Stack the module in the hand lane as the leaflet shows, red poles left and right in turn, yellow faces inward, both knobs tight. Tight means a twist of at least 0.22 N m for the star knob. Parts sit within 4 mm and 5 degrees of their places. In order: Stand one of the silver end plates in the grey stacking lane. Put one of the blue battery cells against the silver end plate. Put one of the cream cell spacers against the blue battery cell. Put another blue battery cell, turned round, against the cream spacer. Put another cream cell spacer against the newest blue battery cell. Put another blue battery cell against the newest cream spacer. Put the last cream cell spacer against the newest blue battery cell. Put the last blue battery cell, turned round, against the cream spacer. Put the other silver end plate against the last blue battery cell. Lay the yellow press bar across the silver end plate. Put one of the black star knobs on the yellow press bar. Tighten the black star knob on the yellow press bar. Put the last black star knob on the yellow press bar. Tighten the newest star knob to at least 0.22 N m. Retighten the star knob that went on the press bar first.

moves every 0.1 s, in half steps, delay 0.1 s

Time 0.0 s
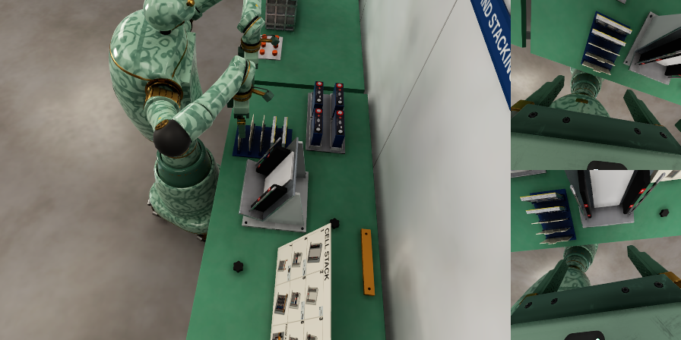C557 R489733449500600501502501400110e448679389 L495738508500600499501499400110e491681581

hold
B499500498
B498501492
B496502483
B494503474
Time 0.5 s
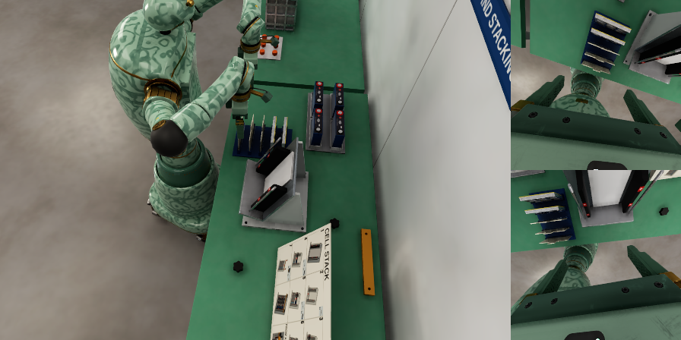C557 R487733447500600501499501400110e444679388 L494738506499600499499499400110e492681579

R497498500 L497498500 B492504467
B490505459
B488506451
B486506445
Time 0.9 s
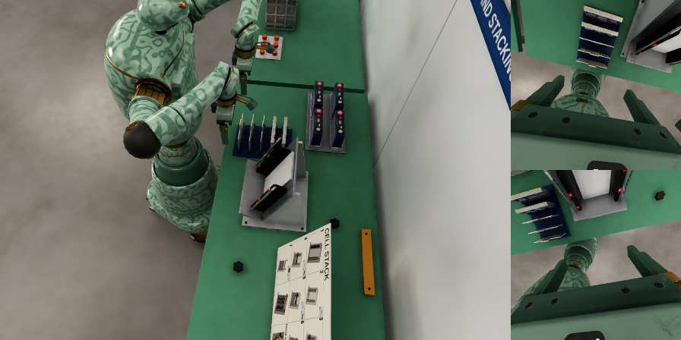C557 R474733440500600501487501401110e424679387 L488738498499600500486499401110e495681570

B485507440
B484508434
B483509429
B482510426
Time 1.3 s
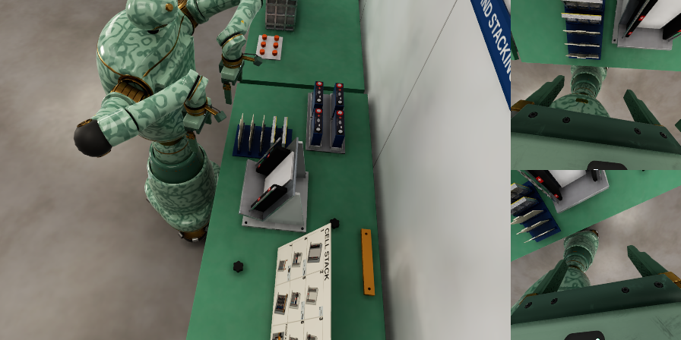C557 R451733432500600501467501406110e391679390 L476738486499600500467500406110e498681555

B481510423
B481510421
B480510419
B480510419
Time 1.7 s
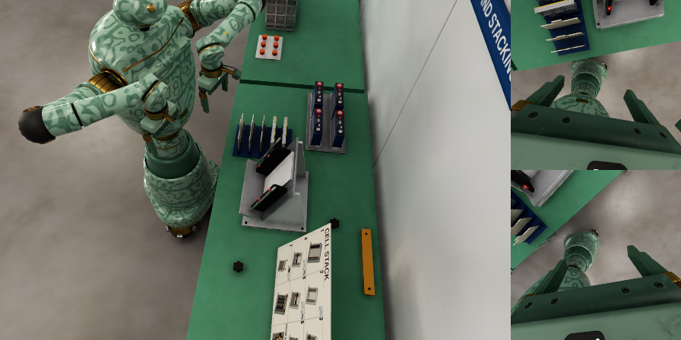C557 R425733429500600501448501415110e363679399 L462738476499600500447500415110e498681542

B481510420
B481510422
R501500502 B482509425
B483509428
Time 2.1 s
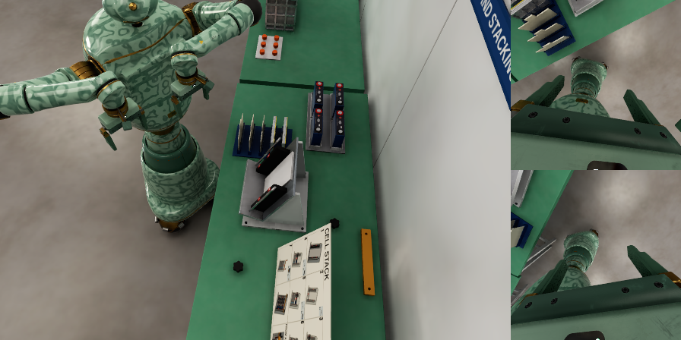C557 R392733433501600501427501432110e320679424 L440738468499600500426500432110e492681520

B483508433
B484507438
B486507443
B488507449
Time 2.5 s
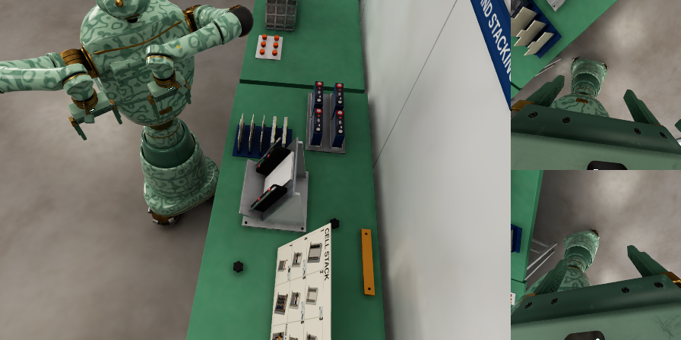C557 R370733442501600501415501448110e298679446 L424738467499600500415500448110e485681507

B489505456
B491504464
B493503473
B495502480
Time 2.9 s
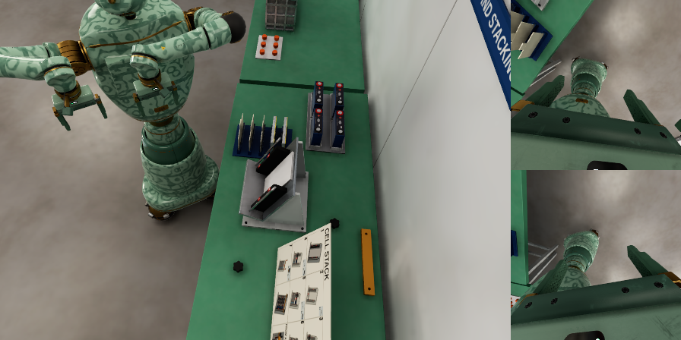C557 R358733448501600501409501458110e287679461 L415738467499600500409500458110e480681500

B497501489
hold
hold
L521510507500504500460
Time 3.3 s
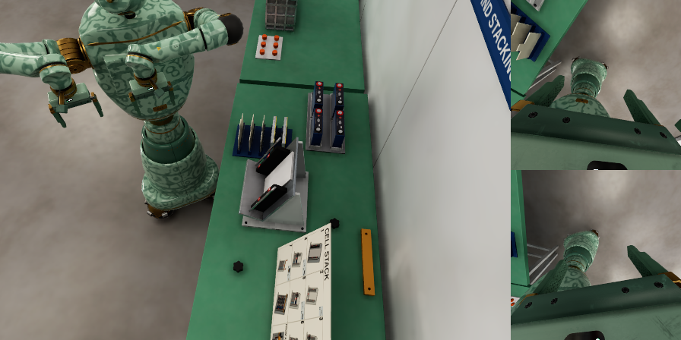C557 R356733450501600501409501460110e285679464 L413738467499600500408500460110e479681499

L541520514500506500460
L552524518500508500460
L556526517500508500466
L557528519502508499500
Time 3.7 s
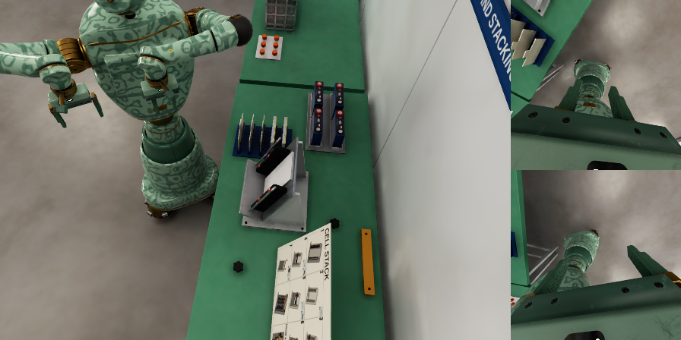C557 R357733450501600501409501459110e285679464 L424743470499600500406499465036e489685503

L559528520502508499500
L562528521500510500500
L562530521500510500500e555540536
L564532521502510499500e551542536
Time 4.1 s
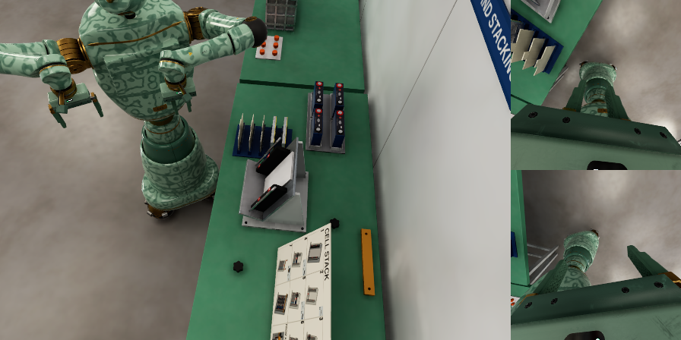C557 R356733450501600501409501459110e285679464 L438750475499600500404499472036e501693511

L567532521502510499500
L570532522500510500500
L571532523499510498500
L574536524500510497500
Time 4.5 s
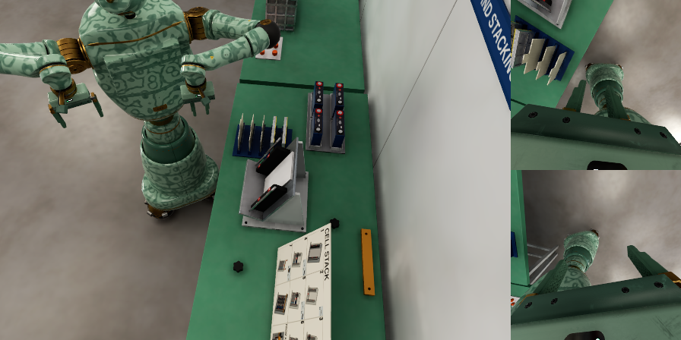C557 R356733450501600501409501459110e285679464 L453757479499600500402499480036e512701522

L577536524502512499500
L581538526502512499500
L582540528500512500500
L585540528500512500500
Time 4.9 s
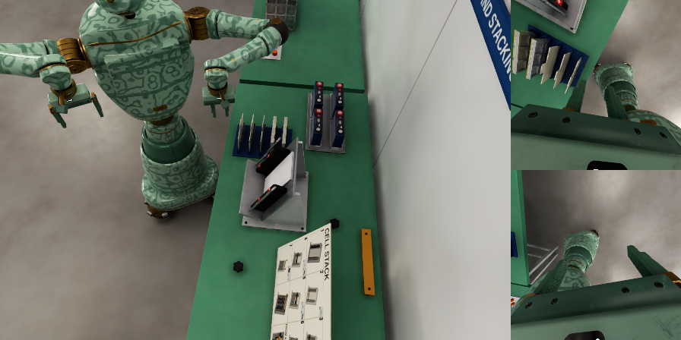C557 R356733450501600501409501459110e285679464 L471766485499600500401499489036e520710538

L588542528500514497500
L590544529500514497500
L593544529500514500500
L599546530500514500500
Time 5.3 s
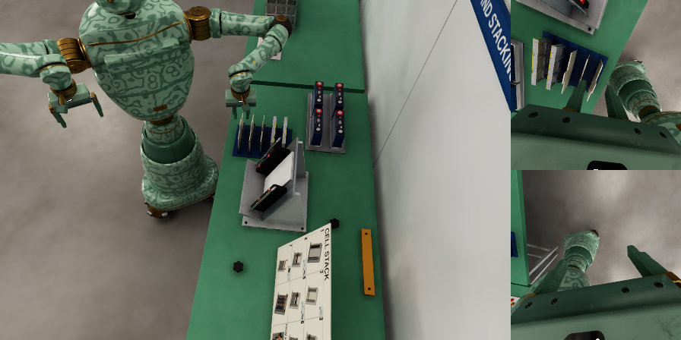C557 R356733450501600501409501459110e285679464 L491776491499600500400499500036e524718556

L600548531499514498500
L603550532500516497500
L596550529500514497500
L566556520499510498500
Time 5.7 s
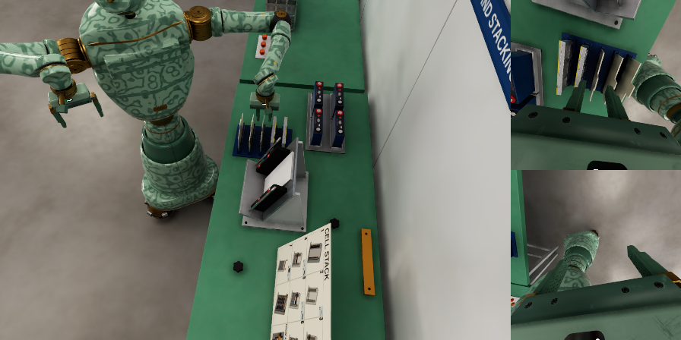C557 R357733450501600501409501459110e285679464 L514787497500600500401500511036e523722568

L533556510
L511534504
hold
L499500498500500500500
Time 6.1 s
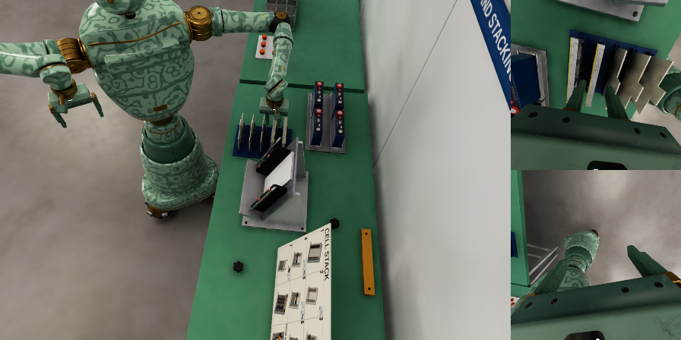C557 R357733450501600501409501459110e285679464 L518795499500600500401500513036e523723569

hold
hold
L497498500
hold
L502514503
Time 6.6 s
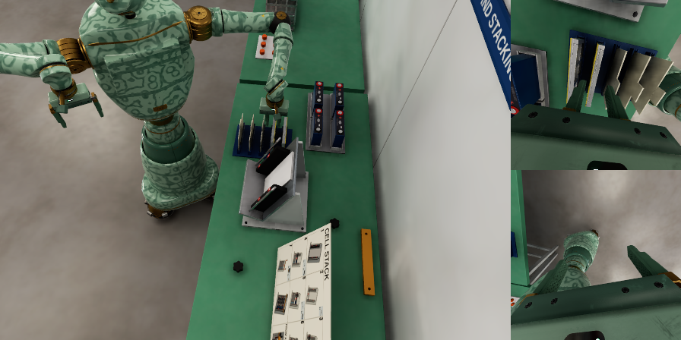C557 R357733450501600501409501459110e285679464 L518795498500600500401500513036e523723569

L509542508499496498500
L509558508
L504558505
L500542503
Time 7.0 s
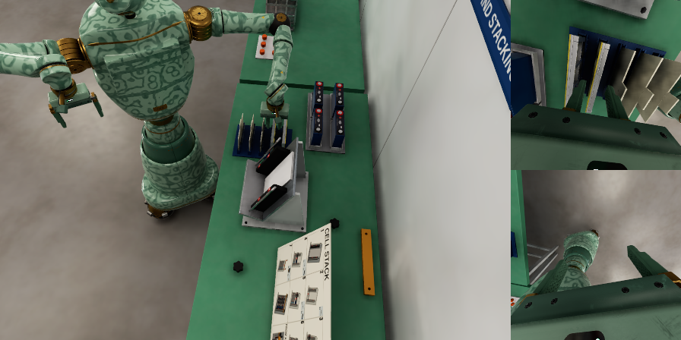C557 R357733450501600501409501459110e285679464 L519804500500600500401500511036e523726568

L500518500
L500502500
hold
hold
hold
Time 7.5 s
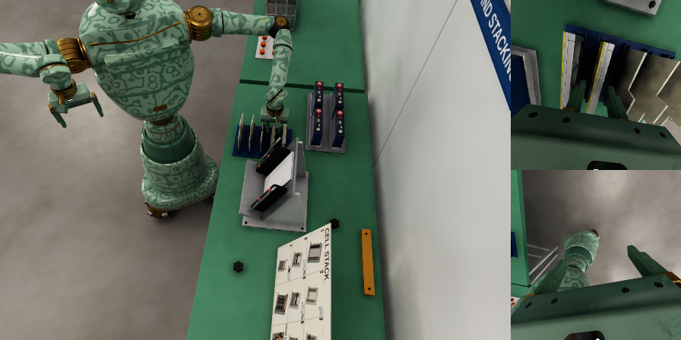C557 R357733450501600501409501459110e285679464 L519808500501600499401501511036e523727568

hold
L499498498
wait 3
L498498501500498500464
hold
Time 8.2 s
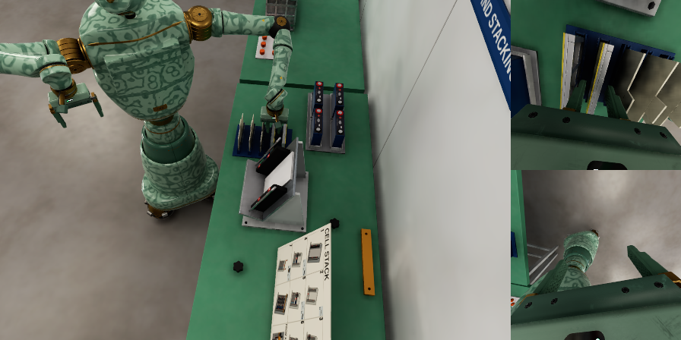C557 R357733450501600501409501459110e285679464 L519808499500600499401501510028e523727567

L500500500500500500500
hold
L500500500
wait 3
L500484500
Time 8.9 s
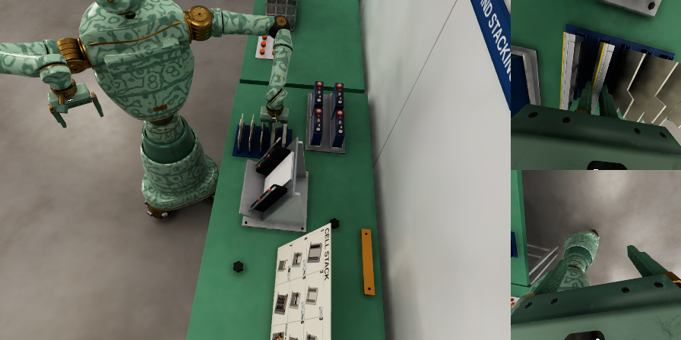C557 R356733450501600501409501459110e285679464 L519808499500600499401500510013e523727567

L500458500
L496426498499500496500
L488402491500500490500
L477388483498500481500
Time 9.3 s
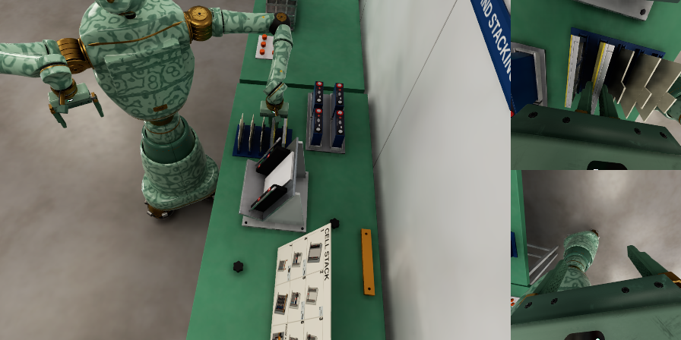C557 R357733450501600501409501459110e285679464 L518794499504600499401504511013e523723570

L464388473497500470500
L456390466496500462500
L454392460496500462500e504462426
L450402452495500461500
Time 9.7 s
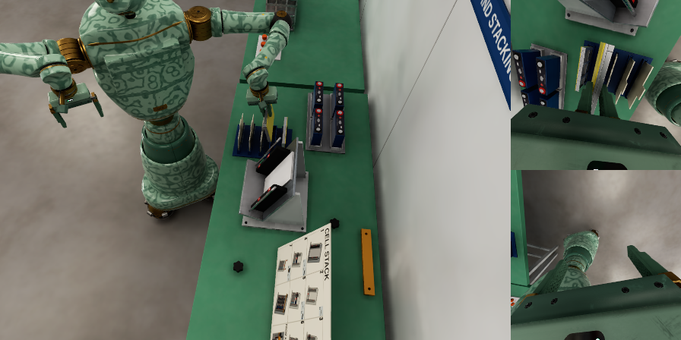C557 R357733450500600501409501459110e285679464 L509770492529596497405530510013e524717560

L446412443494500456500
L441434430494500454500
L438466419494500454500
L439498411496500455500
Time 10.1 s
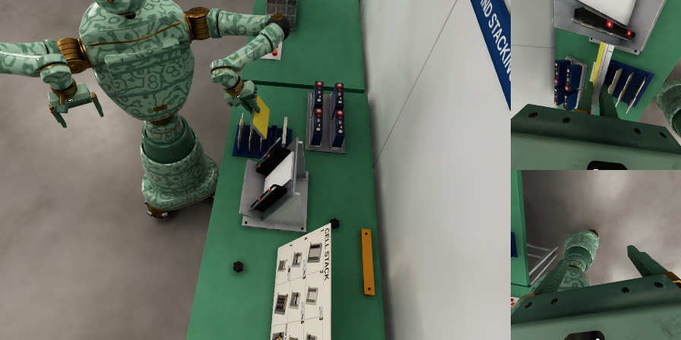C557 R357733450500600500409501459110e285679464 L497757477560580494420560508013e516703530

L445530409496502462500
L450554410496502468500
L455570416496502472500e414552395
L456578417496502475500e413574411
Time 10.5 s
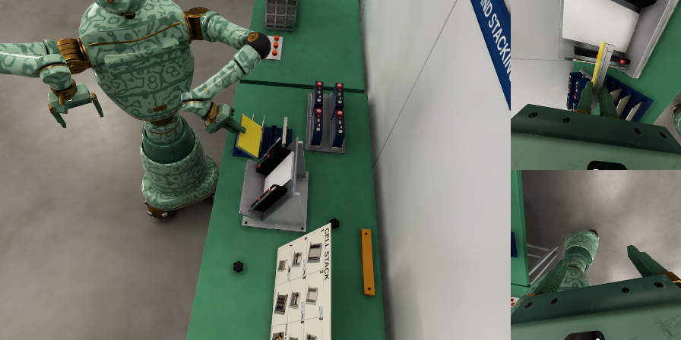C557 R357733450500600500409501459110e285679464 L486768458578562493439579506013e496706501

L459578418496502475500e410584426
L458576416497502477500
L458576419497502477500
L471572434497502480500
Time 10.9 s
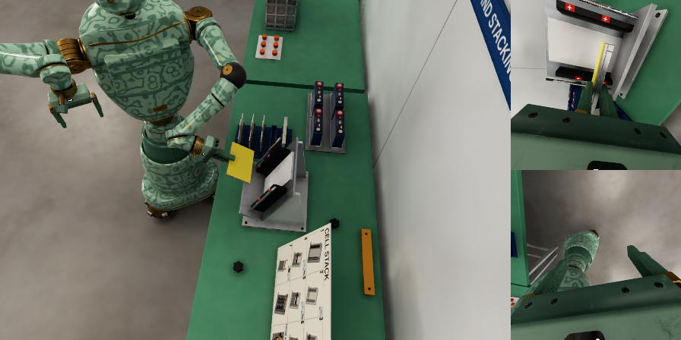C557 R357733450500600500409501459110e285679464 L477784441587549492452587505013e481720490

L498560461497504487500
L512540483
L509516495
L503502500502500499500
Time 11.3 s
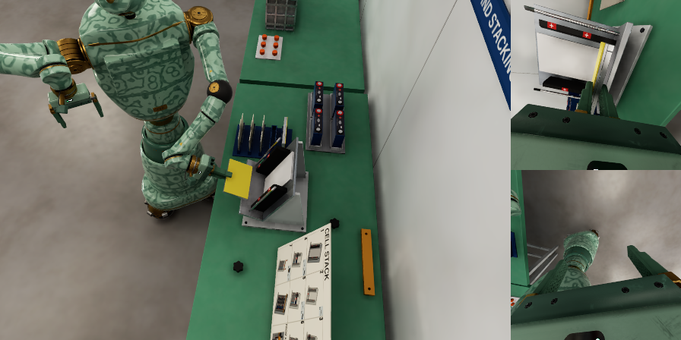C557 R357733450500600501409501459110e285679464 L476795433590542490459591504013e468737487

hold
hold
L509518505
L516534508500498500500
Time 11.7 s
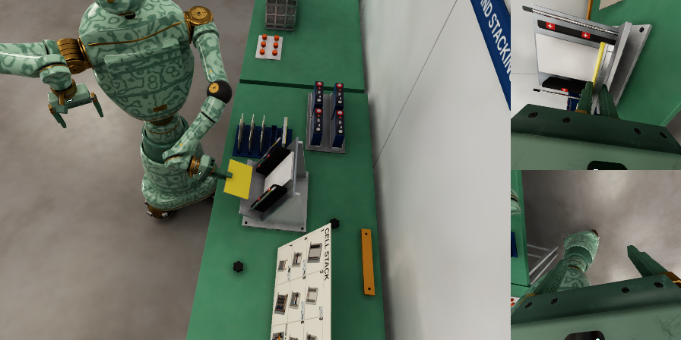C557 R356733450501600501409501459110e285679464 L477797433591541491459591504013e468739487

L526536505
L531528501500500500500
L533522500
L532518498
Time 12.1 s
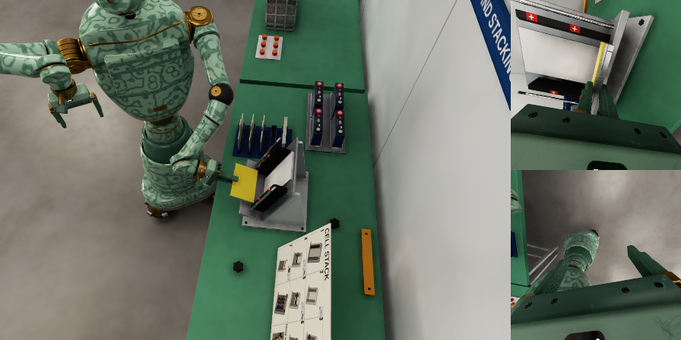C557 R357733450501600501409501459110e285679464 L484804433590542492458591504013e469743489

L527514499
L521510501
L511504501
L503500500
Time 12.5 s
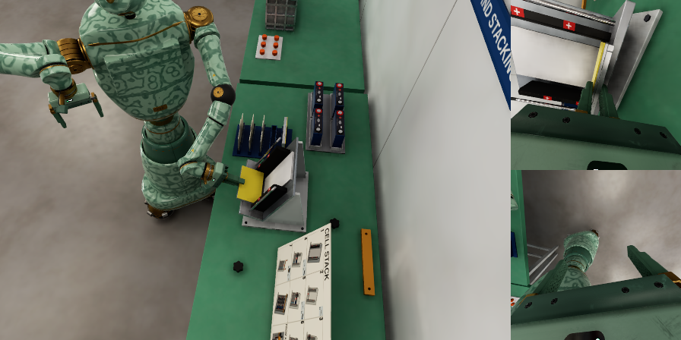C557 R357733450501600501409501459110e285679464 L488807433590542492458591504013e470745490

hold
hold
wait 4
L498498501500500500540
L498498501500500500540
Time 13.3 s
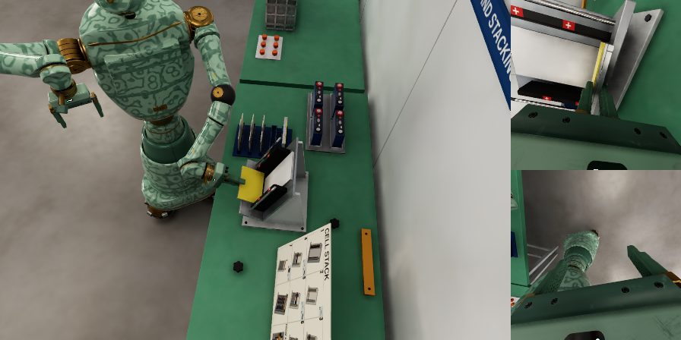C557 R357733450501600501409501459110e285679464 L488807433590542492458591504013e470745490

L498498501500500500540
L500500503500500500517
hold
hold
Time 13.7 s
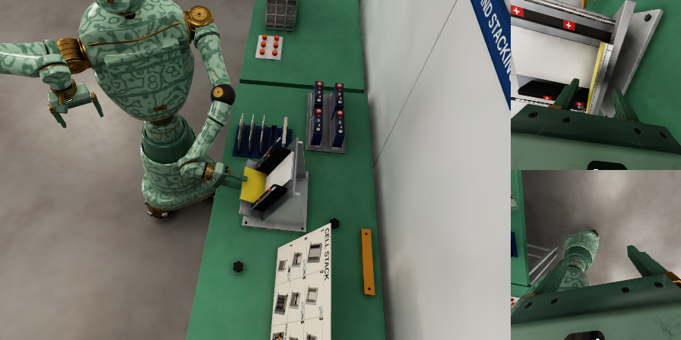C557 R356733450501600501409501459110e285679464 L488807433590542492458591504060e470745490

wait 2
L486492501
L462480504
L456462519501500504500
L471440540502500509500
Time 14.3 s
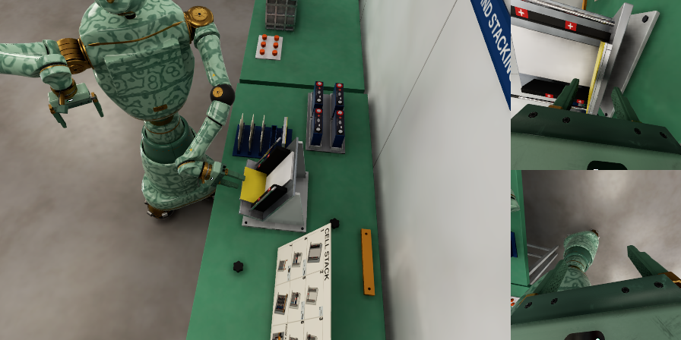C557 R356733450501600501409501459110e285679464 L483804434590543491458590504060e471742490

L501430560501498514500
L536430576502498519500
L561440582503498523500
L573452585505496526500
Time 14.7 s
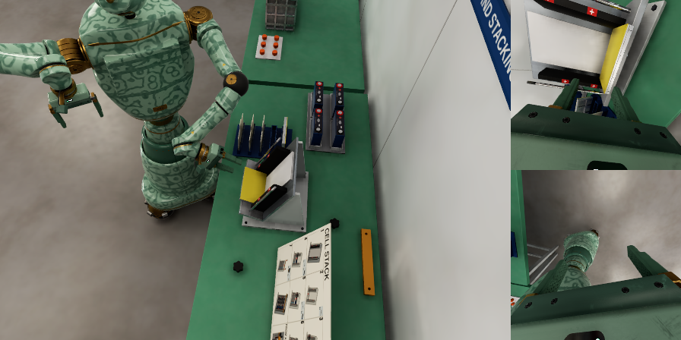C557 R356733450501600501409501459110e285679464 L486789448584553491447585505060e492726497

L579466583505496529500
L584478582505498529500
L590488580503498530500
L593500577504498532500
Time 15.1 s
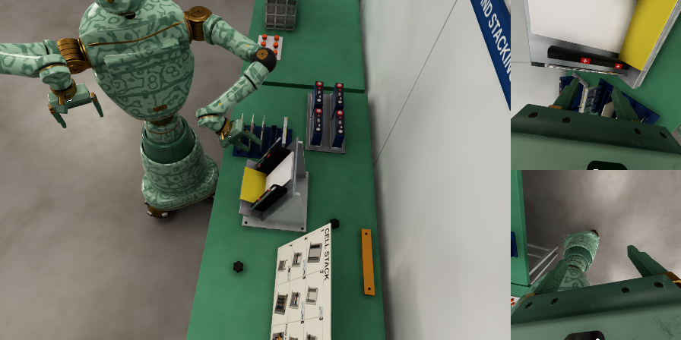C557 R356733450501600501409501459110e285679464 L503782465570571493430571507060e515722523

L593506575504498532500
L591510571503500530500
L592512573503500530500
L594512572504500532500
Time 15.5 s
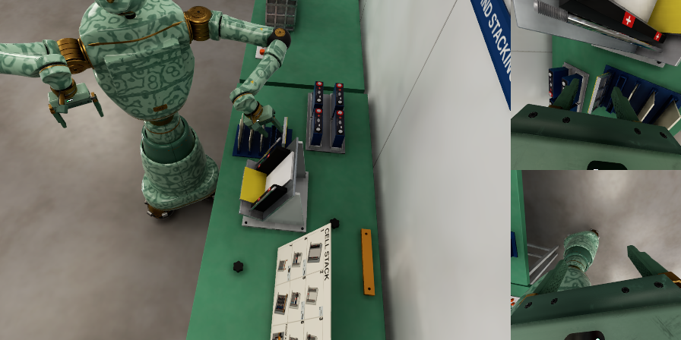C557 R357733450501600501409501459110e285679464 L524784481551586495414551509060e523723553

L592510570503500533500
L589510570503500533500
L589510570503500530500
L591510569503500530500
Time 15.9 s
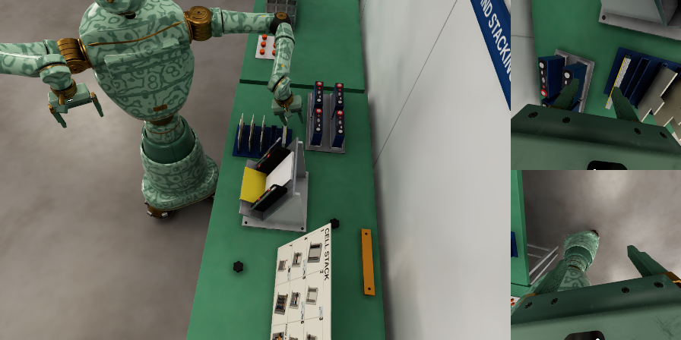C557 R357733450501600501409501459110e285679464 L544786497528596498404528509060e523722570

L588510568502500532500
L588508568502500532500
L570520555503500523500
L539538531501502512500
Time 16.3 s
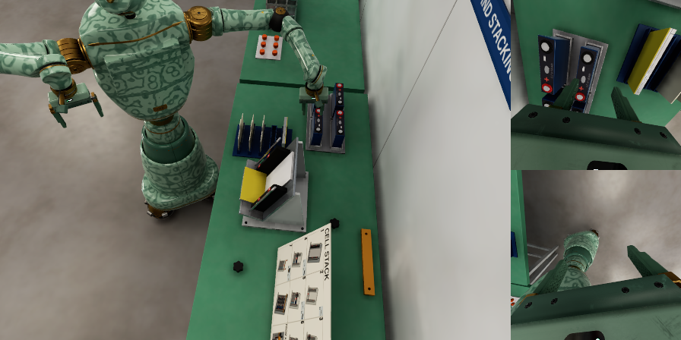C557 R357733450501600501409501459110e285679464 L564789511504600499401504509060e523723571

L514536512501502504500
L502518503
hold
L500498500
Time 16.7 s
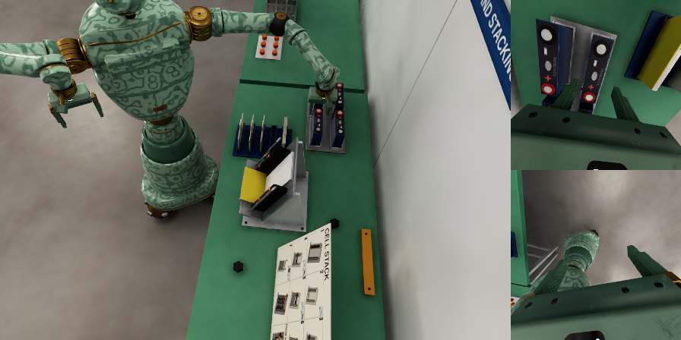C557 R357733450501600501409501459110e285679464 L568795514500600500401500510060e523724569

hold
hold
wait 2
L499500498
hold
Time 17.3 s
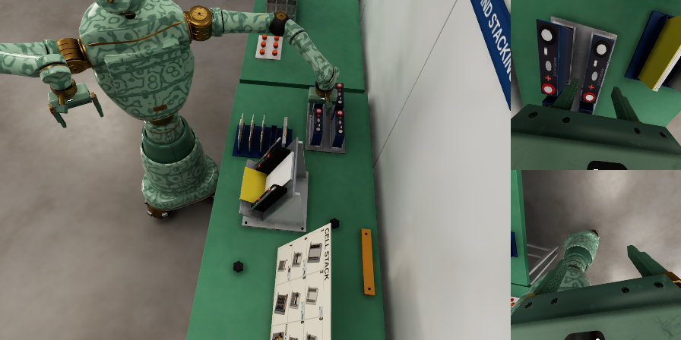C557 R357733450501600501409501459110e285679464 L568795514500600500401500510060e523724569

hold
hold
L504518495
L507538489
L505550491
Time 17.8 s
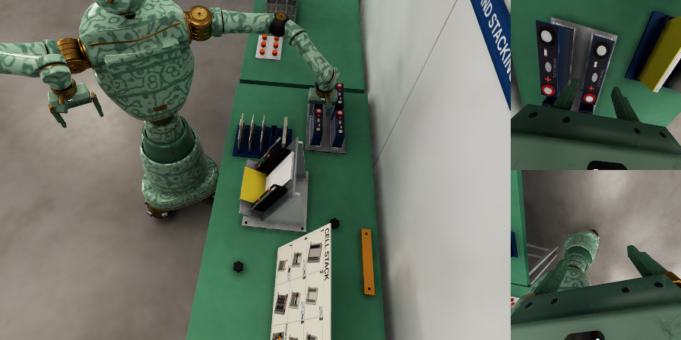C557 R356733450501600501409501459110e285679464 L568798513500600500401500510060e523726566

L502552496
L500546500e499510483
L498536501499500498500
L500518500
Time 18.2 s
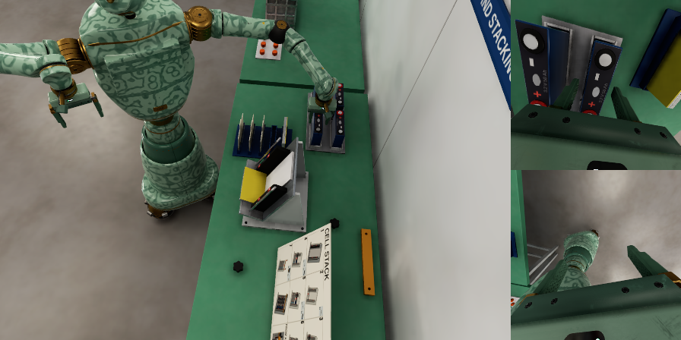C557 R357733450501600501409501459110e285679464 L569809512500600500401500510060e523729562

hold
hold
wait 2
L498500501500500500460
L498500501500500500460
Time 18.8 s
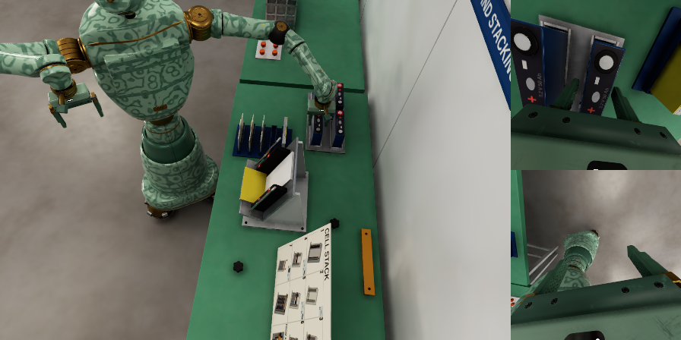C557 R357733450501600501409501459110e285679464 L569810512501600499401501510060e523729562

L501500502500500500460
L500500500500500500490
L500498500500500500490
L500498500500500500490
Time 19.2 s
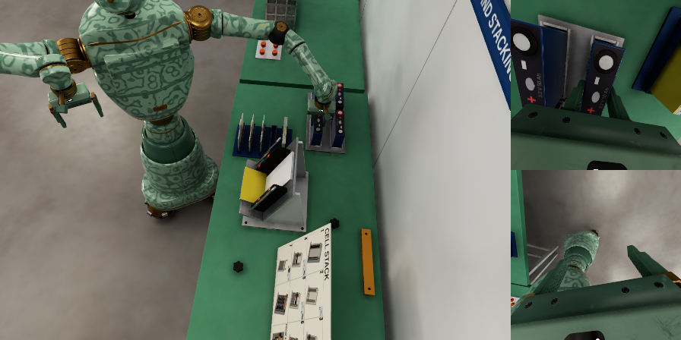C557 R357733450501600501409501459110e285679464 L569811512500600499401500510039e523729562

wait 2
L500494500
L500472500
L497442500
L485412497499500496500
L465392491498500494500
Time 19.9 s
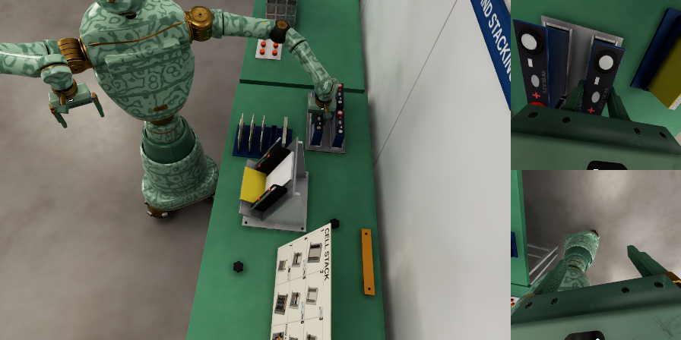C557 R357733449500600501409501459110e285679464 L568804512500600500401500510039e523725566

L438394482497500492500
L419408477497500490500
L408414473497500490500
L406414474497500490500
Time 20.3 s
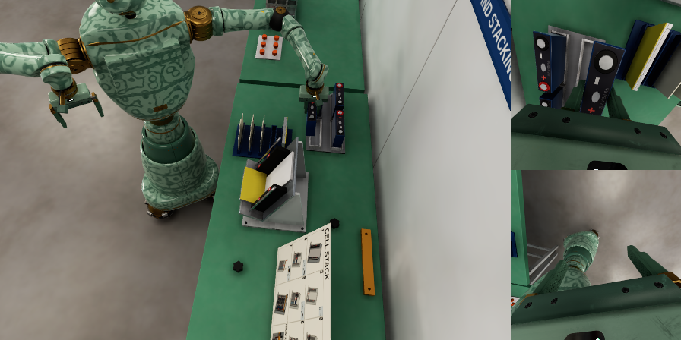C557 R357733450500600501409501459110e285679464 L554784508508600500401508510039e522720576

L404412473496500488500
L404414473496500488500
L404418471497500487500
L402422465496502485500
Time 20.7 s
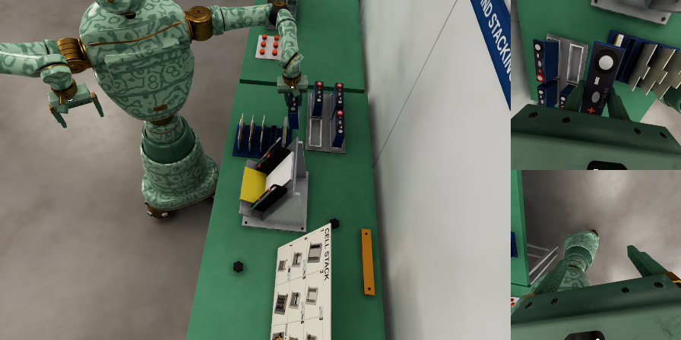C557 R357733450500600501409501459110e285679464 L533767503517599499402517509039e522717575

L403434453495502481500e509478437
L403448443496502475500e508468413
L407468433496502472500
L414490422494500469500
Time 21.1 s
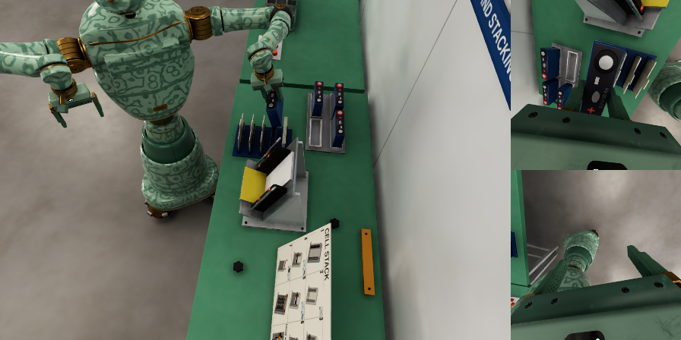C557 R357733450500600501409501459110e285679464 L512755493532595497406532510039e523712557

L424510415494500466500
L435526413496502465500
L444540412497502464500
L451546411497502464500
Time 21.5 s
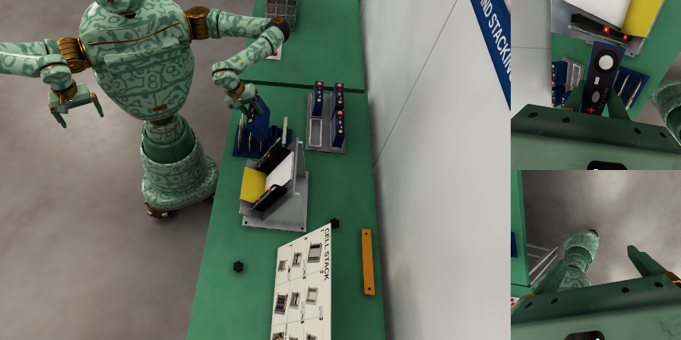C557 R357733449500600501409501459110e285679464 L497761474555584495417555508039e515709525

L454548411495502464500
L455550413495502464500
L455550413495502464500e397528393
L455550413495500464500e389540406
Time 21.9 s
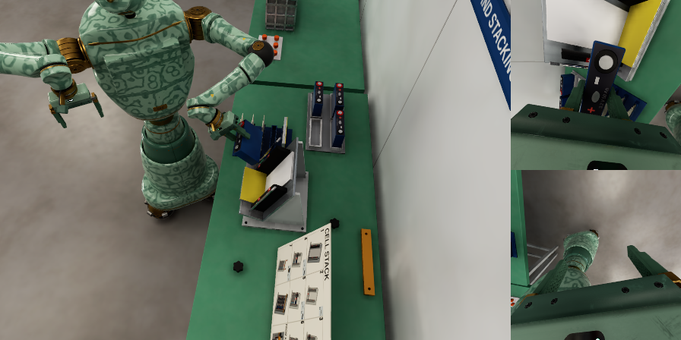C557 R357733449500600501409501459110e285679464 L487774455574567493434574507039e496715500

L455548413496500462500e380556421
L459544418496502465500e383570441
L480540442496504475500e421568470
L505536471498502484500e461554492
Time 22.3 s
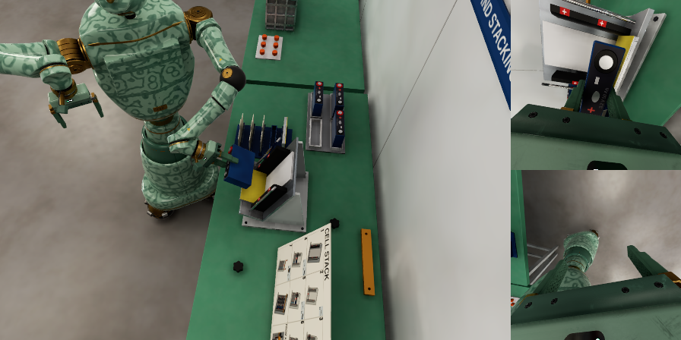C557 R356733449500600501409501459110e285679464 L478787436588547492453588505039e474730488

L514516489e484528499
Le493506498
hold
hold
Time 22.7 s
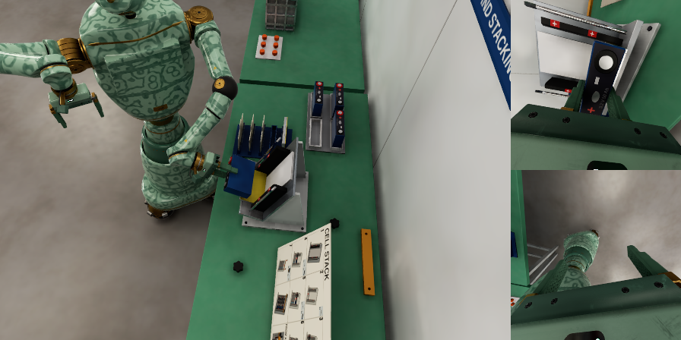C557 R357733449500600501409501459110e285679464 L480792434589544491456590504039e472733488

L510506500
L522522498498500494500
L527526499
L527518499501500494500
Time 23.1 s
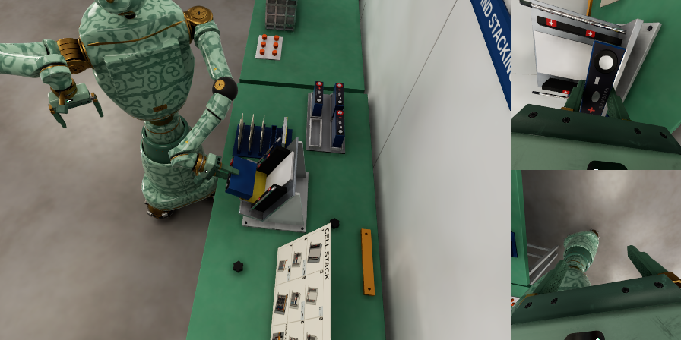C557 R357733449501600501409501459110e285679464 L483796433590544491457590504039e473737489

L523512500
L520506500
L511500501
L506496501
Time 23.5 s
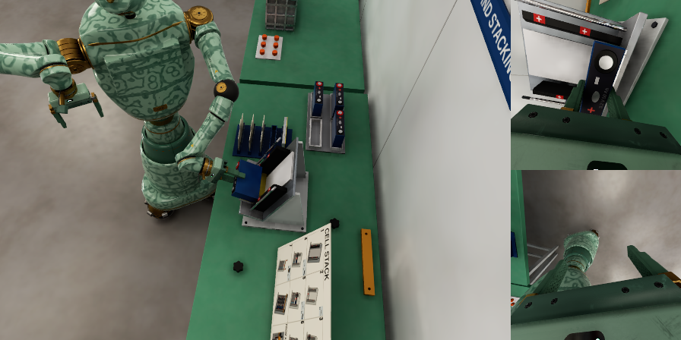C557 R357733450501600501409501459110e285679464 L488799433590543491457590504039e474739490

hold
hold
hold
L498494501498500494500
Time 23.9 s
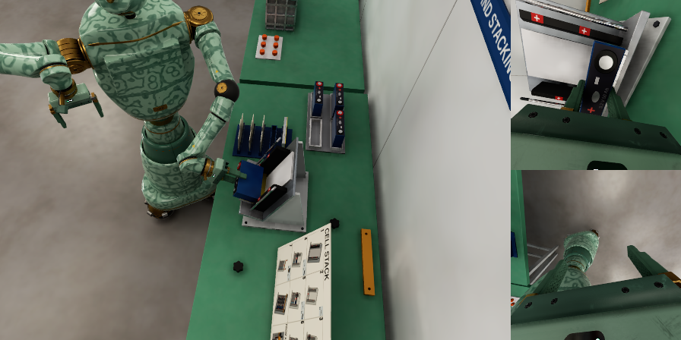C557 R357733449501600501409501459110e285679464 L488800433590543491457590504039e474739490

L500498503499500496517
hold
hold
L498502501
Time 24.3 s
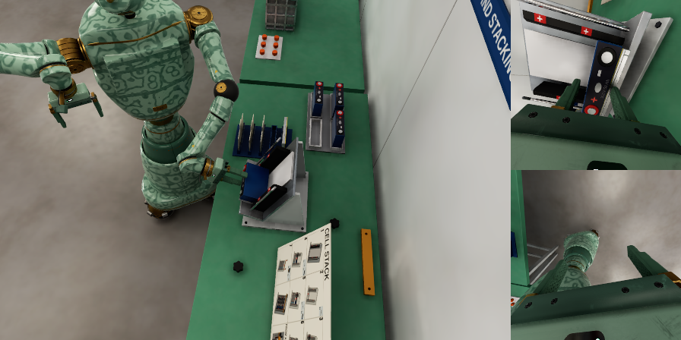C557 R356733450501600501409501459110e285679464 L488799433591541491459591504056e473739490

hold
hold
L485492504
L464482505
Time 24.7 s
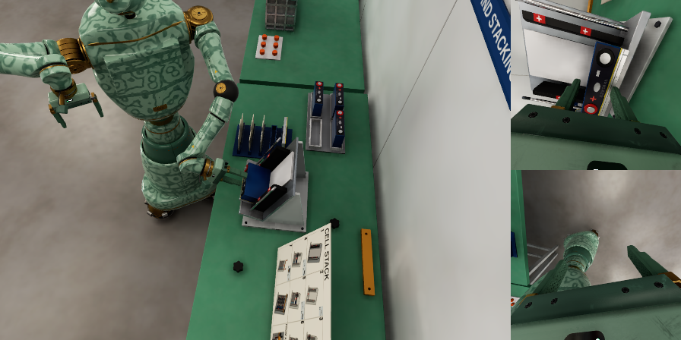C557 R357733450501600501409501459110e285679464 L487799433591541491459591504056e473739490

L454474523500500510500
L462472552503500523500
L487474578504500535500
L512482594505498542500
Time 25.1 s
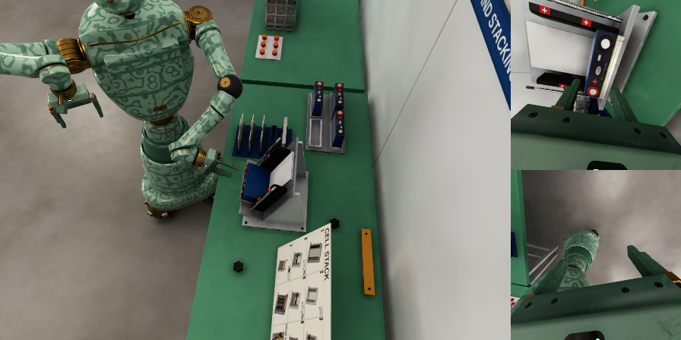C557 R356733449501600501409501459110e285679464 L480793443583555491445583506056e483731492

L523486601506498546500
L523488601507498548500
L521486602507498548500
L521484602507498548500
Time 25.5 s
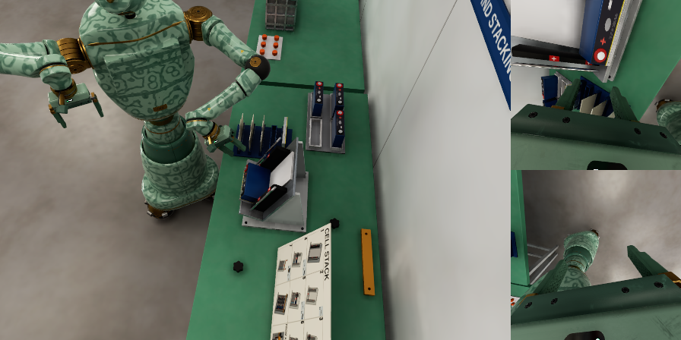C557 R356733450501600501409501459110e285679464 L484790465558581493420559509056e507724512

L521484602507498548500
L521484602507498548500
L520482601507500548500
L517482598506500546500
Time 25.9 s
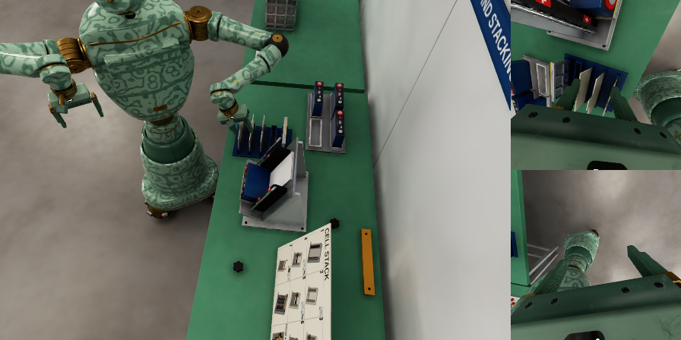C557 R357733450501600501409501459110e285679464 L489786484530595496405531511056e519724535

L516484586503500540500
L513486569503500533500
L507490545504500522500
L503494518502498509500
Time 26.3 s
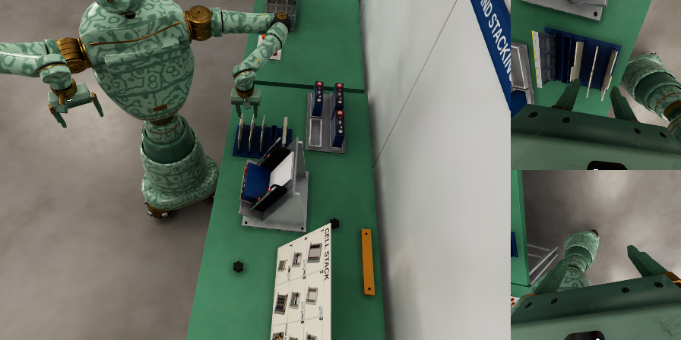C557 R357733450501600501409501459110e285679464 L492783502502600499401502512056e523721567

hold
L500500500
hold
hold
hold
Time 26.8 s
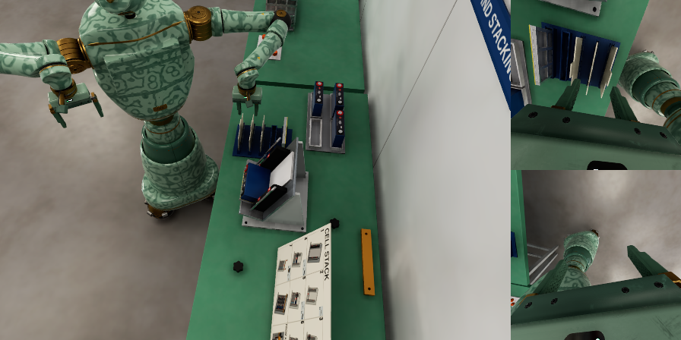C557 R357733450501600501409501459110e285679464 L492783502501600499401501511056e523721568

L501500502
L502500503
hold
hold
hold
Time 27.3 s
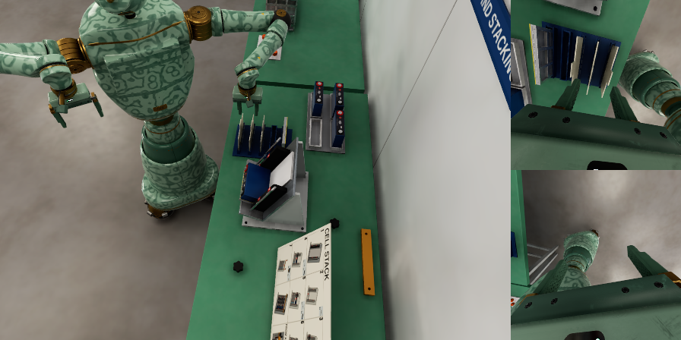C557 R357733450501600501409501459110e285679464 L492783503501600499401501511056e523721568

B498497500
B494490501
B489483502
B487481502
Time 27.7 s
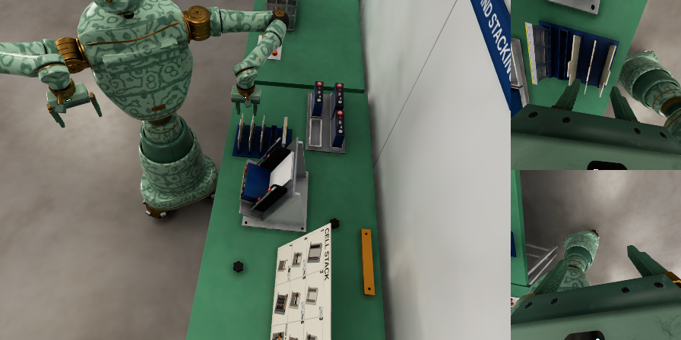C557 R352733450500600501409501459110e281679464 L488783504501600499401501511056e518721569

B490484502
B496492502
hold
hold
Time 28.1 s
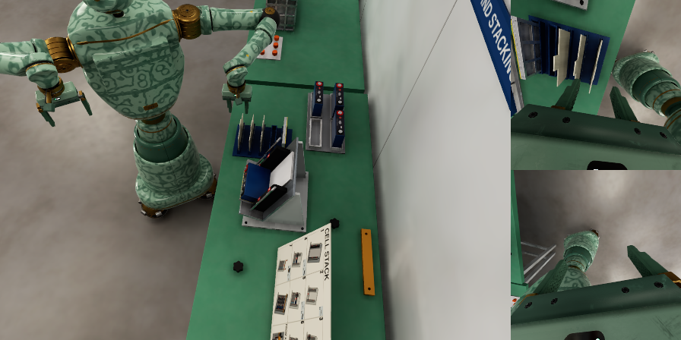C557 R348733451501600501409501459110e276679465 L483783505501600499401502510056e513721571

hold
hold
hold
hold
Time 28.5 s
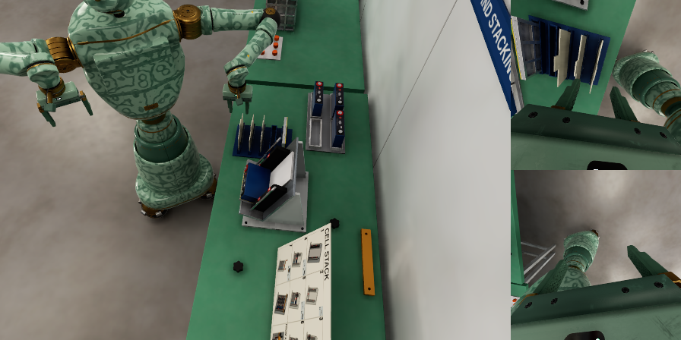C557 R347733451501600501409501459110e276679465 L483783505501600499401502510056e513721571

hold
L498500501
hold
hold
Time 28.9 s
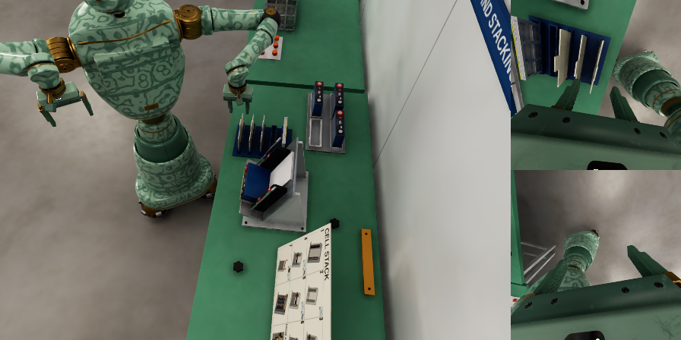C557 R347733451501600501409501459110e276679465 L483783505501600499401502510056e513721571

L497510500501500502500
L496522498
L497528500
L498528501
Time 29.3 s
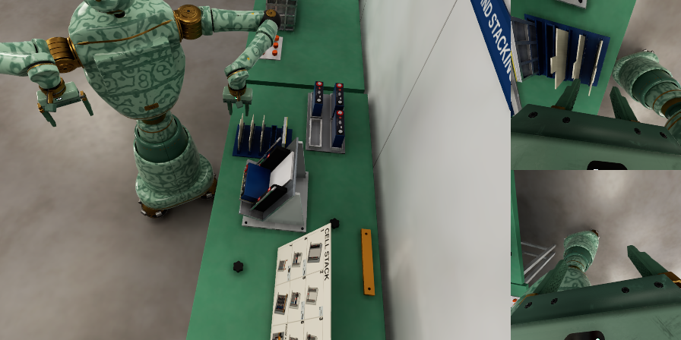C557 R348733451501600501409501459110e276679465 L482787505501600500401501510056e513723570

L498516501
hold
hold
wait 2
L505528496500502500470
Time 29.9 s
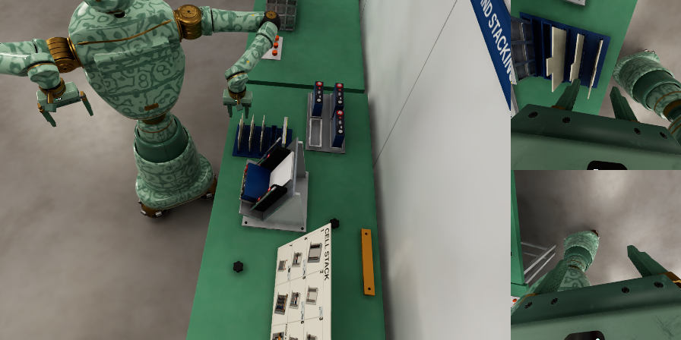C557 R348733451501600501409501459110e276679465 L482789505501600499401501510056e513723569

L508554494
L508558497
L503550500
L498528501
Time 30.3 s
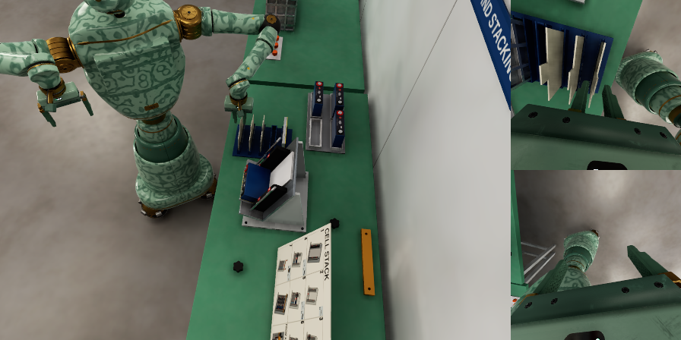C557 R348733451501600501409501459110e276679465 L484800504500600500401500511026e513727567

L498508501
hold
hold
L500500500500500500474
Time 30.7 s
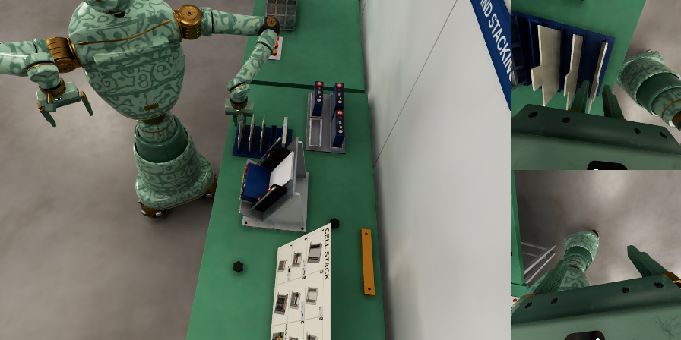C557 R348733451501600501409501459110e276679465 L483802504501600499401501511026e513728567

hold
hold
hold
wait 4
L500484500
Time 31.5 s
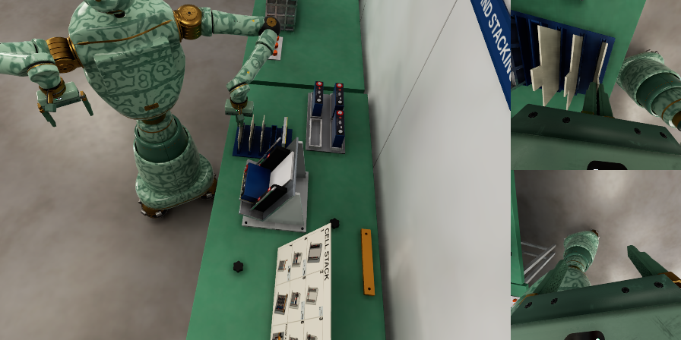C557 R348733451501600501409501459110e276679465 L483802504500600500401500511002e513728567

L500456500
L498428491500500497500
L496406475499500493500
L492400451499500486500
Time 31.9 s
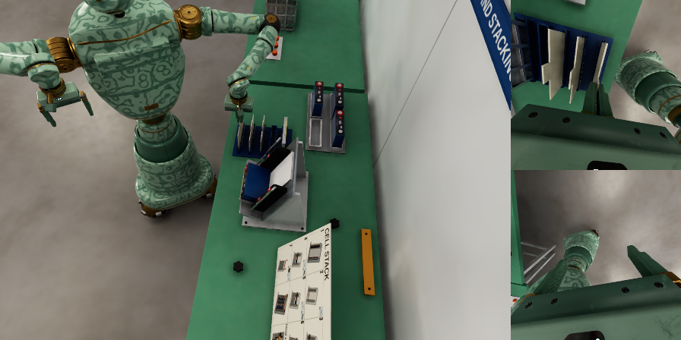C557 R348733451501600501409501459110e276679465 L483791502502600499401502511002e514724566

L487406424498500478500
L483416407499500473500e490456376
L482426398497500467500e475446363
L484442394494500459500
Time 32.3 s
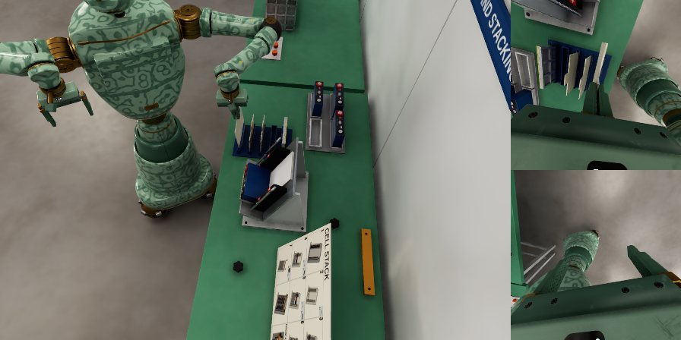C557 R348733451500600501409501459110e276679465 L480771485519598498403519511002e511715541

L485462393494500454500
L485484395495500451500
L484504398494500449500
L485522403492502448500
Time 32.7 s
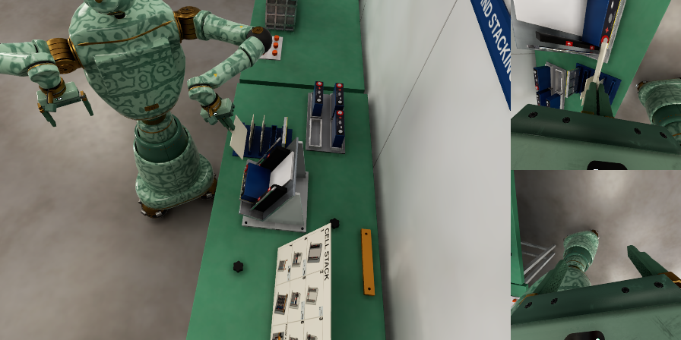C557 R348733451500600500409501459110e276680465 L477765462552585496415552509002e496707512

L487536409492502448500
L489546415492502448500e400552413
L489554420492502448500e396572428
L494556436494504456500
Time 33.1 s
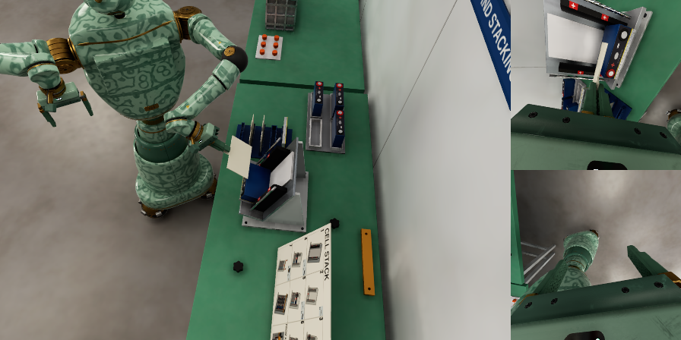C557 R348733451500600500409501459110e276679465 L474773441581558493442582506002e473717493

L508552461496504475500
L517540482499502488500
hold
hold
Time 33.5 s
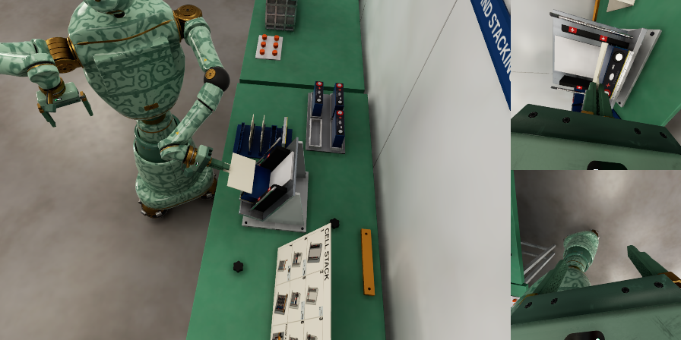C557 R348733451500600501409501459110e276679465 L476783433590542491458591504002e466726490

hold
L501502502
L507512502
L515530503499500498500
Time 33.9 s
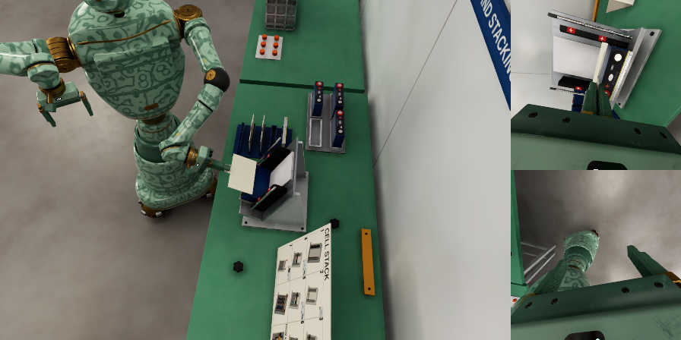C557 R348733451501600501409501459110e276679465 L476783434590543491458590504002e466727490

L527538502
L534532499
L539526498
L537522499
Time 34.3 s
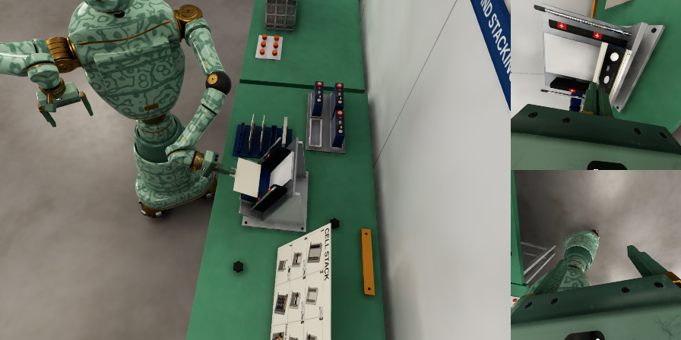C557 R348733451501600501409501459110e276679465 L482791433590542491458591504002e468733492

L533518500500502500500
L527514499
L519510498
L507504499
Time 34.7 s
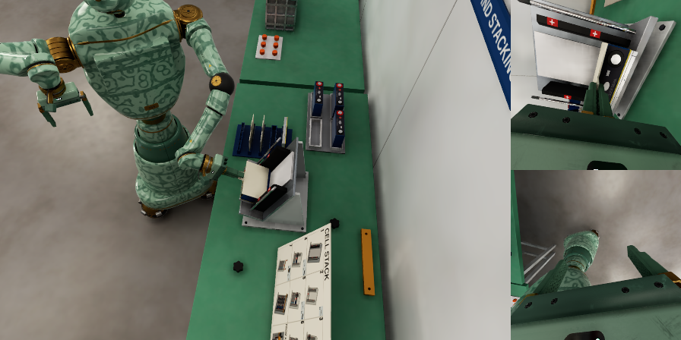C557 R348733451501600501409501459110e276679465 L489794433590542490458591504002e470735493

hold
hold
L500500500500500500540
L500500500500500500540
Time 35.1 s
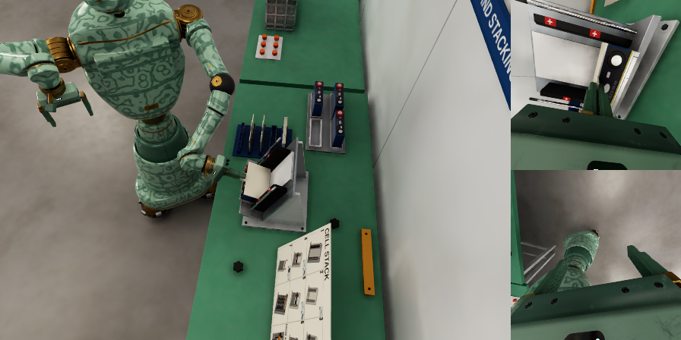C557 R348733451501600501409501459110e276679465 L490795433590542490458591504007e470735493

L498498501500500500540
L500498503500500500522
L501498502
hold
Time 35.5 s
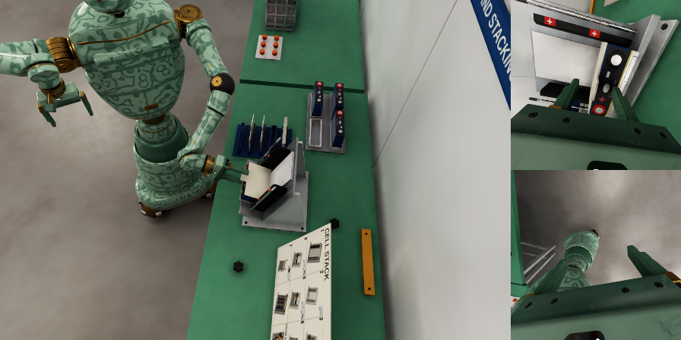C557 R348733451501600501409501459110e276679465 L490795433590542490458591504060e470735493

hold
hold
L486492501
L461482505
L453466521489494506500
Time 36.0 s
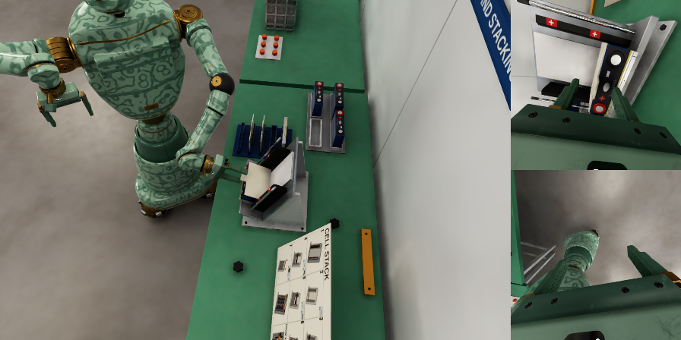C557 R348733451501600501409501459110e276679465 L486793433590542490458591504060e469734493

L468452547474484515500
L497446568459476522500
L524450580451470525500
L540458585449464529500
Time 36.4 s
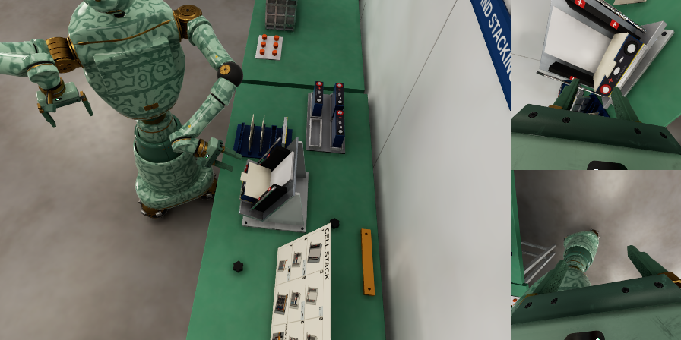C557 R348733451501600501409501459110e276679465 L484782446585552490447580473060e482721499

L547466587449460529500
L552474586452458530500
L556480586452456530500
L560486587454452528500
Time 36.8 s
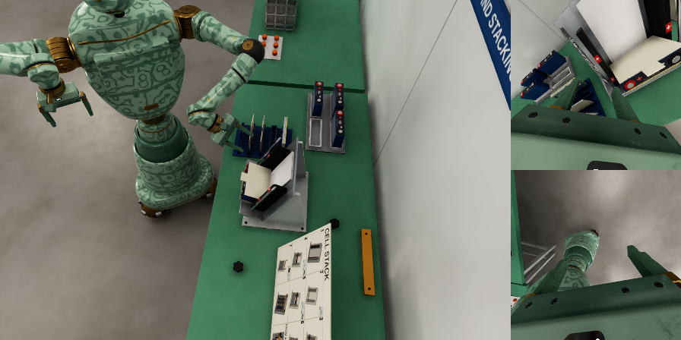C557 R348733451501600501409501459110e276679465 L495776465574567491447549431060e501712518

L565492587456452529500
L566500583459450529500
L570508580462450527500
L572514581465450527500
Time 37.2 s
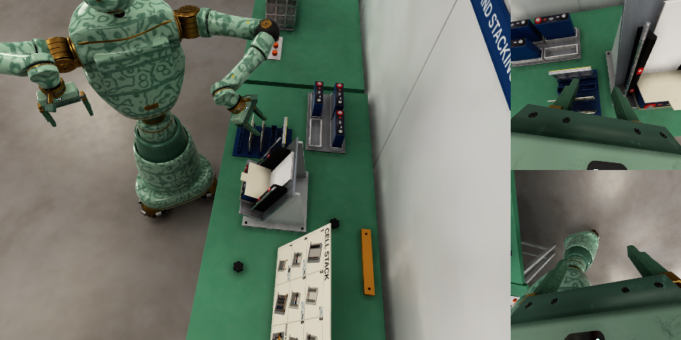C557 R348733451501600501409501459110e276679465 L510776483561579493472513405060e512713547

L574516579467448526500
L576516578470446526500
L574518576473448524500
L572518576476446524500
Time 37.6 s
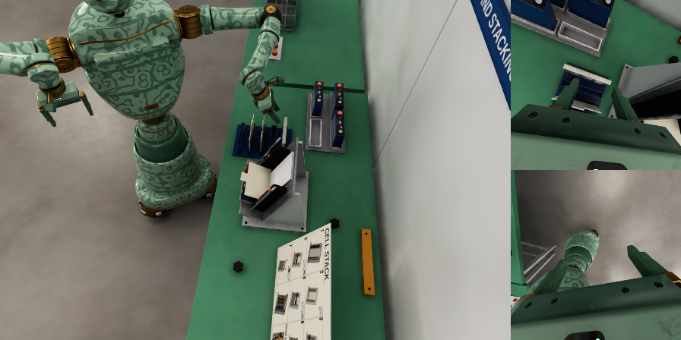C557 R348733451501600501409501459110e276679465 L527780500546589495512488401060e513717573

L572516576476444524500
L573516578480444523500
L573518578483442523500
L574518576483442523500
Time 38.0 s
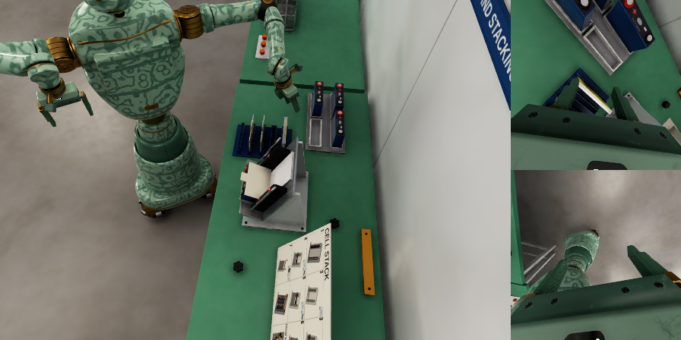C557 R348733451501600501409501459110e276679465 L541783515532595497551480416060e510719585

L573516575487442523500
L572514576490440523500
L573514578492440522500
L572514576496440521500
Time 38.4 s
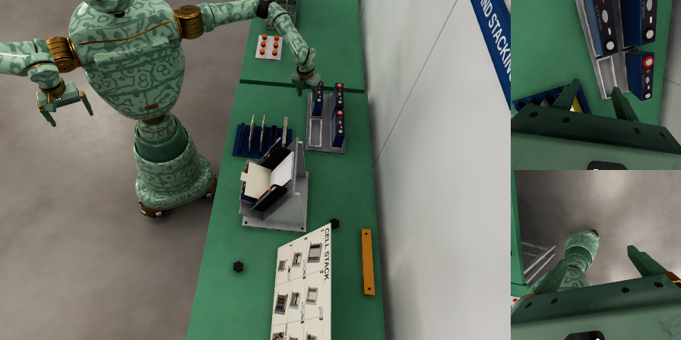C557 R348733451501600501409501459110e276679465 L560787533513599498588487455060e508719591

L572516576499440521500
L558526559499452516500
L533540533501474507500
L514538515501490502500
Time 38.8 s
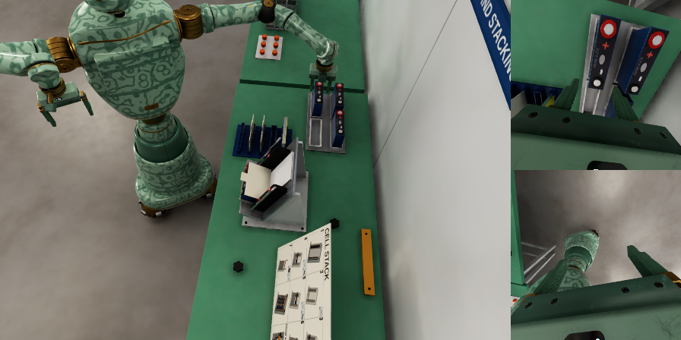C557 R348733451501600501409501459110e276679465 L572794546500600499599500488060e511720582

hold
hold
hold
L500500500
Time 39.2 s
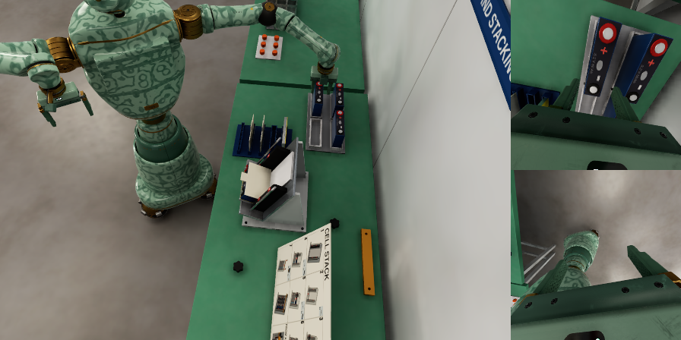C557 R348733451501600501409501459110e276679465 L573796546501600499599499489060e511721581

L500510500
L498528501
L500542503
L500550503
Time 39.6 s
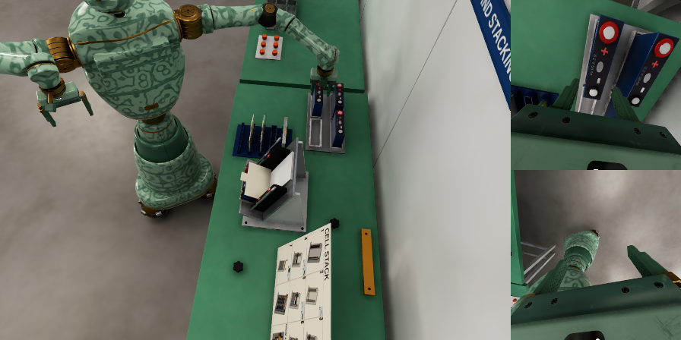C557 R348733451501600501409501459110e276679465 L573802547500600499599499489060e512722579

L500548500
L500538500500500500500
L500524500
hold
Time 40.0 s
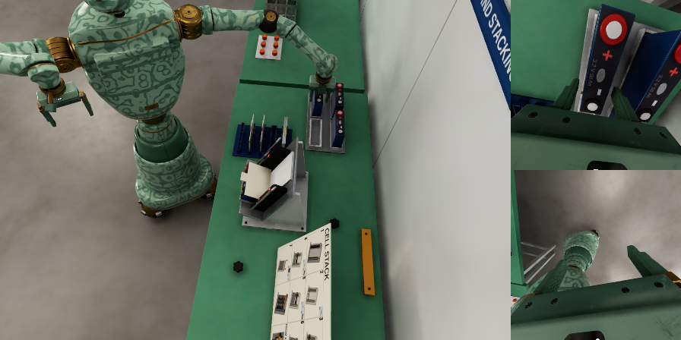C557 R348733451501600501409501459110e276679465 L573811547500600500599500490060e512726574

hold
hold
L498500501
L498500501500500500460
L500500500500500500460
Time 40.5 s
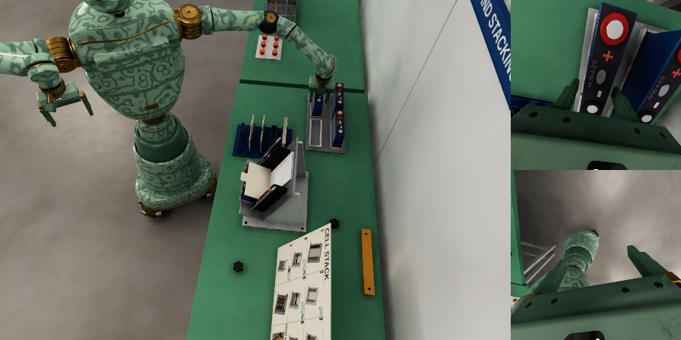C557 R348733451501600501409501459110e276679465 L573811547500600500599500489060e512726575

L500498500500500500460
L500498500500500500490
L500498500500500500490
L500498500500500500490
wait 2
L500494500
L500470500
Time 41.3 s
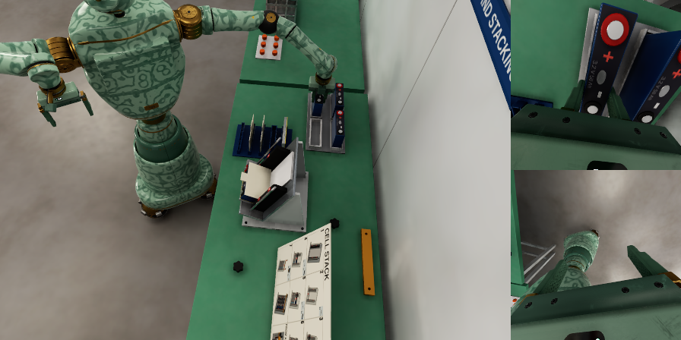C557 R348733451501600501409501459110e276679465 L573811547500600500599500490039e512726575

L496440498500502500500
L481412489500514500500
L464394477500530500500
L445406462500550500500
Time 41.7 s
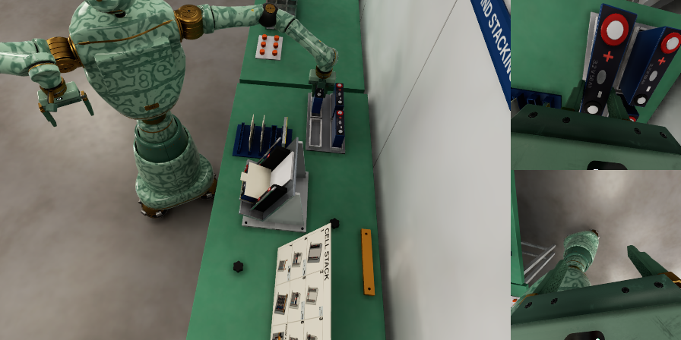C557 R348733451500600501409501459110e276679465 L569795544500600499598500478039e511720584

L429426451500564500500
L423434446500570500500
L423432446500570500500
L422432444500570500500
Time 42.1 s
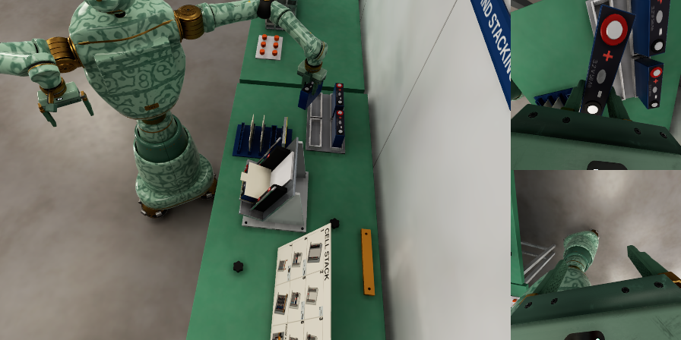C557 R348733451500600501409501459110e276679465 L553781533500600499574500433039e508719591

L423432446500570500500
L423432446500570500500
L422432444499570498500
L420432446499570498500
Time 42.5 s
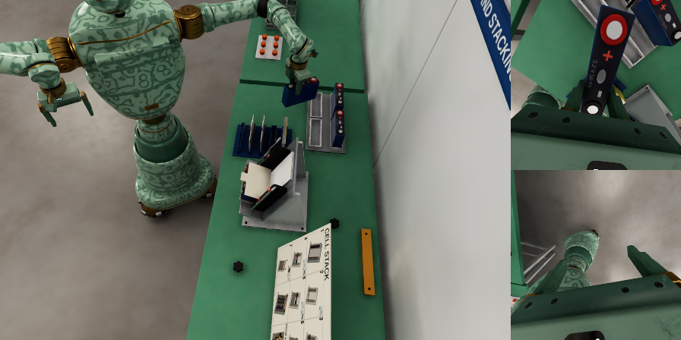C557 R348733451500600501409501459110e276679465 L536768522499600499530500405039e509717589

L423432446500570497500
L424434445500572497500
L423438443499572498500
Re500500500 L426446441499574498500e512478447
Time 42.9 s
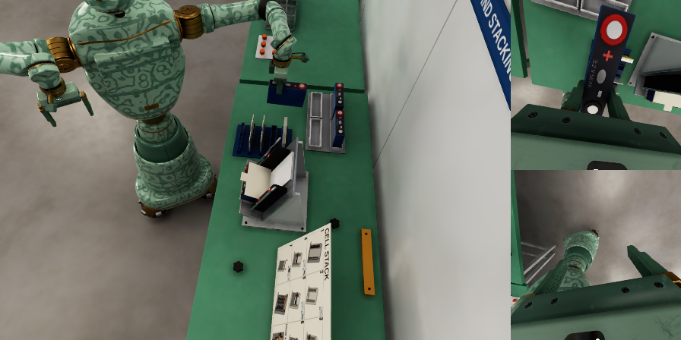C557 R348733451500600501409501459110e276679465 L519755510499600500477500403039e511716581

L429456441499576498500
L435466439499578498500
L439478438500578497500
L443488436499580498500
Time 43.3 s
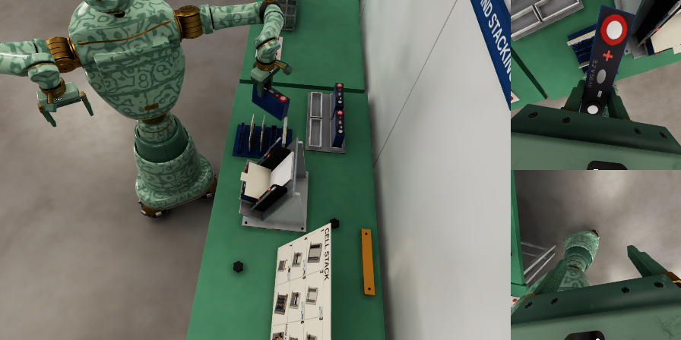C557 R348733451500600501409501459110e276679465 L505750497499600500426500433039e514712567

L448498436498578497500
L456506440500574487500
L464510444500570477500
L472514444501562469500
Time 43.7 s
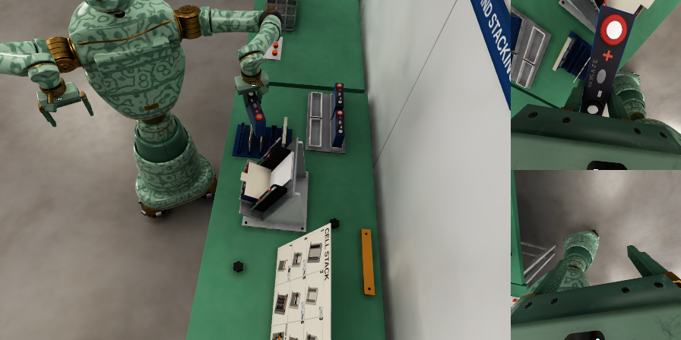C557 R348733451500600501409501459110e276679465 L495752483508600500402508484039e513712551

L476520443502554460500
L477528437500532452500
L476536430495512448500
L476538427492504448500
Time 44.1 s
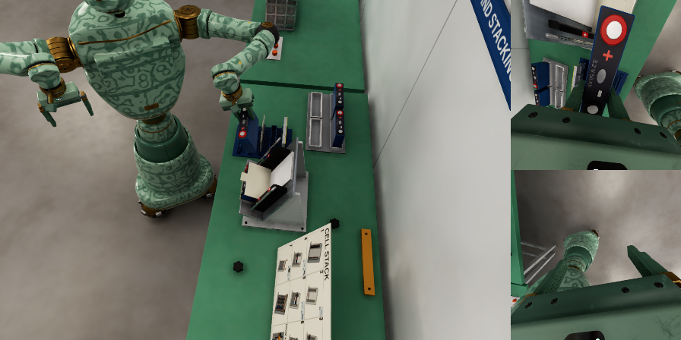C557 R348733451500600501409501459110e276679465 L491761469541591497409541510039e508715532

L476540427491502446500
L475538426490502445500
L475538426491502446500e419510396
L475536426491502446500e408512401
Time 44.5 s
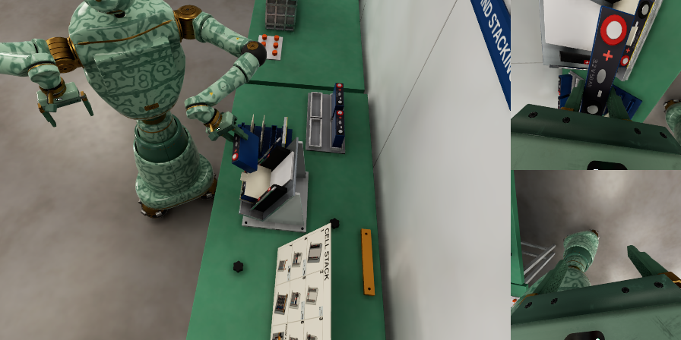C557 R348733451500600501409501459110e276679465 L486772453574567494433574508039e493718509

L477534432491502446500e404530415
L492532451492502461500e430542448
L508530471493502478500e463542478
L511516489e487524493
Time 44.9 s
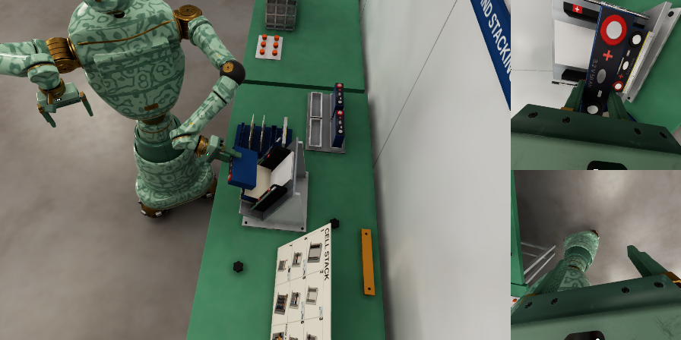C557 R348733450501600501409501459110e276679465 L485781442589545492456589506039e479726497

L504500499497500492500
L500490500
hold
L500494500495502496500
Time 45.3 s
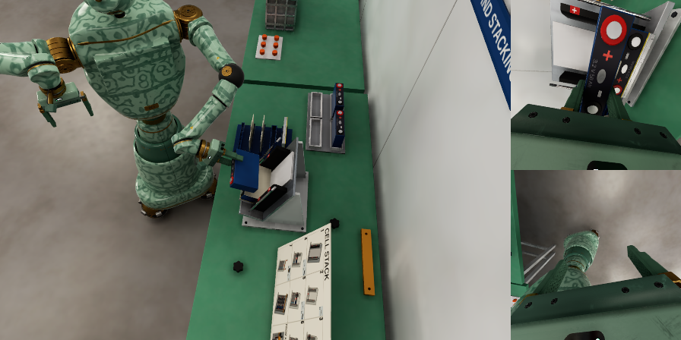C557 R348733450501600501409501459110e276679465 L485782441590543491457590506039e478727496

L509506498493506498500
L519516498492510496500
L524518499494508495500
L527518499495504496500
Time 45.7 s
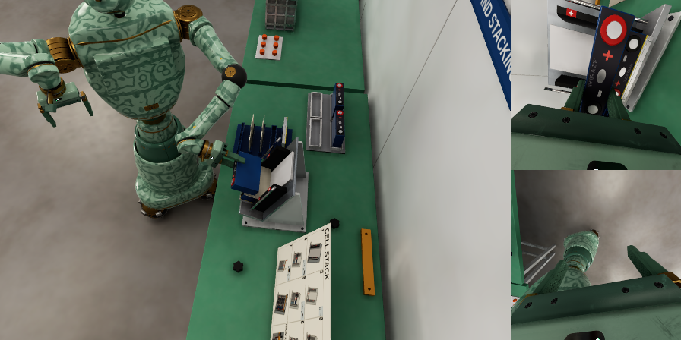C557 R348733451501600501409501459110e276679465 L489787441589543485457590505039e481730499

L524512499
L520506500
L510500500
hold
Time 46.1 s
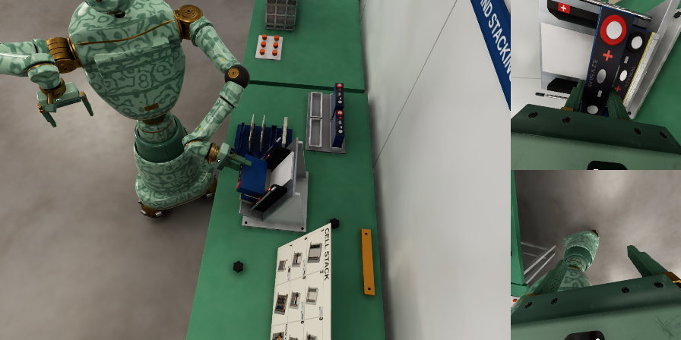C557 R348733450501600501409501459110e276679465 L493790440589543484457590505039e483732501

hold
hold
L498492501496500495500
L500496503498500497517
hold
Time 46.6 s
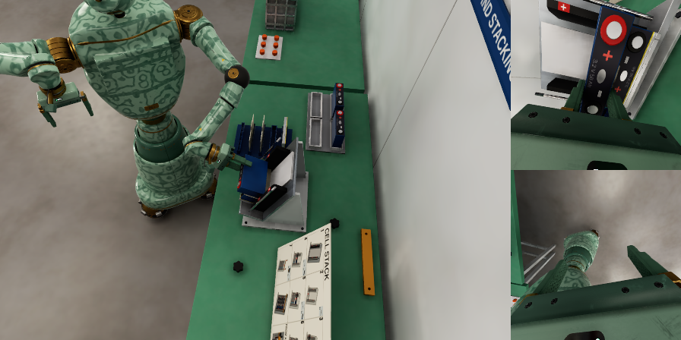C557 R348733451501600501409501459110e276679465 L494790440589542483458591504051e483732501

hold
hold
L500502500
hold
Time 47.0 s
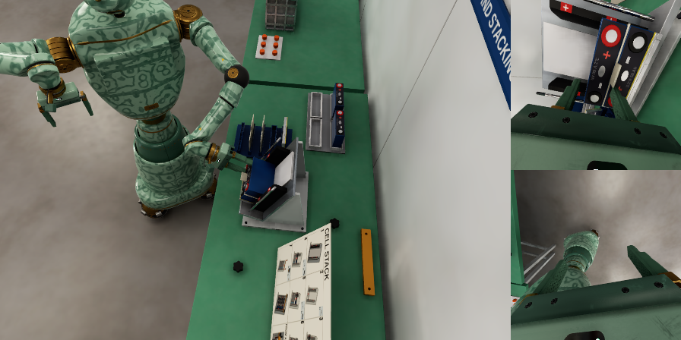C557 R348733451501600501409501459110e276679465 L493789440589541483459591504056e483732501

L496498501
L475488504
L456478511500500503500
L457478536502500516500
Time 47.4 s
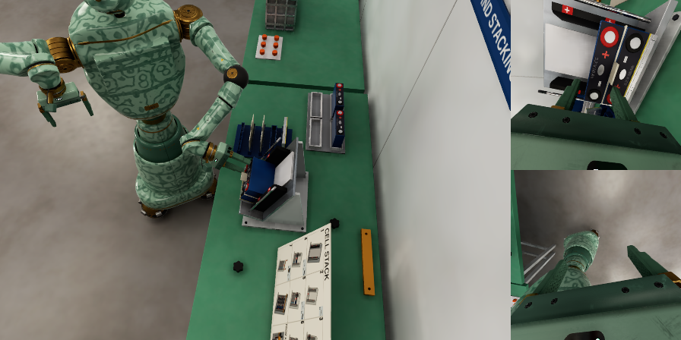C557 R348733451501600501409501459110e276679465 L488787441589542483458591504056e482731500

L472482565504498532500
L496490586507498542500
L513498596508498547500
L521502595508496549500
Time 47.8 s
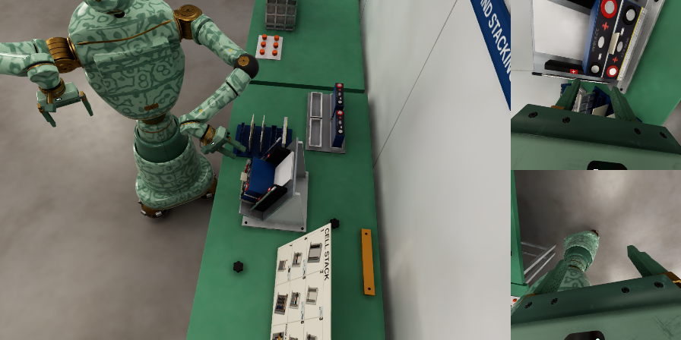C557 R348733451501600501409501459110e276679465 L486785458573567485434575507056e496724513

L521502595509496551500
L519502597509496551500
L519500597510498548500
L517498598510498548500
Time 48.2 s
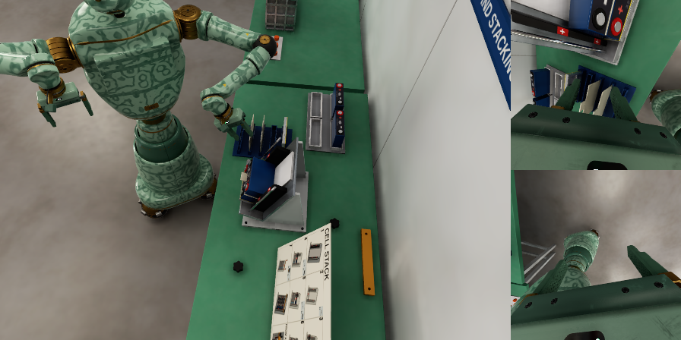C557 R348733451501600501409501459110e276679465 L490785479544589491411545510056e511723540

L516496596509496551500
L515496595509498551500
L513502589508498547500
L511520563506498531500
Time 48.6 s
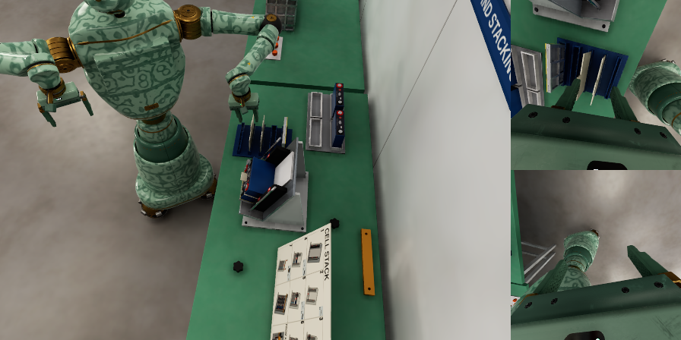C557 R348733451501600501409501459110e276679465 L494784499509600498401509511056e514722568

L506538531504498515500
L501528512502500506500
L501508504
hold
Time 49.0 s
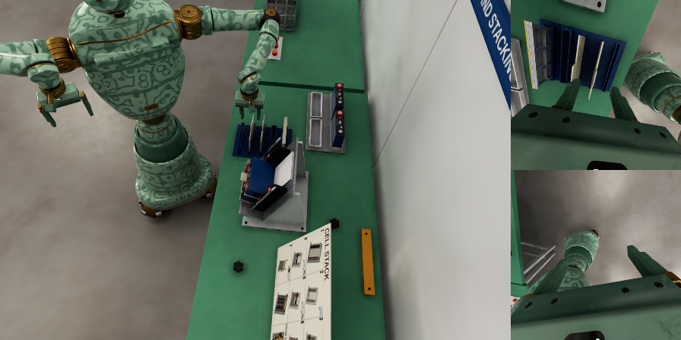C557 R348733451501600501409501459110e276679465 L495790503502600499401502510056e513723572

hold
L503526498501500502470
L505554494
L505558496
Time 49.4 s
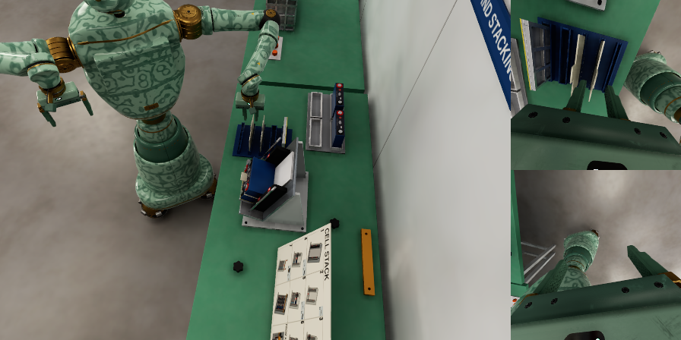C557 R348733451501600501409501459110e276679465 L495795502501600500401501510026e513724571

L501550502
L498528501
hold
L500498500
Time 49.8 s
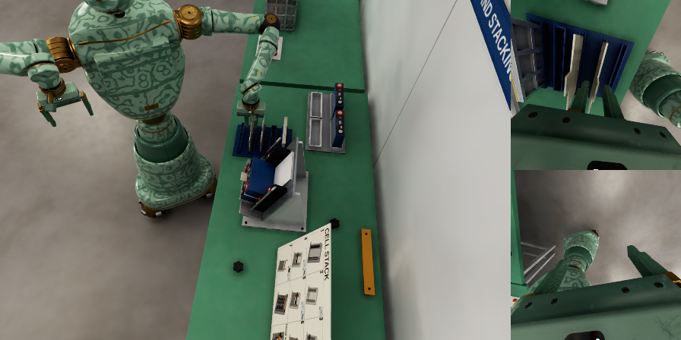C557 R348733451501600501409501459110e276679465 L495802502501600500401501510026e513726569

hold
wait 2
L500500500500500500474
hold
hold
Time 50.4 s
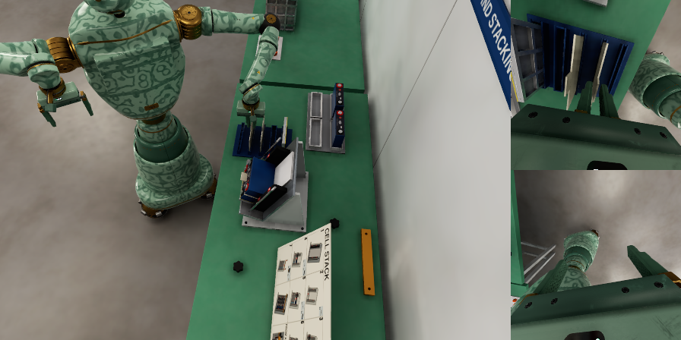C557 R348733451501600501409501459110e276679465 L496802502501600500401501510002e513726569

hold
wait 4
L500484500
L500456500
L494426492499498496500
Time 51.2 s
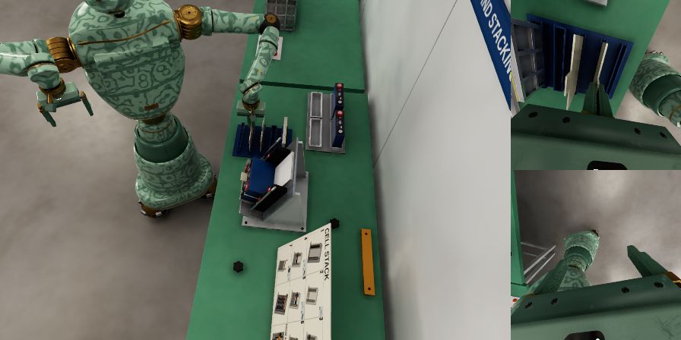C557 R348733451501600501409501459110e276679465 L495800502501600500401501511002e513725570

L487406480499498488500
L475400461498500481500
L462406441498500471500e503472409
L454410424497500464500e497456378
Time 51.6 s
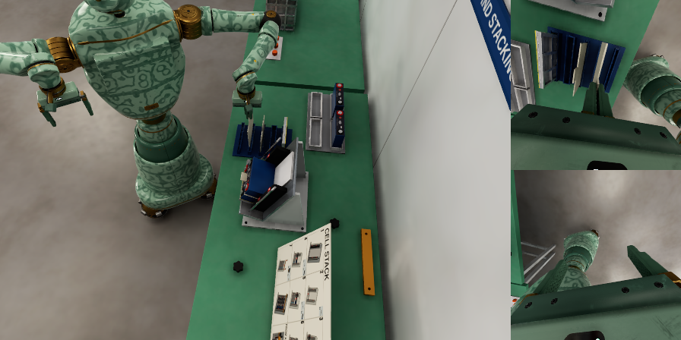C557 R348733451500600501409501459110e276679465 L491780496512599498401512510002e514720560

L452412418496500462500
L455424416497500460500
L460438409496500455500
L467456402493502452500
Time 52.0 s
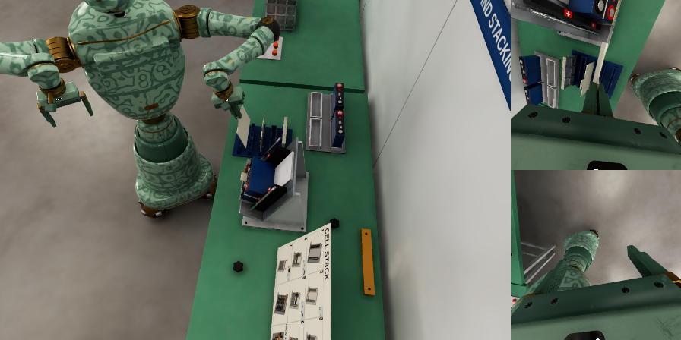C557 R348733451500600501409501459110e276679465 L481762478541591496409541509002e506706529

L474476398493502452500
L480498396493502452500
L488518396492502451500
L494534398493502452500e410550410
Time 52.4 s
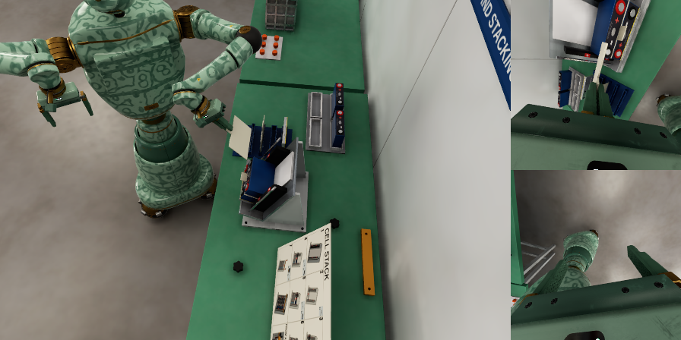C557 R348733451500600500409501459110e276679465 L476759455571570493431572507002e486701504

L500548402494502454500
L507554421495502464500
L519550453496504478500
L522538480498502491500
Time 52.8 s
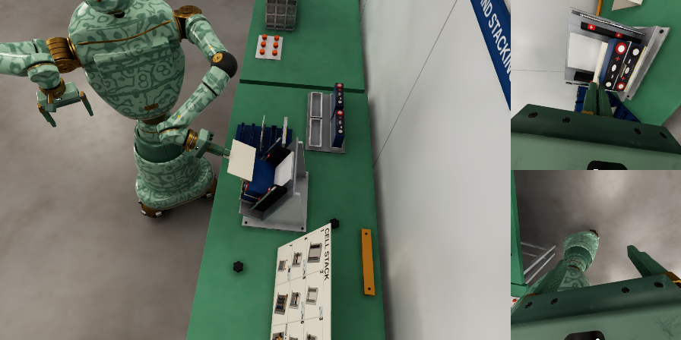C557 R347733450501600501409501459110e276679465 L477769436589544491456590504002e471717491

L515520496500502497500
L504508502
hold
hold
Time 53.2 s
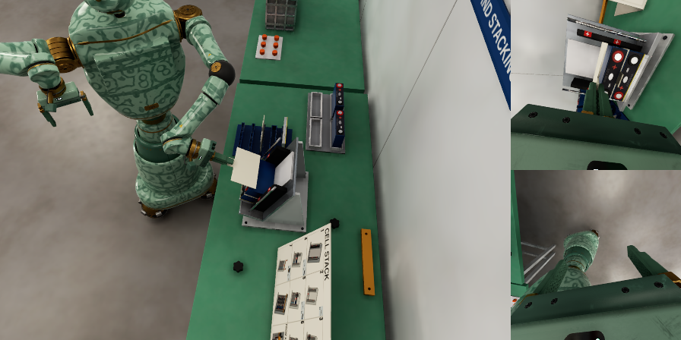C557 R348733451501600501409501459110e276679465 L479773434590542490458591504002e471720492

L513520500
L527538499
L537538499499502498500
L540530497
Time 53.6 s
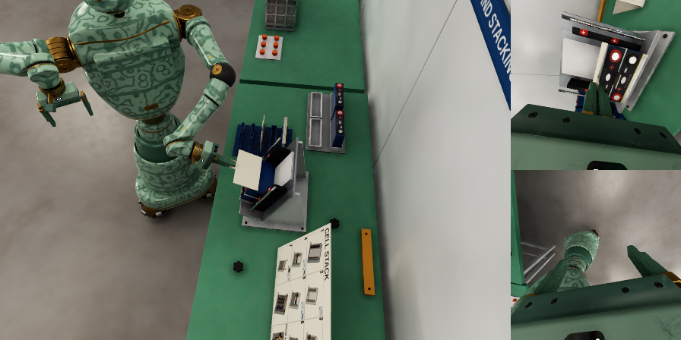C557 R348733451501600501409501459110e276679465 L483778434590542490458591504002e473725493

L539526498
L534522499
L533516497
L526512498
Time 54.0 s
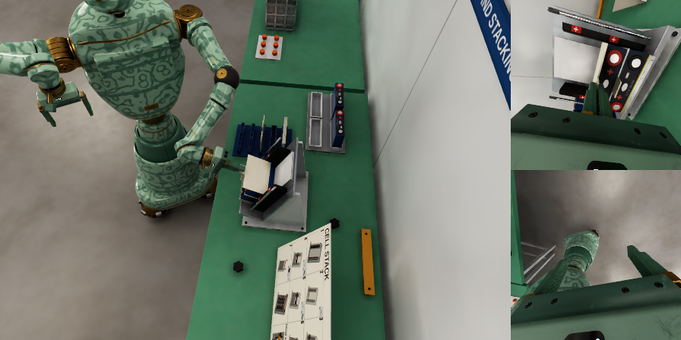C557 R348733451501600501409501459110e276679465 L491784433590541489459591504002e475729495

L513508500
L503502500
hold
hold
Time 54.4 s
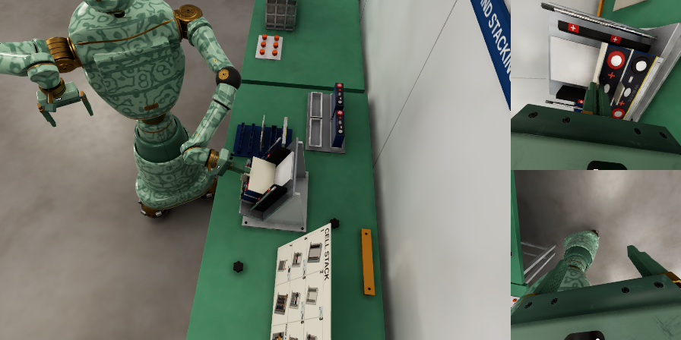C557 R348733451501600501409501459110e276679465 L494785432590541489459591504002e476730495

L498500501498500501540
L498500501498500501540
L500500500500500500540
L501498502500500500522
hold
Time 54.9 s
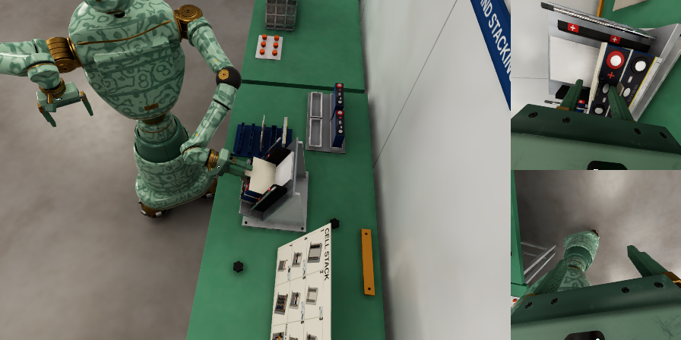C557 R348733451501600501409501459110e276679465 L494785432590541489459591504059e476730495

hold
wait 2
L496498501
L472488504
L453474511501500502500
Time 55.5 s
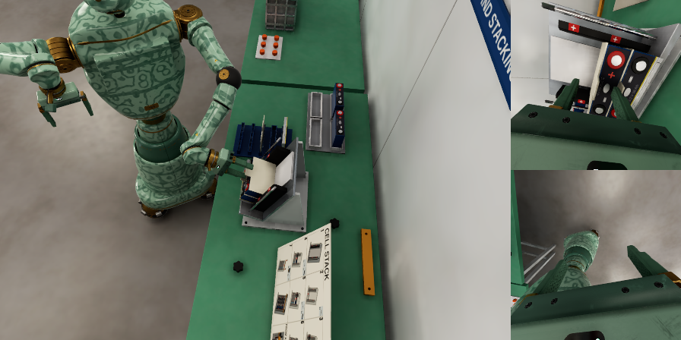C557 R348733451500600501409501459110e276679465 L492784433590542489459591504060e475729495

L458456537501500512500
L482444565502500519500
L518446585502498526500
L546454596503496530500
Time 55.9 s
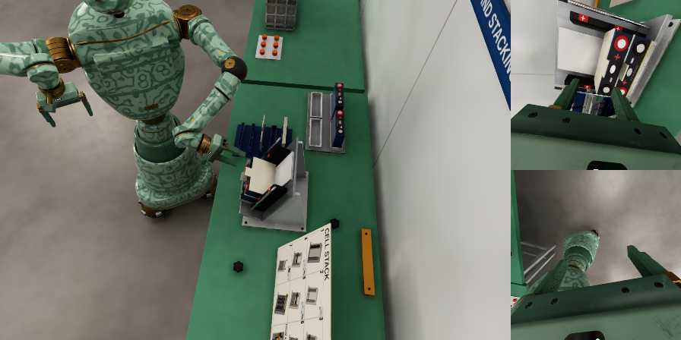C557 R347733451501600501409501459110e276679465 L488774445584553488447585505060e487718502

L562468599504496532500
L569480599504498532500
L575492596504498532500
L581502594506498531500
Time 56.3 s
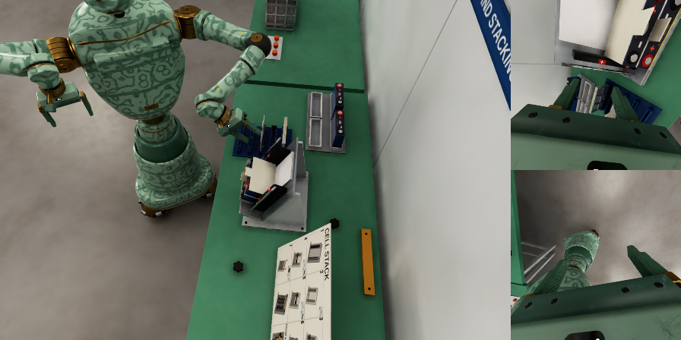C557 R348733451501600501409501459110e276679465 L502769466569572490428569507060e507714529

L584514589505498529500
L585522586504498528500
L586526585504498528500
L586526582504498528500
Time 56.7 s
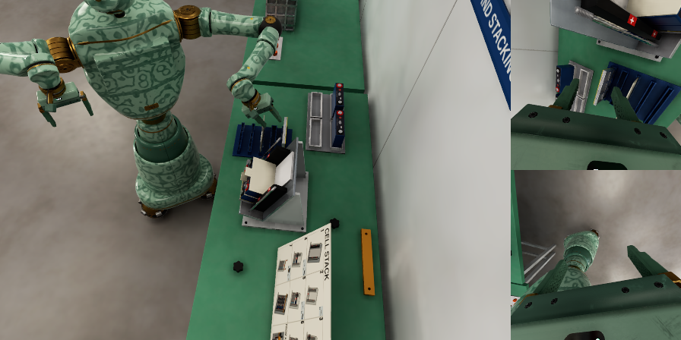C557 R348733451501600501409501459110e276679465 L521773485551586494415552508060e514718558

L585528581502500526500
L585528581502500526500
L585528581504498528500
L582526580504500528500
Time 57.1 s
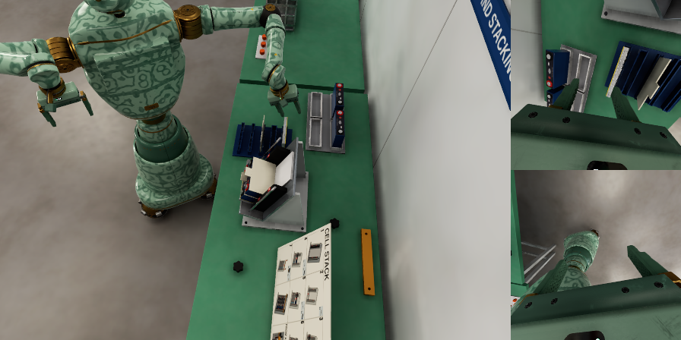C557 R348733451501600501409501459110e276679465 L541780503532595496406532508060e512719576

L582526580502500526500
L584526582502500526500
L584526579504500525500
L579524576503500523500
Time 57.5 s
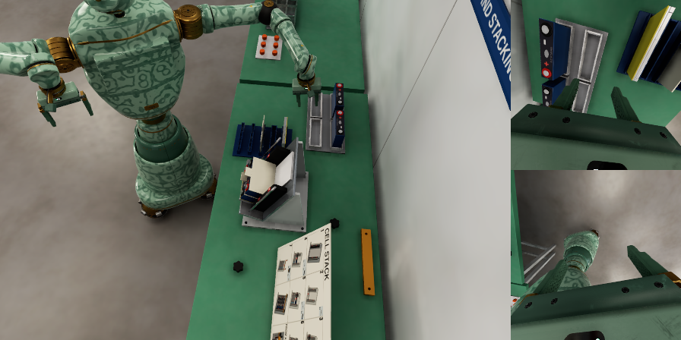C557 R348733451501600501409501459110e276679465 L560786521512599498401512509060e512720580

L564518559503500520500
L547512544503500513500
L523506523502500506500
hold
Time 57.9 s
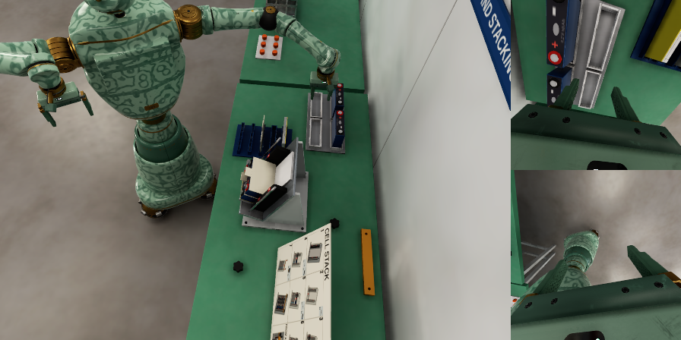C557 R348733451501600501409501459110e276679465 L571789531500600499400500508060e513722574

hold
hold
hold
hold
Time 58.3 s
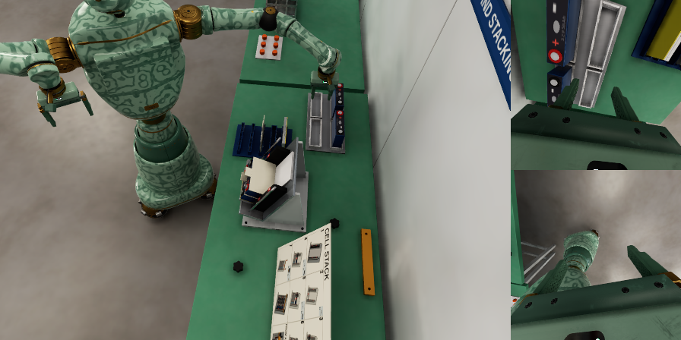C557 R348733451501600501409501459110e276679465 L570789531500600500400500509060e513722574

L500498500 B502501500
B506506499
B512511498
B518516498
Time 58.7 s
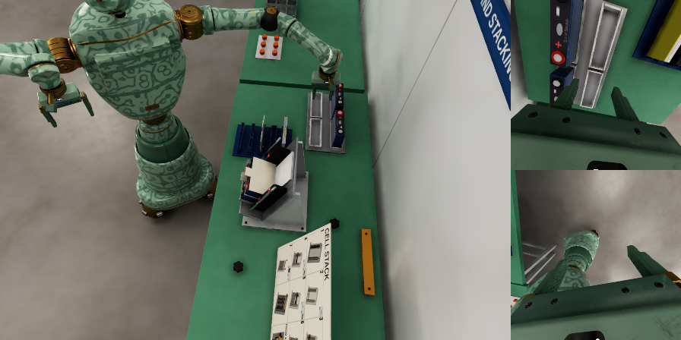C557 R350733450501600500409501459110e279679463 L574789529501600499400501509060e517722572

B522520498
B525522497
B525522497
B522519497
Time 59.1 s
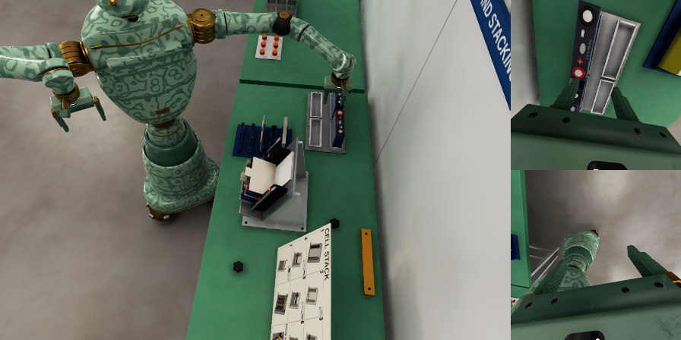C557 R363733444501600501408501460110e292679458 L587789521500600500400500510060e529722565

B518516497
B513512498
hold
hold
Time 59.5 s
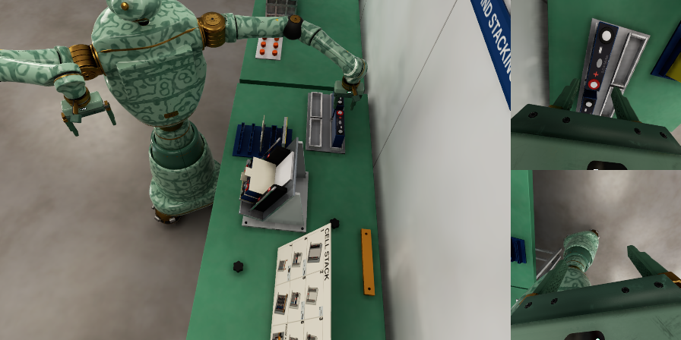C557 R370733441500600501408501460110e298679456 L594789517500600500401500510060e536722561

hold
hold
hold
hold
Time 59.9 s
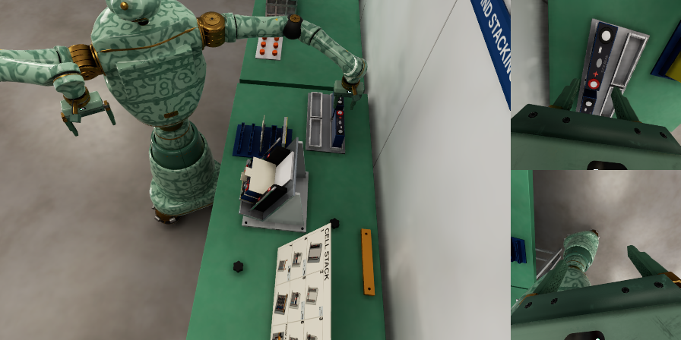C557 R369733441501600501408501460110e298679456 L593789517500600500401500510060e536722561

hold
L498522501
L501544502
L501532502
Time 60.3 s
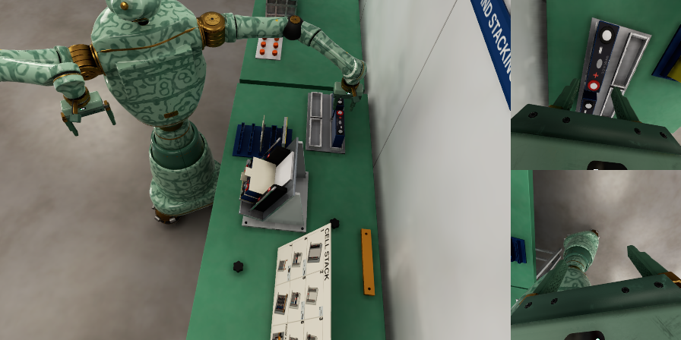C557 R369733441501600501408501460110e298679456 L593794517500600500401500510060e536723560

hold
L498498501
hold
hold
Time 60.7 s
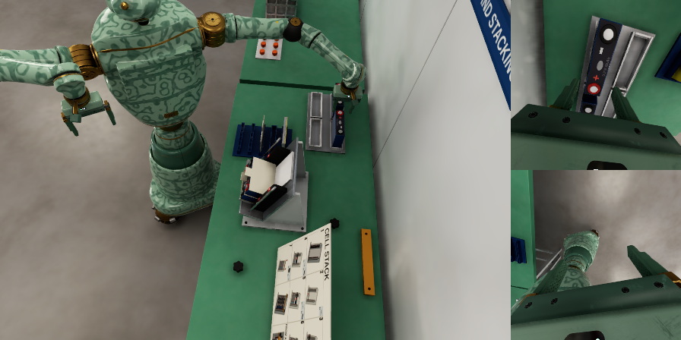C557 R369733441501600501408501460110e298679456 L593795517500600500401500510060e536724559

hold
L498520501
L498538501499502498500
L497550500
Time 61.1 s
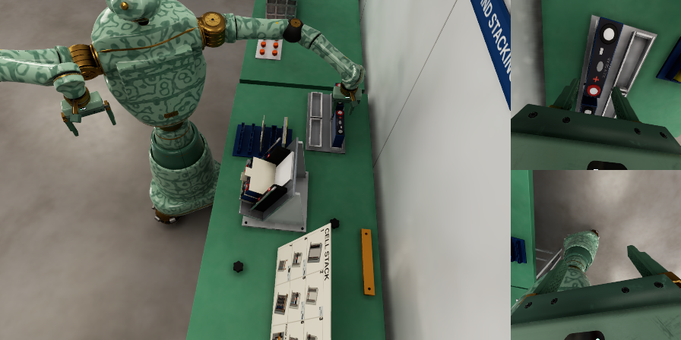C557 R369733441501600501408501460110e298679456 L593800517501600499401501511060e536725559

L500552500
L500544500
L500534500
L500518500
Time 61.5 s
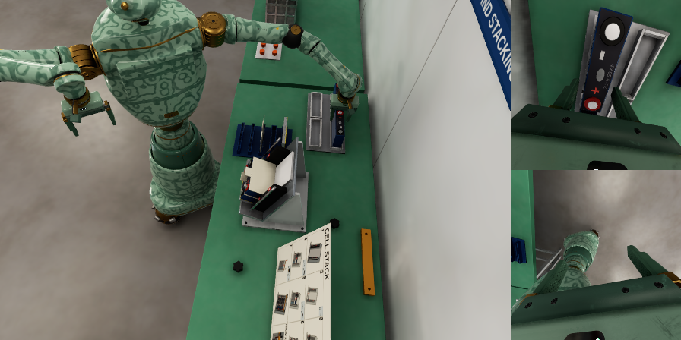C557 R369733441501600501408501460110e298679456 L593810517501600499401501511060e536729555

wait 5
L500498500
hold
hold
L500498500500500500460
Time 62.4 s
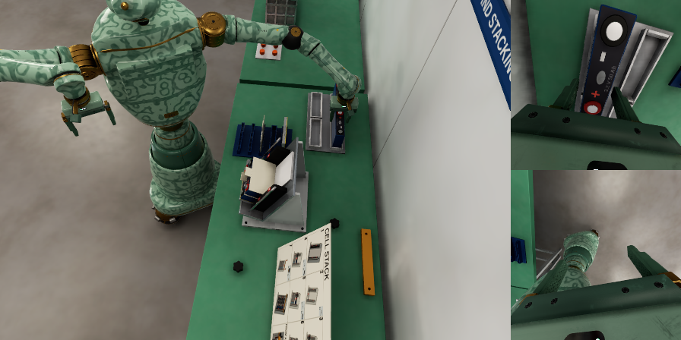C557 R369733441501600501408501460110e298679456 L593810517501600499401501511060e536729555

L498498501500500500460
L498500501500500500460
L500500500500500500490
L500500500500500500490
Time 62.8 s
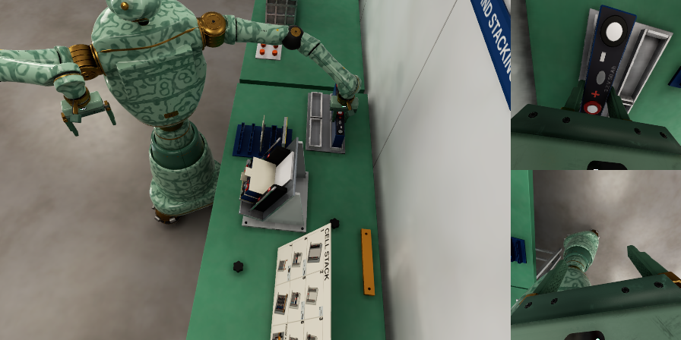C557 R369733441501600501408501460110e298679456 L593810517501600499401501511039e536729555

L500500500500500500490
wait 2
L498496501
L498472501
L497444500
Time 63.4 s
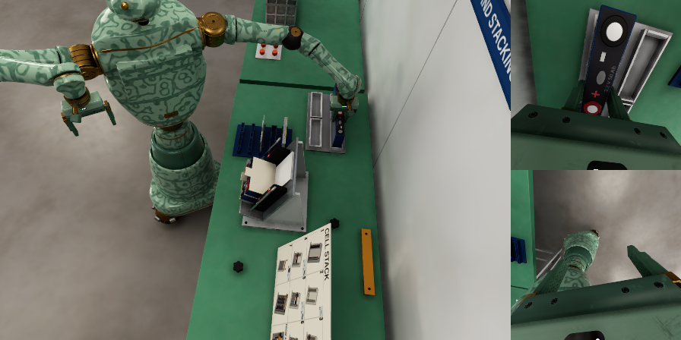C557 R369733441500600501408501460110e298679456 L593810517500600500401500511039e536729556

L488412494498500497500
L470388488496498495500
L446388476495498494500
L427400465494500492500
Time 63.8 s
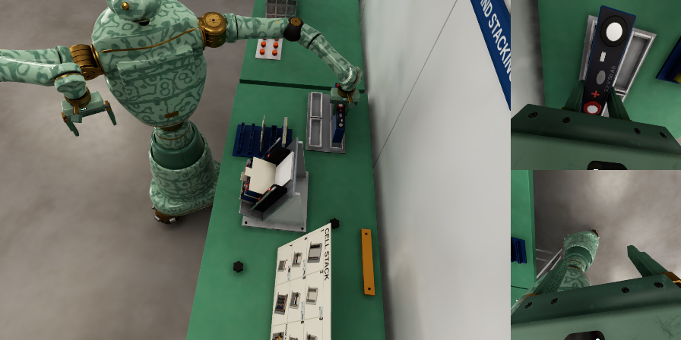C557 R369733441500600501408501460110e298679456 L588792515503600501401503510039e535721567

L418408460495502491500
L415406459495500491500
L417406461494500492500
L417406461494500492500
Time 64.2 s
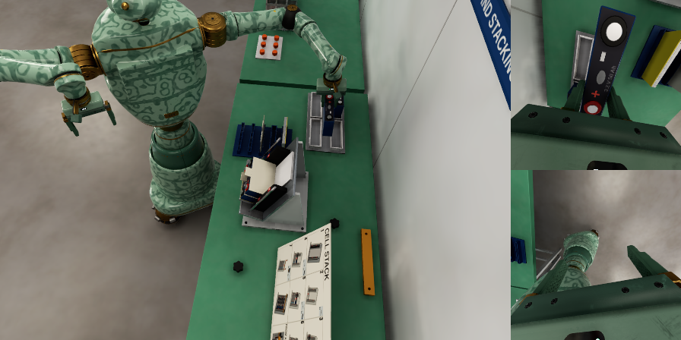C557 R369733441500600501408501460110e298679456 L571773508511599500401511511039e533718574

L418406460495500491500
L417406458494500489500
L415406459494500489500
L415404459495502491500
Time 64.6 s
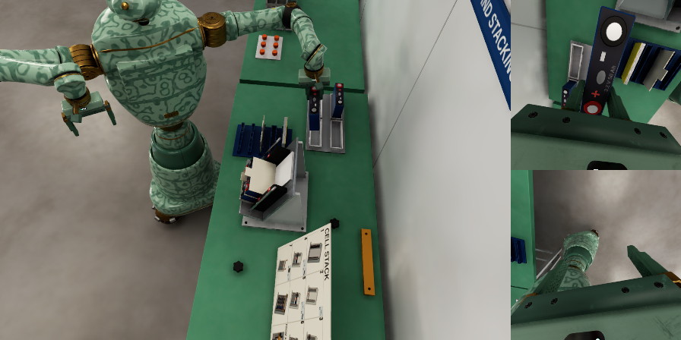C557 R369733441500600501408501460110e298679456 L553754500518598499402518510039e535716569

Re498500501 L417406461495502491500e509472450
L415408459494500489500e504456444
L412410455493500485500e498434436
L410422449494502482500e491416433
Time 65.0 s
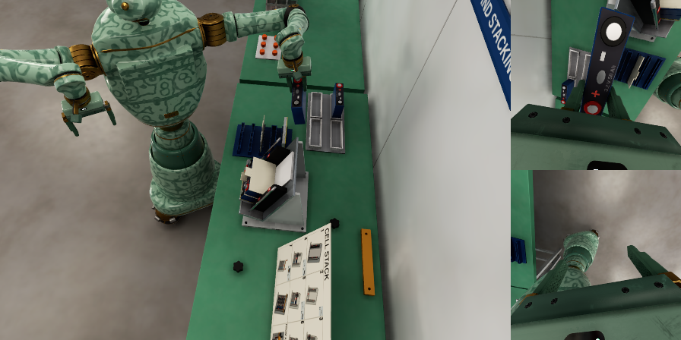C557 R369733441500600501408501460110e298679456 L534736491525597498404525510039e536707556

L406442441494500476500e481406426
L406464434494500472500e466398417
L413496431494502466500e453404407
L425522429492502463500e449432395
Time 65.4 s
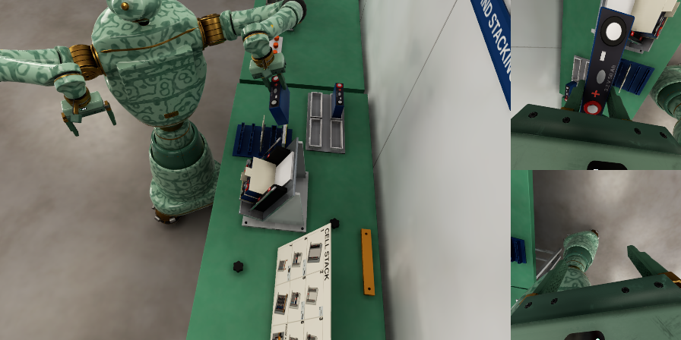C557 R369733441500600501408501460110e298679456 L514727478542590496410543510039e529686537

L436548431493500462500e447462382
L444562434495500464500e440484377
L451570437495502464500e432502376
L454572437493502465500e421516379
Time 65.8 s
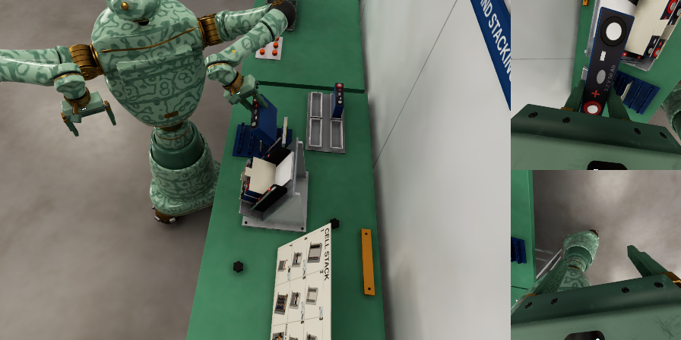C557 R369733441500600501408501460110e298679456 L501741463565575494425566508039e516682510

L454574437493502465500e409526383
L453574436493502462500
L453572436492502463500e392554399
L458568442491504466500e402568419
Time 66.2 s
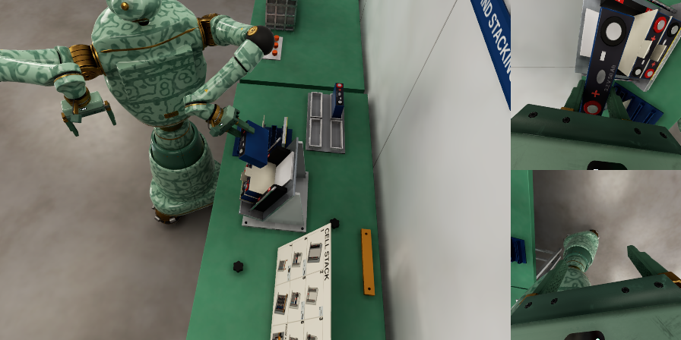C557 R369733441500600501408501460110e298679456 L492759449583555492445583506039e494692486

L479560460493504475500e432564449
L503544478496502485500e473550475
L511520491
hold
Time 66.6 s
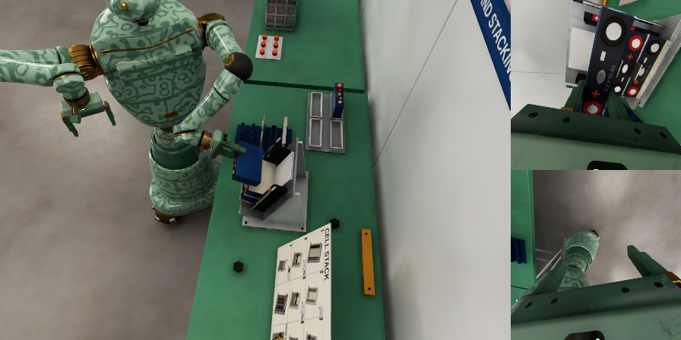C557 R369733441501600501408501460110e298679456 L489773441589544490457590505039e487703479

hold
hold
hold
hold
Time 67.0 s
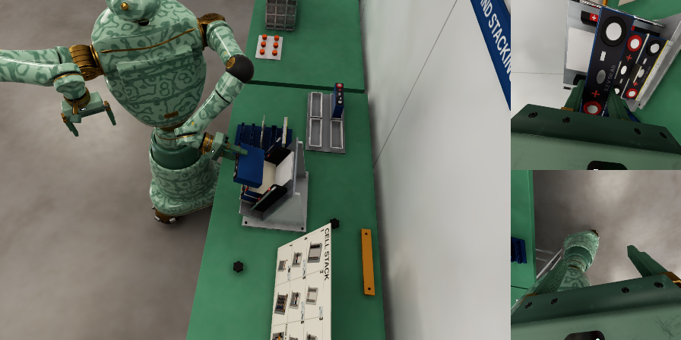C557 R369733441501600501408501460110e298679456 L489773441589544490457590505039e487703479

L510506500496500495500
L520520500
L528524501496500495500
L530518500
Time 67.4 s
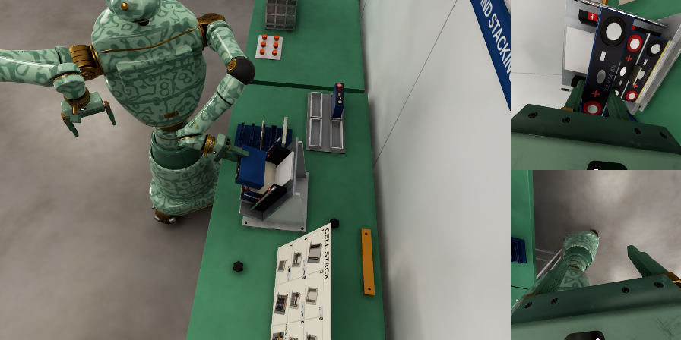C557 R369733441501600501408501460110e298679456 L492776441590543489457590505039e490707479

L526514500
L520508500
L512504503
hold
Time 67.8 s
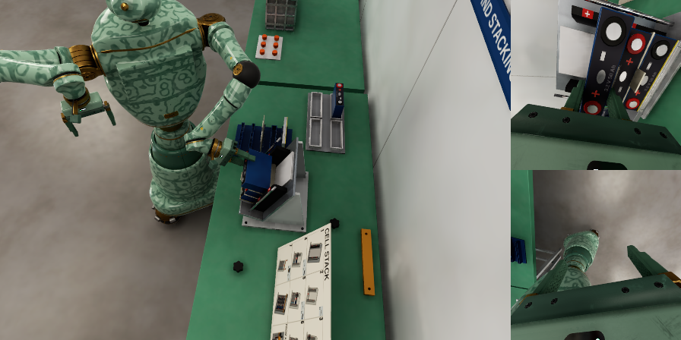C557 R369733440501600501408501460110e298679456 L497780439590543488457590504039e493711480

L501494507
hold
L497494502500500500500
hold
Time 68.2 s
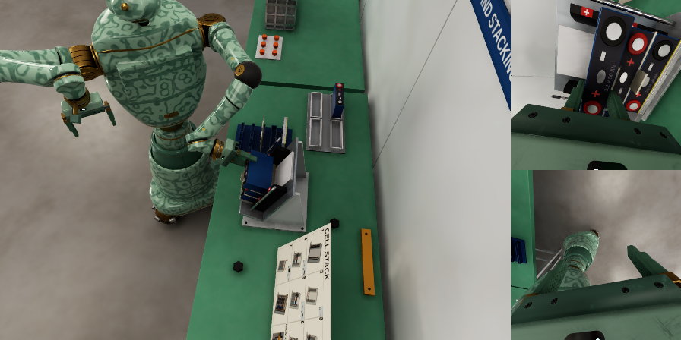C557 R369733440501600501408501460110e298679456 L498781440589543487457590505039e494711481

hold
hold
L497494502500500500500
hold
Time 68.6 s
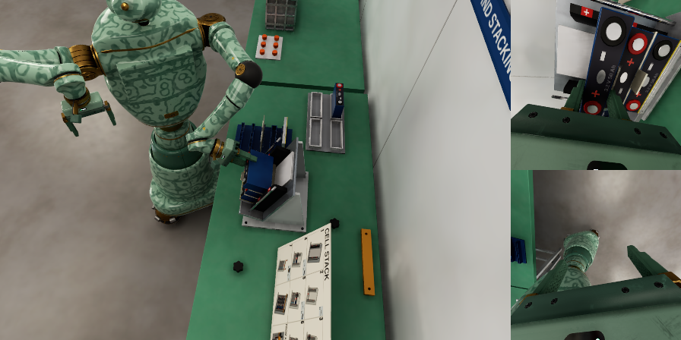C557 R369733441501600501408501460110e298679456 L498780439589544488457590505039e494711481

hold
hold
L497494502499500498517
L498498501
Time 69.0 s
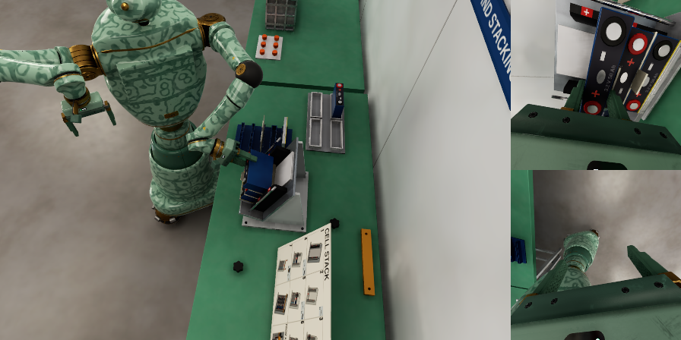C557 R369733441501600501408501460110e298679456 L498780439589544488456590505040e494710481

hold
hold
hold
L484492505501498494500
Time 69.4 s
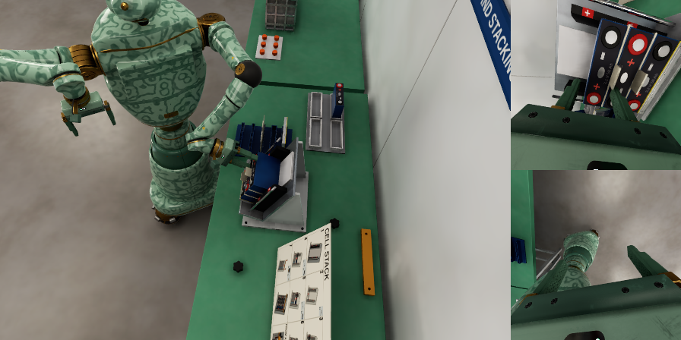C557 R369733441501600501408501460110e298679456 L498780439589544487457590504056e494711481

L460480511501496494500
L456472529501498507500
L470472556502498526500
L499478577505498539500e583462552
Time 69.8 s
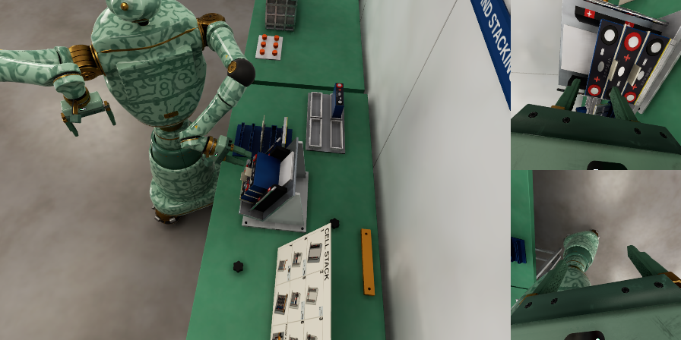C557 R369733441501600501408501460110e298679456 L491777442589544488456590504056e489705479

L521488590507498548500
L532500594506498551500
L532504594505498549500
L531510595506498551500
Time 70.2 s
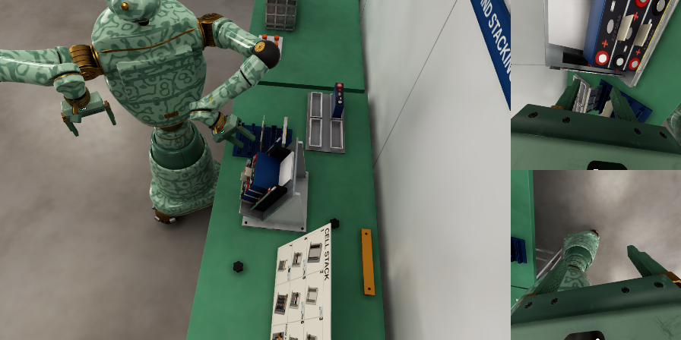C557 R369733441501600501408501460110e298679456 L495774463566574491426567507056e519701503

L529514596506498551500
L529520596506498551500
L529526596506498551500
L528528592507498548500
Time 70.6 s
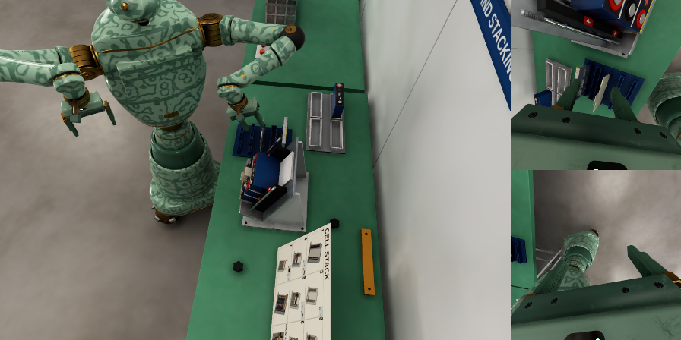C557 R369733441501600501408501460110e298679456 L500777481538592495408538509056e534709529

L527532590507498548500
L521540570505500536500
L511550537502500519500
L503542513
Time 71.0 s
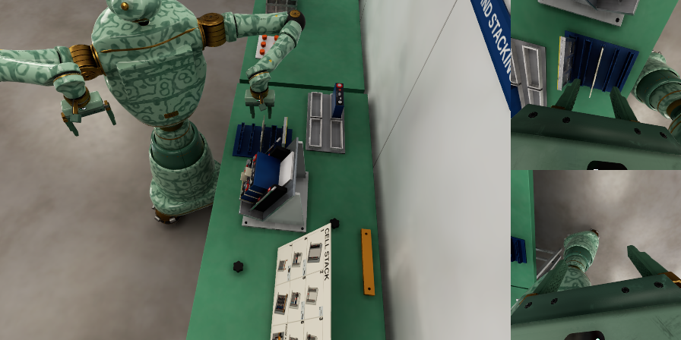C557 R369733441501600501408501460110e298679456 L507785500503600499401504509056e535719566

L500516503
L501502502500500500500
L501498502
L500498500500500500470
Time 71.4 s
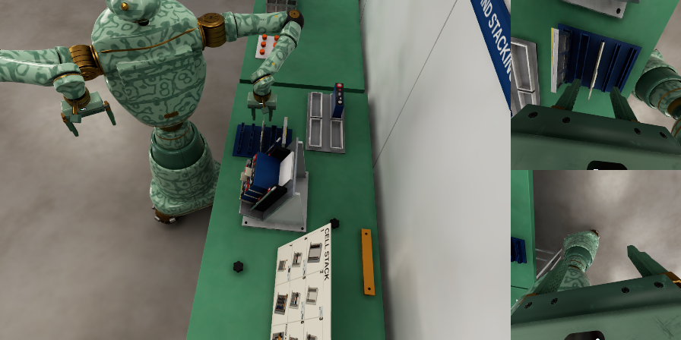C557 R369733441501600501408501460110e298679456 L507790501502600499400502509056e535719566

L502516499
L504542499501502502500
L504556502
L501554502500502503500
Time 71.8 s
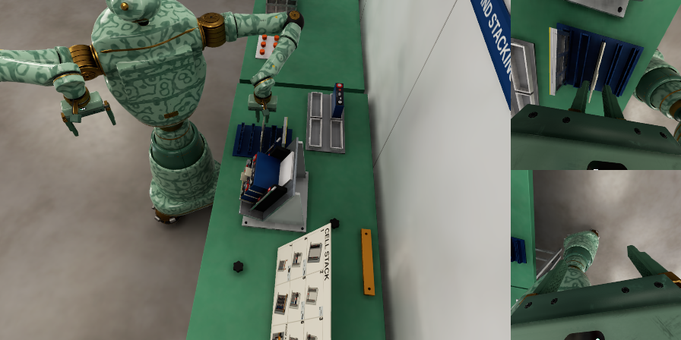C557 R369733441501600501408501460110e298679456 L507796501501600500401501510026e536721564

L500536500
L500512500
hold
hold
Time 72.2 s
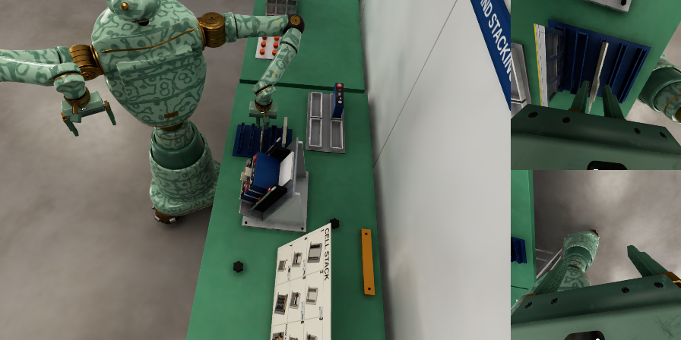C557 R369733441501600501408501460110e298679456 L508802501500600500401500511026e536722563

L500500500499500498474
hold
hold
L498498501
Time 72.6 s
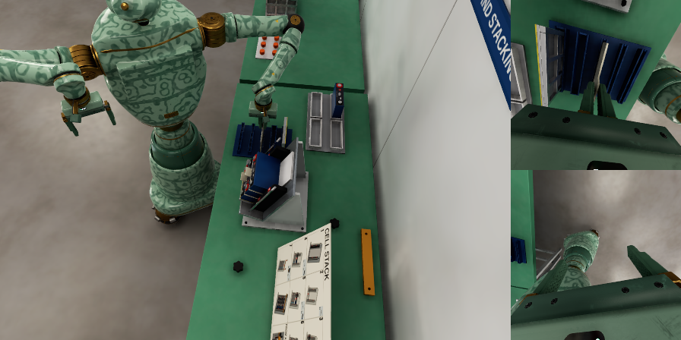C557 R369733441501600501408501460110e298679456 L508802501501600500401501511002e536722563

hold
hold
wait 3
L500482500
L500456500
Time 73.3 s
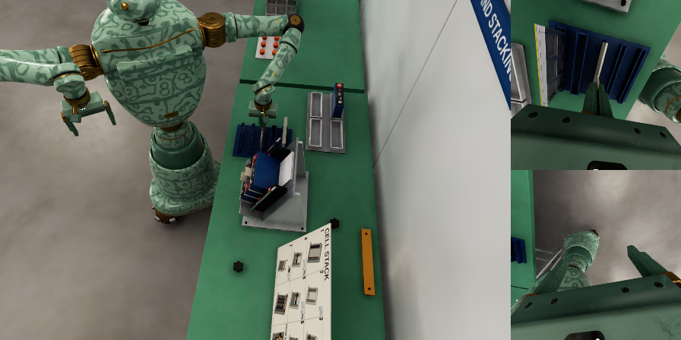C557 R369733441501600501408501460110e298679456 L507801501501600500401501511002e536722564

L499432496
L496412488501498494500
L489400473500500487500
L483396455498500478500
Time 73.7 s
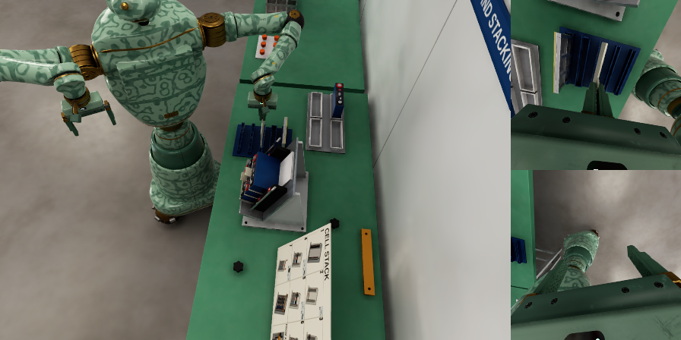C557 R369733441501600501408501460110e298679456 L506782498505600499401505510002e536718563

L480396445498500474500e507446408
L478396442498500471500
L478394442498500471500
L478394442496500472500
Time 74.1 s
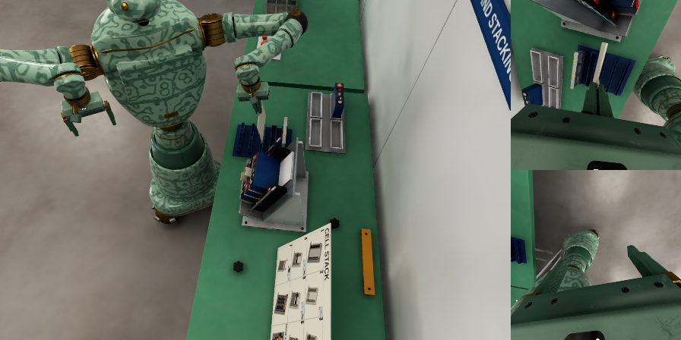C557 R369733441500600501408501460110e298679456 L502759486526597497404526510002e535704542

L477402434497500470500
L474414427496500465500
L468434419495500461500
L465458413494500456500
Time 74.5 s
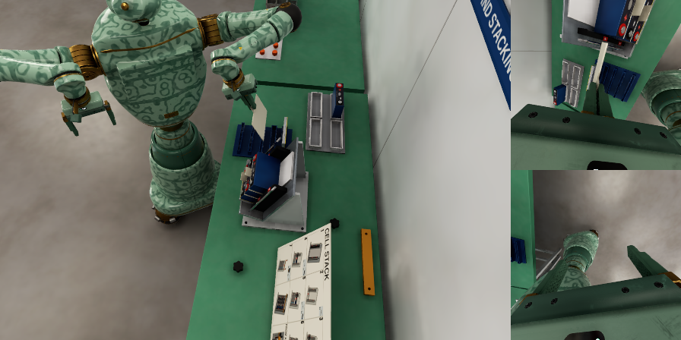C557 R369733441500600500408501460110e298679456 L496741470550587495414550509002e522684520

L464488411494500456500
L464518411494500456500
L465544416494502456500e400518390
L466562420495502461500
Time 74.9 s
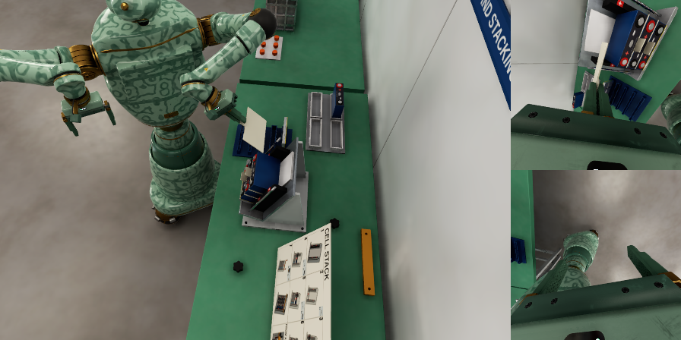C557 R369733441500600500408501460110e298679456 L488743451576565493435576506002e499679495

L468570426496502465500
L469572430494504466500
L481568446495504474500
L504558469499502486500e477564470
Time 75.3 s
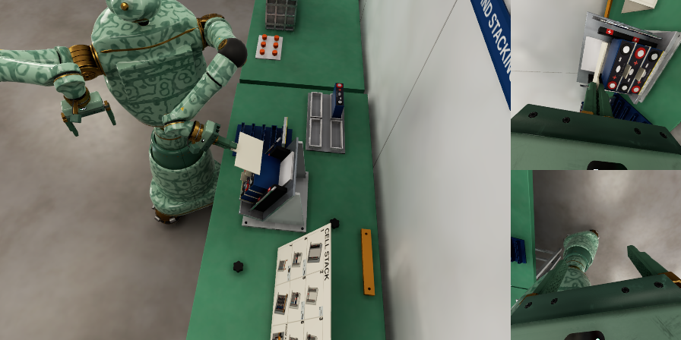C557 R369733441501600501408501460110e298679456 L481758436589544491456590504002e478693479

L516538488501502494500
L513518497
hold
hold
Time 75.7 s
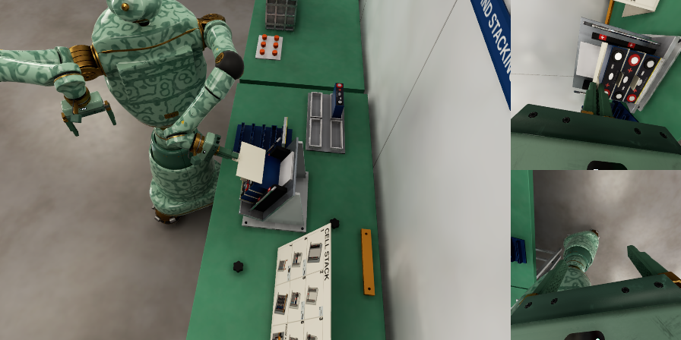C557 R369733441501600501408501460110e298679456 L484764434590542490458591504002e479698477

L498500501
hold
hold
L500500503
hold
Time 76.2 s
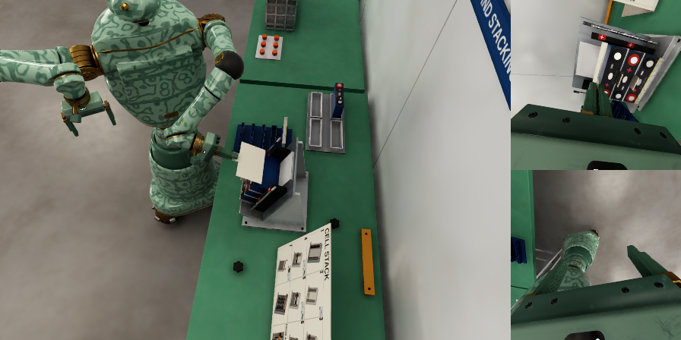C557 R369733441501600501408501460110e298679456 L483764434590542490458591504002e479698477

hold
L503502500
L513518500499500498500
L526534500
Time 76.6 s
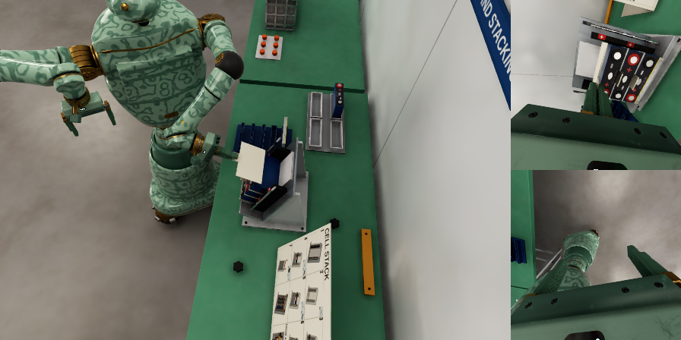C557 R369733441501600501408501460110e298679456 L484765434590542490458591504002e480700477

L536536497499502498500
L540530497
L539524498
L536520497e536528510
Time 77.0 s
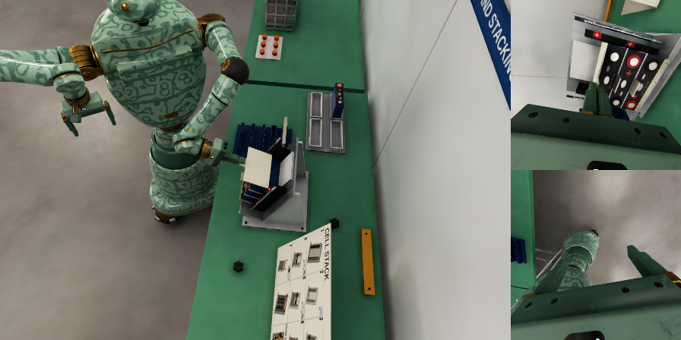C557 R369733441501600501408501460110e298679456 L492772433591541490459591504002e486706478

L530516497
L524514499
L513508500
hold
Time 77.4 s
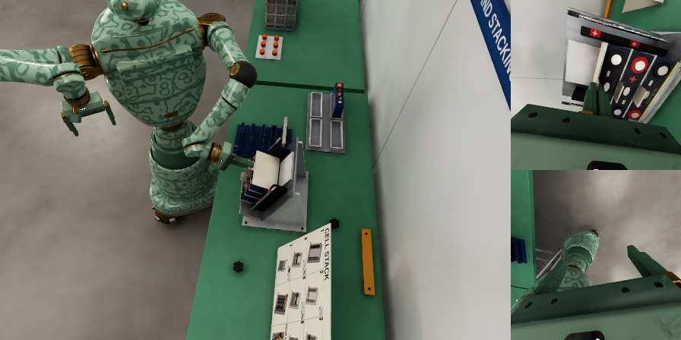C557 R369733441501600501408501460110e298679456 L498776432591541490459591504002e490710479

hold
hold
hold
L501498502500500500540
L501498502500500500540
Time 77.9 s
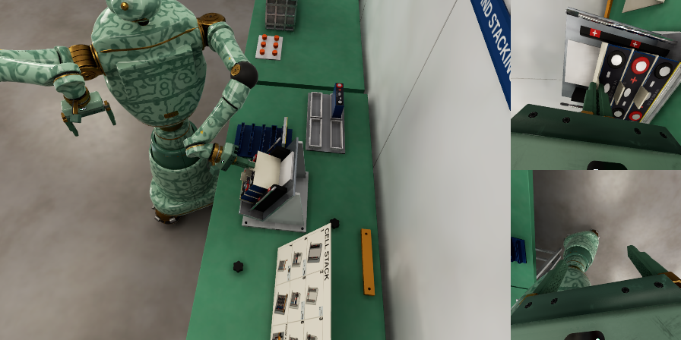C557 R369733441501600501408501460110e298679456 L498776432591541489459591504020e491710479

L500500500498500501540
L498500501
hold
hold
hold
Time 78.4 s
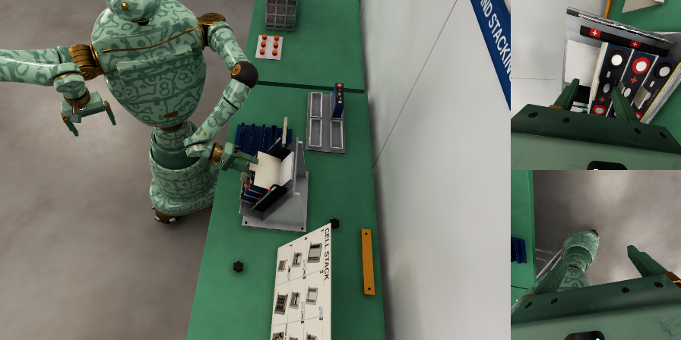C557 R369733441501600501408501460110e298679456 L498776432590541489459591504060e491710479

hold
L487492503
L461480505
L448472525494496505500
L456470557482488516500
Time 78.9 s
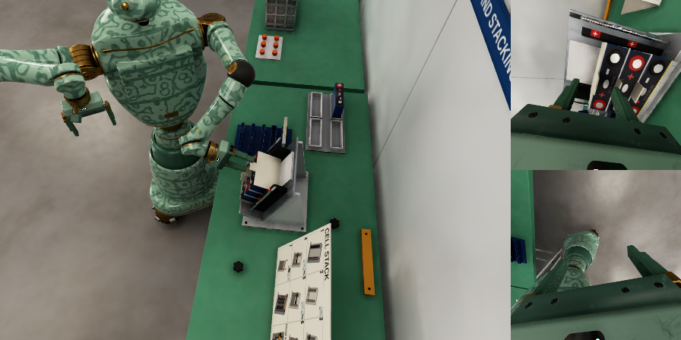C557 R369733441501600501408501460110e298679456 L491772435590542489457590501060e486705478

L481476583470482526500
L510486598463474534500e566440550
L530496601461468538500e591458566
L542500597461464538500e600470580
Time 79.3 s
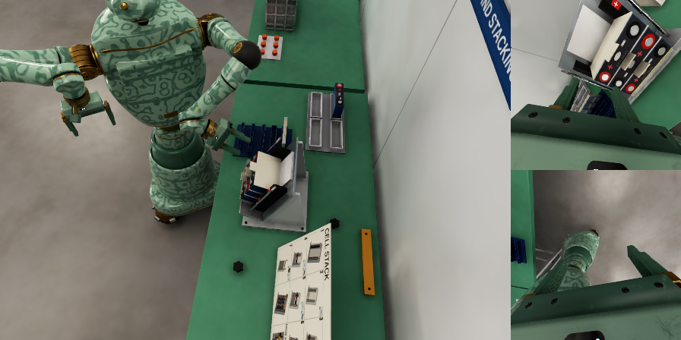C557 R369733441501600501408501460110e298679456 L492769455579560490440574470060e499692488

L547504590464462538500
L553508588463458541500
L558512582467454539500
L563514575471452538500
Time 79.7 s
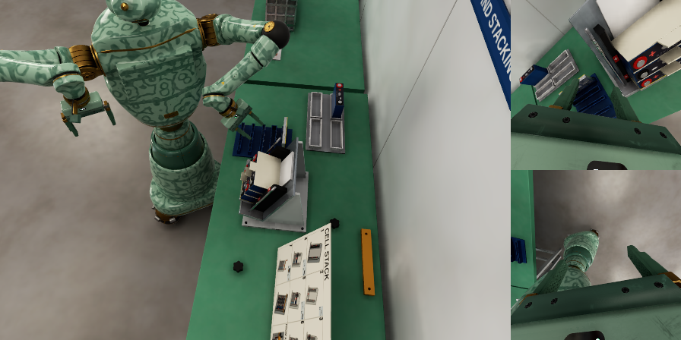C557 R369733441501600501408501460110e298679456 L503770473561579493438543434060e522691513

L564518569474452538500e588566662
L567518567475452537500e565582672
L573518565479448534500e537578666
L571520562483446536500e513574647
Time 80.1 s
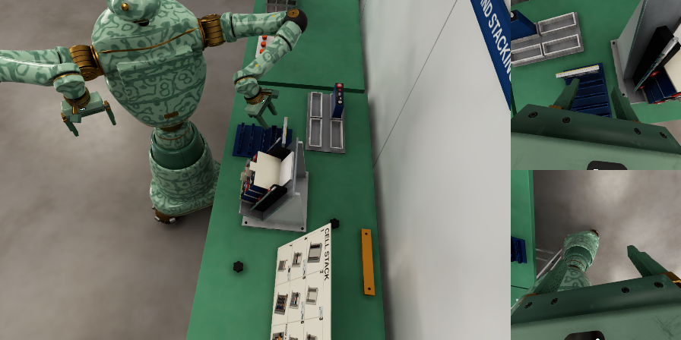C557 R369733441501600501408501460110e298680456 L519774488538592495460512409060e536707549

L573518562487446535500e494560629
L572518563490446533500
L572516561493444533500
L572518561497444532500
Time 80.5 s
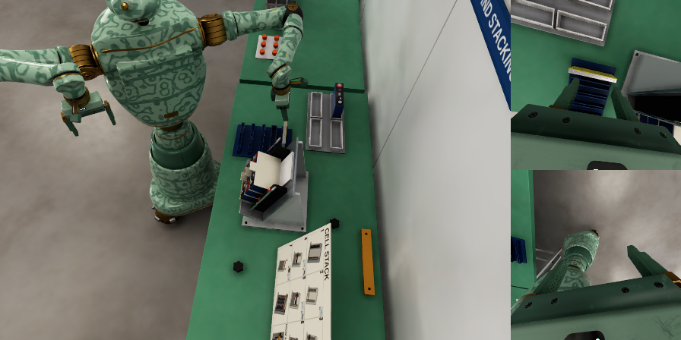C557 R369733441501600501408501460110e298679456 L535778501513599498501498400060e533719574

L575516561500442526500
L583516565500440513500
L590516567500438503500
L591518569502436499500
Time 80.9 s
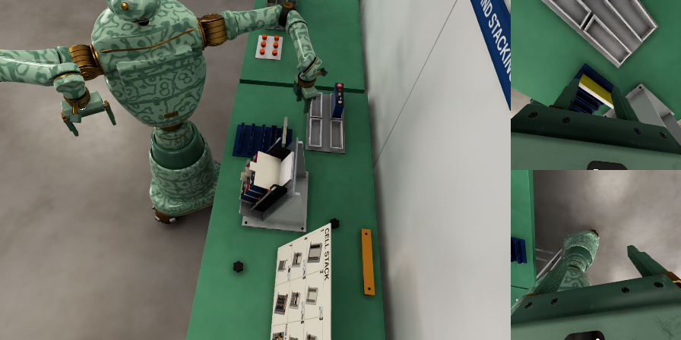C557 R369733441501600501408501460110e298679456 L554782515500600499546499411060e529723584

L590518567502436499500
L590516567500436497500e493508511
L593516567500436497500e498508501
L594516569502436499500e506502488
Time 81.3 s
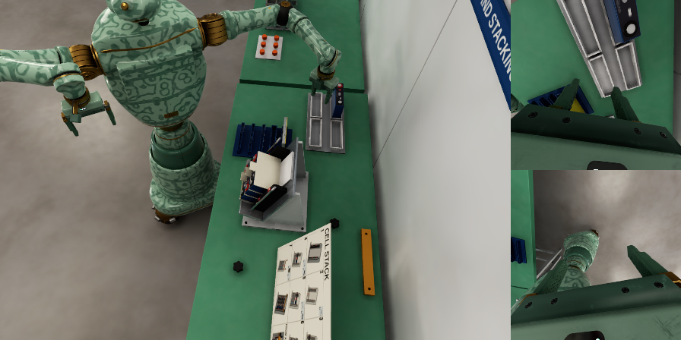C557 R369733441501600501408501460110e298679456 L574786530499600499583500444060e528725586

L591516566503436498500
L590516564502436496500
L572524551502450496500
L543540530500472497500
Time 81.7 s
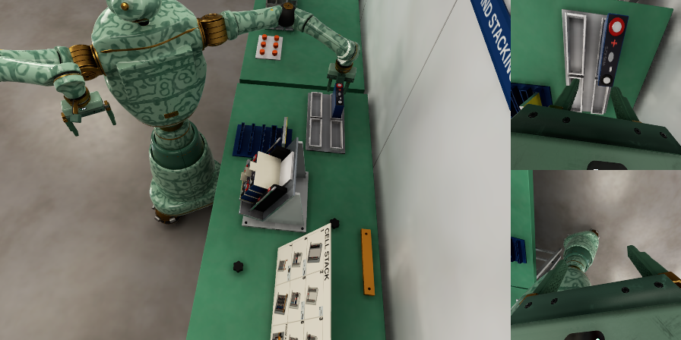C557 R369733441501600501408501460110e298679456 L591790543499600499598501482060e530723582

L520538510500490497500
L506518501502498496500
hold
hold
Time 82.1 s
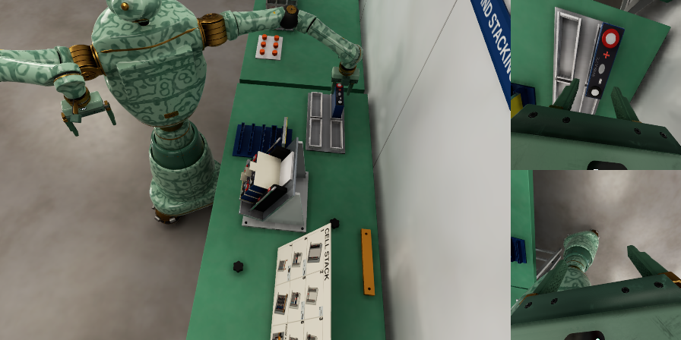C557 R369733441501600501408501460110e298679456 L595796546500600500600500491060e532721577

hold
L502500499
L502502499
L503516498
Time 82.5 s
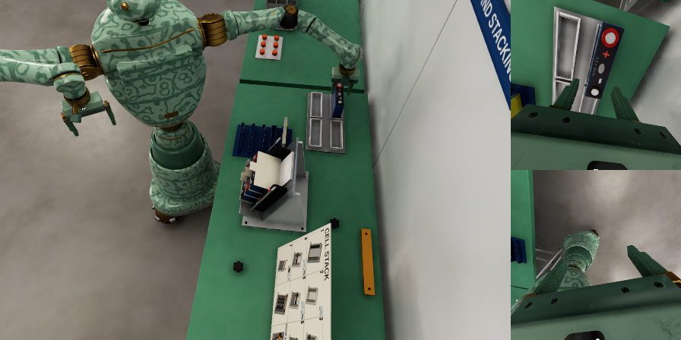C557 R369733441501600501408501460110e298679456 L595796545501600500600499491060e532721577

L508534494500502503500
L506546495
L503550498
L501544502e503518478
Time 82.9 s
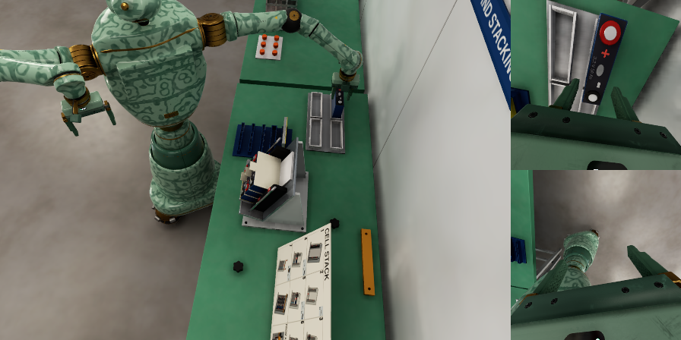C557 R369733441501600501408501460110e298679456 L596806544499600500599501490060e535721568

L501534502
L498520501
L500504497
hold
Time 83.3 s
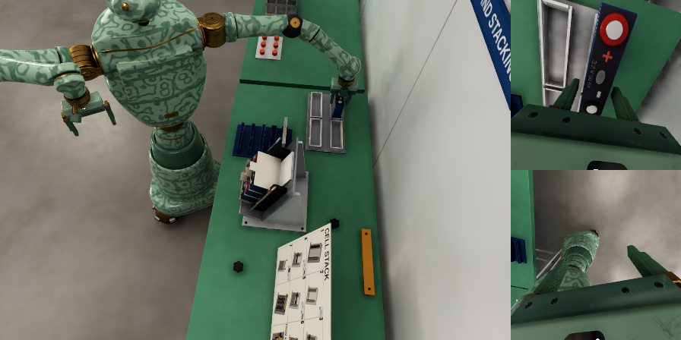C557 R369733441501600501408501460110e298679456 L596811544499600500599501490060e535724566

hold
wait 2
L498498501
hold
hold
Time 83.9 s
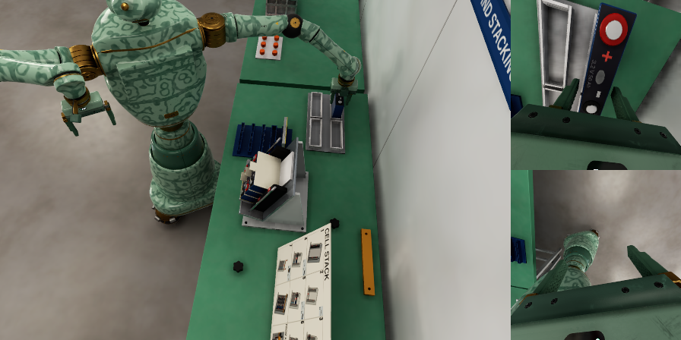C557 R369733441501600501408501460110e298679456 L596811544499600500599501490060e535724566

hold
L499498498500500500460
L499498498500500500460
L498500501500500500460
L500500503500500500490
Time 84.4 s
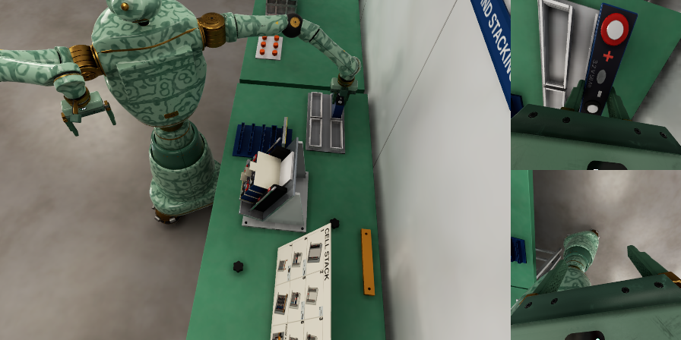C557 R369733441501600501408501460110e298679456 L596811544499600500599501490039e535724566

L501500502500500500490
L500500500500500500490
hold
hold
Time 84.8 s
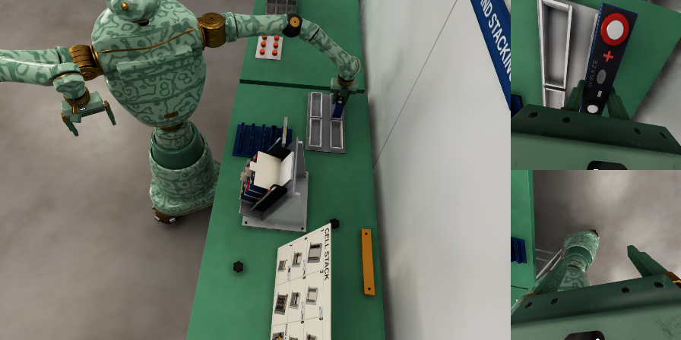C557 R369733441501600501408501460110e298679456 L596811544500600500599500490039e535724567

L498486501
L498460501
L492428496500508500500
L477400487502524499500
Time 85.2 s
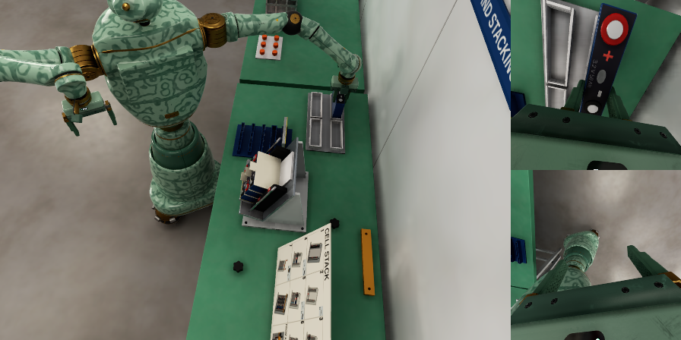C557 R370733441500600501408501460110e298679456 L596804544499600499599501487039e534722572

L462400477500542500500
L449420466500560500500
L439438461500570500500
L437440461500574500500
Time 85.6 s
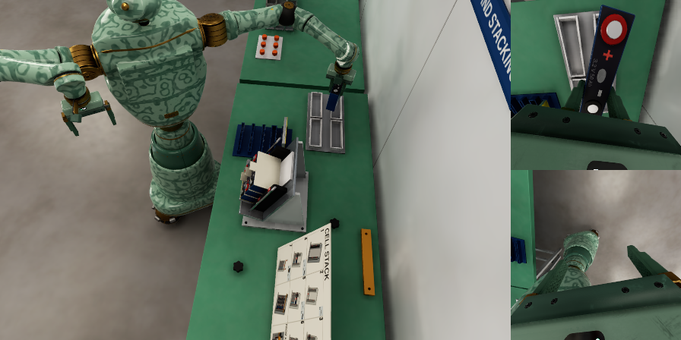C557 R369733441500600501408501460110e298679456 L587788539500600500589500454039e530721582

L434438460500576500500
L435438459500576500500
L435440459500574500500
L435440459500574500500
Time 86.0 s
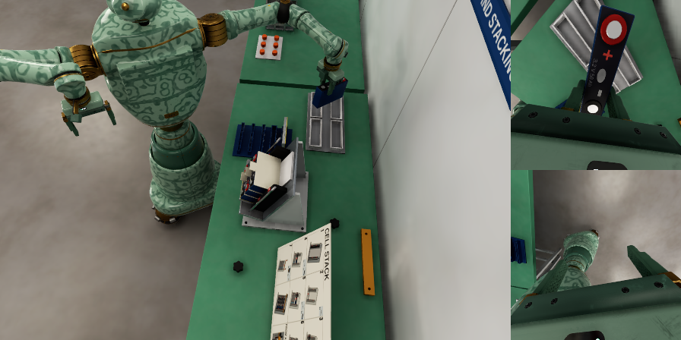C557 R369733441500600501408501460110e298679456 L571775529499600500544500410039e527721588

L434438457500576500500
L434436457499576498500
L435438459499576498500
L434438460499576498500
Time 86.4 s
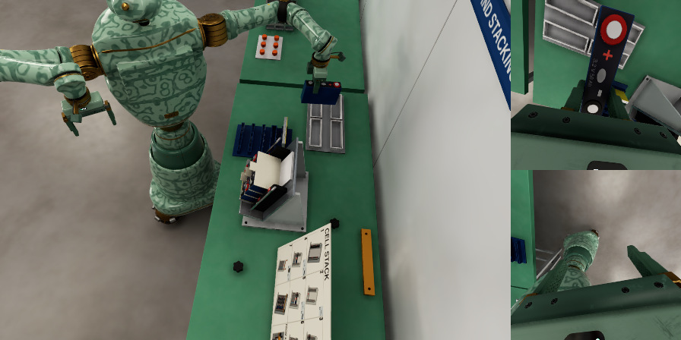C557 R369733441500600501408501460110e298679456 L556763521499600500487500401039e528720586

L434438460499574498500
L434438457498574497500
L435440459498574497500
L434440457499576498500
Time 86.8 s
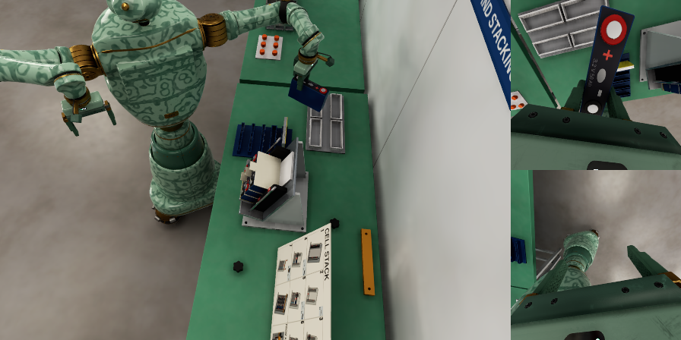C557 R369733441500600501408501460110e298679456 L542752512499600500436499423039e531717581

L436444456499576498500
L435448452496576498500
L438454452498572491500e512476447
Re500496500 L445462452500566480500e511470446
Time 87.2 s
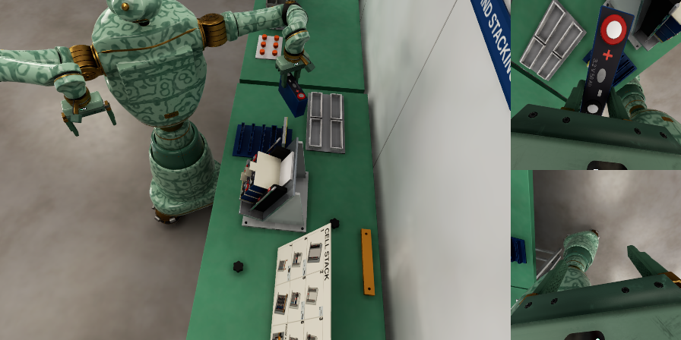C557 R369733441500600501408501460110e298679456 L528742502501600501404501471039e535713569

L449470451500560470500e510470441
L452478448502554463500e507468431
L451484440501538459500e502454418
L448490429496516452500e493434402
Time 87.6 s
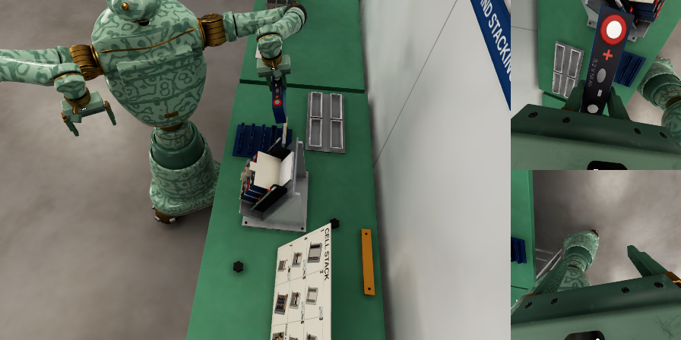C557 R369733441500600501408501460110e298679456 L518739490528596498405528509039e536705553

L444500422492504453500e475420386
L446512418493502455500e458426371
L451522414493500455500e441442358
L453532410491500456500e427464354
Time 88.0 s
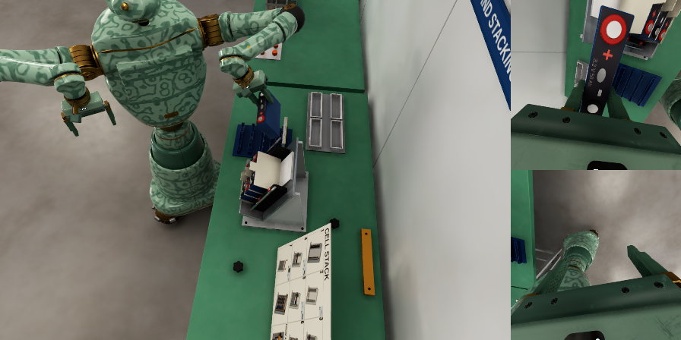C557 R369733441500600501408501460110e298679456 L507743472560580494421560509039e527690524

L453538410493502458500e411484356
L451540411493502458500
L451538411491500459500
L453536413491502459500
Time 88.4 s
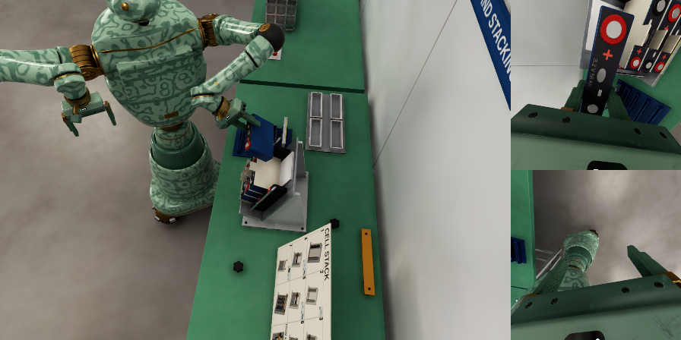C557 R369733441500600501408501460110e298679456 L497754452581558492443582507039e505690494

L468536429491502466500
L494536454493502478500e457546457
L510528477495500486500
hold
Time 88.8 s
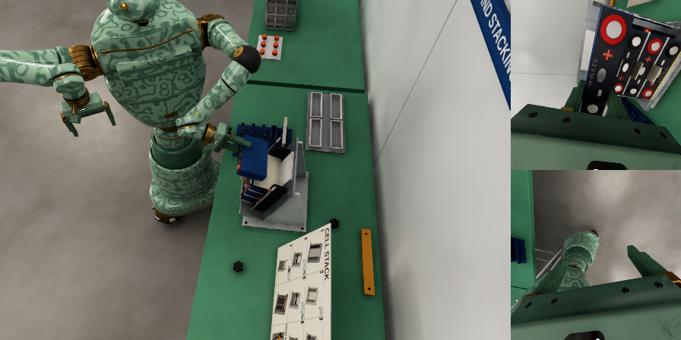C557 R369733441500600501408501460110e298679456 L494763441590543490457590506039e493699482

hold
hold
hold
hold
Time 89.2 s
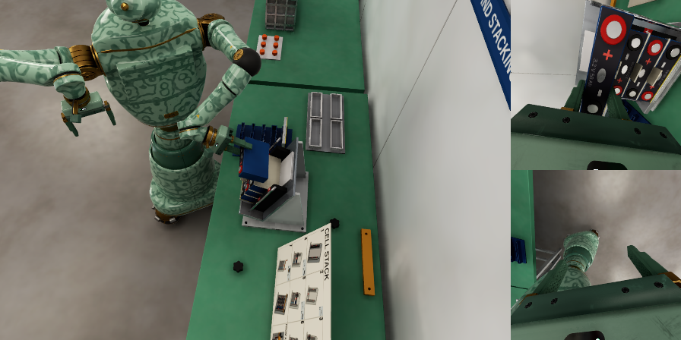C557 R369733441501600501408501460110e298679456 L494763441590543490457590505039e493699482

L501494502
hold
L500492503
hold
hold
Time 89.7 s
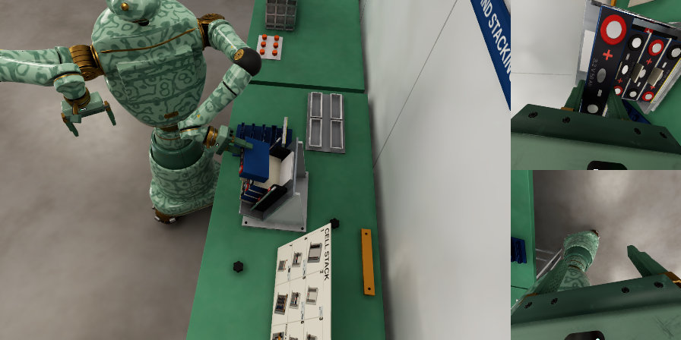C557 R369733441501600501408501460110e298679456 L494763441590543490457590505039e493699482

hold
L508508501496502495500
L520520500
L526524500
L526518498
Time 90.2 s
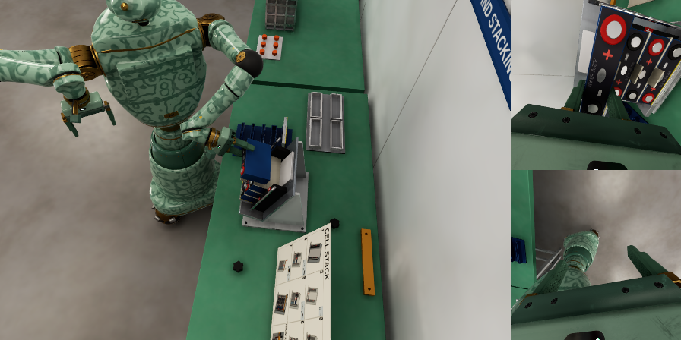C557 R369733441501600501408501460110e298679456 L497767441590542489458591505039e496703483

L523512500
L518508501
L514504502
hold
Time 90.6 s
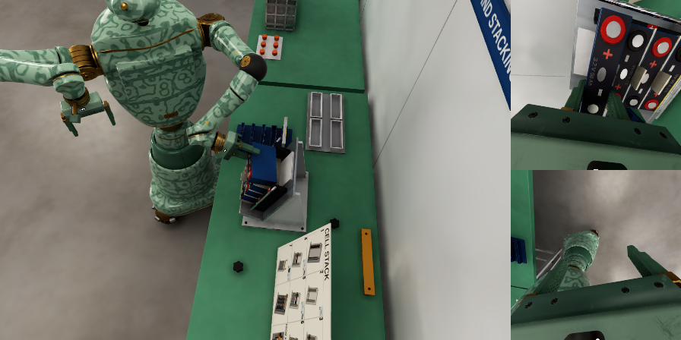C557 R368733441501600501408501460110e298679456 L501770440590542490458591505039e498706484

hold
hold
L500496503500500500500
hold
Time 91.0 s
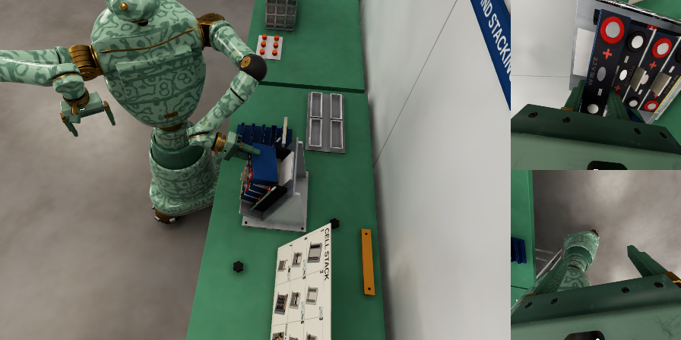C557 R368733441501600501408501460110e298679456 L501770440590542490458591506039e498706484

hold
L502496503
L498494501500500500500
hold
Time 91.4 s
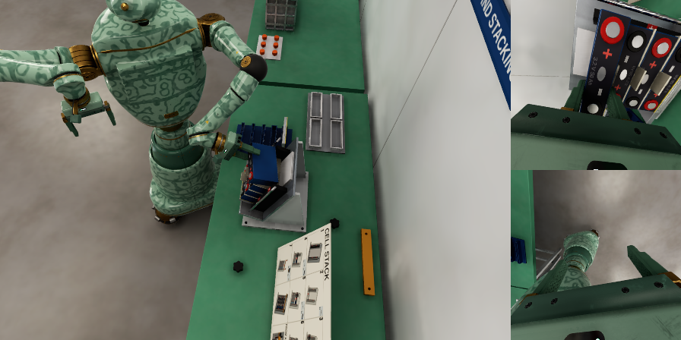C557 R369733441501600501408501460110e298679456 L501770440590543490458590506039e498706484

L497496502
hold
hold
hold
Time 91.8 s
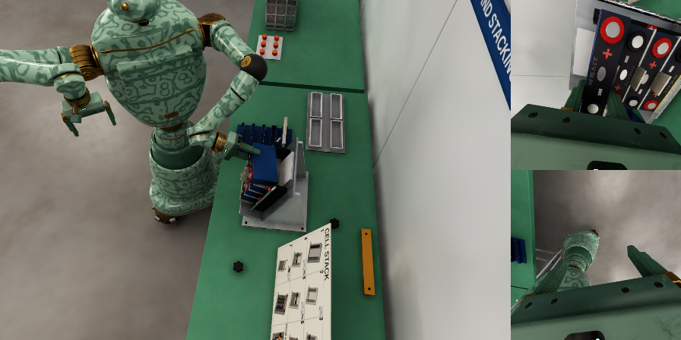C557 R369733441501600501408501460110e298679456 L501770440590543490457590505039e498706484

L498494501500500500500
hold
hold
L497496502
L498500501499500498517
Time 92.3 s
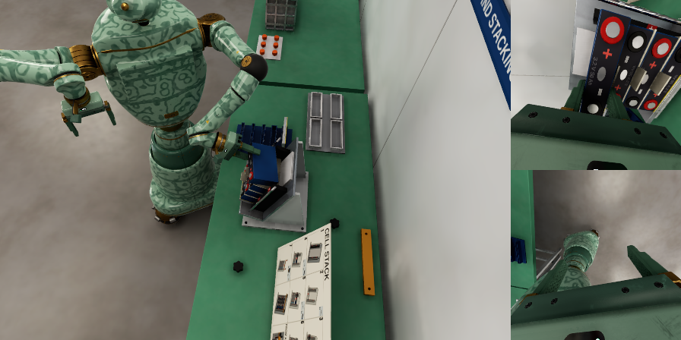C557 R369733441501600501408501460110e298679456 L501770440590543490457590505039e498706484

L498498501
hold
hold
hold
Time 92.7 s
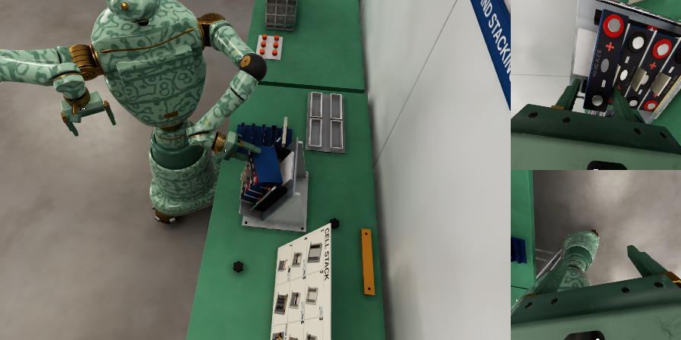C557 R369733441501600501408501460110e298679456 L501770440590543490458590505056e498706483

hold
L495498504499502498500
L479490506496502495500
L467482516496500501500
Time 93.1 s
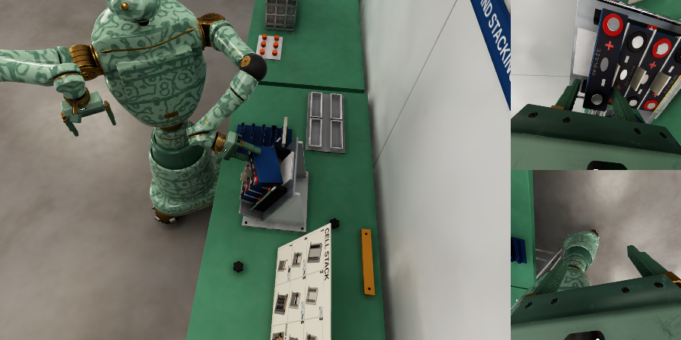C557 R369733441501600501408501460110e298679456 L500770440590542489458591505056e496704483

L466482541501500517500
L479490564504500532500e549468538
L508504579505498542500e595492568
L531514585507498548500e622522595
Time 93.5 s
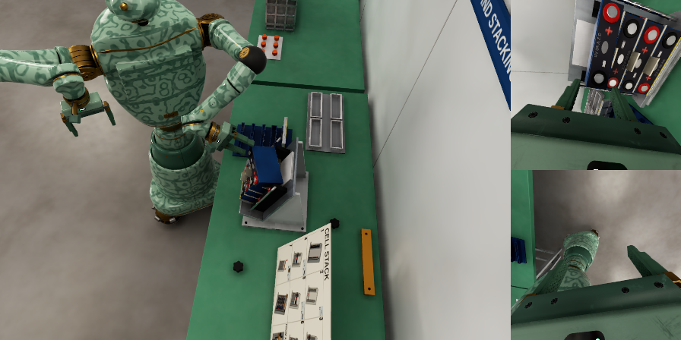C557 R369733441501600501408501460110e298679456 L494767450582556489445583505056e506699491

L540522588507498548500
L545526587507498548500
L549530583506500546500
L554532580506500544500
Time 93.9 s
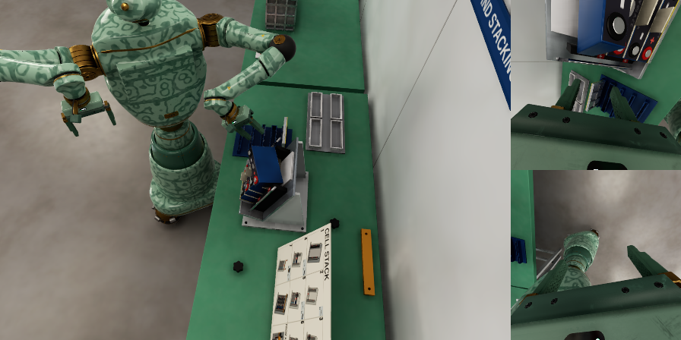C557 R369733441501600501408501460110e298679456 L503772469557582492418557509056e530709520

L560536577506498544500
L562538573505498542500
L565542571505500539500
L568544569507500538500
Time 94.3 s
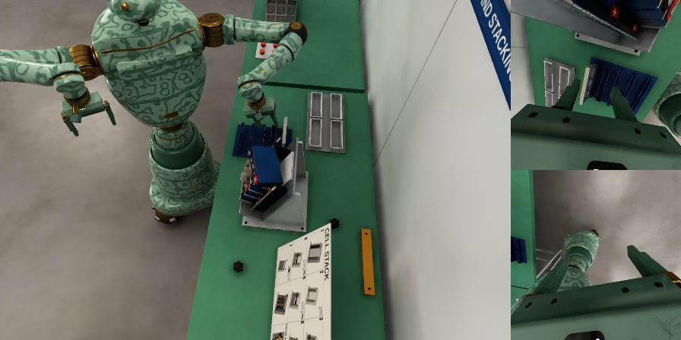C557 R369733441501600501408501460110e298679456 L517780485527596496404527510056e537719554

L569544563505500536500
L562546553504500532500
L537550535502500519500
L514546515501500507500
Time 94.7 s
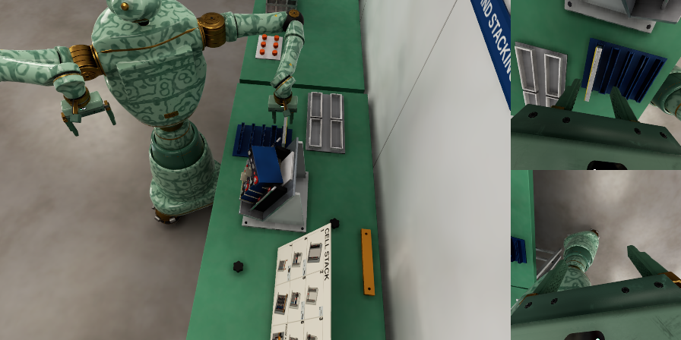C557 R369733441501600501408501460110e298679456 L531790498502600500401502510056e535721569

L502526503
hold
hold
hold
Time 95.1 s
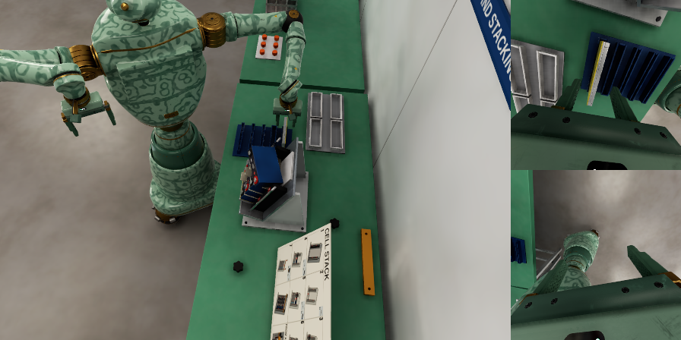C557 R369733441501600501408501460110e298679456 L531795499500600500401500510056e535721569

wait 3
L497500500
hold
hold
L500524500500500500480
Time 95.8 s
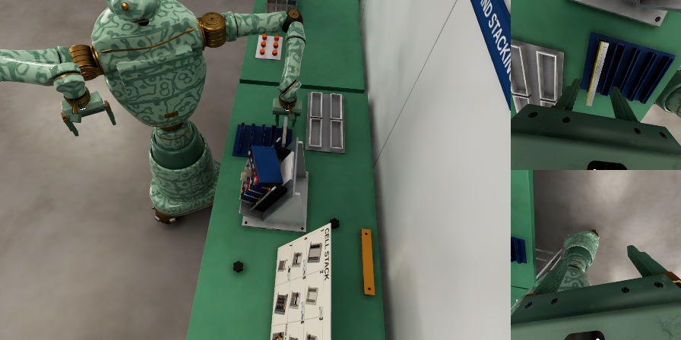C557 R369733441501600501408501460110e298679456 L531795498501600500401501510056e535721569

L500550500499502498500
L500556500
L500546500
L500526500
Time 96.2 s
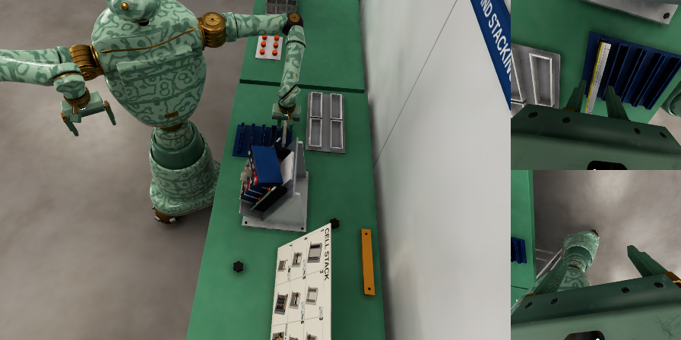C557 R369733441501600501408501460110e298679456 L531805498501600500401501511036e535724565

hold
hold
hold
L500500500500500500464
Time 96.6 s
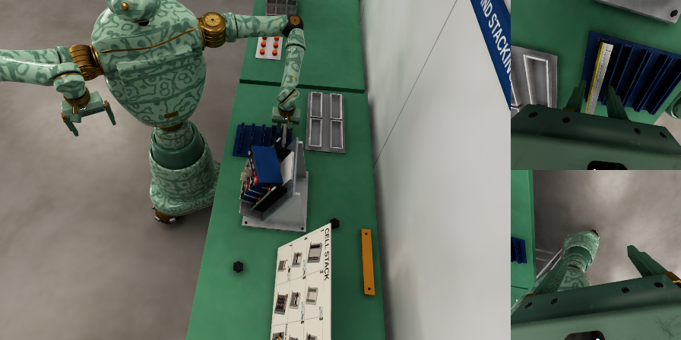C557 R369733441501600501408501460110e298679456 L531808498501600499401501511036e535724565

hold
hold
L500498503
hold
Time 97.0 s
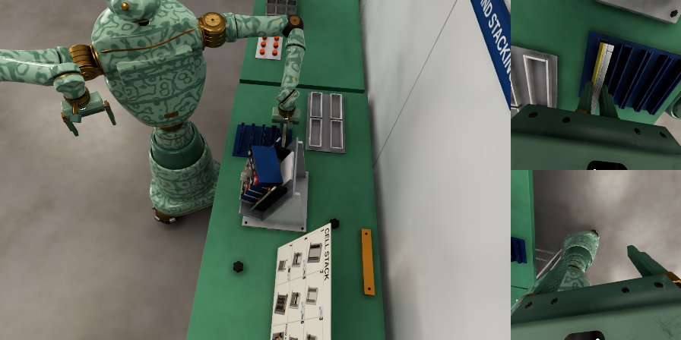C557 R369733441501600501408501460110e298679456 L531808498501600499401501511013e535724565

hold
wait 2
L500484500
L499456498
L492428493499508496500
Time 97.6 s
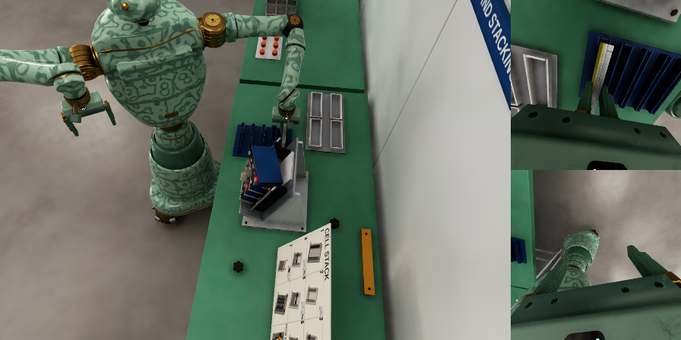C557 R369733441501600501408501460110e298679456 L531805498501600500401501511013e535723566

L481408485498522491500
L468408472500538487500
L455422459503554480500
L448432452506564475500e511488436
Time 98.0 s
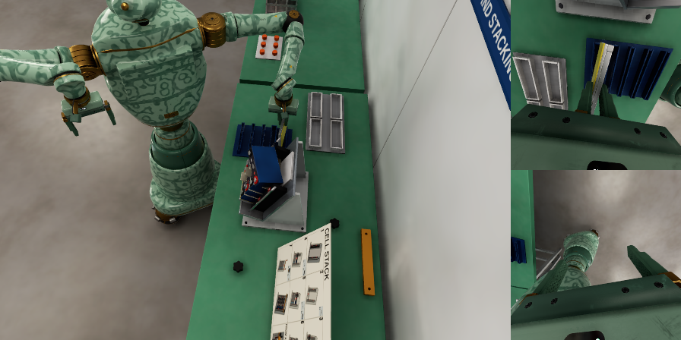C557 R369733441501600501408501460110e298679456 L526787494509600498406509532013e536721564

L445436452509568475500e510480424
L445436452512568476500
L445436452515566473500
L445436452518564474500
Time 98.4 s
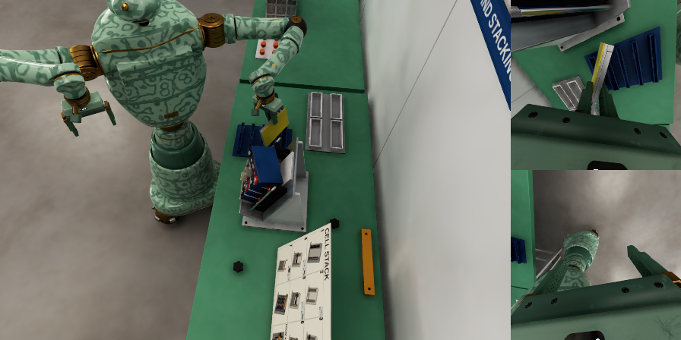C557 R369733441500600501408501460110e298679456 L514773484527596497437520575013e537715545

L445436452520564474500
L445436452522562473500
L444434454526560472500
L444436454529558472500
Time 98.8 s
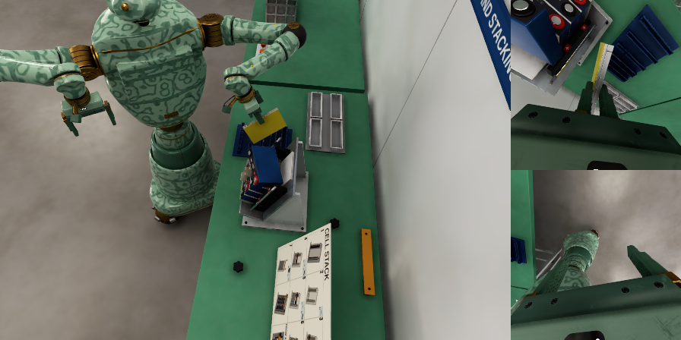C557 R369733441500600501408501460110e298679456 L502760473545589495484514598013e530704522

L446438453532558473500e437424415
L449442451534558471500e425416426
L456450450536556472500e418422437
L464458450542554470500e415436442
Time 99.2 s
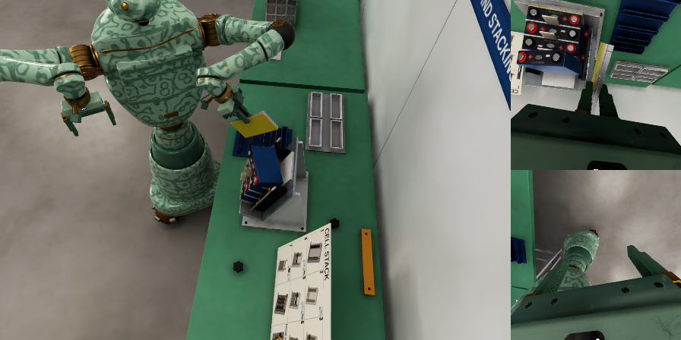C557 R369733441500600501408501460110e298679456 L491747463560579493528486595013e514687505

L471466449544552469500e415448449
L478478449547552469500e426472454
L487490447550550469500e436492456
L498504446553546467500e443508456
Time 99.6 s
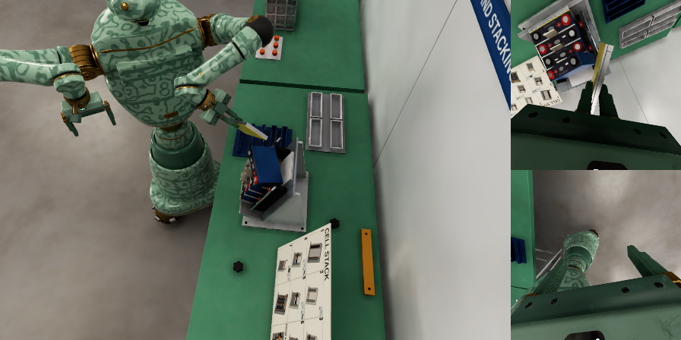C557 R369733441500600501408501460110e298679456 L485741451575566492554446565013e497680494

L508518445554542468500e450524455
L518530445555538470500e464542457
L527542446555536470500e477556460
L534548456546528474500e488558469
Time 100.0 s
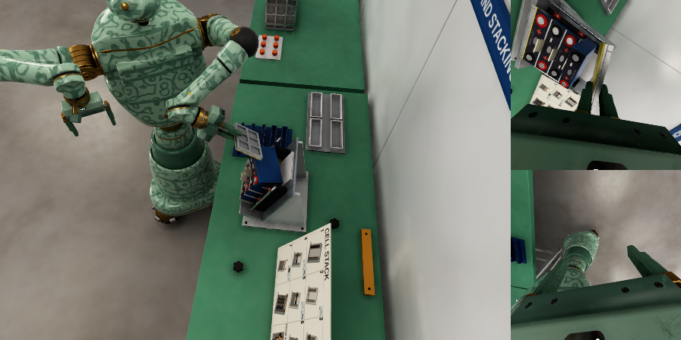C557 R369733441501600501408501460110e298679456 L487747439586550492550415518013e489688484

L536548472528516484500e509556483
L529536488512508493500e519546493
L516516498503502498500
hold
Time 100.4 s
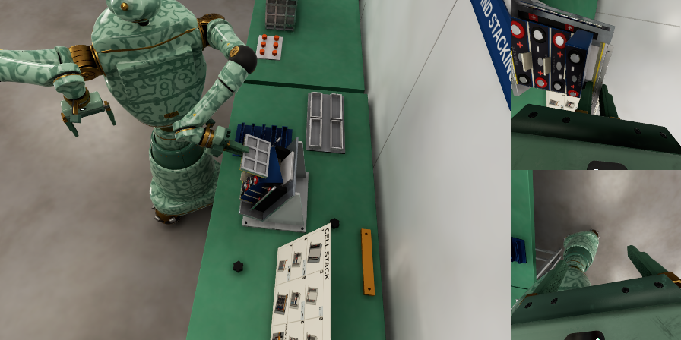C557 R369733441501600501408501460110e298679456 L494756433590542490542409496013e491698482

L500498503499500498500
hold
hold
hold
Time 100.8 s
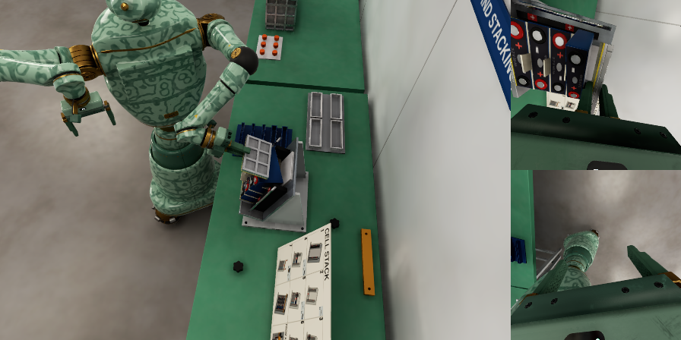C557 R369733441501600501408501460110e298679456 L494756433590542490542409496013e491698482

hold
L500498503500500497500
hold
hold
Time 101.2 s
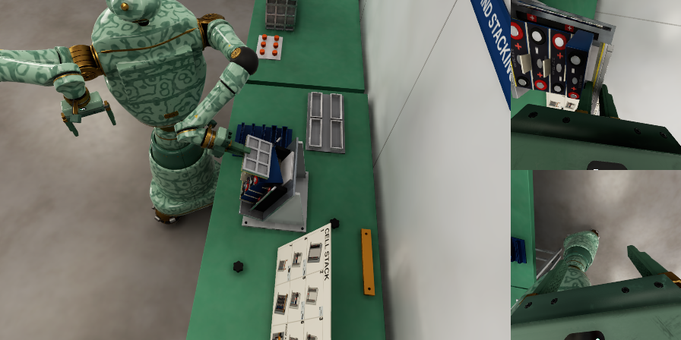C557 R369733441501600501408501460110e298679456 L494756433590542490541409496013e491698482

hold
R522506503498486494460e507516479 L512476503
R547512502497470487460e513530462 L525456503
R557516502498464484468e519530460 L532448503
R560518502494462482500 L534444504
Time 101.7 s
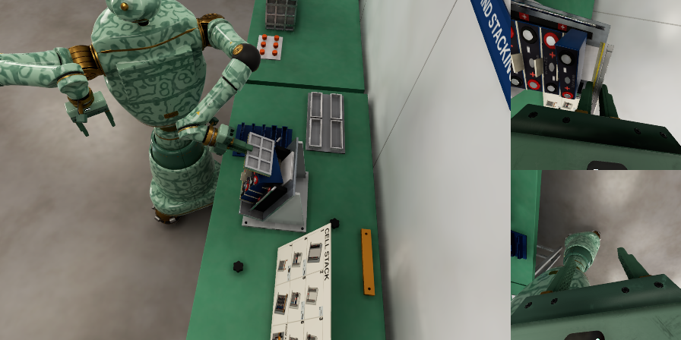C557 R375735441506600500415505447060e301684450 L497750433590542490542409496013e495694485

R564518504493458481500 L534442504
R566516504493456481500 L534440504
R568518503490458480500 L535442503e518466529
R570518502487456480500 L536442505e517464532
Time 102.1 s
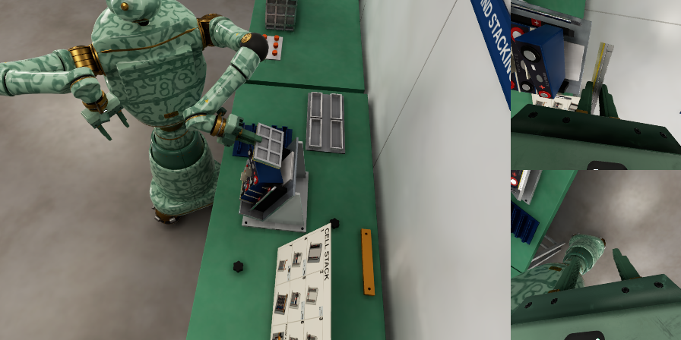C557 R390739441520598499437512423060e307687443 L505738434590542490542409496013e500687491

R571518503484456479500 L534442504
R574518504483454478500 L532442506
R575518502481454479500 L531448504
R577518501478454479500 L524458502
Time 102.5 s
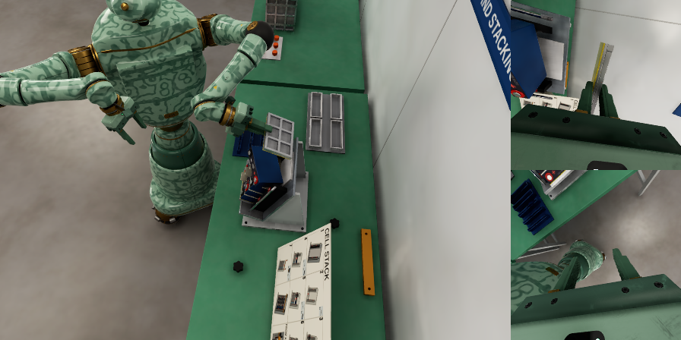C557 R406744441534594497468508406060e316691436 L513726435590542490542409496013e505683497

R579520504477452477500 L512476503
R579520504474452477500 L502490503
R581520503470454478500 L498496501
R584518504467454477500
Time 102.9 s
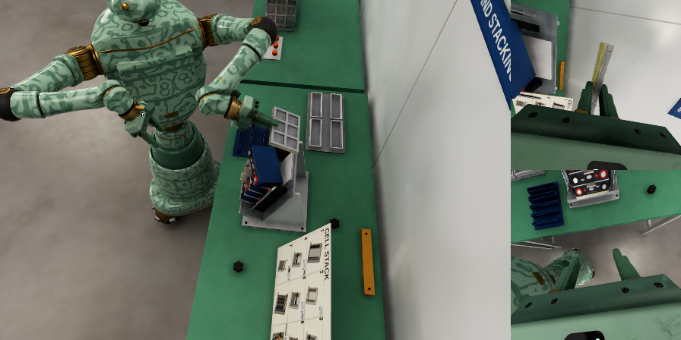C557 R423748441549587495504492400060e326699429 L516722435590541490541409496013e506682499

R586520504464454477500
R588520503463454475500
R589520504459456476500
R589520504456458476500e560544489
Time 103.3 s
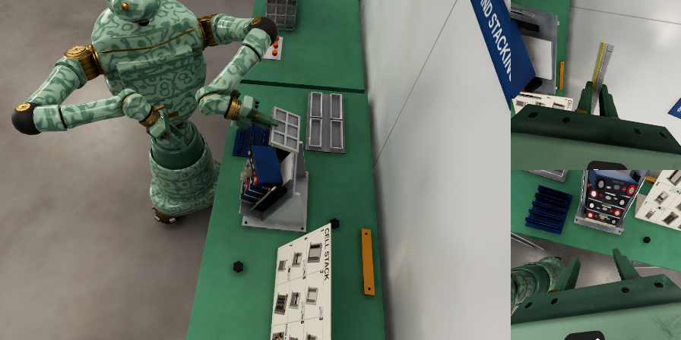C557 R443753442565576493533464413060e339709425 L516722435590541490541409496013e505682499

R592520505453458476500e557548492
R591520503450460475500
R591520503449462476500
R594520503446464476500
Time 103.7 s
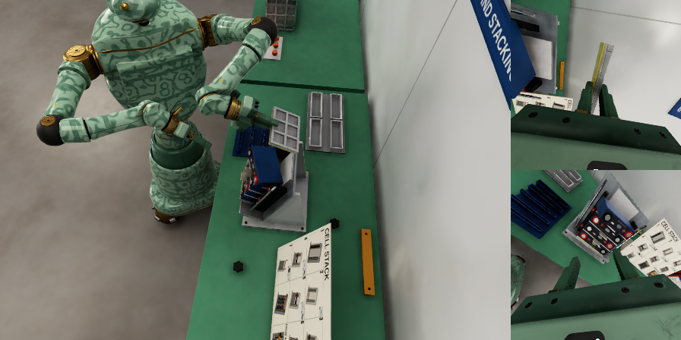C557 R463758442579561491548431445060e353720424 L516722435590541490541409496013e505682499

R595522505442466477500
R589522504444470477500
R577522501462480484500
R560522499478492492500
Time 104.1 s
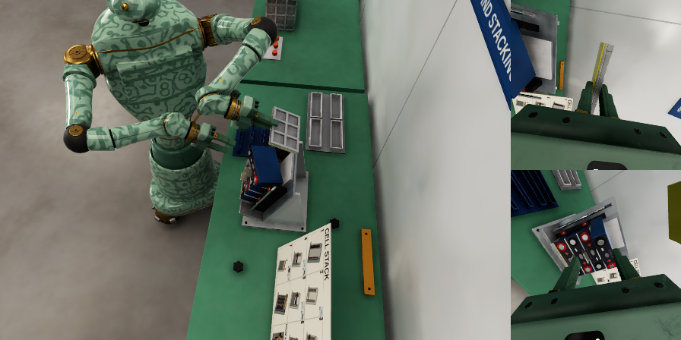C557 R483764442589545491544411489060e367730427 L516722435590542490541409496013e505682499

R533512500489498496500
hold
hold
hold
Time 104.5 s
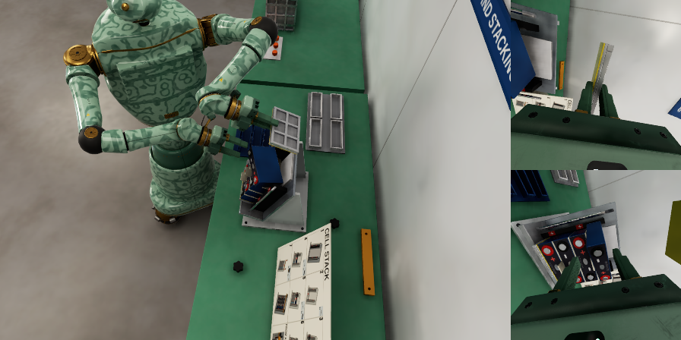C557 R490766442590542490542409496060e371733428 L516722435590541490541409496013e505682499

R514504495
R528508491
R532510493
R529510495
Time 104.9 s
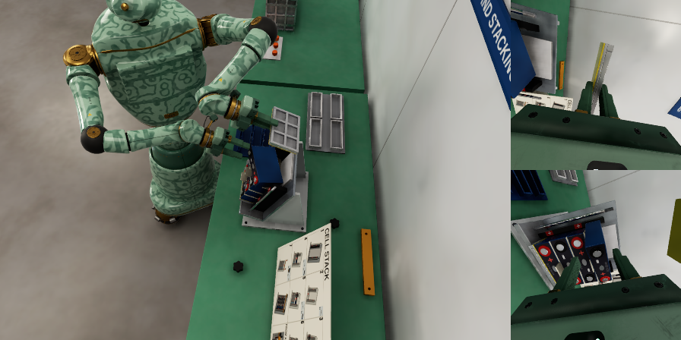C557 R494767440590542490542409496060e375733430 L516722435590541490541409496013e505682499

R528512496
R526512498
R524510499499502498500
R520506500
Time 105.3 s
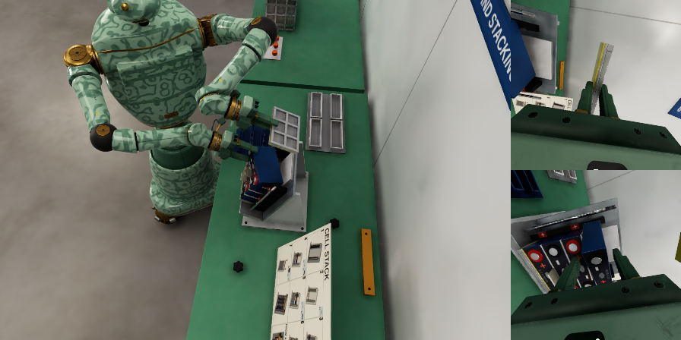C557 R500770439590542490542409496060e381734433 L516722435590541490541409496013e505682499

R510502500
R500500500500500500500
hold
hold
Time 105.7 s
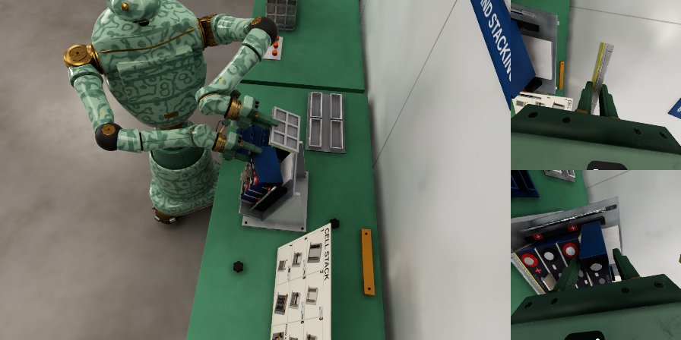C557 R502771439590541489541409496060e382735433 L516722435590541490541409496013e505682499

hold
hold
hold
R500498503
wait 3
R498498501500500500460
R498498501500500500460
R498498501500500500460
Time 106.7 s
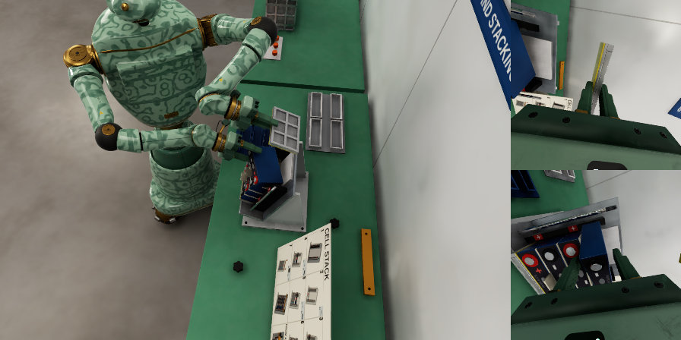C557 R502770439590541489541409496039e382735433 L516722435590541490541409496013e506682499

R498500501500500500490
R498500501500500500490
R498500501500500500490
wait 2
R498498501
R497496502500504500500
R495494504497508500500
R491492505494512499500
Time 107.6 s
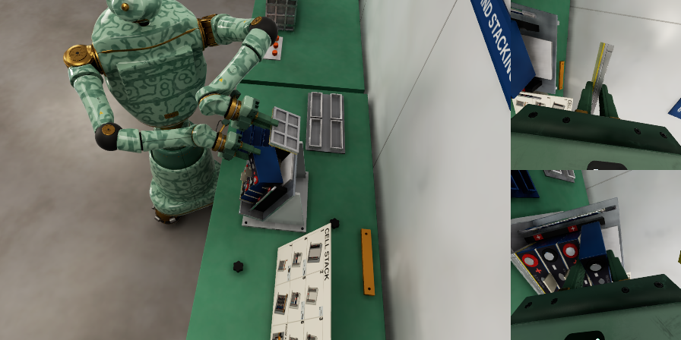C557 R502770439590541488541409496039e382736434 L516722435590542490541409496013e506682499

R489490506493516501500
R486488505492520499500
R486488505492522499500
R489486506490522500500
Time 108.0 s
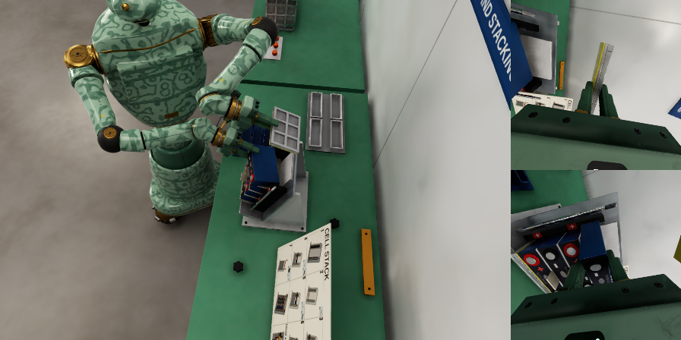C557 R500770440587541474542409496038e383741436 L516722435590542490541409496013e506682499

R491488507492520499500
R492488506493516498500
R492490503493512498500
R494490502495508496500e506502505
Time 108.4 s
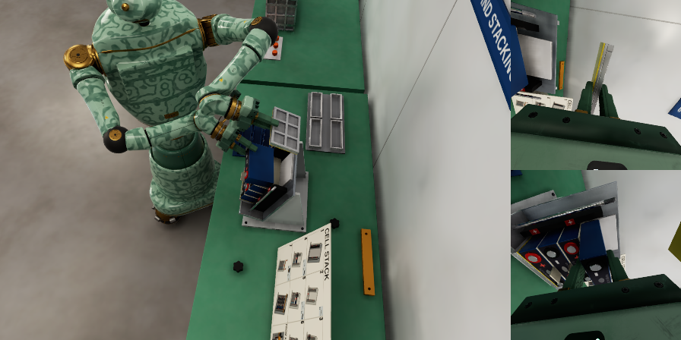C557 R499769441582540460542409495039e385745438 L516722435590542490541409496013e505682499

R497492502496504498500
R497492502
hold
hold
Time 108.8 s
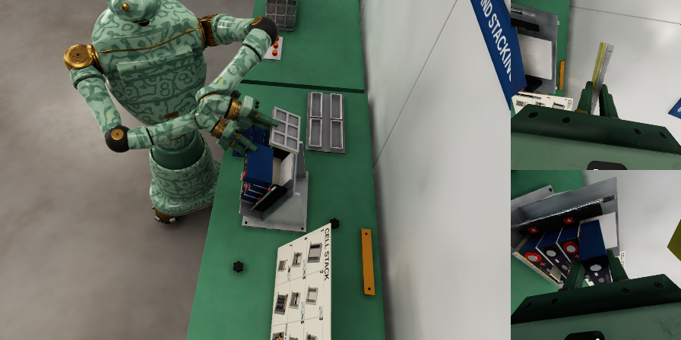C557 R498769441581540458542409495039e386744438 L516722435590542490541409496013e505682499

R498492504495504496500
R499494506492506496500
R502494506492506496500
R502494503493506498500
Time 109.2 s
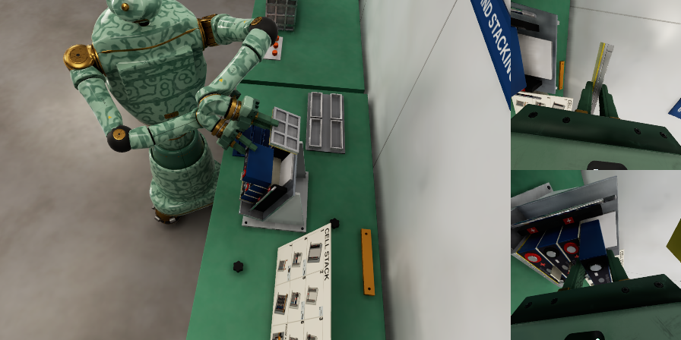C557 R499769442580539454542409495039e387745440 L516722435590542490541409496013e505682499

R506496501
R508498501
R507498502
R507496502
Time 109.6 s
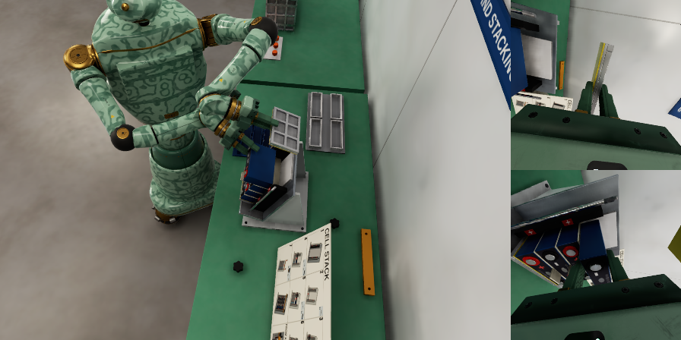C557 R501770441579539453542409495039e389746442 L516722435590542490541409496013e505682499

R507496502
R504492502
hold
hold
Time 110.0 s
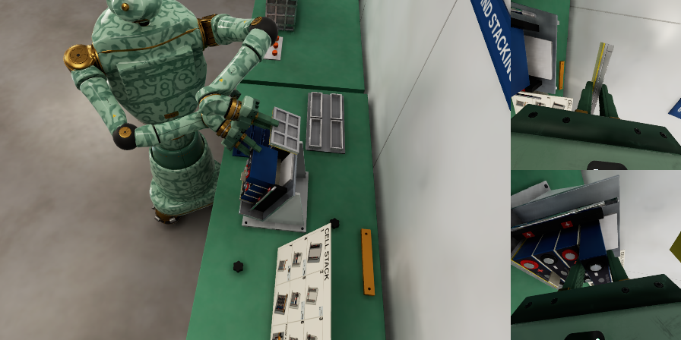C557 R503770441579539453542409495039e391745442 L516722434590542490541409496013e505682499

hold
R497492502494500495500
R498496501495500496510
hold
hold
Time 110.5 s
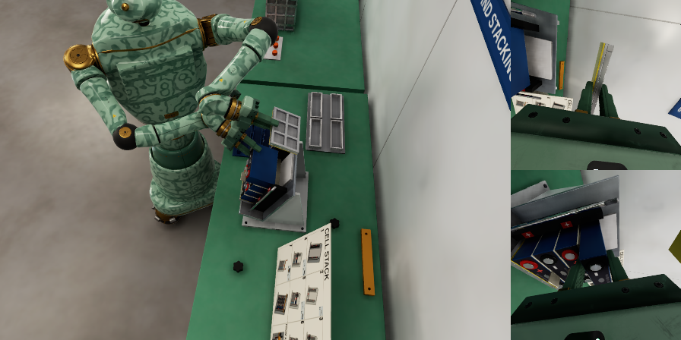C557 R503770441579538452541409496049e391745443 L516722435590541490541409496013e506682499

hold
hold
hold
R494498502 L498496501
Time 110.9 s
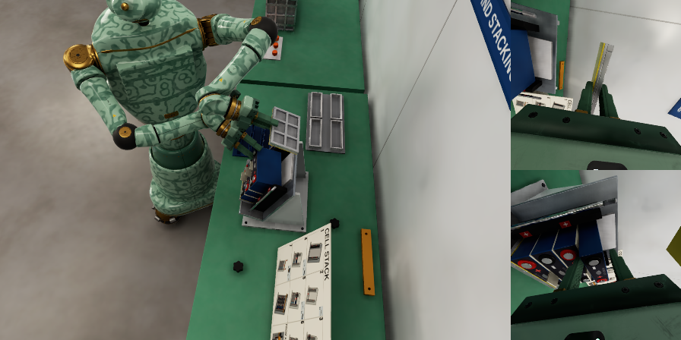C557 R502770441579537452541409497049e391746443 L516722435590541490541409496013e506682499

R482492503
R468484504
R461480505
R458478505
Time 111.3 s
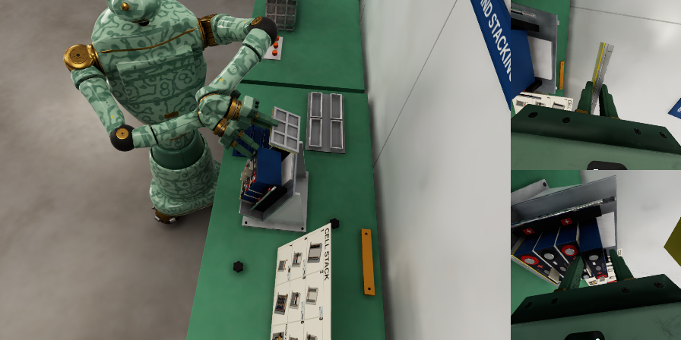C557 R499768442580537452541409497049e388746441 L516722435590541490541409496013e506682499

R461480505
R468486504
R482490503
hold
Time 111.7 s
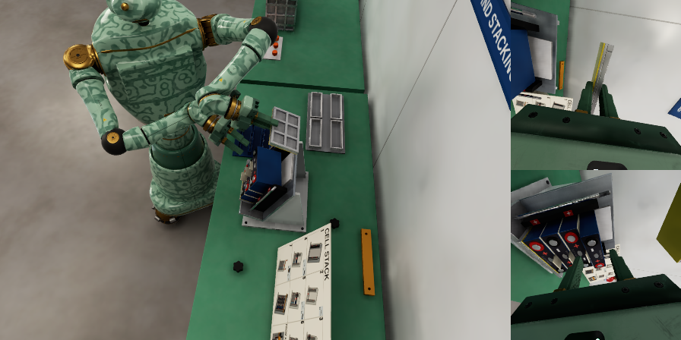C557 R490764443580537452541409497049e381747437 L516722435590541490541409496013e506682499

R500498500
hold
R500500503502498499460
R509506508507486499460
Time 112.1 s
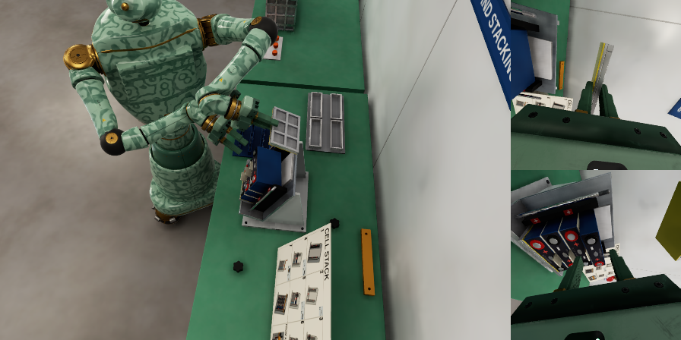C557 R490764443580537452541409497049e381747437 L516722435590541490541409496013e506682499

R519512515511474501460
R522514518514470502481e491470485
R520514520516468501500e492470486
R519512521514468499500e493472488
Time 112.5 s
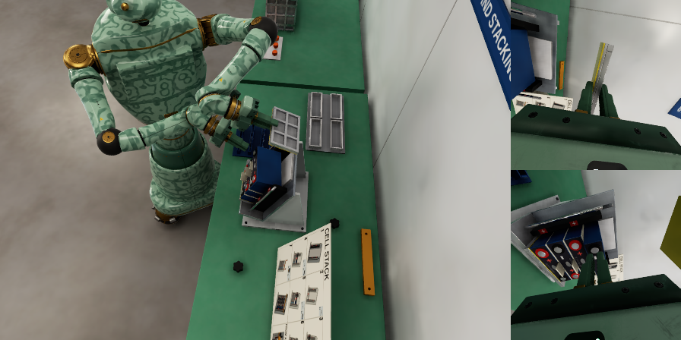C557 R494767446587541471542409496000e379741434 L516722435590541490541409496013e505682499

R516510518513472500500e498474491
R510506510508482501500e501482494
Re500492497
hold
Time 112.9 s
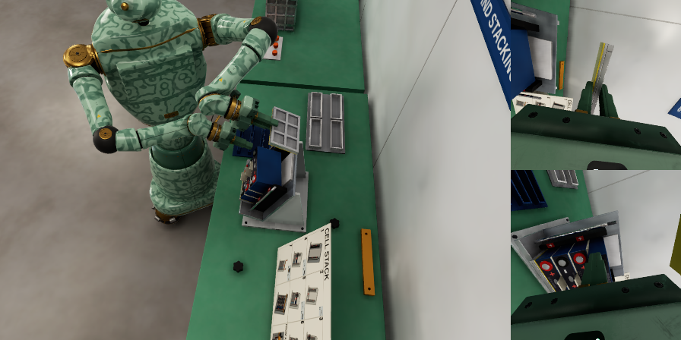C557 R498769449590542489542409496000e379738433 L516722435590542490541409496013e505682499

hold
hold
R503498500
R509496498
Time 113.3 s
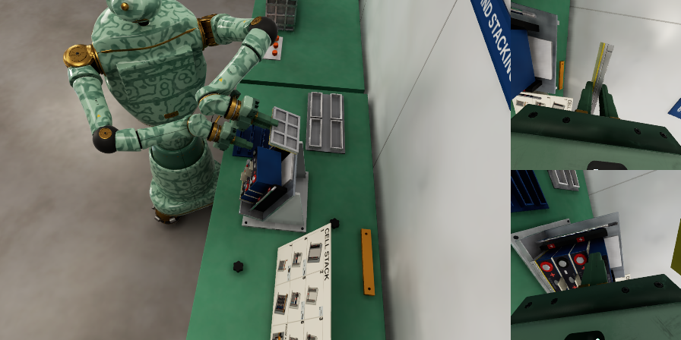C557 R498769448590542489542409496000e379738433 L516722435590541490541409496013e505682499

R510498497
R509502498
R506504501
R507504502
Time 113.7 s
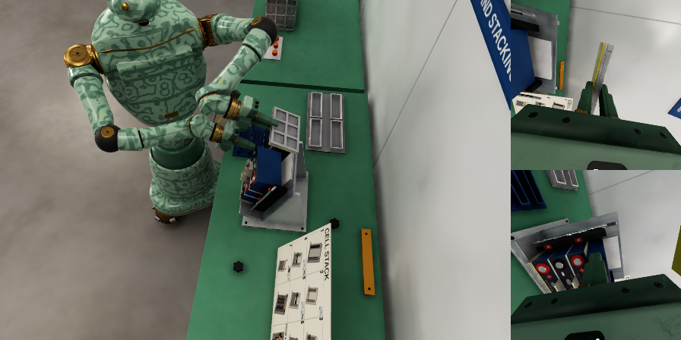C557 R500769448590542489542409496000e381737434 L516722435590541490541409496013e505682499

R508502504
R508502504
R509504505
R514506505
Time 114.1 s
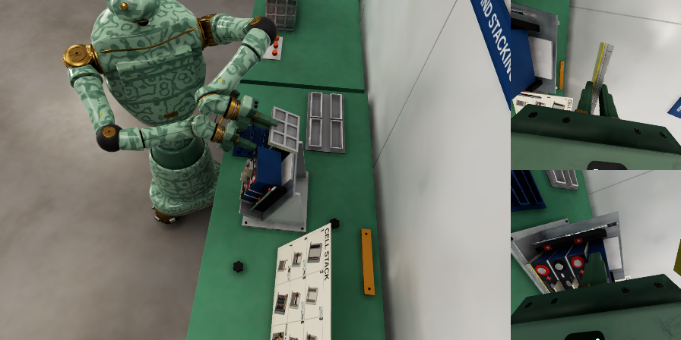C557 R501769448590542489542409496000e382738435 L515721435591541490541409496013e505682499

R518506507
R521508507
R521508507
R508502504
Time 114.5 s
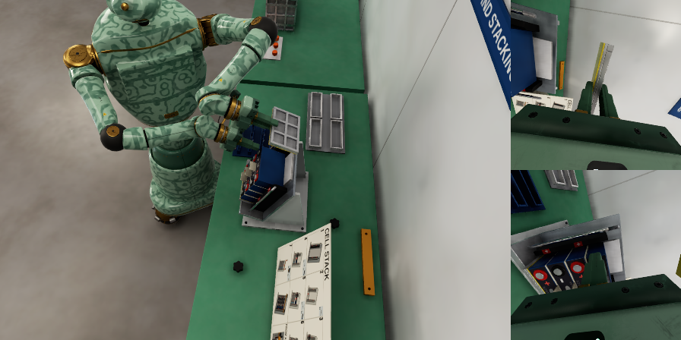C557 R504771449590543489542410496000e385738436 L516722435590542490541409496013e506682499

R497498500500500500510
R498498501500500500505
hold
L500498503
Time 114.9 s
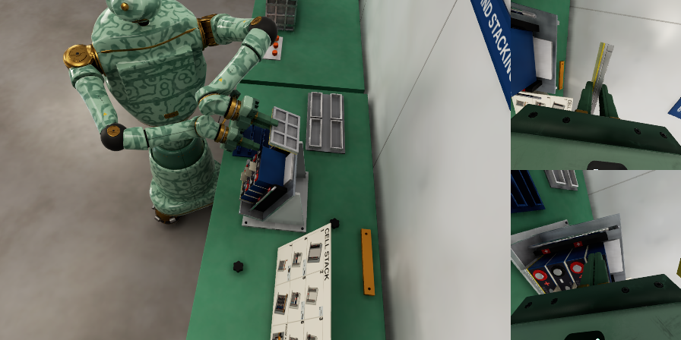C557 R504771449590543489542410496000e385738436 L516722435590541490541409496013e505682499

R498498501
R497498502
R478490504
R456478506
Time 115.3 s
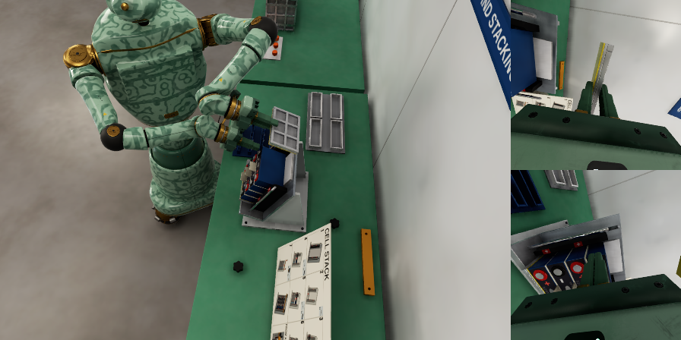C557 R502770449590543489542410496000e383738435 L516722435590542490541409496013e506682499

R439468507
R428464508
R418462508504502502500
R411462509508504504500
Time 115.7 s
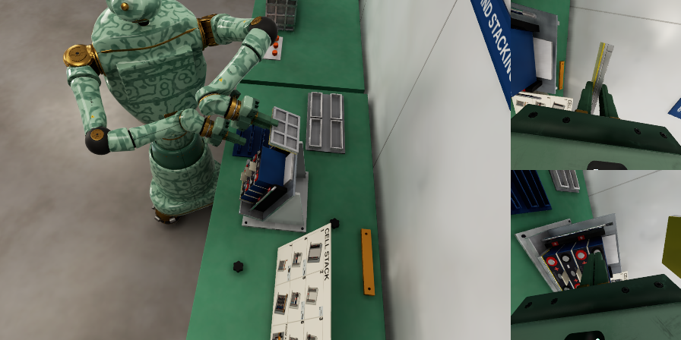C557 R486763451590543489543410495000e370735429 L516722435590541490541409496013e506682499

R401462506519508511500
R394466504532516521500
R395472498540524529500e437422483
R402476495547530534500e443414488
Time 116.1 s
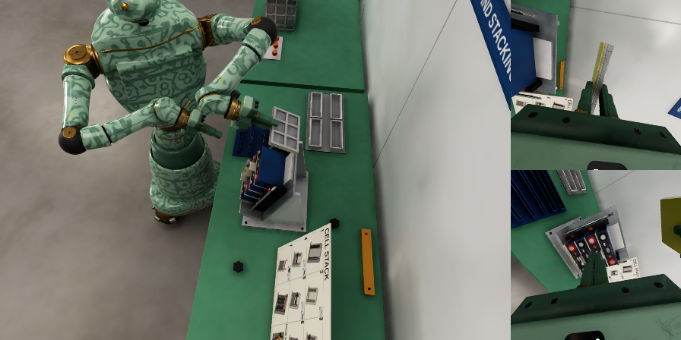C557 R464756451582557489552420471000e355724424 L515722435590541490541409496013e506682499

R408482493549536538500e455414497
R411486493548540539500
R413486492543544540500
R413486492540548542500
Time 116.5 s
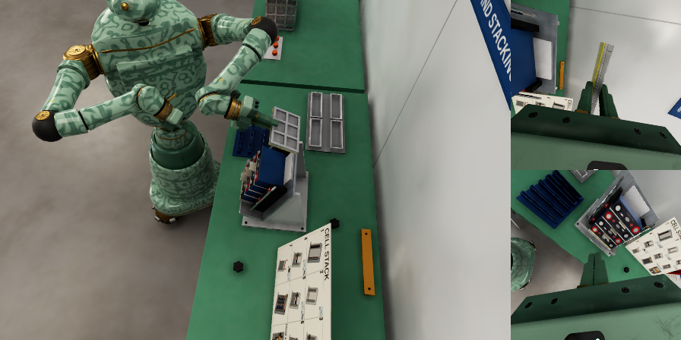C557 R444752450560580492554453430000e345707425 L516722435590541490541409496013e506682499

R413484492537552542500
R411484490533554543500 L498500501
R411482490527556542500 L487514500
R411482490523558543500 L476532498
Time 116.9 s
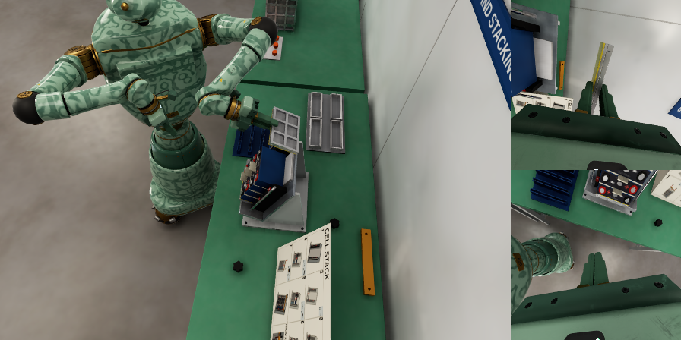C557 R425748448531595496528487405000e339692429 L515723435590542490541409496013e505682498

R410480491517558545500 L469544499
R410478491514560545500 L463552498
R405474492510568530500 L463554498
R399472490504576515500 L463552498
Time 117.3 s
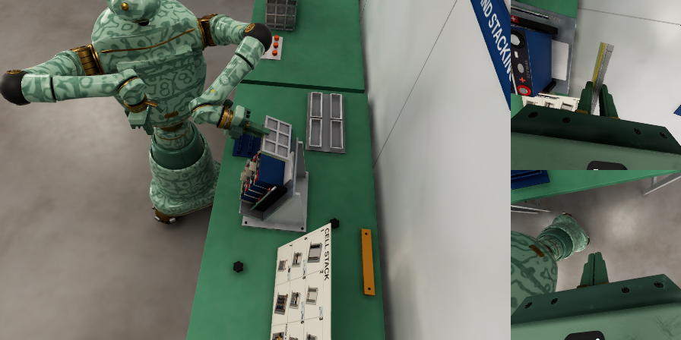C557 R406743446503600500483500401000e332679436 L507735434591541490541409496013e500685492

R395470488502578506500 L462550499
R393470486502580503500 L462550499
R397470488501580502500e402506553 L463552498
R403470489500580503500e406530542 L465554497
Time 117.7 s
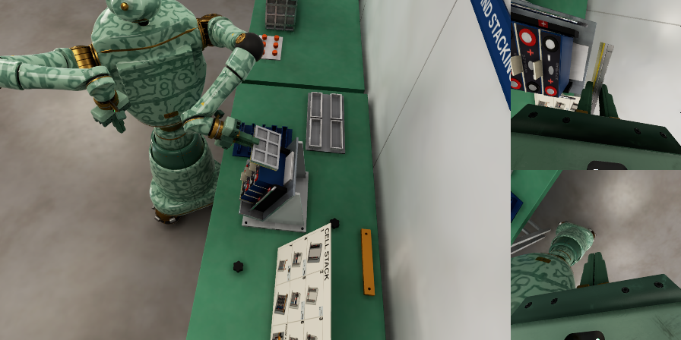C557 R383737443501600500430501428000e310677447 L499747433591541490541409496013e493690486

R417474491500566503500e427546526 L468546497
R438482492500548503500e449542516 L473536498
R465490497501528502500e475524510 L486522501
Re494508502
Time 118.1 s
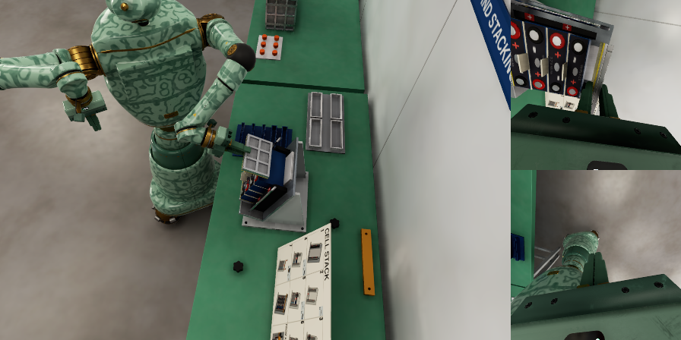C557 R369733441501600500409501459000e297686452 L493756433591541490541409496013e488695481

R498498501500502503500
hold
R498500501500500500540 L500498500
R498500501500500500540 L510512500499502498500
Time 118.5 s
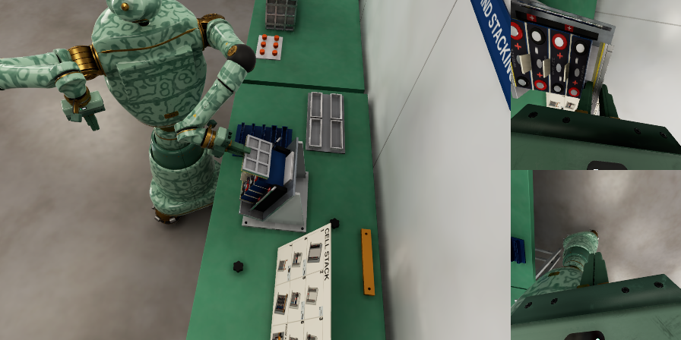C557 R369733441500600500409500460005e297686452 L494756433590542490541409496013e488695481

R500500500500500500540 L522530498499504498500
R501498502500500500540 L532534498
R501498502500500500540 L534528499
R498498501500500500537 L532520498
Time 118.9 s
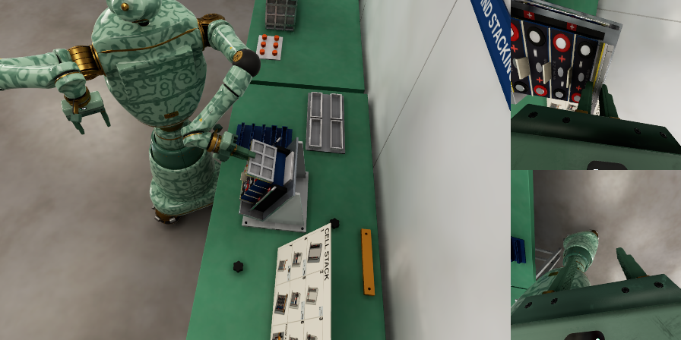C557 R369733441500600500409500460082e297686452 L500763432590541489541409496013e494701482

L524514499e527528509
L516508501e516520505
R501500502 Le504504502
hold
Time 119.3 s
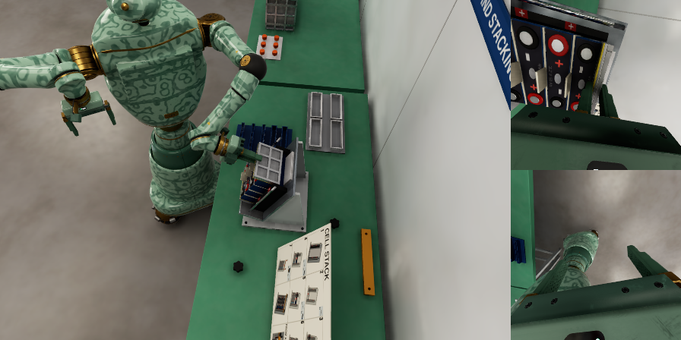C557 R369733441500600500409500460110e297686452 L504765432590541489541409496013e497705483

hold
hold
L500498500
L500498500500500500540
L498498501500500500540
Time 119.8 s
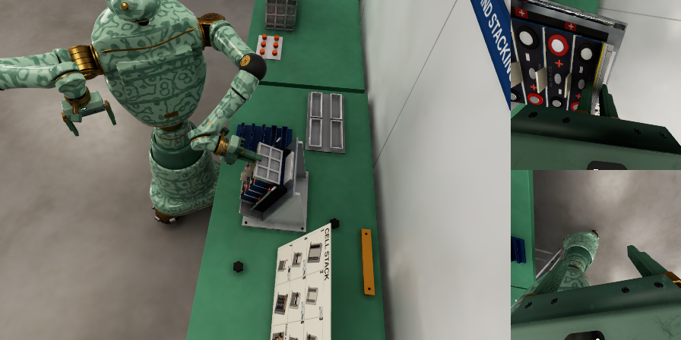C557 R369733441500600500409500460110e297686452 L504765432590542489541409496025e498705483

L498498501500500500535
hold
L501500502
hold
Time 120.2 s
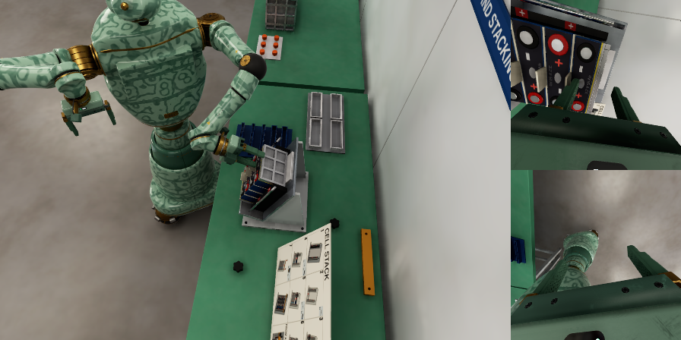C557 R369733441500600500409500460110e297686452 L504765432590542489541409496060e498705483

hold
hold
L488494501
L464482505
L452472520489496506500
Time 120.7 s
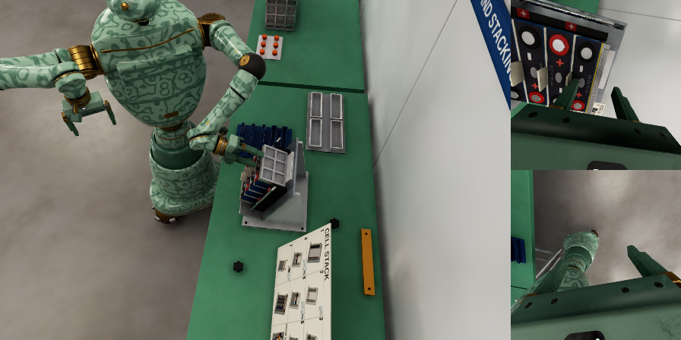C557 R369733441500600500409500460110e297686452 L500764432590542488541409495060e495703482

L461466545467488516500
L486468567451478525500
L510474578444472533500
L524480580440468537500
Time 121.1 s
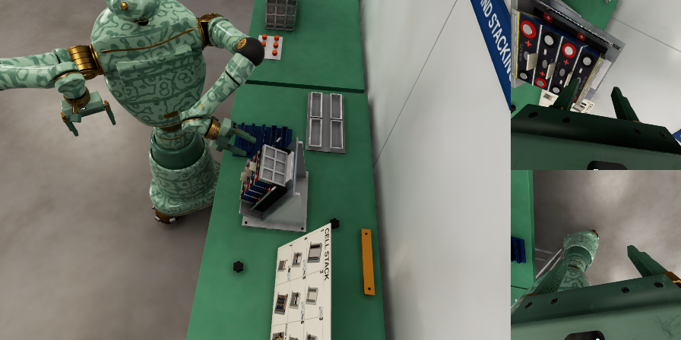C557 R369733441500600500409501460110e297686452 L496757445584552485554422530060e499689490

L529486576441462538500
L532490574444460538500
L535494571445458540500
L539500566448454540500
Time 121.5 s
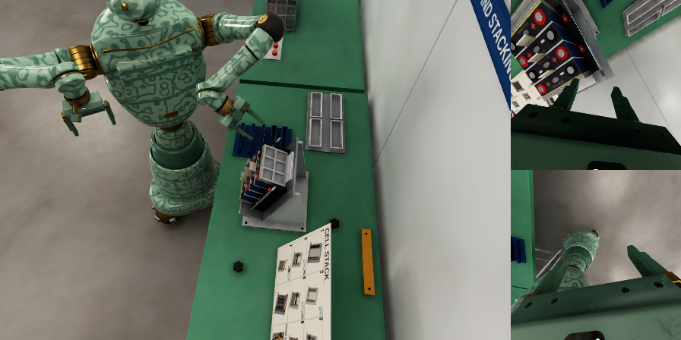C557 R369733441501600501409501460110e297686452 L503754461571568480557463573060e516683510

L543506563451450541500
L547512557455450543500
L551518549459450542500e564572625
L554524544461446541500e553590624
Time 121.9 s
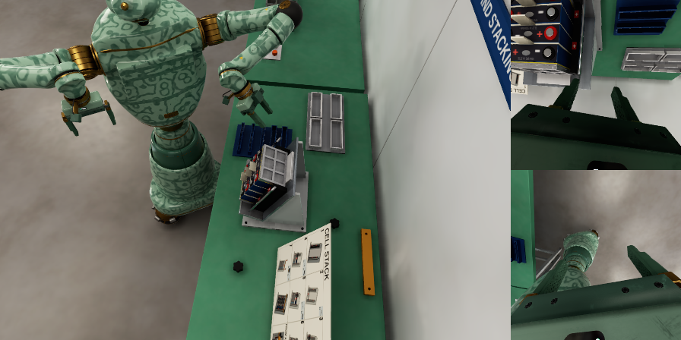C557 R369733441501600500409501460110e297686452 L513757473554581477528508596060e532693537

L559530540463444541500
L563536535469444542500
L566542527472444542500
L570548522475442540500
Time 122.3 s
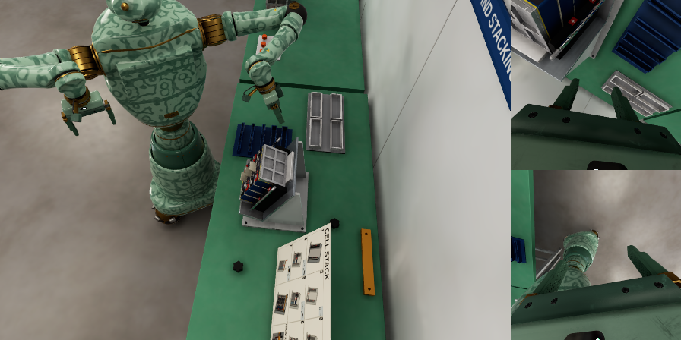C557 R369733441501600500409501460110e297686452 L527765481536590475478534592060e536710561

L572552518478442540500
L572554515481442540500
L574554514485442539500
L574552514488442540500
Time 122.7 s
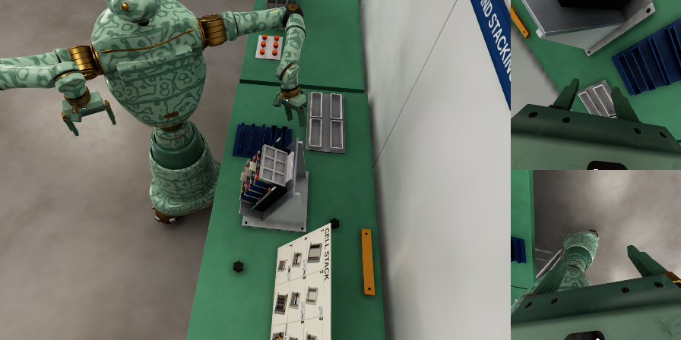C557 R369733441500600500409501460110e297686452 L544777484517595474431530565060e534717570

L571552513491442540500
L563546512495448536500
L550534509498460527500
L532522506498474517500
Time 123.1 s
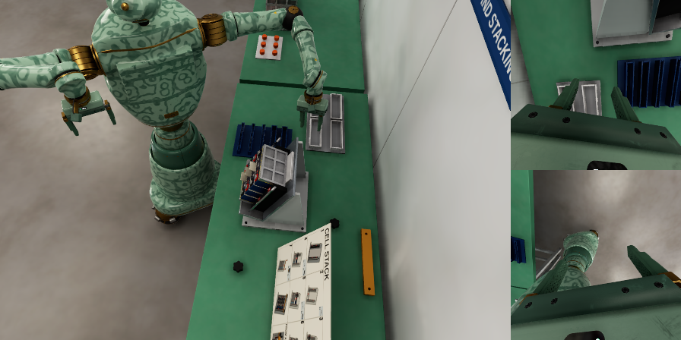C557 R369733441500600500409500460110e297686452 L558787486501596474406510532060e535718568

L514508502499488508500
hold
hold
hold
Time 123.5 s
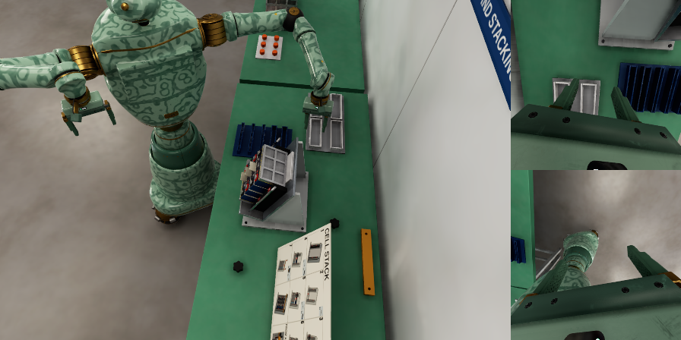C557 R369733441500600500409500460110e297686452 L560788487499596473404506527060e535717567

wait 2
B501500501
B503499501
B504499501
B506498501
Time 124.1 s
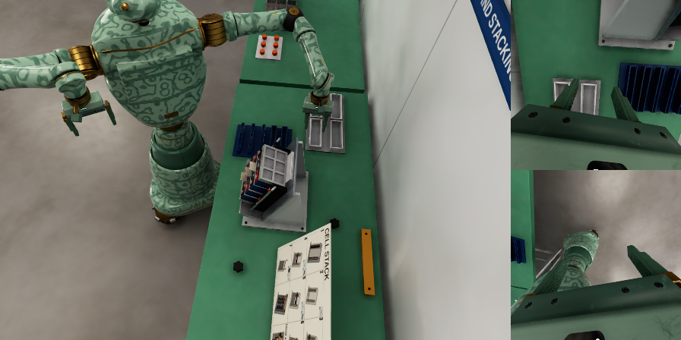C557 R369733440500600500409500459110e298686450 L560788486499596473404506527060e535717566

B508497502
B510497502
B512497502
B514496503
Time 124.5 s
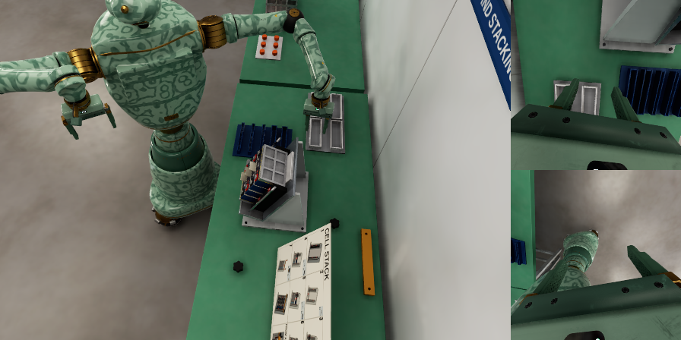C557 R370733436500600500409500459110e299686445 L561788483499596473404506526060e536717563

B515495504
B517495504
B519495504
B520494504
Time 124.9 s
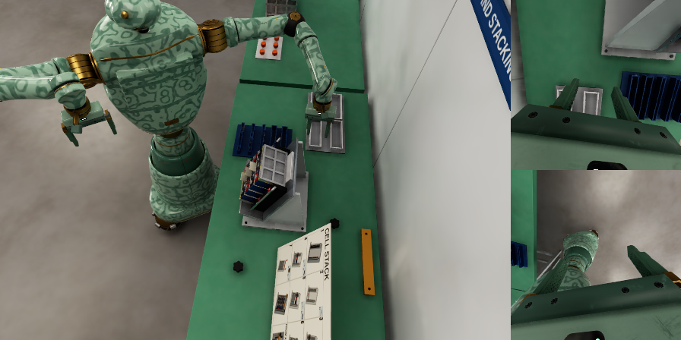C557 R372733429500600500409500458110e301686436 L562788478499596473403506525060e536717557

B521493504
B523493505
B525493505
B525492505
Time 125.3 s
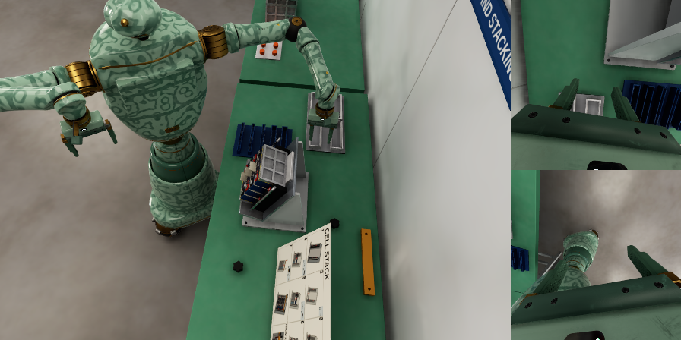C557 R375733420500600500410500457110e303686427 L564788471500596473403506524060e537717550

B526492506
B528492506
B529492506
B529491507
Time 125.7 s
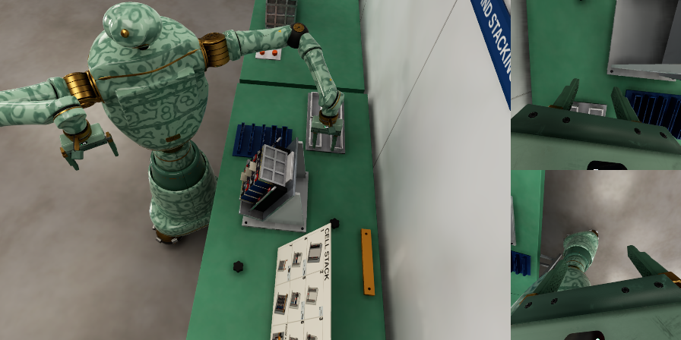C557 R379733405500600500411500455110e307686410 L567788460500596473403506522060e539717538

B530491507
B531491506
B532490506
B532490507
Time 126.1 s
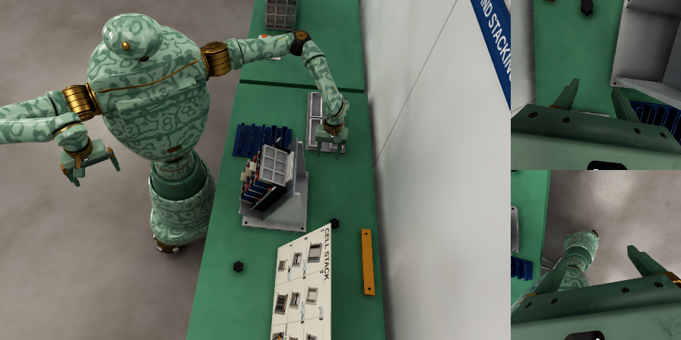C557 R383733391500600500412500453110e312686394 L571788450501596473402506520060e541717526

B532491507
B532491507
B532490507
B532490507
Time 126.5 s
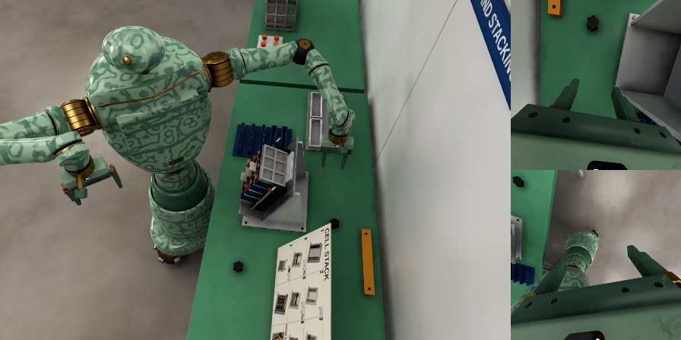C557 R389733376500600500413500451110e317686377 L575788439501596473402506518060e543717515

B532491507
B532491507
B532490507
B531491507
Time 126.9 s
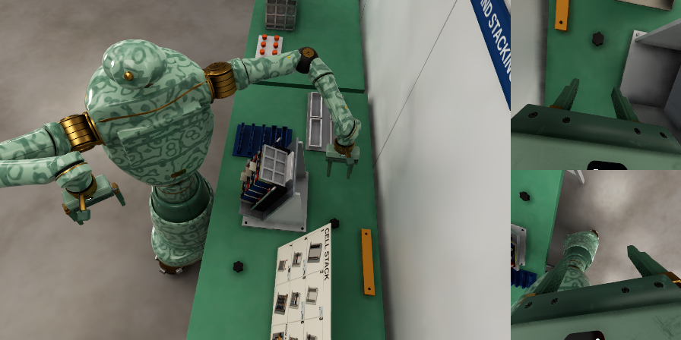C557 R394733361500600500414500449110e322686361 L579788428502596473401506516060e545717503

B531491506
B530491506
B528492506
B528492506
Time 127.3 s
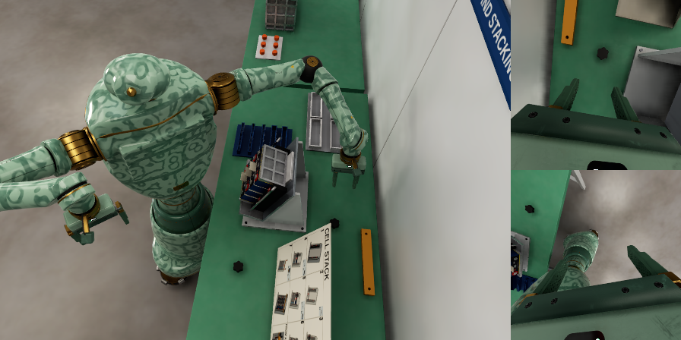C557 R399733346500600500415500448110e328686346 L583788417502596473401506514060e548717492

B527492506
B526492506
B525492505
B523493505
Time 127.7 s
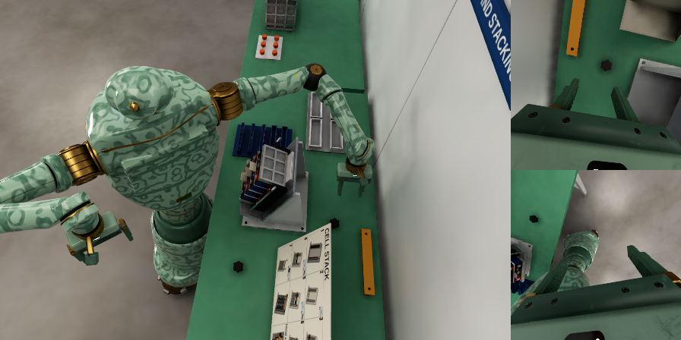C557 R404733334500600500416500446110e332686332 L586788408503596473401506512060e550717483

B521494505
B520494504
B519494504
B518495504
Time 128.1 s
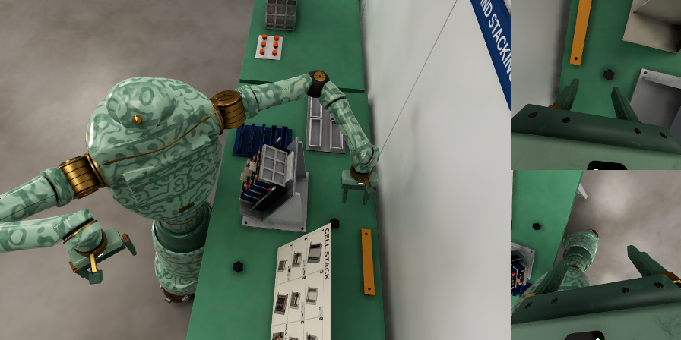C557 R408733325500600500417500445110e336686322 L589788401503596473401506510060e552717476

B516495503
B514496503
B512496503
B510497502
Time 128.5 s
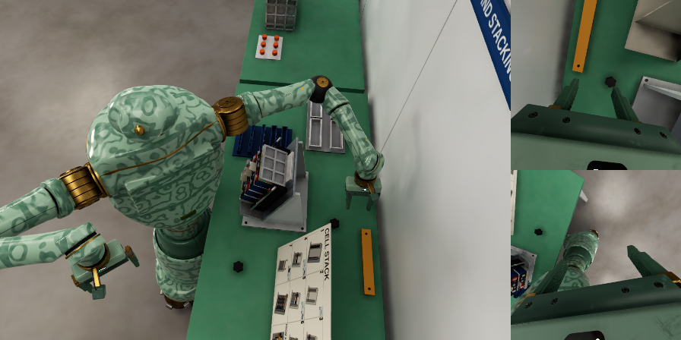C557 R411733318500600500417500444110e339686315 L592788396504596474401506509060e553717470

B509497502
B507498502
B505499501
B503499500
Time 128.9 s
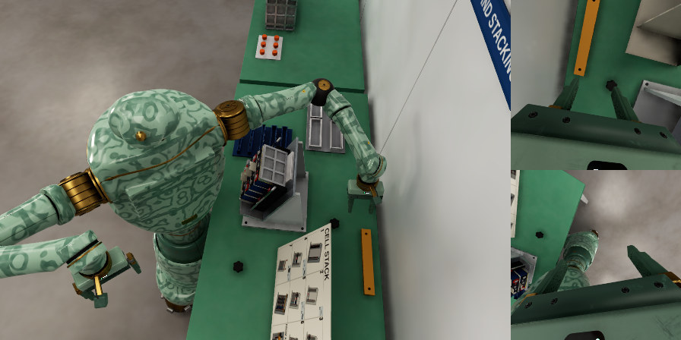C557 R413733314500600501417501444110e341686311 L593788393504596474401506509060e554717468

hold
hold
hold
hold
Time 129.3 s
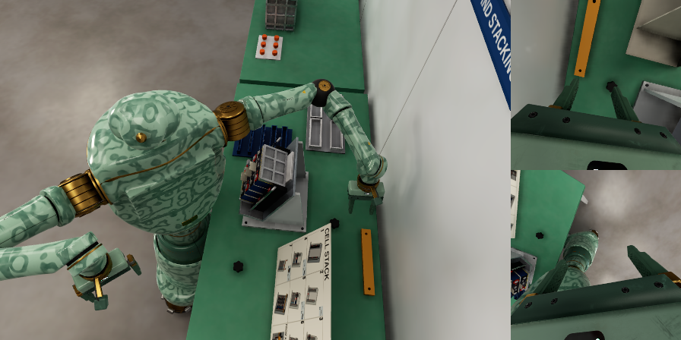C557 R413733314500600500417500444110e341686311 L593788393504596473401506509060e554717468

hold
hold
L507514489500500500490
L517530477
L523540467
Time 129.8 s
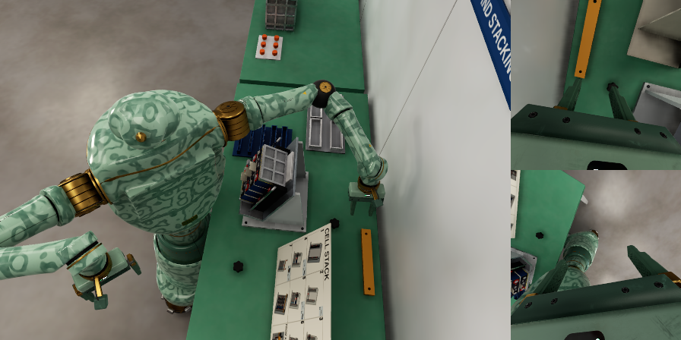C557 R413733314500600500417500444110e341686311 L595792390504596474401506509050e555717463

L523544464
L527550459
L529556455500500497500
L532562453
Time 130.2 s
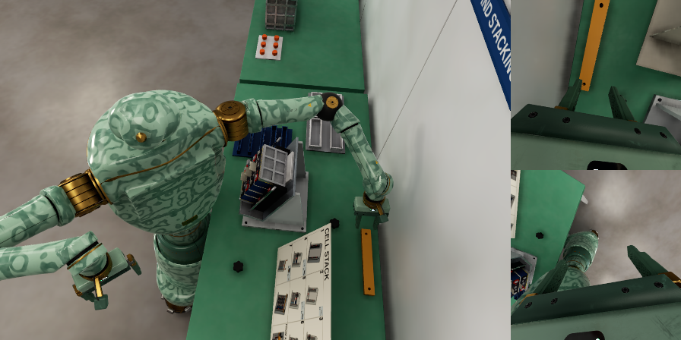C557 R413733314500600500417500444110e341686311 L600803381504596474401506509050e559719448

L532564453
L520560464
L508548478
L504526492
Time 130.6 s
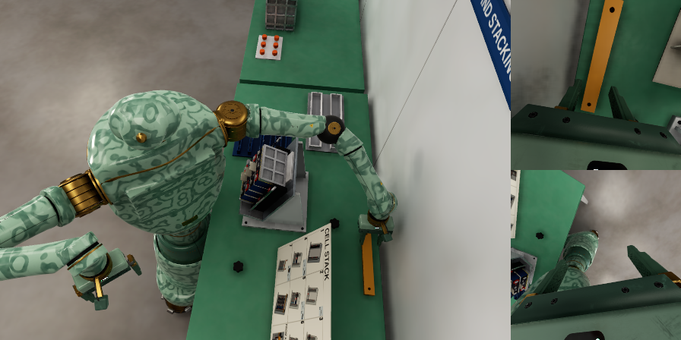C557 R413733314500600500417500444110e341686311 L605816373504597474401506509050e559728434

hold
hold
hold
L498524494
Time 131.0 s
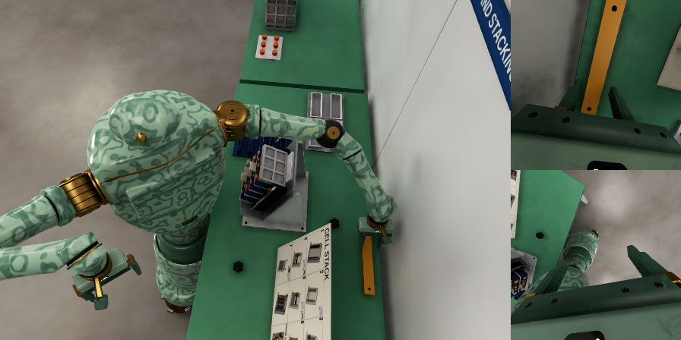C557 R413733314500600500417500444110e341686311 L605817373504596474401507509050e559728433

L497548490
L500552487
L501544489
L499524493
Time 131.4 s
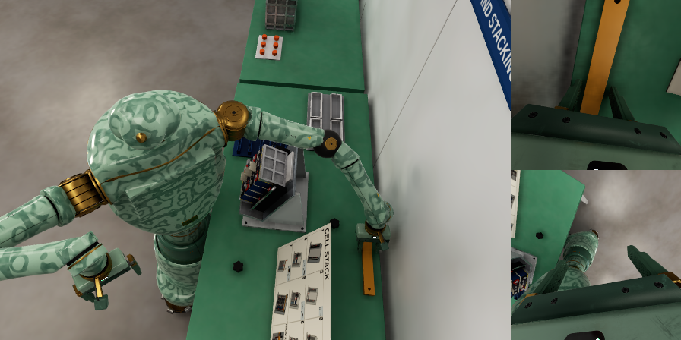C557 R413733314500600500417500444110e341686311 L605828371504596474401506509050e557737426

hold
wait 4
L500500500
hold
hold
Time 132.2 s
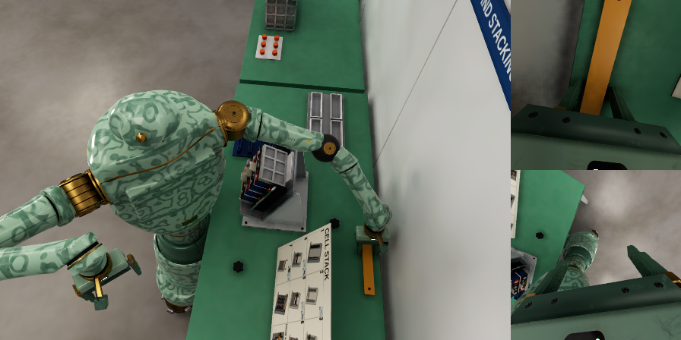C557 R413733314500600500417500444110e341686311 L605829370504596474401507509050e557738426

L499498498500500500460
L500498500500500500460
L498500501500500500464
hold
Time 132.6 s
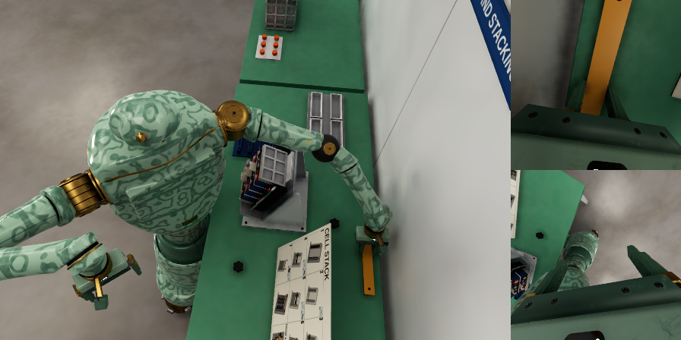C557 R413733314500600500417500444110e341686311 L605829370504596474401506509036e557737426

hold
L500500500
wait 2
L500494503
L497472510
L493448523
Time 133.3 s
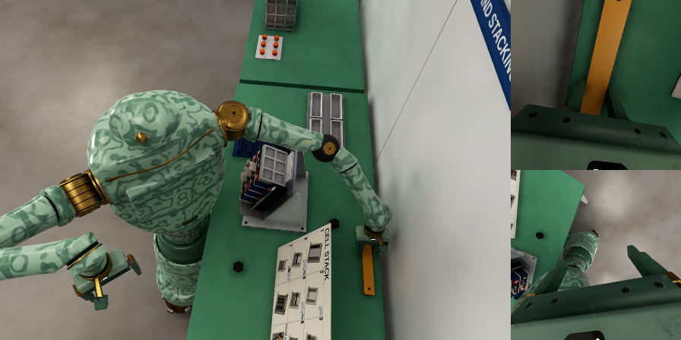C557 R413733314500600500417500444110e341686311 L605828371504597474401507509036e558735428

L472448555
L448466580e506446609
L444484578e496466599
L455494560e490490576
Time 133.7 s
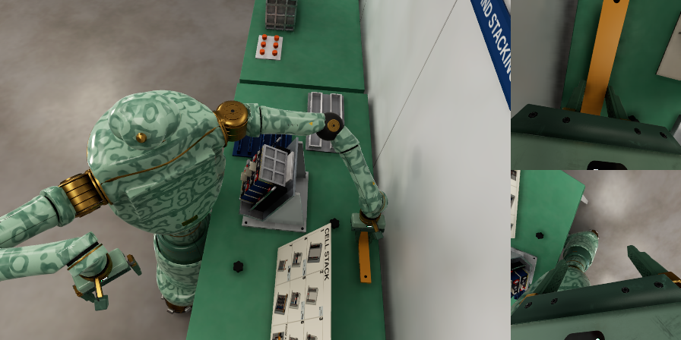C557 R413733314500600500417500444110e341686311 L598819383505596474401508509036e559725448

L476498531e492500542
hold
hold
L500496500
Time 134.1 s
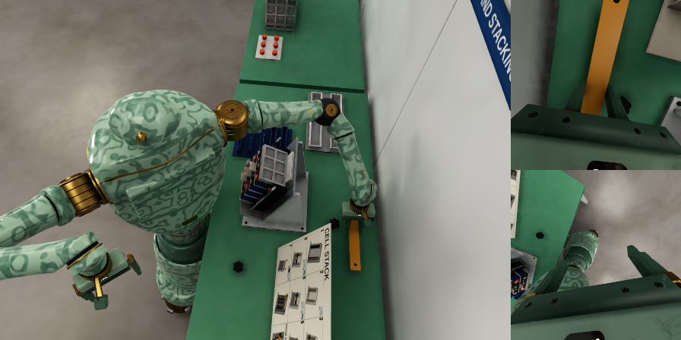C557 R413733314500600500417500444110e341686311 L593819389504597474401507509036e558725453

R498498501 L498494501497500500500
R498492501 L500488500
R498480501e498486501 L500476500e494496512
R498466501e498472501 L500464500e491488515
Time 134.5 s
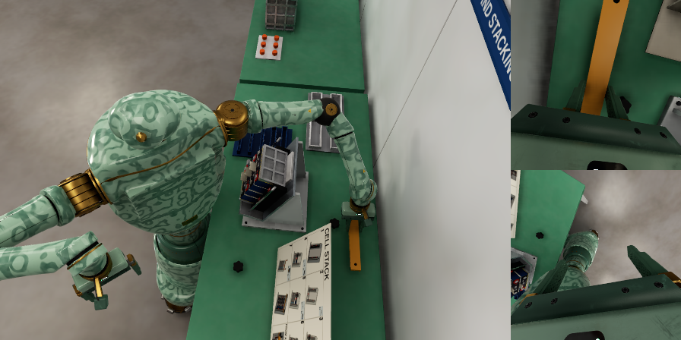C557 R413732314500600500417500444110e341685311 L593818389504596473401507509036e557725455

R497456502e498462504 L500454503e491478512
R497450502e499458506 L498446501e491474515
R498454501e499458506 L498450501499500498500e493472511
R500460500e498460504 L499458498e494470505
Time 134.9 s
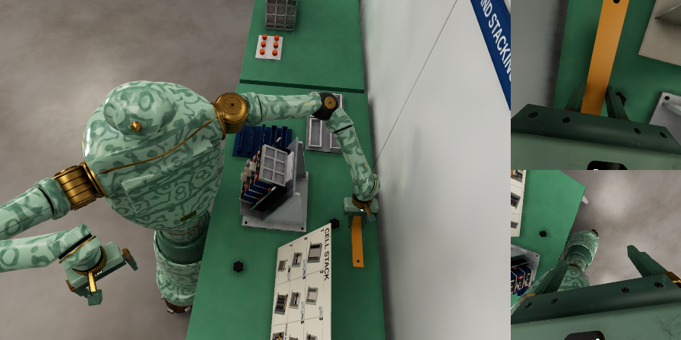C557 R413722314500600500417500444110e341675312 L594807389505596473401507509036e556719457

R500462500e500462503 L499460498e494470502
R498460501e500460503 L500458500e495470504
R498458501e498460504 L498456501e495470504
R498458501e500460503 L498456501e495468504
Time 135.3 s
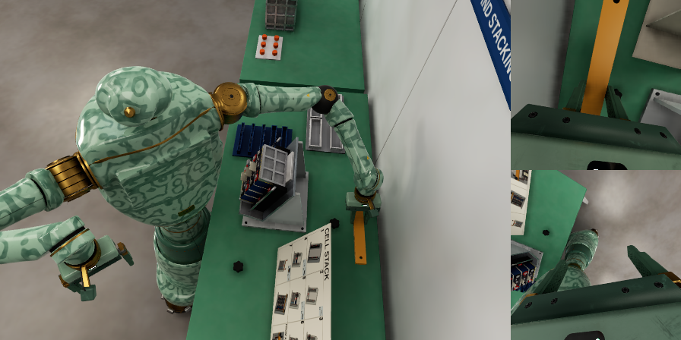C557 R413713314500600500417500444110e341666313 L594799389505596473401507509036e554712458

R500462500e500460503 L498458501e496468501
R500460500e500458503 L499458498e494470502
R498456501e500458503 L500454500e494470502
R498456501e500458503 L498454501e494468502
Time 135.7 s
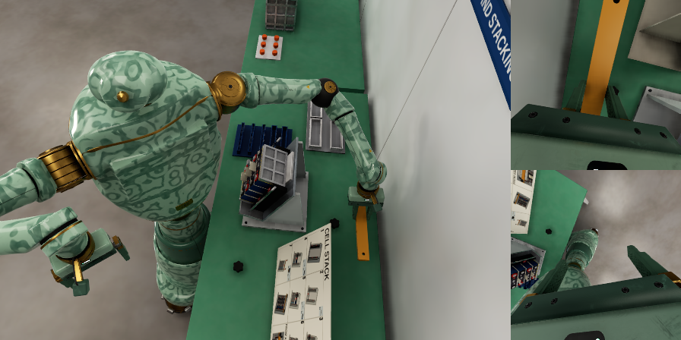C557 R413704314500600501417501444110e341657314 L593790389505596473401507509036e553705458

R500458500e500456503 L498456501e494468502
R499464498e498460501 L498464501e494472499
R499474498e500470500 L500472500e494480499
R500486500e499484498 L500484500e497496500
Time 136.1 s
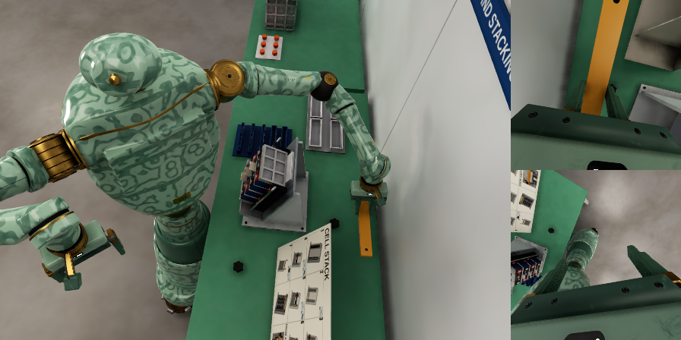C557 R413695314500600500417500444110e341649314 L593781389505596473401507509036e552699458

R498496501 Le497506500
hold
hold
hold
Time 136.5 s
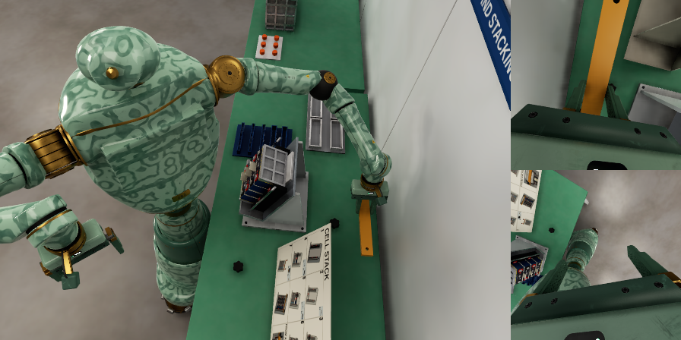C557 R413694314500600501417500444110e341648314 L594781389505596473401507509036e552700458

L496492501
L482478503500500503500
L469462509
L459450512500500503500
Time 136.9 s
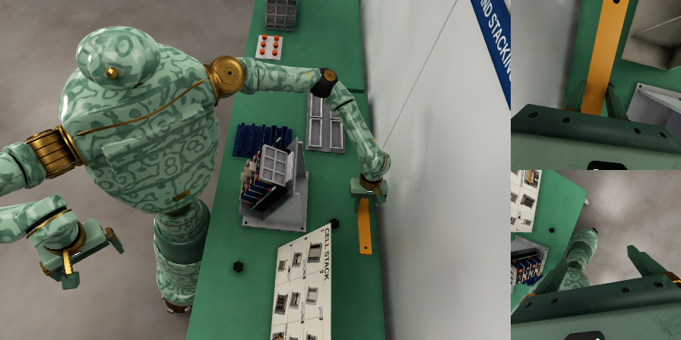C557 R413694314500600500417500444110e341648314 L590777390504596474401506508036e552697462

L453444514499500506500
L447440516499500506500
L439436519499500508500
L431436528500500510500
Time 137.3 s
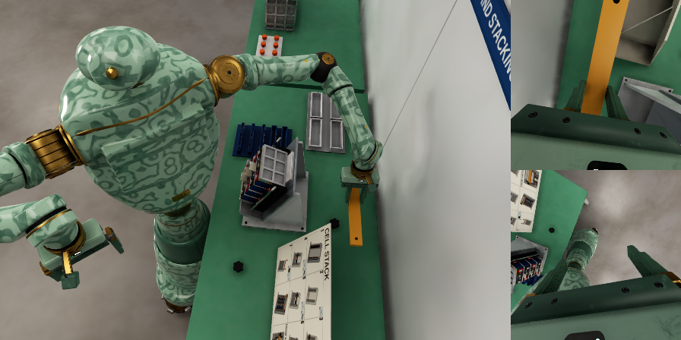C557 R413694314500600500417500444110e341648314 L579764394500596474400503508036e550689471

L424440536500500513500
L414448546499502516500
L406458558502502519500
L403476570503502523500
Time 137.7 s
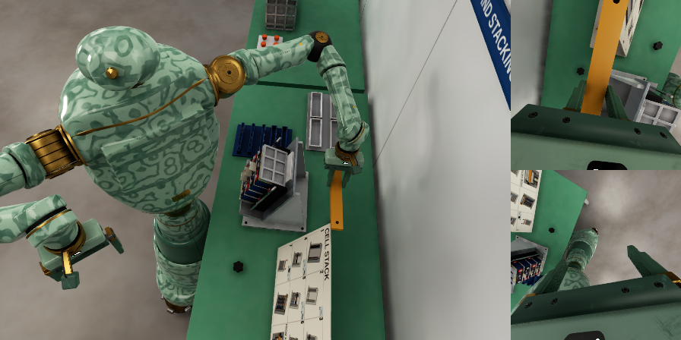C557 R413694314500600500417500444110e341648314 L560753404490596474401492509036e545679484

L400494580502502526500
L402506586501500527500
L403512587502500529500e454458546
L403508587503502530500
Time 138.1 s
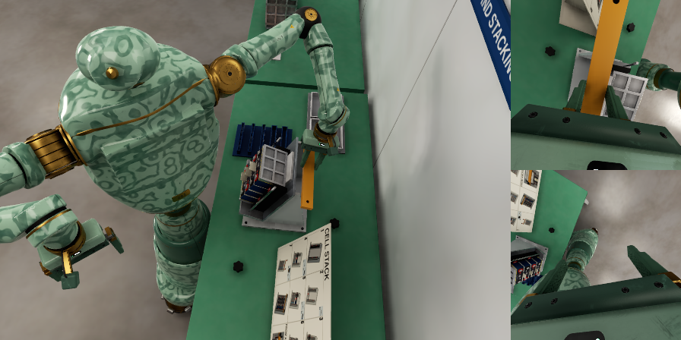C557 R413694314500600500417500444110e341648314 L542754420474594476403476510036e537670493

L406504581504502528500
L427508556503502520500
L450514531503502513500
L474510512
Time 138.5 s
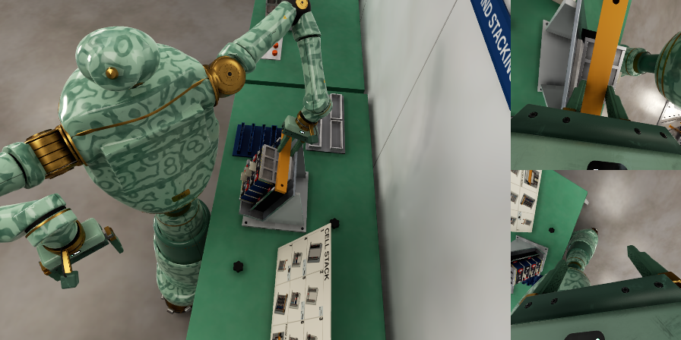C557 R413694314500600500417500444110e341648314 L523757435458588479409459510036e529663500

R502500499
hold
hold
L496508505497498500500
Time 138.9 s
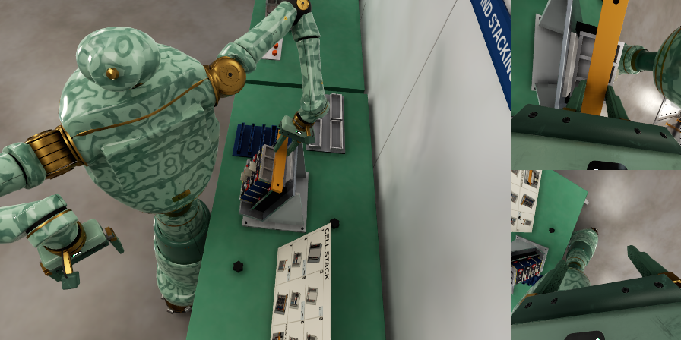C557 R413694314500600500417500444110e341648314 L522757435457588479410458510036e529662500

L495518509497496500500
L493520508499496498500
L492518503
L491514502
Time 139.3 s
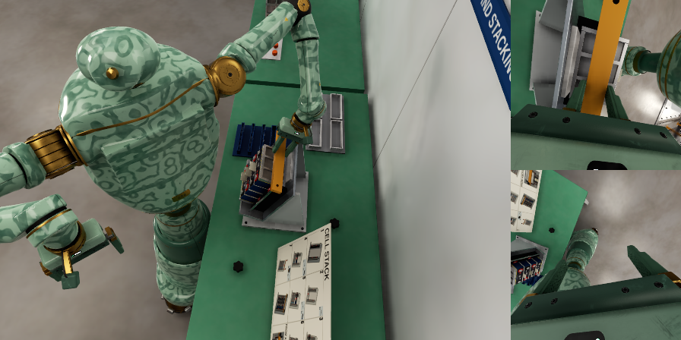C557 R413694314500600500417500444110e341648314 L521762436458588477409459509036e530663499

L493512501
hold
L498502501
hold
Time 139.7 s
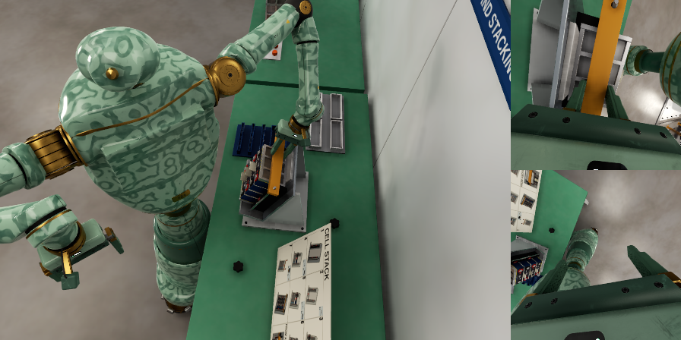C557 R413694314500600500417500444110e341648314 L520764436458588478409459509036e531664499

hold
L504490502491498502500
L508482504487494503500
L507488502488494501500
L500500503493498501500
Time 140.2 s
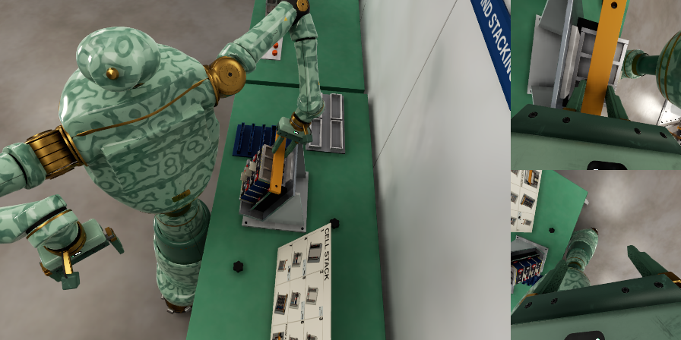C557 R413694314500600500417500444110e341648314 L521762436458586470409459509036e528663501

L497506502
L495510504
hold
L498500501500500500500
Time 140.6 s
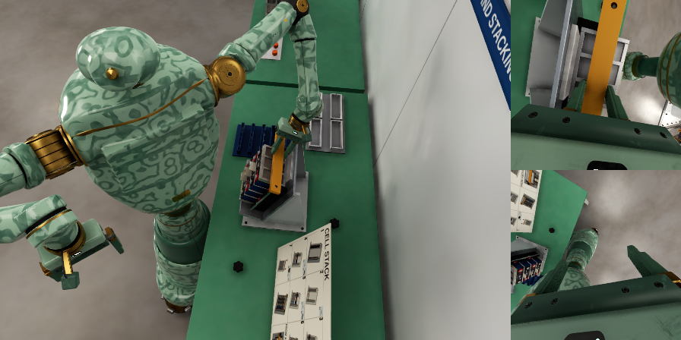C557 R413694314500600500417500444110e341648314 L521764437458585469409459509036e528664501

hold
hold
L497506502
L493512501
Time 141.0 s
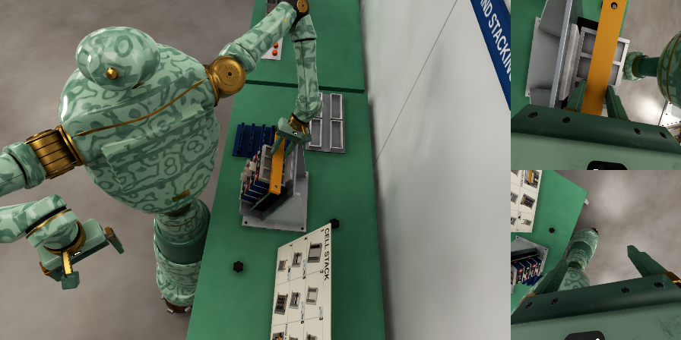C557 R413694314500600500417500444110e341648314 L520764437458585469409459509036e529664501

L493514501
L496512501498500501500
L496508501
L496506501
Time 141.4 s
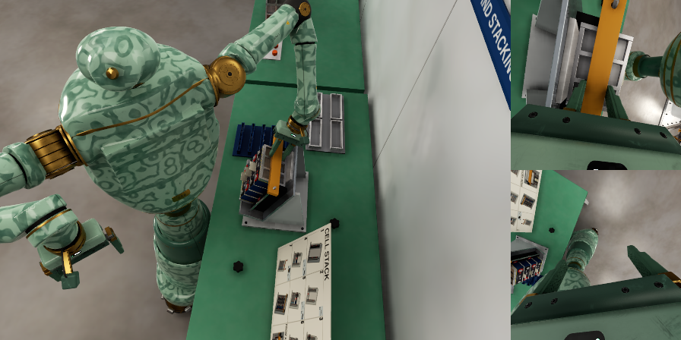C557 R413694314500600500417500444110e341648314 L519767437458585467410458510036e530666500

L496504501
L494504502
L493502501
hold
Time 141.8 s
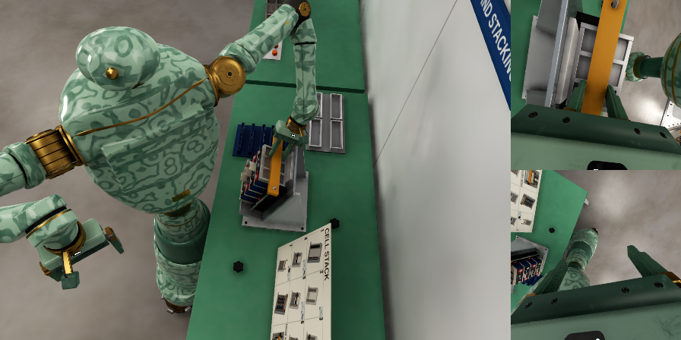C557 R413694314500600500417500444110e341648314 L519768437459585467409459510036e530665500

L493502501
hold
hold
L500498500500500500500
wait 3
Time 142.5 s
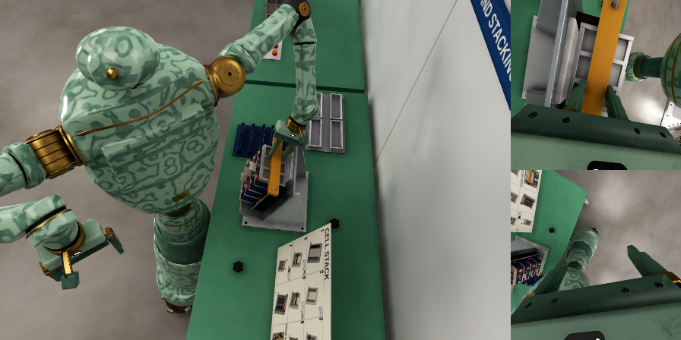C557 R413694314500600500417500444110e341648314 L519767437459585467409459509036e530665500

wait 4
L500500500500500500516
hold
hold
hold
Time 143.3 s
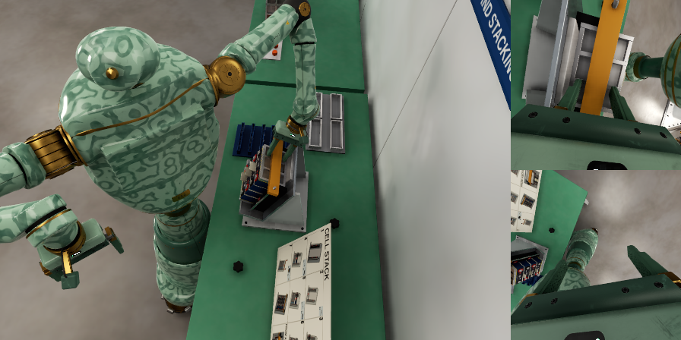C557 R413694314500600500417500444110e341648314 L519768437459585467409459509052e530666500

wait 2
L500494500
L507474499503500500500
L519454495505496504500
L538440481510482510500
L559442465517466512500
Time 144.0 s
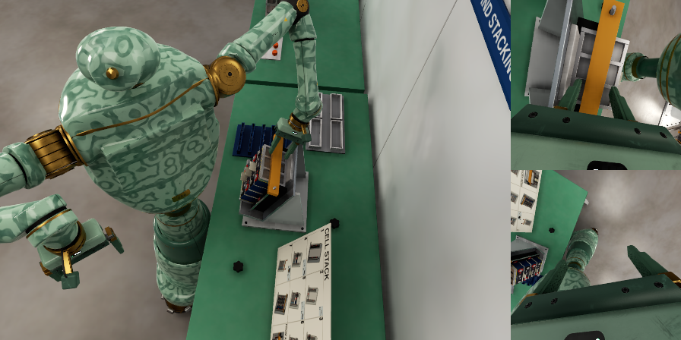C557 R413694314500600500417500444110e341648314 L522760436458585469410457505052e528662501

L576474451522454516500
L586508441525448519500
L591528437525448519500
L587540440525450516500
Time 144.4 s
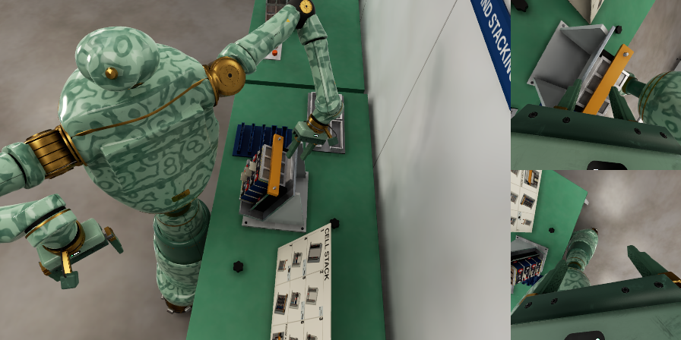C557 R413694314500600500417500444110e341648314 L539757424458585469421449467052e538669492

L583548444526454508500
L579554449530458497500
L577562456532460486500
L573572461533466477500
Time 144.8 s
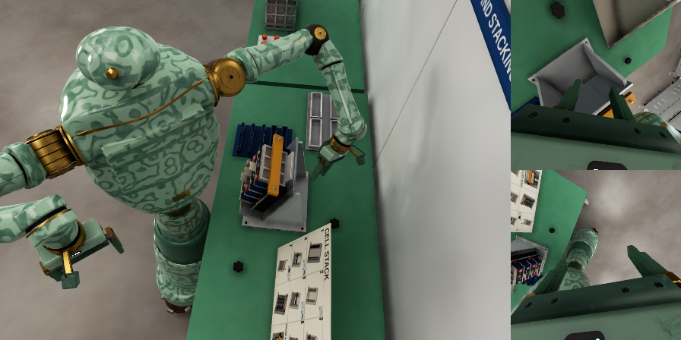C557 R413694314500600500417500444110e341648314 L557768412464590474440457433052e546685480

L567582463528480471500
L563592467524494469500e518566428
L555600473521500471500
L547604476518500474500
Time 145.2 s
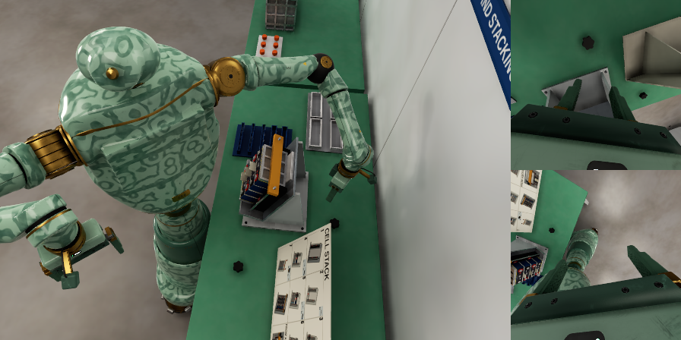C557 R413694314500600500417500444110e341648314 L571787404485598490443483419052e550700464

L536610485513502477500
L525604490509502483500
L514586495506500488500
L506562498
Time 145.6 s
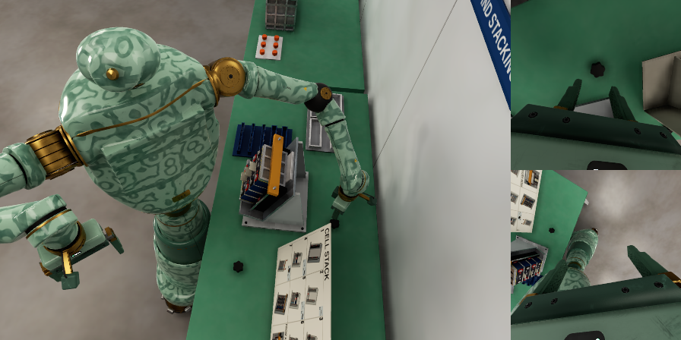C557 R413694314500600500417500444110e341648314 L578810401498600499442498419052e547714451

L501532502
L500510503500502497500
hold
hold
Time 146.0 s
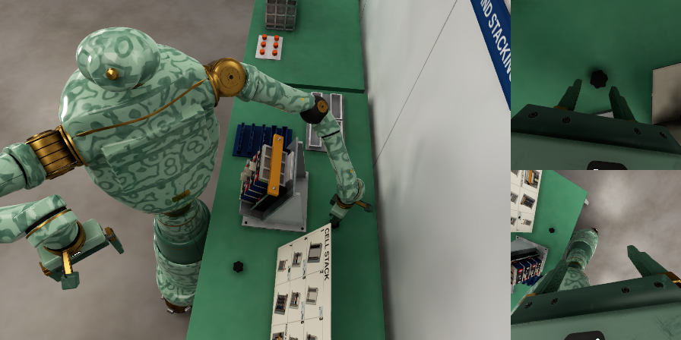C557 R413694314500600500417500444110e341648314 L579816401500600500442499419052e546717449

L496522495500500500506
L493544491
L494550492
L499544496
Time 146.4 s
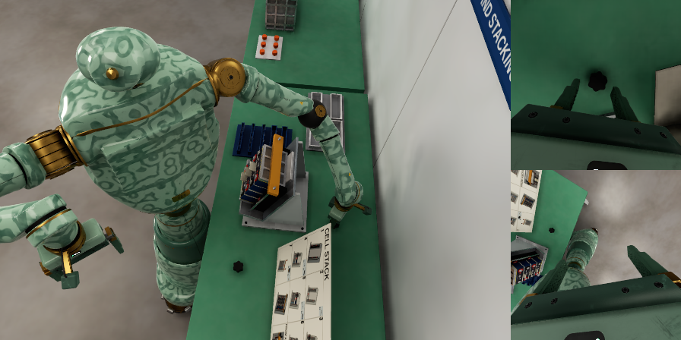C557 R413694314500600500417500444110e341648314 L578823400499600500442499419058e543722443

L500524497
L500506500
hold
hold
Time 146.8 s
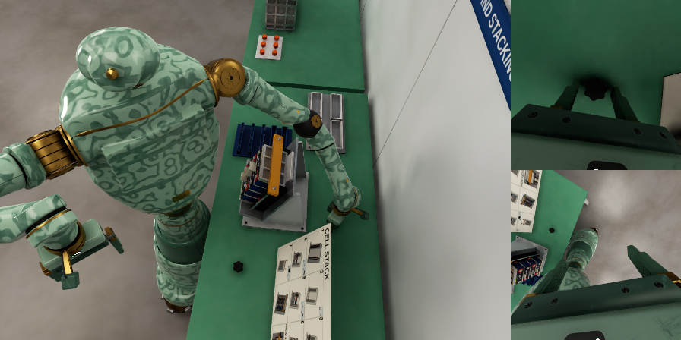C557 R413694314500600500417500444110e341648314 L578827400500600500442499419058e542725441

L498500501500500500460
L500500500500500500460
L500498500500500500460
L500498500500500500490
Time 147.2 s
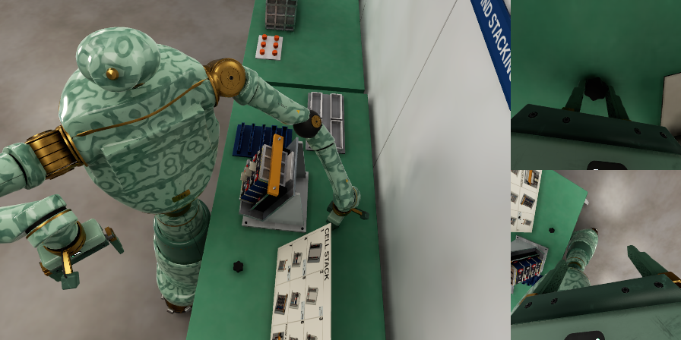C557 R413694314500600500417500444110e341648314 L578827399499600500442499419037e542725441

L500498500500500500490
L500500500500500500490
hold
hold
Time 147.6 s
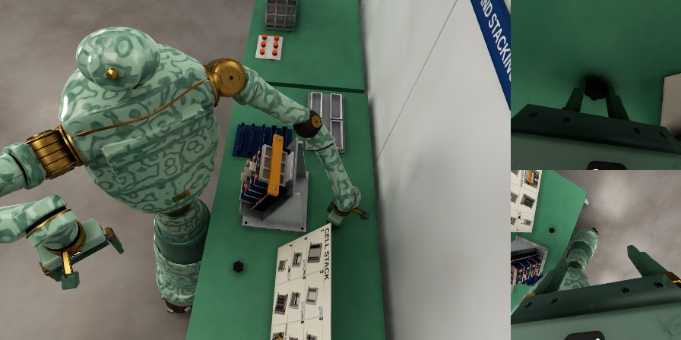C557 R413694314500600500417500444110e341648314 L578828399499600500442499419037e541725440

L498494501
L498470501
L496442501500496500500
L488412501501488504500
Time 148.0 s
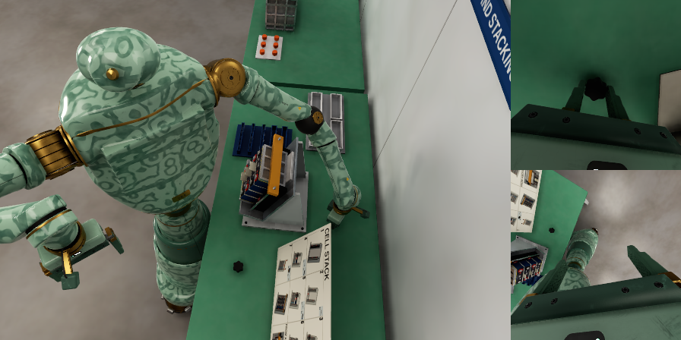C557 R413694314500600500417500444110e341648314 L577821400500600500443500418037e545720446

L478390502500480510500e533428553
L474380502503474513500
L471380502504472515500
L470378500504470515500
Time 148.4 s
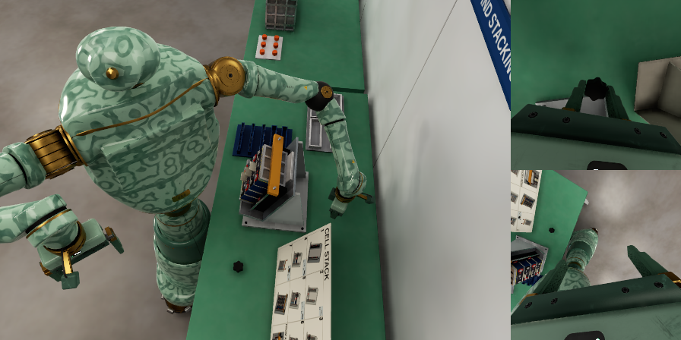C557 R413694314500600500417500444110e341648314 L572796400493600500458497409037e550705457

L467380500505470514500
L457382503507468515500
L444390503508466517500
L428400502509462518500
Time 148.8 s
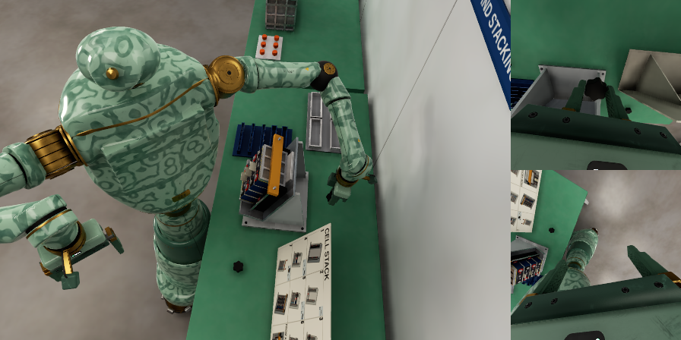C557 R413694314500600500417500444110e341648314 L563770401483599501482498402037e551693465

L411412503511460517500
L397432504513460517500
L388448506515460519500
L382466505515460519500
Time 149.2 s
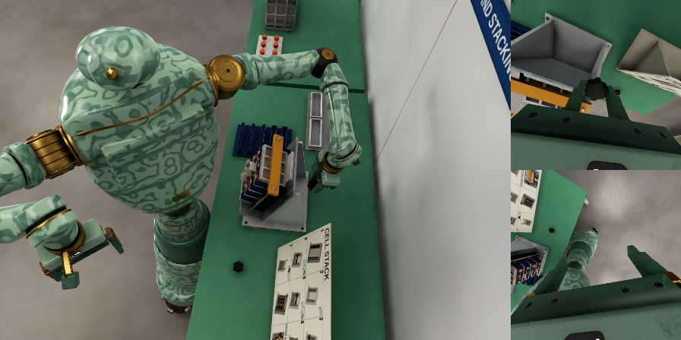C557 R413694314500600500417500444110e341648314 L541755402471596503512507401037e551688471

L384484507513464517500
L408504505510474513500
L440518504506486508500
L470514500504494505500
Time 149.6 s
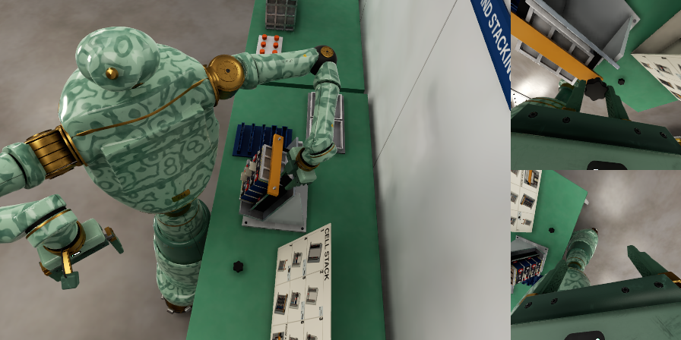C557 R413694314500600500417500444110e341648314 L522755403462592504530517406037e550688471

L490504500
hold
hold
L493510501498500501500
L488520501
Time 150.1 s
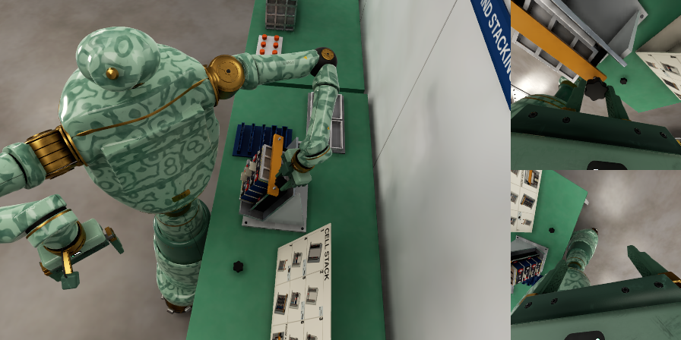C557 R413694314500600500417500444110e341648314 L520756403461592504531517406037e550689471

L488522501500500503500
L488520501
L491518502
L493514501
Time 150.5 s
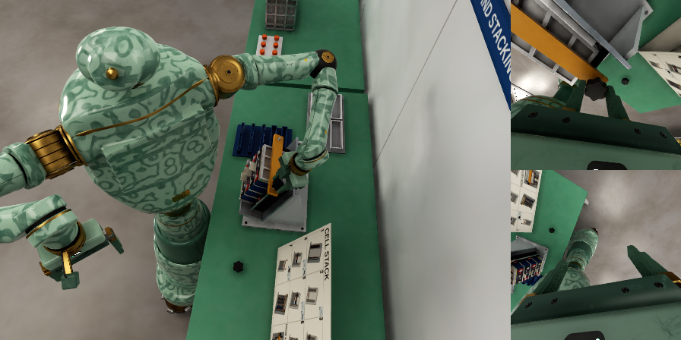C557 R413694314500600500417500444110e341648314 L518761403459591504530518406037e550691470

L496508501
L497504500
hold
hold
L500500500
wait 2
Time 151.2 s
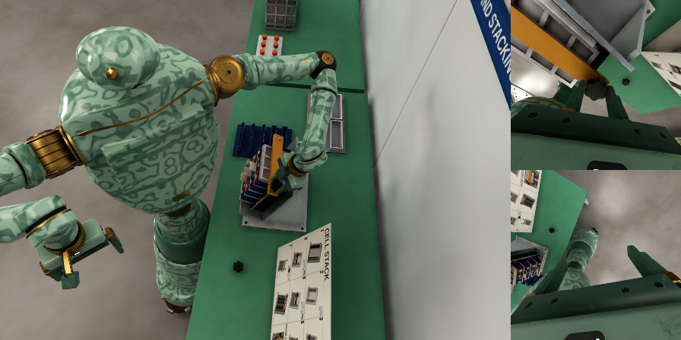C557 R413694314500600500417500444110e341648314 L517762403459591504530518406037e550691470

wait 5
L500500500497502500500
L499502498490518500500
L497504500481540502500
L496504498468566502500
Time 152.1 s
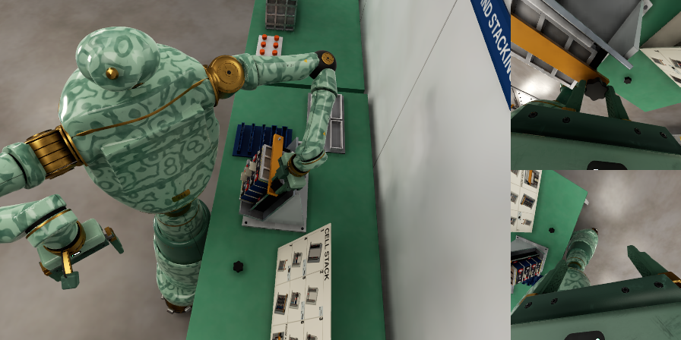C557 R413694314500600500417500444110e341648314 L517762403459591504516511402037e550691470

L496504498460588503500
L496504498455598504500
L496504498455600504500
L497504500454600506500
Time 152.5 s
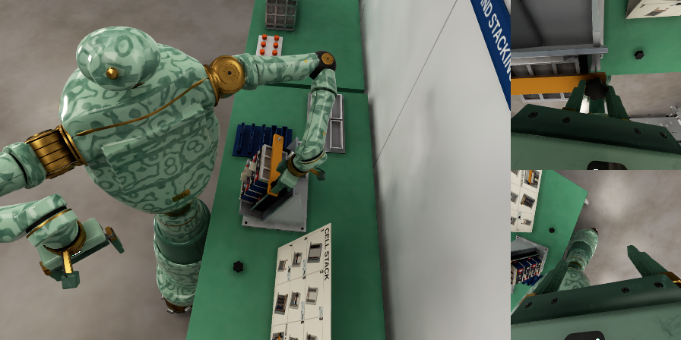C557 R413694314500600500417500444110e341648314 L517762403459591504448480417037e550692470

L497504500455600507500
L497504500455602504500
L497504500455600504500
L497504500455600504500
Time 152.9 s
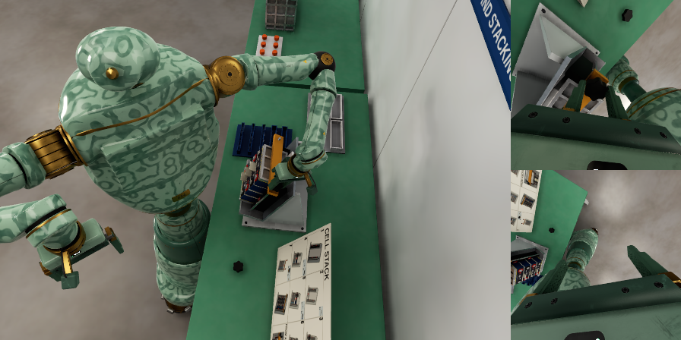C557 R413694314500600500417500444110e341648314 L517762403459591504410459486037e550693470

L497504500455600504500
L497504500455600504500
L497504500455600504500
L497504500455602504500
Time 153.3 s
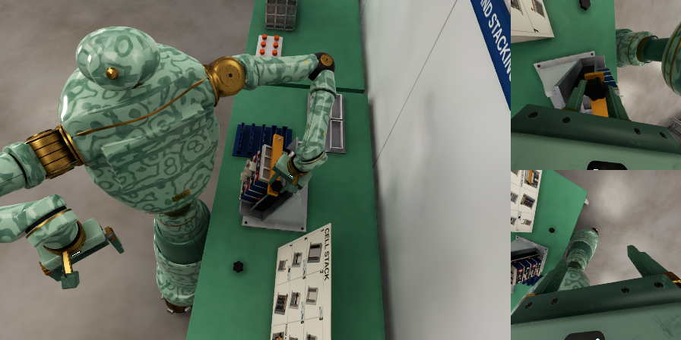C557 R413694314500600500417500444110e341648314 L517762403459591504431466564037e550694471

L497504500455600504500
L497504500456600506500
L497504500455600504500
L497504500455600504500
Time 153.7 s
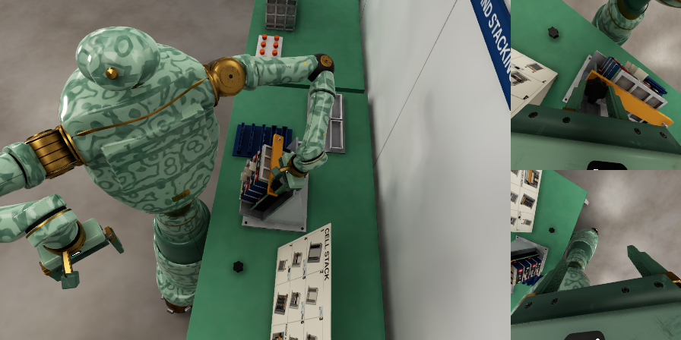C557 R413694314500600500417500444110e341648314 L517762403459591504498495600037e549695471

L497504500455600504500
L497504500455600504500
L497504500455600504500
L497504500455600504500
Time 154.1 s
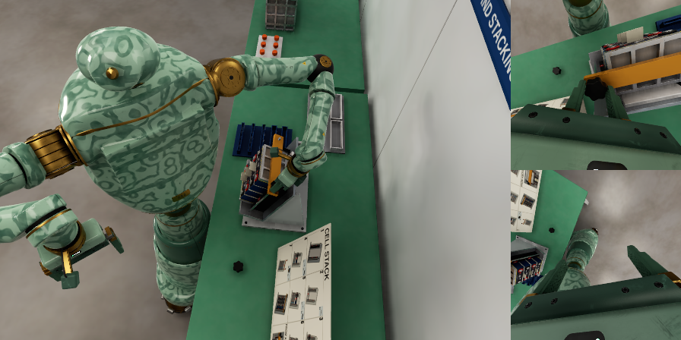C557 R413694314500600500417500444110e341648314 L517762403459591504566526570037e549696471

L497504500455602504500e500502497
L497504500455600504500
L496504498458598505500
L496504498467578503500
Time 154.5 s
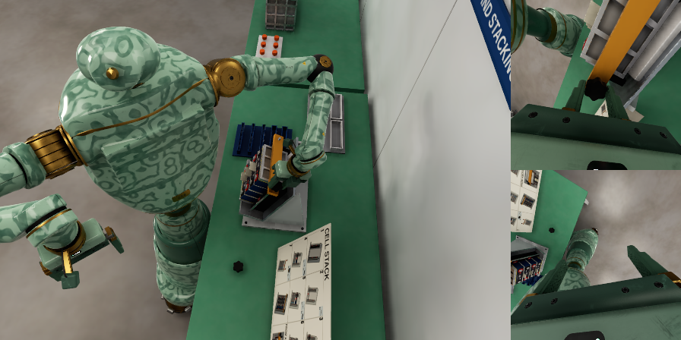C557 R413694314500600500417500444110e341648314 L517762403459591505591541495037e549696471

L496504498474554502500
L496504498486528501500
hold
hold
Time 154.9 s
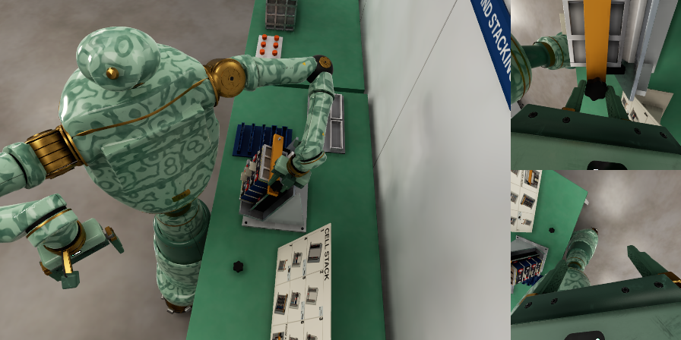C557 R413694314500600500417500444110e341648314 L517762403460591504586540468037e549696471

L500500500500500500500
hold
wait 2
L499502498507482499510
L496504498518458497500
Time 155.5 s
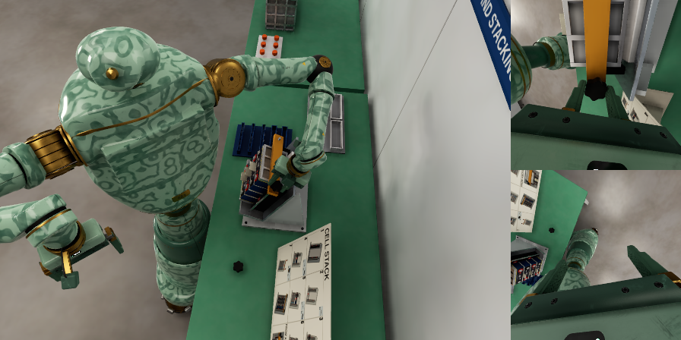C557 R413694314500600500417500444110e341648314 L517762403460591504587540470038e549696471

L497504500529432495500
L500500500539412495500
L500500500542404495500
L500500500542402495500
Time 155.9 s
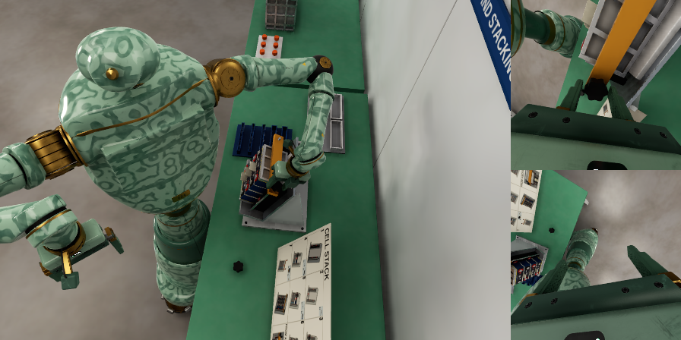C557 R413694314500600500417500444110e341648314 L517763403460591504588537531047e549696471

L500500500542402495500
L500498500544402494500
L498498501544402494500
L498500501542404495500
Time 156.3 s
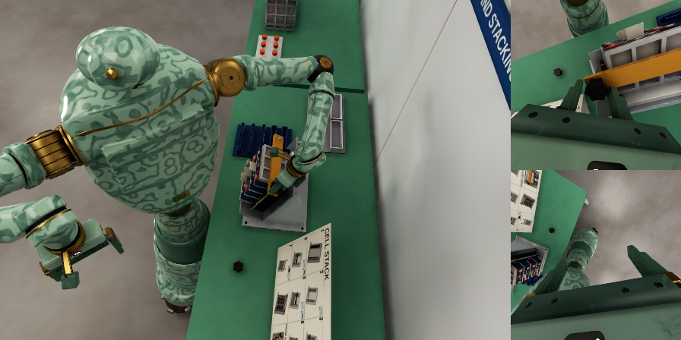C557 R413694314500600500417500444110e341648314 L517763403460591504540513591047e549695471

L500500500542404495500
L500500500544402494500
L500500500545400496500
L500498500542402495500
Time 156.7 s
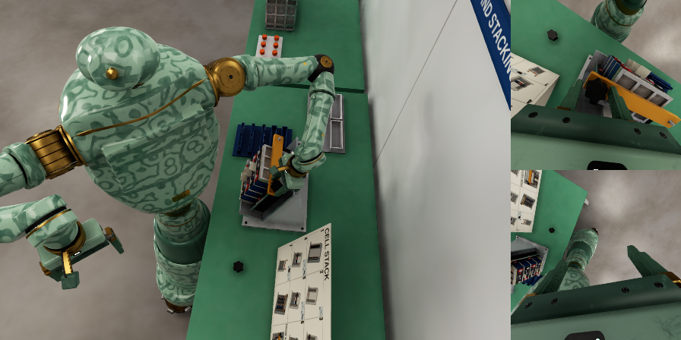C557 R413694314500600500417500444110e341648314 L517763403460592504467481592047e550695470

L500498503544402494500
L498500501544404494500
L500500500542402495500
L500500500542402495500
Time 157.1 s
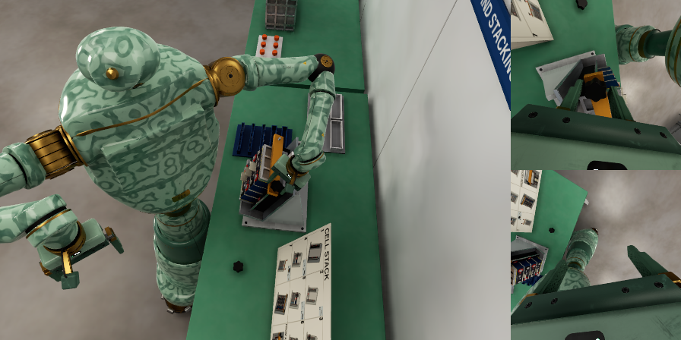C557 R413694314500600500417500444110e341648314 L517763403460592505415461535047e550694470

L500500500542402495500
L500500500542402495500
L500498500545400496500
L500498500545400496500
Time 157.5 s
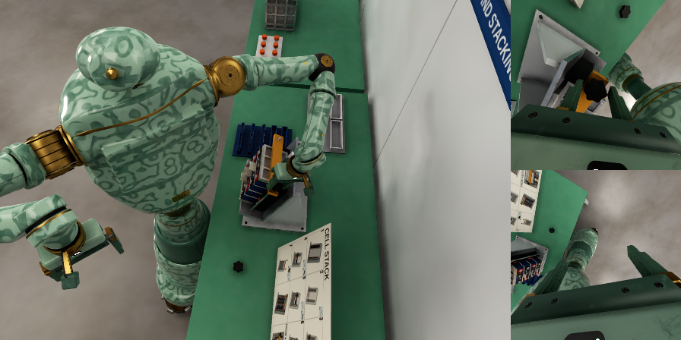C557 R413694314500600500417500444110e341648314 L517763403460591504418466455047e550693470

L498500501544402494500
L498500501542402495500
L500498500542402495500
L500498500542404495500
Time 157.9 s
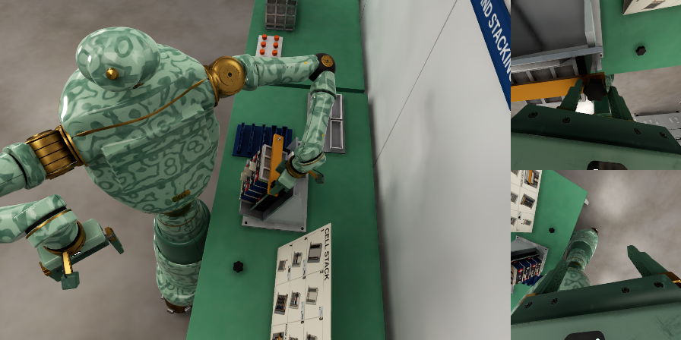C557 R413694314500600500417500444110e341648314 L517763403459591504474493404047e550693470

L500500500544402494500
L500500500542406495500
L500500500532424496500
L498500501522448496500
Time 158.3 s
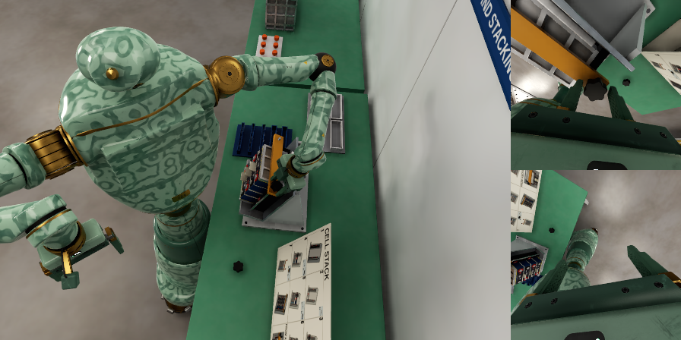C557 R413694314500600500417500444110e341648314 L517763403459591504544524413047e550692470

L498498501512474499500
L500498500503492500500
hold
hold
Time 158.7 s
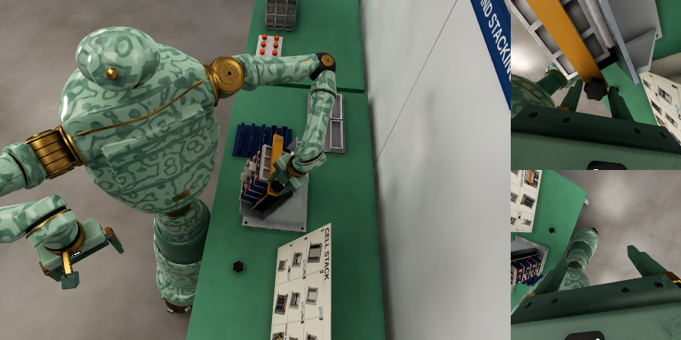C557 R413694314500600500417500444110e341648314 L517763403459591504559529425047e550692470

L500500503491520502483
L498500501481544502500
L500500500471568502500e502496496
L502500499461588505500
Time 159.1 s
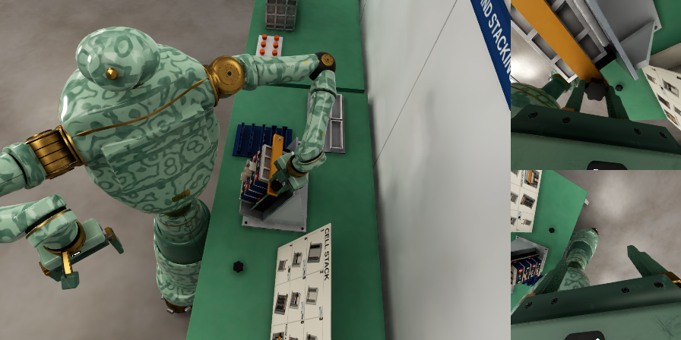C557 R413694314500600500417500444110e341648314 L517763403460591504539521411037e550692469

L502500499458596505491
L502500499457598503500
L502500499455600504500
L502500499456600506500
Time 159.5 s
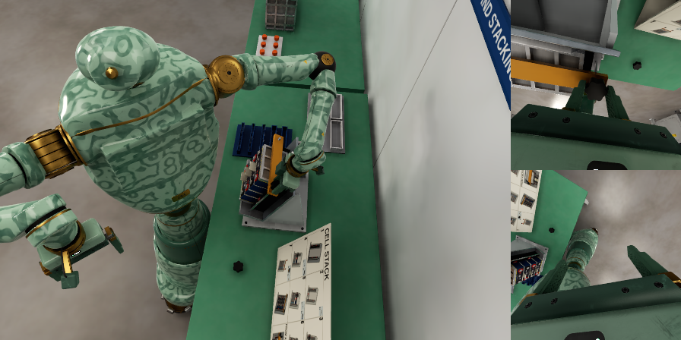C557 R413694314500600500417500444110e341648314 L517763403460591504468489406037e550692470

L500500497457600503500
L500500497457598503500
L500500497457598503500
L500500497457600503500
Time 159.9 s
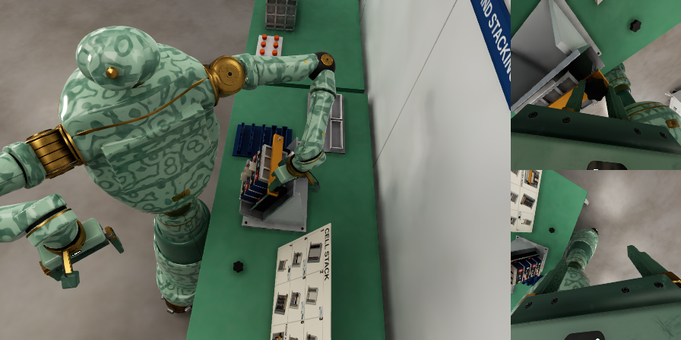C557 R413694314500600500417500444110e341648314 L517763404459591504415464462037e550693470

L500500497457598503500
L499500496457598503500
L499500496455600504500
L498500497455600504500
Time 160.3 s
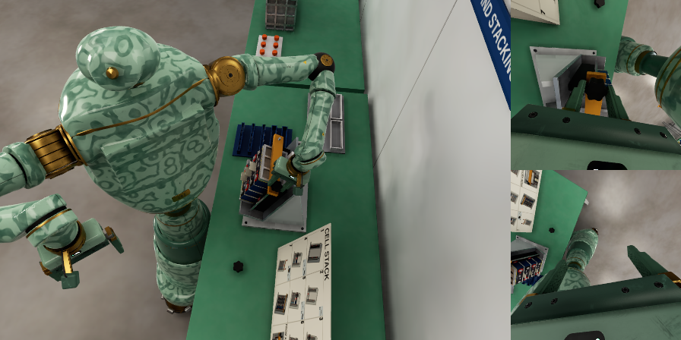C557 R413694314500600500417500444110e341648314 L517763404459591504418462543037e550694470

L498500497455600504500
L498500497456598506500
L498500497456598506500
L498500497456598506500
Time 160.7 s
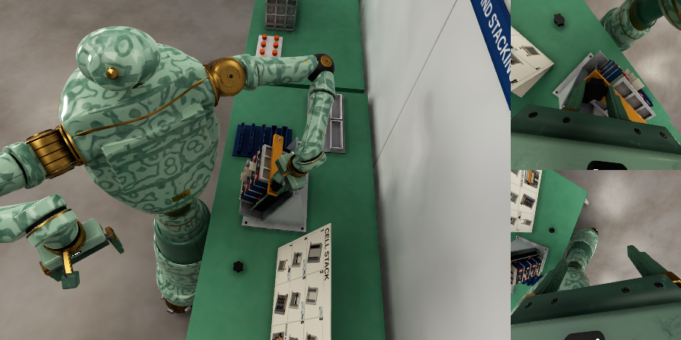C557 R413694314500600500417500444110e341648314 L517763403459591504475485596037e549695471

L498498497458598505500
L496498498456600506500
L497500500456600506500
L497500500458600505500
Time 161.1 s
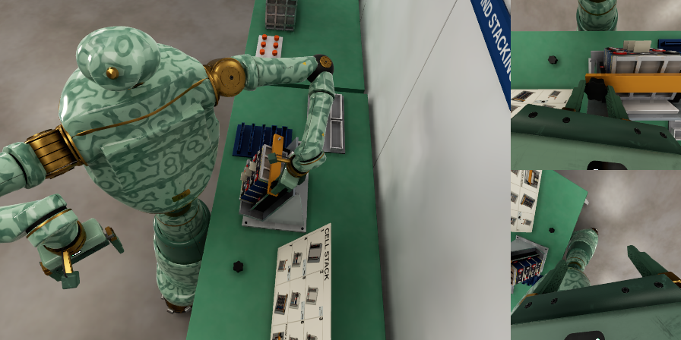C557 R413694314500600500417500444110e341648314 L517763403459591504548518586037e549696471

L497500500458600505500e502502496
L497500500456600506500
L497500500456600506500
L498500501458594505500
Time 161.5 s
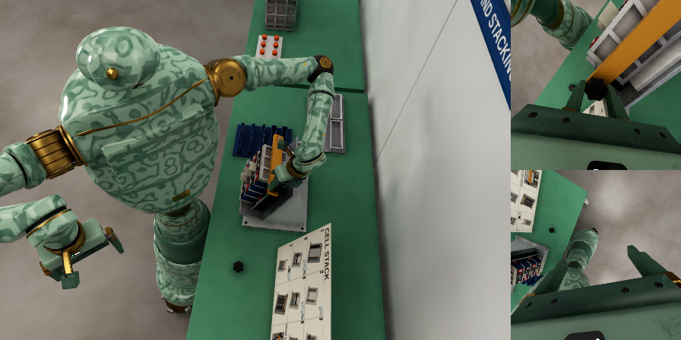C557 R413694314500600500417500444110e341648314 L517763403459591504590539519037e549696471

L500500500467574503500
L500500500477552503500
L500500500488528501500
hold
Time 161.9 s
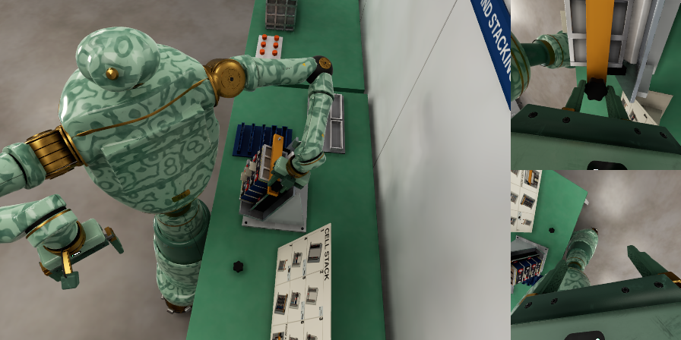C557 R413694314500600500417500444110e341648314 L517763403459591504585539465037e549697471

hold
L500500500509480498510
L500500500519458498500
L500500500530432497500
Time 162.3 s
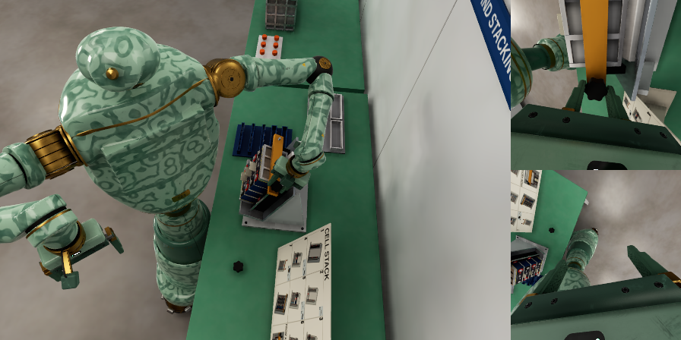C557 R413694314500600500417500444110e341648314 L517763403460591504588540474047e549697471

L500500500539412495500
L498500501544402494500
L498498501544402494500
L500498500544402494500
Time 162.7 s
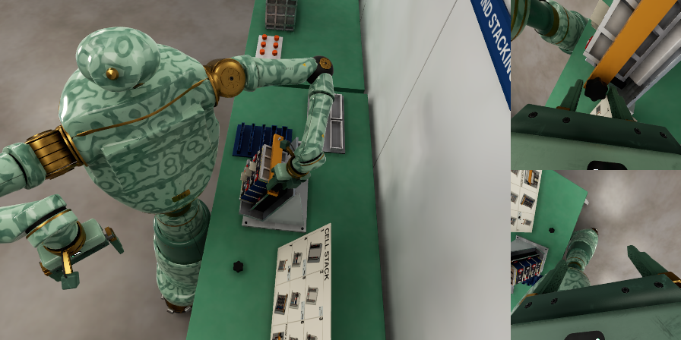C557 R413694314500600500417500444110e341648314 L517763403459591505582534546047e549696471

L500500500544400494500
L500500500544400494500
L498500501544402494500
L500498500544402494500
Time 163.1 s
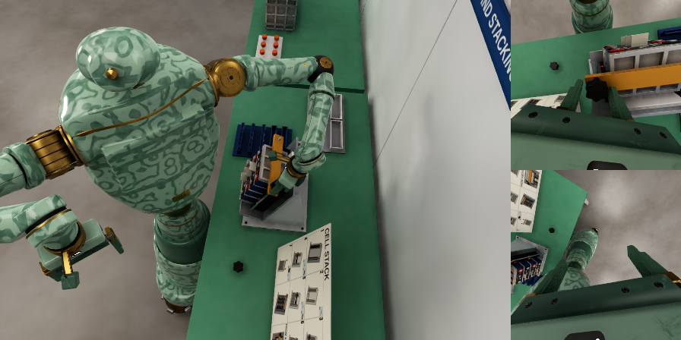C557 R413694314500600500417500444110e341648314 L517763403460591505525506597047e549696470

L500498500544400494500
L498500501544402494500
L498500501543402497500
L500500500543400497500
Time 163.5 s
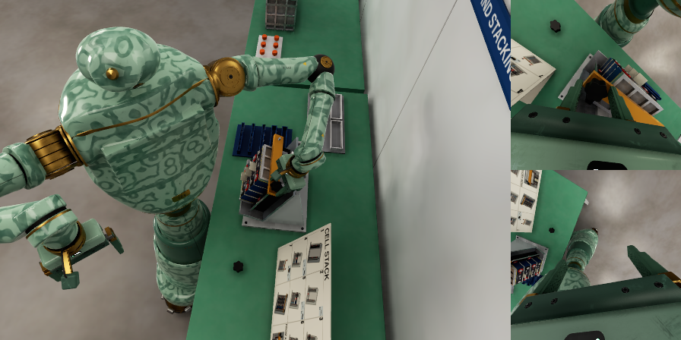C557 R413694314500600500417500444110e341648314 L517763403460591505452475584047e550695470

L500498500544402494500
L500498500544402494500
L500500500544402494500
L500500500545400496500
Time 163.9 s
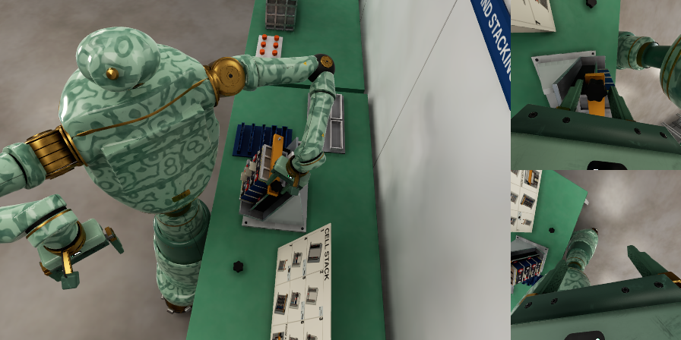C557 R413694314500600500417500444110e341648314 L517763403459591504410459516047e550694470

L498500501543402497500
L498500501544402494500
L500498500544402494500
L500498500542402495500
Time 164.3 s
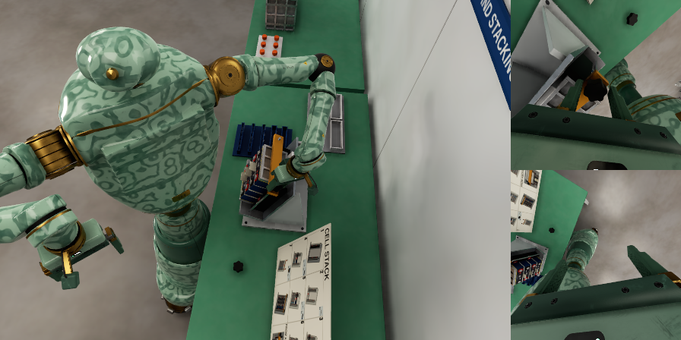C557 R413694314500600500417500444110e341648314 L517763403459591505427471438047e550694470

L500500500544400494500
L500500500545400496500
L500500500542402495500
L500500500544402494500e503490498
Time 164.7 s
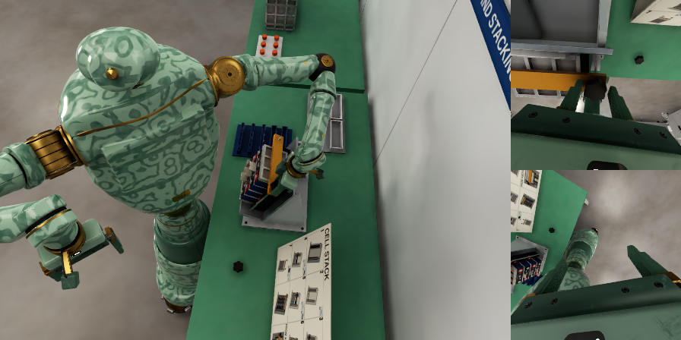C557 R413694314500600500417500444110e341648314 L517763403459591504493501400047e550693470

L498498501542406495500
L500498500532426496500
L500500500523448497500
L500500500512472499500
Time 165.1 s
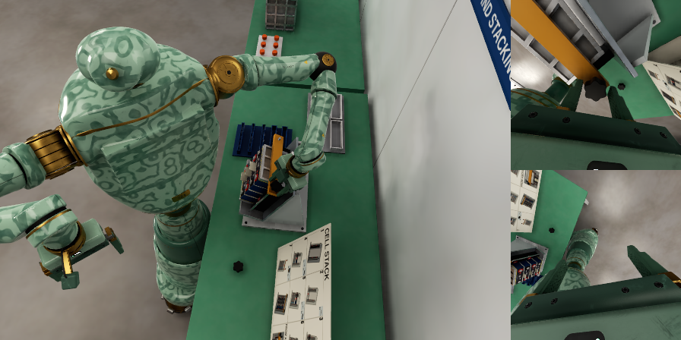C557 R413694314500600500417500444110e341648314 L517763403459591504552527419047e551692469

hold
hold
L500500503491520502483
L500500503481542502500
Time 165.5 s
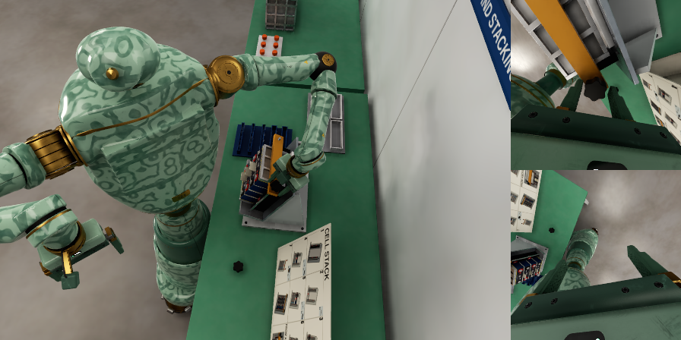C557 R413694314500600500417500444110e341648314 L517763403459591504557529423047e550692469

L500498500471568502500
L502498499462588504500
L502498499456596506500
L502500499456600506492
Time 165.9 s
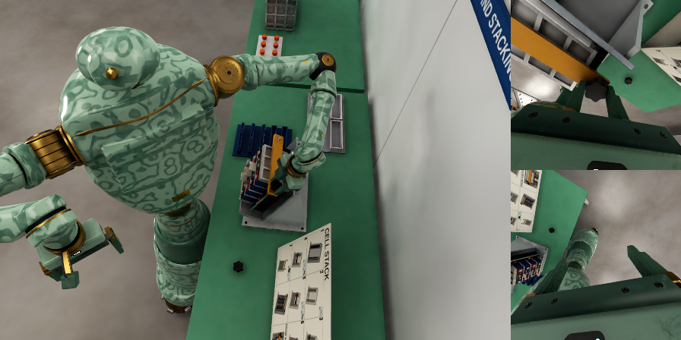C557 R413694314500600500417500444110e341648314 L517763403459591504506507400037e550692470

L502500499455600504500
L500500497457598503500
L500500497457596503500
L500498497458596505500
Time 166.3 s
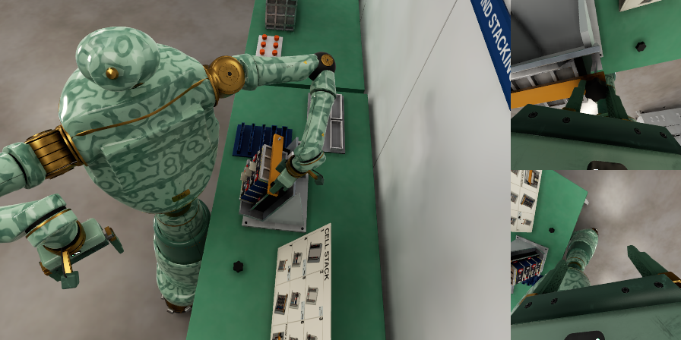C557 R413694314500600500417500444110e341648314 L517763403460591504436475427037e550693470

L500498497458598505500
L500498497455598504500
L500498497455598504500
L499498498455598504500
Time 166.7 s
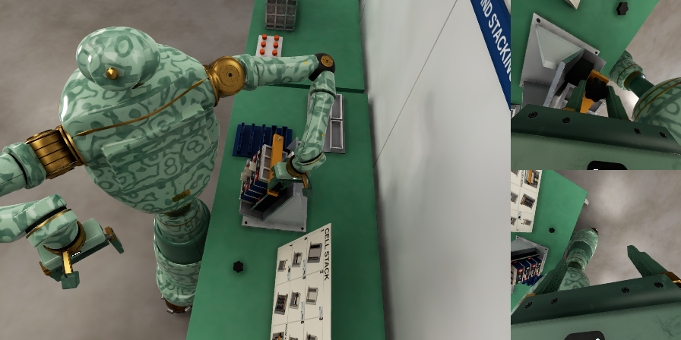C557 R413694314500600500417500444110e341648314 L517763403459591504409459500036e550694470

L499498498455598504500
L499498498455598504500
L499498498458598505500
L499498498458598505500
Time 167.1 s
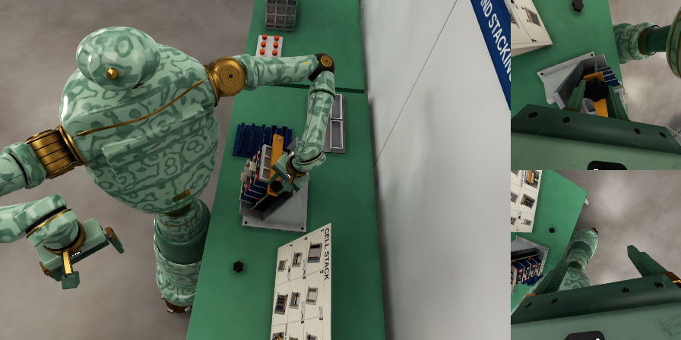C557 R413694314500600500417500444110e341648314 L517763403459591504440470574036e549695471

L499498498456598506500
L499498498456598506500
L499498498456598506500e502496499
L499498498456598506500
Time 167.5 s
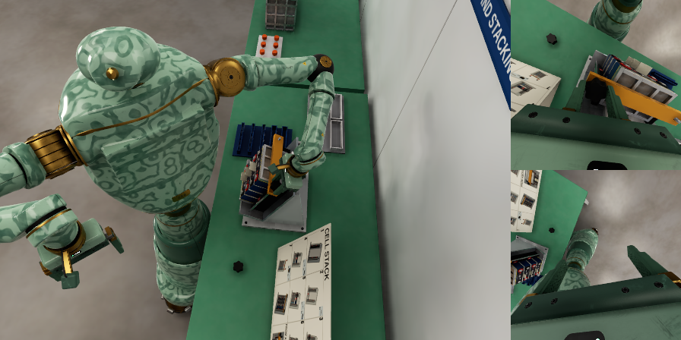C557 R413694314500600500417500444110e341648314 L517763403459591504510501600036e549695471

L499498498458598505500
L499498498458598505500
L499498498458598505500
L499498498458600505500
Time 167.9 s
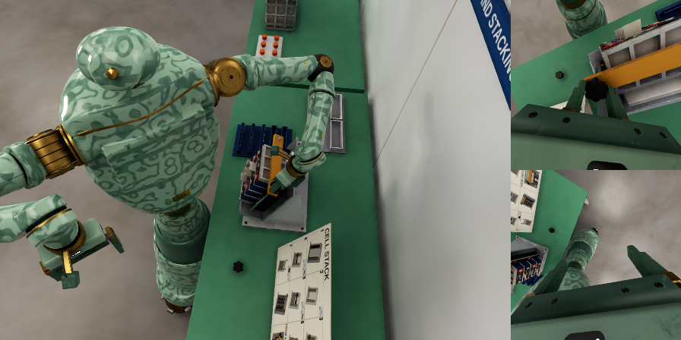C557 R413694314500600500417500444110e341648314 L517763403459591503573531561036e549695471

L499498498458598505500
L499498498458596505500
L499498498467576503500
L499498498476552501500
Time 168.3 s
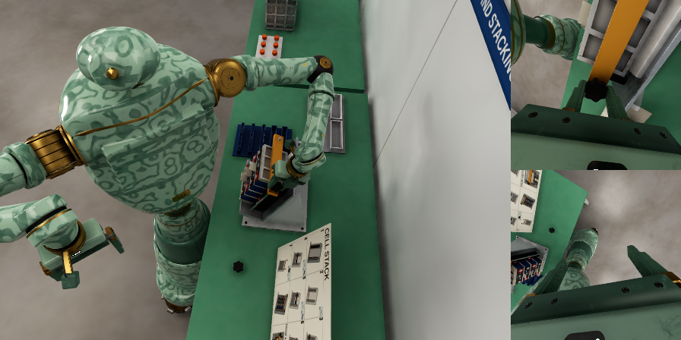C557 R413694314500600500417500444110e341648314 L517763403459591504590541487036e549697471

L499498498487526500500
hold
hold
L499498498509480498511
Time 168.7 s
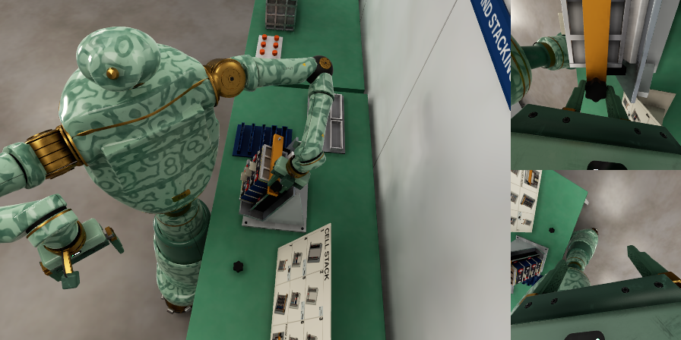C557 R413694314500600500417500444110e341648314 L517763403459591504586540468036e549697471

L499498498519458498500
L500500500529432495500
L500500500539412495500
L500500500544404494500
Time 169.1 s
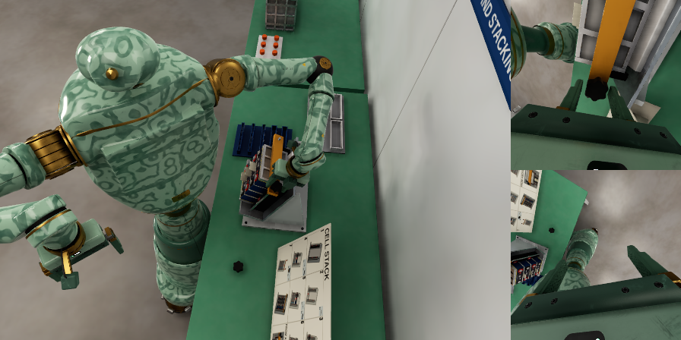C557 R413694314500600500417500444110e341648314 L517763403459591504591540510047e549696471

L501500502544402494500
L500498500544402494500
L498498501545402496500
L498500501545402496500
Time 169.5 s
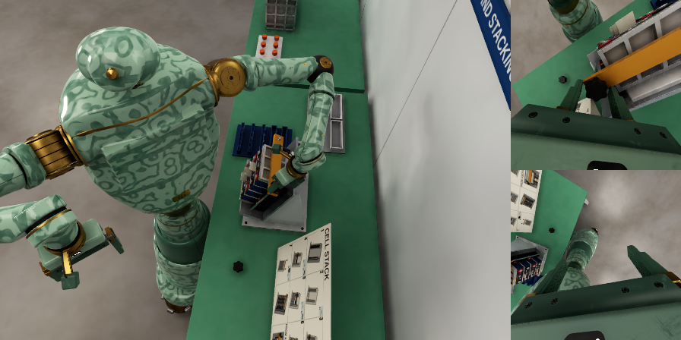C557 R413694314500600500417500444110e341648314 L517763403459591504556521580047e549696470

L500500500544402494500
L500500500544402494500
L500500500544402494500
L500498500542404495500
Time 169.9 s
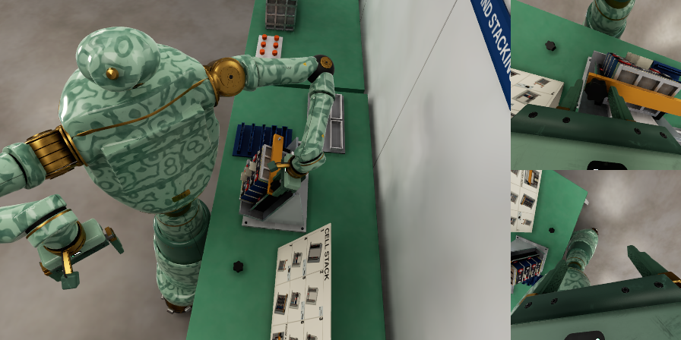C557 R413694314500600500417500444110e341648314 L517763403459591504485488598047e550695470

L498498501542402495500
L498500501545402496500
L500500500545402496500
L500500500545402496500
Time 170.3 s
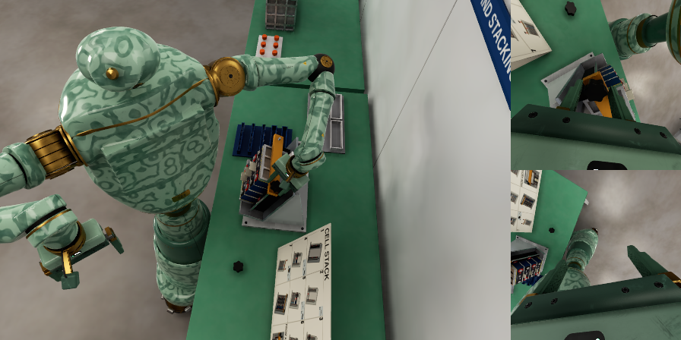C557 R413694314500600500417500444110e341648314 L517763403459591504424463553047e550694470

L500500500544402494500
L500498500544402494500
L498498501542402495500
L498500501542402495500
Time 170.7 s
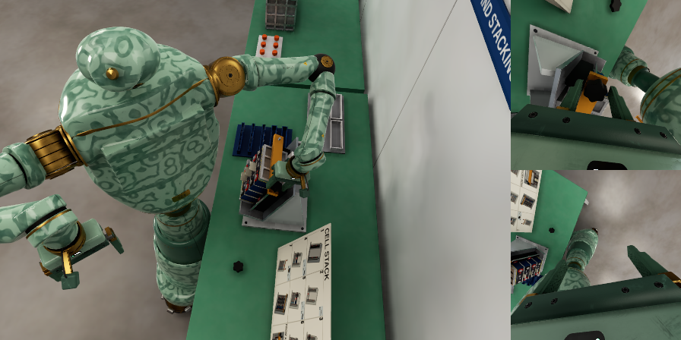C557 R413694314500600500417500444110e341648314 L517763403459591504412462473047e550694470

L500500500545404496500
L500498500545402496500
L500500500542402495500
L500500500542402495500
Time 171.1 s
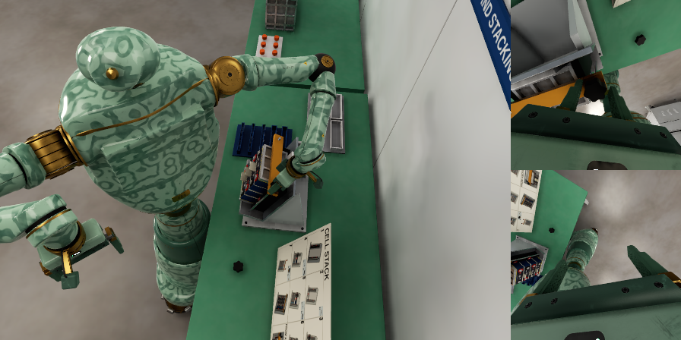C557 R413694314500600500417500444110e341648314 L517763403459591504457485411047e550693470

L501498502544402494500
L501498502544402494500
L498500501542406495500e503490498
L498500501533426497500
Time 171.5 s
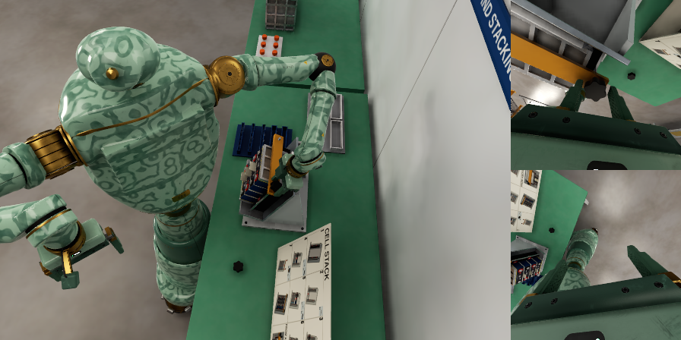C557 R413694314500600500417500444110e341648314 L517763403459591504530517406047e550692469

L500498500522448498500
L500500500512474499500
L500500500504492499500
hold
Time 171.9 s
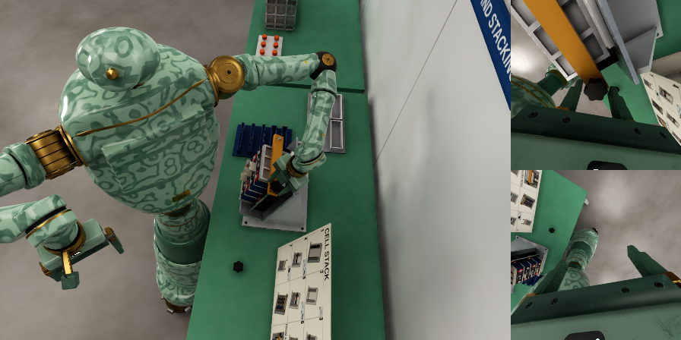C557 R413694314500600500417500444110e341648314 L517763403459591504558530424047e551692469

hold
L500498500490520500483
L500500500481542502500
L498500501470568503500
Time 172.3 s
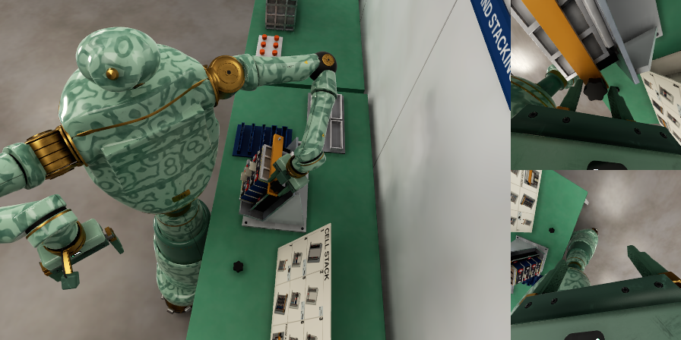C557 R413694314500600500417500444110e341648314 L517763403459591504550526417047e550692469

L498500501461588505500
L500500500458596505500
L500500500456598506500
L499500498456598506500
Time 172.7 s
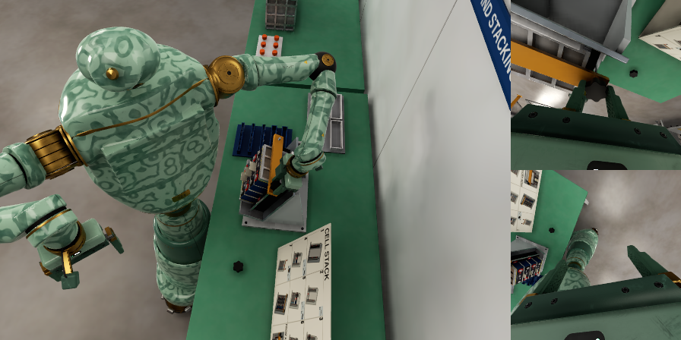C557 R413694314500600500417500444110e341648314 L517763403459591504486498401036e550692470

L499500498456596506500
L499500498455598504492
L499500498455598504500
L499500498456598506500
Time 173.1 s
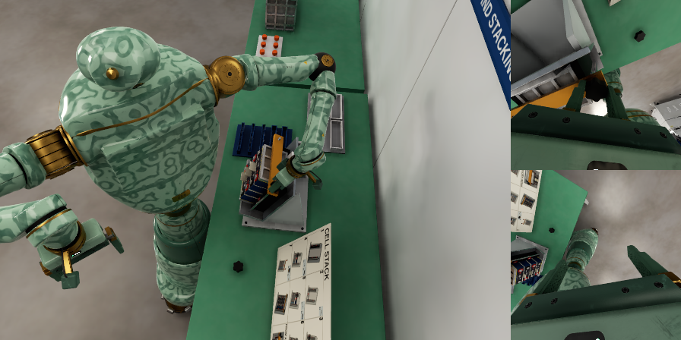C557 R413694314500600500417500444110e341648314 L517763403459591504424468443036e550693470

L499500498456598506500
L499500498456598506500
L499500498456598506500
L499500498456598506500
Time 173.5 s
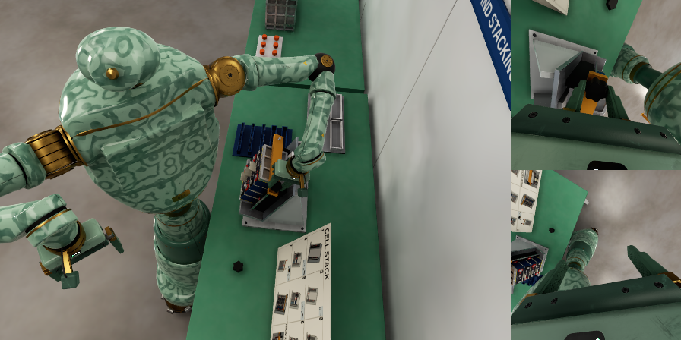C557 R413694314500600500417500444110e341648314 L517763403459591504411459521036e550694470

L499500498456598506500
L499498498456598506500
L499498498456598506500
L499498498458598505500
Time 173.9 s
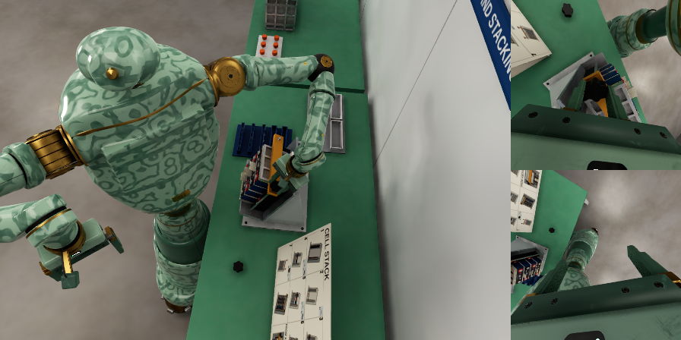C557 R413694314500600500417500444110e341648314 L517764403459591504455476586036e549695471

L499498498458598505500
L499498498458600505500
L499498498458598505500
L499500498458600505500e502500496
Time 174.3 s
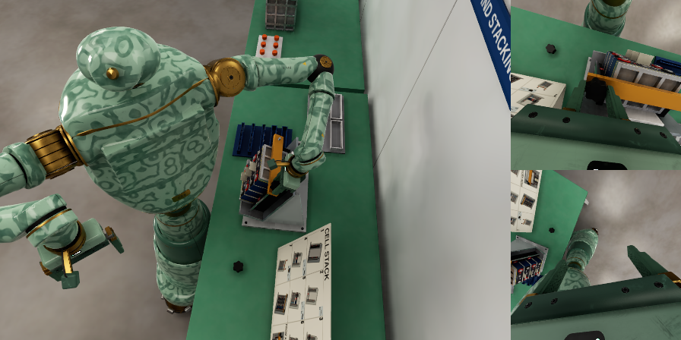C557 R413694314500600500417500444110e341648314 L517764403459591504528509595036e549696471

L499500498458598505500
L499498498458598505500
L499498498458598505500
L499498498458598505500
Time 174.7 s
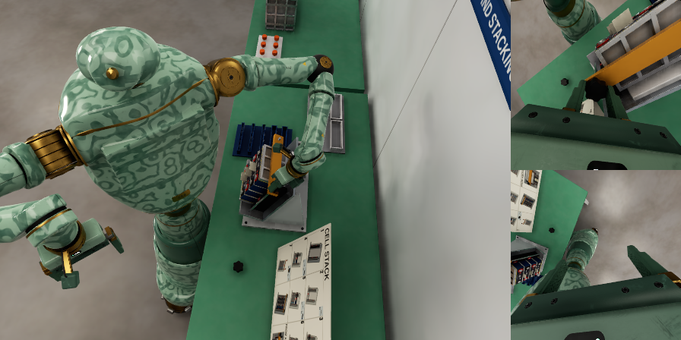C557 R413694314500600500417500444110e341648314 L517764403459591504583535543036e549696471

L499500498458594505500
L499500498465576504500
L499498498477552503500
L499498498488528501500
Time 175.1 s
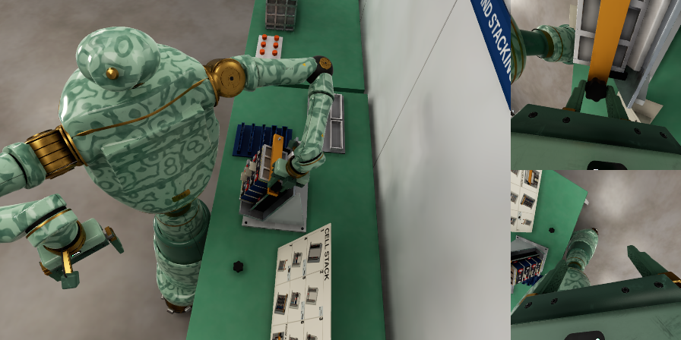C557 R413694314500600500417500444110e341648314 L517764403459591504588540476036e549697471

L499498498496508501500
hold
hold
L499498498500498500518
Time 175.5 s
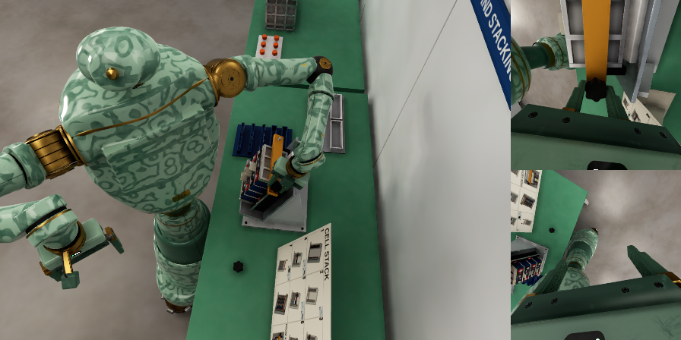C557 R413694314500600500417500444110e341648314 L517764403459591504586540467036e549697471

hold
L500500500500500500500
hold
hold
hold
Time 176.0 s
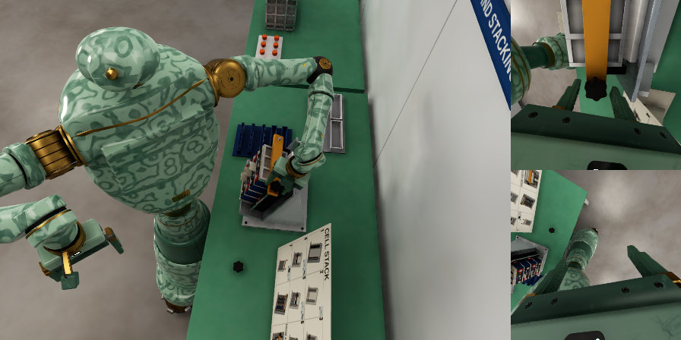C557 R413694314500600500417500444110e341648314 L517764403459591504586540468054e549697471

L500494500
L510474497500498500500
L516456488502494499500
L498460458511472494500
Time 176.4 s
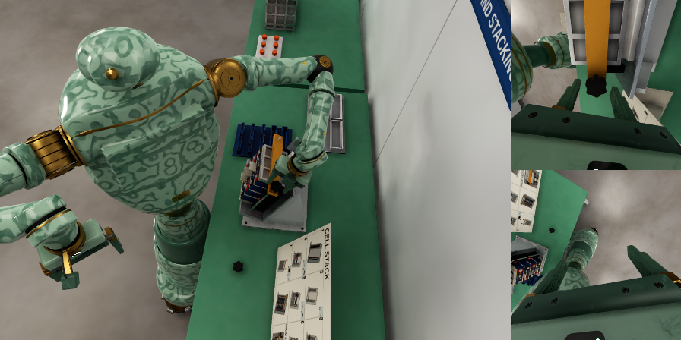C557 R413694314500600500417500444110e341648314 L518758402460591504587539470054e549695471

L475478428520450490500
L462498415525438486500
L460514415525432486500
L459526421522430486500
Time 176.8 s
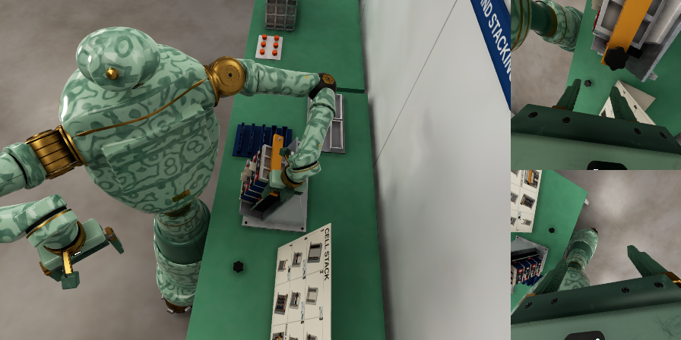C557 R413694314500600500417500444110e341648314 L511757385466594504593533517054e551705452

L461534427521428484500
L465542431519426485500
L467552434516426485500
L469562438516426485500
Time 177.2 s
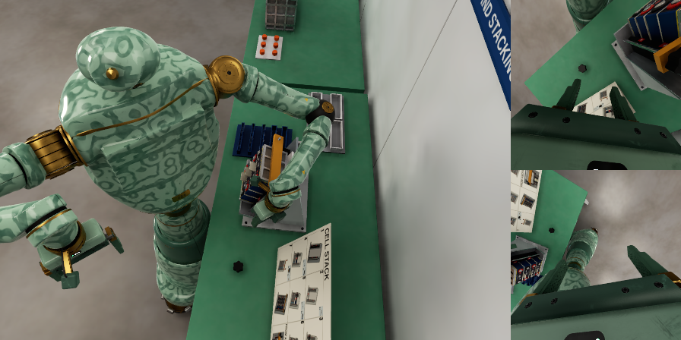C557 R413694314500600500417500444110e341648314 L503767369475597503571516568054e548712433

L473566445515426486500
L476574450512426486500
L479578453509426485500
L480582458507428487500
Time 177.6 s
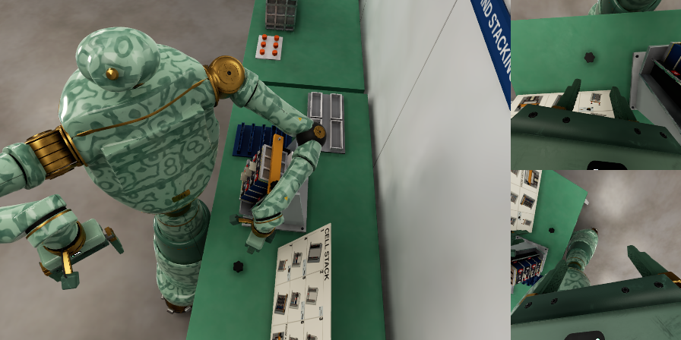C557 R413694314500600500417500444110e341648314 L498783357484599502524502597054e540720420

L479586460506428488500
L481586462505426486500
L482584461503426485500
L482584461500428487500
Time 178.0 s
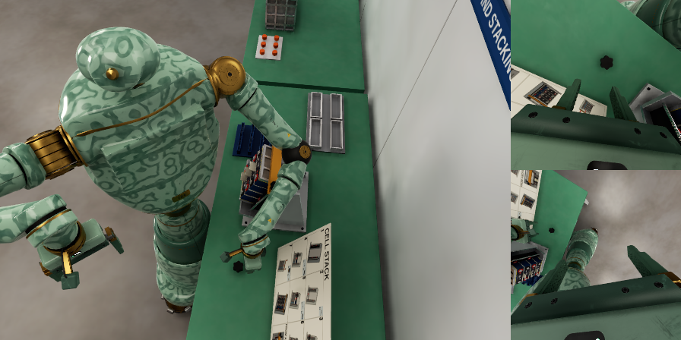C557 R413694314500600500417500444110e341648314 L493801348493600502469496595054e528729410

L482582463499432488500
L485566471500446490500
L490548480499460493500
L495524491498478497500
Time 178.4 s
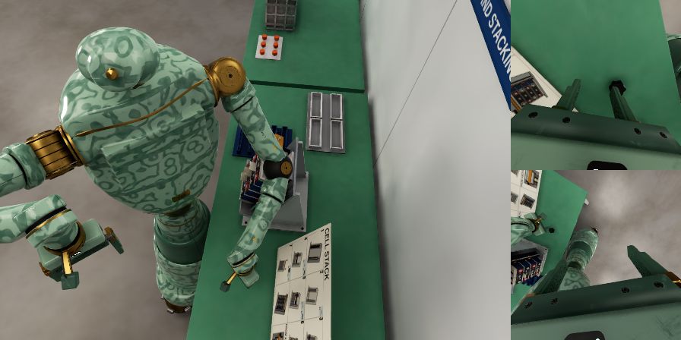C557 R413694314500600500417500444110e341648314 L490816341500600501433499574054e515735403

hold
L502502503
L501502502499500498500
hold
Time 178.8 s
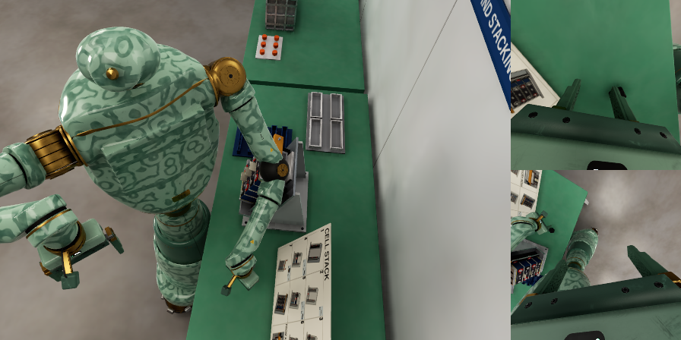C557 R413694314500600500417500444110e341648314 L490817341500600500430500572054e515736403

hold
B499500501
B495496510
B489488525
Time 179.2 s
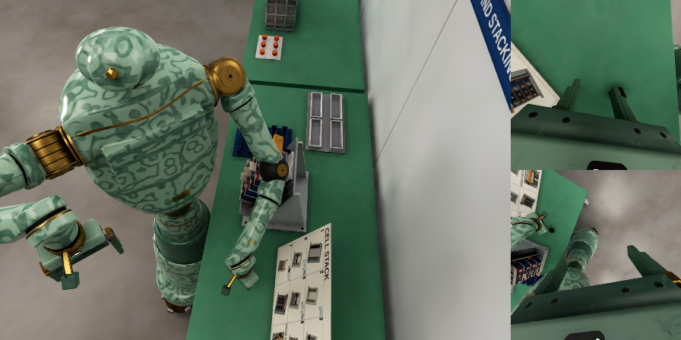C557 R414694314500600501418500443110e341648313 L490817342500600500429500571054e514736405

B483482539
B480479547
B480480545
B484484536
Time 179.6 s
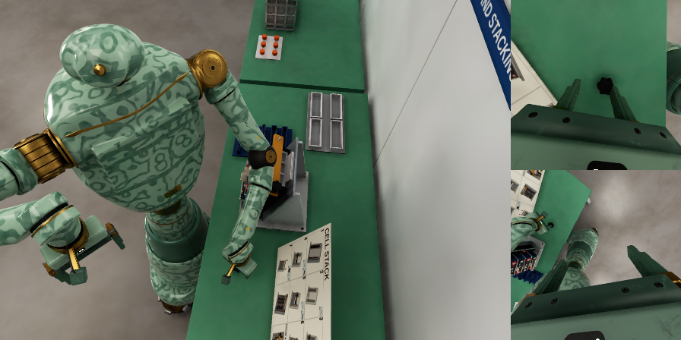C557 R414694315500600500426501432110e344648305 L487817353501600500421501561054e503736419

L503500500 B491491520
hold
hold
hold
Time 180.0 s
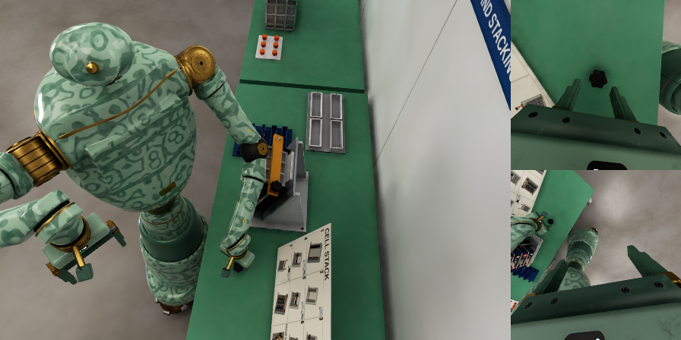C557 R416694316500600501429500430110e344648303 L486817356501600500419500558054e500736422

hold
hold
hold
hold
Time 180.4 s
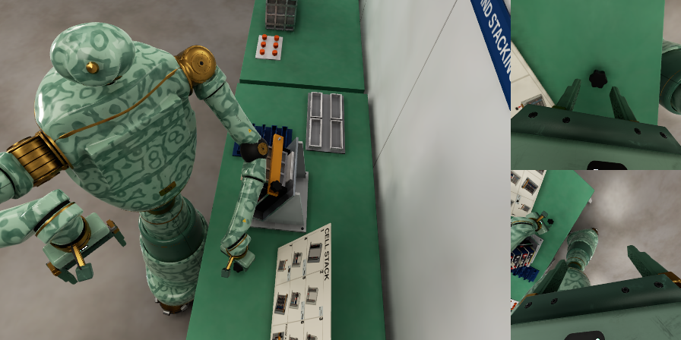C557 R415694316500600500429501430110e344648303 L486817356501600500419500558054e500736422

L497522502500500500504
L491542505
L491546502
L497540502
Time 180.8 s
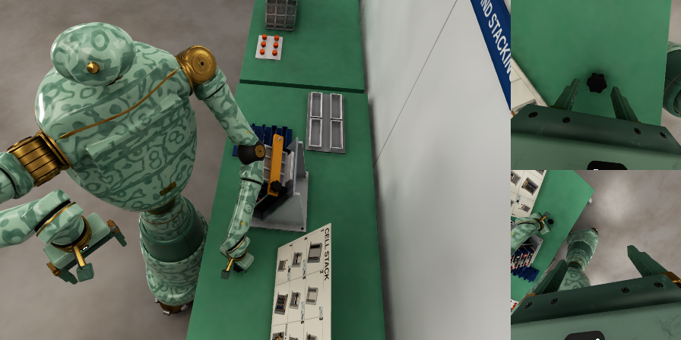C557 R415694316500600500429500430110e344648303 L485824356501600500419500558058e495738420

L500522500
L501506502
hold
hold
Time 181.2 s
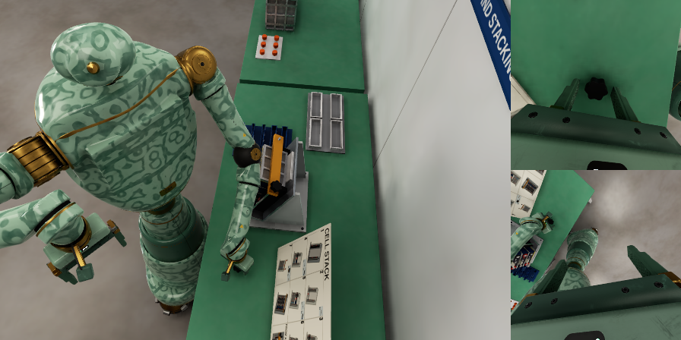C557 R415694316500600500429500430110e344648303 L485827356501600500419500558058e494739420

L500500500500500500460
L500500500500500500460
L499498498500500500460
hold
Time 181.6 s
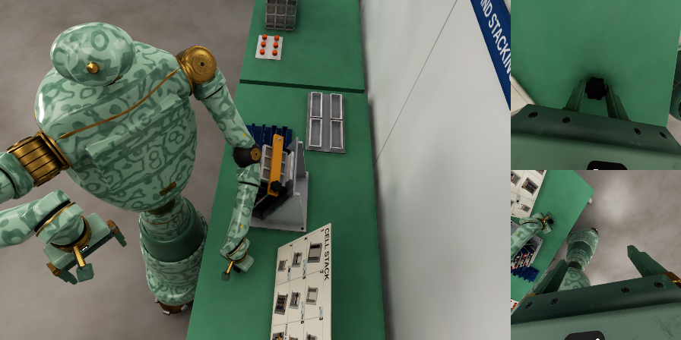C557 R415694316500600500429500430110e344648303 L485827356501600500419500558037e494739420

hold
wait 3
L500496503
L500472503500498500500
L501444507498492501500
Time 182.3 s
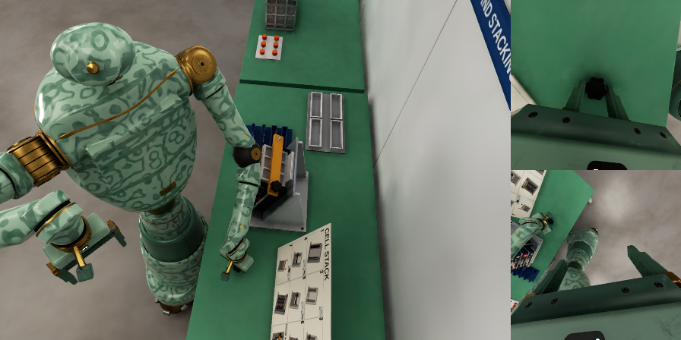C557 R415694316500600501429501430110e344648303 L485825356501600500418501558037e495738421

L504424525501470504500
L506412544503448508500
L507406555505436509500
L508408559505432509500e557470560
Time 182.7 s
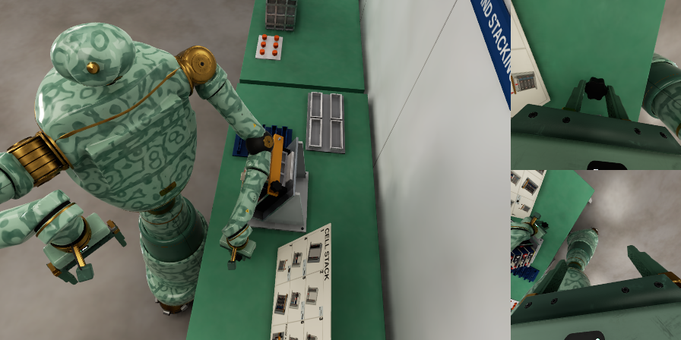C557 R415694316500600501429501430110e344648303 L486806364496600500404496527037e507735433

L508410557506432511500
L508408557509432511500
L507406558510432510500
L507406558510432510500
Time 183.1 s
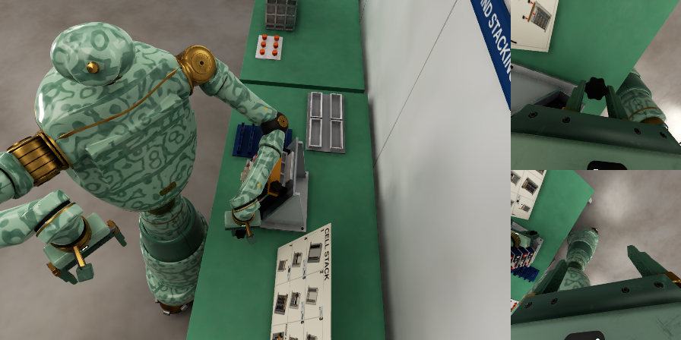C557 R415694316500600501429501430110e344648303 L488786377489599500404489476037e518726445

L510406558513432510500
L510408558513432510500
L510408558515432509500
L509412561516432511500
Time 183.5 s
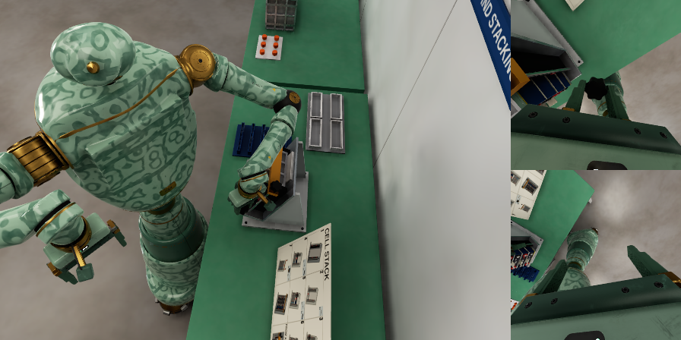C557 R415694316500600501429501430110e344648303 L490765389482598501429488431037e527712456

L514416567517430509500
L521424572519430511500
L527436578520430510500
L535448581520432510500
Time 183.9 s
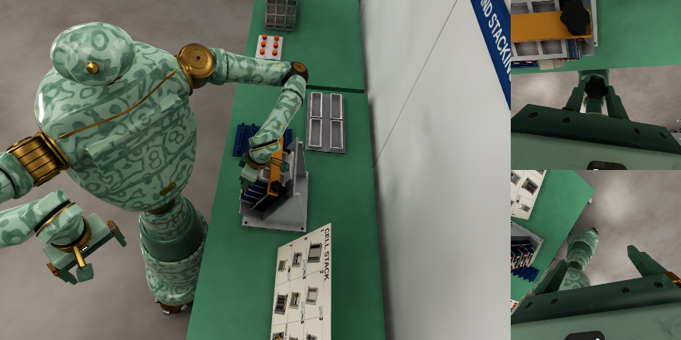C557 R415694316500600501429501430110e344648303 L495749405474597502475495403037e530697473

L543462588523432510500
L548478594523434510500
L555494597523438507500
L560508597522444506500
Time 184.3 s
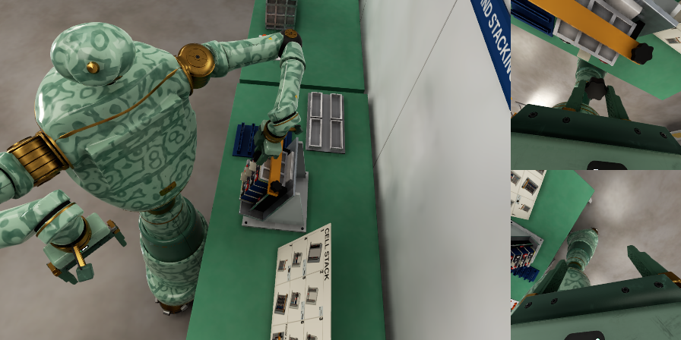C557 R415694316500600501429501430110e344648303 L505744425466594503523511403037e522685496

L563518598522448506500
L563526598521450507500
L562530593519454505500
L559530589520458503500
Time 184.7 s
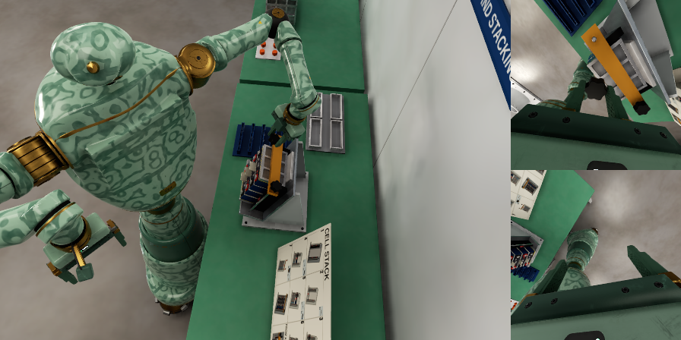C557 R415694316500600501429501430110e344648303 L519749446460592503556527422037e513678508

L537534565517470502500
L516534541511482501500
L503522518504492499500
L501506504
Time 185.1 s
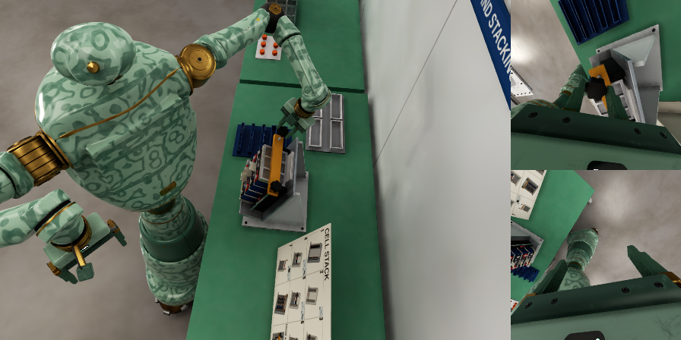C557 R415694316500600500429500430110e344648303 L525756456458591504568534435037e511677510

hold
hold
L499510496
L497520492
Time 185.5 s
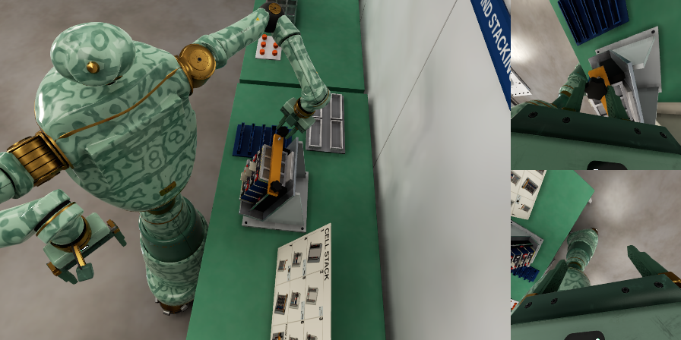C557 R415694316500600500429500430110e344648303 L525757455459591504568533435037e512677510

L495520496
L492516499
L492516499500500500500
L493514501
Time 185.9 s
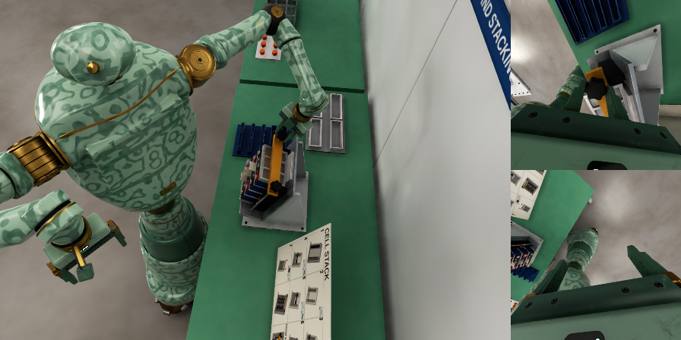C557 R415694316500600500429500430110e344648303 L523761455459591504568534435037e513679509

hold
L496510501
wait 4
L497506502
L498506501
L500504500
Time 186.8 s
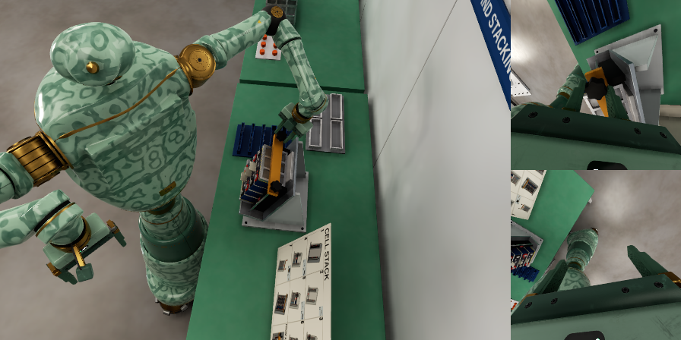C557 R415694316500600501429501430110e344648303 L523761455459591504568534435037e513679509

hold
L497504500
hold
L496502498
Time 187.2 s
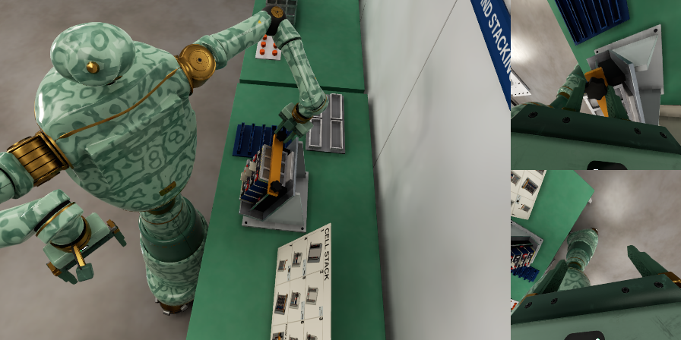C557 R415694316500600500429500430110e344648303 L523761455459591504568534435037e513679509

L494502499
L494502502
hold
L495502504
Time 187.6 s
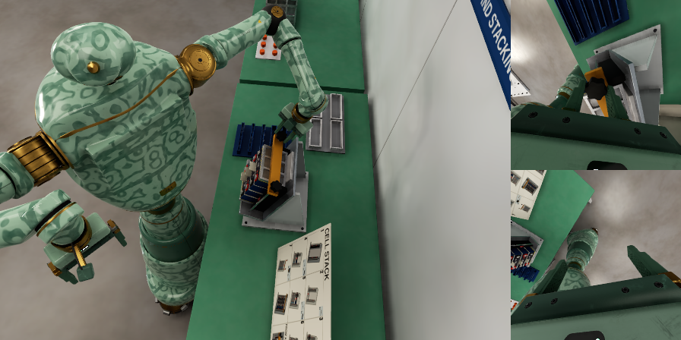C557 R415694316500600500429500430110e344648303 L523761455459591504568533435037e512678509

L494504505
L496504505
hold
hold
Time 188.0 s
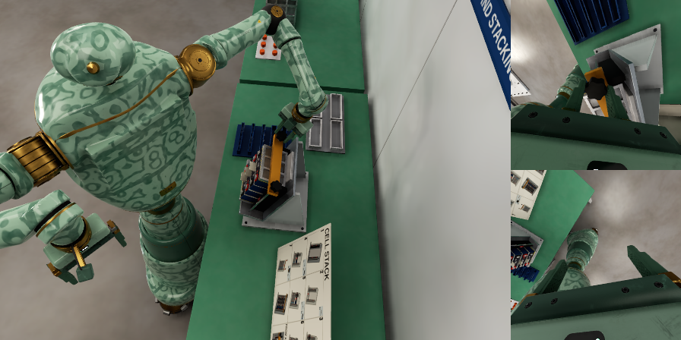C557 R415694316500600501429501430110e344648303 L523761455459591503568533435037e512678509

L499506506
L500506503
hold
L498500501
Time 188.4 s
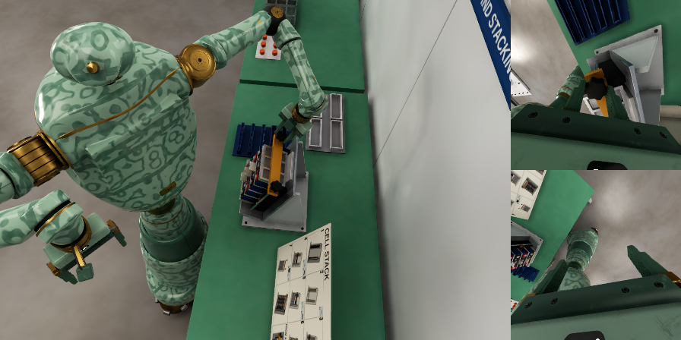C557 R415694316500600500429500430110e344648303 L523762455459591504568534435037e513679509

L496500501
L496502501
L496504501499500498500
L496506501
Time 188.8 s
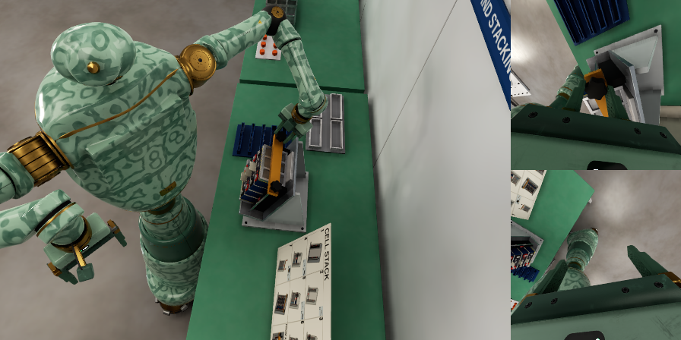C557 R416694316500600500429500430110e344648303 L523762455459591504568533435037e513678509

hold
L496508501497500500500
L496506501
hold
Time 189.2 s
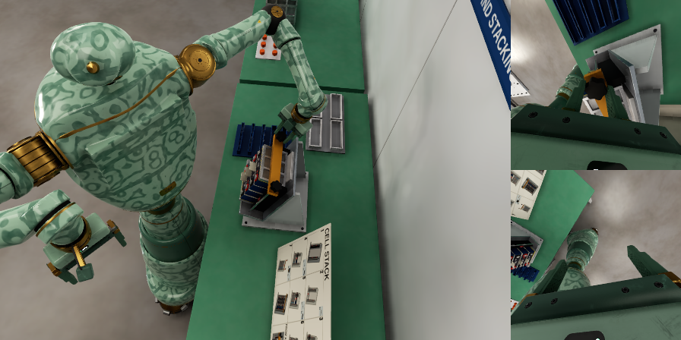C557 R415694316500600500429500430110e344648303 L523762455459591503568532434037e512678509

L497504500
hold
L500500500
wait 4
L500500500490520500500
L500500500480544500500
L500500500468570502500
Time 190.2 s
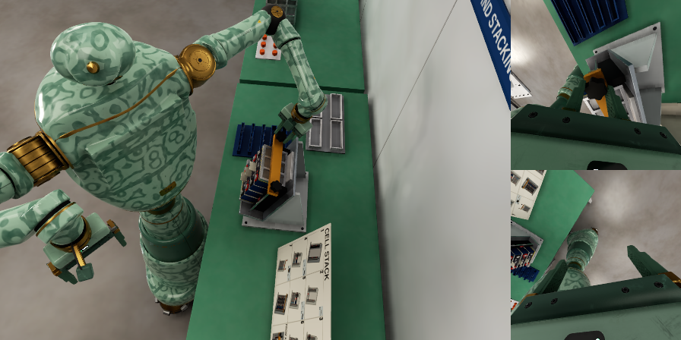C557 R415694316500600500429500430110e344648303 L523762455459591503560529426037e512678509

L500500500458592502500
L500500500454602503500
L500500500452604504500
L500500500452604504500
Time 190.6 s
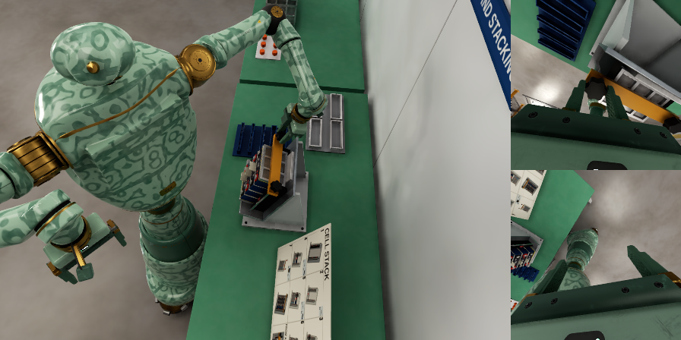C557 R415694316500600500429500430110e344648303 L523762455459591503495501400037e512678509

L500500500452602504500
L500500500452602504500
L499500498452604504500
L499500498452602504500
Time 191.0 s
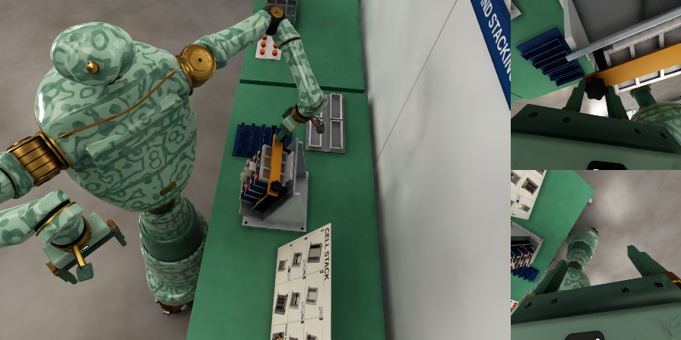C557 R415694316500600500429500430110e344648303 L523762455459591503427469439037e512678509

L499500498452604504500
L499500498452604504500
L499500498454602503500
L499500498454604503500
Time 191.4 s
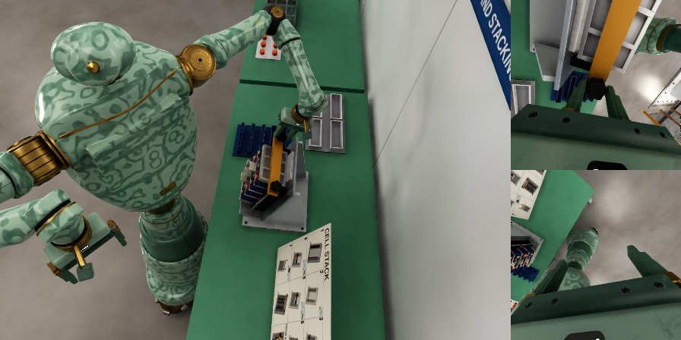C557 R415694316500600500429500430110e344648303 L523762455459591503411459521037e513678509

L499500498452604504500
L499498498452602504500
Re500500500 L499498498452602504500e495506504
L497498500451604502500
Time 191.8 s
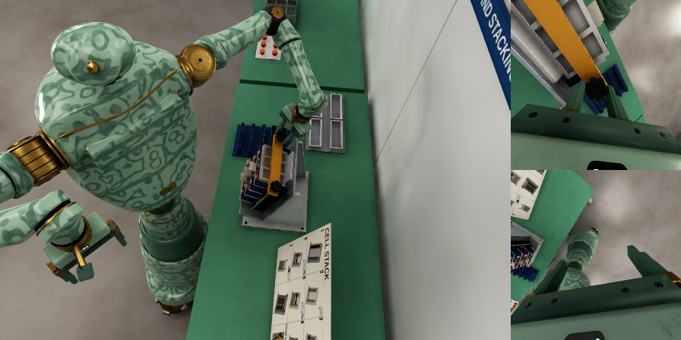C557 R415694316500600500429500430110e344648303 L523762455459591504459478588037e512679509

L497498500451604502500
L497498500452602504500
L497498500452602504500
L497498500452602504500
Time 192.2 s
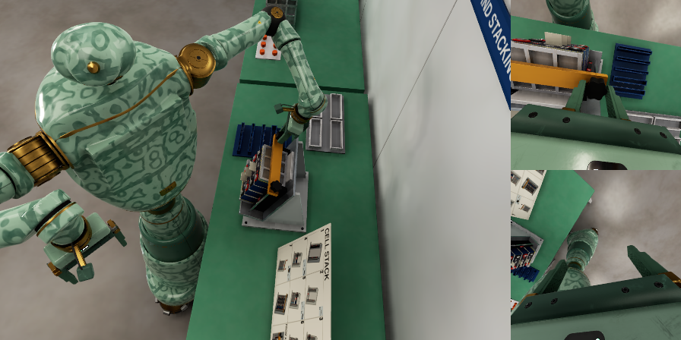C557 R416694316500600500429500430110e344648303 L523762455460591504536512592037e512679509

L497498500455598504500
L497498500465578504500
L497498500475556504500
L498498501487530503500
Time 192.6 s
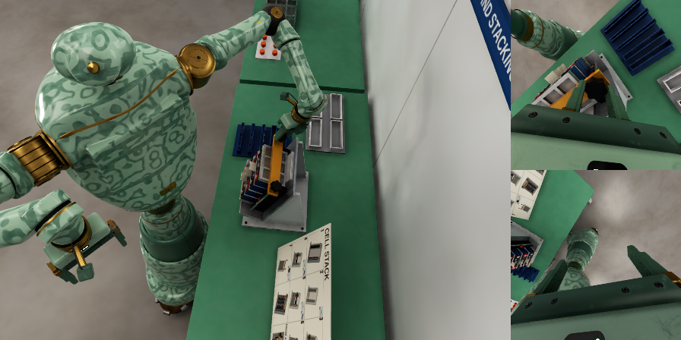C557 R416694316500600500429500430110e344648303 L523762455460591503583535544037e512679509

hold
L498498501500500500500
hold
L498498501501496502510
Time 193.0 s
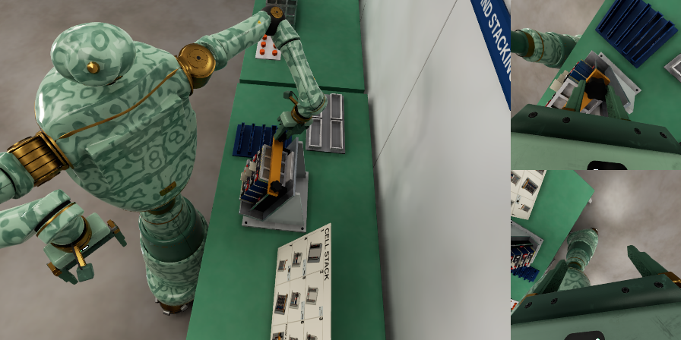C557 R415694316500600500429500430110e344648303 L523762455460591503586537536037e512679509

L498498501509480498500
L498500501519460498500
L500500500529434498500
L500500500538412496500
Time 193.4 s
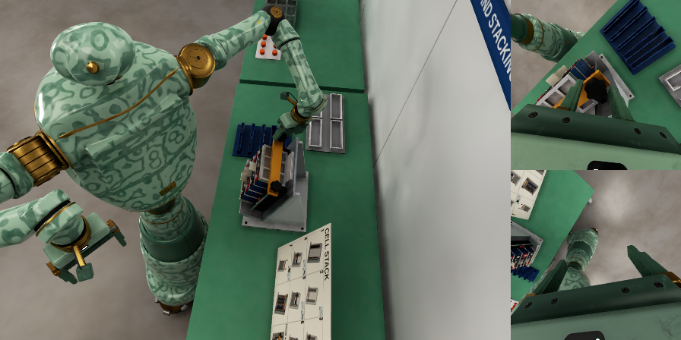C557 R415694316500600500429500430110e344648303 L523762455459591503571529564047e512679509

L500500500543404497500
L500498500543404497500
L500498500543402497500
L498500501545402496500
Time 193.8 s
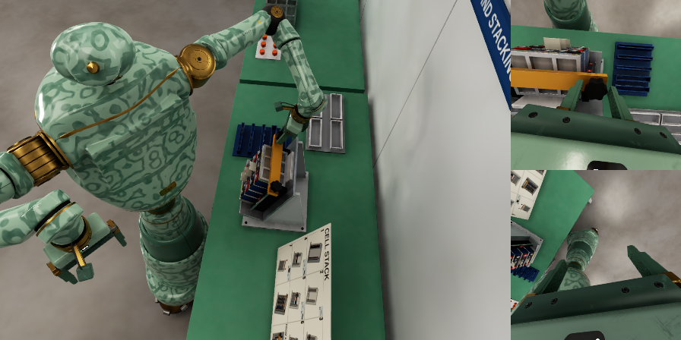C557 R415694316500600500429500430110e344648303 L523762455459591502506500600047e512679509

L500500500545402496500
Re500500500 L500500500543402497500e498506501
L500500500543402497500
L500498500543402497500
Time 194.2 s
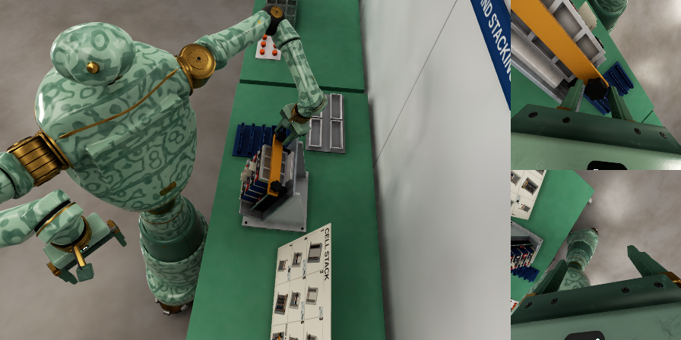C557 R415694316500600500429500430110e344648303 L523762455460591503437470571047e512679509

L498500501543404497500
L500500500545402496500
L499500498545402496500
L499498498543402497500
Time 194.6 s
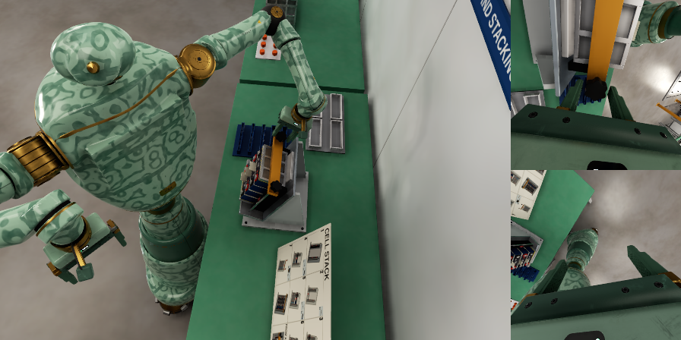C557 R415694316500600500429500430110e344648303 L523762455460591503408460497047e512679509

L498498501543402497500
L500500503545402496500
L500500500542402495500
L500500500542402495500
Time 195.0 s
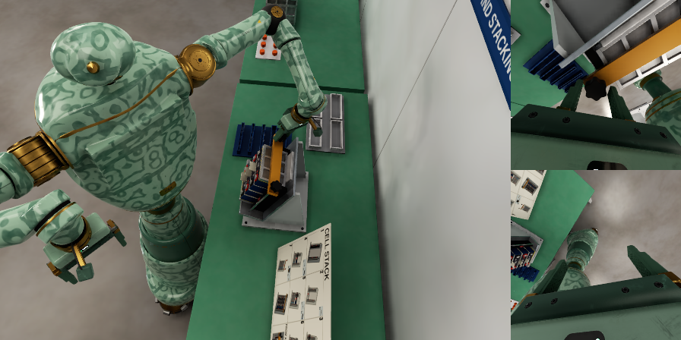C557 R415694316500600500429500430110e344648303 L523762455460592503439476425047e512678509

L500498500543402497500
L500498500543402497500
L500500500543402497500
L498500501543402497500
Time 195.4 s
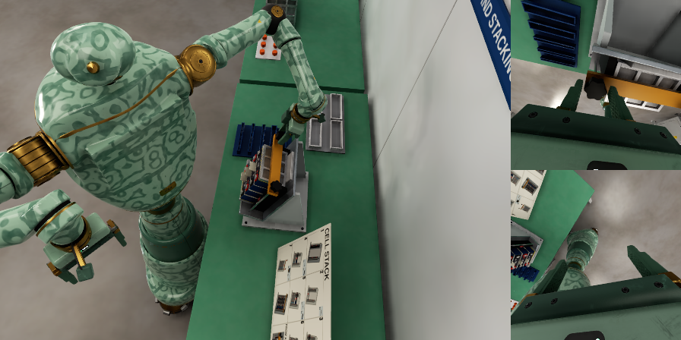C557 R415694316500600500429500430110e344648303 L523762455459591503509508401047e513678509

L499498498542402495500
L500500500545402496500e500504503
L500500500543402497500
L500498500540406497500
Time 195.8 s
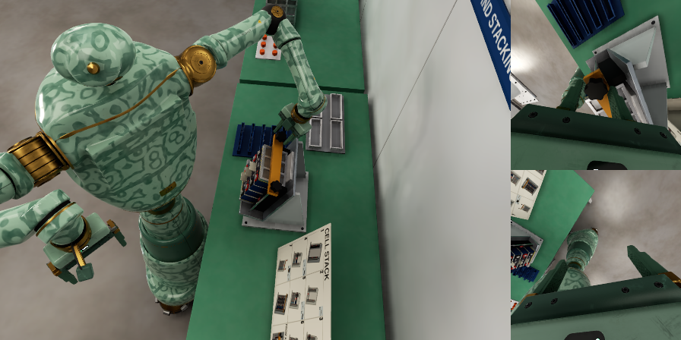C557 R415694316500600500429500430110e344649303 L523762455459591503573534441047e513678509

L498498501533424497500
L500500500523448497500
L500500500512474499500
hold
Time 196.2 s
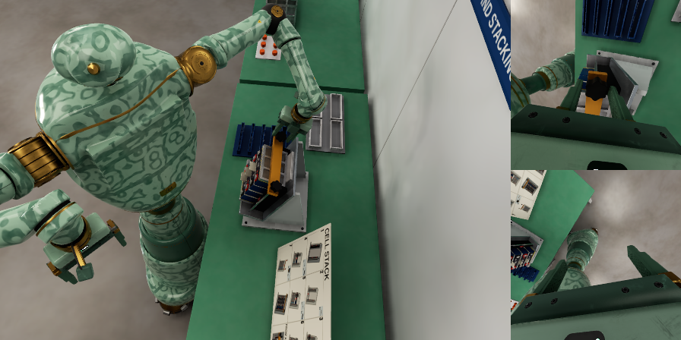C557 R415694316500600500429500430110e344649303 L523762455459591503590540483047e513678509

L500500500500500500500
hold
L498500501500504500483
L498498501493520501500
L500498500481540502500
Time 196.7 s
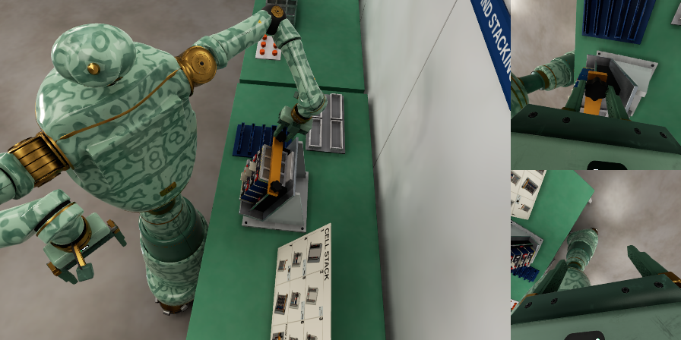C557 R415694316500600500429500430110e344649303 L523762455459591503588540476037e513678509

L500498500470566503500
L500498500461586502492
L500498500457594503500
L500498500457598503500
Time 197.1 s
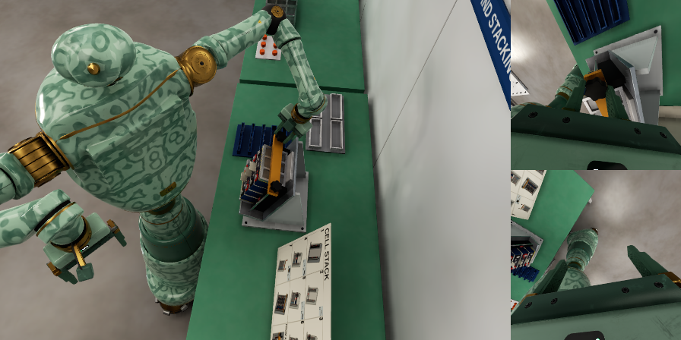C557 R415694316500600500429500430110e344649303 L523762455459591503563530428037e513678509

L500498500454598503500
L500498500454598503500
L500498500457598503500
L499498498454598503500
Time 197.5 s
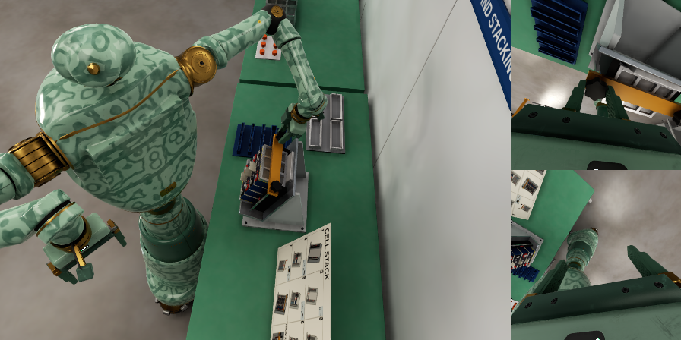C557 R415694316500600500429500430110e344649303 L523762455459591503484496401037e513678509

L499498498455598504500
L499498498457598503500
Re499500498 L499498498455598504500e497506502
L499498498457596503500
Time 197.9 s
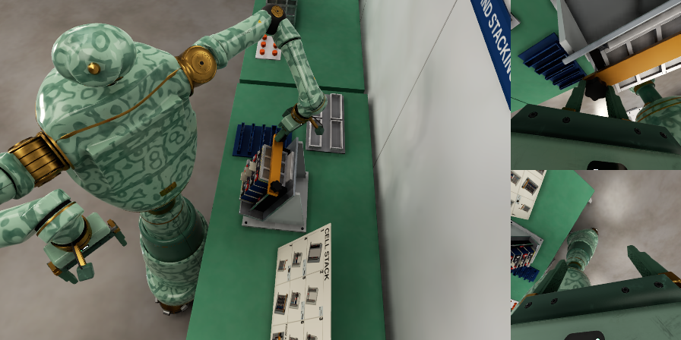C557 R415694316500600500429500430110e344649303 L523762455459591502423467445037e512678509

L499498498457598503500
L499498498457598503500
L499498498457598503500
L499498498457598503500
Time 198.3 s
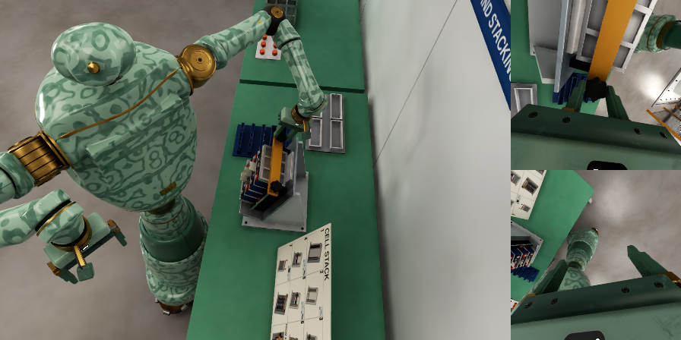C557 R415694316500600500429500430110e344649303 L523762455459591503412459524037e512679509

L499498498456598501500
L499498498454598503500
L499498498454598503500
L499498498455598504500
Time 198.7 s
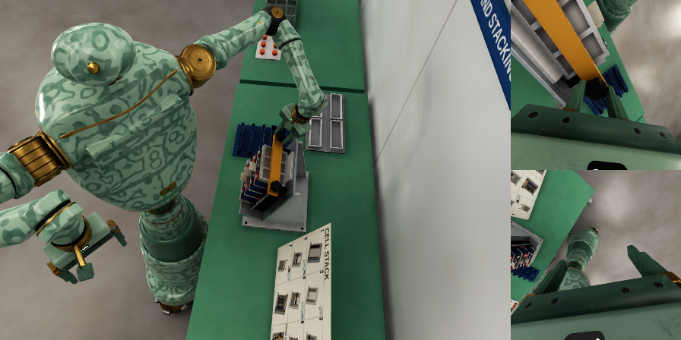C557 R415694316500600500429500430110e344649303 L523762455459591503458478588037e512679509

L499500498455598504500
L499500498456596501500
L499500498456596501500
L499498498455598504500
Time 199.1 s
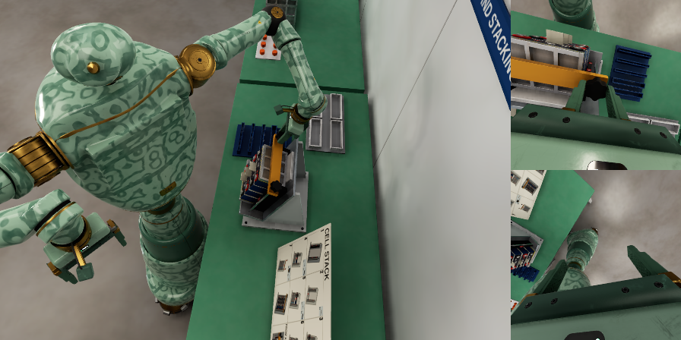C557 R415694316500600500429500430110e344649303 L523762455460591503531510595037e512679509

L497498500455598504500
L497500500458592505500
L499500498465574504500
L499498498477552503500
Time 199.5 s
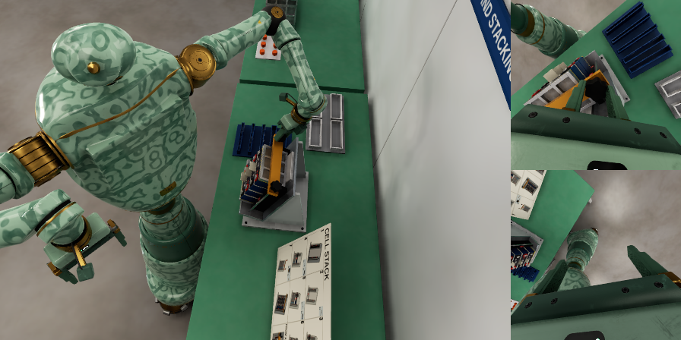C557 R415694316500600500429500430110e344649303 L523763455459591503581534548037e512679509

Re500498500 L499498498488528501500e497506502
L499498498496508501500
hold
hold
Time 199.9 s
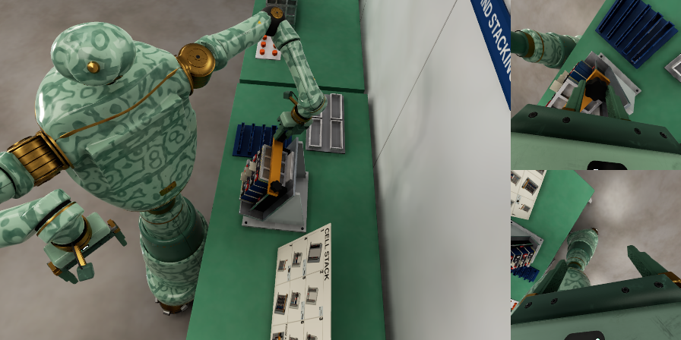C557 R415694316500600500429500430110e344648303 L523763455459591503586537536037e512680509

L499498498507480499510
L499498498519458498500
L498500501530432497500
L498500501539412495500
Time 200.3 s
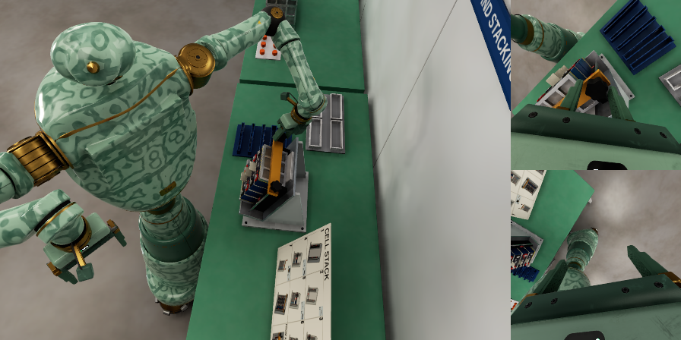C557 R415694316500600500429500430110e344648303 L523762455460591503571529565047e512679509

L501500502542404495500
L501500502543402497500
L500498500543402497500
L499498498545402496500
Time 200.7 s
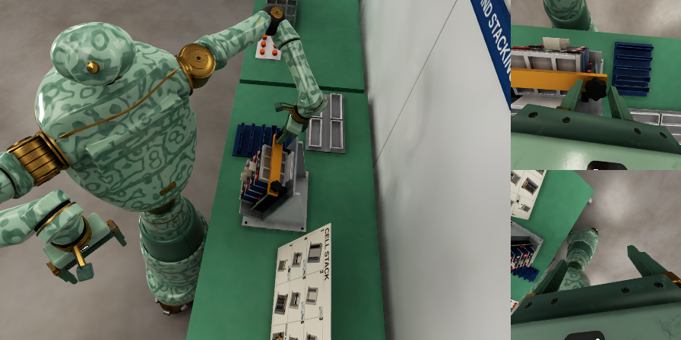C557 R415694316500600500429500430110e344648303 L523762455459591503506499600047e512679509

L498500501545402496500
L498500501544404494500
L500500500544402494500
L500500500543402497500
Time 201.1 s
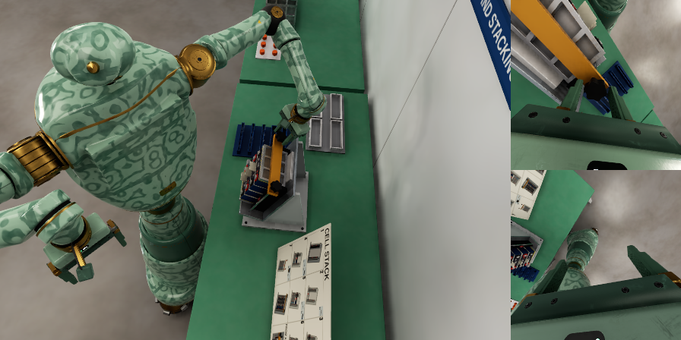C557 R415694316500600500429500430110e344648303 L523763455460592503437470571047e512679509

L500498500543402497500
L500498500545404496500
L498500501545404496500
L500500500542402495500
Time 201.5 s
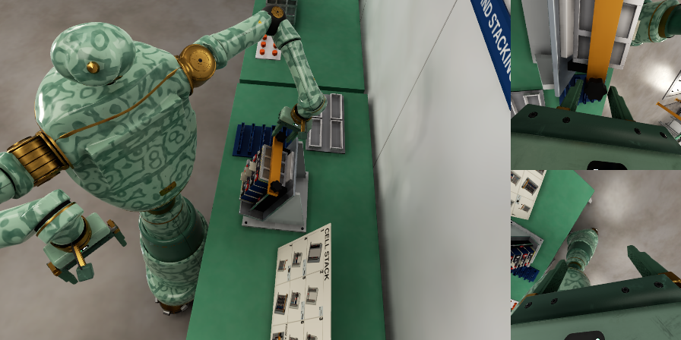C557 R415694316500600500429500430110e344648303 L523762455460591504409460497047e513678508

L500500500542400495500e500504503
L500498500543402497500
L498498501545402496500
L498500501545404496500
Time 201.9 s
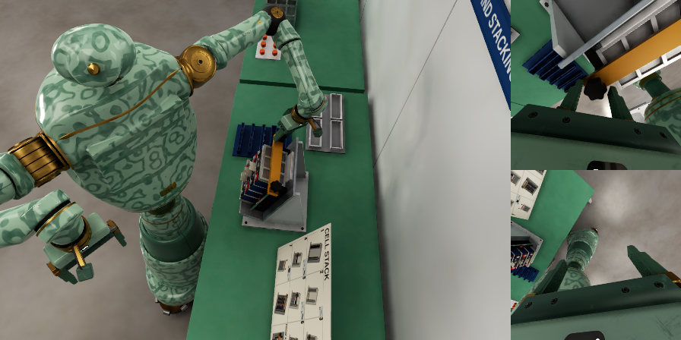C557 R415694316500600500429500430110e344649303 L523762455459591504439476424047e513679509

L500500500542402495500
L500500500542402495500
L500498500543404497500
L498500501543402497500
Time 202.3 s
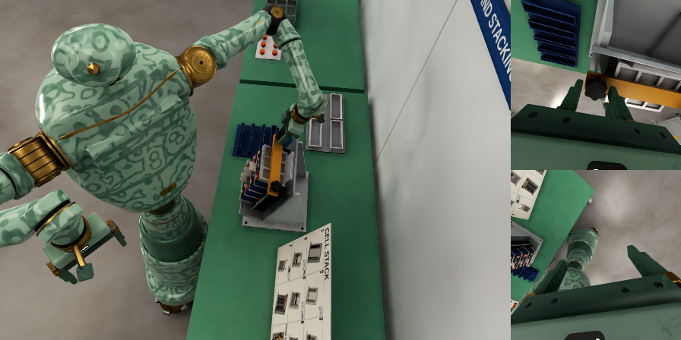C557 R415694316500600500429500430110e344649303 L523762455459591504509508401047e513678508

L500500500544402494500
L500498500545402496500
L500498500542402495500
Re499500498 L500500500542406495500e497504502
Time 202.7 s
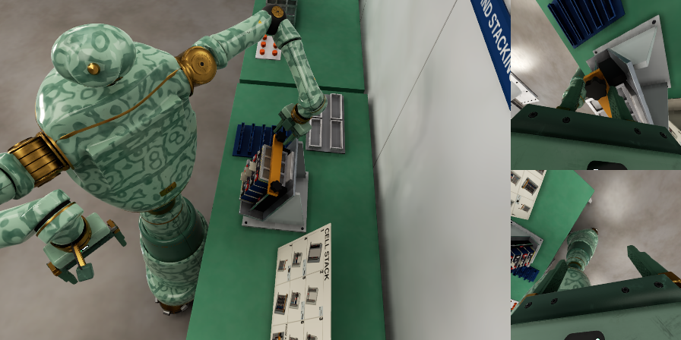C557 R415694316500600500429500430110e344649303 L523762455459591503573535441047e513678508

L500500500533426497500
L500500500523448497500
L498500501512474499500
hold
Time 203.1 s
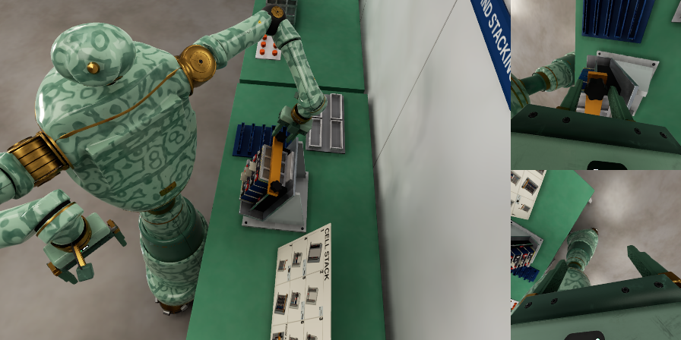C557 R415694316500600500429500430110e344649303 L523763455459591503590541483047e513678509

L499498498500500500500
hold
L500500500500500500500
hold
hold
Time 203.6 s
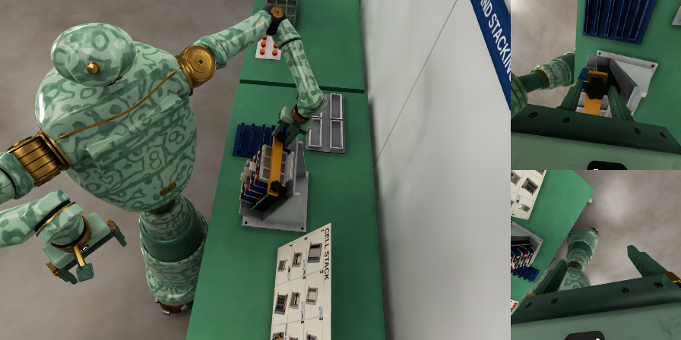C557 R415694316500600500429500430110e344649303 L523762455459591503590541483047e513678509

L498500501491518502483
L498500501481542502500
L498498501471568502500
L498498501461588502500
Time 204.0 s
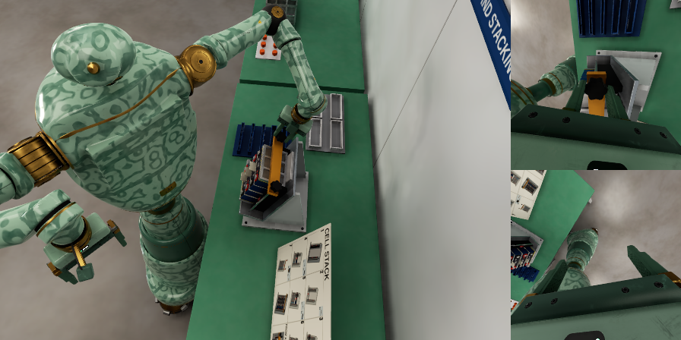C557 R415694316500600500429500430110e344649303 L523763455459591503579537452036e513678509

L500500500455596504492
L500500500455598504500
L500500500457596503500
L500500500455598504500
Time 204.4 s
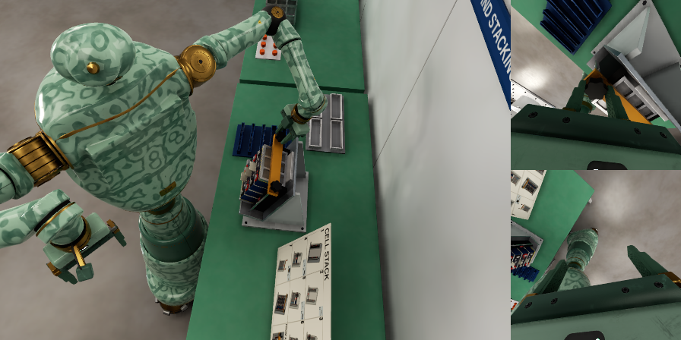C557 R415694316500600500429500430110e344649303 L523763455459591504521513403036e513678508

L500500500454598503500
L500500500454598503500
L500500500455598504500
L499500498455596504500
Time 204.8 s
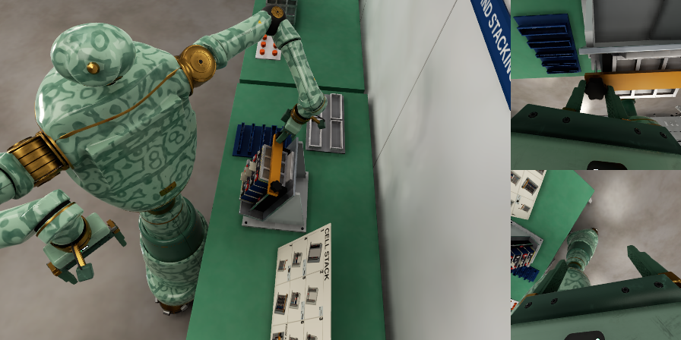C557 R415694316500600500429500430110e344649303 L523763455459591504449480416036e513678509

L499500498455596504500
L499500498455596504500
L499500498455598504500
L499500498455598504500
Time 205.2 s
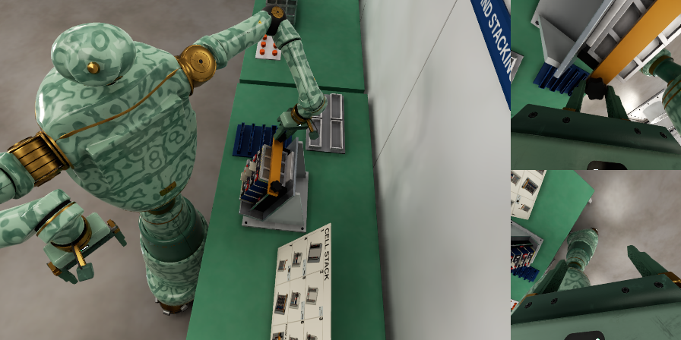C557 R415694316500600500429500430110e344649303 L523763455459591504410460483036e513678509

L499500498455598504500
Re502500499 L499498498455598504500e495506504
L499498498455598504500
L499498498455598504500
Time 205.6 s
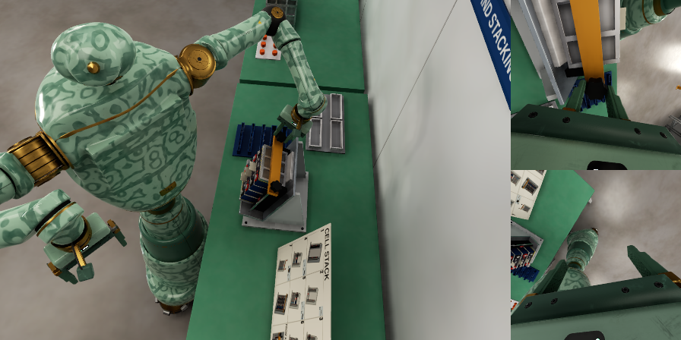C557 R416694316500600500429500430110e344649303 L523763455459591504429466561036e512679509

L497498500455598504500
L497498500455598504500
L497498500455598504500
L497498500455598504500
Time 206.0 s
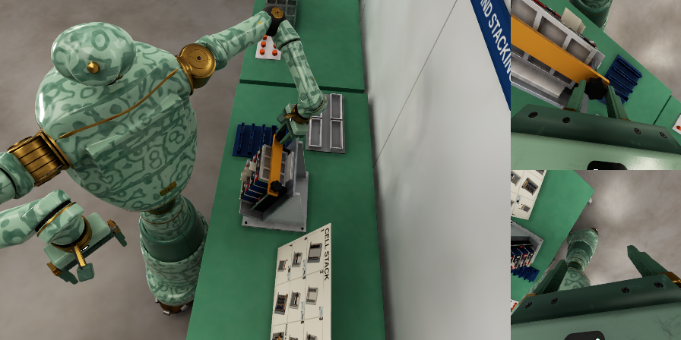C557 R416694316500600500429500430110e344649303 L523763455459591504494493600036e512679509

L497498500455598504500
L497498500455598504500
L497498500455596504500
L497498500458592505500
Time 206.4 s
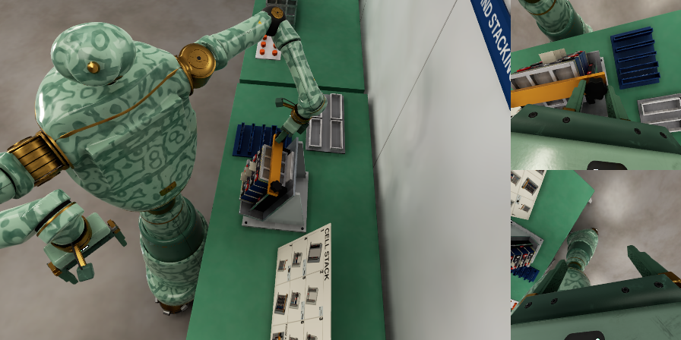C557 R416694316500600500429500430110e344649303 L523763455459591504563525573036e512679509

L497498500465574504500
L497498500475552504500
L497498500487526503500
L497498500496508501500
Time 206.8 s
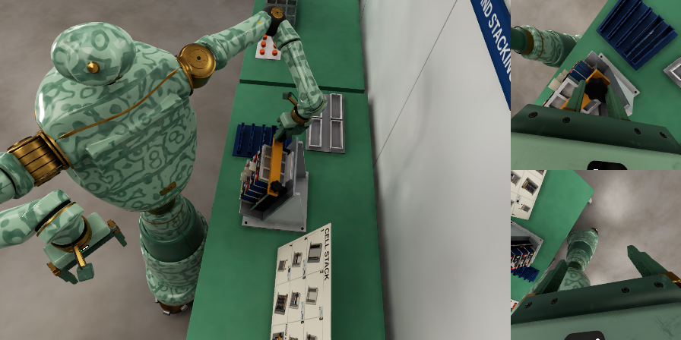C557 R415694316500600500429500430110e344649303 L523763455459591504586537536036e512679509

hold
hold
L497498500507480499511
L497498500517456499500
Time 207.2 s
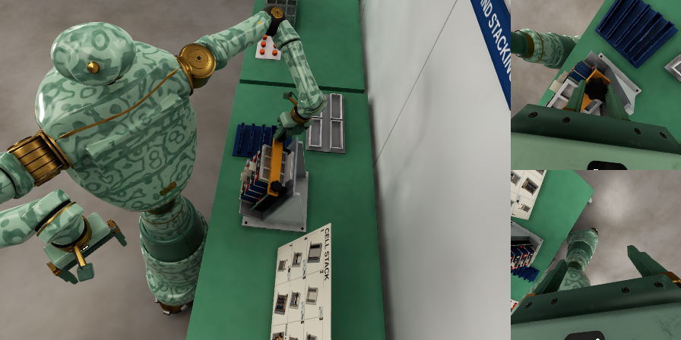C557 R416694316500600500429500430110e344649303 L523763455460591503584536541047e512679509

L498498501530432497500
L501500502540412497500
L501500502543402497500
L500500500542402495500
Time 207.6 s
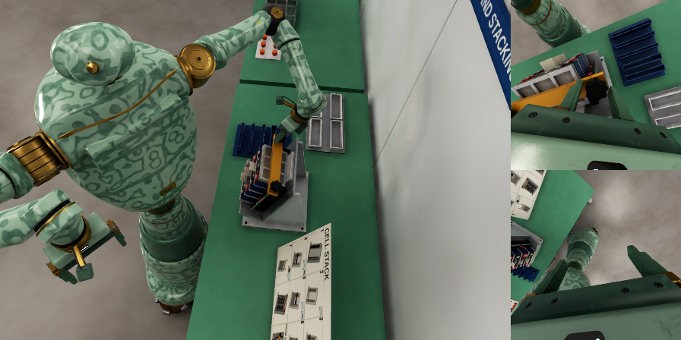C557 R415694316500600500429500430110e344649303 L523763455459591503542516589047e512679509

L500500500545402496500
Re500500500 L500498500545402496500e498506501
L500500500545402496500
L500500500544402494500
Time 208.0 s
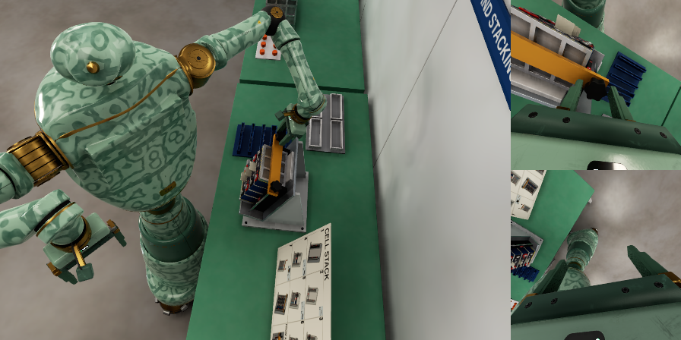C557 R415694316500600500429500430110e344649303 L523763455460591503469483593047e512679509

L498500501542402495500
L498498501543402497500
L500498500543404497500
L500500500545404496500
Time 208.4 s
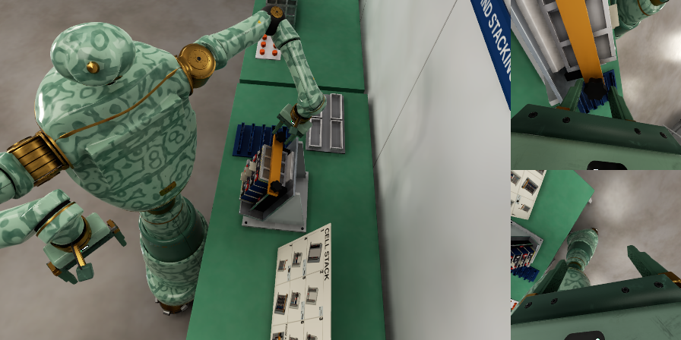C557 R415694316500600500429500430110e344649303 L523763455460591503416461538047e512679509

L500500500545402496500
L500500500542402495500
L500498500544400494500
L498498501545402496500
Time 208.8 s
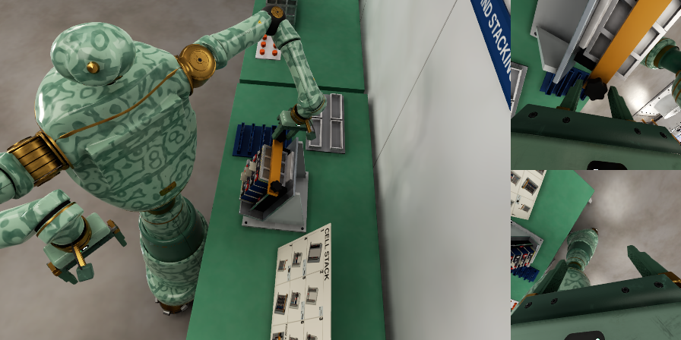C557 R415694316500600500429500430110e344649303 L523763455460592504417465457047e512678509

L498500501543402497500
L500500500542404495500
L500500500543402497500
L499500498543402497500
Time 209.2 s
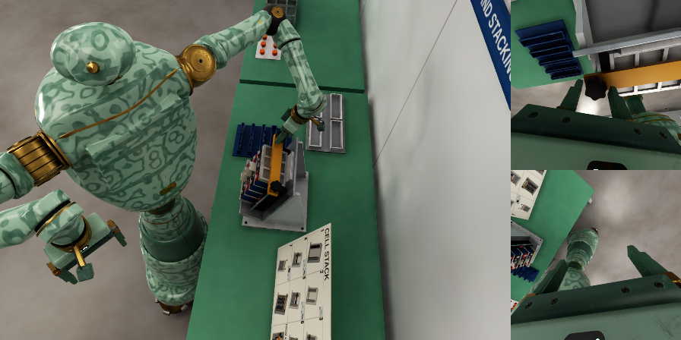C557 R415694316500600500429500430110e344649303 L523763455459591504472491405047e513678508

L500498500544402494500
L498498501544402494500
L498500501543402497500e500504503
L500500500543402497500
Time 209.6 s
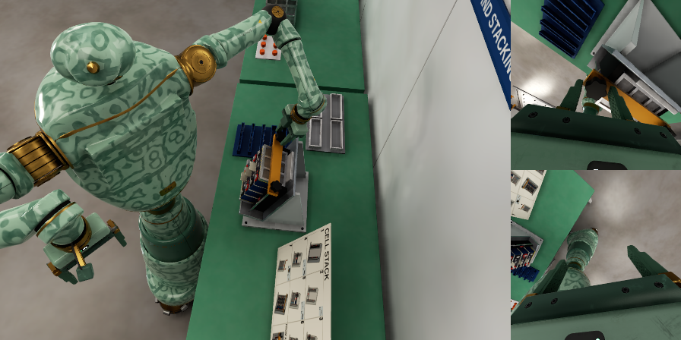C557 R415694316500600500429500430110e344649303 L523763455459591504544524414047e513678508

L500498500544402494500
L500498500542406495500
L499500498533424497500
L500500500523448497500
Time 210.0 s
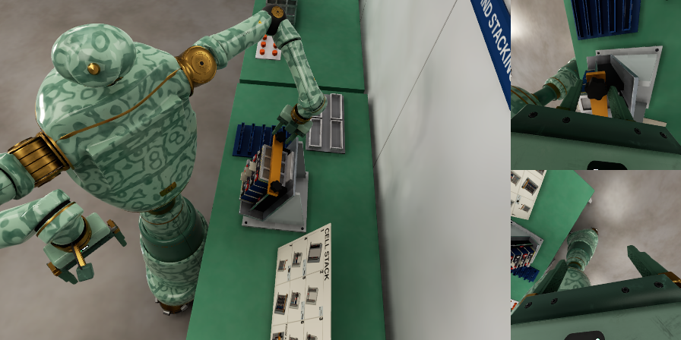C557 R415694316500600500429500430110e344649303 L523763455459591503587540471047e513678508

L500500500512474499500
hold
hold
L500498500490520500483
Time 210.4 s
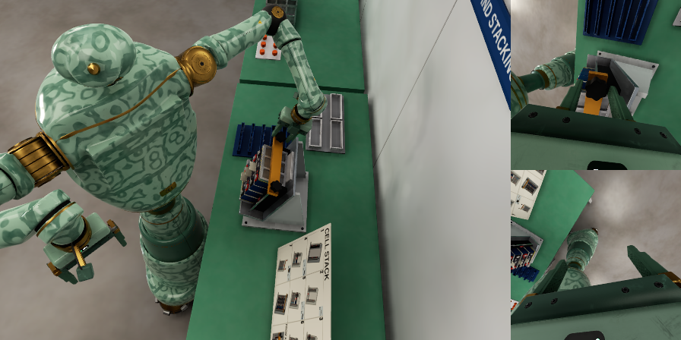C557 R415694316500600500429500430110e344649303 L523763455459591503590541483047e513678508

L500498500481542502500
L498500501470568503500
L498500501460588503500
L498500501457596503492
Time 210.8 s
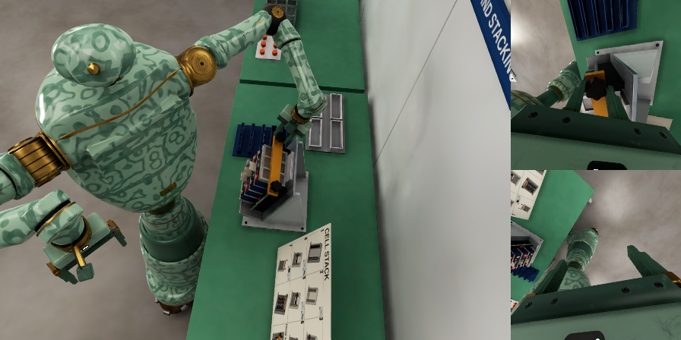C557 R415694316500600500429500430110e344649303 L523763455459591503569533436037e513678508

L498500501455598504500
L500500500455598504500
L500500500455598504500
L500500500455596504500
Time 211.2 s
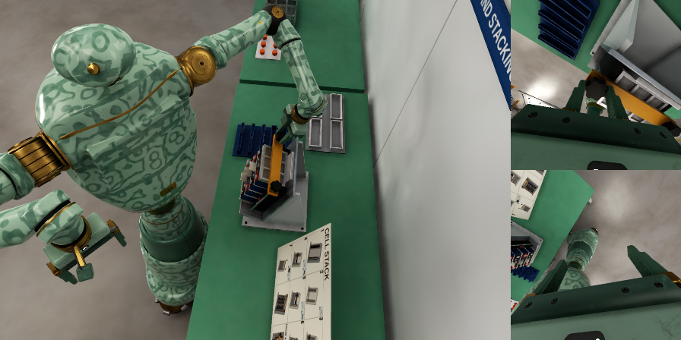C557 R415694316500600500429500430110e344649303 L523763455459591504503505400036e513678508

L500500500455598504500
L499500498455598504500
L499500498455598504500
L499500498455598504500
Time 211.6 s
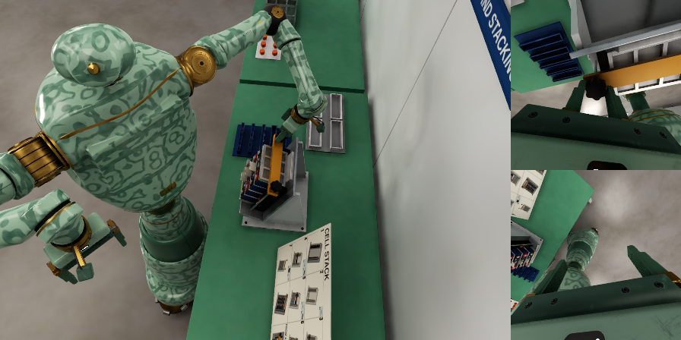C557 R415694316500600500429500430110e345649303 L523763455459591504435473429036e513678508

L499500498455598504500
L499500498455598504500
L499500498455596504500
L499500498456596506500
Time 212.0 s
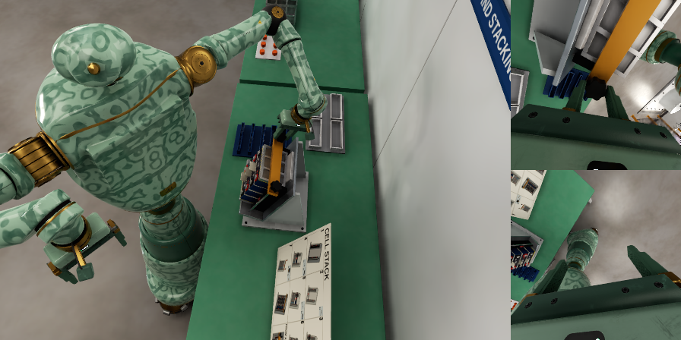C557 R415694316500600500429500430110e345649303 L523763455459591504409459504036e513678508

L499500498455598504500
L497500500455598504500
L497500500455596504500
L497500500455596504500e500506503
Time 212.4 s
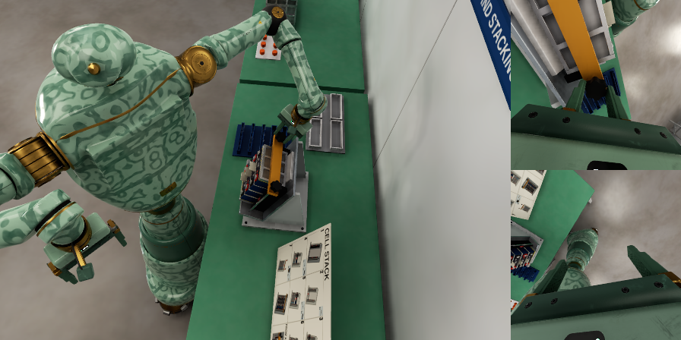C557 R416694316500600500429500430110e344649303 L523763455459591504442471576036e513678508

L497500500455598504500
L497498500455598504500
L497498500455596504500
L497498500455598504500
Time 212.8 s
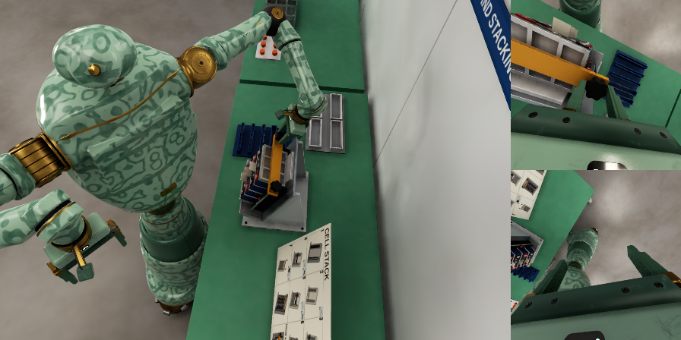C557 R416694316500600500429500430110e344650303 L523763455459591504513501599036e513679509

L497498500455598504500
L497498500455598504500
L497498500458594505500
L497498500465574504500
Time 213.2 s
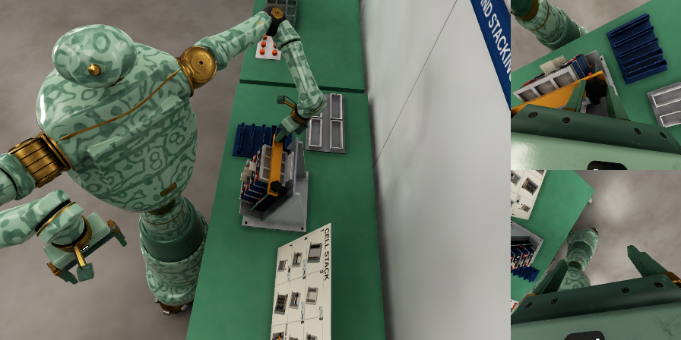C557 R416694316500600500429500430110e345650303 L523763455459591504574531559036e513679509

L497498500477552503500
L497498500487528503500
hold
hold
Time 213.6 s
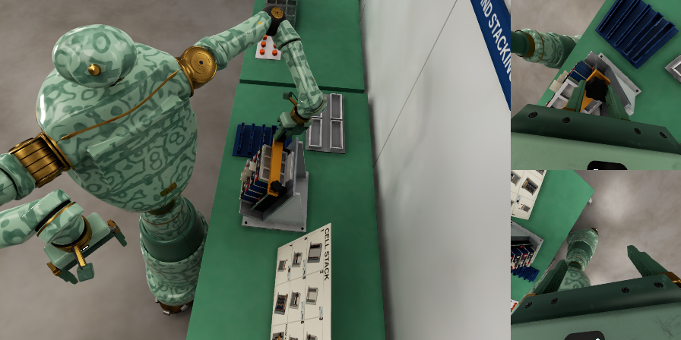C557 R415694316500600500429500430110e345650303 L523763455459591503586537535036e512679509

hold
L498498501510480500511
L498498501519458498500
L497500500529432498500
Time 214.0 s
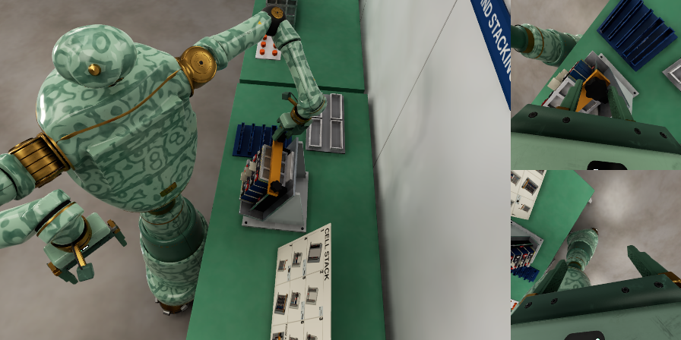C557 R415694316500600500429500430110e345650303 L523763455460591503580533551047e512679509

L498500501539412498500
L500500500543404497500
L500500500545402496500
L500500500545402496500
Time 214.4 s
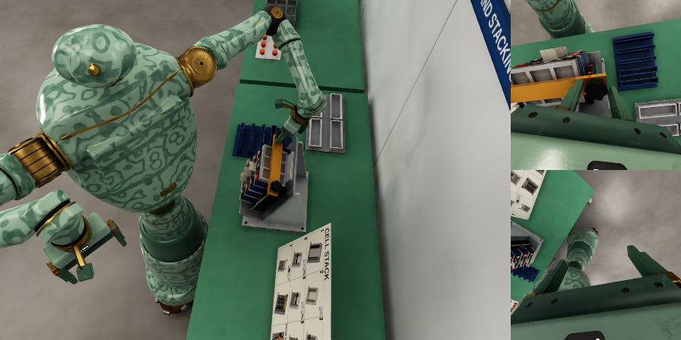C557 R415694316500600500429500430110e344650303 L522763455459591503525508597047e513679509

L500498500544402494500
L500500500544402494500
L500500500543402497500
L498498501543402497500
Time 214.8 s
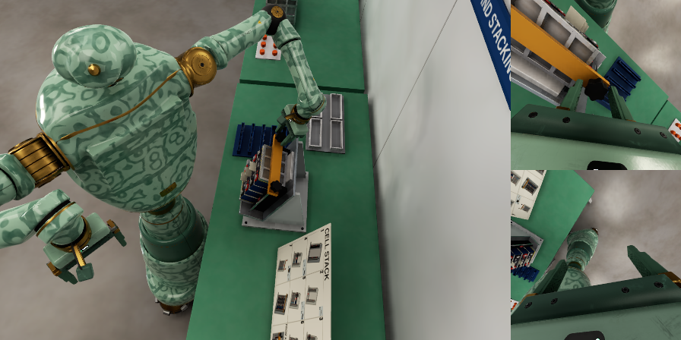C557 R415694316500600500429500430110e344650303 L523763455459591503452476584047e513678508

L500498500545402496500
L500500500545402496500
L500500500543402497500
L498500501543402497500
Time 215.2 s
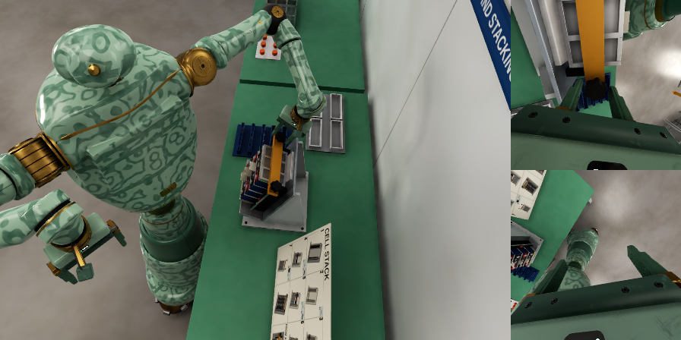C557 R415694316500600500429500430110e345650303 L523763455459591503410460518047e513678508

L498500501545402496500
L500498500545402496500
L500498500542402495500e498504504
L500500500544402494500
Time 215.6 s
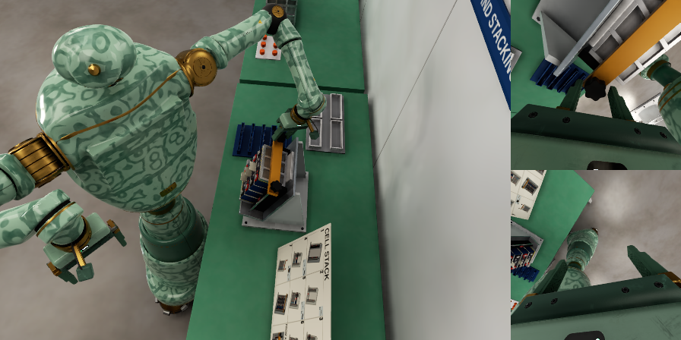C557 R415694316500600500429500430110e345650303 L523763455460591503427470439047e513678508

L500500500543404497500
L498500501543402497500
L500498500545400496500
L500498500543402497500
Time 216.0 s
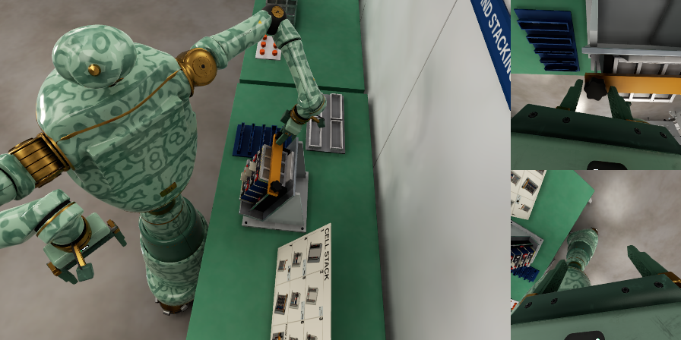C557 R415694316500600500429500430110e345650303 L523763455460591504490500400047e513678508

L498500501542404495500
L498500501544404494500
L500498500545402496500
L500498500543402497500
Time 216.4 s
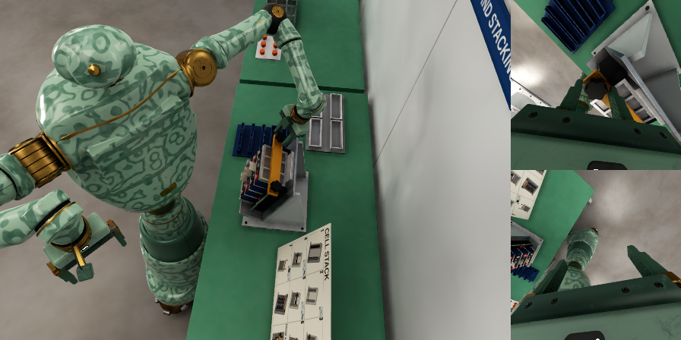C557 R415694316500600500429500430110e345650303 L523763455459591504560530426047e513677508

L500500500540406497500
L500500500532426496500
L500500500523450497500
L500500500512474499500
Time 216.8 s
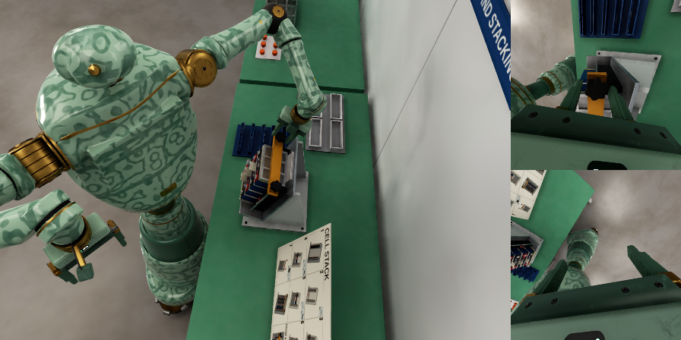C557 R415694316500600500429500430110e345650303 L523763455459591504589541479047e513677508

L500500500504492499500
hold
hold
L498498501490520500483
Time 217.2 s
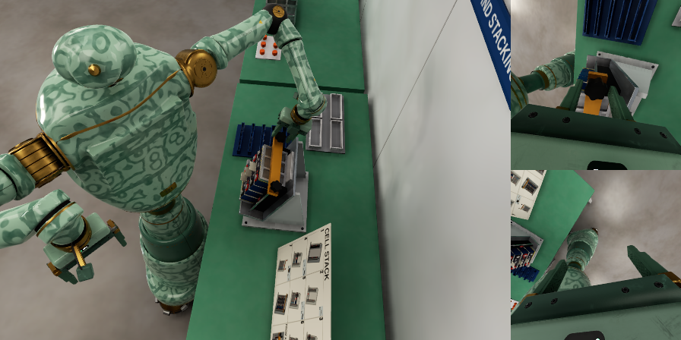C557 R415694316500600500429500430110e345650303 L523763455459591504590541483047e513677508

L500498500480542503500
L499500498470566503500
L499500498461586505500
L500498500458596505500
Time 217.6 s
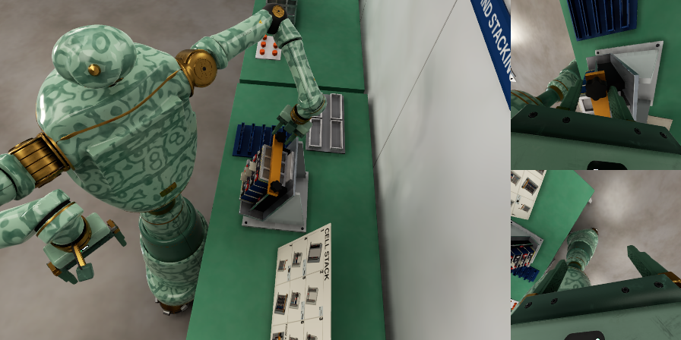C557 R415694316500600500429500430110e345650303 L523763455459591503569533435047e513677508

L498500501456598506500
L498500501456598506500
L498500501456598506500
L500500500455598504500
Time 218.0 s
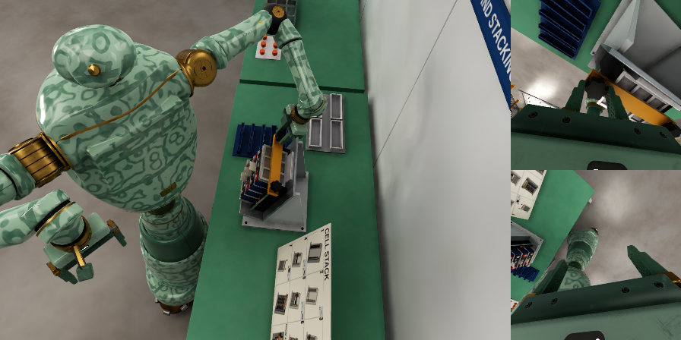C557 R415694316500600500429500430110e345650303 L523763455459591504503505400037e513677508

L500500500455598504490
L500500500456598506500
L500500500456598506500
L499500498456598506500e500508503
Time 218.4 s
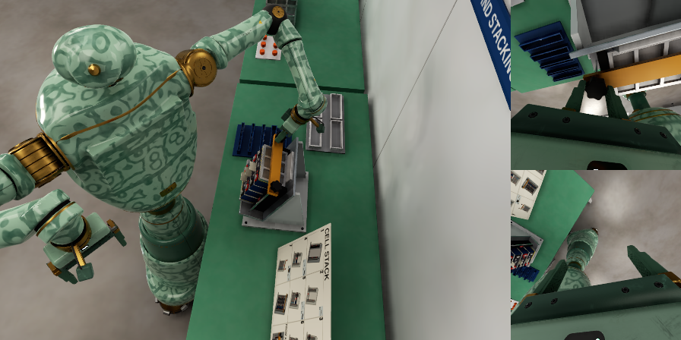C557 R415694316500600500429500430110e345650303 L523763456459591505435474429037e513677508

L499500498455598504500
L499500498455598504500
L499500498456598506500
L499500498456598506500
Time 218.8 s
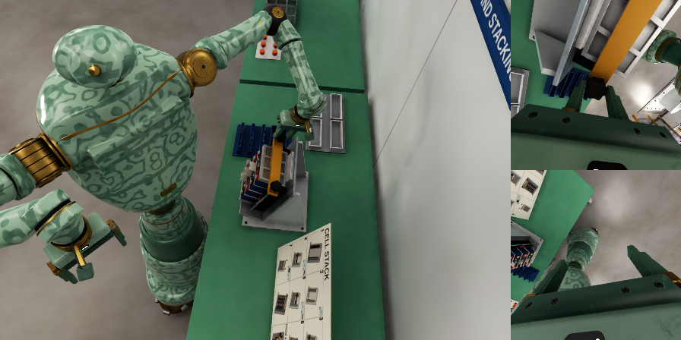C557 R415694316500600500429500430110e345650303 L523763456459591505409459504037e513678508

L499500498456598506500
L496500498456596506500
L496500498456598506500
L496500498455598507500
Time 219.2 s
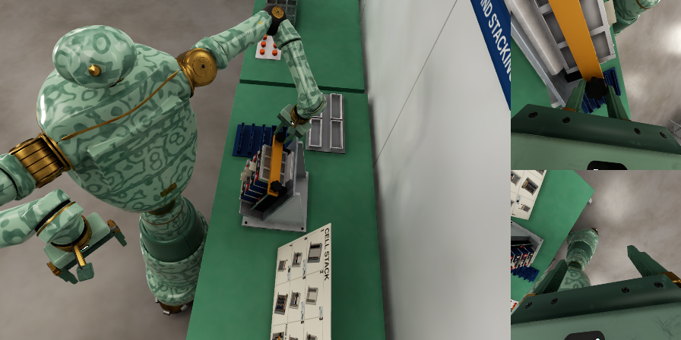C557 R416694316500600500429500430110e345650303 L523763456460592504442471576037e513678508

L496500498458598507500
L496500498458598507500
L497500500456598506500
L497498500456598506500
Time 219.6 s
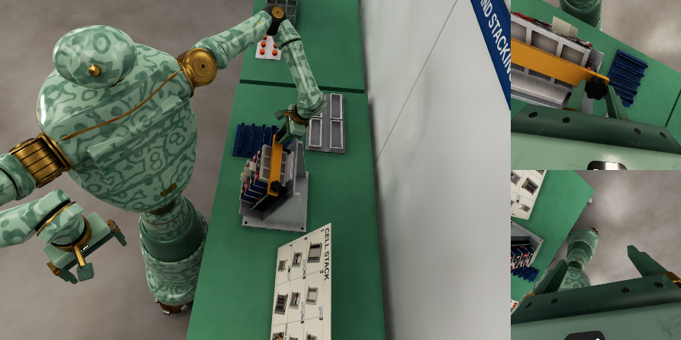C557 R415694316500600500429500430110e345650303 L523763455460591504513502599037e513678508

L496498501456598506500
L496498501456598506500
L496498501458594505500
L496500501467576503500
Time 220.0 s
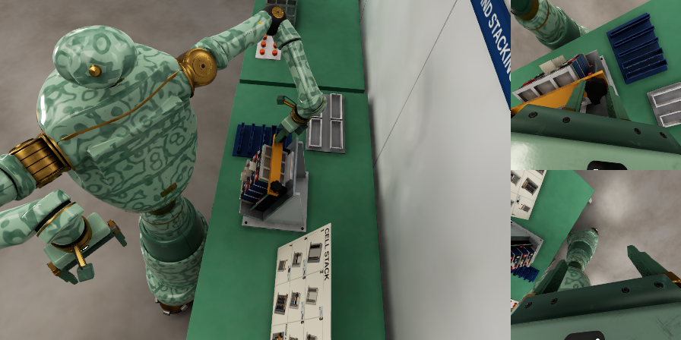C557 R416694316500600500429500430110e345650303 L523763455460591503574530560037e513678508

L496500501477554503500
L497500502488528501500
L497500502496510501500
hold
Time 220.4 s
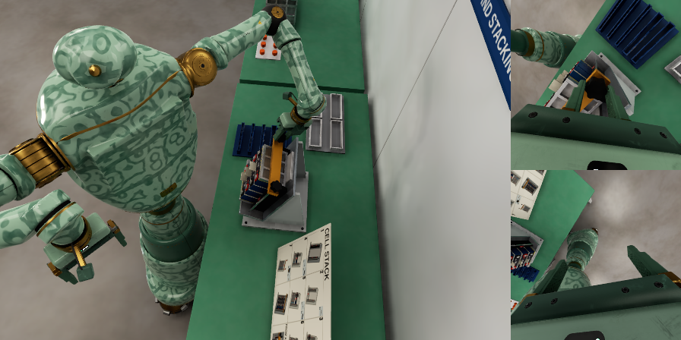C557 R415694316500600501429500430110e345650303 L523763455460591503586537536037e513678508

hold
L497500502510482500510
L497500502520458500500
L497500502532430498500
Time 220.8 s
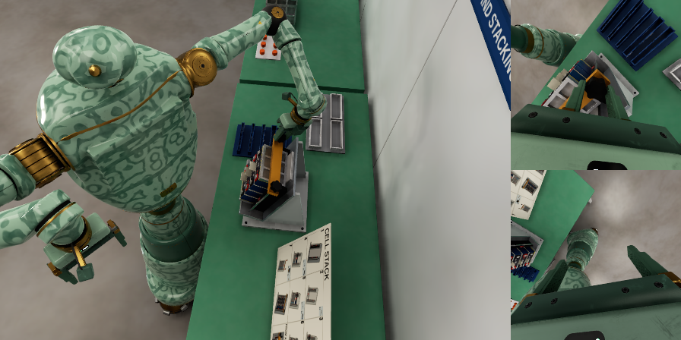C557 R415694316500600500429500430110e345650303 L522763455459591504579534551047e513678508

L500498500539410495500
L500498500544400494500
L500500500545400496500
L500500500545400496500
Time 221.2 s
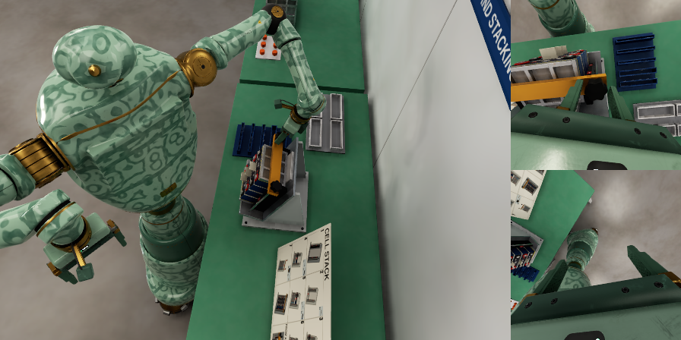C557 R415694316500600500429500430110e345650303 L522763455459591503523507597047e513678508

L500498500545400496500
L500498500543400497500
L499500498545400496500
L500500500545400496500
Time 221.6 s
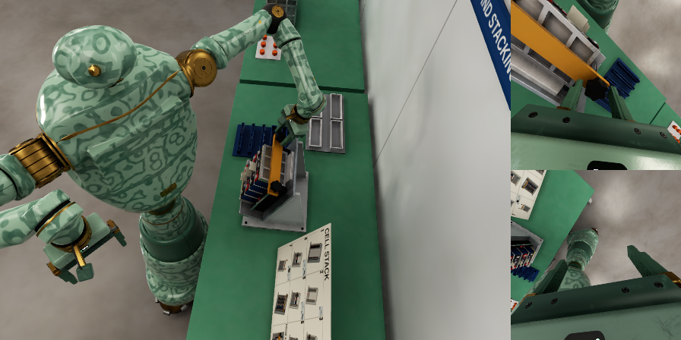C557 R415694316500600500429500430110e345650303 L523763455459591503449474582047e513677508

L500500500542404495500
L498500501533422497500
L498498501523448497500
L500498500513474500500
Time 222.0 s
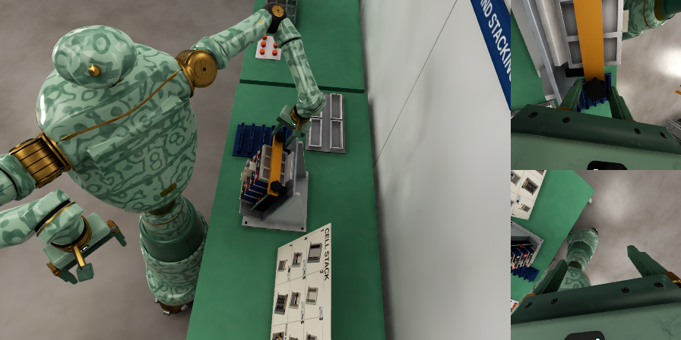C557 R415694316500600500429500430110e345650303 L522763455460592503413461531047e513676508

L500500500503492500500
L500500500500498500500
hold
hold
L500500500490520500483
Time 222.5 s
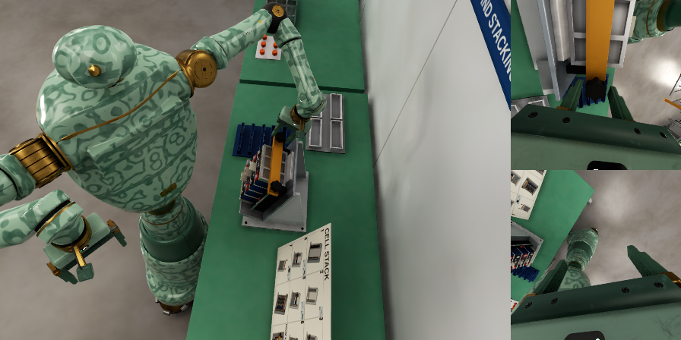C557 R415694316500600500429500430110e345650303 L523763455460591503412460527047e513676508

L500500500481544502500
L500500500471568502500
L499500498461588502500
L499500498457598503500
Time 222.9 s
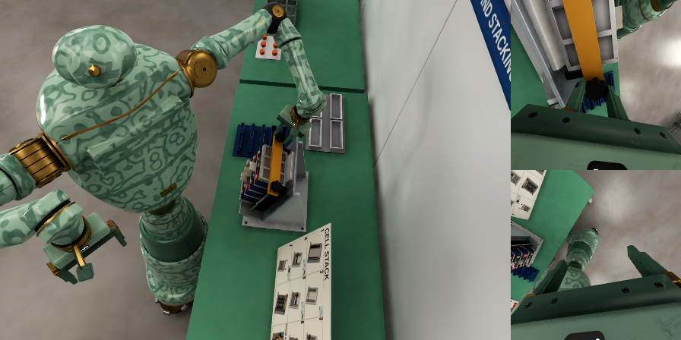C557 R415694316500600500429500430110e345650303 L523763455460591503431468565036e513677508

L499500498457594503492
L499500498468572502500
L499500498478546502500
L499500498483536501500
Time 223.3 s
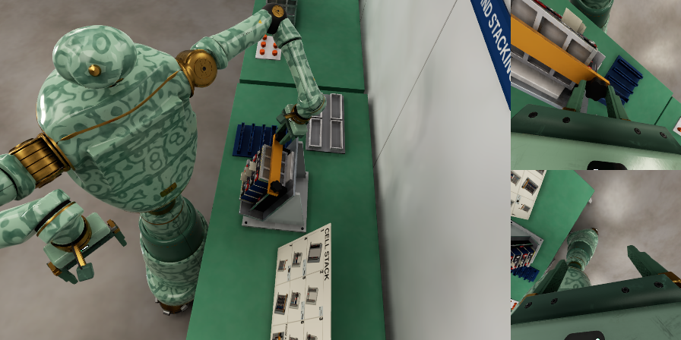C557 R415694316500600500429500430110e345650303 L523763455460591503479488597036e513677508

L499500498484534499500
L499500498484534499500
L499500498484534502500
L500500500506486501500
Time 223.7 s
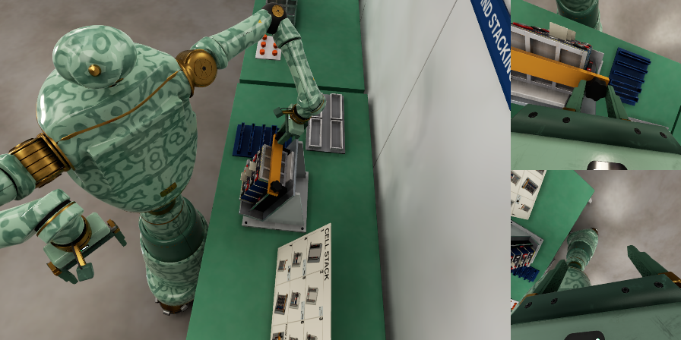C557 R415694316500600500429500430110e345650303 L523763455460592503508501600036e513677508

hold
hold
hold
hold
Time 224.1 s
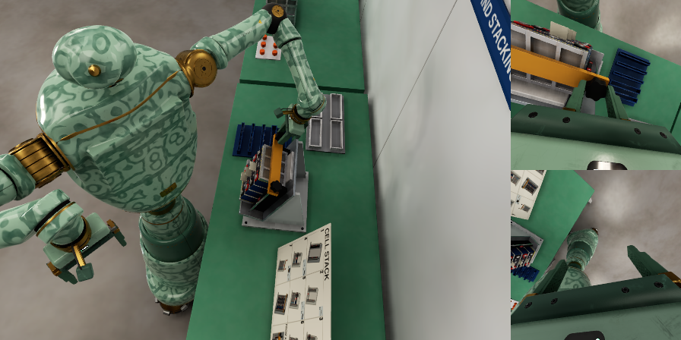C557 R415694316500600500429500430110e345650303 L523763455459591503500497600036e513677508

L500500500497508500500
L500500500492518499500
L500500500490524500500
L500500500490524500500
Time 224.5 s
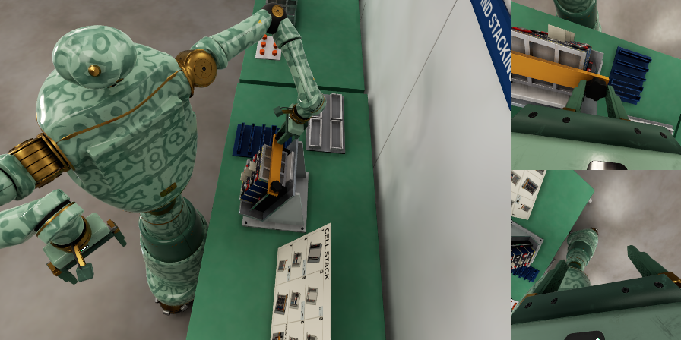C557 R415694316500600500429501430110e345650303 L523763455460591503510501600036e513677508

L500500500493516501500
L500500500497508500500
hold
hold
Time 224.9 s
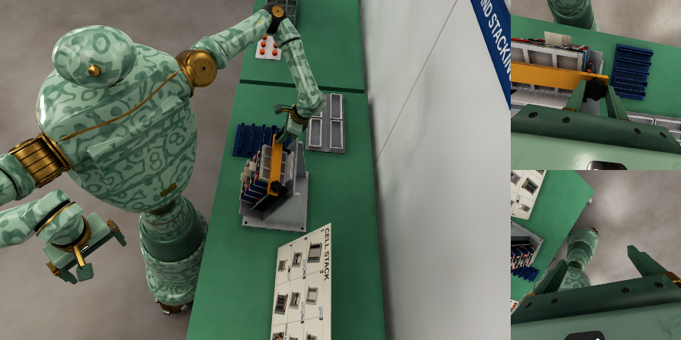C557 R415694316500600500429500430110e345650303 L523763455460591503516504599036e513677508

L500500500500502500518
hold
hold
hold
hold
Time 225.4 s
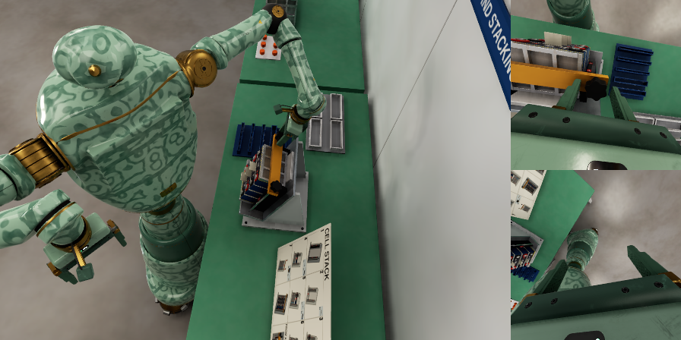C557 R415694316500600500429500430110e345650303 L523763455460591503517504598054e513677508

hold
L506484498500498500500
L516458495502494499500
L519446483512476499500
L510456464524446499500
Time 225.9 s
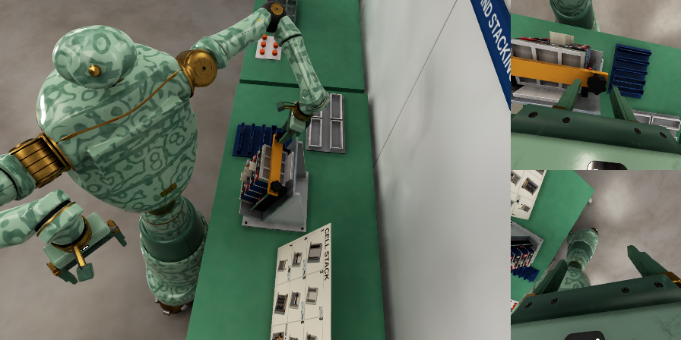C557 R415694316500600500429500430110e345650303 L525756454460592503508500600054e513676508

L502470453533424497500
L498478448538416496500
L495484448536416497500
L495486451536416497500
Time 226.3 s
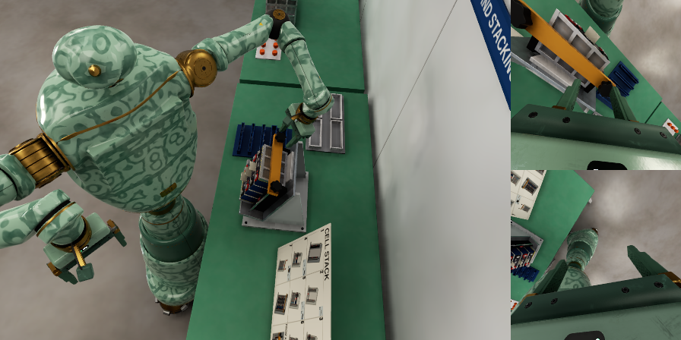C557 R415694316500600500429500430110e345650303 L525751443460592503450476583054e516682504

L495488451536416497500
L496492450539416498500
L496494450539416498500
L496496450538416496500
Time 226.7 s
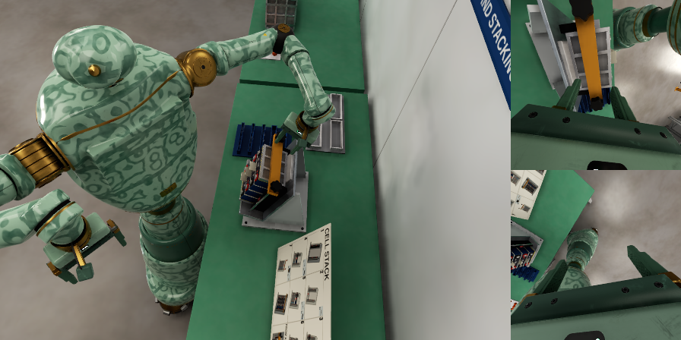C557 R415694316500600500429500430110e345650303 L524749433459591504415461536054e520689499

L495498451538416496500
L494498449538416496500e521516458
L496500450538416496500
L496504450536416495500
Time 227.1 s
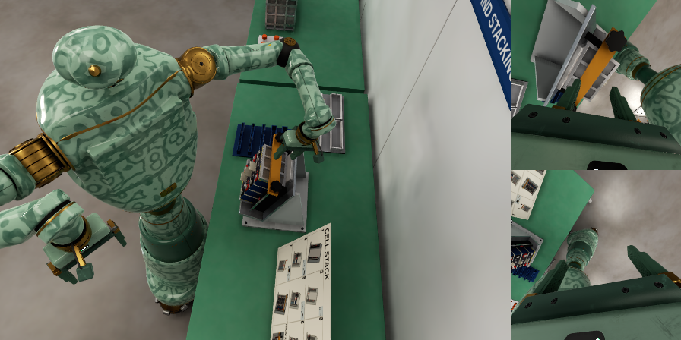C557 R415694316500600500429500430110e345650303 L523748421459591504416465458054e526696488

L495506451536416495500
L495508451536416495500
L495510451535416496500
L496510452535420496500
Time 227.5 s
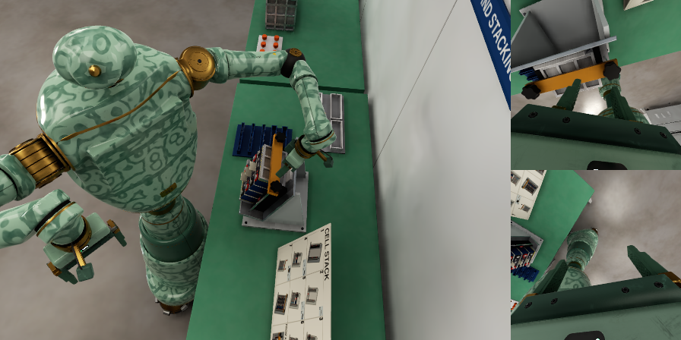C557 R415694316500600500429500430110e345650303 L522750409459591504460486410054e529698478

L495516458530430497500
L491524472520448497500
L491522485512470499500
L494510495504488499500
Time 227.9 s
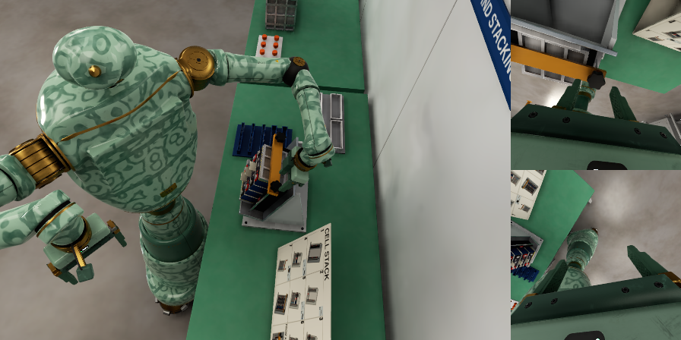C557 R415694316500600500429500430110e345650303 L521755403459591504499504400054e530699471

hold
hold
hold
L493514501
L485530504
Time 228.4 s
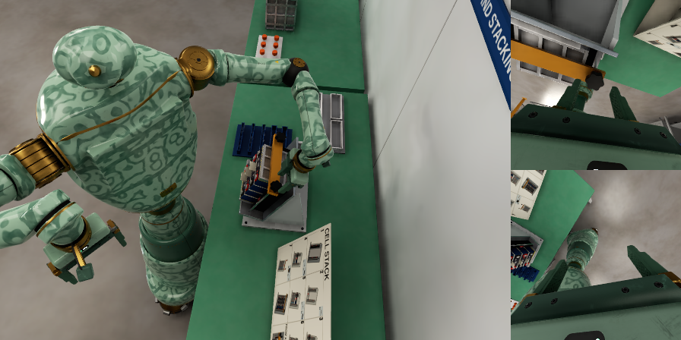C557 R415694316500600500429501430110e345650303 L520755402459591504500504400054e530700471

L481534505
L484530502
L491518502
hold
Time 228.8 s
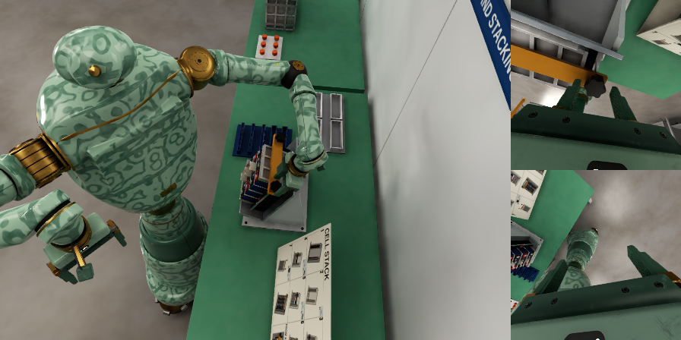C557 R415694316500600500429501430110e345650303 L517762403459591504500504400054e529703472

L498500501
hold
hold
hold
L500500500491520502476
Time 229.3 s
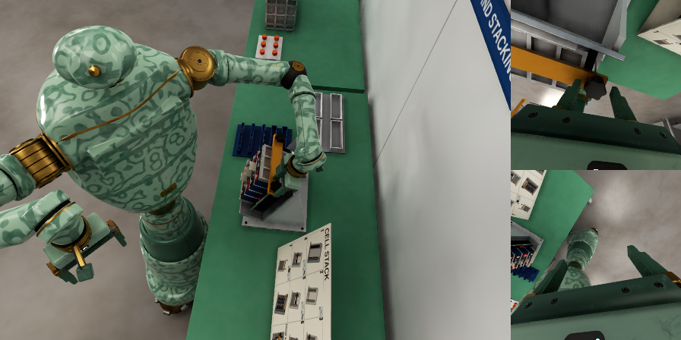C557 R415694316500600500429501430110e345650303 L517763403459591504500504400054e529703472

L500500500480544503500
L500498500467572503500
L498500501460594503500
L498500501455602504500
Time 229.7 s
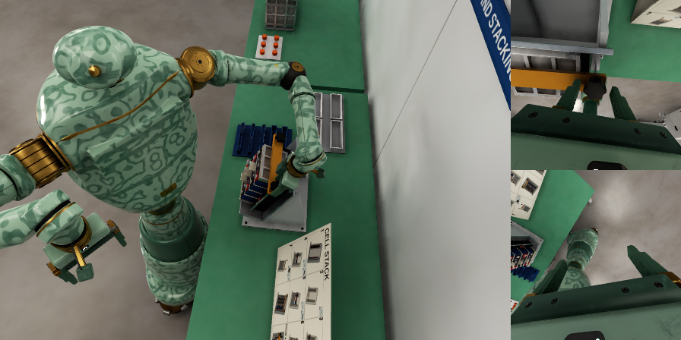C557 R415694316500600500429501430110e345650303 L517763403459591504459485410046e529705472

L499500498454604506500e490526500
L499500498454604506500
L499500498454604506491
L499500498454606506500
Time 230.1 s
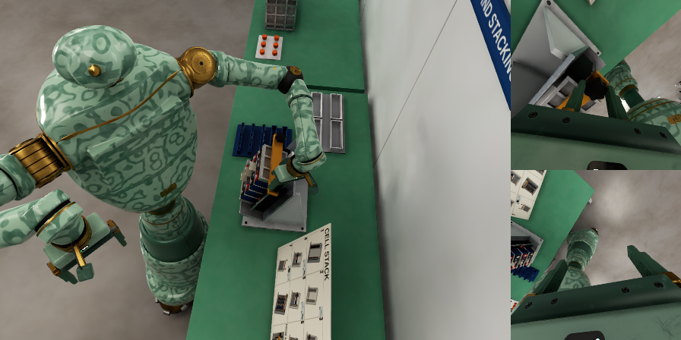C557 R415694316500600500429501430110e345650303 L517763403459591504411462475037e527710472

L499500498455604507500
L499500498455604507500e489528496
L499500498454604506500
L499500498454604506500
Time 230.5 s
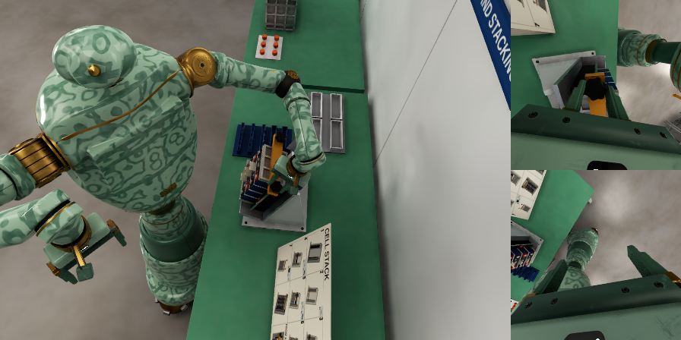C557 R415694316500600500429501430110e345650303 L517763403459591504427465559037e524715472

L499500498454604506500e485530494
L499500498454606506500
L499500498454606506500
L499500496455606507500e483532488
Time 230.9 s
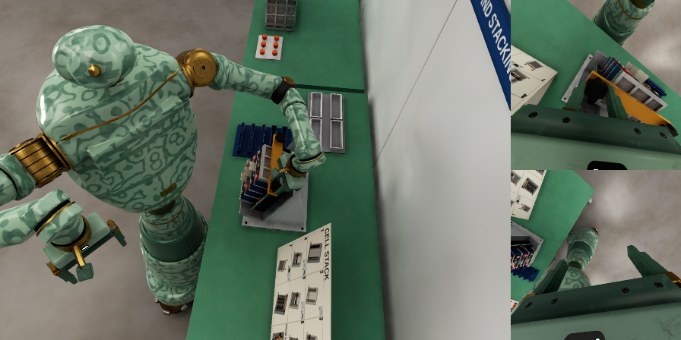C557 R415694316500600500429500430110e345650303 L517763403460591504496494600037e521721471

L499500496456600506500e489524489
L499500496467574503500
L499500496477550503500
L499500496483538501500e499500498
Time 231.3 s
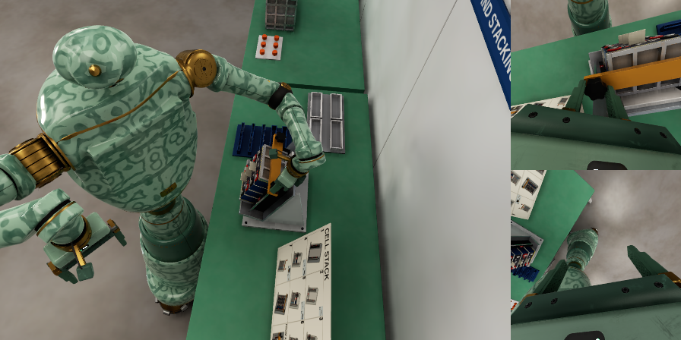C557 R415694316500600500429500430110e345650303 L517763404459591504556521580037e519725469

L499500496483536501500
L499500496484536502500
L499500496484534502500e500500500
L499500496483534501500
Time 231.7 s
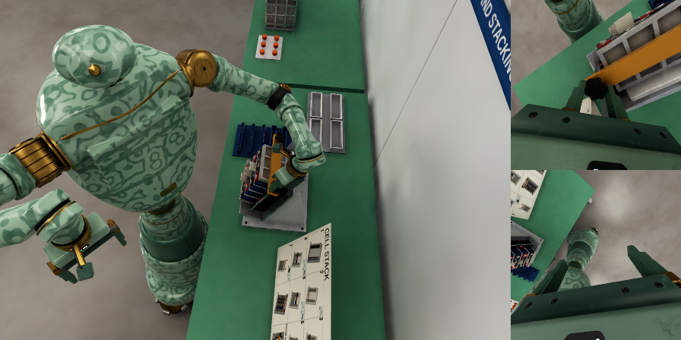C557 R415694316500600500429500430110e345650303 L517763404459591505575530559037e519725470

L499500496483536501500e500500500
L499500496484536502500e503496500
L499500496484536502500
L499500496484534502500
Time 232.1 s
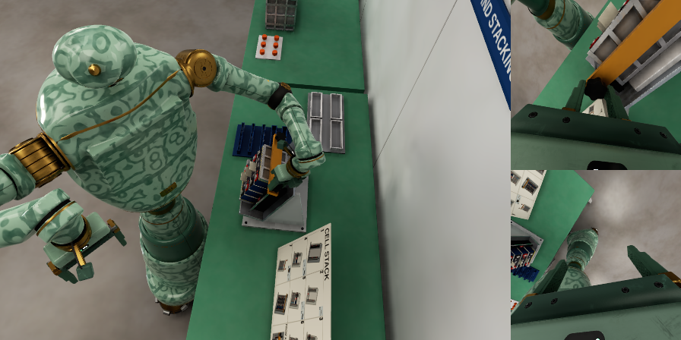C557 R415694316500600500429500430110e345650303 L517763404459591505587537533037e520724470

L499500496484534502500e500502500
L499500496486528501500
L500500500500500500500
hold
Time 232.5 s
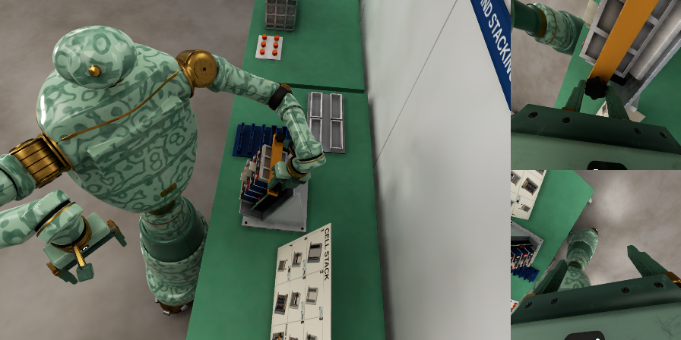C557 R415694316500600501429500430110e345650303 L517763403459591504591540511037e520724470

hold
hold
hold
L500500503500500500500
L500500503497510500500
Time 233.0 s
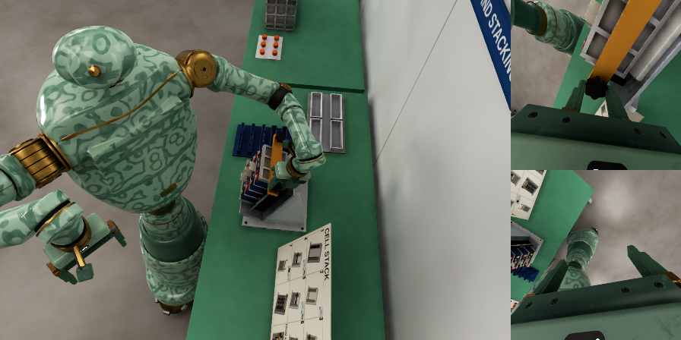C557 R415694316500600501429501430110e345650303 L517763403459591504590540516037e520724470

L500500503493520501500
L500500503488524501500e500498500
L501500502488524501500
hold
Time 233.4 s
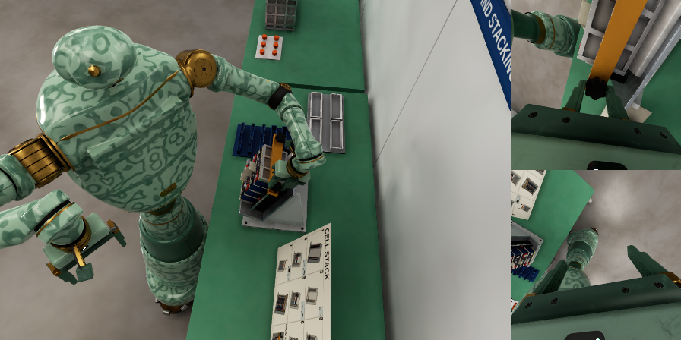C557 R415694316500600500429501430110e345650303 L517763403459591504591541499037e520724470

L500500500
L500500500500502500500
hold
L500500500499502498500
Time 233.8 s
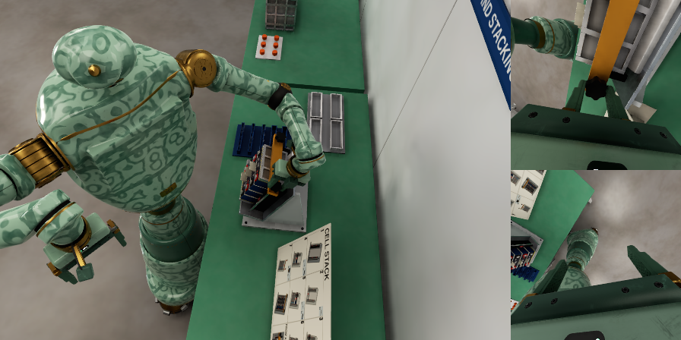C557 R415694316500600500429501430110e345650303 L517763403459591505591541496036e520724470

L500500500494510499500
L500500500491520502500
L501500502490524500500
L501500502490524500500
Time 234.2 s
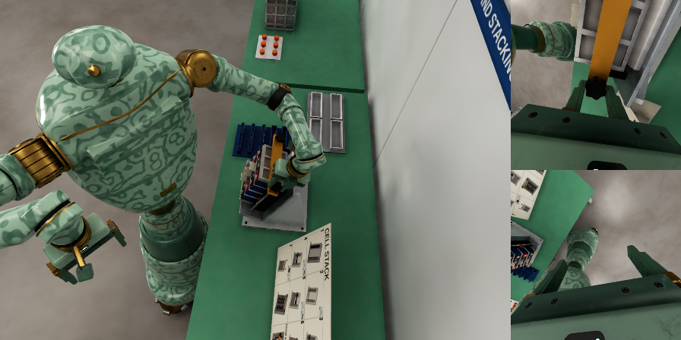C557 R415694316500600501429501430110e345650303 L517763403459591504590541485037e519725469

L500500503493518501500
L501500502
L501500502
hold
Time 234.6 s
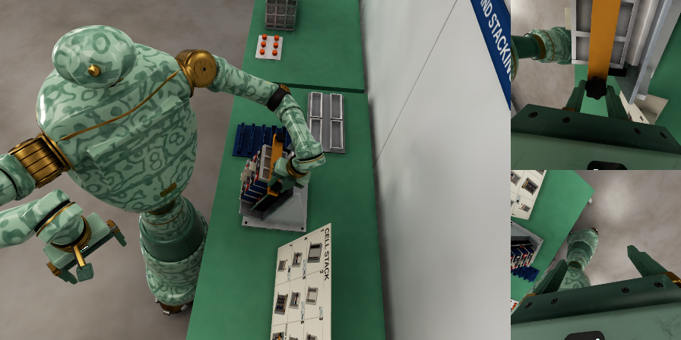C557 R415694316500600500429501430110e345650303 L517763403459591504589541478037e519726469

L501500502500504500533
hold
hold
hold
hold
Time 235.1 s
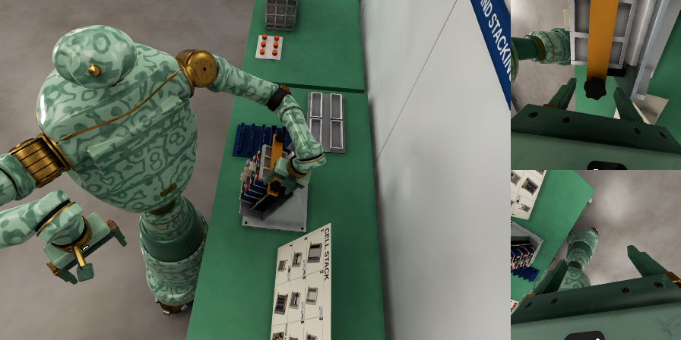C557 R415694316500600500429501430110e345650303 L517763403459591505588541477070e519725469

hold
L500496500
L507480499
L517462499
L517450499
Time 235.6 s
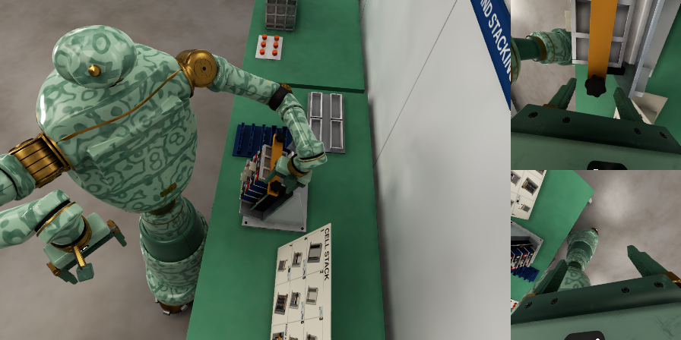C557 R415694316500600500429500430110e345650303 L519759403460591505588540476070e521722469

L508446501e525454506
L482454503e518460514
L456464506
L441472508
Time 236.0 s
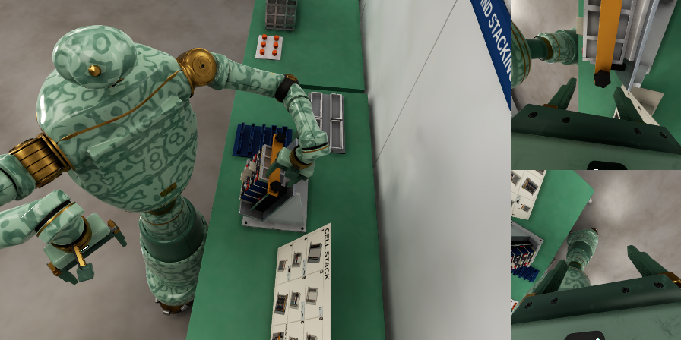C557 R415694316500600500429500430110e345650303 L517750404460591505588540477070e525715470

L435478510
L442484510498498501500
L452486507
L472492504
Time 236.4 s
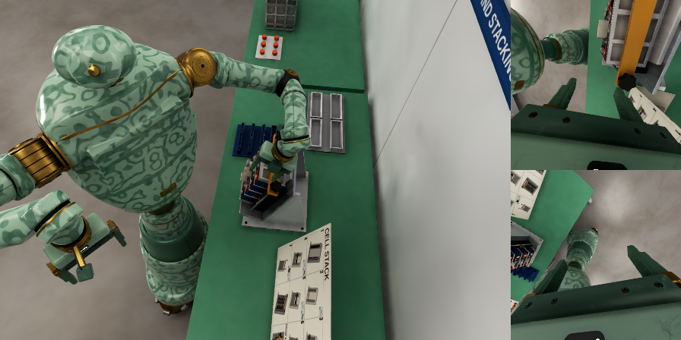C557 R415694316500600501429500430110e345650303 L503745406460592504589540477070e525713474

hold
hold
hold
hold
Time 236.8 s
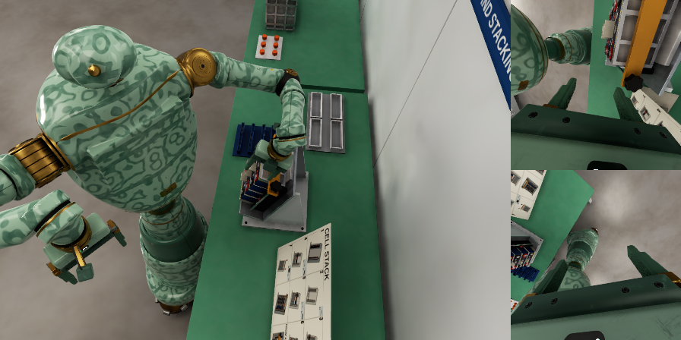C557 R415694316500600500429500430110e345650303 L502745406459591504589540477070e525713474

L498498501
hold
hold
hold
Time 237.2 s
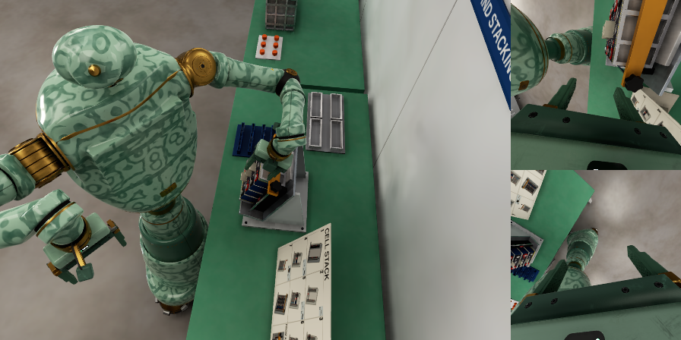C557 R415694316500600500429501430110e345650303 L502744406459591504588540477070e525713474

hold
hold
hold
hold
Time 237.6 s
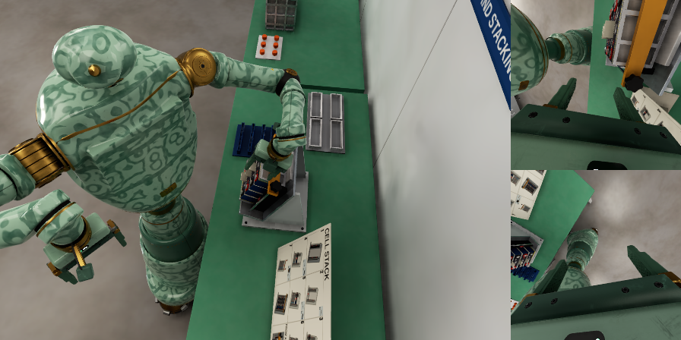C557 R415694316500600500429500430110e345650303 L502744406459591504588540477070e525713474

done
